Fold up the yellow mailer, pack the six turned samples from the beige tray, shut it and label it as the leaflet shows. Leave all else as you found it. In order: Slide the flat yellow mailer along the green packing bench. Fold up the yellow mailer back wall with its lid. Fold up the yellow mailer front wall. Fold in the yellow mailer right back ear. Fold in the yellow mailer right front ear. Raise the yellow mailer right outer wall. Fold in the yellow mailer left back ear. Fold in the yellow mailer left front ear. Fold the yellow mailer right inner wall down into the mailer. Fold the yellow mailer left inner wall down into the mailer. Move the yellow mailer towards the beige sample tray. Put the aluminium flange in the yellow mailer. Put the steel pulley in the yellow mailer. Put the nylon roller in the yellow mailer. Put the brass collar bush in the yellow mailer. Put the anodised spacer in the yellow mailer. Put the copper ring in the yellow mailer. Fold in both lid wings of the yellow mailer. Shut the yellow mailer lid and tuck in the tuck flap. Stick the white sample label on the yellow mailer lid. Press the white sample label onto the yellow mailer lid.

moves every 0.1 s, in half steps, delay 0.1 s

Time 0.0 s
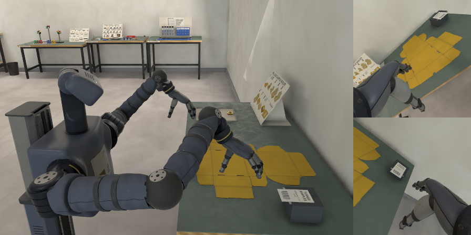C522 R553636467500600499599500487096t515488623i521606624m504606625r487607622l472604602e492606399 L505636594500600500401500513096t515512623i521394624m504394625r487393622l472396602e426643613

hold
R500496500 L500496500
R500486500e500486500 L500486500e500486500
R500472500e500472500 L500474500e499474499
R499462499e500462500 L499462499e497462500
R499454499e500458500 L499452499e501456501
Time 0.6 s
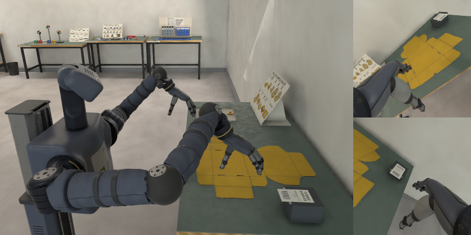C522 R553631467500600499599500487096t515488623i521606624m504606625r487607622l472604602e492603399 L505632594500600500401500513096t515512623i521394624m504394625r487393622l472396602e426640613

R499446499e499452501 L500446500e507452501
R500452500e499454501 L500452500e504456501
R500462500e500462500 L500462500e500462500
R500464500e500464500 L500464500e499462499
R500462500e500460500 L500460500e499460499
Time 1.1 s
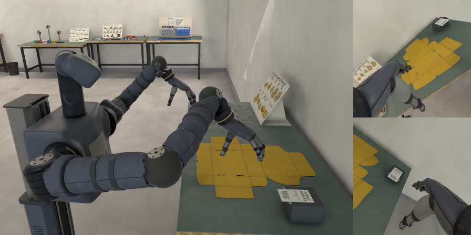C522 R553619467500600499599500487096t515488623i521606624m504606625r487607622l472604602e492591399 L505620594500600500401500513096t515512623i521394624m504394625r487393622l472396602e427628613

R500458500e500456500 L499456499e500458500
R499458499e500458500 L499458499e500458500
R499460499e500460500 L500460500e500460500
R500460500e500460500 L500460500e500460500
R500458500e500460500 L500458500e500458500
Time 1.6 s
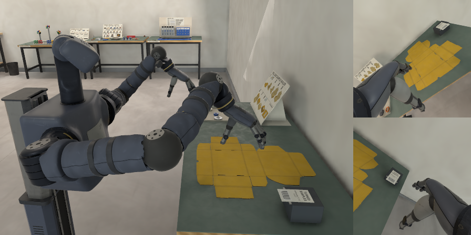C522 R553608467500600499599500487096t515488623i521606624m504606625r487607622l472604602e492579399 L505608594500600500401500513096t515512623i521394624m504394625r487393622l472396602e427616613

R500458500e500460500 L499460499e500458500
R500462500e500462500 L499462499e499462499
R500472500e501464499 L500470500e494466497
R500484500e500478497 L500484500e494478497
hold
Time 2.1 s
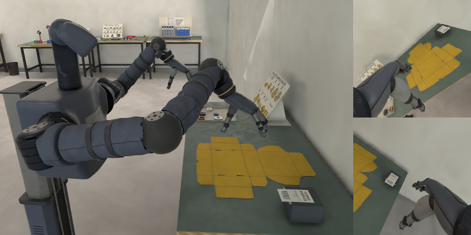C522 R553598467500600499599500487096t515488623i521606624m504606625r487607622l472604602e492569399 L505599594500600500401500513096t515512623i521394624m504394625r487393622l472396602e426606613

hold
hold
hold
R499498499
B500500499
B498500494
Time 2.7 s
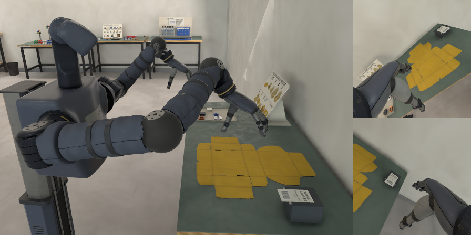C522 R553598467500600499599500487096t515488623i521606624m504606625r487607622l472604602e492568399 L505599594500600500401500513096t515512623i521394624m504394625r487393622l472396602e426605613

B495500487
B493500480
L500496497 B491500473
R497498497 L500498497 B488500466
B486501460
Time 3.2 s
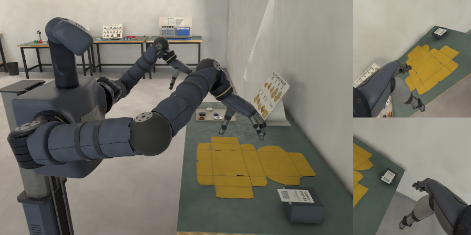C522 R549598459500600499598500482096t515488623i521606624m504606625r487607622l472604602e485568395 L508598589500600500402500518096t515512623i521394624m504394625r487393622l472396602e431605612

L499498499 B484501454
R499498499 B482501449
B480501444
R499498499 L499500499 B479501439
R499500499 B477501434
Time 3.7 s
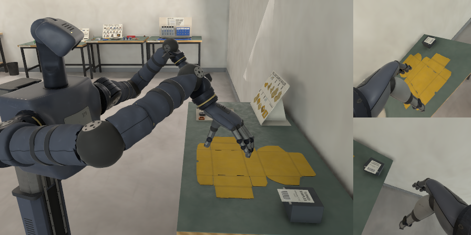C522 R534598435500600499593500464096t515488623i521606624m504606625r487607622l472604602e459568383 L518598570500600500407500536096t515512623i521394624m504394625r487393622l472396602e446605607

R499500499 B475502430
B474502426
B473502424
B472502422
L500500500 B472502419
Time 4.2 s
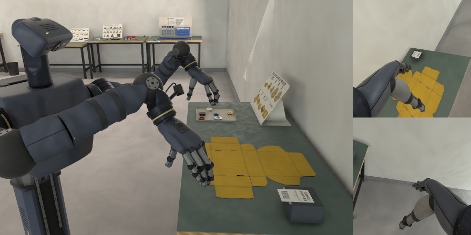C522 R504598405500600500580500440096t515488623i521606624m504606625r487607622l472604602e418568376 L525598539500600500420500560096t515512623i521394624m504394625r487393622l472396602e465605595

B472503417
R499500499 B471503417
B470503418
B471503419
B471503420
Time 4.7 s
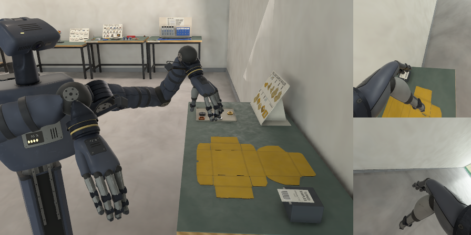C522 R460598381500600500557500418096t515488623i521606624m504606625r487607622l472604602e369568381 L523599502500600500443500582096t515512623i521394624m504394625r487393622l472396602e483605574

B472502422
B473502424
B474502425
B475502427
B476502432
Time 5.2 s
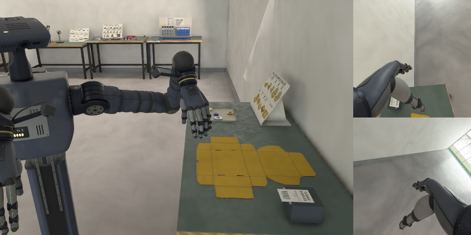C522 R414598374500600500530500405096t515488623i521606624m504606625r487607622l472604602e327568400 L510599471500600500470500595096t515512623i521394624m504394625r487393622l472396602e494605551

B477502436
L501500501 B479502442
L503500503 B482502447
R503500500 B484502452
B485502457
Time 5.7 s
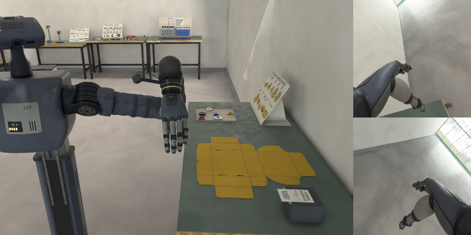C522 R376598378500600500507500400096t515488623i521606624m504606625r487607622l472604602e299568424 L493598449500600500493500600096t515512623i521394624m504394625r487393622l472396602e496605530

R501500499 B487501464
B490501471
L501500501 B492501476
B494501481
R504500499 L501500501 B497501489
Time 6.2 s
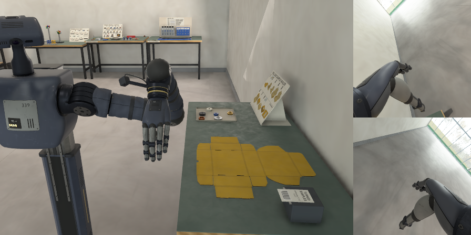C522 R358598384499600500494500400096t515488623i521606624m504606625r487607622l472604602e286568440 L482598440500600500506500600096t515512623i521394624m504394625r487393622l472396602e496605520

R503500500 B498501496
B494501505
B485501517
B475500532
R501494510 L503496511 B465499547
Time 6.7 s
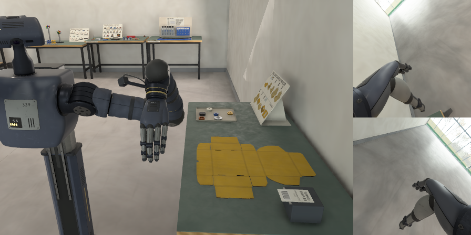C522 R357599386499600500493500400096t515488623i521606624m504606625r487607622l472604602e286568444 L482599442500600501507499600096t515512623i521394624m504394625r487393622l472396602e496605523

R506494511 B457498559
L504500510 B450497567
R503498503 B443496574
B438495578
B435494581
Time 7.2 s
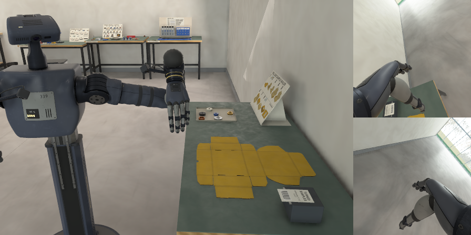C522 R387598414499600500513500401096t515488623i521606624m504606625r487607622l472604602e306568455 L498599493500600500487500599096t515512623i521394624m504394625r487393622l472396602e495605574

L497496506 B433494583
B432494582
B433494580
B435494576
R496500499 B439494570
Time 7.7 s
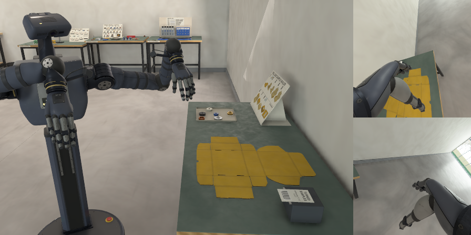C522 R420598464499600500542500409096t515488623i521606624m504606625r487607622l472604602e330568479 L502599573500600500458500591096t515512623i521394624m504394625r487393622l472396602e475605649

L496498496 B444495563
B451496554
R499502493 B458496545
L500500492 B467497535
R499502493 L501500493 B476498523
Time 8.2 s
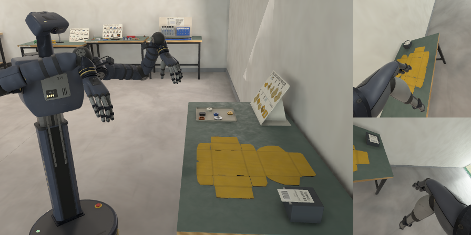C522 R433597509500600499562500422096t515488623i521606624m504606625r487607622l472604602e343568502 L487598635500600500438500578096t515512623i521394624m504394625r487393622l472396602e444605702

L503500492 B486498512
R501504490 B496498506
B506498508
L504502493 B515498520
L503502497 B523499536
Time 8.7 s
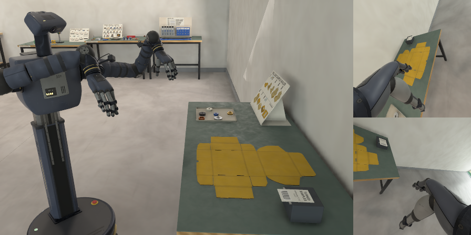C522 R434597518500600499566500425096t515488623i521606624m504606625r487607622l472604602e344568507 L483598645500600500434500575096t515512623i521394624m504394625r487393622l472396602e436605711

R504502501 B530500550
R504500504 L504502504 B538501560
R504500504 L503502503 B544502568
L503502500 B550503575
R504502499 B554504580
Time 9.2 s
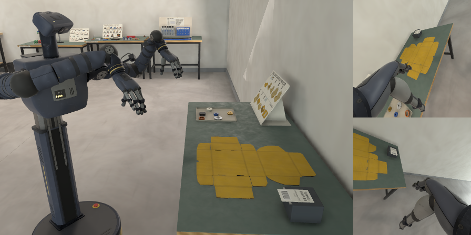C522 R462598523500600499577500436096t515488623i521606624m504606625r487607622l472604602e375568498 L490598656500600500423500564096t515512623i521394624m504394625r487393622l472396602e434605714

B557505584
B559505585
B560505584
B559506583
B557506580
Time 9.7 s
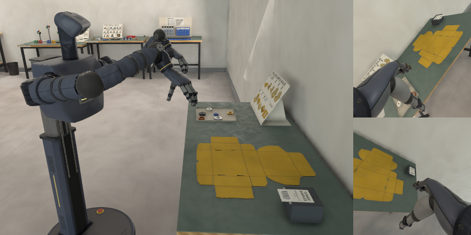C522 R510598544500600499592500461096t515488623i521606624m504606625r487607622l472604602e433568496 L498598680500600500408500539096t515512623i521394624m504394625r487393622l472396602e427605719

B554505572
B549505564
B543504557
B537503546
R494498497 L496498499 B529503535
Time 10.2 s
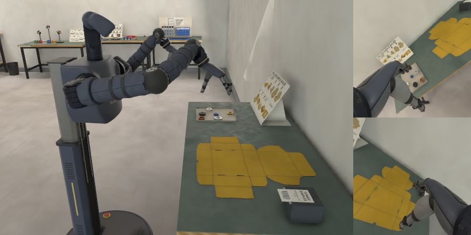C522 R546598576500600499599500487096t515488623i521606624m504606625r487607622l472604602e485568509 L498599704500600500401500513096t515512623i521394624m504394625r487393622l472396602e419605722

R496498496 B521502525
L497498497 B512502513
R496496496 L499498496
hold
hold
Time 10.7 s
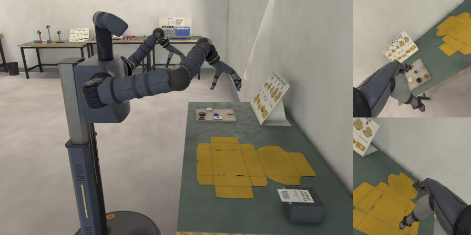C522 R557598587500600499600500495096t515488623i521606624m504606625r487607622l472604602e501568515 L499599711500600500400500505096t515512623i521394624m504394625r487393622l472396602e418605723

hold
L501500501
hold
hold
hold
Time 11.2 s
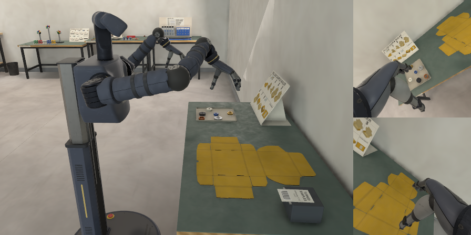C522 R556598587500600499600500495096t515488623i521606624m504606625r487607622l472604602e501568515 L498599710500600500400500505096t515512623i521394624m504394625r487393622l472396602e418605723

Lt501499500i500499500 B500500500
Lt524485503i501491496m500495499r500499500
Lt552455494i502480490m500483497r499490497l499497498
Lt557427475i505465476m500470490r498479491l496495496
Lt528412457i505469475m500463481r496475486l491488490
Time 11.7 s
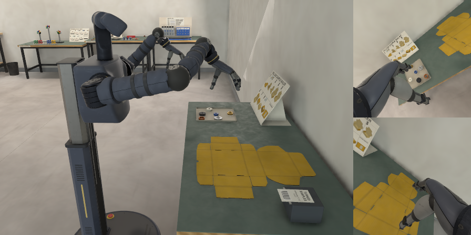C522 R556598587500600499600500495096t515488623i521606624m504606625r487607622l472604602e501568515 L498598710500600500400500505096t530504625i522391623m504391625r487392621l472396602e418605723

Lt493428458i503483484m500472482r496475482l489482483
Lt480458475m501486489r497485487
Lt484483491i500499498m501495494r499491492l496492491
Lt491494498r500496495l499497496
Rt501501500i500501500 Lt494496499l499498497
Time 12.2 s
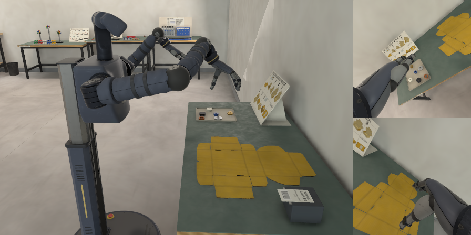C522 R556598587500600499600500495096t515488623i521606624m504606625r487607622l472604602e501568515 L498598710500600500400500505033t563401577i526357598m504348604r483359601l461379588e418605723

Rt524515503i501509496m500505499r500501500 Lt496497498r500500499
Rt552545494i502520490m500517497r499510496l499503498 Lr500501500
Rt557573475i505535476m500530490r498521491l496505496 Lr500501500
Rt528588457i505531475m500537481r496525487l491512490 Lr499496495
Rt493572458i503517484m500528481r496525482l489518483
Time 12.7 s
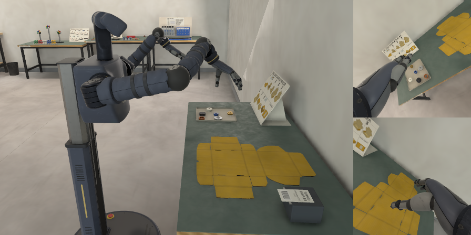C522 R556598587500600499600500495081t567529618i523626614m504624622r487618618l471606601e501568515 L498598710500600500400500505029t556396574i526357597m505347602r483360604l460379588e418605723

Rt480542475m501514489 Lt501501500
Rt484517491i500501498m501506494r499510490l496508491
Rt491506498l499503496 Lt500500501r500501500
Rt494503499l499502497
Rt496503498 L500504500r500497496
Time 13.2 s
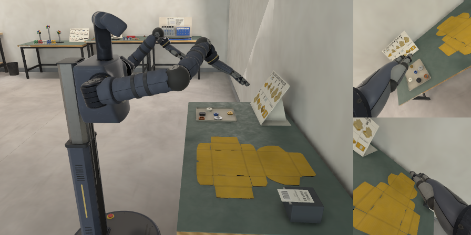C522 R556598587500600499600500495032t559601576i526643597m505653602r483644598l461621588e501568515 L498598710500600500400500505030t556397574i526357597m505347602r483358602l460379588e418605723

L503510503
L504520504499500501500e500512497
Rt501500500 L507530507497498503500e503522494
L509540508496498504500e504528493
L513548507496500504500e503532492
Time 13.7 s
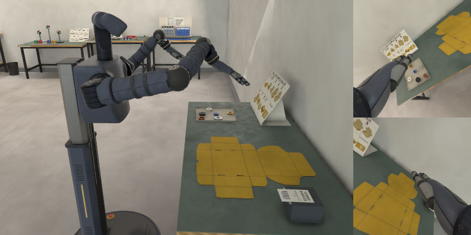C522 R556598587500600499600500495029t556604574i526643597m505654602r483644598l460621588e501568515 L499603711499600499400499504029t555396575i526357597m505347602r483358602l460379588e418608722

Rt499500500 L516558504496500504500e506538489
L520566497496502504500e508542486
L524574490496504504500e513546482
L528580483494506506500e518550479
Rt498501500 L532582473494510506500e523552477
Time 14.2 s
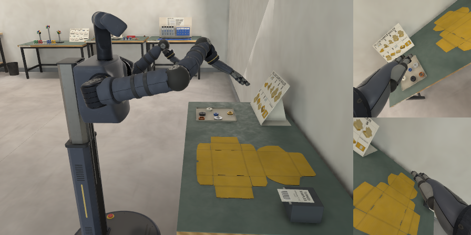C522 R556598587500600499600500495030t557603574i526643597m505654602r483644598l460621588e501568515 L504619711494600495400494506029t555396575i526357597m505347602r483358602l460379588e420618719

Rt501500500 L538584462496512504500e528554474
Rt501500500 L542582449497514503500e535554470
Rt500500501 L546578436497518503500e541552467
Rt499500500 L549574425499520501500e545548466
L551566418500522500500e548546463
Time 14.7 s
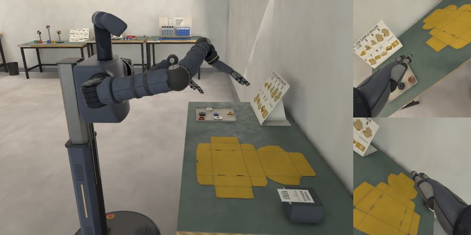C522 R556598587500600499600500495030t557604574i526643597m505654602r483644598l460621588e501568515 L514642699488599492402489519029t555396575i526357597m505347602r483358602l460379588e429632711

L549558411501524499500e551540463
L548548407503526497500e551534463
L544540405501526496500e551530463
L541530408503524494500e548524466
Rl500502497 L535524414506524494500e545518469
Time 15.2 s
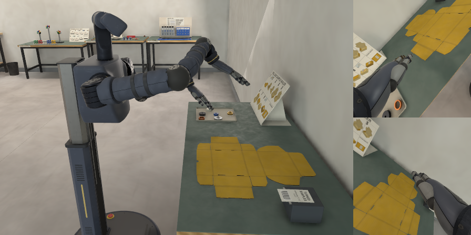C522 R556598587500600499600500495030t556604574i526643597m505654602r483644598l460621587e501568515 L527657675486599496409489541029t555396575i526357597m505347602r483358602l460379588e443642702

L528516421506522494500
L524512431504520493500
L520508441504516493500
L514504455504512496500
L508502469503510497500
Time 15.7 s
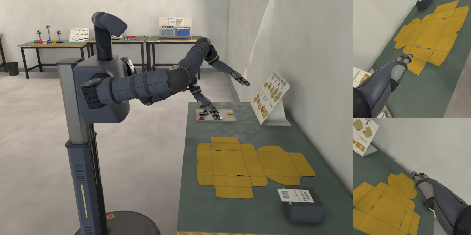C522 R556598587500600499600500495030t556604574i526643597m505654602r483644598l461621588e501568515 L535662655491600504419491558029t555396575i526357597m505347602r483358602l460379588e455645694

L506502483
hold
hold
hold
hold
R499504504504500501500
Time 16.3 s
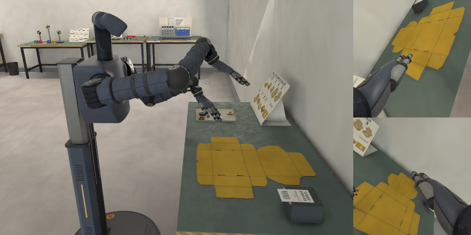C522 R556598587500600499600500495030t556604574i526643597m505654602r483644598l461621588e501568515 L537662650493600506421491561029t555396575i526357597m505347602r483358602l460379588e457646692

R493510513510498504500
R489514523516496507500
R486518531521494510500e501514493
R480524540528494514500e501518490
R472524548535494518500e503530489
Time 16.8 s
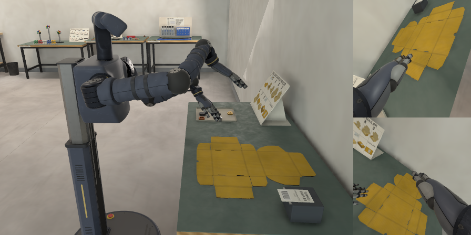C522 R554601592495599510600505498030t556604574i526643597m505654602r483644598l461621588e501571514 L537662650493600506421491561029t555396575i526357597m505347602r483358602l460379588e457646692

R465522555542494523500e501534484
R459516561550496527500e501540484
R455508562554498531500e500546483
R451498564559500537500e499554482
R448484561565504542500e496560479
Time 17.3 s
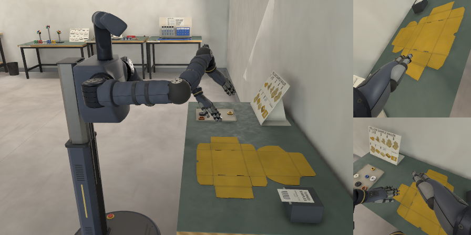C522 R543605609473583549596526509030t556604574i526643597m505654602r483644598l461621587e502580511 L537663650493600506421491561029t555396575i526357597m505347602r483358602l460379588e457646692

R449468554571506548500e493556476
R458454543574508554500e490560476
R468438530577512559500e486570477
R482428513578516566500e482572476
R500424492579518573500e477570475
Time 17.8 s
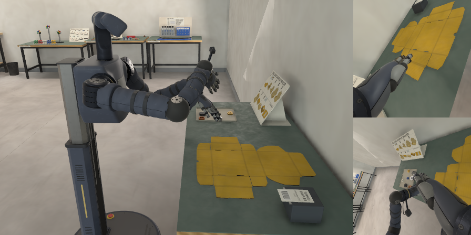C522 R530593625454517587578554531030t556604574i526643597m505654602r483645598l461621587e500597505 L537662650493600505421491561029t555396575i526357597m505347602r483358602l460379588e457646692

R521426467579522579500e472572472
R541434445579524585500e467574473
R559450423579524587500e462574473
R575474402579526590500e458572475
R586504385579528593500
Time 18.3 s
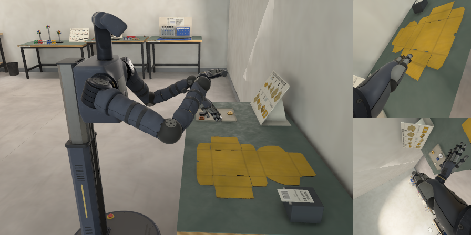C522 R539571614494430572541564565030t556604574i526643597m505654602r483645598l460622587e492615498 L537662650493600505421491561029t555396575i526357597m505347602r483358602l460379588e457646692

R589540374577530596500
R583574368574532596500
R572606365572534595500e442562479
R553634367570536595500e438562483
R531658373565538593500
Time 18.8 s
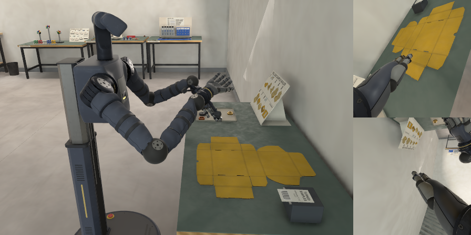C522 R564584577575434505521530593030t556604574i526643597m505654602r483645598l460622587e478631491 L537663650493600505421491561029t555396575i526357597m505347602r483358602l460379588e457646692

R507670377562540593500
R487672380561542592500
R471658384558544586500l499502497
R464632394555544578500e456520487
R460602410553540569500e466516492
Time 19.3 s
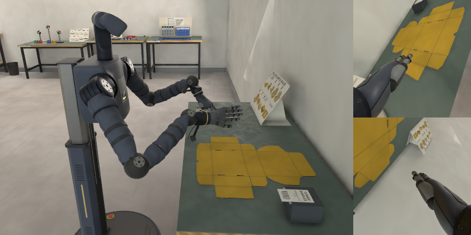C522 R565632541587523457544500590030t556604574i526643597m505654602r483645598l460622587e462642485 L537662650493600505421491561029t555396575i526357597m505347602r483358602l460379588e457646692

R457580424548536562500e472510492
R455564435544532555500e476506490
R450550448541528549500e479506490
R449540458540526545500e480506492
R450530468535522541500e482504493
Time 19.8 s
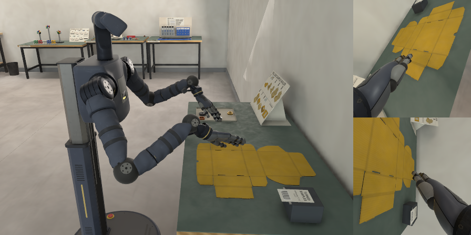C522 R551656521542582460572497570030t556604574i526643597m505654602r483645598l460622587e454645482 L537663650493600506421491561029t555396575i526357597m505347602r483358602l460379588e457646692

R452520475531518537500e483502492
R453514479527516532500e484500493
R458510483523514528500e486500494
R463504489521510524500e489500494
R469502492517508520500e491502494
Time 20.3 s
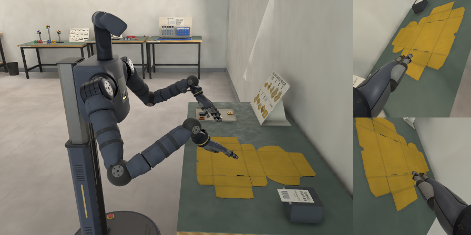C522 R538662516509598481582503557030t556604574i526643597m505654602r483645598l460622587e448645480 L537662650493600506421491561029t555396575i526357597m505347602r483358602l460379588e457645692

R476500493513506516500e494500497
R482498496510504513500
R489498497507502507500
R494500497
R499500499501500501500
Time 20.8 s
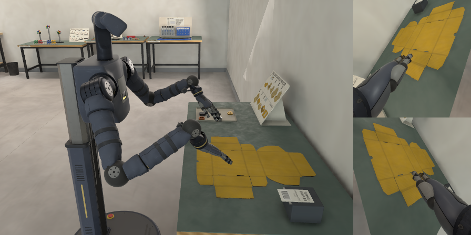C522 R530662514493600495584508553030t556604574i526643597m505654602r483645598l460622587e446645479 L537662650493600506421491561029t555396575i526357597m505347602r483358602l460379588e457646692

hold
hold
R520518497503502500500 L520518494496500499500
R542538491506504500500 L544538487493498499500
R564558487508506500500 L566556479490496501500
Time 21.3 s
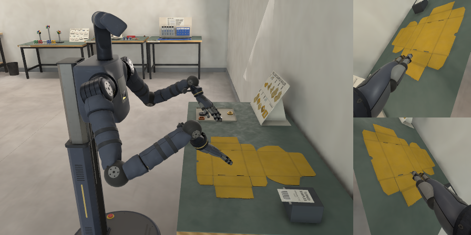C522 R531664514493600497585508553030t556604574i526643597m505654602r483645598l460622587e447645479 L538664650493600504421492561029t555396575i526357597m505347602r483358602l460379588e457646691

R579570486513506499500 L582568474489494500500
R581572484513506499500 L582570474487494499500
R574564486511506497500 L575564479487496499500
R558550490508506497500 L559550483490496499500
R541536493506504497500 L542536486494496497500
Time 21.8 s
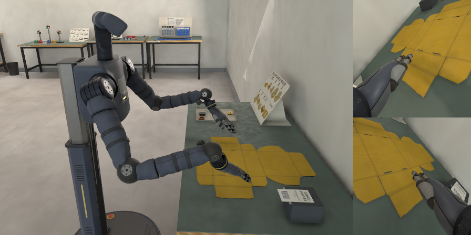C522 R551681510492599508587503549030t556604574i526643597m505654602r483645598l460622586e457647488 L558681643492599493419497558029t555396575i526357597m505347602r483358602l460379588e468648678

R521518496503502497500l500501499 L523520491497498497500
Rl500502498
hold
R499500501l500502498
hold
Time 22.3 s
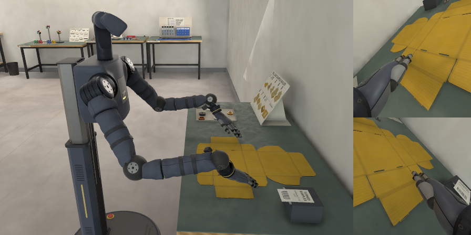C522 R557686509494599511588501547030t556604574i526643597m505654602r483645598l460623585e461646490 L564686641492599490418500557029t555396575i526357597m505347602r483358602l460379588e472648674

hold
R508524500l500499500 L510524499
R516548501l500499501 L518548496
R513550501l500499501 L514550494
R503538503 L503538497
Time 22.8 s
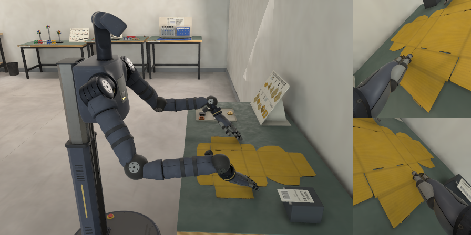C522 R558690510494599510588501547030t556604574i526643597m505654602r483645598l460624584e463647492 L565690641493599490418500557029t555396575i526357597m505347602r483358602l460379588e473648672

R484520504500502500500m500500499 L486520500
R466512506499504501500m499499501 L469514500m499501502r499498497
R448510507m500497503 L453510502m499501502l500498497
R429508509499504504500i500499501r500498503 L438508503501498504500m500502503r500500498
R411506510499506504500m500496505r500497504 L422508502
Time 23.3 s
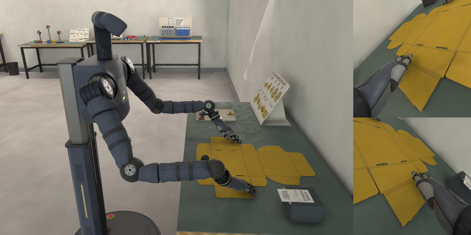C522 R553696511496599511589499545032t556604574i526643596m504657597r482647595l460623585e456650492 L562696640495599489418502557031t555396575i526357597m504344599r482355597l460379588e468651673

R402506513499506504500i501499502m501494507 L414506502r500500499
R401506514500506506500i501499502m501494508r500496504e408518488 L412506503r500500498
R402508513500506506500i501500501m501495506r500496504 L415508503501500504500m501503504r500500498
R402508513500506506500m501495507 L415508503501498504500r500500498
R402508513499506507500i499500500m501494507r501497504 L415506503r501503501
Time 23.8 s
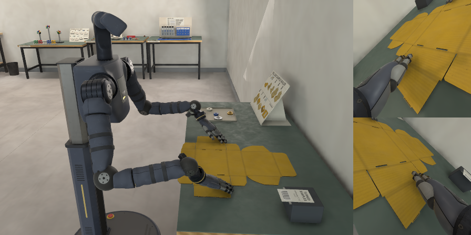C522 R529696514497599511592498539031t556604574i527643597m504656599r482646596l460623585e431656488 L541696641496599490417502555031t555396575i526357597m504344599r482354597l461379588e448656681

R411508513499506507500i499501499 L422506502r501499496
R426508512499504507500m502494506r501496504 L436506502m502504505e446500511
R446508509499502507500m502494507 L453506502r500499496
R460508506499502507500i500502497m502492508 L469504500500500506500i500501501m502505505r500501502
R477508503i500501498m501492509r501496504 L482504499m502506506r500502504
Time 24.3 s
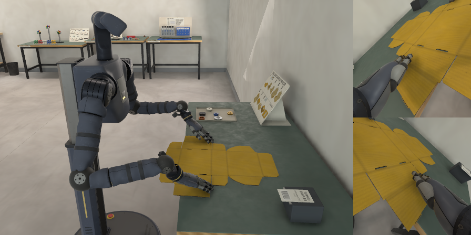C522 R510696517498599511594498534031t556604574i527644596m504655599r482645597l460623585e411655486 L523696642496599489416502554031t555396575i526357597m504343598r483354593l461379588e432656686

Rr501496505
R493508501m501491509 Li501500500m501508508r500502504
Ri500501498m501491509 Lm501507507r500504505
Rm501491509 Lr500501502
R489510500i501500500m501491510 L490506501i500499500m501507507r500501502
R484510501i501501498r500497504 L486506503m501507508
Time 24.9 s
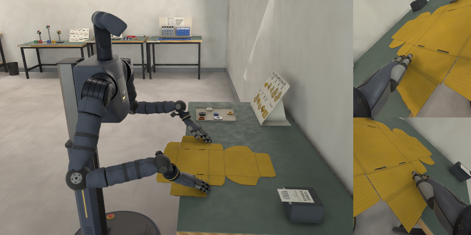C522 R507696518499599511594498533030t556604574i526642599m505654601r482645598l460623585e409654487 L521696641495599488416502554030t555396575i527357597m505346600r482355597l461379588e430656686

R480510503i501501497 L484506501
R479506501i500502497r500497503 L483502500i500500499m501508508r500500501
R486488500i500502496r501495505 L486486500i499501500m501508509
R493472499499498507500i500502496m500491510 L487468499504504504500m501508509r500501502
R510474490501494501500i500503496r500500499e518496487 L465470487506516503500m500507507r500499498
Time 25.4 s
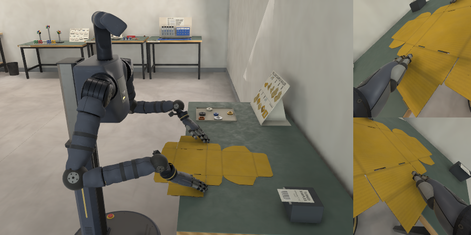C522 R504694518498599511594498533028t556604574i527642600m505651604r482642600l460623585e406653486 L518695642495599489416502554028t555396575i527357597m505349604r482355598l461379588e427655687

R527486482503490497500m499499500r500504496 L436482473507528499500m499498498
R540492472504486493500m499506493 L416488465507536499500m499494494r500500499
R549492465506482489500m500508492r500502498 L414488462508540500500m499493494r500501501
R556494460504480487500m500506494 L416490459510540499500m500496496
R559494460504480487500 L418488458508540497500e479486513
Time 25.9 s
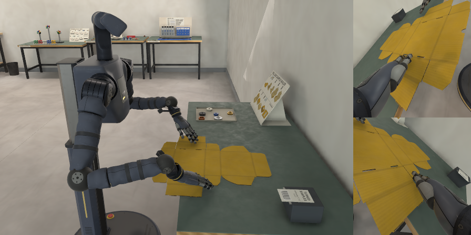C522 R512690512501599514590493543028t556604574i526642599m504651605r483645598l460623585e413651481 L501689635494600497433498574029t555396575i526357597m504348604r482355597l461379587e422650694

R558494462506480486500 L419488456507540499500
R556494466506480486500m500499500 L424490455507538499500
R558500470504480487500m500499500 L438496461507532499500
R559504474506482489500m500504495 L453504470506524500500
R555512481504486490500 L476508485503512500500
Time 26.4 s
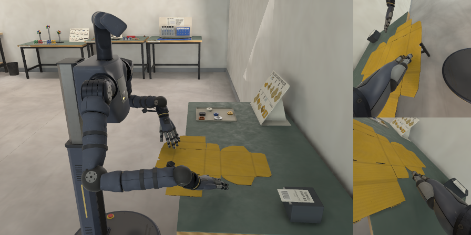C522 R529689502509598519578481559026t556604574i526642599m504648609r483645598l460623585e428649477 L481687624497600507463493593029t555396575i526357597m505347602r482355598l460379587e418648697

R548516489503488492500 L491510494500504500500
R542522494503490492500 L499516499
R542528500501492493500m500499500 L500522500
R542532503501492493500 L500528500
R540532506501492493500m500504495 L503532500
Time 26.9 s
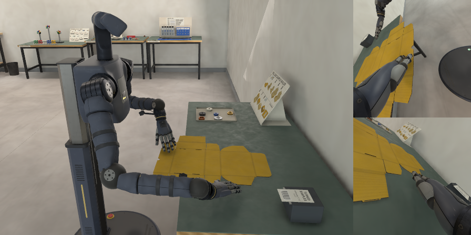C522 R542694500514596524569473567027t556604574i526642599m504650607r483645598l460623585e444649482 L477690622498600508468491594029t555396575i526357597m505347602r482355598l460379587e417648696

R531528506501494496500m500506493 L503534500
R524520510500496497500 L503534500
R519510544 L501520499
R516504581m500499500 L500506500m499500501
R516502600
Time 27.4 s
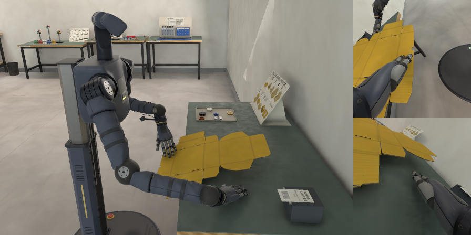C522 R551700504517595526565470570028t556604574i526642599m504651606r483645598l460623585e454649489 L478698622498600508468492594029t555396575i526357597m505347602r482355597l460379587e416649695

R517502602m500504495 L501498501
R516502600m500506493 L513476496e514508491
R513502592m500506493 L527458487497498500500m500500499e524514487
R509502557m500504495 L548472466482482493500
R503498520t499500500i500502497m500499500 L566502445465466485500
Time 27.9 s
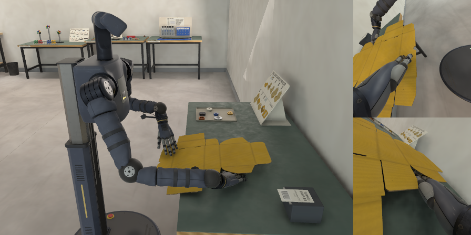C522 R555701531516595526565470570028t556604574i526642599m504651605r483645598l460623585e456654499 L481693620498600507468493594029t555396575i526357597m504347602r482355597l460379587e418650694

R499498501t500501500m500499500 L576534426455458477500m500500501
Rm500499500 L576554423456458473500m500500501
Ri501503496m500505494 L547568450473474482500m500501501
Ri501503495m500506493 L516568484490490490500m500500499e489510475
Ri501503494m500506492 L501548501m500501500
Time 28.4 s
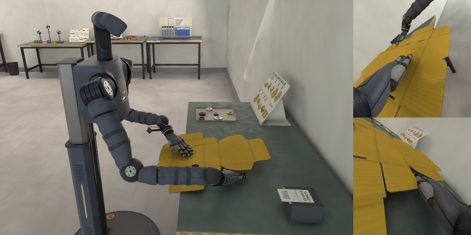C522 R555701534517595526565469570026t555604574i526641600m505649607r483645598l460623585e456655500 L499702603518595476443530576030t555396575i526357597m505345600r482354596l460378587e412660677

Rt501500500i501503494m500500499 L497532503504500504500i500501502m499504504
Ri501503494m500500499 L497524503i500501502m499503504r499503504l500503503
Rt502500499i501503493m500499500 Li500502503m499504505l499501500
R504500507500498500500t503500499i501504492m500504495 Lt500500499i500504505m498504506r499504506l500503503
R516510535499490501500i500502495m500504494 Li500505506m498505507r499505507l499501500
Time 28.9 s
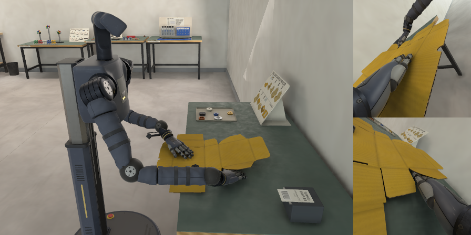C522 R555701534517595526565470570028t555604575i527644597m505650607r483645598l460623585e456655500 L500705602523593472444536574034t555396575i527353592m505342596r483351593l461376584e411659677

R526516562497480503500i500503495m500505493 Li501505507m499506508l499501500
R521496549497476503500t499500500m500503495 Li501506507m500508509r500505506l500501499
R510468524494474503500i501501498m500502496 Li502506507m500508510r501505506l500501498
R509442511492464503500t502499500i502500500m500501497 Lt500500501m500509510r501505506l500500498
R514424508490452504500t501500500m500500499 Li502507508m500510511
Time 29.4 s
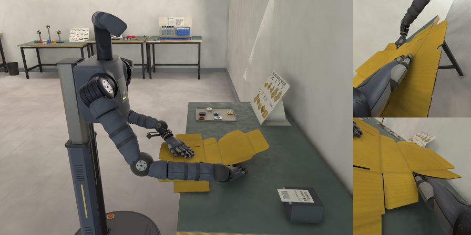C522 R559700542511596527553472580030t554604574i526646591m504653603r483645598l460623585e466651505 L500705602524593472443537573033t555396574i526354594m504343597r482352594l460376585e411659677

R509414511492446506500i501500502 Li502507508m501510511r501507508l499499497
R493410513493448510500t501500499i500499504m500500499 Li502507508m501511513r501508510l500501499
R463414511492458514500t503500498i499498504m500500499 Lm501512513r501510511l500501501
R435426506492470514500i499497504m500500499 Lm501513514l500502502
R411458502490484516500m500504495 Li500506507m500514515r500511512l500501503
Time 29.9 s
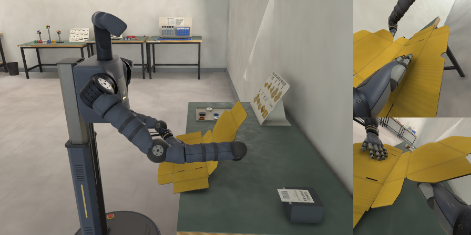C522 R556678545493598520515481597028t551605576i528645595m504649607r483645598l460623585e482637504 L500704602525592471444539573032t555396575i528355596m505343597r483351592l460376581e410659678

R398490500489494520500t506499498 Lr500511510l500501503
R404518500487496518500t506499499 Li500506507m500513513r500510510l501501503
R419538502486496517500t506498499m500504495 Li500506506m500513513r501511510l501502503
R438548500486496514500 Li500506506l500500501
R455548497487496507500t503498501 Lm501513513r501511510
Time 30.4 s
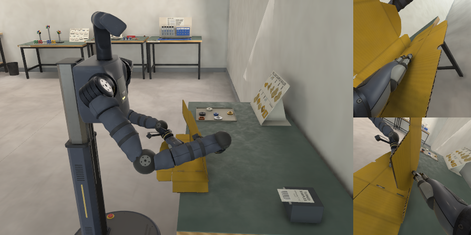C522 R531676545477597508509494599027t558604573i527643597m504650606r483645598l460623585e469644496 L500704602524593471444537574030t555396575i527356596m504346601r482356597l460378585e411659677

R470540499492496497500 Li499507507
R482534501496496490500t502498502 Lr501510510
R487536501497496489500t499499502
R490542501497496489500t498500502
R489546500t498500502 Li499506506
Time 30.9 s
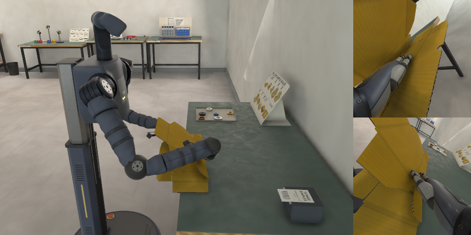C522 R523686545480598501506500600031t561602573i526645594m504651606r483645598l460623585e462648494 L500704602524593471444538574029t555396575i527357597m504347602r482357599l460377585e411659677

R487546501494498497500t498500503i501497504m501502497 Lr502509509
R490540501t496500503i501494507m501501498 Lr502508509
R494528503t495500504i501493509m502497503 Lr502508508
R503504503484496504500t495500504i501492510m502499499 Lr502507507
R513482501484496507500i501491511m503496503
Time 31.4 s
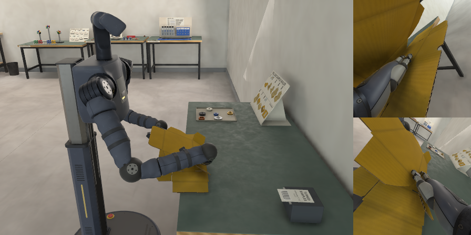C522 R522690545484598507507494600033t560604572i526648590m503654601r483645598l460623585e458650493 L500704602524593471443538573029t555396575i527357597m504347602r482356599l460377585e411659677

R525478500487498510500t497499504i502493509m503498500 Lm502513512r502507507
R540480497493500510500i501493508m501501498 Lr502507507
R564486496497502500500i501494506m499501500
R588496497500502486500t501500500i500497503
R598518498503502475500t501500499i499503497m499500501 Lr502506507
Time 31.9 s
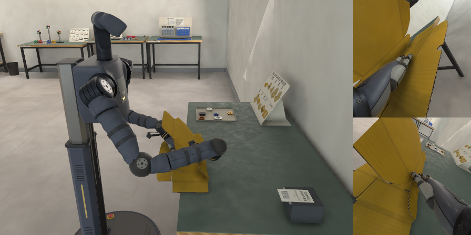C522 R530685544478597503508498600028t555603577i528639602m505653602r483645598l460623585e468646497 L500704602524593471443538573029t555396575i527357597m504347602r482356598l460377585e411659677

R592532487503504469500i499505495 Lr502506506
R562516432501504473500t500501499m500501499
R528492375500502483500t500501498 Lr501507507
R502486347500502492500i500501499 Li498506507r501506506
R485494350t501500499
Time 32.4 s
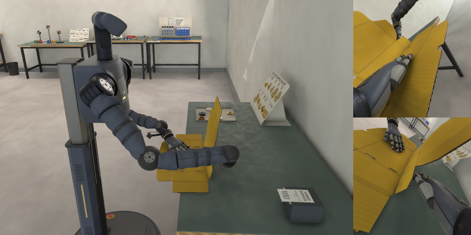C522 R549687530499600505509495599030t556604575i527643598m505653602r483645598l460623585e474640496 L500704602524593471444538573029t555396575i528357597m505346602r483356598l460377585e411659677

R477500373500500497500t499500500
R471504401501500499500 Li498506506
R459508439503500500500
R441510472506502500500t501500500 Lr501505506
R400516496513502499500t501500500
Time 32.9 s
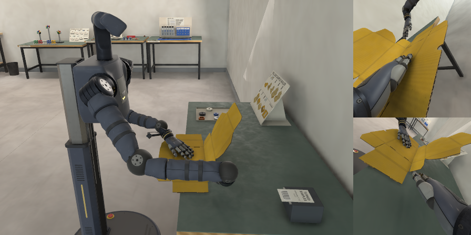C522 R541687500501600507510493599030t555604574i527644597m505653602r483645598l460623585e466637482 L500704602524593471443538573030t555396575i527357597m504347602r482356598l460377585e411659677

R370522509518502499500
R384522520517502500500e380520468 Lm501513513r501504505
R419518530514500500500e417512485
R458518551513500501500 Lr502505505
R483522576513500501500 Lm502514514
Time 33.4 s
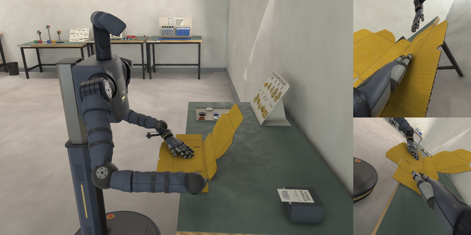C522 R514691503503598520511480597030t556604574i527644597m505653602r483645598l460623585e436644474 L500704602524593471443537573030t555396575i526356596m504346601r482355598l460377585e411659677

R500526613514500500500
R505532643516500499500 Li498506507m502514514r502505504
R507532654516500499500 Lr502505505
R507530648516500499500 Lm502513513
R506524624516500499500 Lm502513513r501506506
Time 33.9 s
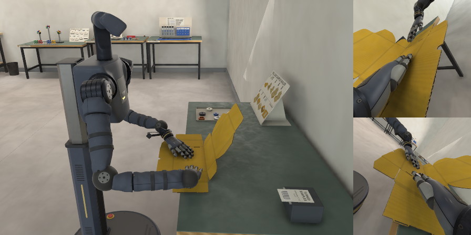C522 R512698536504595532511467594030t556604574i527644597m505653602r483645598l460623585e434655487 L500704602524593471443537573030t555396575i527356596m504346601r483355597l460377585e411659677

R503522593513500499500
R503542551 Li498506506
R503558520
R503542503i500501499 Lr502507507
Rm499497504l500499501 Li498506507
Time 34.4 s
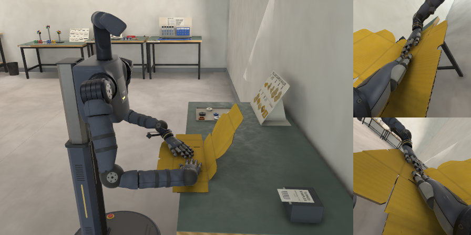C522 R513706558505591542510458590032t556604573i528646594m505656599r483647595l460624584e437661500 L500704602524593471443537574030t555396575i527356596m504346601r482356597l460377585e411659677

Rr499497503
Rt499499503i499498502m499496505r499497504
Rr498496504l500498502 L494522503i499507507
Rt499498503i499498502m499496505r498496505 L494494503m503513512r502507507
Rt501498503i499496504m499496505r499496505l500498502 L487468507
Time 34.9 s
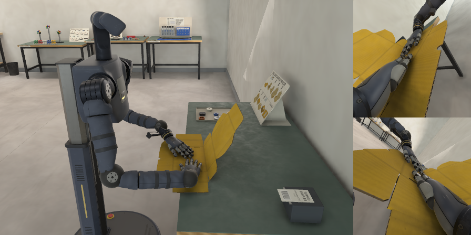C522 R513706558505590543510456589031t556605573i527646594m505656599r483647595l460624584e437661500 L500704602524593472443537574030t555396575i526357597m504346602r482356598l460377585e411659677

Rt499498503i499495505r499496505l500498503 L458472523509504508500m503513510r501504505
R497530497t499498504 L425486538506506506500i501496496m501509507r499495496
L401494548504506504500i501494494m499495496r499494494e424436560
Ri499497503m498496504 L388496553504508504500m499492493r499495494e420418567
Rl499499501 L386496553504508504500i501498497m498490492r499497497e431400575
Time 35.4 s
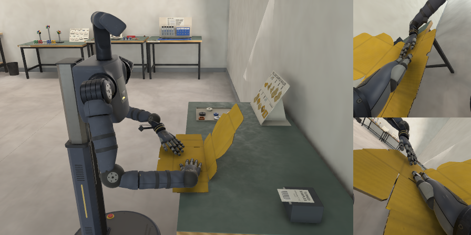C522 R513706558505590544509456589031t555604574i527644595m505655600r483646596l460623585e437661500 L484698610519595475444531577022t555396575i526359599m506359613r483358601l460377585e399651686

Rm498495505r498496504 L387498548504506504500m499493493e444392574
Ri499496506m498494506 L387506534506504506500m499496495e445402547
Rm498494507r499495505l500499501 L395516517507504504500m500498497e445424519
Ri499496505m498494507 L431520504506502503500r500500499
Rt500498504i500495505m499493507r499495506 L466526497504500504500r500501500
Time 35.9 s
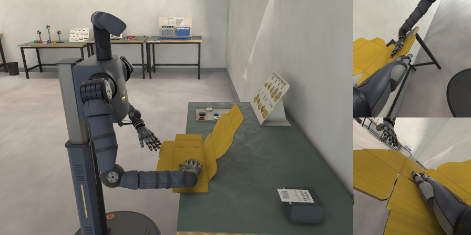C522 R513706558505590544509456589030t555604574i527645596m504654600r482646596l460623585e437661500 L453699621515597478447526581029t555396575i527357597m505348603r482355598l460377585e383625700

Ri500496505l500499501 L493538490504498504500
Ri500495505m499493507 L507546484504498504500
Rt500498503i500495505m499493508 L520536483503498503500r500499500
L532522482
Rr500495504 L555508473501500501500
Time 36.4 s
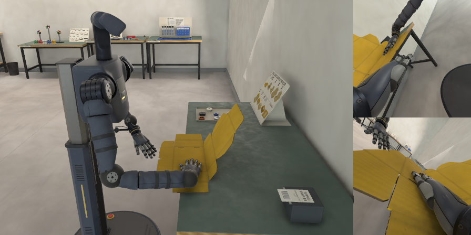C522 R513706558506589544509455589030t556604575i526644596m504654601r482645597l460623585e437661500 L449708618513598482446522581029t555396575i527357597m505347602r482355597l460377585e380630694

Rt500498503 L571496466
Ri500495506r499495505 L555472473497498500500e508540463
Rr500494506l501500500 L532448484494496494500
L527432490499492487500
Rm500493507 L534428491506488483500
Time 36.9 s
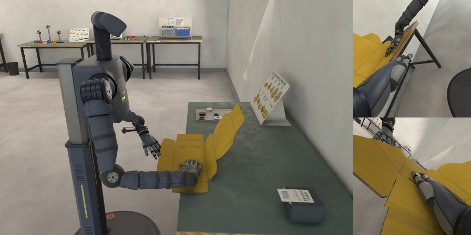C522 R514706558506589545510455589030t556604575i526644597m504654602r482645597l460623585e437661500 L462704612514597481445524580029t555396575i527357597m505347602r482355598l460378586e382641685

Rr500494506 L545438494513486482500l500498498
Rm500493507 L557450494514486483500l499497496
Rr501494507 L561460490511488491500r500503503
Rt500499502l499500500 L559472489508490500500r498498497l497497496
Ri501495505 L552488493509494506500r496496494l497497496
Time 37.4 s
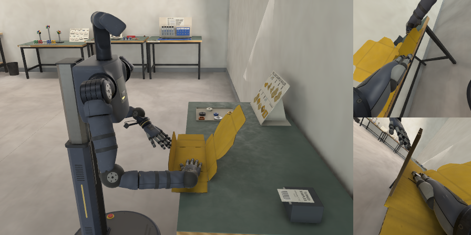C522 R514706558506589545510455589030t555604575i526644597m503653602r482644597l461623585e437661500 L472690610527596491440524576029t555396575i527357597m505347602r485357601l462379588e377646668

Rr501495505 L544498498507498507500l499498498e549540481
Rm501493508 L528486500506500506500l501500500e542526506
Ri502495506 L516464501503504503500r494496495e534514517
Rm502493508r502495506 L518452510507520499500r494497496l500501501e560516548
Ri502494506 L523462514511528497500r496499499e571516559
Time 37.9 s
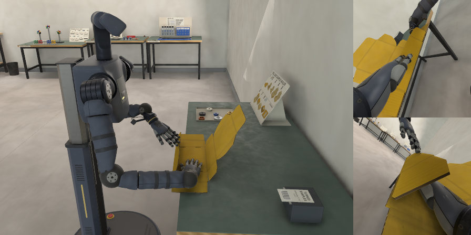C522 R514706558506589545511455589030t556604574i526644596m503654602r481645597l460623585e436661500 L482683609524597498438517576029t555396575i527357597m505347602r483355597l460377584e388655664

Ri502495505m502493507 L516484510507518499500m498499499r501501502e544508532
Rt500498502i502495505 Lr503502503
Ri502494506
hold
Rt499499502m501493508
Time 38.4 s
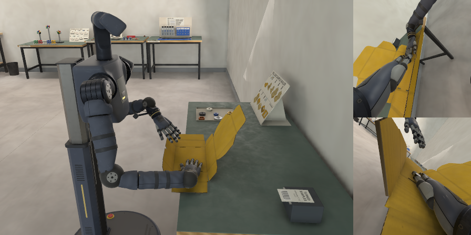C522 R514706558506589545511455589030t555604574i527644596m505654602r483645597l460623585e437661500 L484678611526596499449515585029t555396575i527357597m504346602r482355597l460377585e397657672

Rt502498502
Rt503498502i500494506 L504502499
Rm500493507l501500500
Rt502498502m500492507 L506502500
Rt499499502i500494507m500493507r500495506
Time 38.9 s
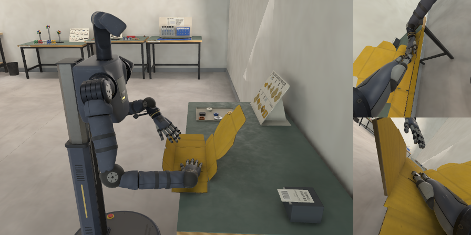C522 R514706558506589545511455589030t556604574i527643596m505654602r483645597l460623585e437661500 L484678611526597499449515585029t555396575i527357597m504346602r482355597l460377585e397657672

Rm500493507
Rm500492508r500495505
Rt499499502r500493507 L504506504504502504500
Ri500494507m500492508r500494506 L504514513511508511500
Rm500492509r500495505 L506528514511508511500
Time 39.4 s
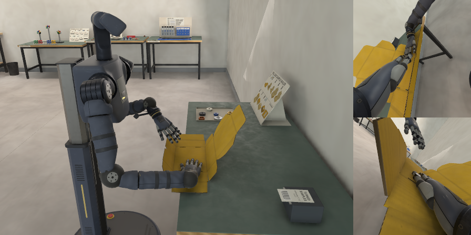C522 R514706558506589545511455589030t555604574i527644597m505653602r483645598l461623585e437661500 L485679612524597501450511586029t555396575i527357597m504346602r482355597l460377585e398657672

Ri500494506 L506546508506504506500
Ri500495505 L516544499503504506500
Rm500492508l499500500 L537522491507510513500
Ri500494506 L551500491509512525500
L545490494510510541500
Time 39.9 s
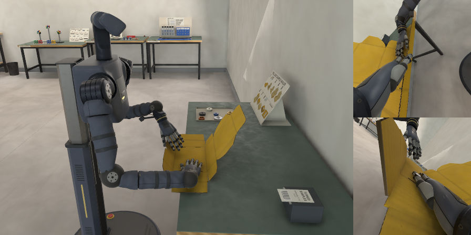C522 R514706558506589545510455589030t554604574i527644596m504654602r482645597l460623585e437661500 L489687613514599507456500590030t556396575i527357597m504346602r482355597l460377585e408660674

L530488499510506552500e627520466
Rt500499502 L518490499509504557500t498499500e616510466
L510494499509502554500e600496487
L506496500509500545500e579486505
L503510503507498530500t499499499e548484517
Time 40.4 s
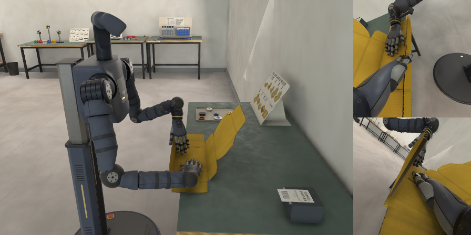C522 R514706558506589545510455589030t555604574i526644597m504653602r482645597l460623585e437661500 L492684613470594516467474591030t557397575i527357597m504346602r482355597l460377585e440664668

L504534504503498514500e516490521
R494512494 L504538504
R496480496m501492509r501495506 L501528504
R500460460486498503500t500499501i501494506 L501522501t497499500m496502503
R505458398480498503500t501501499i501499501r501500500 Lt497499501
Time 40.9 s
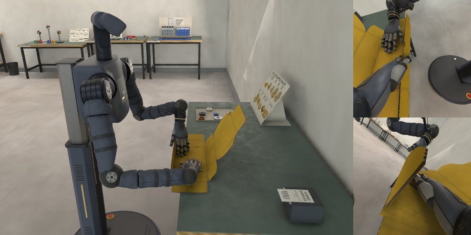C522 R513703557505591542511458590025t554603576i526639602m504648608r482641602l460623585e436661499 L493687614464592514469474591031t558396574i527357597m508344599r486353595l460377585e444661672

R510462351476500501500i500504496m500504496r500504496 Lt496499501m495504505r495502503
R508464336475500503500i500505495m500505494r500504495 Lt496499501m494505505
R511464339476500504500i500504496m500505494 Lt498500500m494505505r494504504
R514466347476500504500m500504495r500501498 Lt498500500m494505506r494503504
R524474380480500503500i500501499 Lt498500500m494504505r494504504
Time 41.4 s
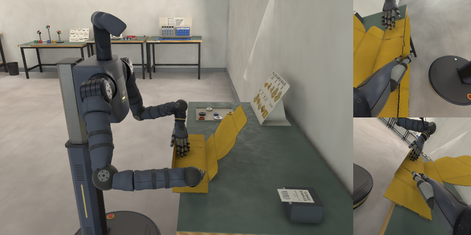C522 R514692516503598521512479597028t555604575i527643597m505651604r483644598l460623585e436649479 L493687614465593513469475592030t555396574i527357597m507345599r485353595l460377585e444661672

R537484429487498501500 Lm493505505r493505505
R571490466489498503500 Lt500499500m494506507
R617492484489496503500 Lt501500500m494506507r494505506
R632492498490496501500 Lt499499500r495505506
R612498510490496501500 Lm495507508r495506506
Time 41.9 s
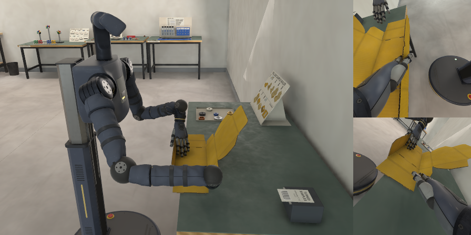C522 R533688501501600510510490599030t555604575i527643597m505653602r483645597l460623585e454641477 L493687614465593513469475592031t556396575i527357597m504345599r482353596l460377585e444661672

R574510522492498500500 Lm495507508r495504504
R540522539 Lt499500500m495507508r495505505
R519536558 Lr495506506
R509544571 Lt499500500m495508508
R504536558
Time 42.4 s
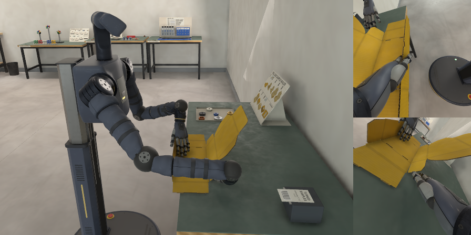C522 R547693511500600505509495600030t555604575i527643597m505653602r483645597l460623585e472637489 L493687613465593513469476592030t555396575i527357597m504345600r482354596l460377585e444661672

R503518528 Lt498499500m495508508r495506506
hold
Lr495506507
Lt499499499m495508509
Lm495509509r496507507
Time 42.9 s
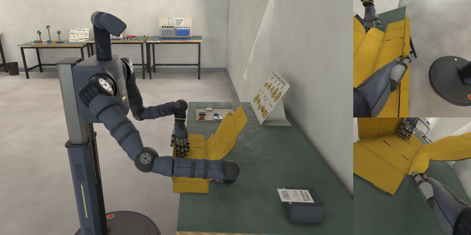C522 R547696516501600505508495600030t555604575i527643597m505653602r483645597l460623585e472639493 L493687613465593513469476592030t555396575i527357597m504346601r482354597l460377585e444661672

Lr495505505
R506504500 Lm495508508
Lm495509508r496506506
Lm495509509
Lt500500501
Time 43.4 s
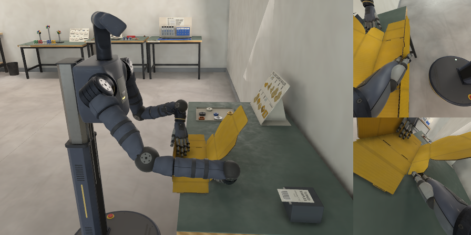C522 R548696516501600505508495600030t555604575i527643597m505653602r483645597l460623585e473639493 L493687613465593513469476592029t555395574i527357597m504346601r482355597l460377585e444661672

Lr496507506
R500502497
R487496487
R472488477 Lt499500500
R452474483500498500500 Lr496506506
R436464499499500501500 Lm496509510
R428458521494508503500
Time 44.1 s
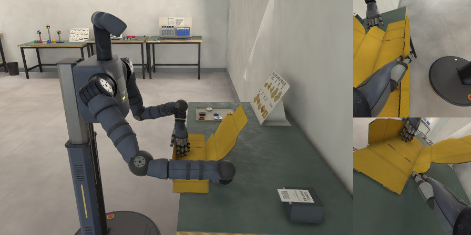C522 R541693513501600505508495600030t555604575i526643597m505653602r483645597l460623585e465641487 L493687613465593512469476592030t556396575i527357597m504346601r482355597l460377585e444661672

R425458541489516503500 Lt498499500
R425464561484532504500 Lm495508508
R424472577484548504500 Lr496506507
R417486595489560506500i502501499
R415498608492568506500 Lt499499499m495509509
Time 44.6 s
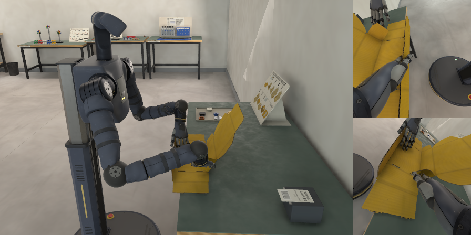C522 R521683525498600493532507594029t555604575i526643597m504653602r483645597l460623585e444646479 L493687613465593512469476592030t555396575i527357597m504346602r482355597l460377585e444661672

R442506612494570506500e461556565 Lr496507507
R476510606494568506500i499500500e492562593
R502514589494560509500e512550596 Lm496510509
R514514568494548509500e520534585
R518514541496528504500e519520555
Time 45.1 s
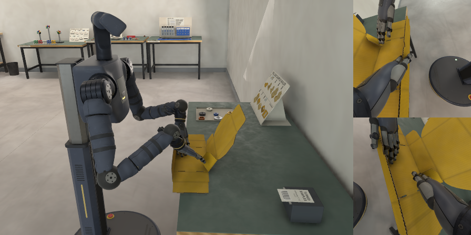C522 R507684552488599491581515557030t555604575i527644597m504653602r483645597l460623585e436660496 L493687613465593512469476592029t556396574i527357597m504347602r482355598l460377585e444661672

R514512514499508501500 Lt499500500
R497496475503484497500 Lm496510510
R486482438506460494500
R500484404506436494500 Lt498500501r496506506
R524492377508420494500
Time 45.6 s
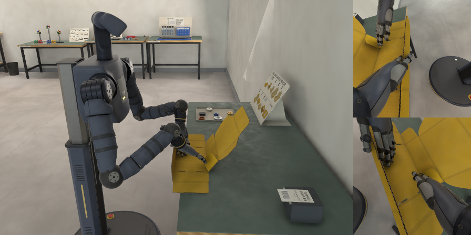C522 R508683551488599491580514558030t555604575i526644597m505653602r483645597l460623585e436659495 L493687613465593512469476592029t555396574i527357597m504347602r482355598l460377585e444661672

R524500371508434494500e490430405 Lt500500501
R504510377507460496500e467446431
R473516383503480500500e445450439 Lt499499500
R452514381500490500500e429444441 Lt498499499
R428510403499498501500e412440446 Lt499499499
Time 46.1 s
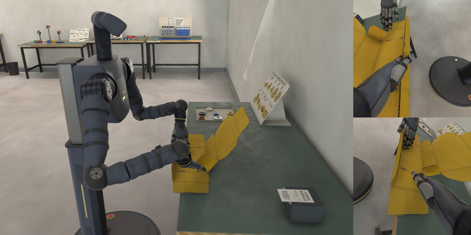C522 R508684519497600493544508590030t555604575i526644597m505653602r483645597l460623585e429642471 L493687613465593512469476592030t557397575i527357597m504347602r482356598l460377585e444661672

R408504437496508504500e401438458 Lt498499499
R392498472493514504500e385464490 Lt497499500
R378498509493516504500e373484520 Lm495509510
R381504543493514504500e381492534 Lt497499500r496505506
R407506574496510504500e421502537
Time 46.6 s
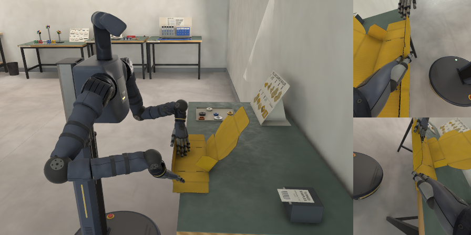C522 R481685505495599490549511586030t555604575i526644597m505653602r483645597l460623585e399630465 L493687613465593512469476592029t555396574i527357597m505347602r482356598l460377585e444661672

R438508591497506503500e458520537 Lt497499500m495508508r496505505
R463508591e483532534 Lm495509509r497509509
R487506564e501530524 Lr497509508
R517502508e520512500 Lm495508508r496506506
R548498469501498501500e544504481 Lr496505505
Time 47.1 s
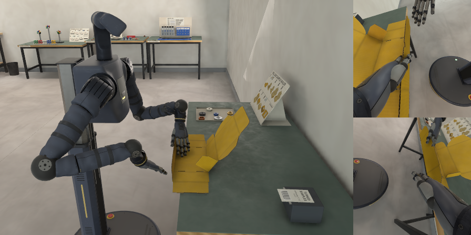C522 R465686525493599488553514583030t555604575i526644597m505653602r483645597l460623585e387635474 L493687613465593512469476592029t554396574i527357597m504347602r482356598l460377585e444661672

R581498464501494501500e576516477 Lr496505504
R600496479501488501500e605528483 Lm495509508
R610496500500472500500r499499501e627532494
R609494518499462501500e639534508 Lm496510509r497506506
R595490538497462508500e644526519 Lr496504505
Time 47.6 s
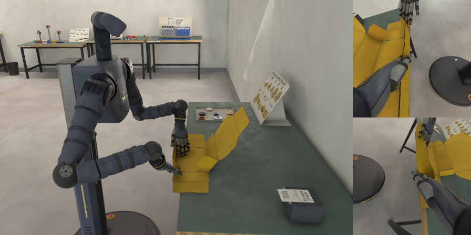C522 R482686519493599488547514587030t555604575i526644597m505653602r484644598l460623585e410640469 L493687613465593513469476592029t554395574i527357597m504346602r482355597l460377585e444661672

R578486552499468516500m499500500r499501499 Lm496510510
R565488559501478521500r500501499 Lm496511510r497506506
R545488565501488527500 Lr497505506
R511482565497500531500m499502498 Lm495510510
R483478559494510531500m500501499 Lm495509510
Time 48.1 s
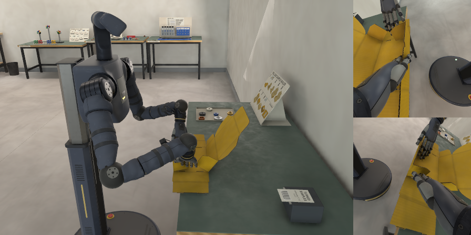C522 R504683533481597484515519597029t555604575i526643598m504653602r482644597l460623585e445647480 L493687613465593513469476592029t554395574i527357597m504347602r482355598l460377585e444661672

R468476547493514527500i501501499e527502518 Lr496507506
R465480533492510520500e518488496 Lt499500500m495510510r496508507
R472490520496502507500i502501498e507484484 Lr496507506
R490496507504490490500i502500499e493488479 Lt501500500r496505505
R523496494521472462500i502501498 Lt501500500
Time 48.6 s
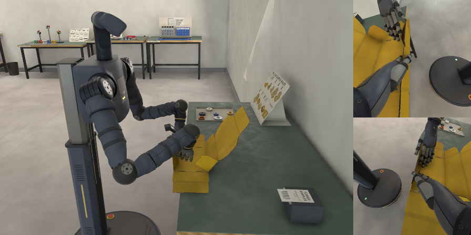C522 R496677544461590480518528594030t555604575i526644597m504654601r482645597l460623585e453646483 L493687613465593512469476592029t554396574i527357597m504347602r482356598l460377585e444661672

R549500479535464442500i502500499
R561514456545472440500i501500500 Lt498499500
R554524446545484452500i501500500
R532518465527494473500i500500501
hold
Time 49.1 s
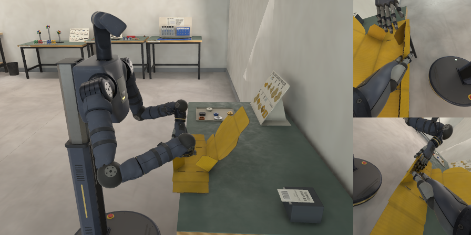C522 R508679537506600506500494600030t555604575i527644596m504654601r482645597l460623585e440644474 L493687613465593512469476592029t556396574i527357597m504347602r482355597l460377585e444661672

R504502501i499499501 Lt498500500r497505505
hold
Lt498500500
Ri500500501 Lt497499500
Lt499499500
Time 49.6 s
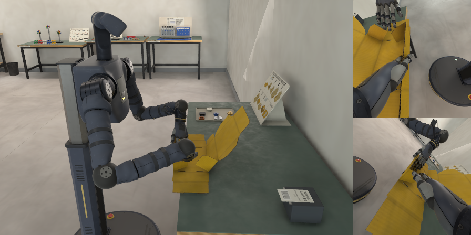C522 R509680536510599510499490600030t555604575i527643597m504654601r482645597l460623585e438644474 L493687613465593512469476592029t555396574i527357597m504347602r482355597l460377585e444661672

Lt499499500
Ri500501499 Lt498499500
Lt498500500
R503498500
R503484500 Lt499500500
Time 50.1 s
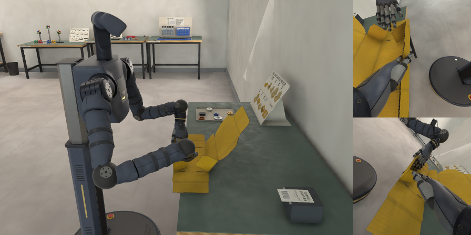C522 R509680536510599510500490600030t555604575i526644597m504654601r482645597l460623585e438644474 L493687613465593512469476592029t555396574i527357597m504347602r482355597l460377585e444661672

R496474496503504503500i501501498 Lt501500500r497504505
R463486475511522508500e443474463
R432502452518540516500i500501498
R415512446520546517500i500501498 Lt497499499r496504504
R415520461513546516500i500501498 Lt496499499
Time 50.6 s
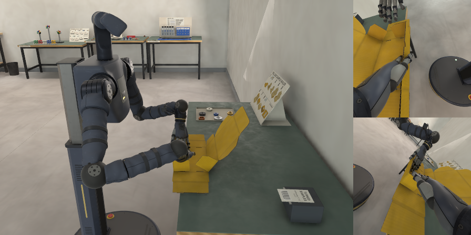C522 R504677532507599514511485598029t555604575i527643598m504654601r482645597l460623585e427638467 L493687613465593512469476592030t557397574i527357597m505347602r483355597l460377585e444661672

R418524475507544516500e383454485 Lt496499500
R418526483504544516500e374482519 Lt501500500
R405540488500552517500e350502560 Lt501500500r497505505
R390556492496560518500e336494585 Lt499500500
R411564499496550516500
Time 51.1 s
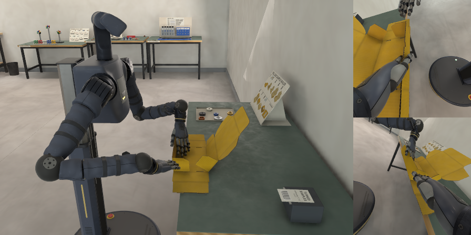C522 R477684524501597523559481578029t555604575i526641600m504654601r482645597l460623585e390630469 L493687613465593512469476592030t556396574i527357597m504347602r482355597l460377585e444661672

R452566506497528508500
R489570506497512503500 Lt500499500
R507570501499504501500 Lt502500500
R514554500 Lt498499500
R521530501 Lt494498500
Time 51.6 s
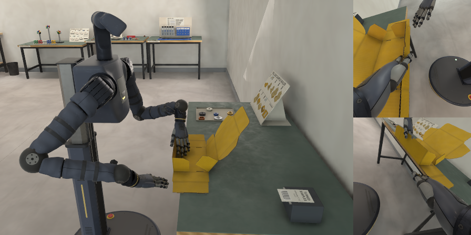C522 R464701524500598520579487561029t555604575i527641600m504654601r482645597l460623585e374633482 L493687613465593513469476592030t557397574i527357597m504346602r482355597l460377585e444661672

R540514500
R561504498
R554478497499498499500e534522494 Lt496499500
R527446496496498496500
R523434494490486490500 Lm495510510
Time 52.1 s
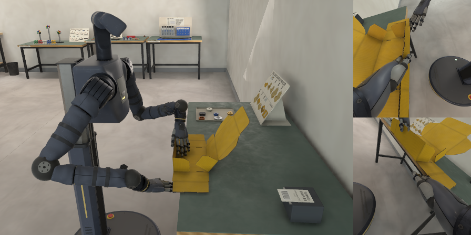C522 R475704523500598520578487561029t555604575i527641600m504654601r482644598l460623585e383640482 L493687613465593513469476592028t553395574i527357597m504347602r482355597l460377585e444661672

R540440489486470486500 Lt497499500
R562442486486456486500 Lm496510511
R574438488489446492500
R579432494493450499500i500503497
R581424501497458500500i500503496m500502498e624500471 Lm496510510r498505506
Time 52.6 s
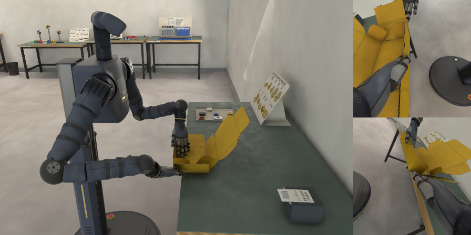C522 R487687520506599510554489584027t555604575i527640601m504652603r482645597l460623585e400635468 L493687613465593513469476592028t551395574i527357597m504346602r482355597l460377585e444661672

R575422515503474500500i500503496m500503497 Lt498500501
R567426530508490497500i500503496m500503497 Lm496509509
R544450527i500501499m500503497 Lr498506506
R518480513m500503496 Lt498499500r498507506
Lr497506506
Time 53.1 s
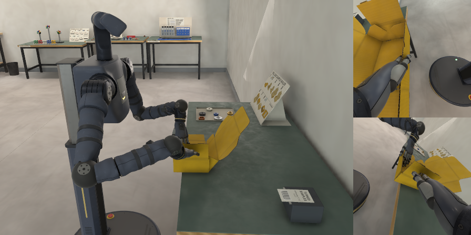C522 R504668524505599512535487593030t555604575i527644596m504654602r482645597l460623585e425636465 L493687613465593512469476592028t551395575i527357597m505346602r482355598l460377585e444662672

Lr497505505
Rm501502497 Lt500500499m495509508
Rm501501498 Lt501500499
R503496500500498500500m501502496
R507476493503496500500 Lt498499500m496510510
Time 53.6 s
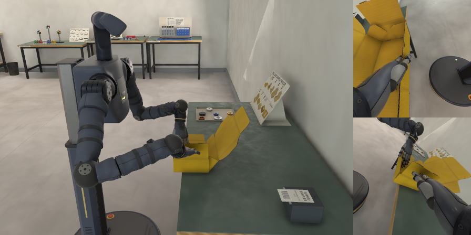C522 R504668524505599513535486593030t555604575i527644597m504653603r482645597l460623585e425636465 L493687613465593512469476592028t552395574i527357597m504346602r482355597l460377585e444662672

R513456487503492500500m501503495
R514452491501490501500m501503494
R511458500500492503500m501503494 Lt499500500
R507470510499494504500m500503494
R506478520496494507500m500503494
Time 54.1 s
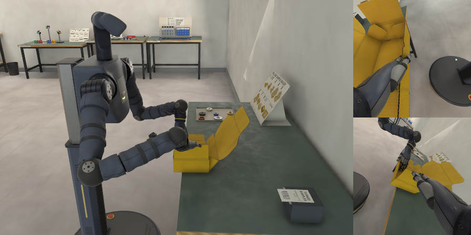C522 R506658523504599515529485595029t555604575i527644597m505653603r482645597l460623585e430633463 L493687613465593513469476592028t552395574i527357597m505346602r482355597l460377585e444662672

R504480541489496514500m499502497 Lt498500500
R500484565482496521500 Lt497499501
R480510585476504527500m500502498 Lm495511510
R459540595473514530500m500502498 Lt497499500
R449554596473516530500 Lt499500500
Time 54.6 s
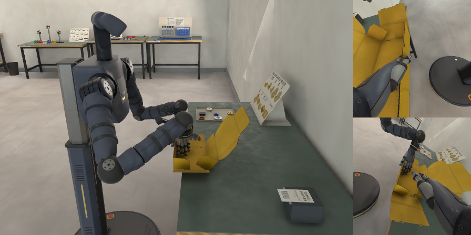C522 R504655536488599501528502596029t555604575i527644597m504652604r482645597l460623585e447634468 L493687613465593512469476592028t552395575i527357597m504347602r482355597l460377585e444662672

R454558589476516530500m500502497e540546568 Lt499500500m495511511
R468576567482514524500 Lt502501500
R480594542489512517500m500500499 Lt500500499
R489592523496508510500m500499501
R494580511497506506500 Lt497499500
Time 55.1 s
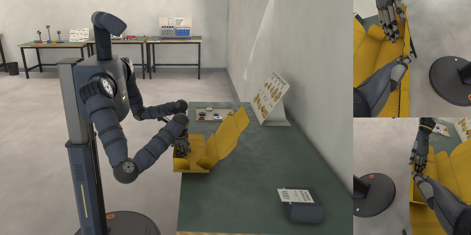C522 R493671555465592486536528589031t555604575i527644597m504655600r482645597l460623585e454645483 L493687613465593512469476592029t553396575i527357597m504347602r482355597l460377585e444661672

R500566506m500499501
R504554501 L497514508
R504534499t499501499r499499501 L497490514t501500500e530486518
R501526499m497499502r497499502 L503466525510500507500t504501500e541470549
R503520500492500509500m496499502r496499502 L521456552493510490500t505501500m499507507r501502502e519458575
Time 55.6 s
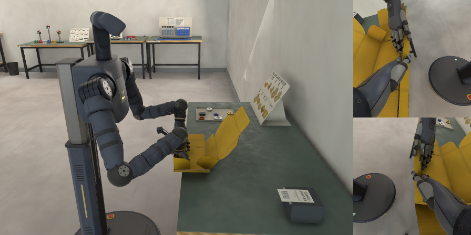C522 R491687557464593489540526588031t557603575i527644597m508656598r485647594l460623585e448649484 L493685614464592514469474591026t550395575i527357597m501350605r480358600l460377585e445660674

Rt498501500m495497504r496497503 L538460578476520473500m503495496r502497497
Rt497501500m494496505r495495506 L551484599476522473500m504492492r502495495
Rt498500501m494495506r495495506 L564508614484520479500t501500500m504493493
Rm494494507r495496505 L575518626490520482500m502495494r501498498
Rt499500500m494494508r495494507 L580520630490520482500t501500500
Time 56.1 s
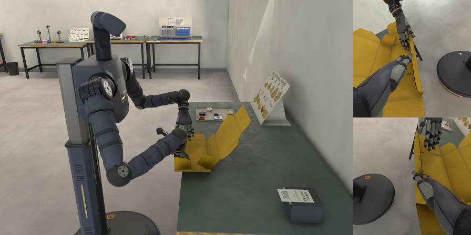C522 R492688558465593490540525588031t555604574i527644597m507657598r484648593l460623585e448649484 L504679636483598504480493598028t556396575i527357597m503350605r482356598l460377585e444649693

Rm493493508 L578518626490518482500t498499500e523476520
Rt498501500r494493508 L578518612491516483500t501500500
Rt498501500m493494507r494493508 L582518576496514487500t500500499
Rm493493508r495493508 L589518541499510493500t501500500
Rm494492508 L599520517t499500500
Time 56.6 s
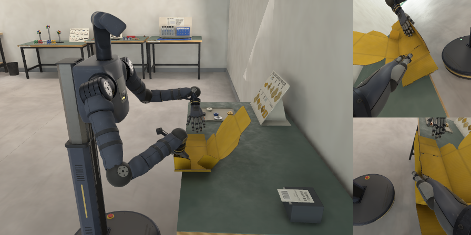C522 R492688558465593490539524589031t555604574i527644597m505656599r483647595l460623585e448649484 L526684666499600496496504600029t556396574i527357597m504347602r482355597l460377585e453642698

Rt499500500m494493507r495493507 L610522508500504500500
Rm494492508 L603522498
Rm494491510r495493507 L578522487500502500500
Rt499501500r495491509 L548524472
Rt500501500m494490510 L525528452
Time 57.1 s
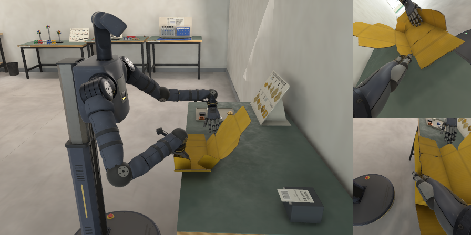C522 R492688558465593491539523589030t554604574i527644597m505655600r482646596l460623585e448649484 L551689667499600494500506600029t555396574i527357597m504347602r482355597l460377585e479635685

L514532438
Rt500500499m494490510r496491509 L508534429
Rt495502500 L505528441
L503516469
Rt493502501m495490510 Lm500500501
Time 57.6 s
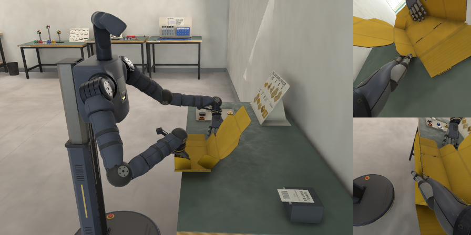C522 R492687558466593491539523589031t557603574i527644597m504654601r482645597l460623585e448649484 L555696651499600495500505600029t555396574i527357597m504347602r482355597l460377585e482638676

Rt496501500 Lt501500500
Rt500499500r497491509
Rt503499500m495490510 Lt499500500i500500501m500499499
Rt501500500 Lt498499500m501500500
Rm495489511 Lm500501501
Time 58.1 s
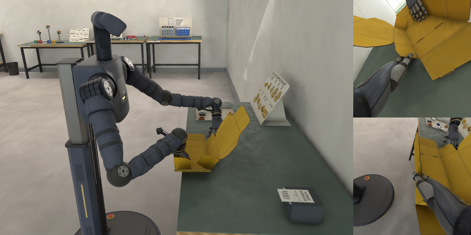C522 R492687558466593491539523589030t554604574i527644597m504654601r482645597l460623585e448649484 L554697650499600494500506600031t557397574i527357597m504345601r482355597l460377585e482639675

Rt501500500r497491509
Rt501500500 Li500500499m500501500
L496498510t501500500
Rt501500500 L482490530m500502502
L465480535t499500500
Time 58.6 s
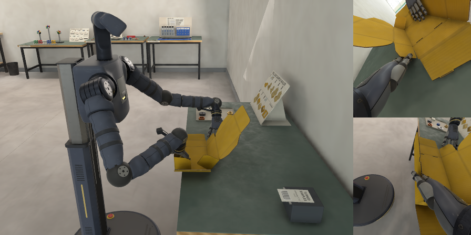C522 R492687558466593491539523589030t557603574i527644597m504654602r482645597l460623585e448649484 L554696651499600495500505600030t556396574i526357597m504346600r482355597l460377585e481639676

Rt498501500 L445468521i500501501
L432460497503496500500i501500500
Rt496501500 L425456473508490500500
Rr497492509 L422458454513478501500
L422464437516460504500m500499500
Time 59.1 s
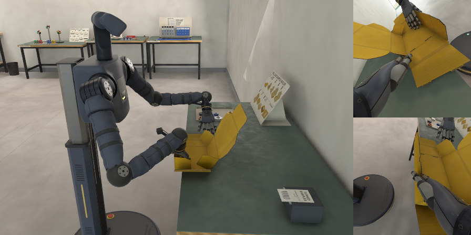C522 R492687558466593491539523589030t557604574i527644597m504653602r482645598l460623585e448649484 L538687654500600498496502600029t555396574i526358598m504347602r482355597l460377585e464645688

Rt498501499 L418476421514446506500
Rt499501499 L409490404511436506500i502499499e417538487
Rt497501499r497488511 L416502394509432506500i500499500m502499499e429550458
Rt499500500 L449508393506430506500e460554427
Rr498489510 L483512401506436506500m501499498e490550411
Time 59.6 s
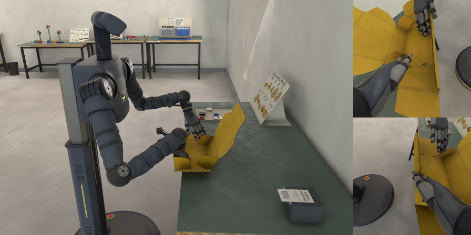C522 R492687558466594491539523589030t555604574i527644597m504653602r482645598l460623585e448649484 L516682636495599510453489587029t555396574i528357597m503347603r482355597l460377585e442654688

Rr497492507 L503514418507446507500i500500499e510540411
Rr497493506 L513514442506460506500i500499498m501499498
Rt500501500 L514514469503478503500i500500499
L507506501500502500500i500501501
Rt497501500r497492508 L494490540496526496500m500497495
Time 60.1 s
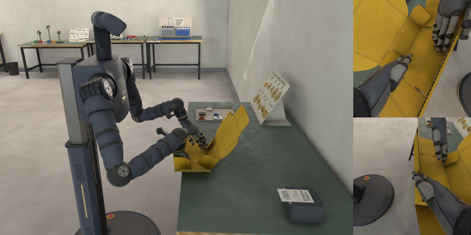C522 R492687558466593491539523589030t556603574i527644597m505653602r482644597l460623585e448649484 L512685614485598510417482552029t555396574i527356595m505349605r482355597l460377585e443663668

Rt498501500 L495482579494550494500i500500501m499497494
Rt498501500 L517488613491574494500e502442615
L534496630490578496500m499496493e512432607
Rt498500501 L524504626492554497500m500499500e495442582
L499514620496528499500m500501503e468454564
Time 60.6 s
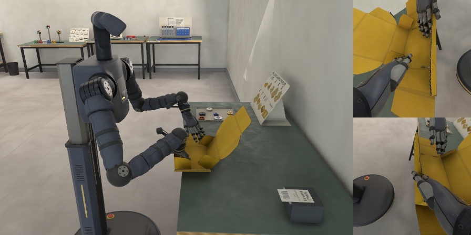C522 R492687558466593491539523589030t557604574i527644597m504653602r482644598l460623585e448649484 L515683637495599509452489587030t555396574i527356597m504346599r482355597l460377585e442652691

L468518620500516500500e444456560
Rm494490510 L444512613e422452555
Rt498501500 L414504589504496501500e397452544
L391500555506486503500e376456526
Rr497493508 L374500510507484504500e367468500
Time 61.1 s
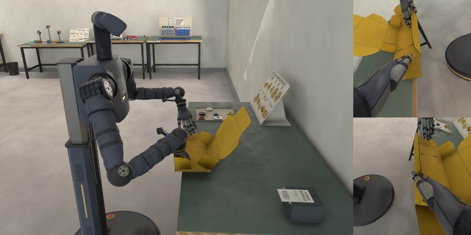C522 R492687559465593491539523589030t556604575i527644597m505653602r482644598l460623585e448649484 L504685667497600508464491593030t555396574i527356597m504346602r482355597l460377585e424639706

Rt498501500 L373502472509484506500e371480476
Rt499500500 L397504437507488504500
Rr497494506 L428506414503494503500
L455508410
Rt498501500 L476506428
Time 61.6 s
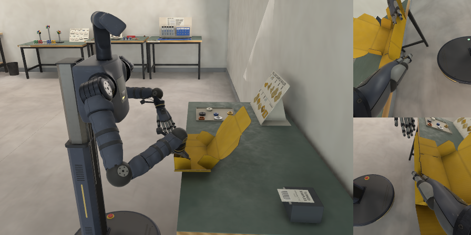C522 R492687558466593491539523589030t556604574i527644597m504654602r482645598l460623585e448649484 L474685658494599513454486587030t555396574i527356597m504346602r482355597l460377585e395634701

Rr497493507 L510502479
L544500524
L578498535499504501500e572518521
Rt499500500 L600496521499510501500e605526520
Rr498493507 L612496495500526500500e633526514
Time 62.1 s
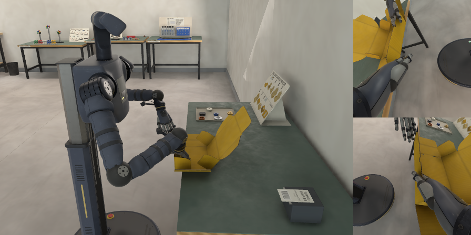C522 R492687558466593491539523589030t556604574i527644597m504654602r482645597l460623585e448649484 L479686654493599513455486588030t555396574i527356597m504346602r483355597l460377585e402639701

Rt499501500m495489510 L612496476501538501500e647526500
L596490457503538508500r498499499e647526480
L579486446503534514500r499500499e637524461
Rt499500500 L563488436500524520500
Rt499500500 L545490432500514525500m499498498
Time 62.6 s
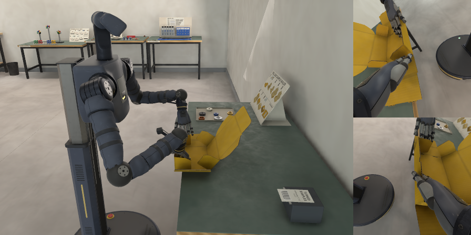C522 R492687558466593491539523589030t556604574i527644597m504653602r482645598l460623585e448649484 L503684648492598516481483597029t555396574i527356597m505348604r482354597l460377585e441646699

Rt499500500 L511482435503500531500i499503503
Rm494489511 L481476442507490533500e549502470
Rt498501500 L465478453510488527500i500498497m500500499e533486498
L460480466510490518500i501496494m500499499e520478514
Rt497501500r497493507 L470488482506498508500i502497496m500501500e504486516
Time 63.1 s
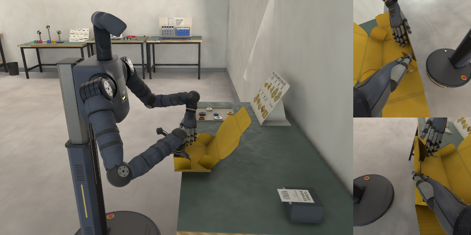C522 R492687558466593491539523589030t556604574i527644597m505654602r483645597l460623585e448649484 L504679631465591521490474596028t555396574i525360600m504346602r482355597l460377585e460647689

Rt497501500 L487496493496508493500i502498497m500501501
Rt498501500 L520498503477524466500i502500499
Rt498501500 L548500517462536445500i502500499
Rt498501500 L561512538452530444500
Rr497493507 L560522551450516453500
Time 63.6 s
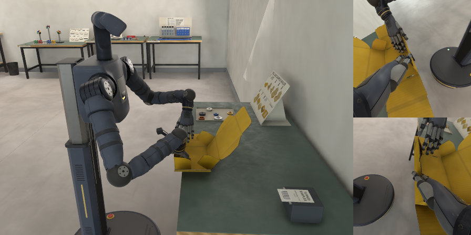C522 R492687558466593491539523589030t556604574i527644597m505654602r483645597l460623585e448649484 L506677630486598512501488599029t555396574i527357596m504347602r482355597l460377585e456644695

Rt498500500m494489511 L538518535470506473500
Rt499500500 L516508513i499501503
Rt499500500
Rt499500500r497493506 L503502497i499500501
Rt498501500
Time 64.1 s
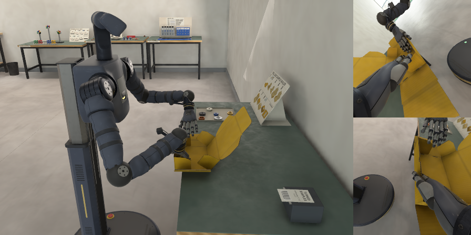C522 R492687558466593491539523589030t555604574i527644597m504654602r482645598l460623585e448649484 L514680636508599489508510599030t555396574i527356596m504347602r482355597l460377585e447643699

Rt499500500
Rr497492508
Rt498501500
hold
L503502500499500501500
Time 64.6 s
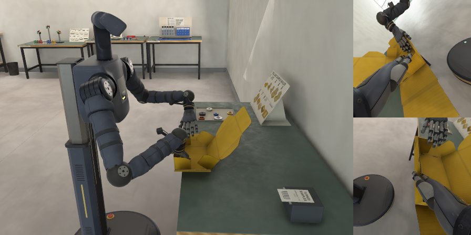C522 R492687558465593491539523589030t555604574i527644597m504654602r482645597l460623585e448649484 L514680636508599490508510599030t555396574i527356597m504347602r482355597l460377585e447643699

Rt499500500 L504502499483498506500
Rr497492508 L506504497468496513500
Rm494488510r497492509 L510504496465496516500
Rt498501500 L517502491472498514500
Rt499500500r497493507 L540500477477498514500
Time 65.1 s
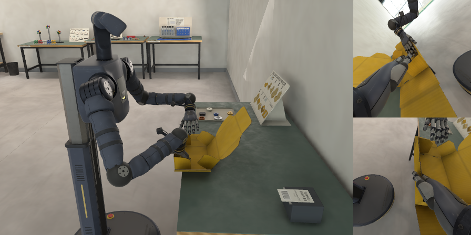C522 R492687558466593491539523589030t555604574i527644597m504654602r482644597l460623585e448649484 L515680635503597474505526596030t555396574i527356597m504347602r482355597l460377585e446646697

Rm494487511 L564496462480498517500
Rt499501500 L571494457484500516500
R497520489t498501500 L565496460489500514500
Rm494488511r497494507 L541512473493498510500
Rt498500500 L516532487
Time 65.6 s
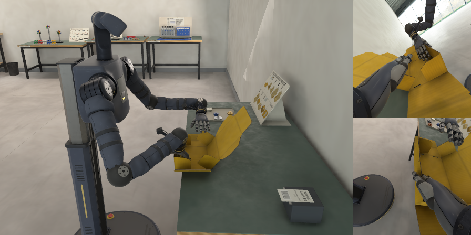C522 R492687558466594491539523589029t555604574i527644597m504653602r482644598l460623585e448649484 L529679625488588455498546589030t555396574i527356597m504347602r482355597l460377585e461649685

L492536497
Rt499501500r497495506 L476526499
Rt501500500m495488512r497494507 L469520500
Rt499500500 L469518500
L472518500
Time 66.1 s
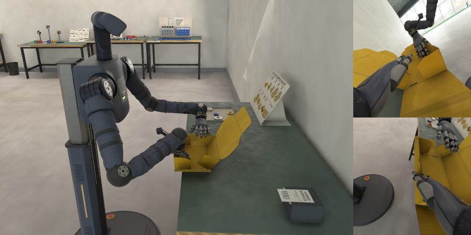C522 R492687558466593491539523589029t555604574i527644597m504653601r482645598l460623585e448649484 L526685623487588453497547588030t555396574i527356597m504347602r482355597l460377585e459651683

Rm495488512 L472518497l501501501
Rt498501500r497494506 L470520493l500501502
Rt500501500m495489512 L473522490l500501502
Rt499501499r498494505 L482528484503500508500
Rm495489511r498495505 L487534479503500514500l499504505
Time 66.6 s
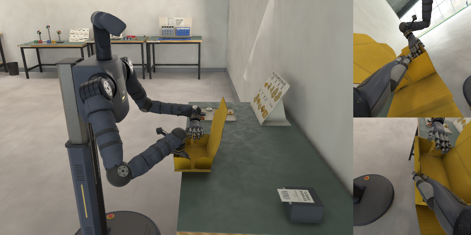C522 R492687558466594491539523589030t555604575i527644597m504654602r482645597l460623585e448649484 L517688622489587453498547588030t555396574i527356597m504347602r482355597l461374582e451653685

Rm495485514r498493505 L494530483501500516500t499500501l498505506
Rt498501500r498493506 Lt501501502
Rt499500500m495487512 Ll497506506
Rt498500500r498496505 Lt502502503l496505506
Rt497500501m495488511 Ll496506506
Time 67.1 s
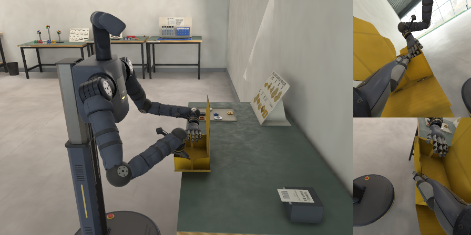C522 R492687558465593491539523589029t553605574i527644597m504654602r482644597l460623585e448649484 L515690619486587452497548588028t554394573i527356597m504347602r482355597l463375583e451654683

R499518490t501500501r498495505 L501524501l495506506
R500496489t504499501r499493507 Lt500502503
R501468484487500510500t504499500 Lt502503503l494505505
R513440476503492492500r500493507 Lt503503503l494505505
R530424467525482466500t502500500m500499501r501503498 Lt505504503
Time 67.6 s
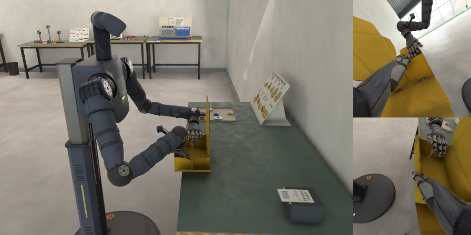C522 R492685557464593489539526588027t555604575i527644597m502649606r481641601l460623585e449648483 L515690619486587452497548588028t552394574i527356597m504347602r482355597l462377585e450654683

R547436442531480460500t501500500m504508493r501506494 Lt504503503
R559458412528482466500t501500500m505509491r501506494 Lt504503503
R569470399525484472500t499501500m503508492e463462452 L501526504t504503503l496505505
R575474402523486474500t497501500e479474473 Lt505504503
R580482430516488482500t499500500
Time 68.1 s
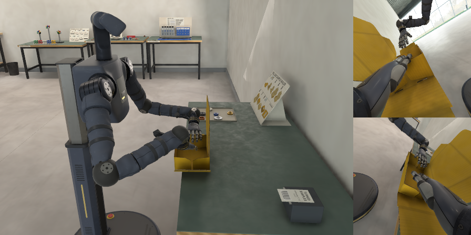C522 R505669539494599509527493596029t557604574i527644597m504651604r482644598l460623585e440638469 L515689619486587452497548588029t554396574i527356597m504347602r482355597l460377585e451654684

R585492460507490490500t498501500
R583502484501492496500 Lt505503502
R575504493t501500500
R521502476497504500500l499500500
R459502448496512501500
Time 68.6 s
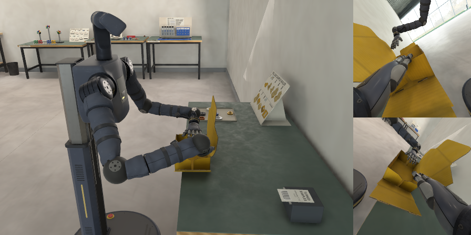C522 R525667528503599517517483597030t555604574i527644597m504654602r482644598l461623585e450637472 L516689619486587452497548588030t557396574i527356597m504347602r482355597l459377585e451654683

R422502417496516501500t501500500 Ll497505505
R416504397496518501500
R433508388497514500500t499500500 Lt503503503
R454514387499510501500t497501500
R473518417500508503500t496501500 L500528506506500508500l498505505
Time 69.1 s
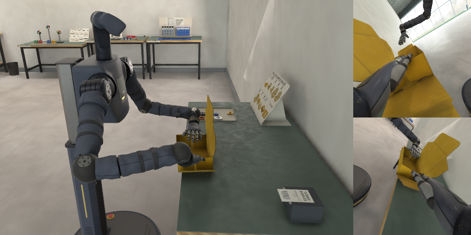C522 R508668505505599513530486594030t557603574i527644597m504654602r482644598l460623585e426625458 L516689619486587452496548588029t556396574i527356597m504347602r482355597l459378585e451654683

R489524458t499501500
R497540492499502501500 Lt503504503l498504504
R503558511
R503576523 L499526504
R506584531 Lt504504504
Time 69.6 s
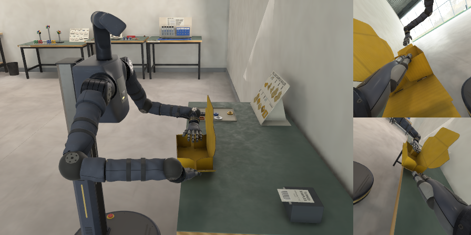C522 R503677494505599513534486593030t555604574i527644597m504654602r482644598l460623585e419624458 L516689619486587452497548588029t554396574i527356597m504347602r482355597l460378586e451654684

R509532551
R512458571
R510426581 Lt503503504
R507434583 Lt502503504
R506446582 Lt503503504
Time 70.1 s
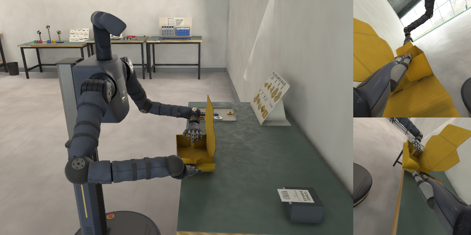C522 R505678509505599513534487593029t555604574i527644597m504654602r482644598l460623585e422629460 L516689619485587452497548588030t555396574i527356597m504347602r482355597l460378586e451654683

R507456581 Lt504504503
R507474555m501500499 Lt505504503
R504492524m501501499 Ll497503504
Rm501502498
R503502500 Lt504503503
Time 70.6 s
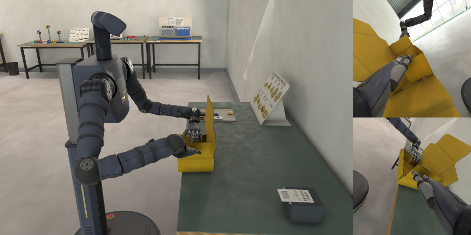C522 R506668525505599512534487593029t555604574i527644597m504652603r482644598l460623585e428631462 L516689619486587452497548588030t555396575i527356597m504347602r482355597l460377585e451654683

Rm501502498
Rm501502497 Lt504503502l497507507
Rm500501499 Lt503503503
Rt511492504i499495505m500498501 Lt503503502
Rt523467521i497486514m500490510r501495506l501499502 Ll497504504
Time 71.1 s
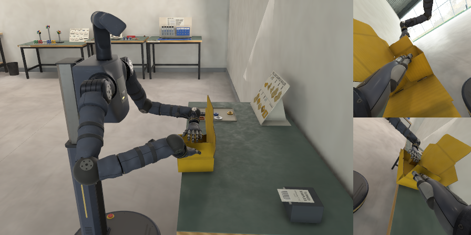C522 R505668525505599513534486593029t555604574i527644597m504653602r482644598l460623585e427631462 L516689619486587452497548588030t556396575i527356597m504347602r482355597l460378586e451654684

Rt514437539i496472523m500474518r503487512l504494507
Rt479415545i496471520m500466517r504473519l508488513 Lt503503503
Rt441415530i497480512m500468512r504471517l509486513 Lt503503503l497504504
Rt450445511i499488505m500480505r502479510l507491508 Lt504503503
Rt468471498m500487502r501488505 Lt503503503
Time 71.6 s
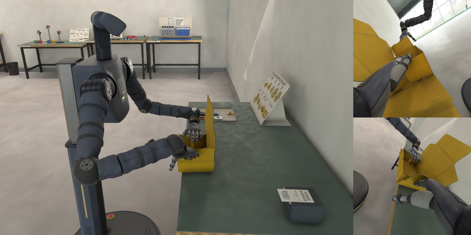C522 R505668525505599513534486593082t549516625i522611622m504617623r486619617l468612597e427631462 L516689619486587452497548588030t555396574i527356597m504347602r482355597l460377585e451654684

Rt487489497i500498501m500491501l502496503
R511500506503498497500t494498499i499500500m500491500r500495501l501496503 Lt504503502
R551490528518492484500i500501500 Lt503503503
R586480552535486473500t499505501i500497500r500496500l501497501 Lt505504502
R575486558547480476500m500501500r500497500l501497502
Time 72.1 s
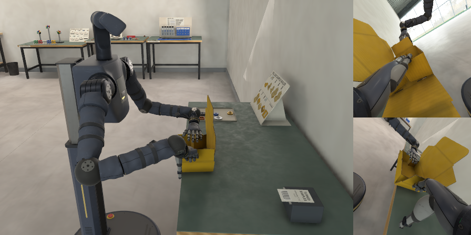C522 R510667527510598519530479593096t516490623i521604625m504599625r487605622l471603603e430634464 L516689619486587452497548588029t555396574i527356597m504347602r482355597l460377585e451654684

R543500554549478484500t500505501i500499500m500499500r500497500l500499501 Lt506504502
R521508549548480489500i500502499m500499500r500496500 Lt508505502
R519510549544484490500t500505500i500504498m500496500r500496500l500498501
R517510548534484494500r500496500l500496502 Lt500502504
R516512547523484497500t500505500i500502498m500495500r500496500l500495502 Lt497501505
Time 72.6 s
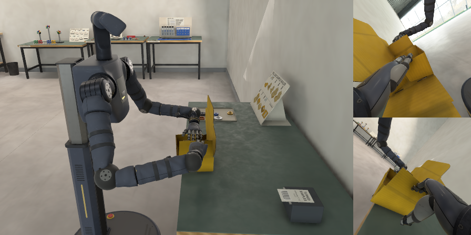C522 R522665543517577561508437577084t515496625i521593628m504597625r487599622l472600605e439650481 L516689619486587452496548588031t558397573i527356597m504347602r482355597l460377585e451654684

R514512542507486499500t500504500i501499498r500496500l500496502 Lt496501505
R511512540492488500500t500506501i501507499m500499500l500499500 Lt501503504
R509510534476490501500t500520500i500499501m500494500r500496500l500499500 Lt499502503
R506510531466494503500t501527498i499494501m500492499r500496500 Lt499502503
R504510527460498503500t502533494i499483501m500489499 Lt500502503
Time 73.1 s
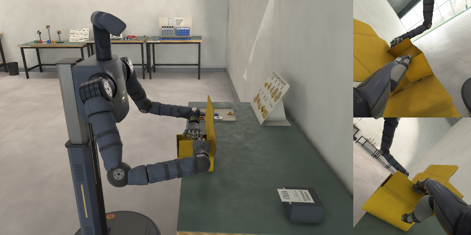C522 R524667553510575565497435576072t515507625i521597626m504591625r487593622l473591608e448652488 L516689619486587452497548588030t552396575i527356597m504347602r482355597l460377585e451654684

R504512524458500503500t502529492i500479499m500487499r500492500l499497500 Lt501501502
R503514523458500500500t499482502i501495499m500499501l499496500
R501518527459502499500t499488503i501509498m500500501r500498500l499499500 Lt501501502l498505505
R499526527459504502500t499488503i500504499r500496500l499502499 Lt499501502
R501526521462504502500t500495500i500493499m500497500r500493500l499498498 Lt500501501
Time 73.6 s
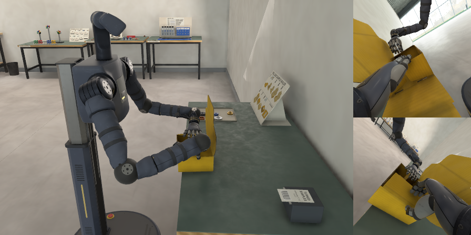C522 R524670558509594532497468595047t515520624i521584626m504581625r487585622l473582611e455646486 L516689619486587452497548588029t551395575i527356597m504347602r482355597l459377585e451654684

R503528508466502500500t500502500i500500499m500500501r500497500l499505498
R504530501472502500500t501512498i500501500m500498500r500498500l500499498 L499526501l499505505
R504532501479502501500i500502500l500500499 Lt501501501
R503532503484502501500t500506499i500500501m500499500
R501532501492500500500t500506499i500499500m500498500r500498500l500498500 Ll499505506
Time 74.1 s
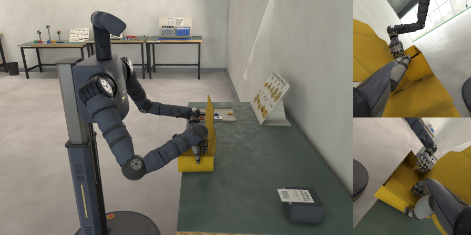C522 R524677559509600504500496600045t515522624i521585625m504579625r487580622l473582609e461644488 L516690619486587452497548588028t549395575i527356597m504347602r482355597l460378586e451654683

R503532497t501507499i500498500m500497500
R503532500t501509499i500497500m500496500 Ll499505506
R504530507t501506499m500497500r500499500l500499500 Ll499505505
R504520510496500501500t500503500i500500499r500498500l500498500 Lt501500501
R504512507493500501500t500505499i500501500
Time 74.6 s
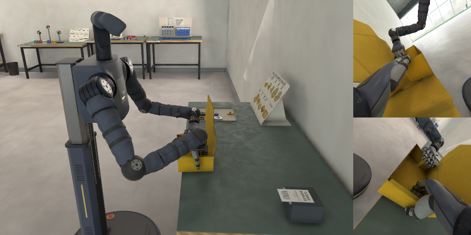C522 R524685559509600500500500600041t515524624i521582626m504577625r488578622l473580609e461645489 L516689619487587452497548588028t549395575i527356597m504347602r482355597l460377585e451654684

R504506504494502500500t501512498i500498500m500498500 Lt501501501l499505505
R503504500496502501500t501516496i500495500m500497499 Lt502501501l498504505
R503504497499500501500t502517497 Lt501501501
R504502499t502517496i500494499m500494499r500498500l500498500 Lt502501501
R504502499503500500500t502516496i500495499m500493499 Ll499506507
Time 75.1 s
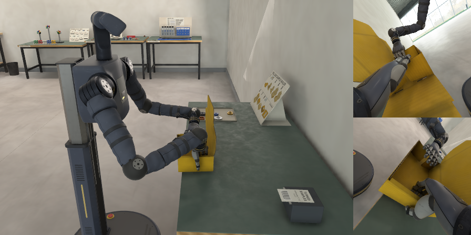C522 R524686558509599494501506600035t515527623i521578625m504576625r488577622l473578609e462645489 L516690619487587452497548588028t551395574i527356597m504347602r482355597l460376584e451654683

R504502499506500500500t502516496i500495500m500491499r500497500l500497500
R503500497510498501500t501517496i500495500m500492499r500497500l500497500
R503500497513498501500t501517495i500495500m500492499r500497500l500497500
R503500497516498501500t502518494i500495499m500492498r500496500l500497500 Lt501501501l498506507
R503498497517498500500t502518494i500494499m500492498r500496500l500496500
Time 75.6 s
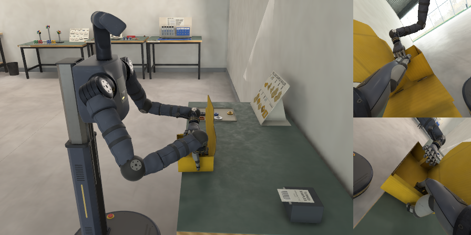C522 R524686557509600498500502600022t515534623i521571625m504570625r488573622l473575609e460645488 L516689619487587452497548588028t551395574i527356597m504347602r482355597l460376584e451654684

R503496497517500500500t502518494i500495499m500492498
R504496499516500501500t502518494i500495499m500492498r500497500l500497500
R504496499516498501500t502518493i500495499m501492498r500497500l500497500 Ll499508508
R506496497516498499500t502518493i500495499m501492498r500496500l500496500
R506494500514500500500t501519491i500494498m500492497
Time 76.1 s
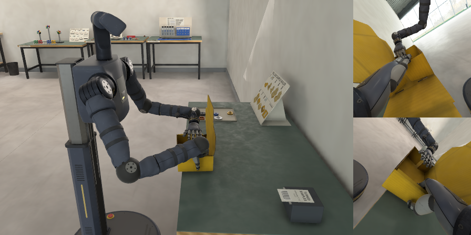C522 R524686554508599513499487599005t516543621i521563623m504563624r488567622l472569609e456646486 L516689619487587452497548588029t552395574i527356597m504347602r482355597l460376584e450654684

R504494501511500500500t501519491i500492498m500490496r500497500 Lt500501501l498507507
R504496501t502521490i499492497m500489496 Lt501501501l498506506
Rt502523489i499492497l501498500
Rt502524488i499491497m501489495r500494498 Lt501501501
Rt502525488i500490497m501488495
Rt502526487 Lt500501502
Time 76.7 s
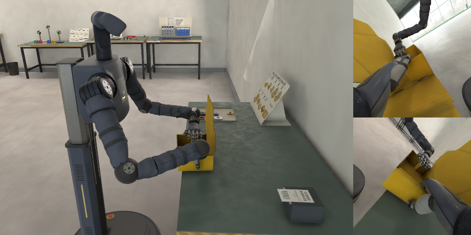C522 R524685554509598519498481598004t516543622i520562623m505562625r487563622l473567609e455646485 L516690619487587452497548588028t551395574i527356597m504347602r482355597l460379586e451654684

Rt502527486i500489496l500498500 Lt500501502
R504500501500502497500t502521490i500491497m500491496r501496499 Ll498505505
R504500510477506486500t500507497i500497499m500497499r500499500l500499500
R504498516457510472500t500499500i500501500m500501500r500501500l500501500 Ll499504505
R503496514466512444500t500498500i500502500m500502500r500502500l500503500
R501498507484510419500t500499499i500504500m500503499r500503500l500504500
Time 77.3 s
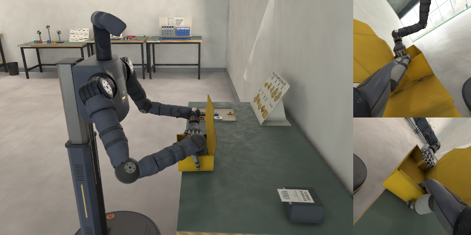C522 R524685555519598502500498600006t516541623i521562623m505562625r487563622l473566609e456645485 L516690619487587452497548588028t551395574i527356597m504347602r482355597l460378586e451654684

R497504503493506417500t499501499m500502500l500501500
R501510501496504428500t499504499i499499500m500499500r500499500l500497500
R503520503497502458500t498497501i500504502m499500500r500497499
R503528503499500484500t499501500i500502501m500499499l500497500
R503538500t501507498i500499500m500498499
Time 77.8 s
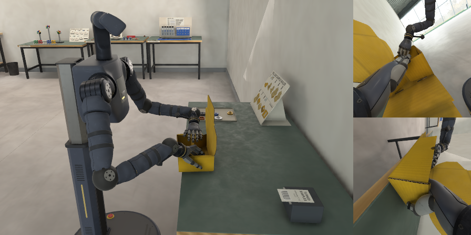C522 R526684556573568492507504600014t516537623i520566624m504565625r487564622l473567609e435651481 L516689619487587452497548588028t551395574i527356597m504347602r482355597l460377585e451654684

R501546496t501508497
R503552494 Ll499506507
R504556496t501507498
hold
Rt503508498 Ll500509509
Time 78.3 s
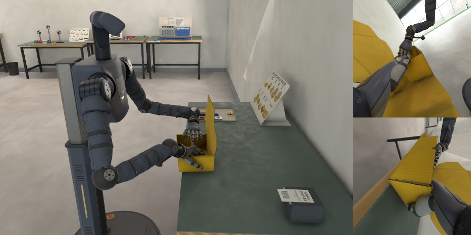C522 R526685556572569492507504600015t513535623i520566624m504564625r487563621l473566609e436651482 L516689619487587452497548588028t551395575i527356597m504347602r482355597l459376584e451654683

R506552494
hold
Rt503507498 Ll500505504
Lt500501501l500503503
Ri500501500 Ll500503503
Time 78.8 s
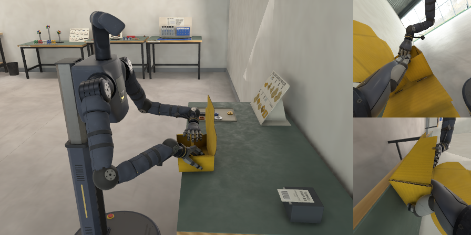C522 R526685557571570493507504600015t512535623i520566624m504564625r487563621l473566609e437650481 L515689619487587452496548588028t551395574i527356597m504347602r482355597l460380588e451654683

Ll500504504
R507548493 Ll500504504
R508538494497500489500t504508498i500499500 Ll500504505
R511524494497498489500t504509498
R511512494 Lt501501502l499504505
R511502494t503512496i500497499m500498499 Ll499504504
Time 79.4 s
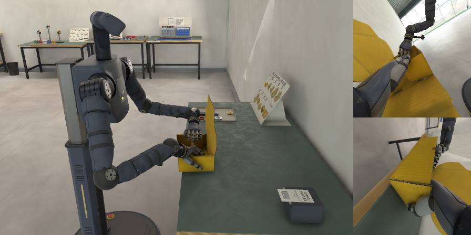C522 R526685556571570493506505600015t513535623i521566624m504565625r487563621l473566609e437650481 L516689619486587452496548588028t550395574i527356597m504347602r482355597l461377585e451654683

R510502496t503523490i500491497m500494498
Rt504534482i500484494m500491496
R504512499m500491496 Ll499504505
R503520500t503532483i499486496m500491497r500499500l500499500
R503530500 Ll498505506
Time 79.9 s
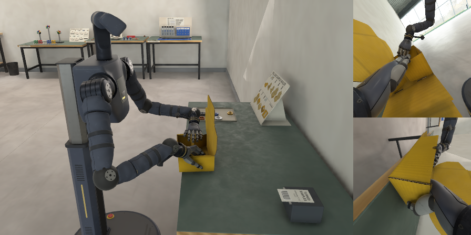C522 R527684556573568491507505600008t516539623i521562623m504562624r487563621l473566609e436650481 L516690619486587452496548588028t550394574i527356597m504347602r482355597l461377584e451654684

R503536500t502525488i500491497m500494498 Lt501501501
R504538499t501509497i501497499m500498499
Rt501501500i501501500m500501500r500501500l500501500 Ll499505506
R503546497
R504552496 Ll500505506
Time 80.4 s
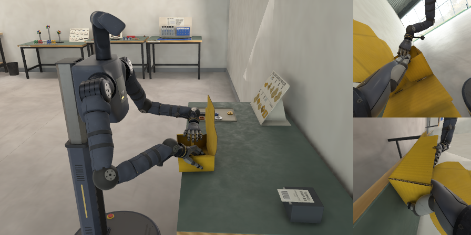C522 R527685556572568492507505600010t515537624i521562624m504562624r487563621l473565609e436650481 L516689619487587452497548588028t550395575i527356597m504347602r482355597l459376584e451654683

Ri500499500m500499500
R506552494i500497499m500498499r500499500 Ll500506507
Rt503506498i500495499m500498500 Ll500507508
Rt503507498
Rt503508497i500496499 Ll500507508
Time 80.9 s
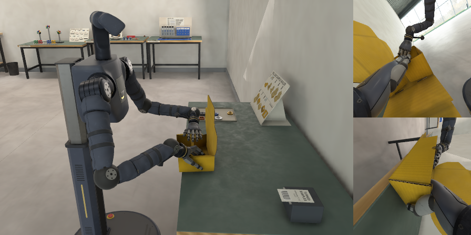C522 R527685557571570493506504600011t514535624i521560623m504561623r487563621l473566609e438650481 L516689619487587452497548588028t551395575i527356597m504347602r482355597l460376584e451654683

Rt504509497 Ll499506506
Rt504510497i499496500 Ll499507507
R507546493t502502500i499506502m500502501r500498500l500497500 Ll500506506
R508534491t502506499i499503501m500501501r500496500l500495500e475512506 Lt499500500l500507506
R511520489t502514495i500498499m500498499e479508501 Lt499500500l500506505
R513506490499498487500t504526489i500489496m501494498l500498500e483502497 Ll499506505
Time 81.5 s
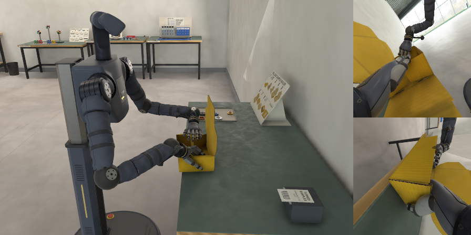C522 R526685556570571493505505600013t514535624i521563625m504562625r487561621l473563609e438650481 L516689619488587452497549587029t551395575i527356597m504347602r482355597l460377586e450654684

R511494491t505535481i500483493m501491496r501495498 Lt501500500l499506504
R510494493m501491496r501494498 Lt500499500l499505504
Rm500491496r501493497l500499500 Lt499500500l499504503
Rt502532483 Lt498501502l498503502
Lt499502502l498503502
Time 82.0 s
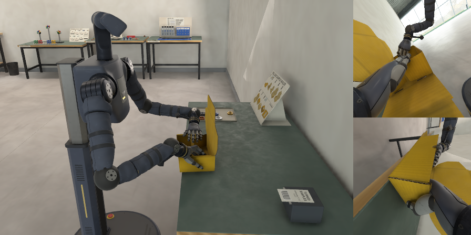C522 R528684555573568491506506600004t518540623i522558623m505560624r488560621l473560609e437650481 L516690619486587452497548588027t552394572i527356597m504347602r482355597l461378585e450654684

R504498499i498486495 Lt500502503l498502501
R504500499t501532482m500491496 Lt500502504l498500500
R503506497 Lt502503504l498503504
R503512497 Lt500502504
R503518497 Lt500502504
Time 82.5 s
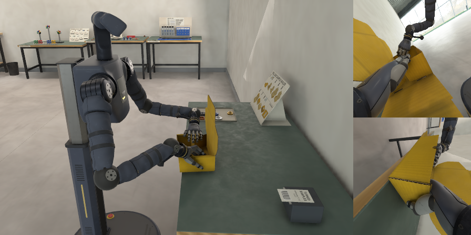C522 R528684555573568491506506600004t517540623i521558624m504559624r488560621l473560609e436650481 L516690619485587452496548588028t550394573i527356597m504347602r482355597l460377584e451654683

R503524497 Ll498504505
R503526497 Lt500502504l498502503
Rt504533482i499486494r500496499
Ll499503504
Lt501502503l499505506
R504526496
R506534494
R508542491t503526488i500489496m501494498 Ll499506506
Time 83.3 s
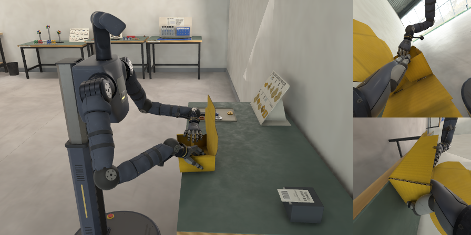C522 R528685556572569492506506600004t516539623i520558623m504559624r487560622l473560609e437650481 L516689619486587452496548588028t550395575i527356597m504347602r482355597l460376584e451654683

R510548490t501509497i500497499m500498499r500499500 Ll499506506
R508554489500494494500t500499500i500501500m500501500r500501500l500501500 Ll499506506
R508556489t500499500i500502500m500502500r500502500l500502500 Ll499506506
R510554487m500502500
Rt501502499 Lt502502502
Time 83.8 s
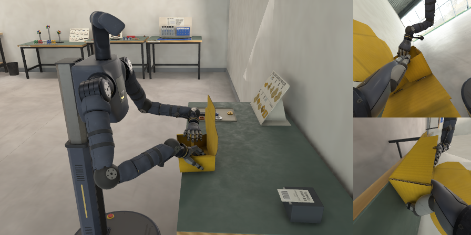C522 R528685556572570493505505600009t516536624i520559623m504560624r487560622l473561609e438650481 L515689620486587452496548588028t549394575i527356597m504347602r482355597l460379586e451654683

Rm500498500 Ll500505505
R511552486500498489500t501503499i500497500m500498500 Lt503502502l500504505
Rt502504499i500496500
Ll500504505
Rt502505499 Ll500503504
Rt502505498
Ri500497499 Ll500504504
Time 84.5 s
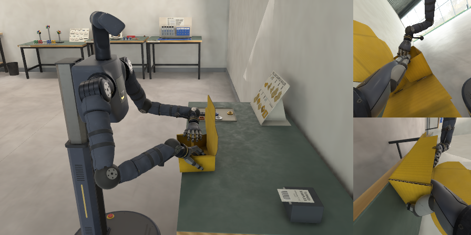C522 R527685556571570493505504600008t516535624i521557624m504559624r487561622l473562609e438649481 L515689619487587452496548588028t550395575i527356597m504347602r482355597l460376585e451654683

R510552487t502504498i499499499m500502500r500502500l500502500 Lt503502501
R510552493
R510552499t503504498 Lt503502501l499504504
R510556499 Ll499504505
R510562499t503506498 Lt502501501l499503504
Rt503507498i501500500 Lt501501501l499504505
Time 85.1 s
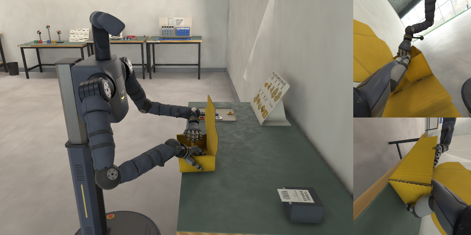C522 R528686557571570494504504600010t516533623i520557623m504561624r487563622l473564609e439650481 L515689619486587452496548588028t550395574i527356597m504347602r482355597l461377585e451654683

R510506501500500503500i501501500r500501500l500501500 L510506501500500503500
R511506500t504509497
Ri500501500 L507510499501500504500t500500501
Rt501507498 Lt500500501
R496508501500500492500 Ll499504504
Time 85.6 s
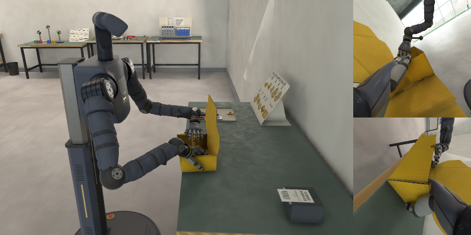C522 R529686557568573495504504600009t519536622i521558623m504561624r487564622l473565609e441649480 L517689619487586451497549587029t552396575i527356597m504347602r482355597l461378587e451654684

Rt499508498 Ll499502502
R500508500t497500500i501506502m500503501r500499500 Lt498500500l500501500
R501504499500498492500t496498501i501505502m500502501l500501500 L499520499
R506502497500494486500t495498501 L499526499t499500500l500501501
R506510497500496489500t496498501 L500524500l500500501
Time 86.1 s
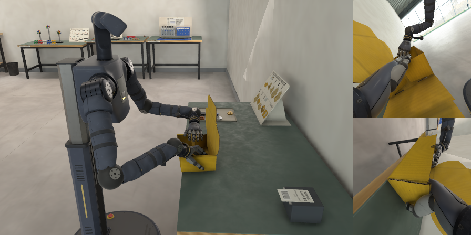C522 R529685557571570495504504600014t517534623i521563625m504563625r487563622l473565609e440649481 L517689619487586451496549587028t550395574i527356597m504347602r482355597l460379587e451654683

R504520496t497498501
R501532496499498499500t499498501
R501540496
R501540493t500499500 Lt501501502
Rt501499500 Ll499504505
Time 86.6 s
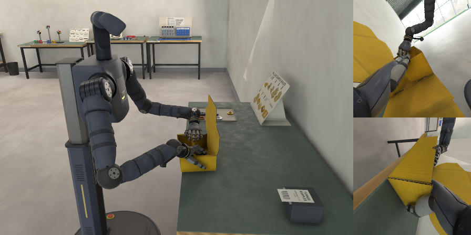C522 R530685557573568496502504600018t513531625i521563625m504563625r487563622l473566609e440649480 L517689619488586451497549587028t550394573i527356597m504347602r482355597l460376584e451654683

hold
Lt501502502l499505505
Rt501501500 L499524499l499506506
hold
R504534493t502501499 Ll499503503
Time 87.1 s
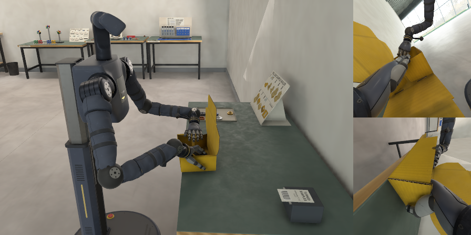C522 R529685557572570496502504600019t514529625i521563625m504563625r487563622l473566609e441648480 L517690619488586450497549587028t549394574i527356597m504347602r482355597l460378586e451654683

R504524490 Lt501501503
R504510490499500490500 Lt502502503
R506498491 Lt501502503
R504488493 Lt500502503
R503488494 Lt499501503
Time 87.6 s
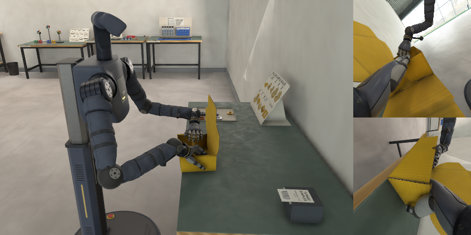C522 R529685557572569494503505600018t516530624i521563625m504563625r487563622l473566609e440649480 L517690619488586450497550587027t550394574i527356597m504347602r482355597l460378585e451654683

Rt499500500
R501514501501500499500
R503528503 Lt502502502l500502503
R503532503r500501500
R503540500 L499520501t503503502
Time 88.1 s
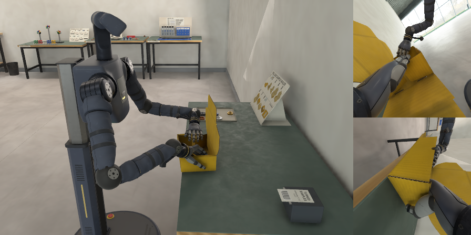C522 R530684556574567495503504600018t515531624i521563625m504563625r487563622l473566609e439648480 L517690619488586451497549587027t548394575i527356597m504347602r482355597l460377585e451654683

R501546496t500500501 Lt506503502
R503552494 Ll499504505
R504552493 L500522497
Lt505502501l499505505
Lt503502500l499506506
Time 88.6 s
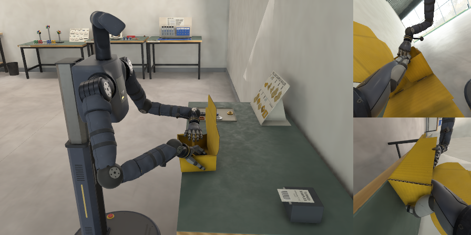C522 R529685557571570496502503600019t515530625i521563625m504563625r487564622l473566609e441648480 L517689619488586451497549587029t551395576i527356597m504347602r482355597l460375583e451654683

Lt503502500
Lt503502501
hold
Rt501502499 Lt505502501
Lt503501501
Rt501498499i500503500m500503500r500503500l500503500 Lt502501501
R508530491t501493500i500506500m500507500r500506500l500507500 Lt501501501
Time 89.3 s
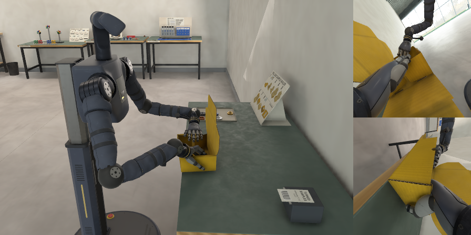C522 R529686557570571496502504600018t515531624i521563625m504563625r487564622l473566609e442648480 L517690619488586451496549587028t551395574i527356597m504347602r482355597l460378586e451654683

R508512489t500492500
R510496487t500493500 Lt501501501
R508488486t500496500e480500494 Ll500503504
R506490489t500500501 Lt500501502
R503500494 Ll499503504
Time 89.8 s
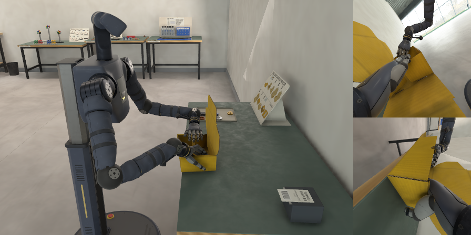C522 R530683555573568494503505600033t515521624i521569625m504570625r487570622l473573609e440648479 L517690619488586451497549587028t550395574i527356597m504347602r482355597l460377585e451655683

R503514497t500502500
R503526500 Ll499503504
R501536499 Ll499505505
R503544494
R504550493
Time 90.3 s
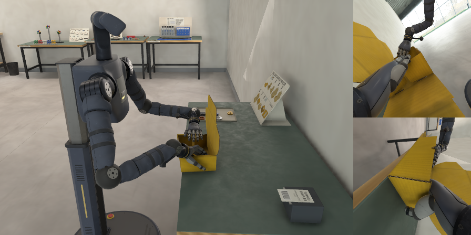C522 R530684556574567495503504600031t515523624i521569625m504570625r487570622l473573609e439648480 L517689619489586451497549587028t550395575i527356597m504347602r482355597l460376584e451654683

R504554490
R506554489
Lt502501501
hold
hold
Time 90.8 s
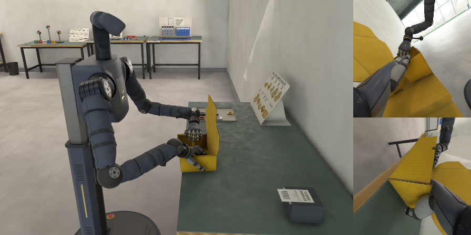C522 R529685557570571495503504600031t515523624i521569625m504570625r487570622l473573609e441648480 L516690620488586451497549587028t549394574i527356597m504347602r482355597l460378586e451654683

hold
R507528487t500504500i500495500m500496500r500495500l499496500
R507510490
R508498491t500504500i500495500m500496500r500495500l500495500
R506488494t499504500i500495500m500496500r500495500l500495500
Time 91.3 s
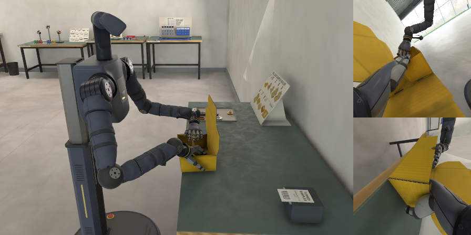C522 R529685556571571494504505600024t516527624i521565625m504567625r487566622l472569609e440649480 L517690619488586451497549587028t550394574i527356597m504347602r482355597l460377585e451654683

R506490497t499504500i500495500m500496500r500495500l500495500
R503496500t500504500i500497500m500496500r500495500l500495500
R503500500t500504500i499500499m500495500r501500500l500494500 Lt500501502
R504500501t500504500m501500500l500494500
Rt500504500m500501500l500494500 Lt500502502
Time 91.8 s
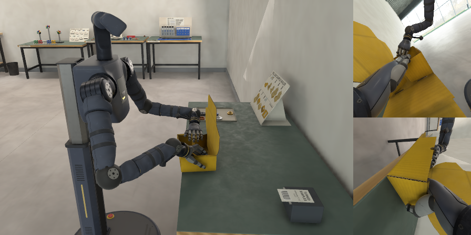C522 R530683556574567495503504600015t515532624i521562625m504562626r487562622l472561609e439648479 L517690619488586451497549587028t551394574i527356597m504347602r482355597l460377585e451654683

Rt500504500i500501500l500499500 Ll499503504
Rt500504500
Rt500504500i500501501
Rt500504500 Lt503502502
R503504500t500504500 L497522503t503501502l499504504
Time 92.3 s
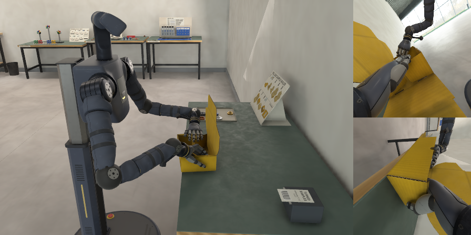C522 R530683556574567495502505600010t515538624i521564626m504563626r488563622l472560610e439648479 L517690619488586451497549587029t550395574i527356597m504347602r482355597l460376584e451654683

R501512499t500501499i500498499m500499499r500499499 L496522501t504502502
R501522499t501506498i500495499m500497499r500498499 L497522500t500501502l499504505
R503530500t501510496i500493498m500496499
R501540499t502512495
R501548496i500495498m500497499l501498499 Lt500500501l499506506
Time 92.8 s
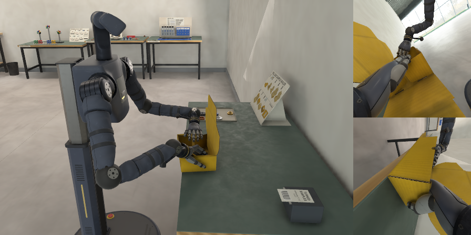C522 R530684556574567495503504600007t514539624i521560625m504561625r488561621l472560610e439648480 L517689619488586451497549587029t550395575i527356597m504347602r482355597l460376584e451654683

R501556496 Ll500507507
R501556496t504513496 Lt501500500
R503554494 Ll500503503
Lt502501501l500502503
hold
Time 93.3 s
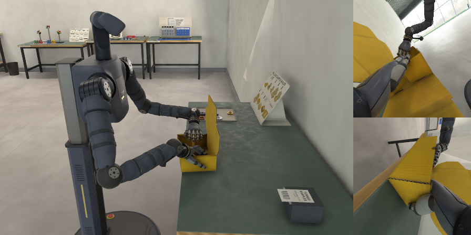C522 R529685556571570495504504600006t511538624i521558624m504560624r488561621l473558609e440648480 L516690619488586451497549587028t550394574i527356597m504347602r482355597l460379587e451654683

Lt502502501l500502503
Lt502502501l500504504
Lt504502501
Lt504502501
R506546494t504510497i500498500 Lt503502501
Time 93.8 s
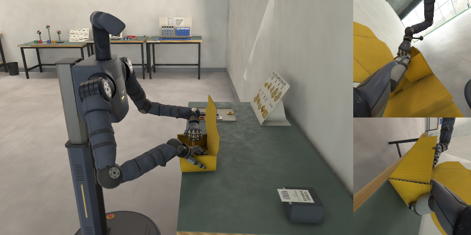C522 R529685556571570495504504600006t511538624i521558624m504560624r488561621l473558609e441648480 L517690619488586451497549587028t550395574i527356597m504347602r482355597l460378586e451654683

R506534494t501503499i500499500m500499500 L501516499
R507516493t500499500i500501500m500501500r500501500l500501500 L501510499
R507502493t500498500i500502500m500502500r500503500l500503500 L501504499t502501502
R506488494m500502500r500501500 L500500497t503501501
R504488496r500499500 L499500499t500500501
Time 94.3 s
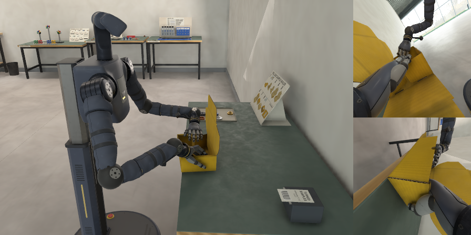C522 R530684556572570494503505600010t510536624i521561624m504561624r488563621l473560609e440648479 L517689619487586451496549587029t553396575i527356597m504347602r482355597l461379587e451654683

Rt500499500 Lt498500500
Ri500500499r500499500 Lt496499500l499500501
hold
R501502499m500498500 Lt497498500l500500501
Ll500501500
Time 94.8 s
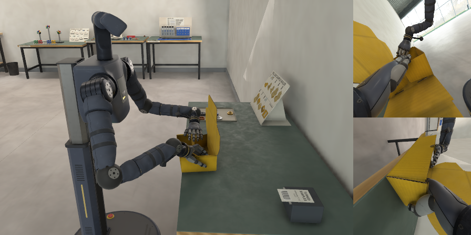C522 R530683556574567495503504600012t510535624i521561624m504562625r488562621l473561609e439648479 L517688619486586452496548587029t551395575i527356597m504347602r482355597l460378586e451654684

Lt499499499
Lt501500500
Rm500498499 Lt502501500
Lt504501500l500499499
L500510500l500499498
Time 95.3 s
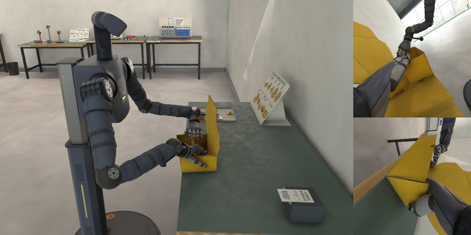C522 R530683556574567495502504600011t510535624i521561624m504561625r488562621l473561609e439648479 L517688619487586451496549587028t551395575i527356597m504347602r482355597l460379587e451654684

L503510500503500497500t503501500
L507510501504500487500t502501500l499500499
L510510501503500483500t502501500l499499498
Rm500498499 L508510500503500483500l499499497
L506508500503500489500t503502502l499498496
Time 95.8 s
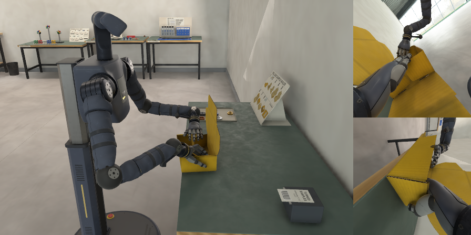C522 R530683556574567495502504600011t510535624i521561624m504561625r488562621l473561609e439648479 L518689619495588452500548588028t554395573i527356597m504347602r482355597l461379588e450654684

Ll499498497
Lt504503503
Rm501498499 Lt504504503
hold
Lt504504504
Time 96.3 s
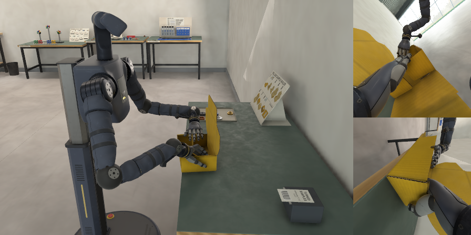C522 R530683556574567495502504600011t510535624i521561624m504561624r488562621l473561609e439648479 L519689619498588453502547588028t554395573i527356597m504347602r482355597l460379588e449654684

Rm500498499 Lt503503504
Lt503503504
R503498500500498514500t500497500i500502501m500501500r500503500l500502500e516496501 Lt504504504
R506494500500496545500i500500501 Lt506504504
R507494499500496571500t500498500i500498500m500501500r500502500l500502500
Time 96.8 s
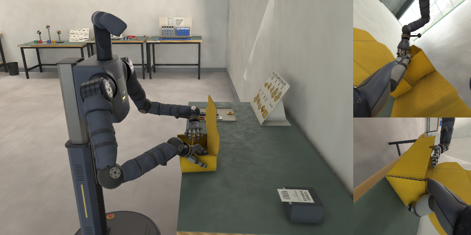C522 R530683556568573496501504600013t510533624i521562624m504561624r488563621l473562609e441647479 L519688619498588453502547588029t553395574i527356597m504347602r482355597l460379588e449654684

R506504500499496583500m499501500 Lt506504503
R503514503499498578500 Lt506504503
R500520503497500557500
R499526501497500534500 L497504500
R499524501499500516500 L497488500
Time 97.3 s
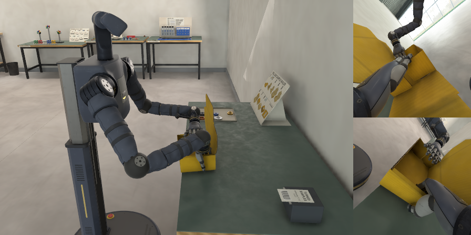C522 R529687556513599496496505600014t510532624i521560624m503562624r488564621l472564609e463641486 L520689619498588453502547588030t556396575i527356597m504347602r482355597l460379588e449654684

R499520499 L494478500507494499500
R499518496i500502501 L486478500521474504500
L479478496533454510500t498499499
Ri500504502m501501501 L473474487538444513500t496497498
Ri500505502 L474474477541440513500t496497497e473498513
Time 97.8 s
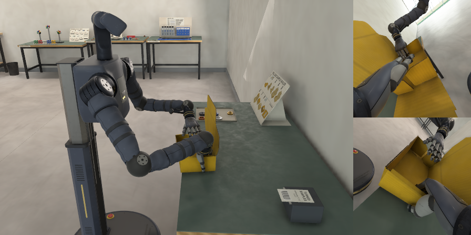C522 R529688556509600496496504600012t510532624i521557622m503562624r488564621l472564609e466641488 L516683620503595470478530593033t559399577i527356597m504347602r482355597l460379588e443652690

Ri500505503 L480478466542438514500e497520475
Ri500506503 L496488462535444513500
Rm500501501 L521512467520466506500
Ri501507502 L534528477507488501500t500499500
Ri501507502 L530520490
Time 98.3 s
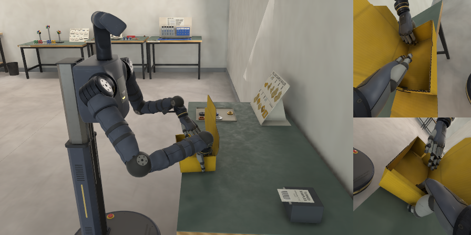C522 R529688556509600497496504600013t510532624i520558623m504563625r488564621l472564609e466641488 L514682613500600500438501579030t556397574i527356597m504347602r482355597l460379588e443656683

Ri501507503m499501500 L521506499500500500500
Ri500508503 L516500501
L510500501
Ll499498498
Ri501509503m500499500 L506502500l499498497
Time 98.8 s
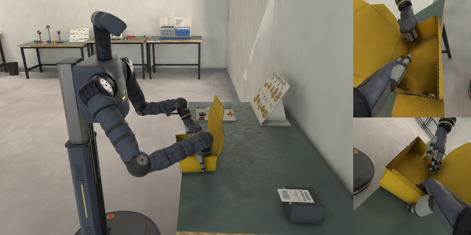C522 R529688556509600496496504600014t510532624i520558623m503564625r488564621l472564609e466641488 L518683612500600500438500578029t556396574i527356597m504347602r482355597l461379588e447657681

hold
hold
R494502494497500494500i501510503 L490492501l498498497
R493488493499502484500 L476480504l498498497
R491484494501502453500 L467468510l499499499
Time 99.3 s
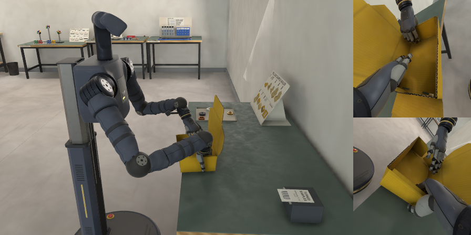C522 R529687555512599496497505600016t510532624i521564625m503563625r488564621l472564609e465641487 L517682612501600500438501578029t556396574i527356597m504347602r482355597l460377584e446657681

R493484496504502422500i500499500 L465460516l500501501
R492490500501502408500i499495499m501499499 L468450527500502500500
R493500501500504412500i499493498m501498499e387536486 L476448538497508500500
R496512501500502443500t500502500i499494498 L490460558493520499500
R500524503i500495498 L503476576490534496500e476452567
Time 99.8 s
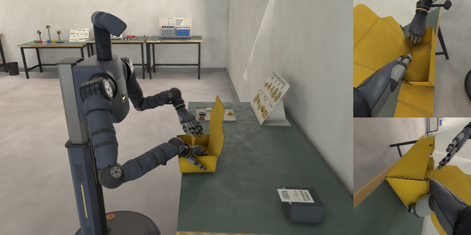C522 R529685555571570496502504600017t510531624i521563625m504563624r488564621l473564609e442646478 L509670620501600498442502581029t556396574i527356597m504347602r482355597l460378585e443652690

R501534501t500503499i500496498 L513488581486540494500
R500544497i500496499m500501500 L519496572483540494500
R501544496t501505499i500497499 L519498555487534496500
Rt502506499 L518500538490524496500
R501542496t503507499 L514500520496512499500
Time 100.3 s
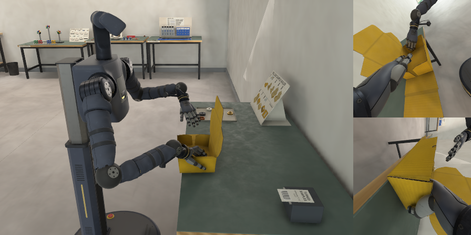C522 R529685556572569496502504600018t508529624i521560624m504563624r488564621l472564609e440647479 L512667638504599485472516595029t556396574i527356597m504347602r482355597l460378585e439641703

L507502507500504500500
Rt504508498
Rt504509498
Rt505509498
Rt505510498
L507502496
Rt505511498 L508502494
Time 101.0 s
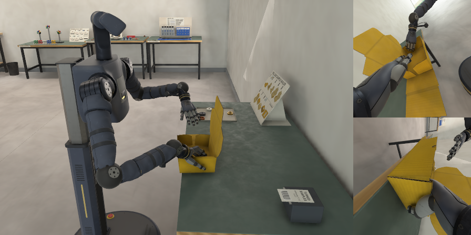C522 R529685556571570496502504600017t509529624i521560624m504563624r488564621l472564609e440647479 L513667640505598483476517595029t556396574i527356597m504347602r482355597l460378585e439640704

Ri500498500 L508502497
Rt506512498
hold
Rt506512498
R501532493499504490500t507504500i500503501m500497501r500496500l500496500
R497520489499508490500t506502500
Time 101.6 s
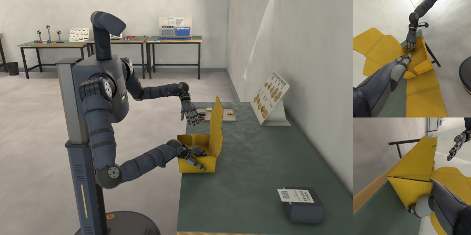C522 R529685555571570495502504600017t509530624i521560624m504563624r488564621l472564609e440647479 L513666639505598483476517595029t556396574i527356597m504347602r482355597l460378585e440640704

R497508489500510489500t504501500i500502501m500496501r500496500l500496500
R497496492500506489500t501504499i500499500m500500499r500496500l500499500
R497490494t501509498i500496499m500499499
Rt501514496i500494498m500498498
Rt501514496i500494498m500497499
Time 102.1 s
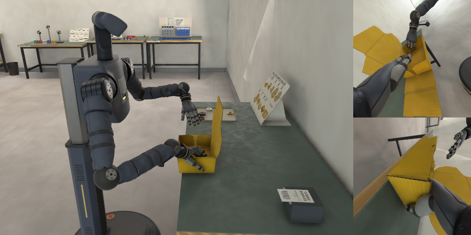C522 R528684553572569491508505600016t515532624i521563625m504562625r488559622l472559609e436649479 L514667639504599483476517595029t556396574i527356597m504347602r482355597l460378585e440640704

Rr500497499
Rt500510497
R500500500
R500504500
R500512500
R500520500r500496499
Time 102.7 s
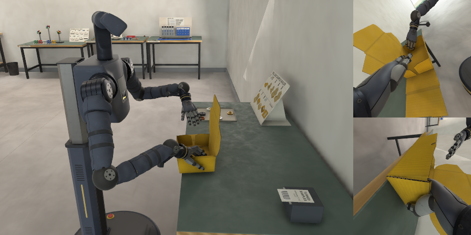C522 R528684553574567491508504600010t515535624i521560624m504560625r488559622l472560609e435649479 L514667639504599483476517595029t556396574i527356597m504347602r482355597l460378585e440640704

R500530500
R499538499
R497544497t501511496i500497499r500498499
R499548496
R499548496
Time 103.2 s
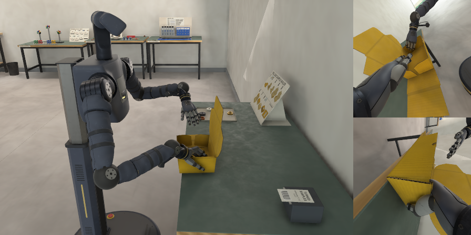C522 R529685554572569492507504600010t514535624i521559624m504560624r487558622l472560609e437648479 L513666639505598483476517595029t556396574i527356597m504347602r482355597l460378585e440640704

L506502500
hold
hold
R497530494t505521493i500493498m500496499r501497499
R496514493499498487500t507533485i499486495m500493497r501496498
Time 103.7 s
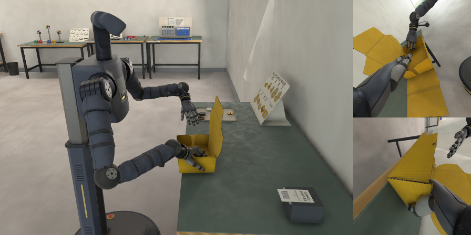C522 R528686554570571492507504600010t512535623i521559624m504560624r487558621l472560609e438648479 L513667639505598483476517595029t556396574i527356597m504347602r482355597l460378585e440640704

R497500492t507536481i499483493m500491496r501495498
R497488494 L500498497
R499488496t506533482i499484493m501491496l500498500
R500492500
hold
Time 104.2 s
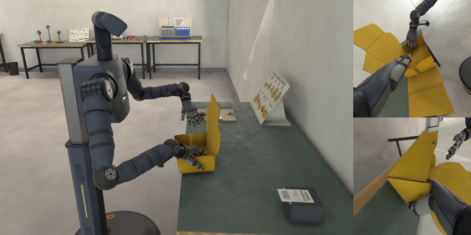C522 R528684553573568492507505600004t513539623i520557624m504559624r488559621l472559609e436648478 L514667639504599483476517595029t556396574i527356597m504347602r482355597l460378585e440640704

Rl501498500
hold
R500502500
R500508500
R499516501
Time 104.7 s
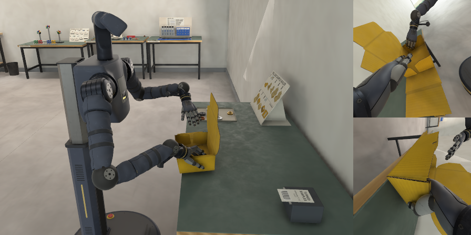C522 R528683553574567492507505600004t513539623i519557624m504559624r488559621l473558609e436648478 L514667639504599483476517595029t556396574i527356597m504347602r482355597l460378585e440640704

R497524500
R499530499
R497530497
hold
R496526496
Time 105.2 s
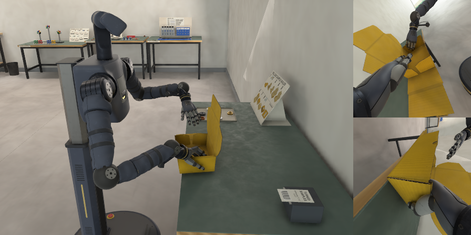C522 R528685553572569492506504600004t513539623i519557624m504558624r488559621l472558609e437647478 L514667639505598483476517595029t556396574i527356597m504347602r482355597l460378585e440640704

hold
R496526496
R496532496
R496538496t505526487i501488495m500493497r500496499
R496544496t502509497i500496499m500498499r500499500l500499500
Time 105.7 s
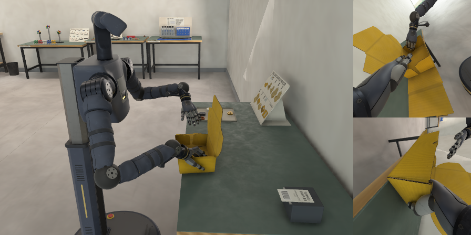C522 R528685553571570492506505600004t513539623i519557624m504558624r488559621l472558609e438647478 L514667639505598483476517595029t556396574i527356597m504347602r482355597l460378585e440640704

R494548494t500499500i500501500m500501500r500501500l500501500
R494548494t500498500i499502500m500502500r500502500l500502500
Rt501499500i499503500m500502500r500502500l500503500
Rr500502500l500502500
Ri500501500m500499500
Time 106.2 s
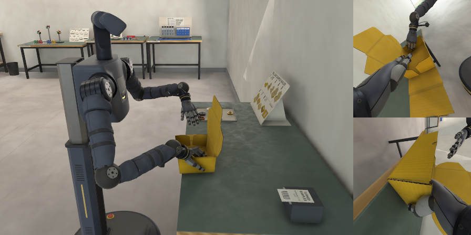C522 R528686554570571493506504600009t511535623i519559624m504560624r487560622l472559609e439647478 L513667639505598483476517595029t556396574i527356597m504347602r482355597l460378585e440640704

Ri500497500m500499500
Rt502502499
hold
Rt502502499
Rt501502500
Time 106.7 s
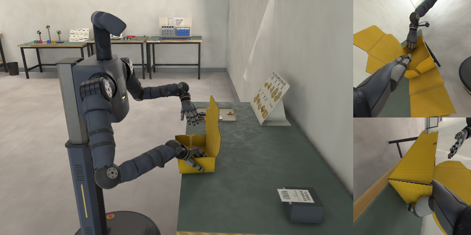C522 R528686554570571493506504600009t512535623i519558624m504560624r487562622l472561609e438647478 L513667639505598483476517595029t556396574i527356597m504347602r482355597l460378585e440640704

Rt501503500
Rt501500500i501501500m500503500r500502500l500503500 L508502500
R499532496499496484500i501501499 L535502510500502500500
R499522499499492484500t501496499i501504499m500504500r500504500l500505500 L562500520500504500500
R499512499500494486500t502493501i501506501m500504501r500504500l500506500 L571502517500504503500
R499500496t502493501i501506502 L558506510500504503500l500500501
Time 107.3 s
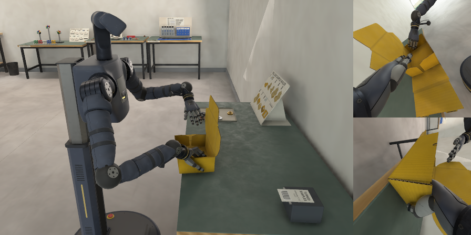C522 R528686554570571494503505600013t514533623i520559623m504563624r487564622l472564610e439646477 L520667642505598483477518596029t556396574i527356597m504347602r482355597l460378585e445640702

R500486494t502494502i501504502m500502501 L506512503497498500500
R499466496500500492500t501496501m500501500e489498494 L449518500496492499500
R492426497501498507500i500502500m500501500e517482486 L415522500496490501500l500501500
R487398501500498523500t500501500i500501500e547464481 L409524500494490503500l500500499
R490418507501498524500t499502500e548470491 L412528500494490503500e398496512
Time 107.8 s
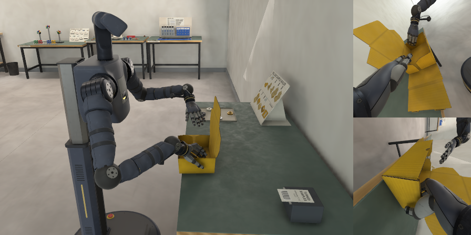C522 R527677553571571496502504600026t516525624i521566625m504566625r487567622l472569609e440644475 L517670643504598481474520595029t556396574i527356597m504347602r482355597l460378586e440641703

R494454514504502521500 L414528499494488503500l500499499
R490478530507506521500 L408530499494482506500
R486488548511508523500 L404532503497474508500
R483500565516510527500 L401536506500464511500e367482472
R485512572517512528500 L402536507501456513500e363478454
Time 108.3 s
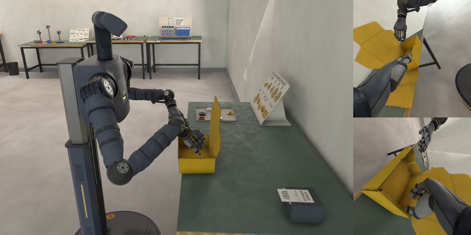C522 R524665560554584498505499600025t515526624i521567625m504567625r487567622l472569609e450643478 L492678643503597476458523588029t556396574i527356597m504347602r482355597l460377585e410638705

R489536559511508520500 L408536504503454514500e367474441
R493560544506504508500 L415538500503456514500e381474430
R496578535 L435540497503466511500
R497584531 L458540494501476507500
R499584521 L477544494501486504500
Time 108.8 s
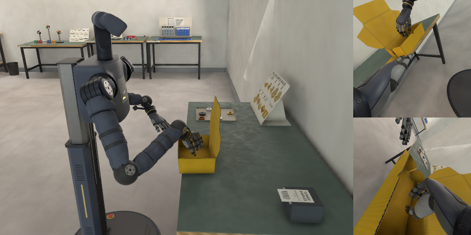C522 R520677575540591503512491599025t515527624i521567625m504567625r487567622l472569609e452651490 L469688644501598479425515565029t556396574i527356597m504347602r482355597l460377585e376632689

R500574508 L489544494500492503500
R500544500 L494528494500496500500
R494536494
Rt506499501
Rt508499501
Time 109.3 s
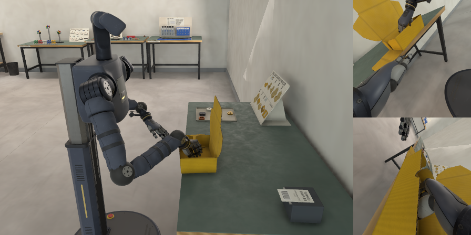C522 R521688579543590505512490599024t510528624i519566625m504567625r487567622l472569609e449654493 L465696643501598479420514558029t556396574i527356597m504347602r482355597l460377585e372632683

Rt509499501
Rt510499501i502501501
Rt511498501 L503500503
Rt512498501
Rt513498501i503501501 L503500503
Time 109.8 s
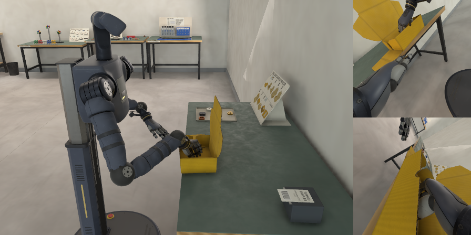C522 R521688579543590505512489599024t510527624i520566625m504567625r487567622l472569609e449654493 L465696643501598479420513559029t556396574i527356597m504347602r482355597l460377585e372632683

R497536494496500507500t514499502
Ri503502501
Rt514499501 L504500499
Rt515498501 L516514501
L533540507500504500500
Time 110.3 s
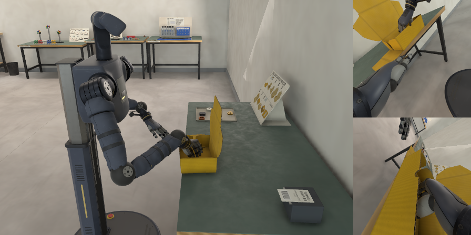C522 R521687579543590504512490599024t512528624i521567625m504567625r487567622l472569609e449654493 L465696643501598479420513559029t556396574i527356597m504347602r482355597l460377585e372632683

Rt516497500 L544548510500506500500
L547538507499506501500e547538507
Rt517497500 L551522506
Rt517498501 L558510504
Ri501503501 L548486503503500500500
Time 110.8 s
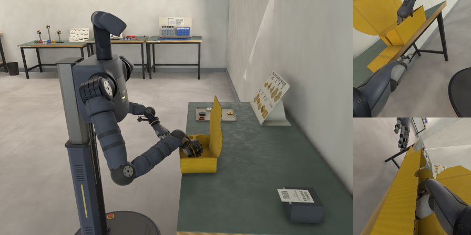C522 R521687579543590504511490599024t513527624i522566625m504567625r487567622l472569609e449654493 L475705645500598478422514561029t556396574i527356597m504347602r482355597l460377585e383641685

Rt518498501 L525452503506502497500
L525434506508512491500r500501501
Rt519497500i500503500 L548438511514528486500r500499500
L571442514514542486500e589498563
R493538496t520497500 L578440513511552491500m499497496
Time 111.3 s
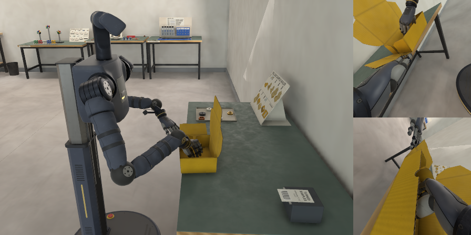C522 R521687579543590504511490599024t512528624i522567625m504567625r487567622l472569609e449654493 L487692647505599487434513574028t556396574i528358598m505348604r482355597l460377585e393642693

Ri500502501 L583432510507550496500
Rt508501501i500501501 L583426501504542499500i498496496m500500499
Rt505506499i500498500m500498499 L578422487499530499500i499497496m501500500
Rt504509498i500497499 L569424473493514499500i500498497
Rt505508499 L549444473493502499500
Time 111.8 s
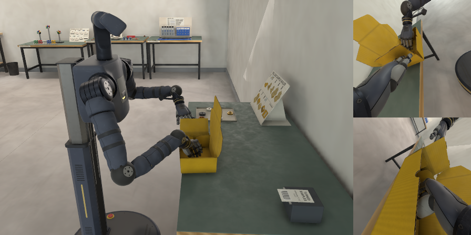C522 R521688579543590504511490599023t511528624i520567625m504566625r487567622l472569609e449654493 L508673647504599490466511594029t556396574i526356597m504348603r482355597l460377585e427639706

Rt505507499i501497500 L524474487i501500500m500498498
Ri501497500 Li501501501m500499499
L503502500m500499499
Rt505503500 Lm500498499
Rt505502500i501498500
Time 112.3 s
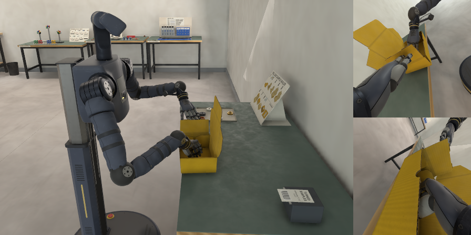C522 R521688579543590505512489599019t510532623i519567624m504565624r487567622l472569609e449654493 L512667644505599487466514593029t556396574i527357596m504348603r482355597l460377585e435639706

Lm500498498
Rt505501501m500500501 L504504499m500498497
Lm500498498
L504504499m500498497
Ri502498501 Lm501499499
Rt505499501i502499501m500501500
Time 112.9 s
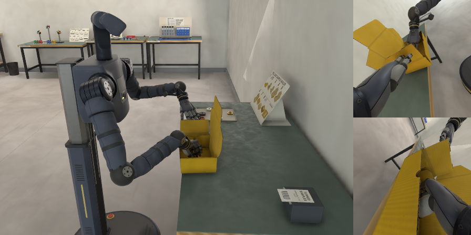C522 R521688579543590504512490599019t510532623i519567624m504565625r487567622l472569609e449654493 L512668644505599487466514593030t556396574i527357596m504346601r482355597l460377585e435639705

Rt505498501 Li500500501m500501501
Lt510507504i499505506m500503503
Lt522532520i497516516m500512511r501504504l501501502
Lt514562538i495524520m500524517r502514513l503503504
Lt481585545i495530520m500537519r504529520l507509510
Lt441585530r504527516l510515514
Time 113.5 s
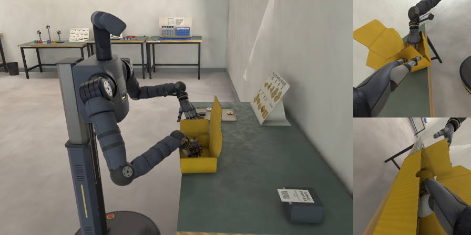C522 R521688579543590505512489599019t510532623i519566624m504566625r487567622l472569609e449654493 L512668644505599487466514593045t576425594i524371611m504359613r483360603l461378587e435640705

Lt449556513i499514507m500520505r503521510l508512510
Lt467528499m500513501r501512505
Lt489511497i500502501m500510501l501504503
Lt494505498r500503501l501503502
Rt505498501 Lt497502499l501503502
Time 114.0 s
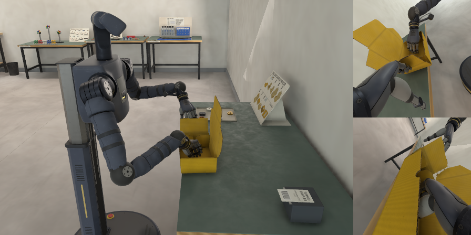C522 R521688579543590505512489599019t510532623i519566624m504566625r487567622l472569609e448654493 L512668644505599487466514593096t518510624i521394624m504396625r487392622l471393600e435640705

Rt505497501 Ll501501501
Lm500499500l501501501
Lm500498500l501500500
Rm500501500 Lm500497500
Rt505497501 Lm500497499l500499500
Ri502501501 Lm500497499
hold
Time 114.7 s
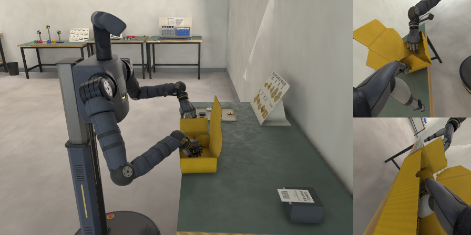C522 R521688579543590505512489599020t510531623i519566624m504566625r487567622l472569609e449654493 L512668644505599487466514593096t515512623i521394624m504396626r487393622l473396603e435640705

Rt505498501i502500501 Lm500498500
hold
Rt505499501m500499500
hold
Rt505498501
hold
Rm500501500
Ri502501501
Rt505497501
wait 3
Rt505498501
Rt505499501i502500501m500499500
hold
hold
Rt505498501 Lm500501499
Ri501501501
Rm500501500
hold
Rt505497501 Lm500499500
L517494486490502493500t500498501i500502501m500502501r500503500l500502501
L540484463473502476500
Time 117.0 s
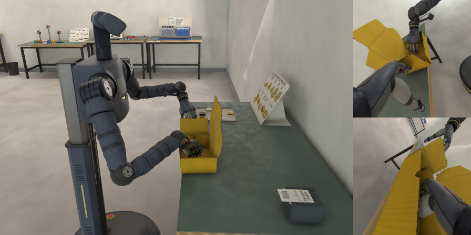C522 R521688579543590505512489599020t510531623i519565625m504567625r487567622l472569609e449654493 L512668644505599487466514593096t515512623i521394624m504395625r487393622l472395602e435640705

L548484449459506470500t500494502r500505500l500503502
L537496449453514476500t500490502i500502500m500501500e503558438
L528506452453520482500t500481503i500506502m500504500r500504500l500503502
L525510452455520486500t501468502i499513503m500509501
L522512452462518490500t501471499i499513502m500509500r500503500l500503501
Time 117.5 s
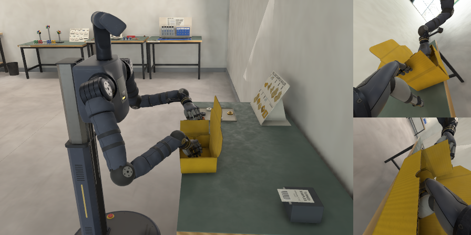C522 R521688579543590505511489599021t510530623i519565625m504567625r487567622l472569609e449655493 L521665631521585452482552583086t515500626i521400626m504398625r487399622l472399604e435652692

L520512455470516493500t501469495i499515502m500510500l500502501
L515512459483514497500t501483494i500511500m500513499r500505500l500504502
L515512462500514500500t499525500i501493496m500503500r500509500l500507503
L514512466516512504500t498532502i502489494
L511510469530508504500i501490493r500504500
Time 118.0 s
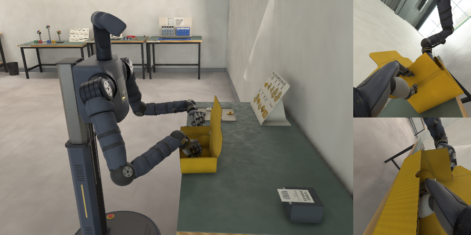C522 R521688579543590505511489599021t510530623i519565625m504567625r487567622l472569609e449654493 L525666619516571431497570571036t516469623i520421629m504414625r488406622l472405607e444658681

L506508472538504504500t500507499i501491494m500502500r500504500l500503501
L504510473541502504500t500500499i501494497r500503500
L504514476541500504500t500497499i500504502m500504500r500505500l500505501
L504516479541498504500t500499500i499508504m500501500
L503518480540496503500t501489500i499514503m500503500r500505500l500505500
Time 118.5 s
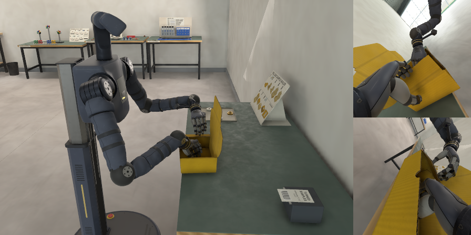C522 R521688579543590505511489599021t510530623i519565625m504567625r487567622l472569609e449654493 L526669612511590457498543590066t515493624i522409622m504415625r488414622l472412609e453653684

L503520480540496503500t501475497i499518500m500506499
L503524486534496503500t502471495i500517498m500508499r500506500l500505500
L504526493530498501500t502472494i500516498m500508499r500506500l500506500
L504530493524498501500t501480496i500508499m500503500r500505500
Ri502502501 L503538489517500503500t501486498m500504500r500507500l500507500
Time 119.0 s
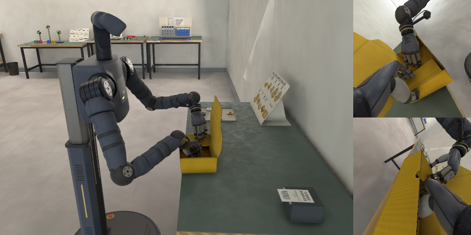C522 R521688579543590505511489599021t510530623i519564625m504567625r487567622l472569609e449654493 L526674611510599491494509599038t515479623i521429624m504424624r488422622l472420609e462649683

L503540489510500504500t501493499i500502500m500501500
L501538496t501496500i500497501m500500501
Rt505498501 L503536497t502498500i500495501m500498501
Rt505498501 L504536493t502500500i500495501m500497500
L504528490501500501500t501501500m500498500
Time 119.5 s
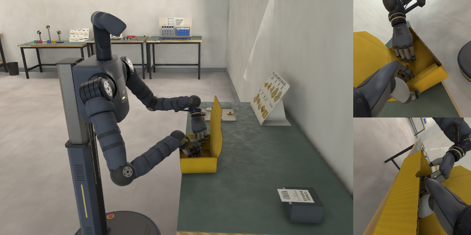C522 R521688579543590505512489599021t510530623i519565625m504567625r487567622l472569609e449655493 L526682611509600501493500600038t515480624i521429624m504426625r488428622l472427609e463650682

Rt505498501 L503518492506500500500
L503510497506500500500t500494500i500502500
L503506503504500501500t501488499i500504500m500502500r500501500
L503506506t502478496i500509498m500505499r500503499
L503504506501500501500t503468491i500516496m500508498r500505499
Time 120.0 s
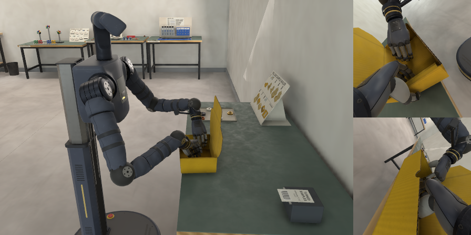C522 R521688579543590505512489599020t510531623i519565625m504567625r487567622l472569609e449654493 L526685610509599505493496600042t515483624i521426625m504424625r488428622l472427609e463650680

L501504504499500501500t503465488i500518495m500508498r500505499
L503502500r500501500
L503500497492502500500t504467487i499518495m500508499r500503500l500506500
L501500499487502499500t504467487i499519495m500508499l500507500
L501500501486502500500t504467486i499520494m500508498r500504499l501507500
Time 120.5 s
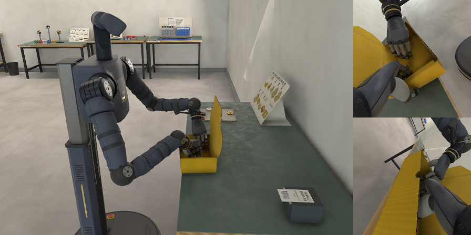C522 R521688579543590505512489599021t510530623i519565625m504567625r487567622l472569609e449654493 L526686613509600504493497600023t516471622i521435624m504433623r488433621l472428610e462650682

L503500503484502501500t504467486m501508498r500504499
L503498503483502500500t504467485i500521492m501509497l500505500
L503496500484502499500t504469486m500508498
L501496499484502499500t504471487i499515495m500506499r500502500l500504500
Rt505499501 L503496500483502500500t504471486i498515494m500505499l500503500
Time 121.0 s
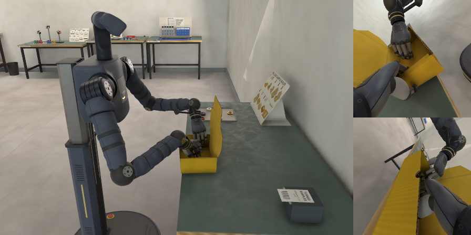C522 R521688579543590505512489599021t510530623i519565624m504567625r487567622l472569609e449654493 L526686615509599492494509599004t516463621i522444622m504442622r488438620l472438610e458650685

Rm500499500 L503494500484502499500i498517493m500506498l500504500
L503494500487500499500t504470485i499519492m500508497r500502500l501503499
L504494499490500499500l501504499
Lm501509497l502505499
Rt505498501 L503496500t503469484r500502500l500504499
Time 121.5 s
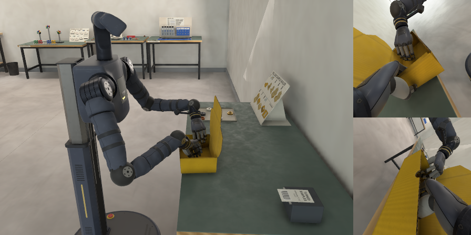C522 R521688579543590505512489599020t510531623i519565625m504566625r487567622l472569609e449654493 L526685615510598481496520598003t516462622i526445624m504443623r488440620l473440610e455651686

Rm500501500
hold
Rt505497501 Lt502468484i491519491m500507496r500502500l500503499
R497534494
L501498499513498496500t501474489i493516492m500506497l501503499
Rt505498501 L500498494538494484500t502479492i495513494m500505498
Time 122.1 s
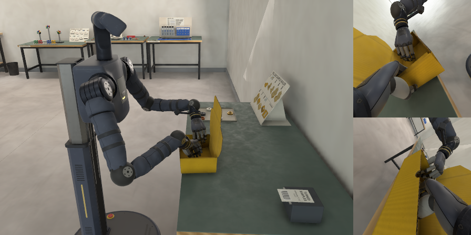C522 R521688579543590505512489599021t510530623i519565624m504567625r487567622l472569609e449655493 L526685615510598482496519598003t516463622i524445625m504443624r487441621l472440610e455651686

Rt505499501 L500498494545490460500t501483494i495512495m500504498l502502499
Rm500499500 L501496499530490431500t501485495i496511496l501500500e436514516
R496534493t505499501 L504496499515494417500t501487495i499509496l500499500
L507500501511494418500t500488496i500508497m500503498r501500500l498499500
R496534493 L510504501507496439500t498489496
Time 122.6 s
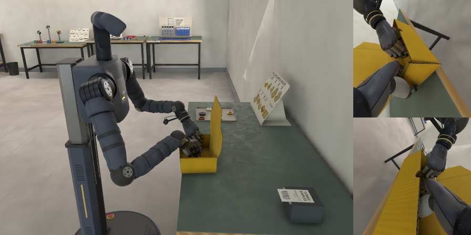C522 R521688579543590505512489599020t510531623i519565625m504566625r487567622l472569609e449655493 L526684615558581510489496599005t518464623i521444625m504443624r487442621l474441609e445653688

Rt505498501 L508512500504498470500t497490496i499508497
Rt505497501m500501500 L510522501t496491497
L508530503i499507497
R494522494 L508536503t499495499i500503499m500502499
R496502493 L510542504t502499500i501499500m500499500
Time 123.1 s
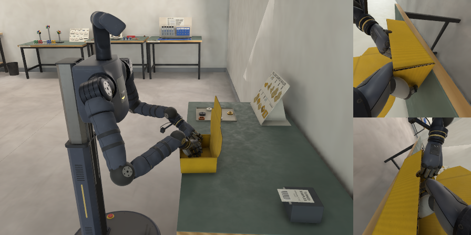C522 R521688579543590505512489599020t510531623i519566625m504567625r487567622l472569609e449654493 L527685615573568511487497599006t515465624i520445624m504443623r488441621l472441609e434655687

R497464494i501500500 L510544504t503501500i501497501m500498501r500498500l500498500
R504416493t502497501i501500500l500501500 L509546506m500497501r500497500
R508400491t500497501m500501500r500501500 Li500498500m500498500l500498500
R508422486499498499500
R511452477496498496500i500501500
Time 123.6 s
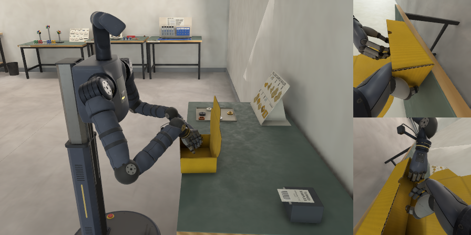C522 R520671577541591503511491599025t515527624i521567625m504567625r487568622l472570609e454651491 L527686614571570511488497599011t517468624i521442625m504441624r488439621l472439609e435655688

R515474465491498492500 Lt501498499
R522490438489496483500e483478458
R531498404483492472500e460466432
R532506405483492472500 Lt502498499
R522514441489496480500 Lt502497499
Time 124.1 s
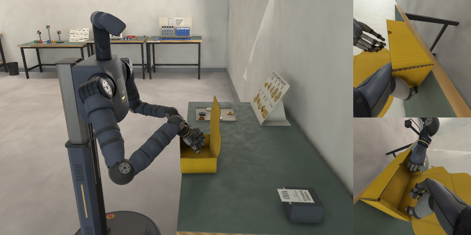C522 R524665559557582496506501600027t514526625i521568625m504568625r487568622l472570609e451644480 L527686614570570511488497599011t517468623i521442625m504440623r488439621l472438609e436655688

R517530474494498486500
R516548490496500484500
R517566494499502482500
R517578500499502479500
R516570501499502482500t501504499i500499500r500497500l500497500 Lt501496500
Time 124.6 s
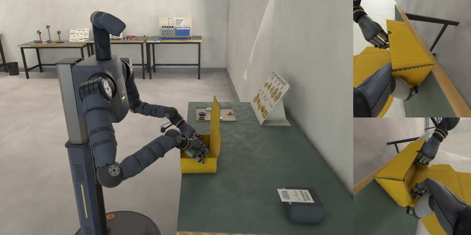C522 R528676553570571493506504600027t514526625i521568625m504568625r487568622l472570609e442644475 L527686614570570511488497599011t518467623i521442625m504440623r488439621l472438609e436655688

R510548501t501509498i500496499m500498499
R506526500t501503500i500499500m500499500
Rt500505499i500497500m500499500 Lt501496499
R504506501t501509498i500495499m500497500
Rt500499500i500499500m499500500
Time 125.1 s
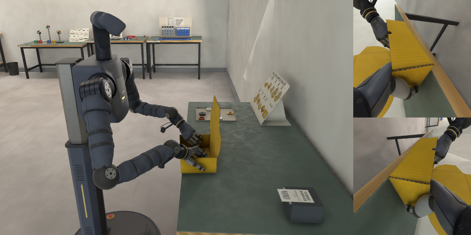C522 R529684553574567492507504600018t515533624i521565625m504566625r487565622l472567609e438647478 L527686614571570511488497599011t518467624i521442625m504440623r488439621l472438609e436655688

Rt499494501m500499500 Lt501496499
Rt499492502
R507510501t500497501i500496500m500496500r500495500l500494500 L511534506504500490500t497501501i500502501m500502502r499503501l500504500
R507518501500502500500m500496500 L514518506t497502501
R506518500i500495500m500496500r500495500l500494500 L516508507i500503500m500503501r499504500l500504500e489506494
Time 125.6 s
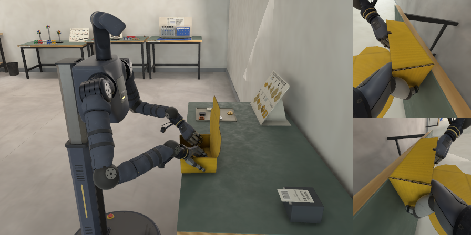C522 R529684553574567492507504600019t515529625i521562625m504563625r487563622l472564610e438648478 L527686614571570511489496599011t517468624i521442625m504441625r488440622l472440609e436655688

R506510497i500496500m500496500r500495500l501494500 L514502506501500490500i500505500m500505500r500506500l500504500e489504494
R506504497i500496500m500496500r500495500l501494500 L510500504t501492498i499504499m500502499l500504500e490502496
R504502499i500495500m500495500r500494500l500494500 L507500504t502476492i499512495m500506497r501504499l500502500
R501496499i500495500m500495500r500494500 L504494504t504464484i498518491m501509495r501507497l501502500
R500486497i500501500m500495500r500500499 L501484504t505464481i498521489m501511494r501508496l501503499
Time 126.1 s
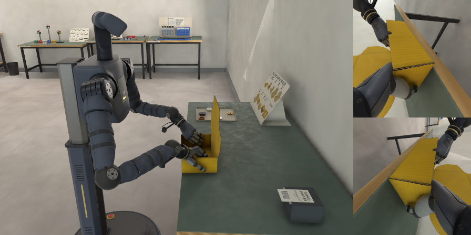C522 R530685553573568491508504600013t515529625i521557626m504558625r487556622l472555610e438648479 L529685615573568510489496599006t515465624i521445626m504443625r487443623l472444609e436655688

R510482493500504497500t500503500i500499500m500500499r500498499 L514482500501500499500t505466482
R524488490499508499500t501518495i499491497m500497498r501496498l501498499 L538490496500504500500
R534496489499510499500t503531488i499482493m501492496r501495498l501497499 L551500494500506500500i498520490l500503499
R535500487500510500500t505535482i499477488m501488494r501493497l501496499 L552502493500506500500
R524498490500508500500t504533483r501492497 L538500496500504500500
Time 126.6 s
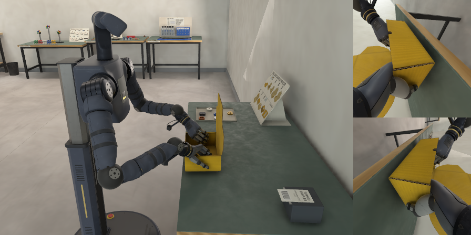C522 R535682552573567488512505599004t515536623i521555626m504555625r487555622l472554610e440648480 L537681613574566508494495600004t515463623i521445625m505444625r487443622l472444609e443653688

R510498493t504534482i498477488m501488494r501493497 L517500500
Ri499477489l501496499
Rr501493497 L500502503
hold
R500502497 L501502504 B503500502
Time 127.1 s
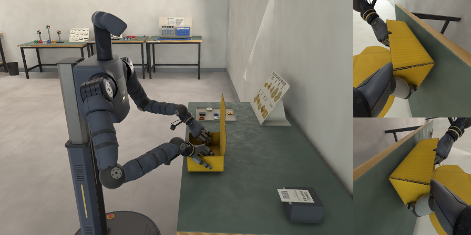C522 R537681551573567487514505599004t515536623i521554626m506555625r487555622l472553610e442648481 L540681613575566506496495600004t515463623i520445625m505444625r487443622l472444609e448652688

L501502504 B513500512
Rl501495498 B526501526
R508504500 B539501539
L509508508 B549502547
B556503555
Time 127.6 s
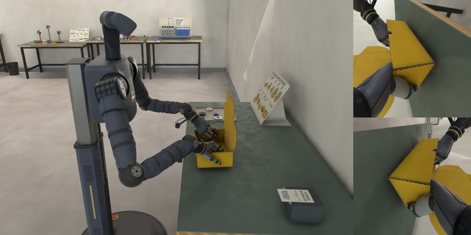C522 R549681560574566492507505600004t515535623i521554625m506554625r487554622l472552610e459649483 L548681621574566511489495599004t515463623i520445625m505444625r487443622l472444609e451652690

L500504506499496501500 B560503560
L500502506 B561503559
Rl503496499 B558503557
B552503551
B543502541
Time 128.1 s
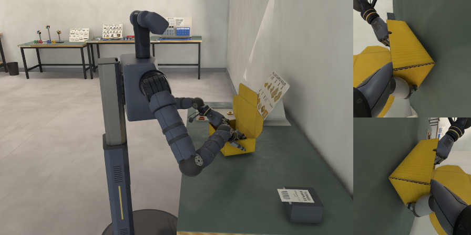C522 R587682597574567510483505598004t516536623i521554626m506554625r487554622l473553610e513649499 L571681657569567528466495594004t515463623i520445625m505444625r487443622l472444609e460652699

B532501529
L494498500 B519501517
R497498492 L496498499
hold
Lt505467483m500510495r501509496l501504499
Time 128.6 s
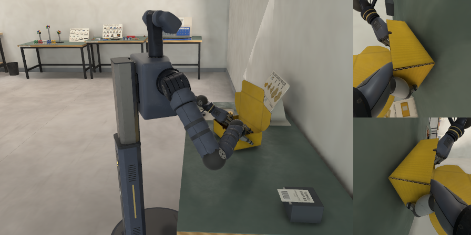C522 R597682611573567515475505597004t516536623i521554626m506554625r487554622l473553610e536649510 L577682669566567534459495591004t515463623i520445625m505444625r487443622l472444609e463652704

hold
hold
hold
hold
R503506492500502500500t505534483l501495498 L501508496500498500500
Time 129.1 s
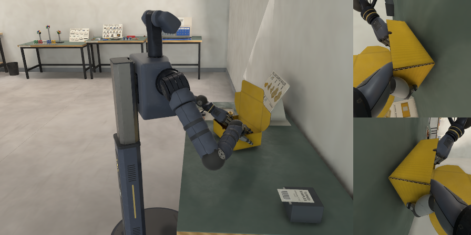C522 R597682611573567515475505597004t516536623i521554626m506554625r487554622l473553610e535649509 L577681669566567534459495591004t515463623i519445625m504444625r487444622l472444609e463652704

R506514486500504500500 L506516491
R507516487 L506518494
R504512493t503526489i498482492m499491496r501495498l501497499 L500512500t504475489i500515493m500507497r501506497l500503499
Rt501509497i499494498m500497499r500498499l501499500 Lt501491497i500505498m500502499r500502499l500501500
R501498496t500499500i500501500m500501500r500501500l500501500 L499498504t500501500i500499500m500499500r500499500l500499500
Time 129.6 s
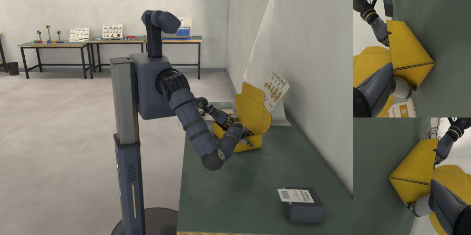C522 R598684609573567515476505597004t516535624i522554626m505554625r488554622l472553610e535648508 L577684667566567533459495591004t515463623i519445625m504444625r487443622l472445609e464653702

R501492496t500498500i500502500m501502500r500502500l499502500 L501492504t500502500i500498500m500498500r500498500l500498500
R501478496t500497500i500503500m501503500r500503500l500503500 L500478503499498501500t500503500i500498500m500497500r500497500l500498500
R494436494499502513500t500496499i500503499m501503499r500504499l500503500 L492440500494498509500t500504500i500497500m500497500r500497500l499496500
R490398490500504525500t500491500i500512499m500510499r500512500l501514499 L483404500489498520500t500509500i501491499m501492499r500494499l500491500
R496398479514518540500t500494501i499512499m499509500r500510500l500514499 L477410509482492527500t501509501i501491500m500493500r501492499l500490499
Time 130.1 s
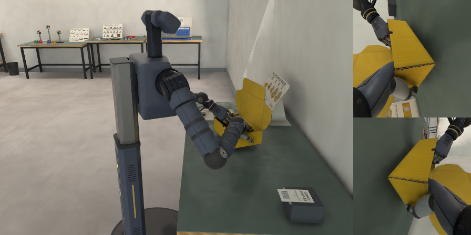C522 R597674608569571514477504597014t516531623i522559626m506559625r487559622l473557610e537646508 L576675667563571532458496591014t514468624i519440626m504439625r487439622l472440610e465652704

R506420469531536551500t499497501i499508499m498506500r500506500l501509498 L475436523472482531500t501505501i501493500m500496500r501494499l501492499
R513444462541546555500i500501500l499504499 L469458543460470537500t500500501i501498500r501498500
R518460459544548555500i500498500l499501500e469506477 L465470555453460541500t500498500i501501500l500499500e494486517
R521470459545550554500t500501500l499500501 L463480562452458540500r500501500
R520474460545550554500 L466486559455460537500
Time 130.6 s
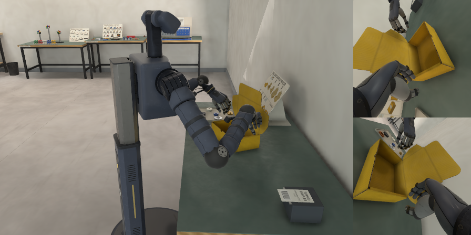C522 R598658599535591523519469593026t515526624i521568625m504567625r487568622l473570609e538642502 L567661677530594515436507577026t515474624i521433625m504433625r488432622l473430609e470645711

R518474459544550552500 L475490548463468531500
R518476456544550552500 L480492534473476524500
R518478456544550552500 L490496518487488513500
R518478456543550554500e458528511
R517480458543550554500 L500500500
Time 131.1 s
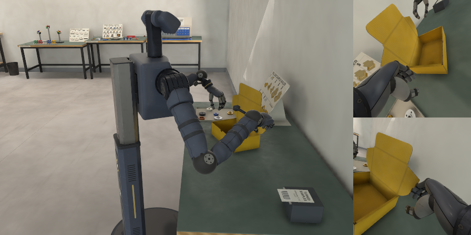C522 R602652590509587549570459558025t515527624i521567625m504567625r487568622l473569610e526646499 L561659686508600495419509558025t515473624i521433625m504433625r488433621l472430609e466642715

R515482459544550552500 L500500500500500500500
R513482462541548549500
R510482465537542545500
R507486473530534535500
R506492480521524527500
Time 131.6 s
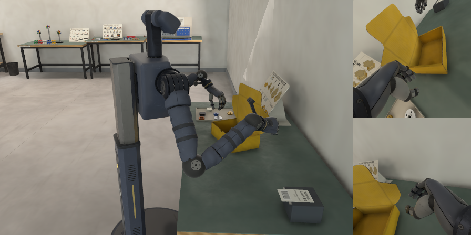C522 R605645579502560580600491504025t515527624i521567625m504567625r487568622l473569610e516654505 L561659686507600495419509558025t515473624i521433625m504433625r488433621l472430609e467642715

R504496490511512514500
hold
hold
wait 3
R497496500 L496498499
hold
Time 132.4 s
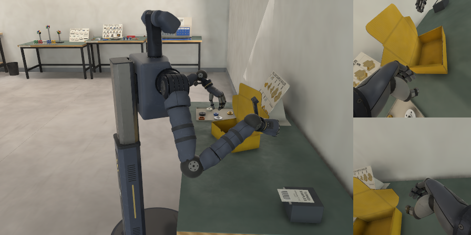C522 R606644577504554584600500495025t515527624i521567625m504567625r487568622l473569610e515655507 L561659686507600495419509558025t515473624i521433625m504433625r488433621l472430609e467642715

hold
hold
hold
Lt500503501i500496501m500502499
Lt499513502i498484503m501513489r500509495l501504499
Lt500527501i496472501m501521472r502524478l505519491
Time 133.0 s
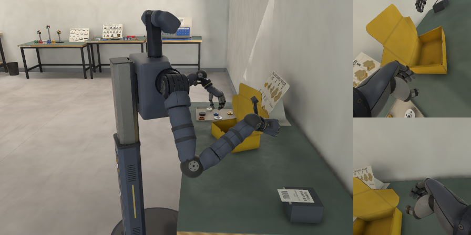C522 R606643577504554584600500495025t515527624i521567625m504567625r487568622l473569610e515655507 L560659686507600495419509558027t515475625i521431626m504435624r488433621l472431609e466642715

Lt500533498i495469497m502519459r502525462l507531473
Lt501526497i496478496m501509467r504515456l505525458
Lr502505471l503510465
R499500499500502500500 Li499496499m501502493r499499486l501500481
Lm500500495r499499494
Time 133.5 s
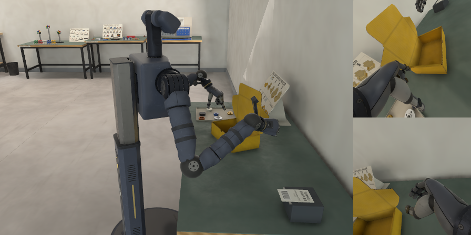C522 R606643577504554584600500495025t515527624i521567625m504567625r487568622l473569610e515655507 L560659686507600495419509558070t515511623i516395624m506456580r491460572l479463567e466642715

L500500503l500499496
L503508520501494501500r500500498
L509518542503488503500t500494502i500502501m500500499
L514532568503484506500t500485501i500510501
L517542588503480506500t500485500i500511501
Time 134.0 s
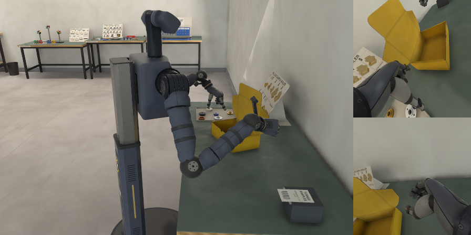C522 R606643577505554584600500495025t515527624i521567625m504567625r487568622l473569610e514656507 L561662692506600496416507554068t516509624i515396624m506457575r490460566l479461560e466642715

L517542593503478506500t500490498i500512499
L517538588503478506500t500495496i500510494
L514532571504482504500t499495493i499508493
L510524552504486504500t500496499i500503501
L504514530t500489500i501510500m500500498r500500498l500499498
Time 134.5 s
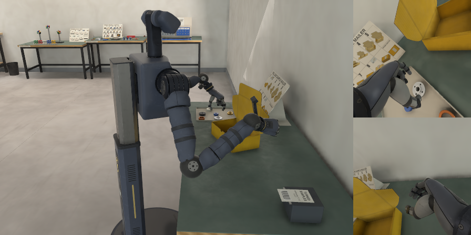C522 R606643577505554584600500495025t515527624i521567625m504567625r487568622l473569610e514656507 L566672714501600499407501538041t515492619i515415619m506457574r490460566l479461560e467640716

L501504510t500500498i500501497m500499500r500501500l501500500
Lt499502496m500500501r500500501
Lm500500501r500500501l500500501
Lt500502498
L500500500i500499500
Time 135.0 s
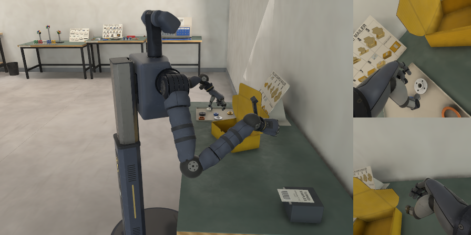C522 R606643577505554584600500495025t515527624i521567625m504567625r487568622l473569610e514656507 L566673717500600500407500536040t515491617i515416617m506456575r490460566l479461560e468640716

L504510501t500502503i500497504
L516534501
L521556501
L513568501t500501501
L503562500
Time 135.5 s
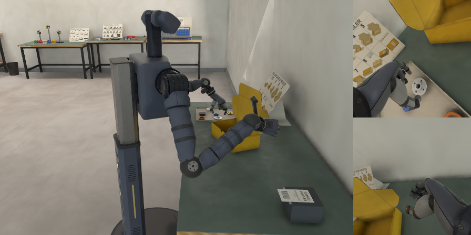C522 R606643577505554584600500495025t515527624i521567625m504567625r487568622l473569610e514656507 L569680717500600500407500536044t515493620i515412621m506456574r490460566l478461560e470642714

L497546500
L499528499
L499520499t500498499i500502496
Lt500494492i500505492
Li500505492
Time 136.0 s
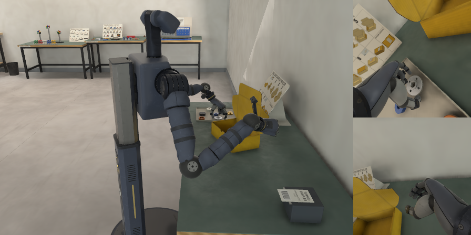C522 R605643576505554584600499495025t515527624i521567625m504567625r487568622l473569610e514655507 L569689717500600501406500535043t514494619i515414619m506456574r490460566l478461560e471644712

L500516500t501494492i501505492
Lt501495494i501505494
Li500501499
Lt500497501i500503501m500500499r500500499
Lt500495502i501507501m500500497r500500497l501500498
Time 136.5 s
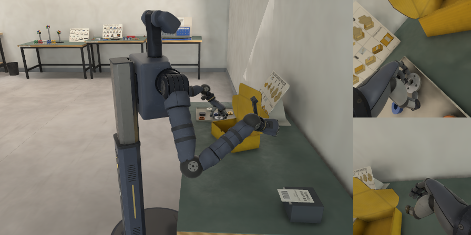C522 R606643577505554584600500495025t515527624i521567625m504567625r487568622l473569610e514656507 L569691717500600500407500536033t516486608i515418610m506456574r490460566l478461560e471645712

Lt500492501i501511499
L500494500m500500497r500500497l501500497
L500484500t500491499i501509498m500500497r500500497
L501474501m500500497r500500497l501500498
L500468500m500500497r500500497l500500498
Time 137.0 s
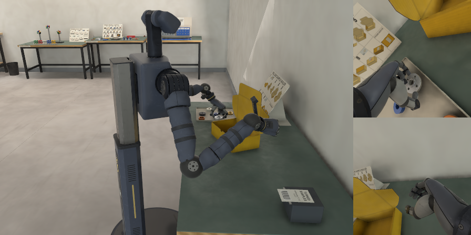C522 R606643577505554584600500495025t515527624i521567625m504567625r487568622l473569610e514656507 L569689717500600500407500536033t515486611i515421611m506456570r490460562l479461556e470644712

L501456499m500500497r500500497l500500498e503494506
L500444500
L500458500m500500497r500499497l500499498
hold
L500498500m500500497l500499498
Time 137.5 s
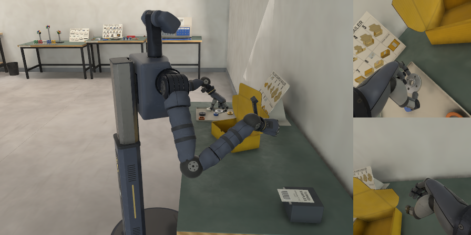C522 R606643577505554584600500495025t515527624i521567625m504567625r487568622l473569610e514656507 L569678717500600500407500536033t515486611i515421611m506456565r490460558l479460553e471642714

hold
L500498497m500499498r500499499l500499499
L490490476
L479478445503500500500
L466462412504500499500r499498499
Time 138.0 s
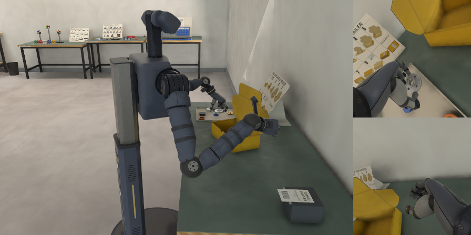C522 R606643577505554584600500495025t515527624i521567625m504567625r487568622l473569610e514656507 L568677715500600500407500536033t515486611i515421611m506455562r490459556l478459551e470642714

L457452384506500497500
L459450371506500497500
L469452367506500497500e507524476
L500462367507500499500e551532460
L534476370507502499500e589536445
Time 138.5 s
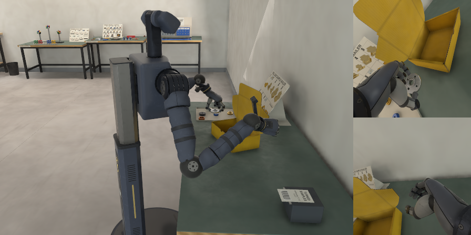C522 R606643577505554584600500495025t515527624i521567625m504567625r487568622l473569610e514656507 L558665682503600507406501535033t515486611i515421611m506455562r490457556l478458551e464646711

L563500382507502499500
L578526399507502499500
L565558429
L539588460503500497500
L517600486
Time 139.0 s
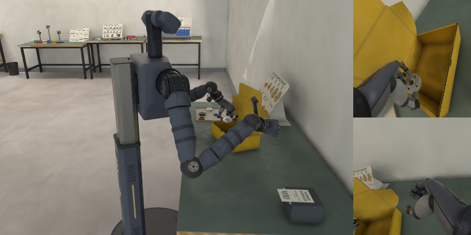C522 R606644577505554584600500495025t515527624i521567625m504567625r487568622l473569610e514656507 L574672655504599512407499536033t515486611i515421611m506455562r490457556l478458551e486654695

L507594499
L503572503
L500546503t501492499i501508498
L499522501t500497500i500503500
Lt500500501i500500501
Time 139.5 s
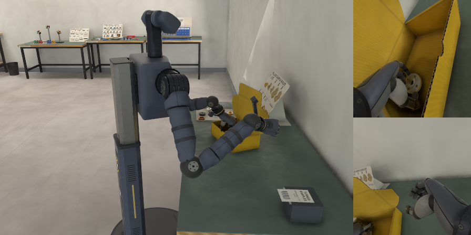C522 R606643577505554584600500495025t515527624i521567625m504567625r487568622l473569610e514656507 L576690654505599513407500536033t515486611i515421611m506455562r490457556l478458551e481658690

Lt500502503i500498503
Lt499503505i500497505
hold
Li500498503
R501500501 L500506503t498502502
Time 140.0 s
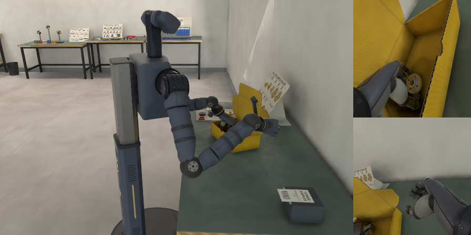C522 R606643577505554584600499495025t515527624i521567625m504567625r487568622l473569610e514656507 L576690654505599513407500536036t514488615i515418616m506455562r490457556l478458551e480658690

hold
Lt499503501i500498501
hold
Lt500504501
Lt500504501i500498501
L497506503
L497482503
L497448503t500502498i500499498m500501508r500502507l501502506
L497408506500502500500t501497499i500502500m500501512r500503510l501502508
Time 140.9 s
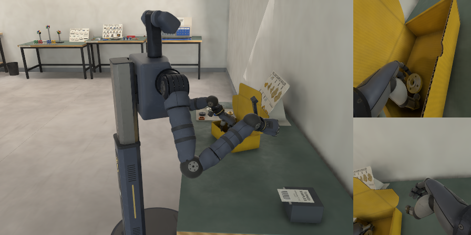C522 R606643577505554584600500495025t515527624i521567625m504567625r487568622l473569610e514656507 L576689654505599513407500536039t514490617i515416618m506455562r490457556l478458551e481658690

L490384510499508501500t501499498i500501498l501502507
L472396528497518503500t500497500i500502500
L453428550499530504500t500494499i500506499m500500499r500500499l500500499
L431464575496546507500t500500499i500499499m500500501r500500501l500500501
L417488598494556509500m500500501l500500501
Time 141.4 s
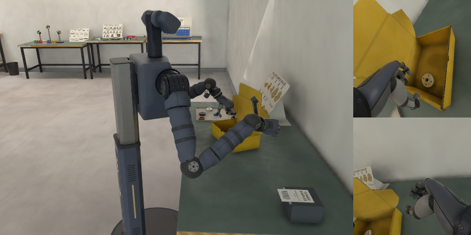C522 R606643577505554584600500495025t515527624i521567625m504567625r487568622l473569610e514656507 L570664660506599511412499548035t515487615i515419616m506456574r490460565l479461559e484650701

L420504615496558507500m500500501e410446577
L431512623494554506500e422448558
L447518630494546506500e445452544
L461524636496540507500e470460533
L468528637497536506500
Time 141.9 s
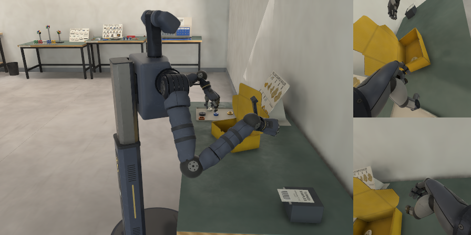C522 R606643577505554584600500495025t515527624i521567625m504567625r487568622l473569610e514656507 L551664691504600505446498584038t515489614i515417615m506456574r490460566l479461560e464636720

L471528637496534504500
L472526630499532504500
L475524619499530504500
L479520595499524504500
L485514569500518503500
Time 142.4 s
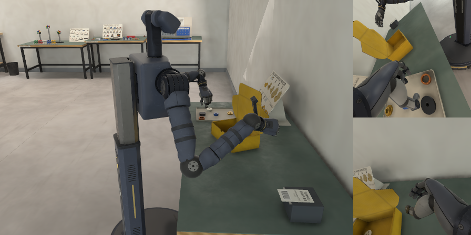C522 R606643577505554584600500495025t515527624i521567625m504567625r487568622l473569610e514656507 L543671726502600500475500597038t515489614i515417615m506456574r490460566l478461560e467629725

L490508541501512501500
hold
hold
L500500500
L501502501t500501501i500499501
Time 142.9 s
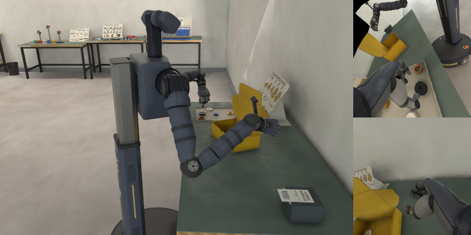C522 R606643577505554584600500495025t515527624i521567625m504567625r487568622l473569610e514656507 L541673736501600500484501599038t515489614i515417615m506456574r490460566l478461560e472626726

L504522501
L508548500
L508564500
L504568501
L500554500
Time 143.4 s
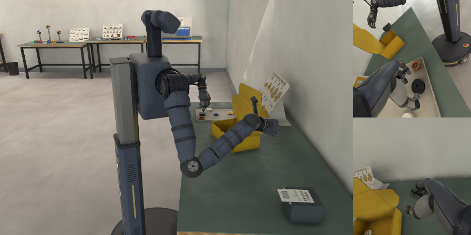C522 R606643577505554584600500495025t515527624i521567625m504567625r487568622l473569610e514656507 L542680736500600500484500599039t515490615i515416616m506456574r490460566l478461560e475629724

L499534499
L499516499
Lt500498498i500503496
L500508500t501494493i501505493
Lt501494493i501505493
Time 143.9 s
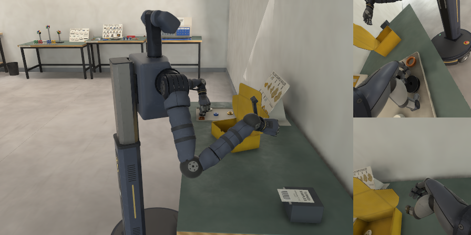C522 R606643577505554584600499495025t515527624i521567625m504567625r487568622l473569610e514655507 L542690737501600500484500599039t515491614i515417615m506456574r490460566l478461560e477631722

Lt501495495i501504496
Lt500496497i500504498
Lt500495499i500504499
Lt500500499i500505500
Lt500498499i500503499r500500499l500500499
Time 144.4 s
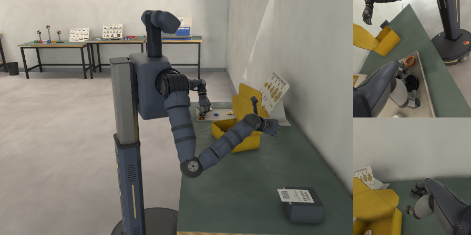C522 R606643577505554584600500495025t515527624i521567625m504567625r487568622l473569610e514656507 L542691736500600500484500599028t516483607i516424608m506456574r490460566l478461560e477631722

Lt501494499i501505498m500500497r500500497l501500497
Lt500491498i501507497
Lm500500497r500500497l501499497
L500492500i501508498m500500497r500500497l501500497
L500484500t501492499m500500497l501500498
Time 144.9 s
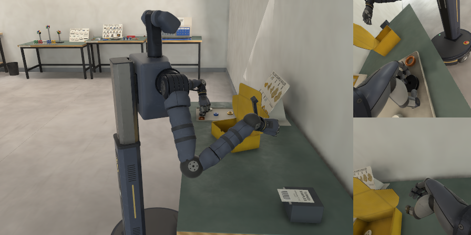C522 R606643577505554584600500495025t515527624i521567625m504567625r487568622l473569610e514656507 L542691737500600500484500599026t516481606i516425607m506456571r490460563l479461557e477631722

L500476500m500500497r500500497l500500498
L499468499m500500497l500500498
L499456499m500500497r500499497l500500498
L500444500
L500458500m500500497r500499498l500499498
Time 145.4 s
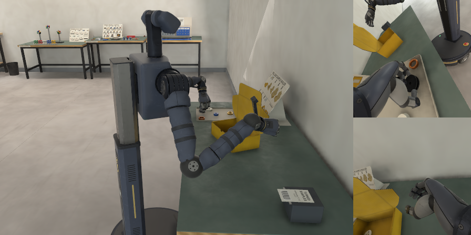C522 R606643577505554584600500495025t515527624i521567625m504567625r487568622l473569610e514656507 L542684737500600500484500599026t516481607i516425607m506456566r490460559l479461553e475630723

L500484500
L500498500
Lm500499499r500499499l500499499
L500498497
L506494475500496500500
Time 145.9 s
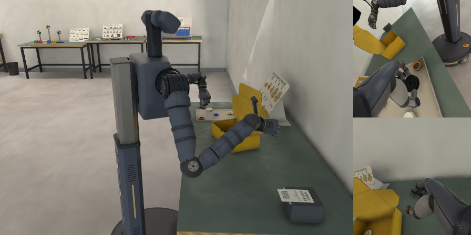C522 R606643577505554584600500495025t515527624i521567625m504567625r487568622l473569610e514656507 L542678737500600500484500599026t516481607i516425607m506456563r490459557l478460551e474628724

L513488445500490500500r500498499l500499500
L522484409500484500500
L528478384500480500500
L531476370500480500500
L532476368500478500500
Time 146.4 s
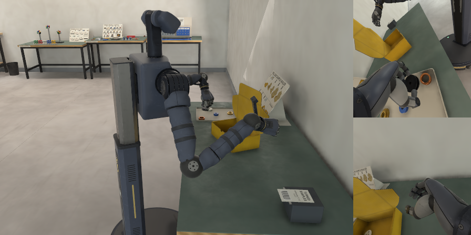C522 R606643577505554584600500495025t515527624i521567625m504567625r487568622l473569610e514656507 L547675718500600500473500596026t516481607i516425607m506455563r490457556l478458551e469633722

L532476368499478499500
L532476368499478499500
L534476370499478499500
L534476370499478499500
L532478368497478500500
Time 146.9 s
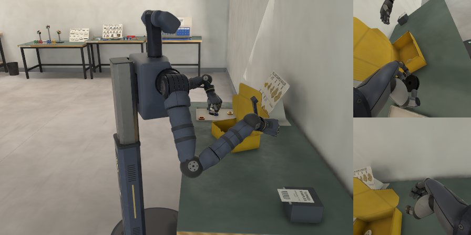C522 R606643577505554584600500495025t515527624i521567625m504567625r487568622l473569610e514656507 L555669682500600501454499589026t516481607i516425607m506455563r490457556l478458551e472641715

L531480370497478500500
L528498387500482500500
L524522408500484500500
L514552438499488499500
L507576467
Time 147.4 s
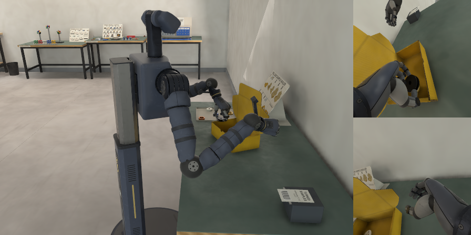C522 R606643577505554584600500495025t515527624i521567625m504567625r487568622l473569610e514656507 L563668650499600500439499579026t516481607i516425607m506455563r490457556l478458551e485649702

L501586487
L500582497
L499562501
L499540501t500493498i501507498
L499520501t500497499i500503499
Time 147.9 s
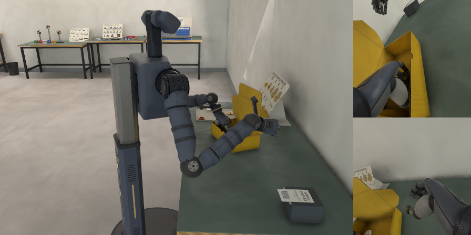C522 R606643577505554584600500495025t515527624i521567625m504567625r487568622l473569610e514656507 L564688646500600500437500578026t516481607i516425607m506455563r490457556l478458551e480654696

Lt500501500i500499500
Lt499502501i500498500
Lt500503502i500498501
Lt499504503i499497503
Lt499505504i499496505m500501504r500502504l501502502
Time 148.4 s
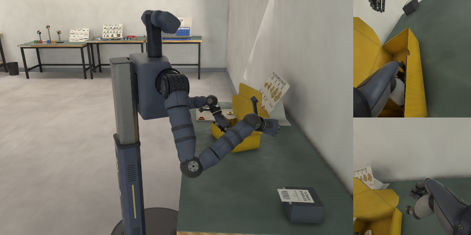C522 R606643577505554584600500495025t515527624i521567625m504567625r487568622l473569610e514656507 L564691646500600500437500578030t516484608i516422608m506455563r490457556l478458551e479655696

Li499497503m500502507r500501503l500501503
Lt500501501m500502507r500502507l501502506
Lm500500506r500501504l500500504
Lm500499504r499500504l500500502
Lm500499503r500500502l500500502
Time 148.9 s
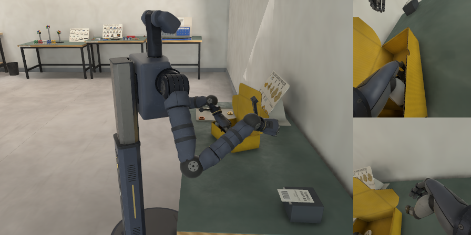C522 R606643577505554584600500495025t515527624i521567625m504567625r487568622l473569610e514656507 L564691646500600500437500578035t515488611i515418612m506457572r490459562l478460557e479655696

Lr500500502
L500498500m500500501r500500502
L500472500r500500502l501500501
L500438500t500501501i500499501r500501501
L500406506500498500500r500501501
L497384517l500501501
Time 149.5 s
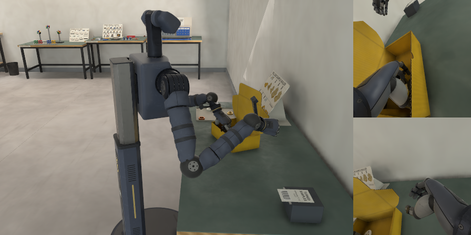C522 R606643577505554584600500495025t515527624i521567625m504567625r487568622l473569610e514656507 L564684646500600500437500578035t515488611i515418612m506457574r490459566l479460559e481654697

L494398545500498500500e520472531
L492430576500496500500
L489462608499494501500
L485484632500492503500
L485500643501492501500
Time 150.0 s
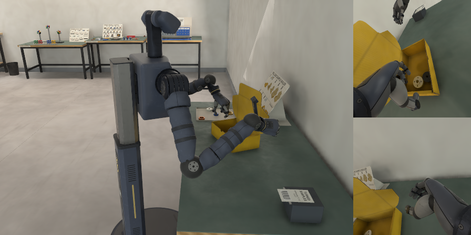C522 R606643577505554584600500495025t515527624i521567625m504567625r487568622l473569610e514656507 L563662662501600500434500575036t515488612i515417613m506457574r490460566l479461560e481646708

L486506644500494500500
L488510643500494500500
L488516643500494500500e468474524
L488520643501494501500e479478518
L489524641501494501500
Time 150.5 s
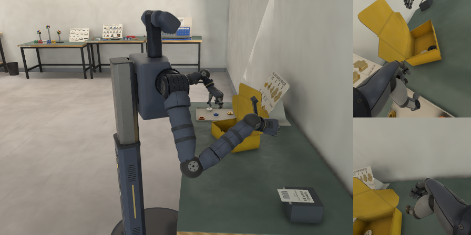C522 R606643577505554584600500495025t515527624i521567625m504567625r487568622l473569610e514656507 L559664701500600500429501571036t515488612i515417613m506457574r490460566l479461560e469637719

L490524640501494499500
L490524640501494499500
L490524634501494501500
L492522624
L493518600503496500500
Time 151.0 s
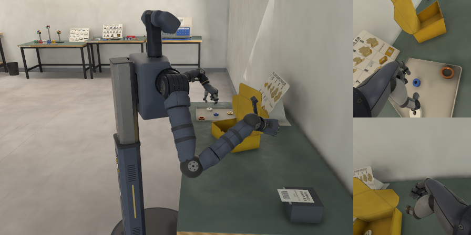C522 R606643577505554584600500495025t515527624i521567625m504567625r487568622l473569610e514656507 L557670736501600499426501567036t515488612i515417613m506457574r490460566l479461560e472630723

L496514572
L497508540
L499502513
hold
L500500500
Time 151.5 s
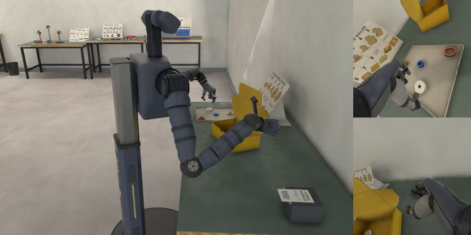C522 R606643577505554584600500495025t515527624i521567625m504567625r487568622l473569610e514656507 L555673757501600500424501565036t515488612i515417613m506457574r490460566l479461560e480625725

hold
L501502501
L504520501
L507546504
L506564503
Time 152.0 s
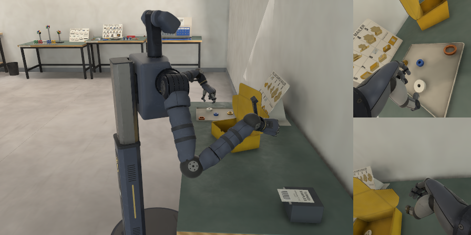C522 R606643577505554584600500495025t515527624i521567625m504567625r487568622l473569610e514656507 L556677757500600500424500565036t515488612i515417613m506457574r490460566l479461560e481625724

L501568501
L500554500
L500534500
L501516499
L500506500
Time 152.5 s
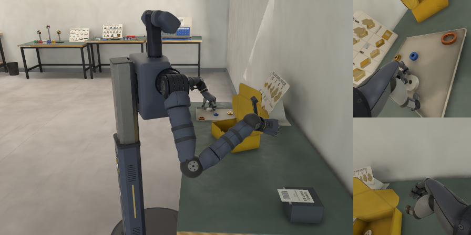C522 R606643577505554584600500495025t515527624i521567625m504567625r487568622l473569610e514656507 L556690757500600500424500565036t515488612i515417613m506457574r490460566l479461560e487627721

hold
Lt500498498i501503497
Lt500495495i501505495
Lt501495495i501505495
Lt501496497i501504498
Lt501496498i501504499
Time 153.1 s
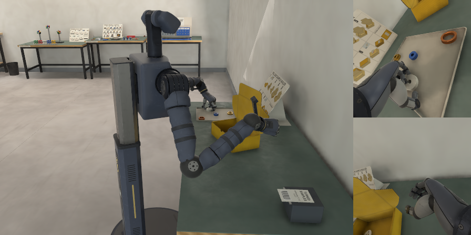C522 R606643577505554584600500495025t515527624i521567625m504567625r487568622l473569610e514656507 L556691758500600500424500565030t516484608i516422608m506457574r490460566l479461560e487627721

Lt500495499i500505500
Lt500495500i500505500
Lt499500500i500501500
Lt500497499i500504498m500500499r500500498l500499499
Lt501494498i501506497m500500497r500500497l501500497
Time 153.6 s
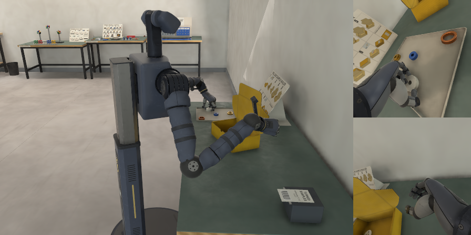C522 R606643577505554584600500495025t515527624i521567625m504567625r487568622l473569610e514656507 L556691757500600500424500565024t516481607i516426608m506457574r490460566l479461560e487627721

Lt501492498i501507497l501500497
L500492500i501508498m500500497r500500497l501499497
L500484500m500500497r500500497l501500497
L500476500m500500497r500500497l500500498
L500470500m500500497r500500497l500500498
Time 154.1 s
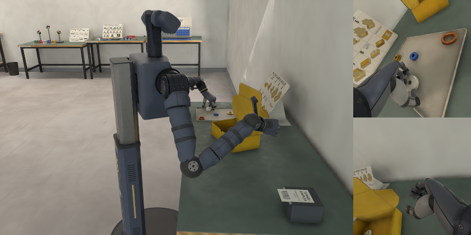C522 R606643577505554584600500495025t515527624i521567625m504567625r487568622l473569610e514656507 L556689757500600500424500565023t516480606i517427607m506456570r490460562l479460556e487627721

L500458500
L499446499m500500497r500499497l500499498
L499458499
Lm500500497l500499498
L500498500499500501500m500499498r499499499
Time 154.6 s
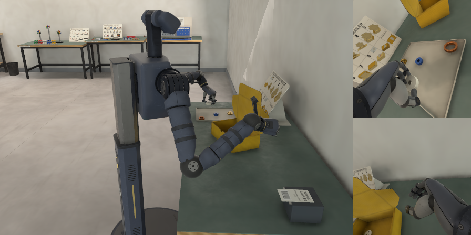C522 R606643577505554584600500495025t515527624i521567625m504567625r487568622l473569610e514656507 L556678757501600501424500565023t516480606i516427607m506456565r490459558l479460553e483626723

L501500501
hold
L500500497m500499499r500499499l500499499
L501494473
L501486442500502500500
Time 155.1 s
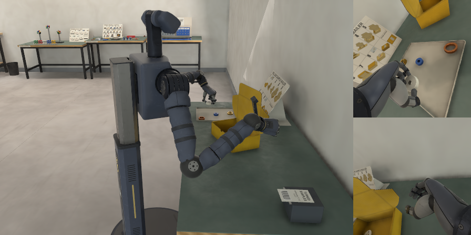C522 R606643577505554584600500495025t515527624i521567625m504567625r487568622l473569610e514656507 L556678757500600500424500565024t516480606i516427607m506455563r490458557l478459551e483626723

L503480407
L503474381500504500500e436528493
L502470364
L504470360499504499500
L505470359499506499500
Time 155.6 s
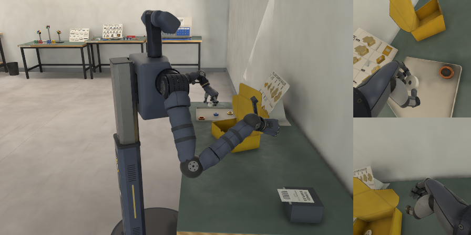C522 R606643577505554584600500495025t515527624i521567625m504567625r487568622l473569610e514656507 L557673735500600501426499567024t516480606i516427607m506455563r490458556l478458551e469633722

L505470359497506500500
L507470360497504500500
L507472360499504501500
L511476359500506500500
L517482359499506499500
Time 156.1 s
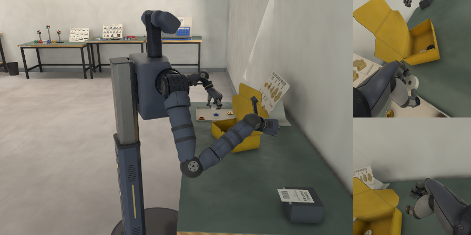C522 R606643577505554584600500495025t515527624i521567625m504567625r487568622l473569610e514656507 L558665692500600501429499570024t516480606i516427607m506455563r490458556l478458551e468639717

L524490360497506500500
L529494360497506500500e573536440
L534498361500506500500e578534430
L534502361500506500500
L532514368500506500500
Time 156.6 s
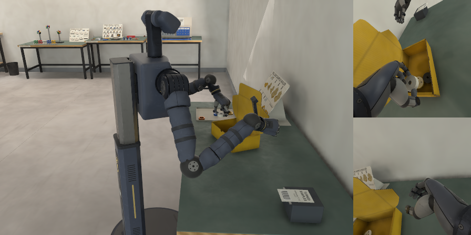C522 R606643577505554584600500495025t515527624i521567625m504567625r487568622l473569610e514656507 L565662654500600500433500574024t516480606i516427607m506455563r490458556l478458551e486647703

L531532378499506499500
L522558409499504499500
L513584448
L504596479
L500594494
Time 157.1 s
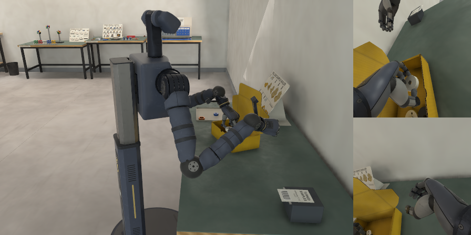C522 R606643577505554584600500495025t515527624i521567625m504567625r487568622l473569610e514656507 L571674626499600500436499577024t517480606i516427607m506455563r490458556l478458551e497653687

L500572503
L499546504i501507498r500499500
L499524504t500497499i500503499
Lt500501500i500499500r500501500
Lt500502500i500498500r500501500
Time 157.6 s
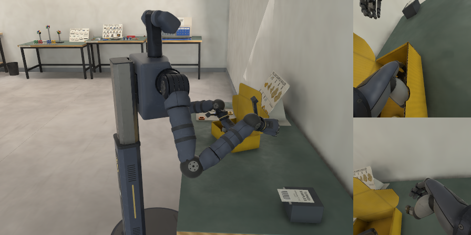C522 R606643577505554584600500495025t515527624i521567625m504567625r487568622l473569610e514656507 L572691625500600500436500577024t516480606i516427608m506455563r490457556l478458551e491657685

L500500500t499503500i500497500
Lt499504501i500497500
L500500500500502500500t499505502i499496502m500501504r500501502l500501501
Lm500501506r500501506l501502505
Lm500500506r500501505l500502504
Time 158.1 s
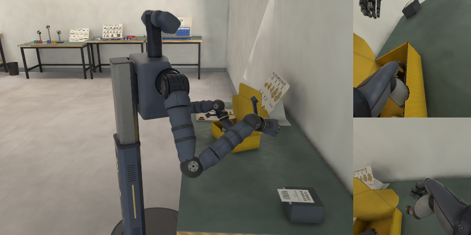C522 R606643577505554584600500495025t515527624i521567625m504567625r487568622l473569610e514656507 L572691625500600500437500577031t516485607i516422608m506455563r490459556l478458551e491657685

Lt500500501m500500506l500500504
Lm500501505r500500502l500501504
Lm500501504r500500502l501501504
Lr500500502
L500498500m500500501r500500502
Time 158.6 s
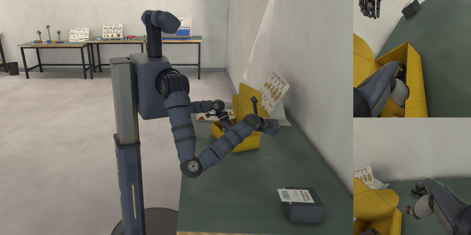C522 R606643577505554584600500495025t515527624i521567625m504567625r487568622l473569610e514656507 L572691625500600500437500578033t515486609i515420610m506456573r490460563l478461558e491656685

L500476500r500500502l500500501
L500444500t500499499i500501499r500500502
L499410504t500497500i500502500
L496386513501500499500t500499499i500500499e533478513
L492396537i500500499
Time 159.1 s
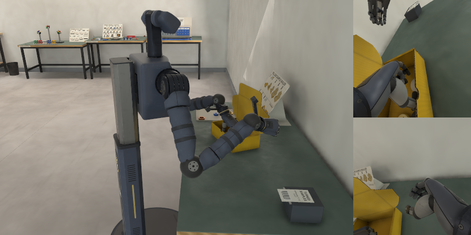C522 R606643577505554584600500495025t515527624i521567625m504567625r487568622l473569610e514656507 L571680625500600500437500578031t515485608i516421609m506456574r490460566l478461560e494654686

L487424564503502497500
L480458596504504496500
L475482622504506493500
L472496636506506491500
L473498637506506491500
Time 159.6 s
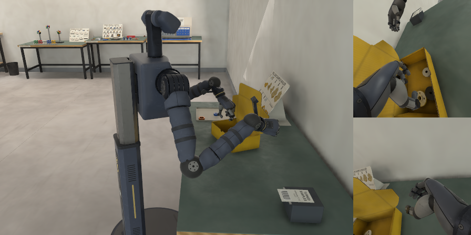C522 R606643577505554584600500495025t515527624i521567625m504567625r487568622l473569610e514656507 L568662646505600503439501579031t515485608i516421608m506456574r490460566l478461560e491648700

L475500636507506493500e429470560
L478502636507506493500
L492506636507506493500
L510512637506506491500
L531520630507506490500
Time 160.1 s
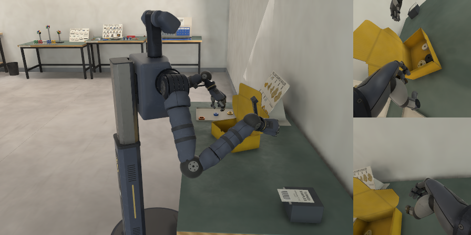C522 R606643577505554584600500495025t515527624i521567625m504567625r487568622l473569610e514656507 L563662684514599508444501583031t515485608i516421608m506456574r490460566l478461560e472639717

L551524624508506491500
L563526619508506491500
L568528616507506490500
L567528609507506490500
L561526600508506491500
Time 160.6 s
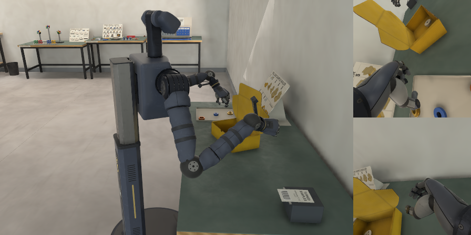C522 R606643577505554584600500495025t515527624i521567625m504567625r487568622l473569610e514656507 L577668718523597512448501586031t515485608i516421608m506456574r490460566l478461560e481634719

L551520582508504491500
L540516562506504494500
L524510535
L511502511504500499500
hold
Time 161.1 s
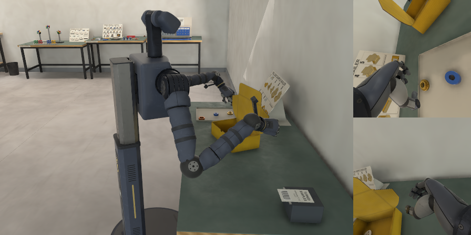C522 R606643577505554584600500495025t515527624i521567625m504567625r487568622l473569610e514656507 L589673739529595515452501588031t515485608i516421608m506456574r490460566l478461560e499626716

hold
L506526503497482503500t500500499i500500499
L513554504496466504500
L510568501499474504500
L504566499
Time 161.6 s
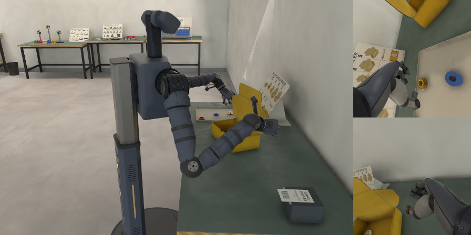C522 R606643577505554584600500495025t515527624i521567625m504567625r487568622l473569610e514656507 L590679740525595518441500581031t516485607i516422607m506456574r490460566l478461560e499628715

L500550500
L499530499t501497499i501504500
L500514500t501495499i501505500
hold
Lt501496500i499500500
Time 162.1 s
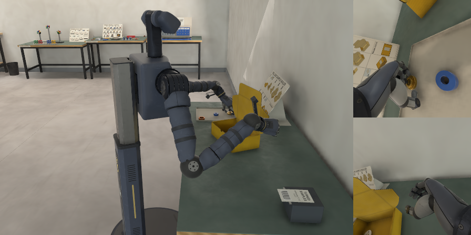C522 R606643577505554584600500495025t515527624i521567625m504567625r487568622l473569610e514656507 L591691740524595519438500578027t516482606i517424607m506456574r490460566l478461560e501630711

Lt500497500i499499500
hold
Lt500498500i500499500
hold
Lt501497500
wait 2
Lt500498500
hold
Lt499503500i500501500
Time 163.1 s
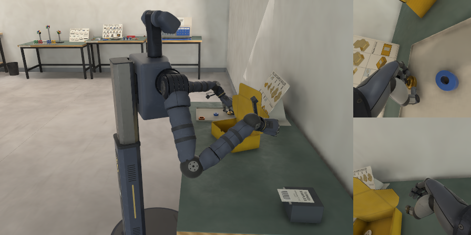C522 R606643577505554584600500495025t515527624i521567625m504567625r487568622l473569610e514656507 L591691740524595519438500578019t517475606i516424607m506456574r490460566l478461560e501630711

Lt500501499i501503499m500500499r500500499l501500499
Lt500497499i501507499m500500497r500500497l501500497
Lt501493498i501508498
Lm500500497r500500497l501500497
Li501507498m500500497r500500497l501500497
L500492500m500500497
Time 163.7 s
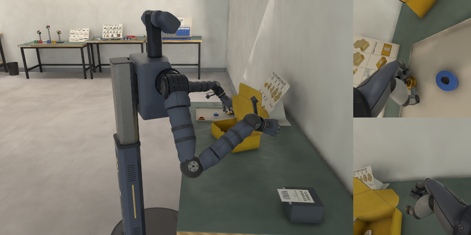C522 R606643577505554584600500495025t515527624i521567625m504567625r487568622l473569610e514656507 L591691739524595519438500578019t517476606i517426607m506456570r490460562l479461556e501630711

L500484500m500500497r500500497l500500498
L500474500t500492498m500500497l500500498
L500468500m500500497r500499497
L500452500
L500444500i501508498m500499497l500499499
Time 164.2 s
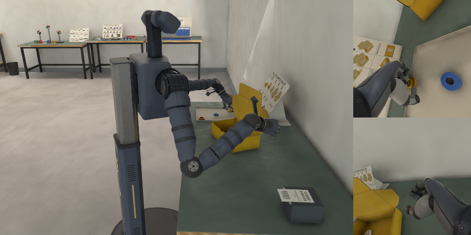C522 R606643577505554584600500495025t515527624i521567625m504567625r487568622l473569610e514656507 L591685739524595519438500578019t517476607i517427607m506456565r491459558l479461553e500630713

L500462500
Lr499499499l500499499
hold
L500500500
L496498496r500499499l500499499
L483490475500502500500
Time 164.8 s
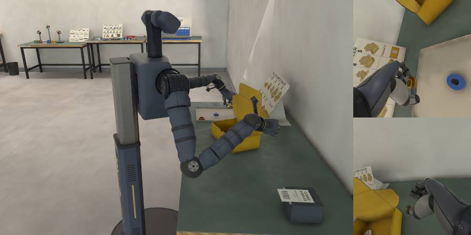C522 R606643577505554584600500495025t515527624i521567625m504567625r487568622l473569610e514656507 L591678740524595519438500578019t517476607i517427608m506455563r490458557l479460552e498629715

L467482448499506501500
L449472421499508501500
L436464400497510503500
L430462391497510503500
L430464388497510503500
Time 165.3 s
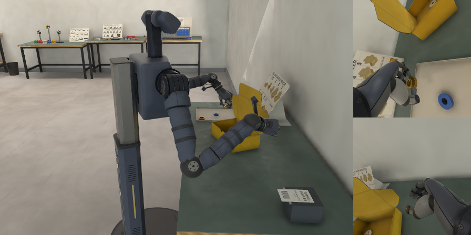C522 R606643577505554584600500495025t515527624i521567625m504567625r487568622l473569610e514656507 L581673723524596518442499582019t517476607i517427608m506455563r490458556l478459551e483635717

L435464387496512504500
L442466386496512504500
L463472378497512503500
L486480373496512504500
L514488370497510506500
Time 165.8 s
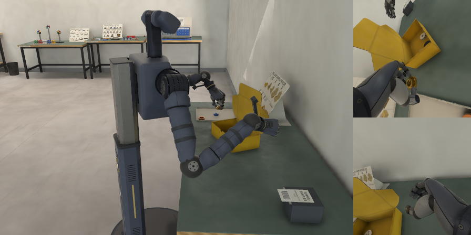C522 R606643577505554584600500495025t515527624i521567625m504567625r487568622l473569610e514656507 L564663692523596514451499587019t517476607i517427608m506455563r490458556l478459551e470638718

L535494371499510504500
L546498374497510503500
L549500377497510503500
L549502377499510501500
L549504377499510501500
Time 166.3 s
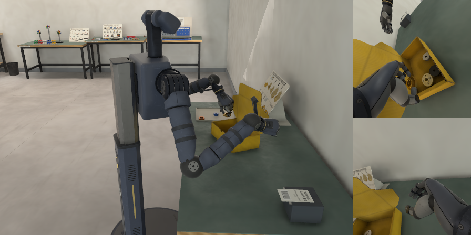C522 R606643577505554584600500495025t515527624i521567625m504567625r487568622l473569610e514656507 L573662657520597510460499592019t517476607i517427608m506455563r490458556l478459551e490644705

L546520388497508500500
L544542405497506500500
L534570438497504500500
L524590470499504499500
L514594494
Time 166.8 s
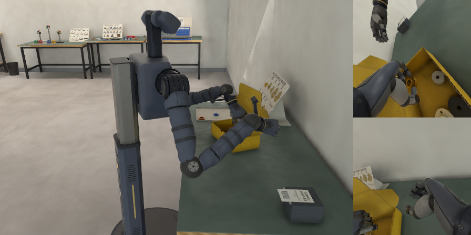C522 R606643577505554584600500495025t515527624i521567625m504567625r487568622l473569610e514656507 L585671629519598507466500594019t517476607i517427608m506455563r490458556l478459551e506647688

L510584504
L506560506
L503536503t500494498i501506498
L501516501t500498499i500502499
L499504501t500501500i500499500
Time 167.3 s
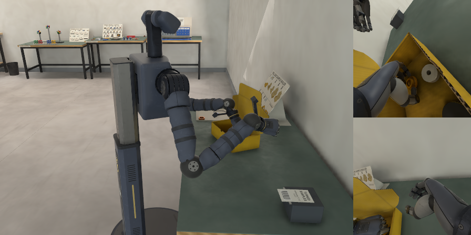C522 R606643577505554584600500495025t515527624i521567625m504567625r487568622l473569610e514656507 L588690628520598507467500594019t517476607i517427608m506455563r490458556l478459551e503651684

Lt500502500i500498500
Lt500504500i500496500
Lt500505500i500498500m500501503r500501502l500501501
Lt499504500m500500506r500503503l500502505
Lm500500506r500501506
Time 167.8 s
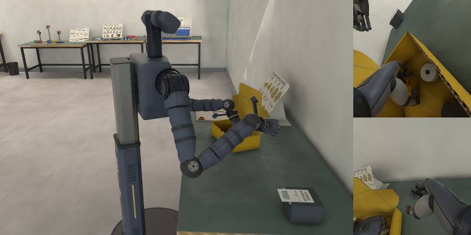C522 R606643577505554584600500495025t515527624i521567625m504567625r487568622l473569610e514656507 L588691628520598507467500594025t517479607i517424608m506456563r490458556l478459551e503651684

Lm500500506r500501504
Lt500501500m500501505r500500503l501500502
Lm500501504r500500502l501500502
Lr500500502
Lr500500502l500500502
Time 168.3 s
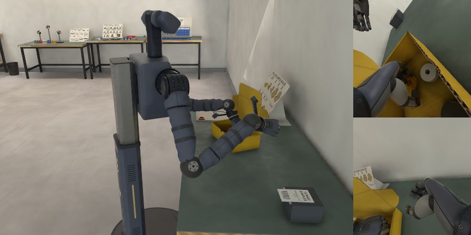C522 R606643577505554584600500495025t515527624i521567625m504567625r487568622l473569610e514656507 L588691628520598507467500594026t516482607i517424608m506457573r490460563l479461557e503651684

L500494500r500500502
L500466500r500500502l500500502
L499430501t500501500i500499500m500500501
L496398507500496500500r500500501
L489384520499492501500e516478521
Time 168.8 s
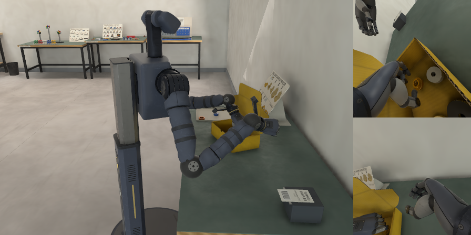C522 R606643577505554584600500495025t515527624i521567625m504567625r487568622l473569610e514656507 L587680629520598507467500594027t516482607i517423608m506457574r490460566l478461560e504649685

L472404548497482503500i499500500
L456438575496470504500
L441470602494460506500
L430490622494452506500
L427498627493450504500
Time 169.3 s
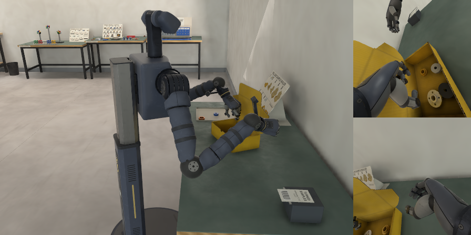C522 R606643577505554584600500495025t515527624i521567625m504567625r487568622l473569610e514656507 L576662648516598508443503582028t516483607i516423608m506457574r490460566l478461560e497647697

L431502629493450504500e383498553
L441508633493448507500e390492543
L457514637493446507500e404484537
L479520643493448504500e428482527
L496524646493448504500e455486517
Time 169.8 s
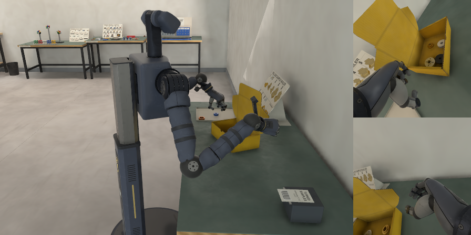C522 R606643577505554584600500495025t515527624i521567625m504567625r487568622l473569610e514656507 L561663684508599506411504545028t516483607i516423608m506457574r490460566l478461560e467645711

L510528646494448506500e480492509
L517530641494448506500
L519530634494452503500
L519528623496456504500
L514522599497466503500
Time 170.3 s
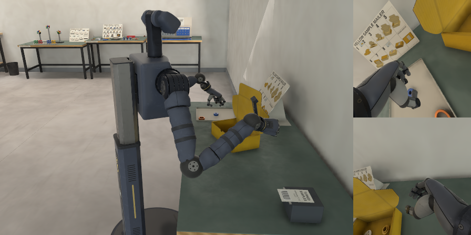C522 R606643577505554584600500495025t515527624i521567625m504567625r487568622l473569610e514656507 L564671722502600501400502500028t516483607i516423608m506457574r490460566l478461560e462643714

L512514571499474501500
L506508537
L501502510500496500500
L500500500
hold
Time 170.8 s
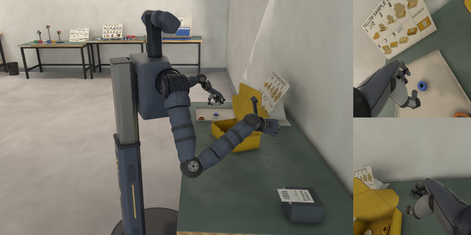C522 R606643577505554584600500495025t515527624i521567625m504567625r487568622l473569610e514656507 L566673735500600500401500484028t516483607i516423608m506457574r490460566l478461560e466642715

L500506500
L499526499
L499550499
L497566500
L499568499
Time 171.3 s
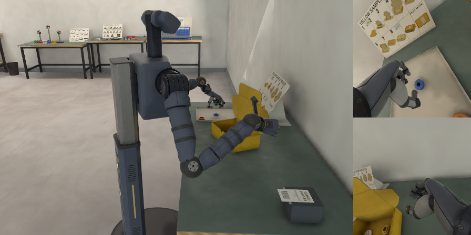C522 R606643577505554584600500495025t515527624i521567625m504567625r487568622l473569610e514656507 L566681735500600500401500484028t516483607i516423608m506457574r490460566l478461560e466643713

L500552500
L500532500
hold
L499502499
hold
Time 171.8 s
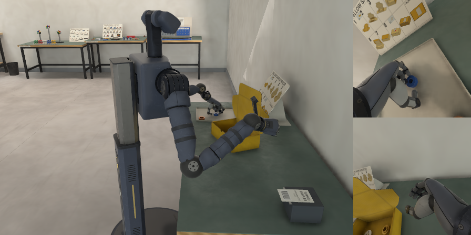C522 R606643577505554584600500495025t515527624i521567625m504567625r487568622l473569610e514656507 L566691735500600500401500484028t516483607i516423608m506457574r490460566l478461560e465646710

L500500500t501494500i501505500
hold
Lt500495500i501505500
Li501505500
Li500505500
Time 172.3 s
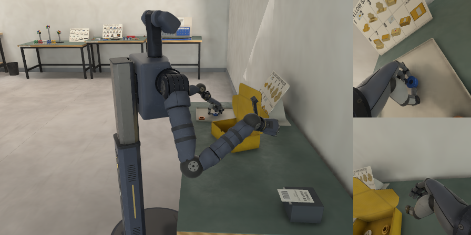C522 R606643577505554584600500495025t515527624i521567625m504567625r487568622l473569610e514656507 L566691735500600500401500484019t517477607i517428608m506457574r490460566l478461560e465647710

Lt500501500i500505500
Lt500501499i500502499
Lt500497498i501504498m500500498r500500498l501500498
Lt500493497i501506497m500500497r500500497
Lm500500497r500500497l501500497
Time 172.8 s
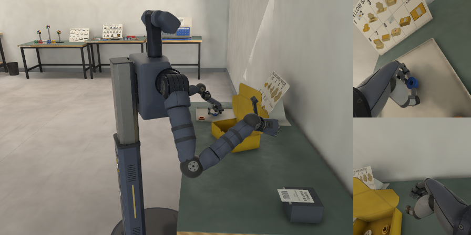C522 R606643577505554584600500495025t515527624i521567625m504567625r487568622l473569610e514656507 L566691735500600500401500484017t517477606i517433607m506457573r490460565l479461559e465647710

L500496500t501493498i501508497m500500497r500500497
L500488500m500500497r500500497l501500497
L500478500m500500497r500500497
L500472500m500500497r500500497l500500498
L500462500m500500497r500499497l500500498
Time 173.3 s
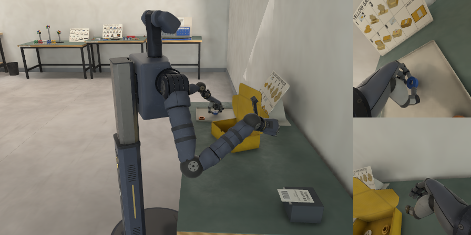C522 R606643577505554584600500495025t515527624i521567625m504567625r487568622l473569610e514656507 L566688735500600500401500484016t517476607i517432607m506457568r490460560l480461555e465646711

L500446500
L500452500t500493497m500500497r500499498l500499498
L500476500
hold
Lm500499499r499499499l500499499
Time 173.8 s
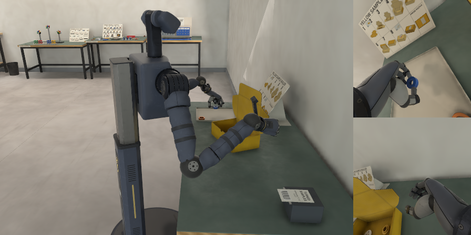C522 R606643577505554584600500495025t515527624i521567625m504567625r487568622l473569610e514656507 L566678735500600500401500484016t517476607i517432607m506457564r491459557l479460552e465643714

hold
L497496483
L493486453m500499499r500498499l500499499
L490474417501500501500
L487466385
L484460369
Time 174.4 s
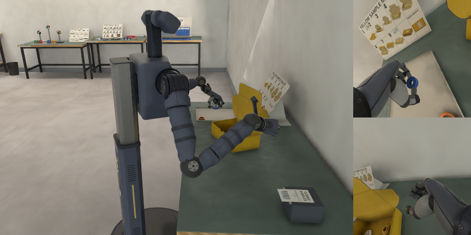C522 R606643577505554584600500495025t515527624i521567625m504567625r487568622l473569610e514656507 L564675725500600500401500484017t517476607i517432607m506455563r490457556l478458551e463645712

L483460364501500501500e507528467
L485462364e524532462
L493466363
L507472363
L524480363501502501500
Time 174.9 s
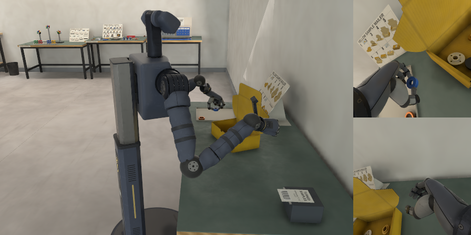C522 R606643577505554584600500495025t515527624i521567625m504567625r487568622l473569610e514656507 L560665688500600502401500484017t517476607i517432607m506455563r490457556l478458550e467652703

L539488364
L551496367501500501500
L553510375
L552528382e566496447
L541554408501502499500e545484489
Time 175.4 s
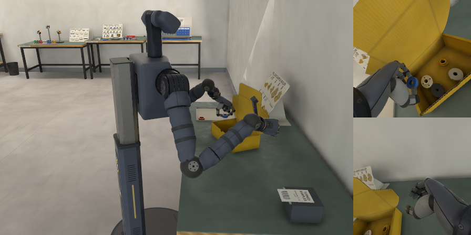C522 R606643577505554584600500495025t515527624i521567625m504567625r487568622l473569610e514656507 L571663652499600503401500484017t517476607i517432607m506455563r490457556l478458550e490658683

L525580446e510496501
L511596477e480512497
L503594492497500500500t499493497i502509497e467516496
L499576501
L497550503
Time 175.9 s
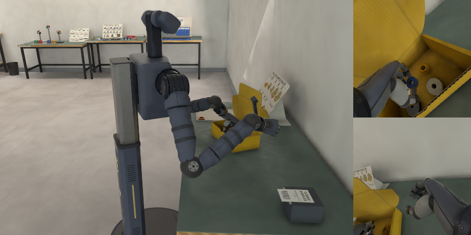C522 R606643577505554584600500495025t515527624i521567625m504567625r487568622l473569610e514656507 L577684638499600504401500484017t517476607i517432607m506455563r490457556l478458550e492658680

L499528501t500497499i500505499
Lt501500500i499500500
Lt500502500i499499500
Lt500503500i500497499
Lt500505500i500497499
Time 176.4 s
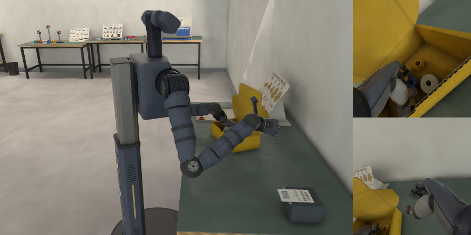C522 R606643577505554584600500495025t515527624i521567625m504567625r487568622l473569610e514656507 L577691638499600504401500485018t517476607i517431608m506455563r490457556l478458550e490659680

Lt500505500i500495500m500501503r500501502l500501501
Lt499502499m500501507r500504504l501502505
Lm500502507r500501505l500501504
Lt500499500m500500507r500501503l501502504
Li499500500m500500505r500499504l501501504
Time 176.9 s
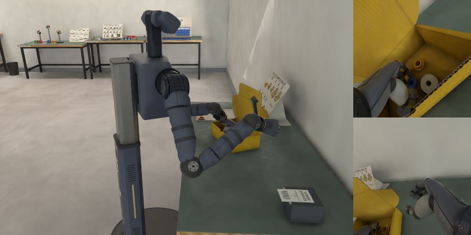C522 R606643577505554584600500495025t515527624i521567625m504567625r487568622l473569610e514656507 L577691638499600503401500484025t516481606i517426608m506457569r490459559l478460554e490659680

Ll501501504
Lr500499503
Lm500500501r500500502
L500482500l500500501
L500452500r500501501
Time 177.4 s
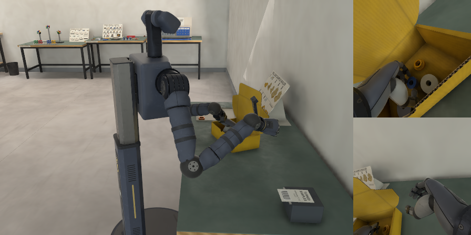C522 R606643577505554584600500495025t515527624i521567625m504567625r487568622l473569610e514656507 L577691638499600503401500485025t516481607i516426608m506457574r490458564l479461559e490659680

L499420504500498500500t499506503i499494503r500501501
L496394510
L489396523500494500500e533480515
L479426541500490500500i500499500
L465462569500482500500
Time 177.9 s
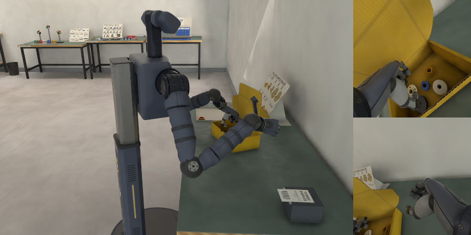C522 R606643577505554584600500495025t515527624i521567625m504567625r487568622l473569610e514656507 L576669640500600503402501482033t516486609i515420611m506457574r490460566l479461559e496656682

L451488598500474500500
L442506615499470501500
L440514620499470501500
L440518620499470499500e405490558
L437520620499468499500e403482555
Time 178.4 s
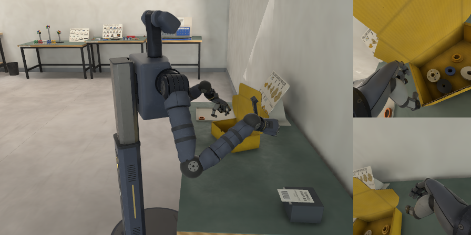C522 R606643577505554584600500495025t515527624i521567625m504567625r487568622l473569610e514656507 L563666666499600502408500460033t516487610i515420610m506457574r490460566l479461559e481655695

L437518620500468500500e404476548
L440518620500468500500
L441518616500470500500
L445518609500472500500
L452514593500476500500
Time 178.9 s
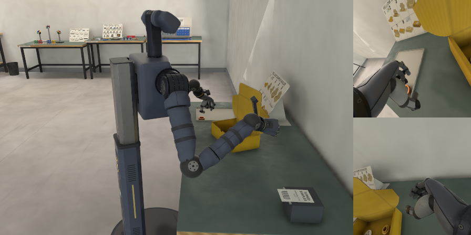C522 R606643577505554584600500495025t515527624i521567625m504567625r487568622l473569610e514655507 L546671699500600500424500435033t516487610i515420610m506457574r490460566l479461559e454649707

L463510571500482500500
L477506545500488500500
L492504520
L499502504
hold
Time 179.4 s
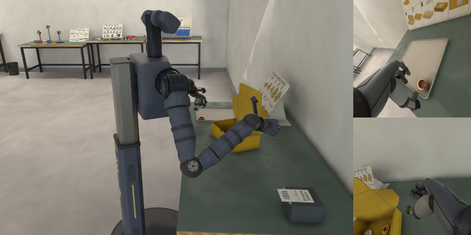C522 R606643577505554584600500495025t515527624i521567625m504567625r487568622l473569610e514656507 L538673716500600500434500424033t516487610i515420610m506457574r490460566l479461559e443644710

hold
L503526494500518500500t500501501i500499501
L508554491500534500500
L506566494500526500500e480492500
L501566499
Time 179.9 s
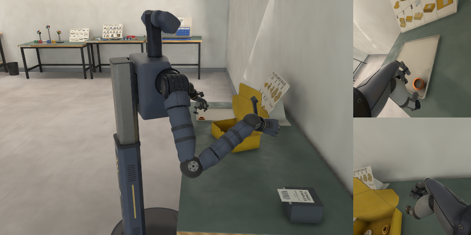C522 R606643577505554584600500495025t515527624i521567625m504567625r487568622l473569610e514656507 L539681715500600500424500435035t516488610i515419611m506457574r490460566l479461560e441643710

L500552500
L500532497t501495496i501504496
L499514499i501505496
Lt501495497i499500500
Lt501495499i499498502
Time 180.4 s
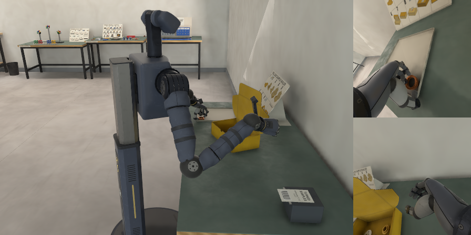C522 R606643577505554584600499495025t515527624i521567625m504567625r487568622l473569610e514655507 L539690715500600500423500437028t516483607i516423608m506457574r490460566l479461560e439644708

Lt500495500
L501502499t501496500
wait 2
L500502500
hold
Lt500502501i500502500
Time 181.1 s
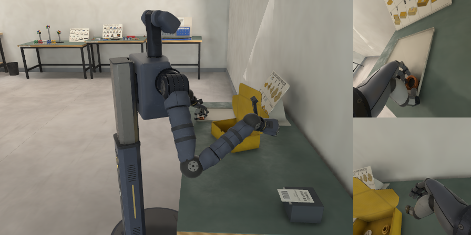C522 R606643577505554584600500495025t515527624i521567625m504567625r487568622l473569610e514655507 L539691715500600500423500436024t517478606i515420610m506457574r490460566l479461560e439645708

Lt500499500i501505499m500500498r500500499l500500499
Lt500497499i501507498m500500497r500500497l501500497
Lt500495499i501507498m500500497
Lm500500497r500500497l501499497
Lt501492499i501507496m500500497r500500497l501500497
L500500500t501493499i501506497m500500497l500500498
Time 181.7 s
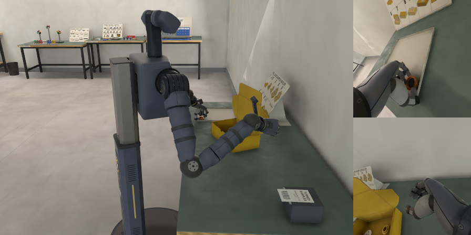C522 R606643577505554584600500495025t515527624i521567625m504567625r487568622l473569610e514655507 L539691715500600500423500436021t516477606i516425609m506456570r490460562l479461556e439645708

L500494500i501507497m500500497r500500497l500500498
L500486500t501493498m500500497l500500498
L501474501t501495499i501504499m500500497r500499497l500499498
L500466500t500497499i500502500m500500497
L500452500m500499498r499499499l500499499
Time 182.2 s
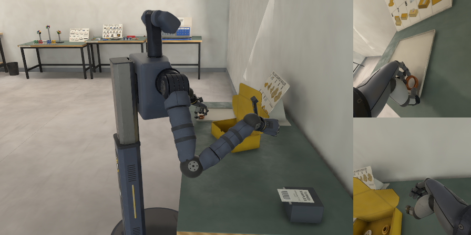C522 R606643577505554584600500495025t515527624i521567625m504567625r487568622l473569610e514655507 L539688715500600500423500436021t517477607i516425608m506456566r491460558l479461553e439644709

L500444500t500496498i500503499r499499499l500499499
L500464500t500495498i501504499m500499499
L500488500i501505498r500499499l500499499
Lt500494498i501506498r500499499
Lt500493497
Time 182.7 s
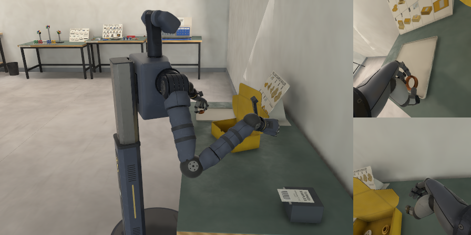C522 R606643577505554584600500495025t515527624i521567625m504567625r487568622l473569610e514655507 L539678715500600500423500436021t517477606i517425608m506455563r490458556l478459551e440642712

L501498496500502500500
L510488473500506500500t501492497i501507498
L522474446501512501500
L535460414501518501500
L544452391501520501500
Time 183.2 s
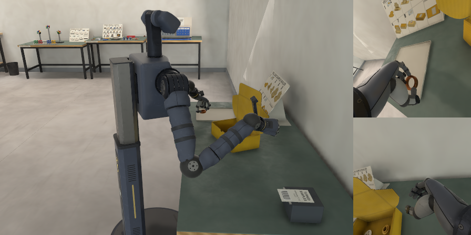C522 R606643577505554584600500495025t515527624i521567625m504567625r487568622l473569610e514655507 L542675707500600501419500442021t517476606i517425608m506455563r490458556l478458551e444643711

L548452384503522500500
L549454382500522500500
L549464380500522500500
L552474380501520501500e609522450
L556486378501518501500e606518442
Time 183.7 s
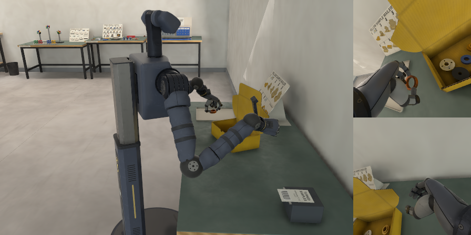C522 R606643577505554584600500495025t515527624i521567625m504567625r487568622l473569610e514655507 L555663674500600502409501459021t517476606i517425608m506455563r490458556l478458551e469652703

L556494378500516500500e596514432
L556500378500516500500e587508426
L556500378500516500500e583498428
L558502377500516500500e586482442
L558506380499514499500e578478442
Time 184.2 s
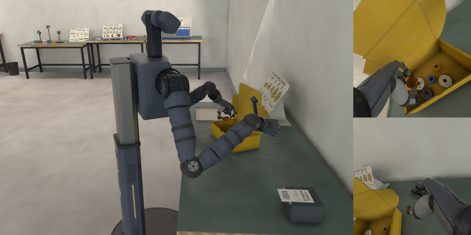C522 R606643577505554584600500495025t515527624i521567625m504567625r487568622l473569610e514656507 L571662641499600504403500474021t517476606i517425608m506455563r490458556l478458551e496655684

L553522392499514499500e555486436
L545542407500512500500e530496439
L528570438500508500500e503508460
L514590466e482518482
L506594489e470522496
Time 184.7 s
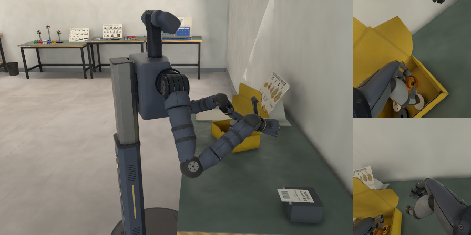C522 R606644577505554584600500495025t515527624i521567625m504567625r487568622l473569610e514655507 L582674616499600505401500484021t517476606i517425608m506455563r490458556l478458551e509652669

L500584500e470518501
L499562504
L497538503t500494498i501505500
L499518501t500498499i500502500
Lt500501500i500499500
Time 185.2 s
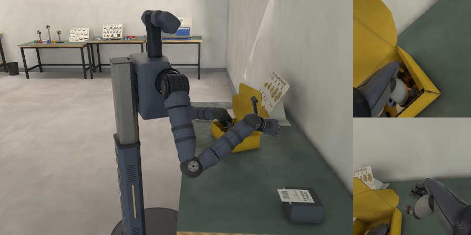C522 R606643577505554584600500495025t515527624i521567625m504567625r487568622l473569610e514655507 L583691615499600504401500484021t517476606i517425608m506455563r490458556l478458551e503656667

Lt500503500i500498499
Lt499504501i499497500
Lt499504501i499496502
Lt499505501i499498500m500501504r500500503l500501503
Lm500501507r500501504
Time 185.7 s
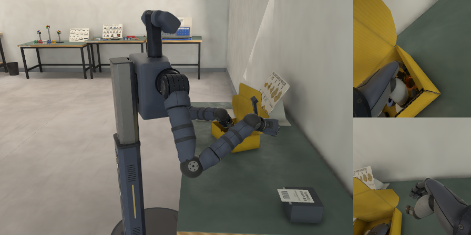C522 R606643577505554584600500495025t515527624i521567625m504567625r487568622l473569610e514656507 L583691616499600504401500484028t516481607i516421609m506455563r490458556l478458551e503656668

L500494500t500503501m500502507r500503504l501502506
L500464500m500500506r500501505
L500428500500502500500m500500504r500501505l500500503
L497398503499506499500r500500504l500500502
L493384510497514497500l500500502e531474523
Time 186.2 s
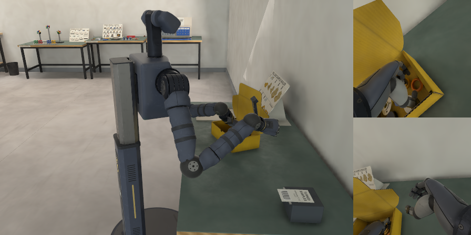C522 R606643577505554584600500495025t515527624i521567625m504567625r487568622l473569610e514656507 L583680616500600504401500485030t516484608i516421608m506457573r490460564l478460558e505655668

L480406528496538493500m500500501r500500502
L469442545496562487500r500500501
L465466555493574484500
L463476554493576484500
L469484545493564487500
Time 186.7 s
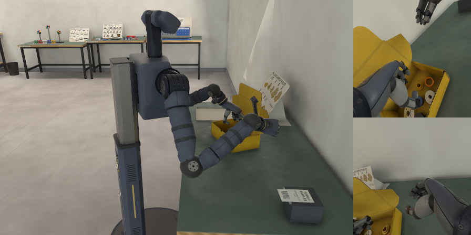C522 R606643577505554584600500495025t515527624i521567625m504567625r487568622l473569610e514656507 L576661625510599497406511532030t516484608i516421608m506457574r490460566l478461559e502650687

L479488533494546492500
L489494517496524496500
L497500506499508499500
hold
hold
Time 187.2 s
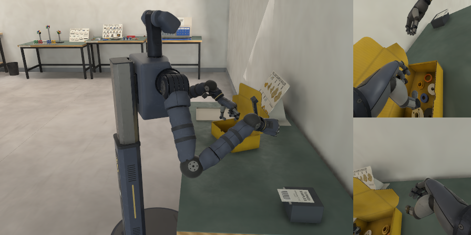C522 R606643577505554584600500495025t515527624i521567625m504567625r487568622l473569610e514656507 L573659631515598490420517557030t516484608i516421608m506457574r490460566l478461559e494644703

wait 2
Lt500501501i500499502m500500501
Lt501505508i500494510m500499512r500501505l501501501
Lt501514514i502484516m499488532r499499525l502503513
Lt498522513i503481513m498459546r497473550l499491538
Lt499521507i505485506m498446537r498442548l493459546
Li502494502m499456517r499442528l492435527
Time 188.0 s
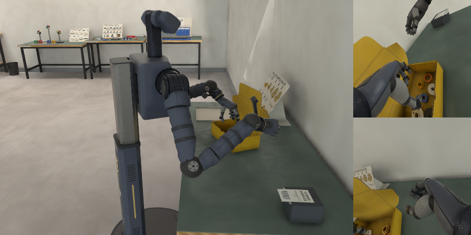C522 R606643577505554584600500495025t515527624i521567625m504567625r487568622l473569610e514656507 L573659631514598490420517557059t517498622i517404624m505444609r489458595l480464577e494644703

Lt500505500i502495499m500476501r500466507l492448505
Lt499502500m500488499r500485498l499476495
Lr500491498l501493497
Li501496499r500493498l501495497
hold
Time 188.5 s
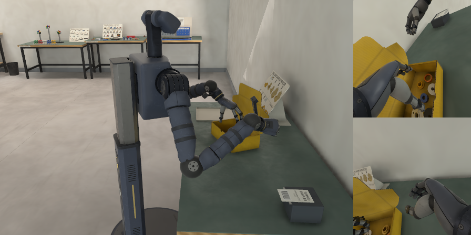C522 R606643577505554584600500495025t515527624i521567625m504567625r487568622l473569610e514656507 L573659631514598490420517557096t515512623i520398625m504395625r488397622l472399604e494644703

L496498513494492500500t500492501i501507500m500509500r500509500l500507503
L487492533486474503500t500484501i500512501m500512500r500512500l500511505
L478488557476454504500i500513500m500512500r500512500l500511505
L471482578467436504500t500488500i500511500m500512500r500512500l500513502
L465480589463428506500t500487500i500511500m500512500r500512500l500511500
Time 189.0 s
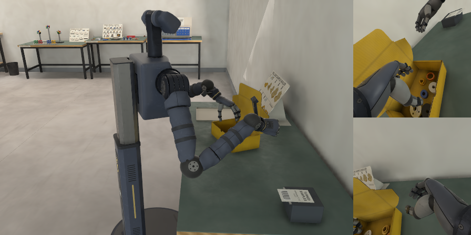C522 R606643577505554584600500495025t515527624i521567625m504567625r487568622l473569610e514656507 L570657637515597483410521539076t515498624i521408626m504406625r488405622l473410609e486646705

L465480592462424507500t500486500i500512500m500512500r500512500l500510499
L466480591462424507500t500488500i500511500m500512500r500512500l500509499
L465482589463424506500t500490500i500511500m500512500r500512500l500505500
L466480593460426506500t500498500i500506500m500505500r500505500l500504500
L469478602458428503500t500498500i500504500m500505500r500505500l500501500
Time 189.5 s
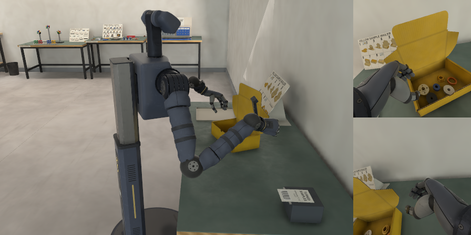C522 R606643577505554584600500495025t515527624i521567625m504567625r487568622l473569610e514656507 L561652661529589464408516464040t515480624i521426626m504425625r488425622l473426609e462651705

L488478612456448496500t500500499m500501500
L513480623456478482500t500494499i500504499m500502500
R511498517t500497500i500503500m500503500r500503500l500503500 L531480616460498472500t500499500i500502500
R530492547 L540480593469506472500t500495499i500503499m500502499
R543488562500498500500 L547484558480506480500t500500501i500499500m500501500
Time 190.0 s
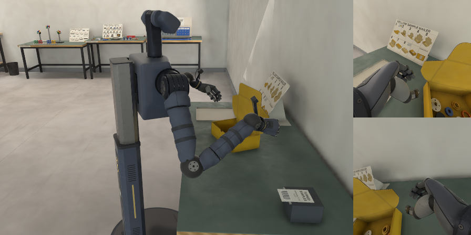C522 R607643578505554584600500495026t515526624i521568625m504568625r487568622l473570610e516656508 L562645690551566445427499431031t515476624i521431625m504429625r488430622l473427609e447650705

R544490561 L550488524491502489500
R531492542 L551492497497500494500
R513496518 L554492483
L541494484
L520496491500500500500
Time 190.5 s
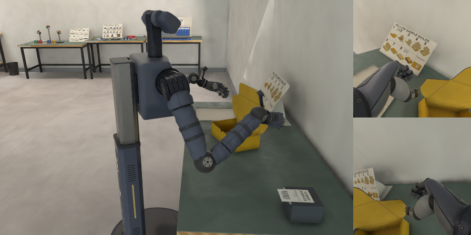C522 R615641591504554584600500496031t515524624i521570625m504570625r487571622l473572610e528656517 L576641696556554437425500434031t515476625i521431625m504430625r488430622l472427609e457650707

hold
hold
hold
hold
L500500500
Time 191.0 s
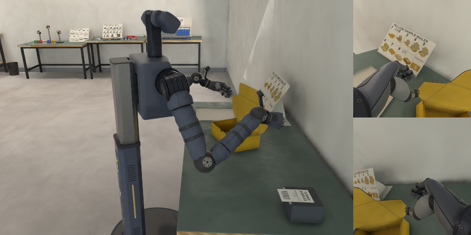C522 R615641591504554584600500495031t515524624i521570625m504570625r487571622l473572610e528656517 L578641695556554437425500434031t515476625i521431625m504430625r488430622l472427609e460650706

R500500497
hold
hold
hold
R499500516t500504500i500497500m500496500r500496500l500496500 L513500482t500498499r500504500l500504500
R496500535500502500500 L525500460t500492499i500502500m500502500
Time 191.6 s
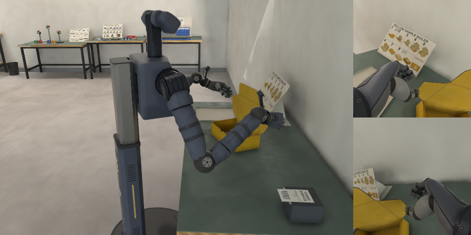C522 R615641590504554584600500495031t515524624i521570625m504570625r487571622l473572610e528656517 L578641695556554437425500434031t515476625i521431625m504430625r488430622l472427609e460650706

R490500547i500497500 L528500449t500497500m500503500
R486500551t500503499i500500501m500501500 L522500449t500496500m500501500
R486500542t501508498i500497500m500499500 L515498459t501490497i500506499m500504499
R490498527t500503500i500496500m500496500r500495500l500496500 L510498473t500497500i500504500m500505500r500504500l500505500
R494498511i500495500l500495500 L504500487t500499500r500502500
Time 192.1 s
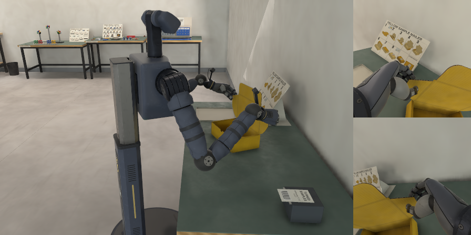C522 R613641602505554584600500495019t516532623i521566625m504567625r487567622l473568610e529659525 L585641683556555437425500434016t516466623i521435625m504433625r488433622l472431609e468654700

Rt499500501i500496500m500496500r501500500l500495500 Lt499502502i500502501m500504501r499500500l500505500
Rt500502501i500495500m500496500r500503500l500494500 Lt500499501i500504500m500505500r500498500l500505500
R499500501t500503500i500495500m500496500l500494500 Lt500497500i500505500m500505500l500505500
Rt500504500i500495500m500496500r500501500l500494500 Lt500495500i500505500m500506500l500505500
R500500500t500505500i500495500m500496500l500494500 Lt500495500i500504500m500503500l500505500
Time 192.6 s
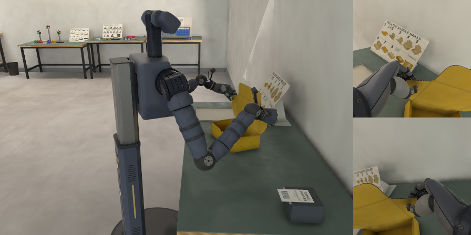C522 R612641603505554584600499495010t515534624i521558625m504560625r487566622l473559610e529659526 L585641682556554437425500434010t515466624i521441625m504441626r488434622l472440609e469655699

Ri500495500m500496500l500495500 Li500505500m500499500l500505500
Rt500504500i500495500m500495500 Lt500496500i500505500l500505500
Rt500505500i500495500m500501500 Lt500501500i500505500
Rt500505498i500497499m500499499r500499500l500498500 Lt500496498i500502499m500503499r500501500
Rt501513495i499494497m500497498r500498499 Lt501488495i499505497m500505498r500502499
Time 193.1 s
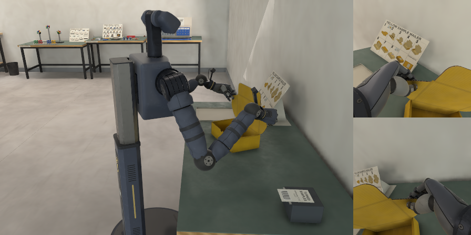C522 R612641603505554584600499495002t515538625i521553626m504557626r488566622l473553610e529659526 L585641682556555437425500434004t515462625i521446626m504441626r488434622l472447609e469655699

Rt502519492i499490495m500494497r500497499 Lt502481493i499508496m500507498r500503499
Rt503520491i499492495 Lt502482493i499509496m500506498
R499502499500502500500t503522492i499491496m500495499l500498500 L497500500
R486504497500512500500r500499500 L486504494500490500500i500510496m501506497
R472506494500522500500t502519493i500489495m500494498 L475506486500478500500r500501500
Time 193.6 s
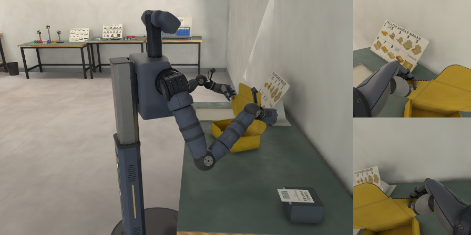C522 R612641603506554584600500493000t515540624i520552626m504556625r488563621l473551610e528659526 L585641681556554438426501433000t515459623i520446625m504443626r488436621l472447609e469655699

R462506496499530501500m501492497 L469506477499470501500
R462506502499534501500 L472504472499466501500
R460504511501538501500e445524550 L477504466500462500500
R459504521501540501500t503517493m500491495r500498500e458516540 L481502456500460500500e505534401
R459502530501540501500e472510543 L486500449497460500500e514522418
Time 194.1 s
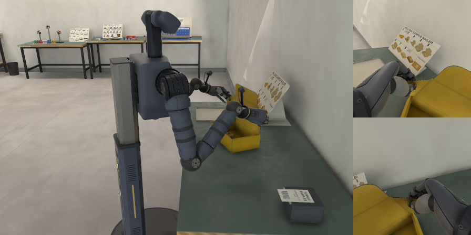C522 R603642603531555578593499463000t515542624i523553626m505557626r488563621l473550610e515666535 L578642677573555459450501413000t515457623i522446625m505442625r488437621l472447609e465664682

R463502537501540501500i497486494m500492496e482508550 L494500449497460500500t502487495i498512495m500507497r500501500e524512439
R470502541500540500500e494504554 L501502450500460500500e534506455
R473502541500536500500i498486495m500495498r500498500e509500548 L504502450500464500500t501485494i499512495m500503498e541500467
R472506531501522501500e514498517 L497504458499478499500i499512496m500501500r500501500e525498494
R469512520m500498499e514498486 L489510466e503496520
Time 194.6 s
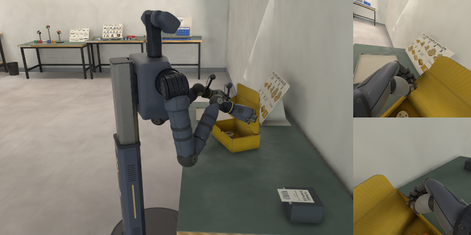C522 R596642610557554562574499432000t517540624i522556627m504553624r488561621l473550610e511667547 L576642666583554487484501401000t518459624i521443626m504446624r488438621l472447609e471667667

R459520507e510496456 L472520469499502501500t498485494i499514495r500501500e479496533
R450530496t498518493r500498500e493496445 L457530472e456500521
R448540490e469500446 L453542476e438502509
R452548489e455500449 L455550477e429500506
R459550487e455496449 L459552485499506501500
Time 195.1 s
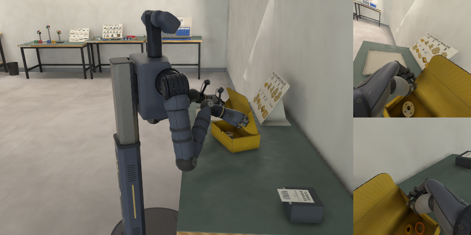C522 R585649608559554560572499431000t516540624i523558627m504553624r488558621l473550610e510667537 L566648661584554489487501401001t516458624i522440627m504444625r488439621l472447609e464667671

R469550486499494501500i497482493r500498500e462492448 L466550492499508501500
R477548486499490501500e473488445 L473548496499510501500
R483542489500488503500e483486446 L479544499497512503500i498517494r500501500
R490528493 L489528500
Rt503519492i497483493m500499500r500498500 L496512499500504503500i498517493
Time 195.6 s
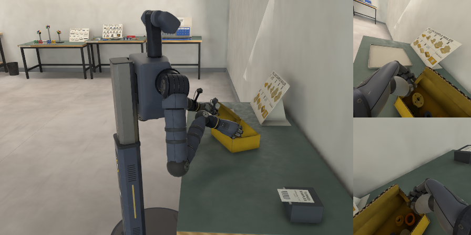C522 R578660604555554564576500435000t515539625i523556627m504552624r488556621l473550610e500664523 L559660661583554484481500402001t515459624i522442626m504445625r488439621l472447609e448664677

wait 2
Lt501487495i500512496m500501499r500501500
Rt502520492i497483493r500498499 Lt500496499i500504499m500501500r500501500
Lt500501500i500499500m500499500r500499500l500499500
Lt500502500i499498500m500497501r500497500l500497500
Rm500498499 Lt499503500i499497500m500496500r500495500l500496500
Lt499504500i500496500m500495500r500495500l500495500
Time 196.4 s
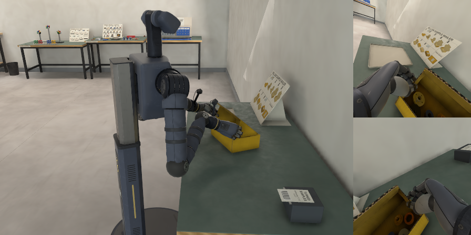C522 R578661604555554564576500435000t516538625i524555627m504552624r488553620l473550610e500664522 L558661661582554484480500402004t515462624i521441626m504445625r488439621l472446609e446664677

Lt500509500i500492499m500492500r500492500l500491500
Ri495482492 Lt500508500i500494499r500495501l500489500
Li500497500m500495501r500499501
Li500501500r500503500l500495500
Ri501485494m501498499 Lt500504500i500498500m500496500r500499500l501495500
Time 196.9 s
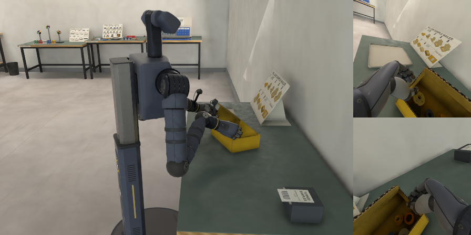C522 R578661604555554564576500435000t516539625i519554626m504552624r488553620l473550610e500664522 L558661660582554483480500402022t515471624i521433625m504435625r488431622l472434609e446664678

L500494494t500512500i500490500m500488500r500490500l501488500
R499500499500498500500 L491490489t500520500i500481500m500484500r500481500l499481500
L462492482t500522500i500479500m500482501r500483501l500483500
L436494485500506500500m500485500r500486500l501490499
Rt499519492 L446492520500532500500e414448572
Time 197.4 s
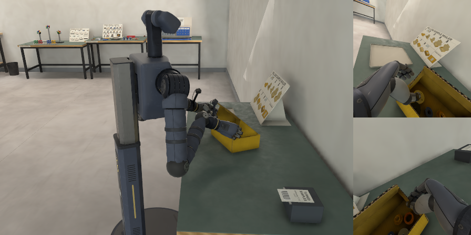C522 R578661604555554564576500435000t517539625i519554626m505552624r488553620l473550610e500664522 L555659658582555483480500402058t515490625i521416626m504418626r488416622l472413609e444664676

L472486559501560499500l500497499e414404640
L493474575507568504500e452380670
R500500503 L509460574517564514500e502372663
L520450559525562514500e532360647
Rt498519493i500484494 L524448535531564506500
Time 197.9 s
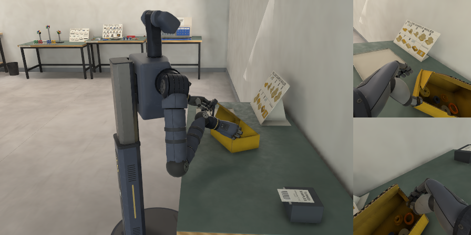C522 R578661604555554564576499435000t517539624i519554626m505552624r488553620l473550610e500664521 L547656668567558454441502419073t515497624i521409626m504409625r488409622l472408608e430639710

L523450517531566497500
L518456507528558494500e543386559
L517462500524550493500e534432531
L516468496520548491500e533460518
Rt497519492 L517468497520546491500
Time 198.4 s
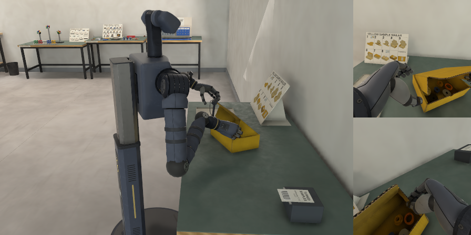C522 R578661604555554564576500435000t517539625i519554626m505552624r488553620l473550610e500664522 L552642674533575443406519472073t515497624i521409626m504409625r488409622l472407608e442606732

L518468496520546491500
L517468491520548491500
L517464489523556491500
L520454486528568489500
L530452465534558486500
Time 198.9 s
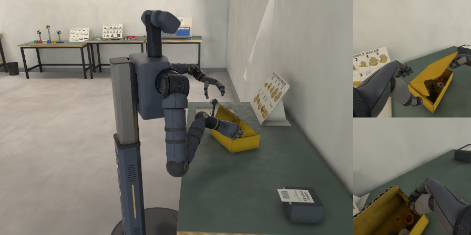C522 R578661604555554564576500435000t516539625i519554626m505552624r488553620l473550610e500664522 L556634673513585448406528521073t515497624i521409626m504409625r488409622l472407608e453608734

L544466425537522486500
L553480392538490484500
L558482380535476482500
Rt496519492 L556486378530470484500
L548500378521462490500
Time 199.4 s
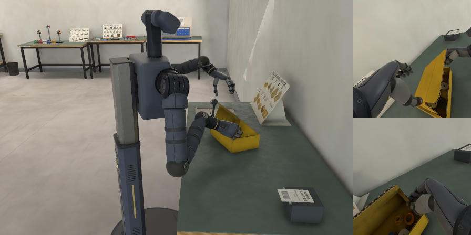C522 R578661604555554564576500435000t516538625i519554626m505552624r488553620l473550610e500664522 L568626653517596477415526546073t515497624i521409626m504409625r488409622l472407608e486616727

L538510383513458496500
L527518391504456499500
L514522412501462501500e586512402
L503520446500474500500e548504440
L496514476499484499500
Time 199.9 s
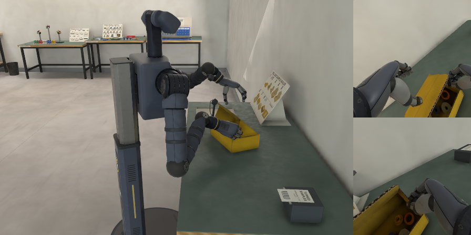C522 R578661604555554564576500435000t516538625i519554626m505552624r488553620l473550610e500664522 L577629624524597497404524516073t515497624i521409626m504409625r488409622l472407608e520621701

L496508493
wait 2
Rt496517494i501487495m500499500
Rt498507498i501494498
Rt500499500i500501500m500501500r500501500
Rt500498500i499502500m500502500r500502500l500502500
Rt499497500i499503500m500504500r500504500l500504500
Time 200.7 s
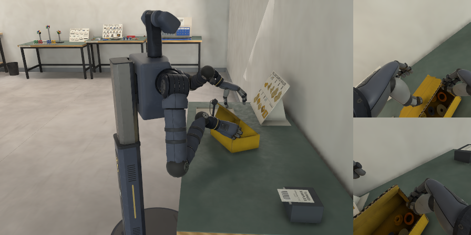C522 R578661604555554564576500435001t516537625i519555626m505552624r488553620l473550610e500664522 L576630621524597498403525509073t515497624i521409626m504409625r488409622l472407608e522622697

Rt499497499i499504499m500505500r500505500l500505500
Rt499491499i500512499m500511500r500510501l499515500
Rt499493499i501510499m500510501r500509501l500515500
Rt500495500i502506500r500507501l500510500
Rl500505499 Lt501500500
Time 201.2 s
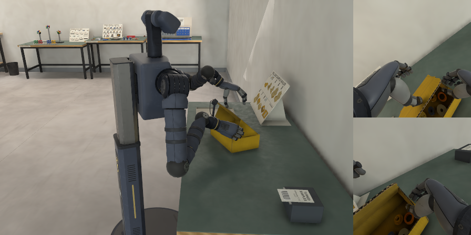C522 R578661604554554564576500435020t515529624i519565625m505563624r488563621l472564610e500664521 L576630621524597498403525509073t515497624i521409626m504409625r488409622l472407608e522622697

Rt500498500i501501500m499503500r500504500l500504499
R497496503t500490500i501510500m499511501r500511500l500512500
R492492503t500483500i501516500m500517501r500516500l500517500
R466490492
R439494479501498499500r500508500l500506500e456486465
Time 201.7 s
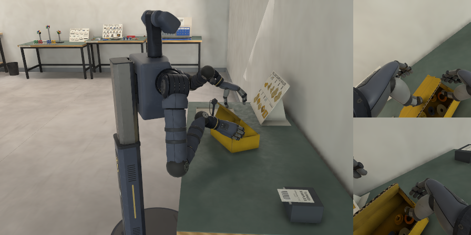C522 R577660604554554564576500435042t515519624i521576626m504575626r488576621l473579610e500664522 L576630621524597498403524509073t515497624i521409626m504409625r488409622l472407608e522622697

R462508473511486491500r500503500e476464417
R510524476527472482500e511442384
R540534483531468480500 Lt500501500
R547532490530470484500
R554528506523478489500e507492490
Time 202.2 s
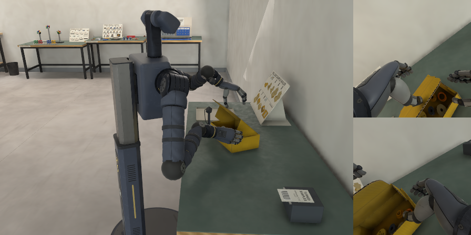C522 R573663599547538579586500449057t515510624i521583625m504582626r488583621l473585610e497654502 L576630621524597498403525509073t515497624i521409626m504409625r488409622l472407608e522622697

R559528520517486491500e494522534
R548524520510494496500e493530544
R533520513e494522534
R517524506e482518533 L500500500
R506528500e466518534
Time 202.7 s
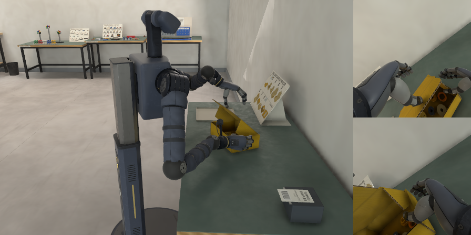C522 R586669603539524589592500460057t515510624i521583625m504582626r488583621l473585610e497657506 L576630621524597498403524509073t515497625i521409626m504409625r488409622l472407608e522622697

R499522499
Rt496501500 Lt500501500
hold
Rt491500500
Rt490500500
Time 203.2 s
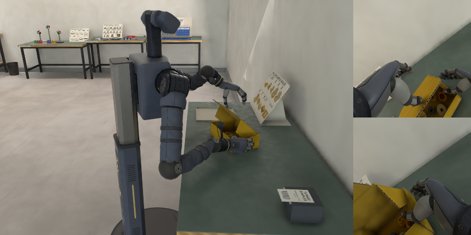C522 R586673603539524589591501460057t521511624i521583625m504582626r488583621l473585610e493659510 L576630621524597498403525509073t515497625i521409626m504409625r488409622l472407608e522622697

Rt489500500 L492506500500498500500t500501500
Rt488500500 L480512497500496500500
R503508500t487501499 L476522493500496500500
Rt487501499 L477532492t500503499
Rt487502499 L483540494500500503500
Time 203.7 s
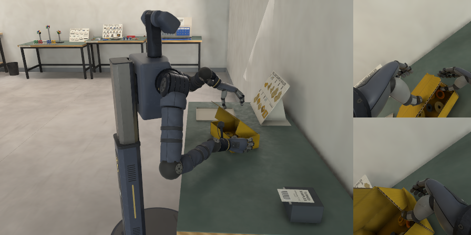C522 R586673603539524589591501460058t519510625i521583625m504582626r488583621l473585610e494659510 L573633621525597498403525507071t515495625i521409626m504409625r488409622l472407608e521624696

Rt486502499 L490546496501500504500
Rt486502498 L501552499501500507500t500503500
L511556503500500508500e484514504
Rt487502498 L521554507501500510500e489508506
Rt487501498 L530550510501500513500e494506503
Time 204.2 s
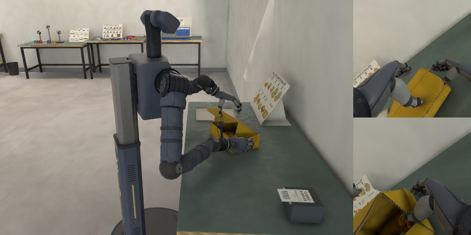C522 R586672603539524589591501460057t516511624i521583625m504582626r488583621l473585610e494659510 L570645620520598498402520507076t516500624i521409626m504409625r488409622l472407608e518629696

L535544513501500516500t497496501e500502500
Rt486500499 L540536514501500518500e506496497
R501500499t486500499 L531522511501500513500t495492501
R499486499 L518510507t494490501
R491482494 Lt494488501
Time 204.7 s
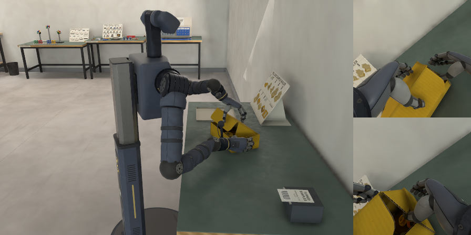C522 R586672603539525589591502459056t514511624i521583625m504582626r488583621l473585610e494659509 L576654622505600499400505507081t518505624i521409626m504409625r488409622l472407608e518629695

R482482487 Lt494487500
R479484479t498499499 Lt495487500
R484484468t503499500 Lt498493500r500501500l500501500
R500482443492494500500t507499501e524450425 Lt502496501i500503500m500501500r500505500l500505501
R518476419480488506500t508499501e572410382 Lt503495501i500505500m500502500
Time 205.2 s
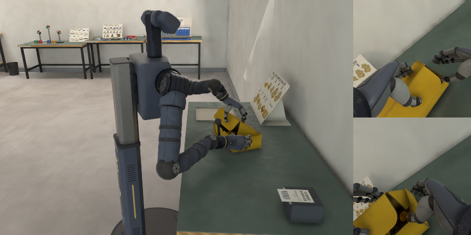C522 R582667600539525589591500459056t504511623i521583625m504582626r488583621l473585610e490655504 L577654622505600500400505507073t513497624i521407625m504409625r488409622l472407608e518629695

R529472425469482511500t507500501e604382381 Lt502497501i500503500
R530472448463476514500t505500501e620370405 Lt501498500
R520482472473482510500e588404446 Lm500499500
R508492491489494503500t501500500
R501498499497500500500 Lt500497501i500499500
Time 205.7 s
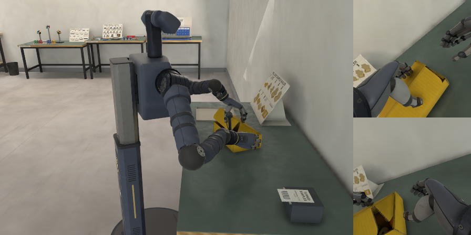C522 R587662582523549584597500474057t515510625i521583625m504582626r488583621l473585610e514628479 L577655622505600500400505507074t515500624i521410625m504411625r488414622l472412609e518629696

hold
R500502500
Lt500493501i500501501m500501500
R503502503497496500500t500496500i500504500m500505500r500504500l500504500 Lt500490501i500503501
R507500507490482499500t500492500i500508500m500508500r500508500l500508498 Lt500490500i500503500
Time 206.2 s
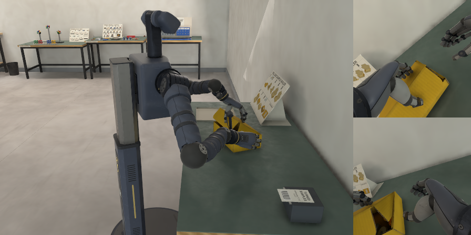C522 R587661582523550584597500474057t515511624i521583625m504582626r488583621l473585610e515627478 L577654622505600500400505507076t515501625i521409626m504410625r488414622l472412609e518629695

R516500510482466496500 Lt500491500
R521500510476460496500 Lt500494500i500503500
R521498510476462496500e562442500 Lt499494500m500501500r500501500
R521496510477462494500l500499500e555452507
R520496511477460494500e554458511
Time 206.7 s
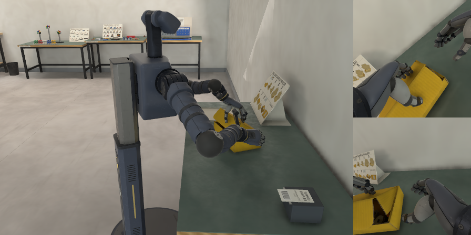C522 R590662584501563578600495502072t515503624i521590625m504590626r488591621l473593608e529614477 L577654622505600500400505507072t516498624i521410626m504411625r488414622l472412609e518629695

R523496511477462494500l499500500e551464514 Lm500501500r500501500l500501500
R523494511479464496500 Lt499495500
R521494513479466496500l500501500 Lt499496500i501502500
R521494513477464494500 Lt499497500i501501500m500499500
R527494518473456493500
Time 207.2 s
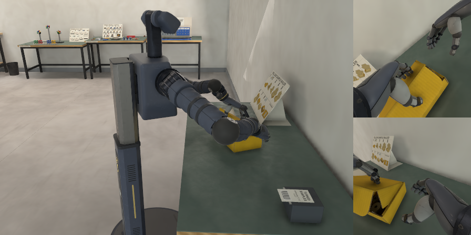C522 R595661587481578560593494537073t515502624i521590625m504590626r488591621l472593608e543605481 L577654622505600500400505507072t515498624i521410626m504412625r488415622l472413609e518629695

R534490525467446493500 Lt499497501
R538488532463436492500 Li500501500
R544488541460430489500 Lt500497500
R544492555459428485500 Lt500496500
R536504575460432475500 Lt500492500i500503500m500501500
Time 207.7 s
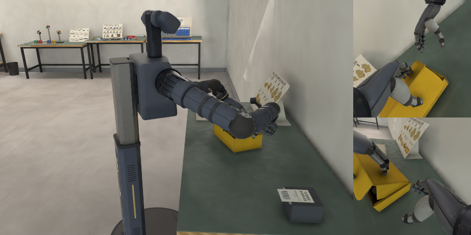C522 R604660592466592518561507579073t515502624i521590625m504590626r488591621l473593608e561608499 L577654622505600500400505507074t515499624i521410625m504411625r488415622l472413609e518629695

R523518588467440468500 Lt499493501i500502500
R512532588477454466500 Lt499494501i500501500
R504542569487470470500e520504568 Lt499495500
R499544538496486482500 Lt499496500m500499500
R496542513500496492500 Lt499493500i500502500m500500499
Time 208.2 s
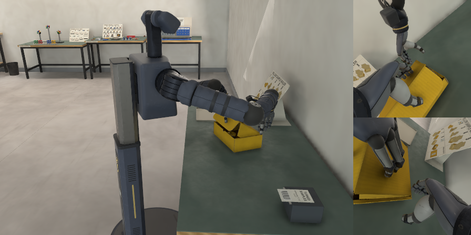C522 R611666612492598480521521595073t515502624i521590625m504590626r488591621l473593608e575608528 L577654622505600500400505507073t516499624i521410625m504412625r488415622l472413609e518629695

R490550499i500505500 L503502503t499490501i500504501m500501500
R487558493i501509500 L507506504
R489558489i502512501 L514508506i500505500m500502500r500502500l500501500
Ri502515501 L520510508t499492500
R491554489487498507500i503518501 L521510510t499491500i500503500
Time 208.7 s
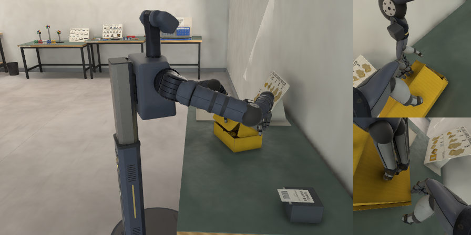C522 R610668615499599485521515597068t515502624i519580624m504590626r488591621l473593608e575610528 L577654622506600500400506507070t516497625i521412626m504413625r488415622l472414609e518629696

Ri503519501 L518512510i500501500
Ri504521500 L517510508t498489500
Ri505523499
Ri505525498
Ri506526497
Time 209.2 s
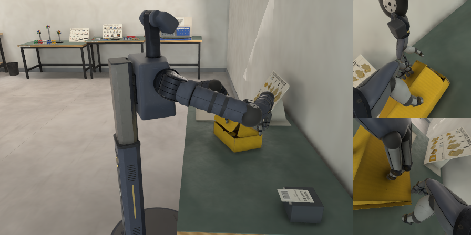C522 R610667615499599486520514597069t515502624i519582625m504590626r488591621l473593608e574610528 L578655623506600500400506507069t517498624i521413625m504414625r488417622l472414609e518630696

R491554492i507527497 L516506507
R493542493i507528496 L520504508
R493536496i507527496 L525502511
R493536501i507526495 L528502511t497490500
Ri507526495 L525502511
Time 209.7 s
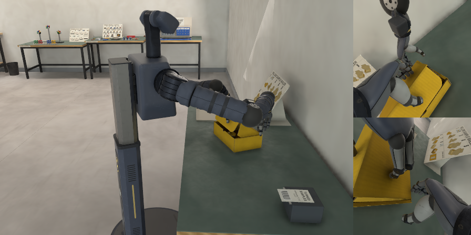C522 R610667614498599484520516597071t515502624i520587626m504590626r488591621l473593608e575610527 L580655623506600500400506507069t516497624i521414625m504414625r488417622l472414609e518629696

L523502511
Ri507525494 L521502510t500492500
Ri507524494 L517502508t500491500i500501500
Ri506522494 Lt500490500i500502500
Lt500489500m500501500
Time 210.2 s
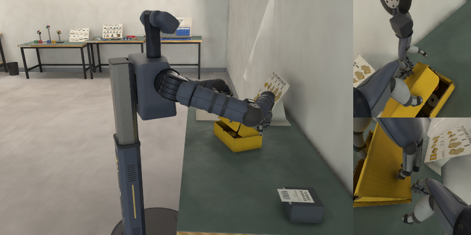C522 R610667614498599484520516597075t515502624i523595625m504590626r488591621l473593608e575610528 L583655624505600500400505507067t516496624i521414625m504414625r488417622l472414609e519628696

Ri504518495 Lt500488500i500502500
Ri504516496 Lt500484500i500505500m500505500r500503500l500503500
Ri504515496 Lt500483500i500506500l500504500
Ri503513497 Lt500483499i500506500m500505500r500504500l500504500
Ri503513497 Lt501488500
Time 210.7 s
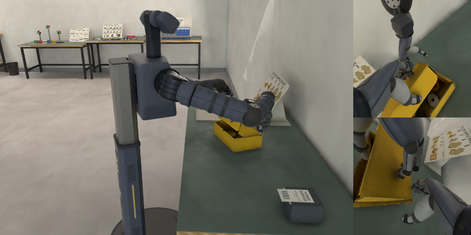C522 R610667614498599484520516597076t515502624i522596625m504590626r488591621l473593608e575610528 L583655624505600500400505507058t515491624i521417626m504418625r488419622l472417609e519628696

Ri503512498 Lt501494500i500503500m500501500
Ri503511498 Lt502497500i500501500m500499500l500501500
Ri503510498 L506508503500500497500t502498500m500498500
Ri503510498 L499518501504500484500t501498500i499500500
R493536499i503509499 L490530499508500475500t500498500
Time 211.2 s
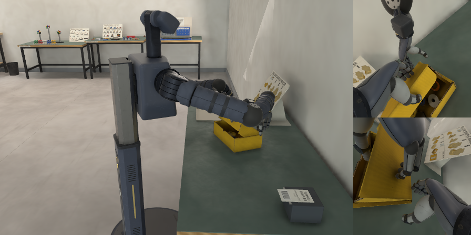C522 R610667614498599484520516597075t515502624i522595625m504590626r488591621l473593608e575610528 L584655624507600500400506507058t516491625i521418626m504419625r488421622l472420609e519628696

Ri502509499 L483538497511500472500t499499500i500501500m500501500
Ri502508499 L483538497510500473500t499501500i501499500m500499500r500498500l500498500e473526504
L484538499507500479500t498502500i501498500m500497500r500496500l500496500e476522504
Ri502507500 L487536499503500489500t498500500m500498500r500498500l500497500
Ri502507500 L490530501497500508500t498500500i500499500m500498500r500497500l500497500
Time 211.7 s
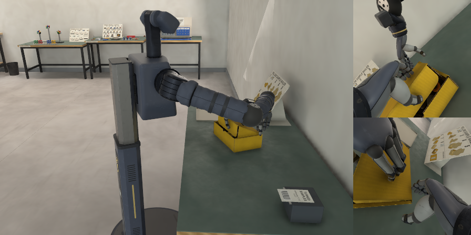C522 R610667614498599484520516597075t515502624i521594625m504590626r488591621l473593608e575610528 L580661623528596508404528508063t517494624i521415625m504418625r488420622l472419609e512635697

R496530496i502506500 L492524503492500528500t497504500i500495500m500492500r500491500l500493500
R500504497 L496520504487500541500t497507500i500491500m500488500r500486500l501490498
R506474494t500505500i501501500m500495500r500495500l500491502 L500518503485500544500t499505500i500494500r500490500l500492498
R510448479493502501500t500512500i499490500m500488500r500488500l500484501 L500514503487500538500t500505500i500490499m500488500r500491499l500492497e514486500
R507438453500506497500m500488500r500488500l500485501 L496512501489500531500t501504500m499489500r500493499e511486500
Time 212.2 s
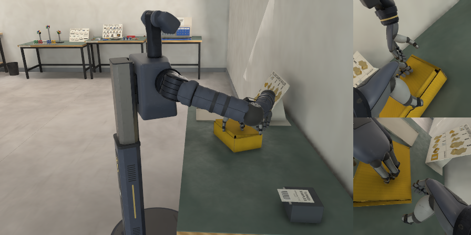C522 R610665614496598481519519596075t515503624i523597625m504589626r488590621l473591608e575608528 L576668623506600500400506506083t514503624i521405625m504405625r488406622l473408608e512635697

R496456419506516491500t500511500i499490500m500488500r500488500l500489500 L494508500493500521500t500504500i500496500m499488500r500494500l500493497
R486476395510526484500t500510500i500490500m500494500r500489500l500495500 L496512499496500513500
R480494381514532480500t500509500i500489500m500494500r500495500l500497500 L499516499t500501500
R476500377518536479500t500502500i500489500m500495500r500496500e409478362 L500510500
R473502374520538477500t500503500i500494500e394466369 L499482501m502494501
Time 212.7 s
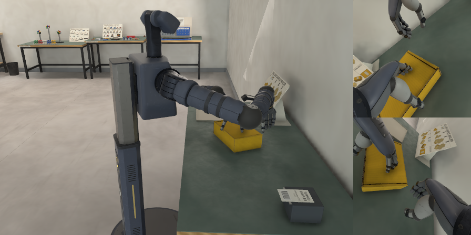C522 R608654592505599487538510592040t515521625i521578626m504574626r488572622l473573609e565603503 L574668623492600494401492506094t515507624i521399625m503397624r488399622l472399604e514633697

R471502373518538476500t500501500i500498500m500499500 L500452511500506506500t500505499i500496499m502489500r500495500l500497498
R469502373517538477500t501507499i500497499m500498499 L502446547503526503500m501497500
R469500376517538477500t500501500m499500500 L499460583506546500500m500502500
R471498390515534479500i500498500 L499468598504552499500i500499500m499505501l500499500
R473498402514530480500m500501500 L502470598504552499500i500499500
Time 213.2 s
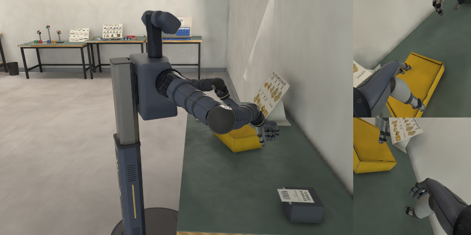C522 R601654557525597500567483572029t515525624i521570625m504569625r488570622l473573609e533590473 L574659632489599499404490524096t515512623i521395624m504390625r488394622l472396602e512626705

R477502404513530482500 L506474596504548499500m500502500
R479504402514530483500e415470480 L504482592504544499500
R479502402516530482500e407496483 L503486591504540499500
R474498393515532479500e387512486 L502490595504536501500l500499500
R470500380515536476500e373530495 L502494595503532503500
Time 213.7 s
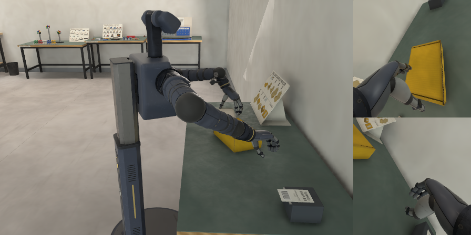C522 R595654530542590503579461547032t515524625i521570626m504570625r488570622l473573609e508579466 L575652659492599507423489563096t515512623i521394624m504394625r488394622l472396602e501616721

R469502376518538476500 L500500579503526503500
R469504378518536476500 L500500559501518501500
R470504386517534477500 L502500533501510501500
R473504394515534479500e398582546
R479504414514528483500e441542531 L500500500
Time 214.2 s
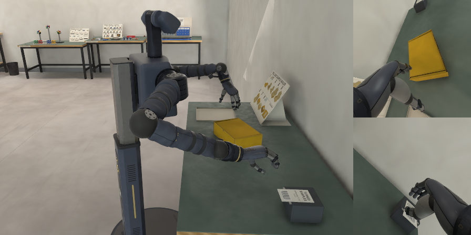C522 R587654498562578499578438511032t515524625i521570626m504570625r488570622l473573609e470596471 L576651677492599510438487577096t515512623i521394624m504394625r488394622l472397603e496612725

R484502436510520487500e477504511
R493500465504510493500e493494501
hold
hold
hold
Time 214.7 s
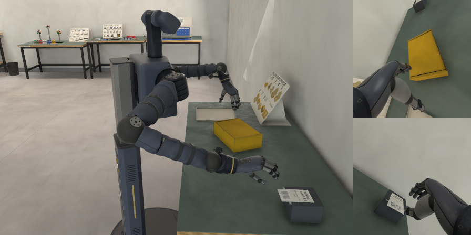C522 R583654483569572495572431495032t515524625i521570626m504570625r488570622l473573609e462601475 L576651678492599511438486577096t515512623i521394624m504394625r488394622l472397603e496612725

hold
hold
R500500500e508488494
Re523462483
Re537448477
Re542444477
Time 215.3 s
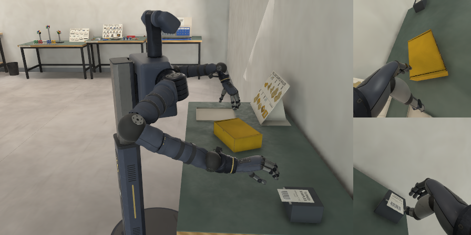C522 R583654483569572494572431495032t515524625i521570626m504570625r488570622l473573609e465597474 L576651678492599511438487577096t515512623i521394624m504394625r488394622l472397603e496612725

Re549444479
Re551446483
Re551448486
Re552456490
Re552460493
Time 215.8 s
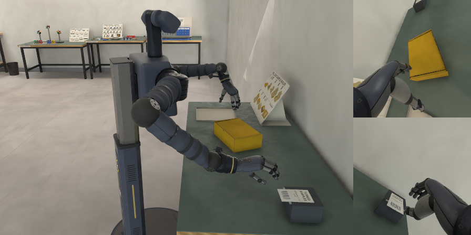C522 R583654483569572495572431495032t515524625i521570626m504570625r488570622l473573609e478582468 L576651678492599511438487577096t515512623i521394624m504394625r488394622l472397603e496612725

Re552462496
Re551464497
Re551470500
Re550472501
Re545474503
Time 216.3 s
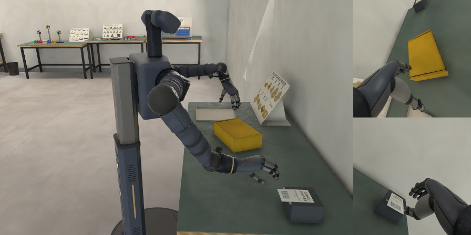C522 R583654483569572494572431495032t515524625i521570626m504570625r488570622l473573609e492571467 L576651677492599511438487577096t515512623i521394624m504394625r488394622l472397603e496612725

Re544476504
Re545480506
Re544482507
Re538486507
Re540486508
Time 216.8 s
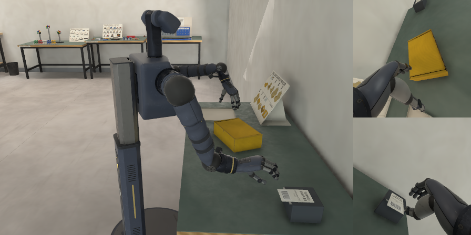C522 R583654483569572494572431495032t515524625i521570626m504570625r488570622l473573609e504565468 L576651678492599511438487577096t515512623i521394624m504394625r488394622l472397603e496612725

Re537488508
Re534490508
Re540490511
Re540490511
Re537494511
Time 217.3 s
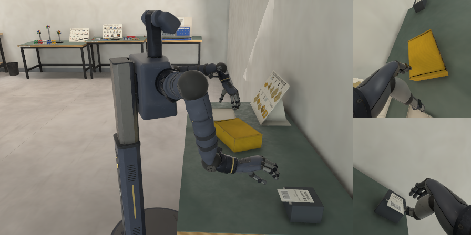C522 R583654483569572494572431495032t515524625i521570626m504570625r488570622l473573609e514562471 L576651677492599511438487577096t515512623i521394624m504394625r488394622l472397603e496612725

Re534494511
Re533496513
Re533496513 L500500500
Re533498513
R499520501500500489500
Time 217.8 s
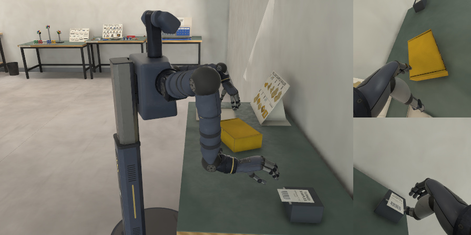C522 R583654483569572494572431495032t515524625i521570626m504570625r488570622l473573609e524560474 L576651678492599511438486577096t515512623i521394624m504394625r488394622l472397603e496612725

R494548503499500476500
R494570503498500467500
R497582503498500462500
R501568504497500469500
R510538504497500483500
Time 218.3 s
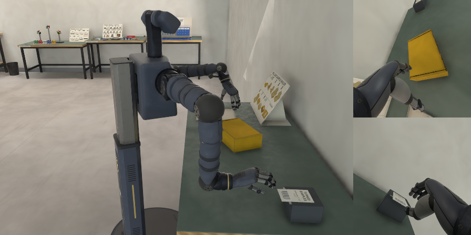C522 R583667483584554494554416496032t515523625i521570626m504570625r488570622l473573609e526586470 L576651677492599511438487577096t515512623i521394624m504394625r488394622l472397603e496612725

R523516503499500493500
R531510500
R534506497
R531502497
R524500499500500500500
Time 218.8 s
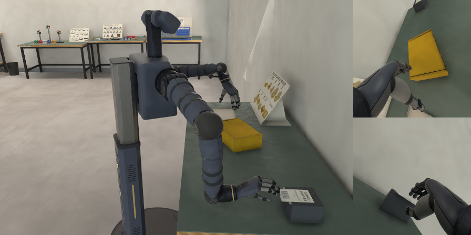C522 R589672484588547493547412497032t515523625i521570626m504570625r488570622l473573609e526597471 L576651678492599511438487577096t515512623i521394624m504394625r488394622l472397603e496612725

R518500499t500502500i500498500m500498500r500498500l500499500
R511498500t500506500i500494500m500495500r500495500l500495500
hold
Rt500505500i500494500m500495500r500495500l500495500
Rt500505500i500494500m500495500r500495500l500495500
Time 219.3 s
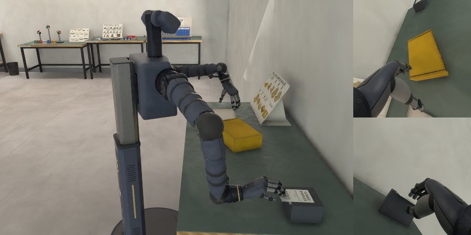C522 R594673483588547493547412497023t515528625i521565626m504566625r488566622l473569609e526597471 L576651678492599511438487577096t515512623i521394624m504394625r488394622l472397603e496612725

Rt500504500i500494500m500495500r500495500l500495500
Rt500505500i500494500m500495500r500495500l500495500
Rt500505500i500494500m500495500r500495500l500495500
Rt500505500i500494500m500495500r500495500l500495500
Rt500505500i500494500m500495500r500495500l500495500
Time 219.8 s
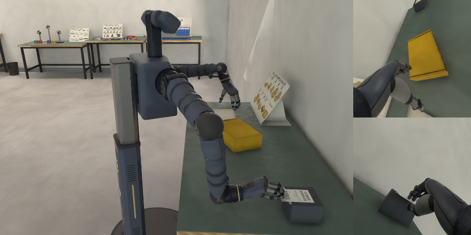C522 R594673483588547493547412497008t515535625i521556626m504559625r488559622l473561609e526597471 L576651678492599511438487577096t515512623i521394624m504394625r488394622l472397603e496612725

Rt500505500m500495500r500495500l500495500
R500496500t500505500i500498499m500495500r500495500l500495500
R500492500t500504498i500495498m500500499r500493500l500492500
R500482500t501507497i499494498m500500499
R497472500
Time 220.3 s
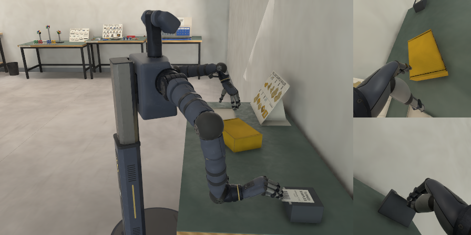C522 R594672483588547493547412497000t515540625i521552626m504552626r487551622l473553610e526596471 L576651677492599511438487577096t515512623i521394624m504394625r488394622l472397603e496612725

R494458500t501507498i499494498m500499500
R490446501i500497499r500503500l500504500
R487428501
R484414501r500503500
R487434501e506434508
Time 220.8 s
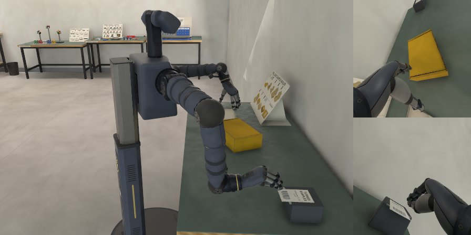C522 R592659483588547493547412497000t514543624i521551626m504552625r488549622l473552609e526583471 L576651677492599511438486577096t515512623i521394624m504394625r488394622l472397603e496612725

hold
R500498500
Rt501504499
Rt501502500i499497499
R497514500t501499500i500500499m500502500r500503500l499502500
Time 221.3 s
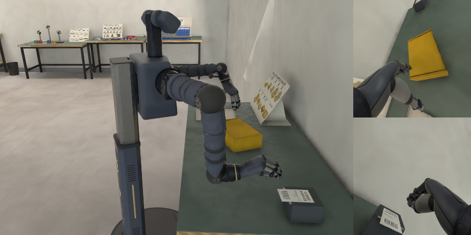C522 R590650484588547493547412497000t514543624i521551626m504552625r488551622l473553610e527574472 L576651677492599511438486577096t515512623i521394624m504394625r488394622l472397603e496612725

R492532500t501491500i500508500m500508500r500509500l500506500
R487554499t501485500i500510499m500514500r500515500l500511500
R486570497t501485501i500516501m500513501l500514500
R493576499501502499500i500511500r500509500
R501572499t500496500m500503500l500507500
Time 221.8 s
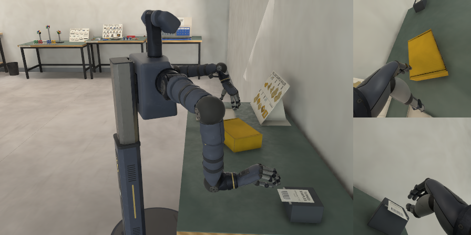C522 R588661483588547494547412497019t515529624i521562625m504565625r487564622l473564610e527585471 L576651678492599511438487577096t515512623i521394624m504394625r488394622l472397603e496612725

R508552500
R514528500
R520510500
R524504499
R523502497
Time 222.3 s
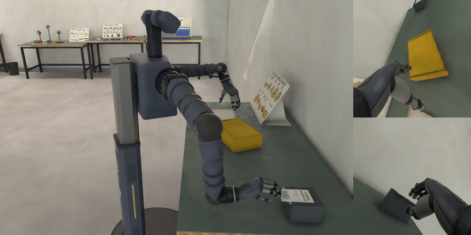C522 R591673483588546493546411496027t515526624i521568625m504568625r487568622l473571610e526598471 L576651678492599511438487577096t515512623i521394624m504394625r488394622l472397603e496612725

R521500499
R514500500
hold
hold
hold
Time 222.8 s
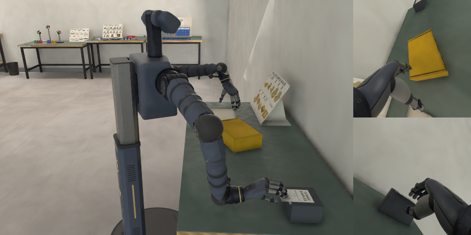C522 R595673483588547493546411496027t515526624i521568625m504568625r487568622l473571610e526598471 L576651678492599511438487577096t515512623i521394624m504394625r488394622l472397603e496612725

hold
hold
R499498501
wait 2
R506500500
R510498499t500504500i500496500m500496500r500496500l500496500
R508498500t500505500i500495500m500495500r500495500l500495500
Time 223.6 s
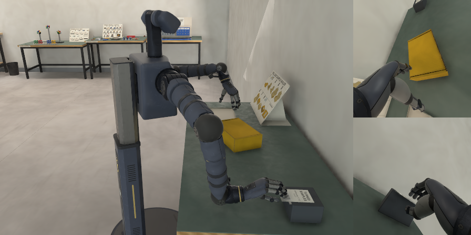C522 R596673483588547493546412496027t515526624i521568625m504568625r487568622l473571610e526598471 L576651678492599511438487577096t515512623i521394624m504394625r488394622l472397603e496612725

R503498500t500505500i500495500r500495500l500495500
Rt500504500i500495500m500495500r500495500l500494500
Rt500504500i500495500m500495500r500495500l500494500
Rt500504500i500495500m500495500r500495500l500494500
Rt500504500i500494500m500495500r500495500l500494500
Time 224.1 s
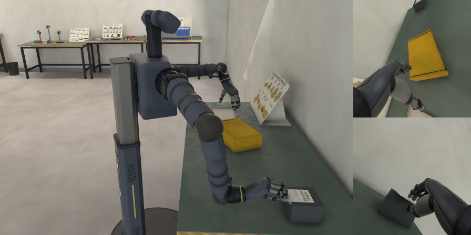C522 R597673483588547493546411496013t515532624i521560626m504560625r487561622l473562610e526598471 L576651678492599511438487577096t515512623i521394624m504394625r488394622l472397603e496612725

Rt500504500i500494500m500495500r500495500l500494500
Rt500504500i500494500m500495500r500494500l500494499
Rt500504500i500497500m500495500r500495500
Rt500504500i500499499m500500499l500498500
R500496500t500506500m500501499
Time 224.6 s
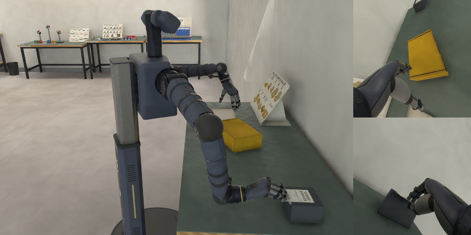C522 R597673483588546493546411496002t515537624i521554626m504554626r487553622l473554609e526598471 L576651678492599511438487577096t515512623i521394624m504394625r488394622l472397603e496612725

R500490500t500504499i499495499m500497499l500496500
R500478500t501507497i499493498m500495499r501497499
R497468500i499493498
R490454501t501508497i500494498
R486438500
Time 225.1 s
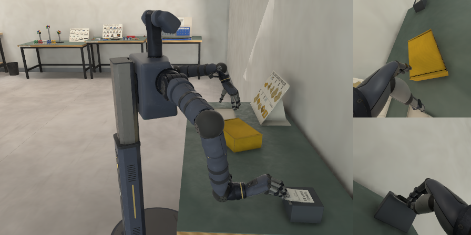C522 R597668483588547493546412496000t515539624i521551625m504552625r488550622l473549609e526594471 L576651677492599511438486577096t515512623i521394624m504394625r488394622l472397603e496612725

R484422501
R486418503
R490446501m500497499
R497482500
hold
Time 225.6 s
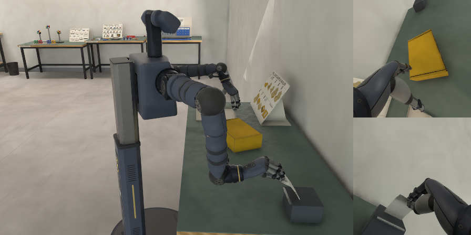C522 R593651483588547493546412496000t515540624i521551626m504552625r488550621l473549609e527575471 L576651678492599511438487577096t515512623i521394624m504394625r488394622l472397603e496612725

hold
R500500500
hold
hold
hold
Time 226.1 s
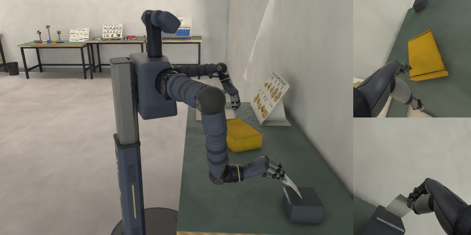C522 R593650483588547493546411496000t515540624i521551626m504551625r488550621l473549609e527575471 L576651677492599511438487577096t515512623i521394624m504394625r488394622l472397603e496612725

R500500500
hold
hold
R500496531500496500500
R500494562499494499500
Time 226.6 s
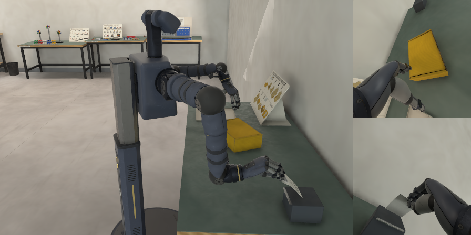C522 R593650483588547493546411496000t515540624i521551626m504551625r488550621l473549609e527575471 L576651677492599511438487577096t515512623i521394624m504394625r488394622l472397603e496612725

R500492593500492497500
R502492617501490496500
R503490630501488496500
R503490633501486496500
R502488634500486494500t499507498
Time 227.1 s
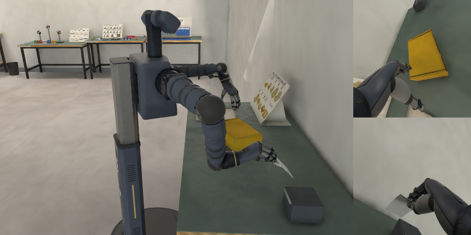C522 R593648510590544500544410499000t515539624i521551626m504551625r488550621l473549609e527582471 L576651678492599511438486577096t515512623i521394624m504394625r488394622l472397603e496612725

R502490634500486494500
R502490634501486496500
R502490634501486496500
R503490636501486496500
R503490636501486496500e523604548
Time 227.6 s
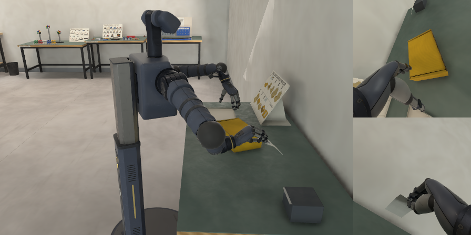C522 R594645551591540512540408504000t515539624i521551626m504552625r488550621l473549609e529606474 L576651677492599511438486577096t515512623i521394624m504394625r488394622l472397603e496612725

R503490636500484497500
R503490636499484496500
R502492637501486496500
R500492636501486496500e533584595
R495494636501486496500e534572602
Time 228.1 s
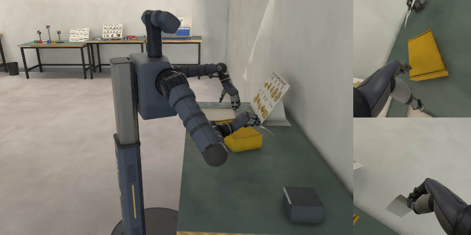C522 R595642589590536524535407508000t515539624i521551626m504552625r488550621l473549609e535634492 L576651677492599511438486577096t515512623i521394624m504394625r488394622l472397603e496612725

R483498633500488494500e524566609
R458510627501492493500i499496499m501496498e505564609
R434518615503494492500e486562608
R424526599504496490500e475554596
R429532579504498490500e471542581
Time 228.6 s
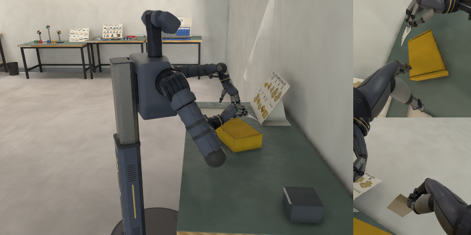C522 R585643623591529531528404509000t515539624i521551626m504551625r488550621l473549609e539653521 L576651678492599511438486577096t515512623i521394624m504394625r488394622l472397603e496612725

R456526544e479522547
R484518516
R499514501
R501512499
R501508499
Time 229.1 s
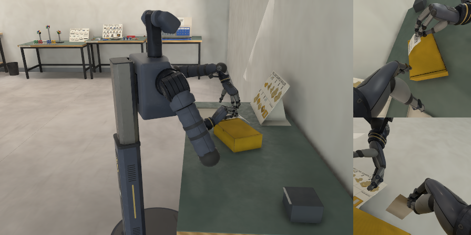C522 R577649631591526532524403508000t515539624i521551626m505551625r488550621l473549609e534659533 L576651678492599511438487577096t515512623i521394624m504394625r488394622l472397603e496612725

hold
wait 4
R501500499
hold
hold
hold
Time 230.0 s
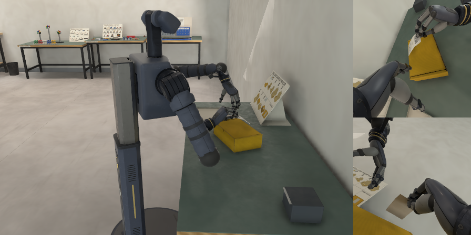C522 R578650631591526532524403508000t515539624i521551626m505551625r488550621l473549609e534658532 L576651678492599511438487577096t515512623i521394624m504394625r488394622l472397603e496612725

R500510497500498500500
R500520494500494500500 L501500496
R500526494 L508502477
R500530497 L515506453
R493534499501500501500 L522510429
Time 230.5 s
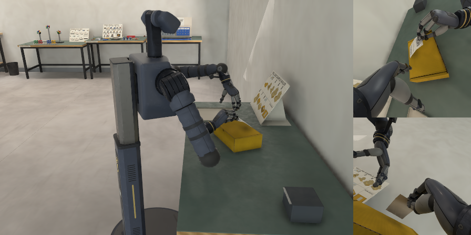C522 R578654630590526534524403509000t515539624i521551626m505551625r488550621l473549609e534658531 L577652674492599511438487577096t515512623i521394624m504394625r488394622l472397603e497612724

R487534496500500506500 L528512409
R486532494497500511500 L531514401e561510453
R489528494494500514500 L528518404e556510452
R487524496493500516500 L518524431e537514463
R489520497494500517500 L508528463
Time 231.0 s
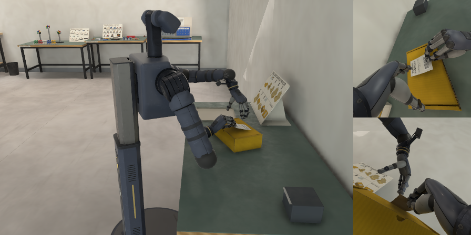C522 R575663629588534533532406511000t515539624i521551626m505551625r488550621l473549609e531659530 L584656650491599511438486577096t515512623i521394624m504394625r488394622l472397603e511616713

R493512499 L499534487
R497504500499500504500 L494542494
Rt501508498m500498499 L496548499
L499546499
L500528500
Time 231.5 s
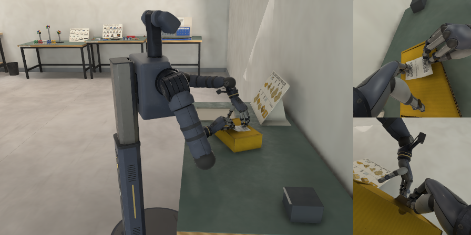C522 R573666629585541533539409513000t515539624i521551626m504551625r488550621l473549609e529660529 L584666647491599511438486577096t515512623i521394624m504394625r488394622l472397603e512621709

L497516503
R501500501 L497496503m500498501
L492476500
L475472492503498503500m500499501
L458490486m500500501
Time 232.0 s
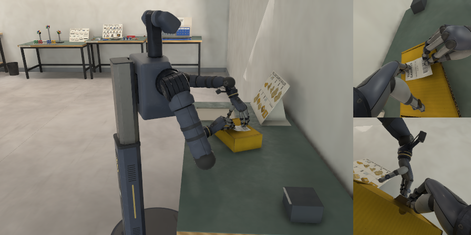C522 R574666629585541533539409513000t515539625i521551626m504551625r488550621l473549609e529660529 L583664646492599510438487577096t515512623i521394624m504393625r488394622l472397603e511621710

L466524489m500501500
Rt500506498i500497499 L487546496
Rt500502500i500499500m500499500 L500536500
Rt500499500i500501500m500501500r500501500l500501500 Lm499498501
Rt500499500i500503501m500503500r500503500l500503500 L497524503
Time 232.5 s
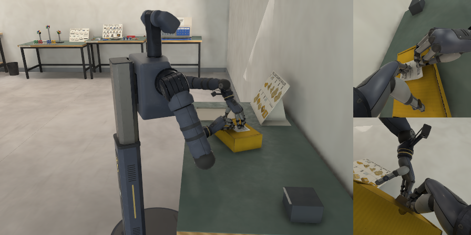C522 R573666629585541533538409513000t515538625i521551626m504551625r488550621l473549609e529660529 L578667644494599509437490577096t515512623i521394624m505396624r488394622l472397603e508623711

Rt500498499i500504500m500504500r500504500l500504500 Lm499497502
Rt500497499i500505500m500505500r500505500l500505500 Lm499496502
Rt500494499i500508499m500507500r500509500l499508500 Lm499495502
Ri500506499l500506500
Ri500507499l500507500 Lm498494501
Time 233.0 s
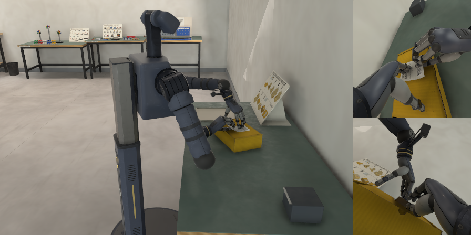C522 R573665629585540533538409513011t515531625i521556626m504558625r488558621l472557609e529660529 L578667644495600508437491577096t515512623i521394624m505396625r488394622l472397603e507624712

Ri500503500r499502500l500505500 Lm498493501
Rt501501499
Lm498492501
Rt501502499
hold
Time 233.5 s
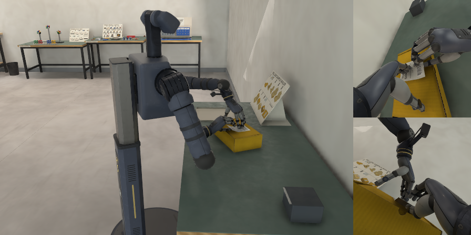C522 R573665629585540533538409513016t515529624i521561626m504560625r487561621l472563609e529660529 L578667644496600508437491577096t515512623i521394624m504395626r488394622l472397603e507624712

Rt501502500
R503500500499500501500i500498499r500497500l500497500 Lm499492500
R506494500494500514500t501506499i500495499m500499500r500493500l500493500
R510488501490500530500t501507499i500495499l500494500e506496497
R507490501489500534500t500505499i500499500r500498500l500499500e506498500
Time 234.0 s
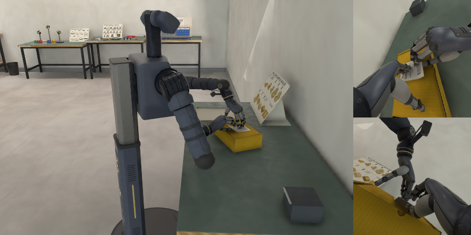C522 R573665629582547531545412516012t515532624i521557625m504560625r487557622l472558609e529660529 L578667644496600508437491577096t515512623i521394624m504394626r488394622l472397603e507624712

R500494500487500535500t500499500i500505500m500502500r500505500l500506500e501500504
R496496499487500535500t500497500i500507500m500504500r500509500l500508500 Lm498492499
R493494499489500534500t500497500i500507500m500505500r500508500l500508500
R486492494492498525500t499496500i500505501m500504500r500506500l500506500 Lm498491499
R479488490496498516500t499496500i500504501m500504500r500504500l500504500 Lm498493500
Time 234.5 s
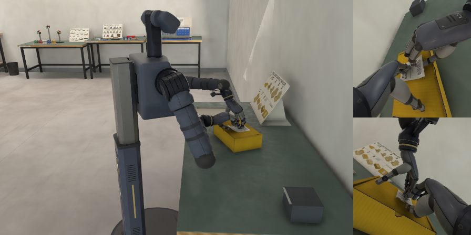C522 R573665629564573524569432524019t515530624i521563625m504564625r487564621l472566609e530660530 L578668644495600508437491577096t515512623i521394624m504391624r488394622l472397603e507624712

R479488485501498507500t500488500i500511500m500511500r500511500l500511500 Lm498496501
R490490479504496504500t500482500i500518500m500516500r501516500l500517500 Lm498497501
R501492476507494501500t500483500i500518500m500517500r501513501l500517500 Lm499499501
R511490469511492500500r500511500 Lm499500502
R530484442521482499500e522446395 Lm499500502
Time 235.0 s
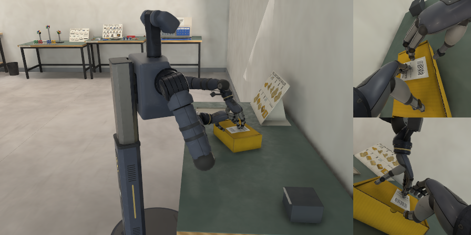C522 R568661624559575530571434525058t515511625i521583626m504583625r488581622l472586609e528659525 L577668644496600508437491577096t515512623i521394624m503389624r488394622l472397603e507624712

R548476418530474496500l500501500e528408353 Lm499501502
R562470409530474499500e522386356 L500522503507500510500m499502502
R569470414524478501500e512384380 Lm500503502
R576472421520482503500e507390408 Lm500503501
R579474426516486504500e503400429
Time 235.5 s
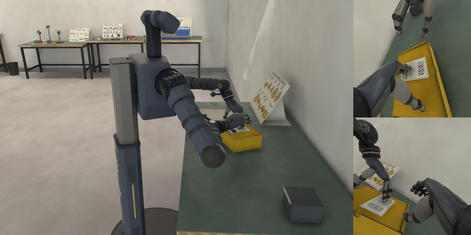C522 R582653603551564557565428523063t514508624i521586626m504585625r487586622l472588609e533635492 L578667644496600508437491577096t515512623i521394624m503391625r488394622l472397603e507624712

R578474430513488504500 Lm500504501
R571478435510488504500
R556484449508490503500 Lm501505502
R541488465506494503500 Lm501505503
R524494482 Lm501506503
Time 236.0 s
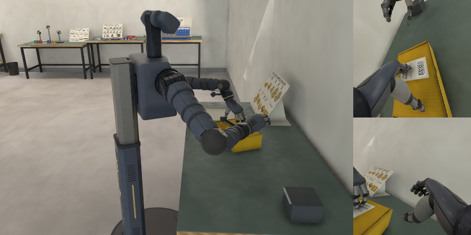C522 R599647586542560569565428523063t514508624i521586626m504585625r487586622l472588609e532614478 L578668644496600508437491577096t515512623i521394624m503391624r488394622l472397603e507624712

R508500494501500501500
Lm500507503
hold
Lm501508503
hold
R504502504 Lm501509503
R506502506
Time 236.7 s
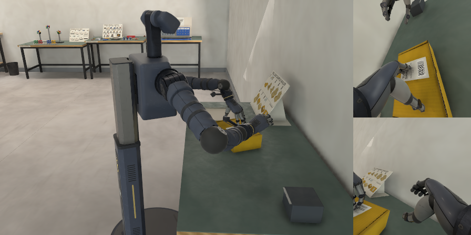C522 R600646584541559570566428523063t514508624i521586626m504585625r487586622l472588609e532612477 L578667644496600508437491577096t515512623i521394624m504391625r488394622l472397603e507624712

hold
Lm501510502
hold
hold
L493494504m500510503
L487468501507502510500m500511503e516474504
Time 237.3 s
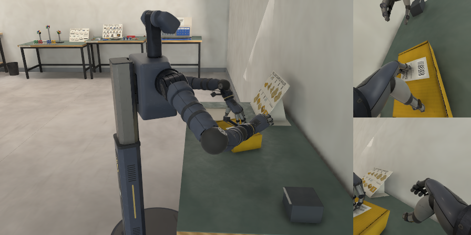C522 R601646585541559570566428523063t514508624i521586626m504585625r487586622l472588609e532613478 L578667644495600508437491577096t515512623i521394624m504392625r488394622l472397603e507624712

L475468492m500506501e507478507
R500498500501500499500 L460490486m500495498e492494509
L469524489m500492498
L489540497
L500508500
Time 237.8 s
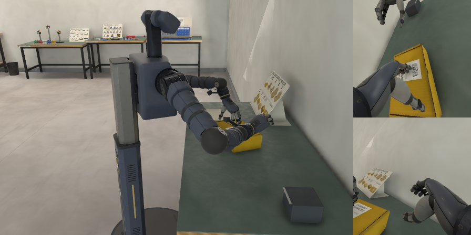C522 R601646585541559570565428522063t514508624i521586626m504585625r487586622l472588609e532613478 L571666642492599511438486577096t515512623i521394624m504396626r488394622l472397603e506622713

L496474501m500497500
L482472493
L465494487
L470526490
L486546497
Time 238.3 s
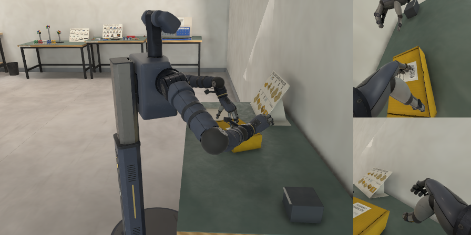C522 R601647585541559570565428522063t514508624i521586626m504585625r487586622l472588609e532613478 L567663641492599511438486577096t515512623i521394624m504394625r488394622l472397603e505622714

L497534500
L499514501
R503504500 L499486501
L500454508m500498501
L503440534
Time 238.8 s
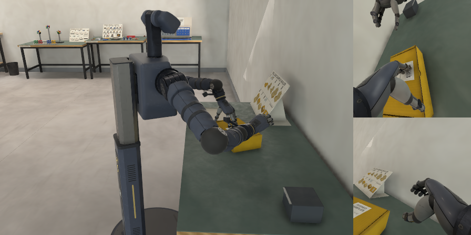C522 R601647585541559570565428522063t514508624i521586626m504585625r487586622l472588609e532613478 L565665640492599510438487578096t515512623i521394624m504393625r488394622l472397603e503624715

L502448564m500501500
L502454586m500501500
L506456599
L513464603
L517472605
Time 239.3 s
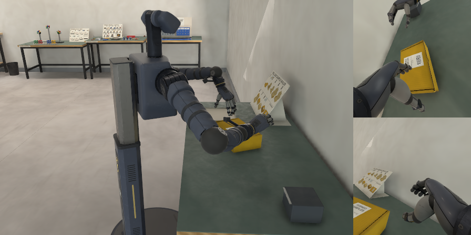C522 R601647585541559570565428522063t514508624i521586626m504585625r487586622l472588609e532613478 L566652661492599511438486577096t515512623i521394624m504394625r488394622l472397603e497615723

L516480600
L514484590
L513488572e484480513
L510490552
L506494528
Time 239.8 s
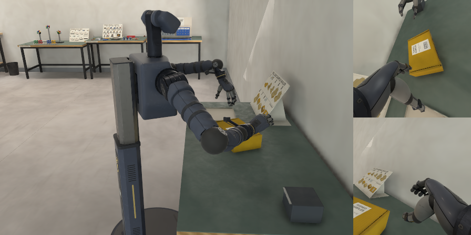C522 R601647585541559570565428522063t514508624i521586626m504585625r487586622l472588609e532613478 L570647685492599511438487578096t515512623i521394624m504394625r488394622l472397603e490609728

hold
hold
hold
hold
hold
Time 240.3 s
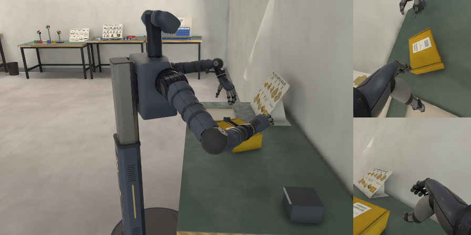C522 R601647585541559570565428522063t514508624i521586626m504585625r487586622l472588609e532613478 L571646687492599511438486577096t515512623i521394624m504394625r488394622l472397603e490608729

hold
hold
hold
hold
hold
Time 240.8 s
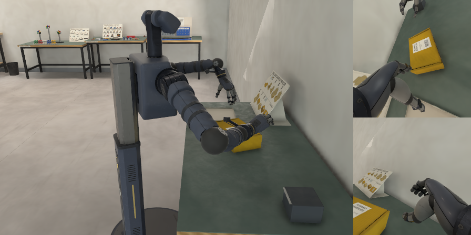C522 R601647585541559570565428522063t514508624i521586626m504585625r487586622l472588609e532613478 L571646687492599511438486577096t515512623i521394624m504394625r488394622l472397603e490608729

done
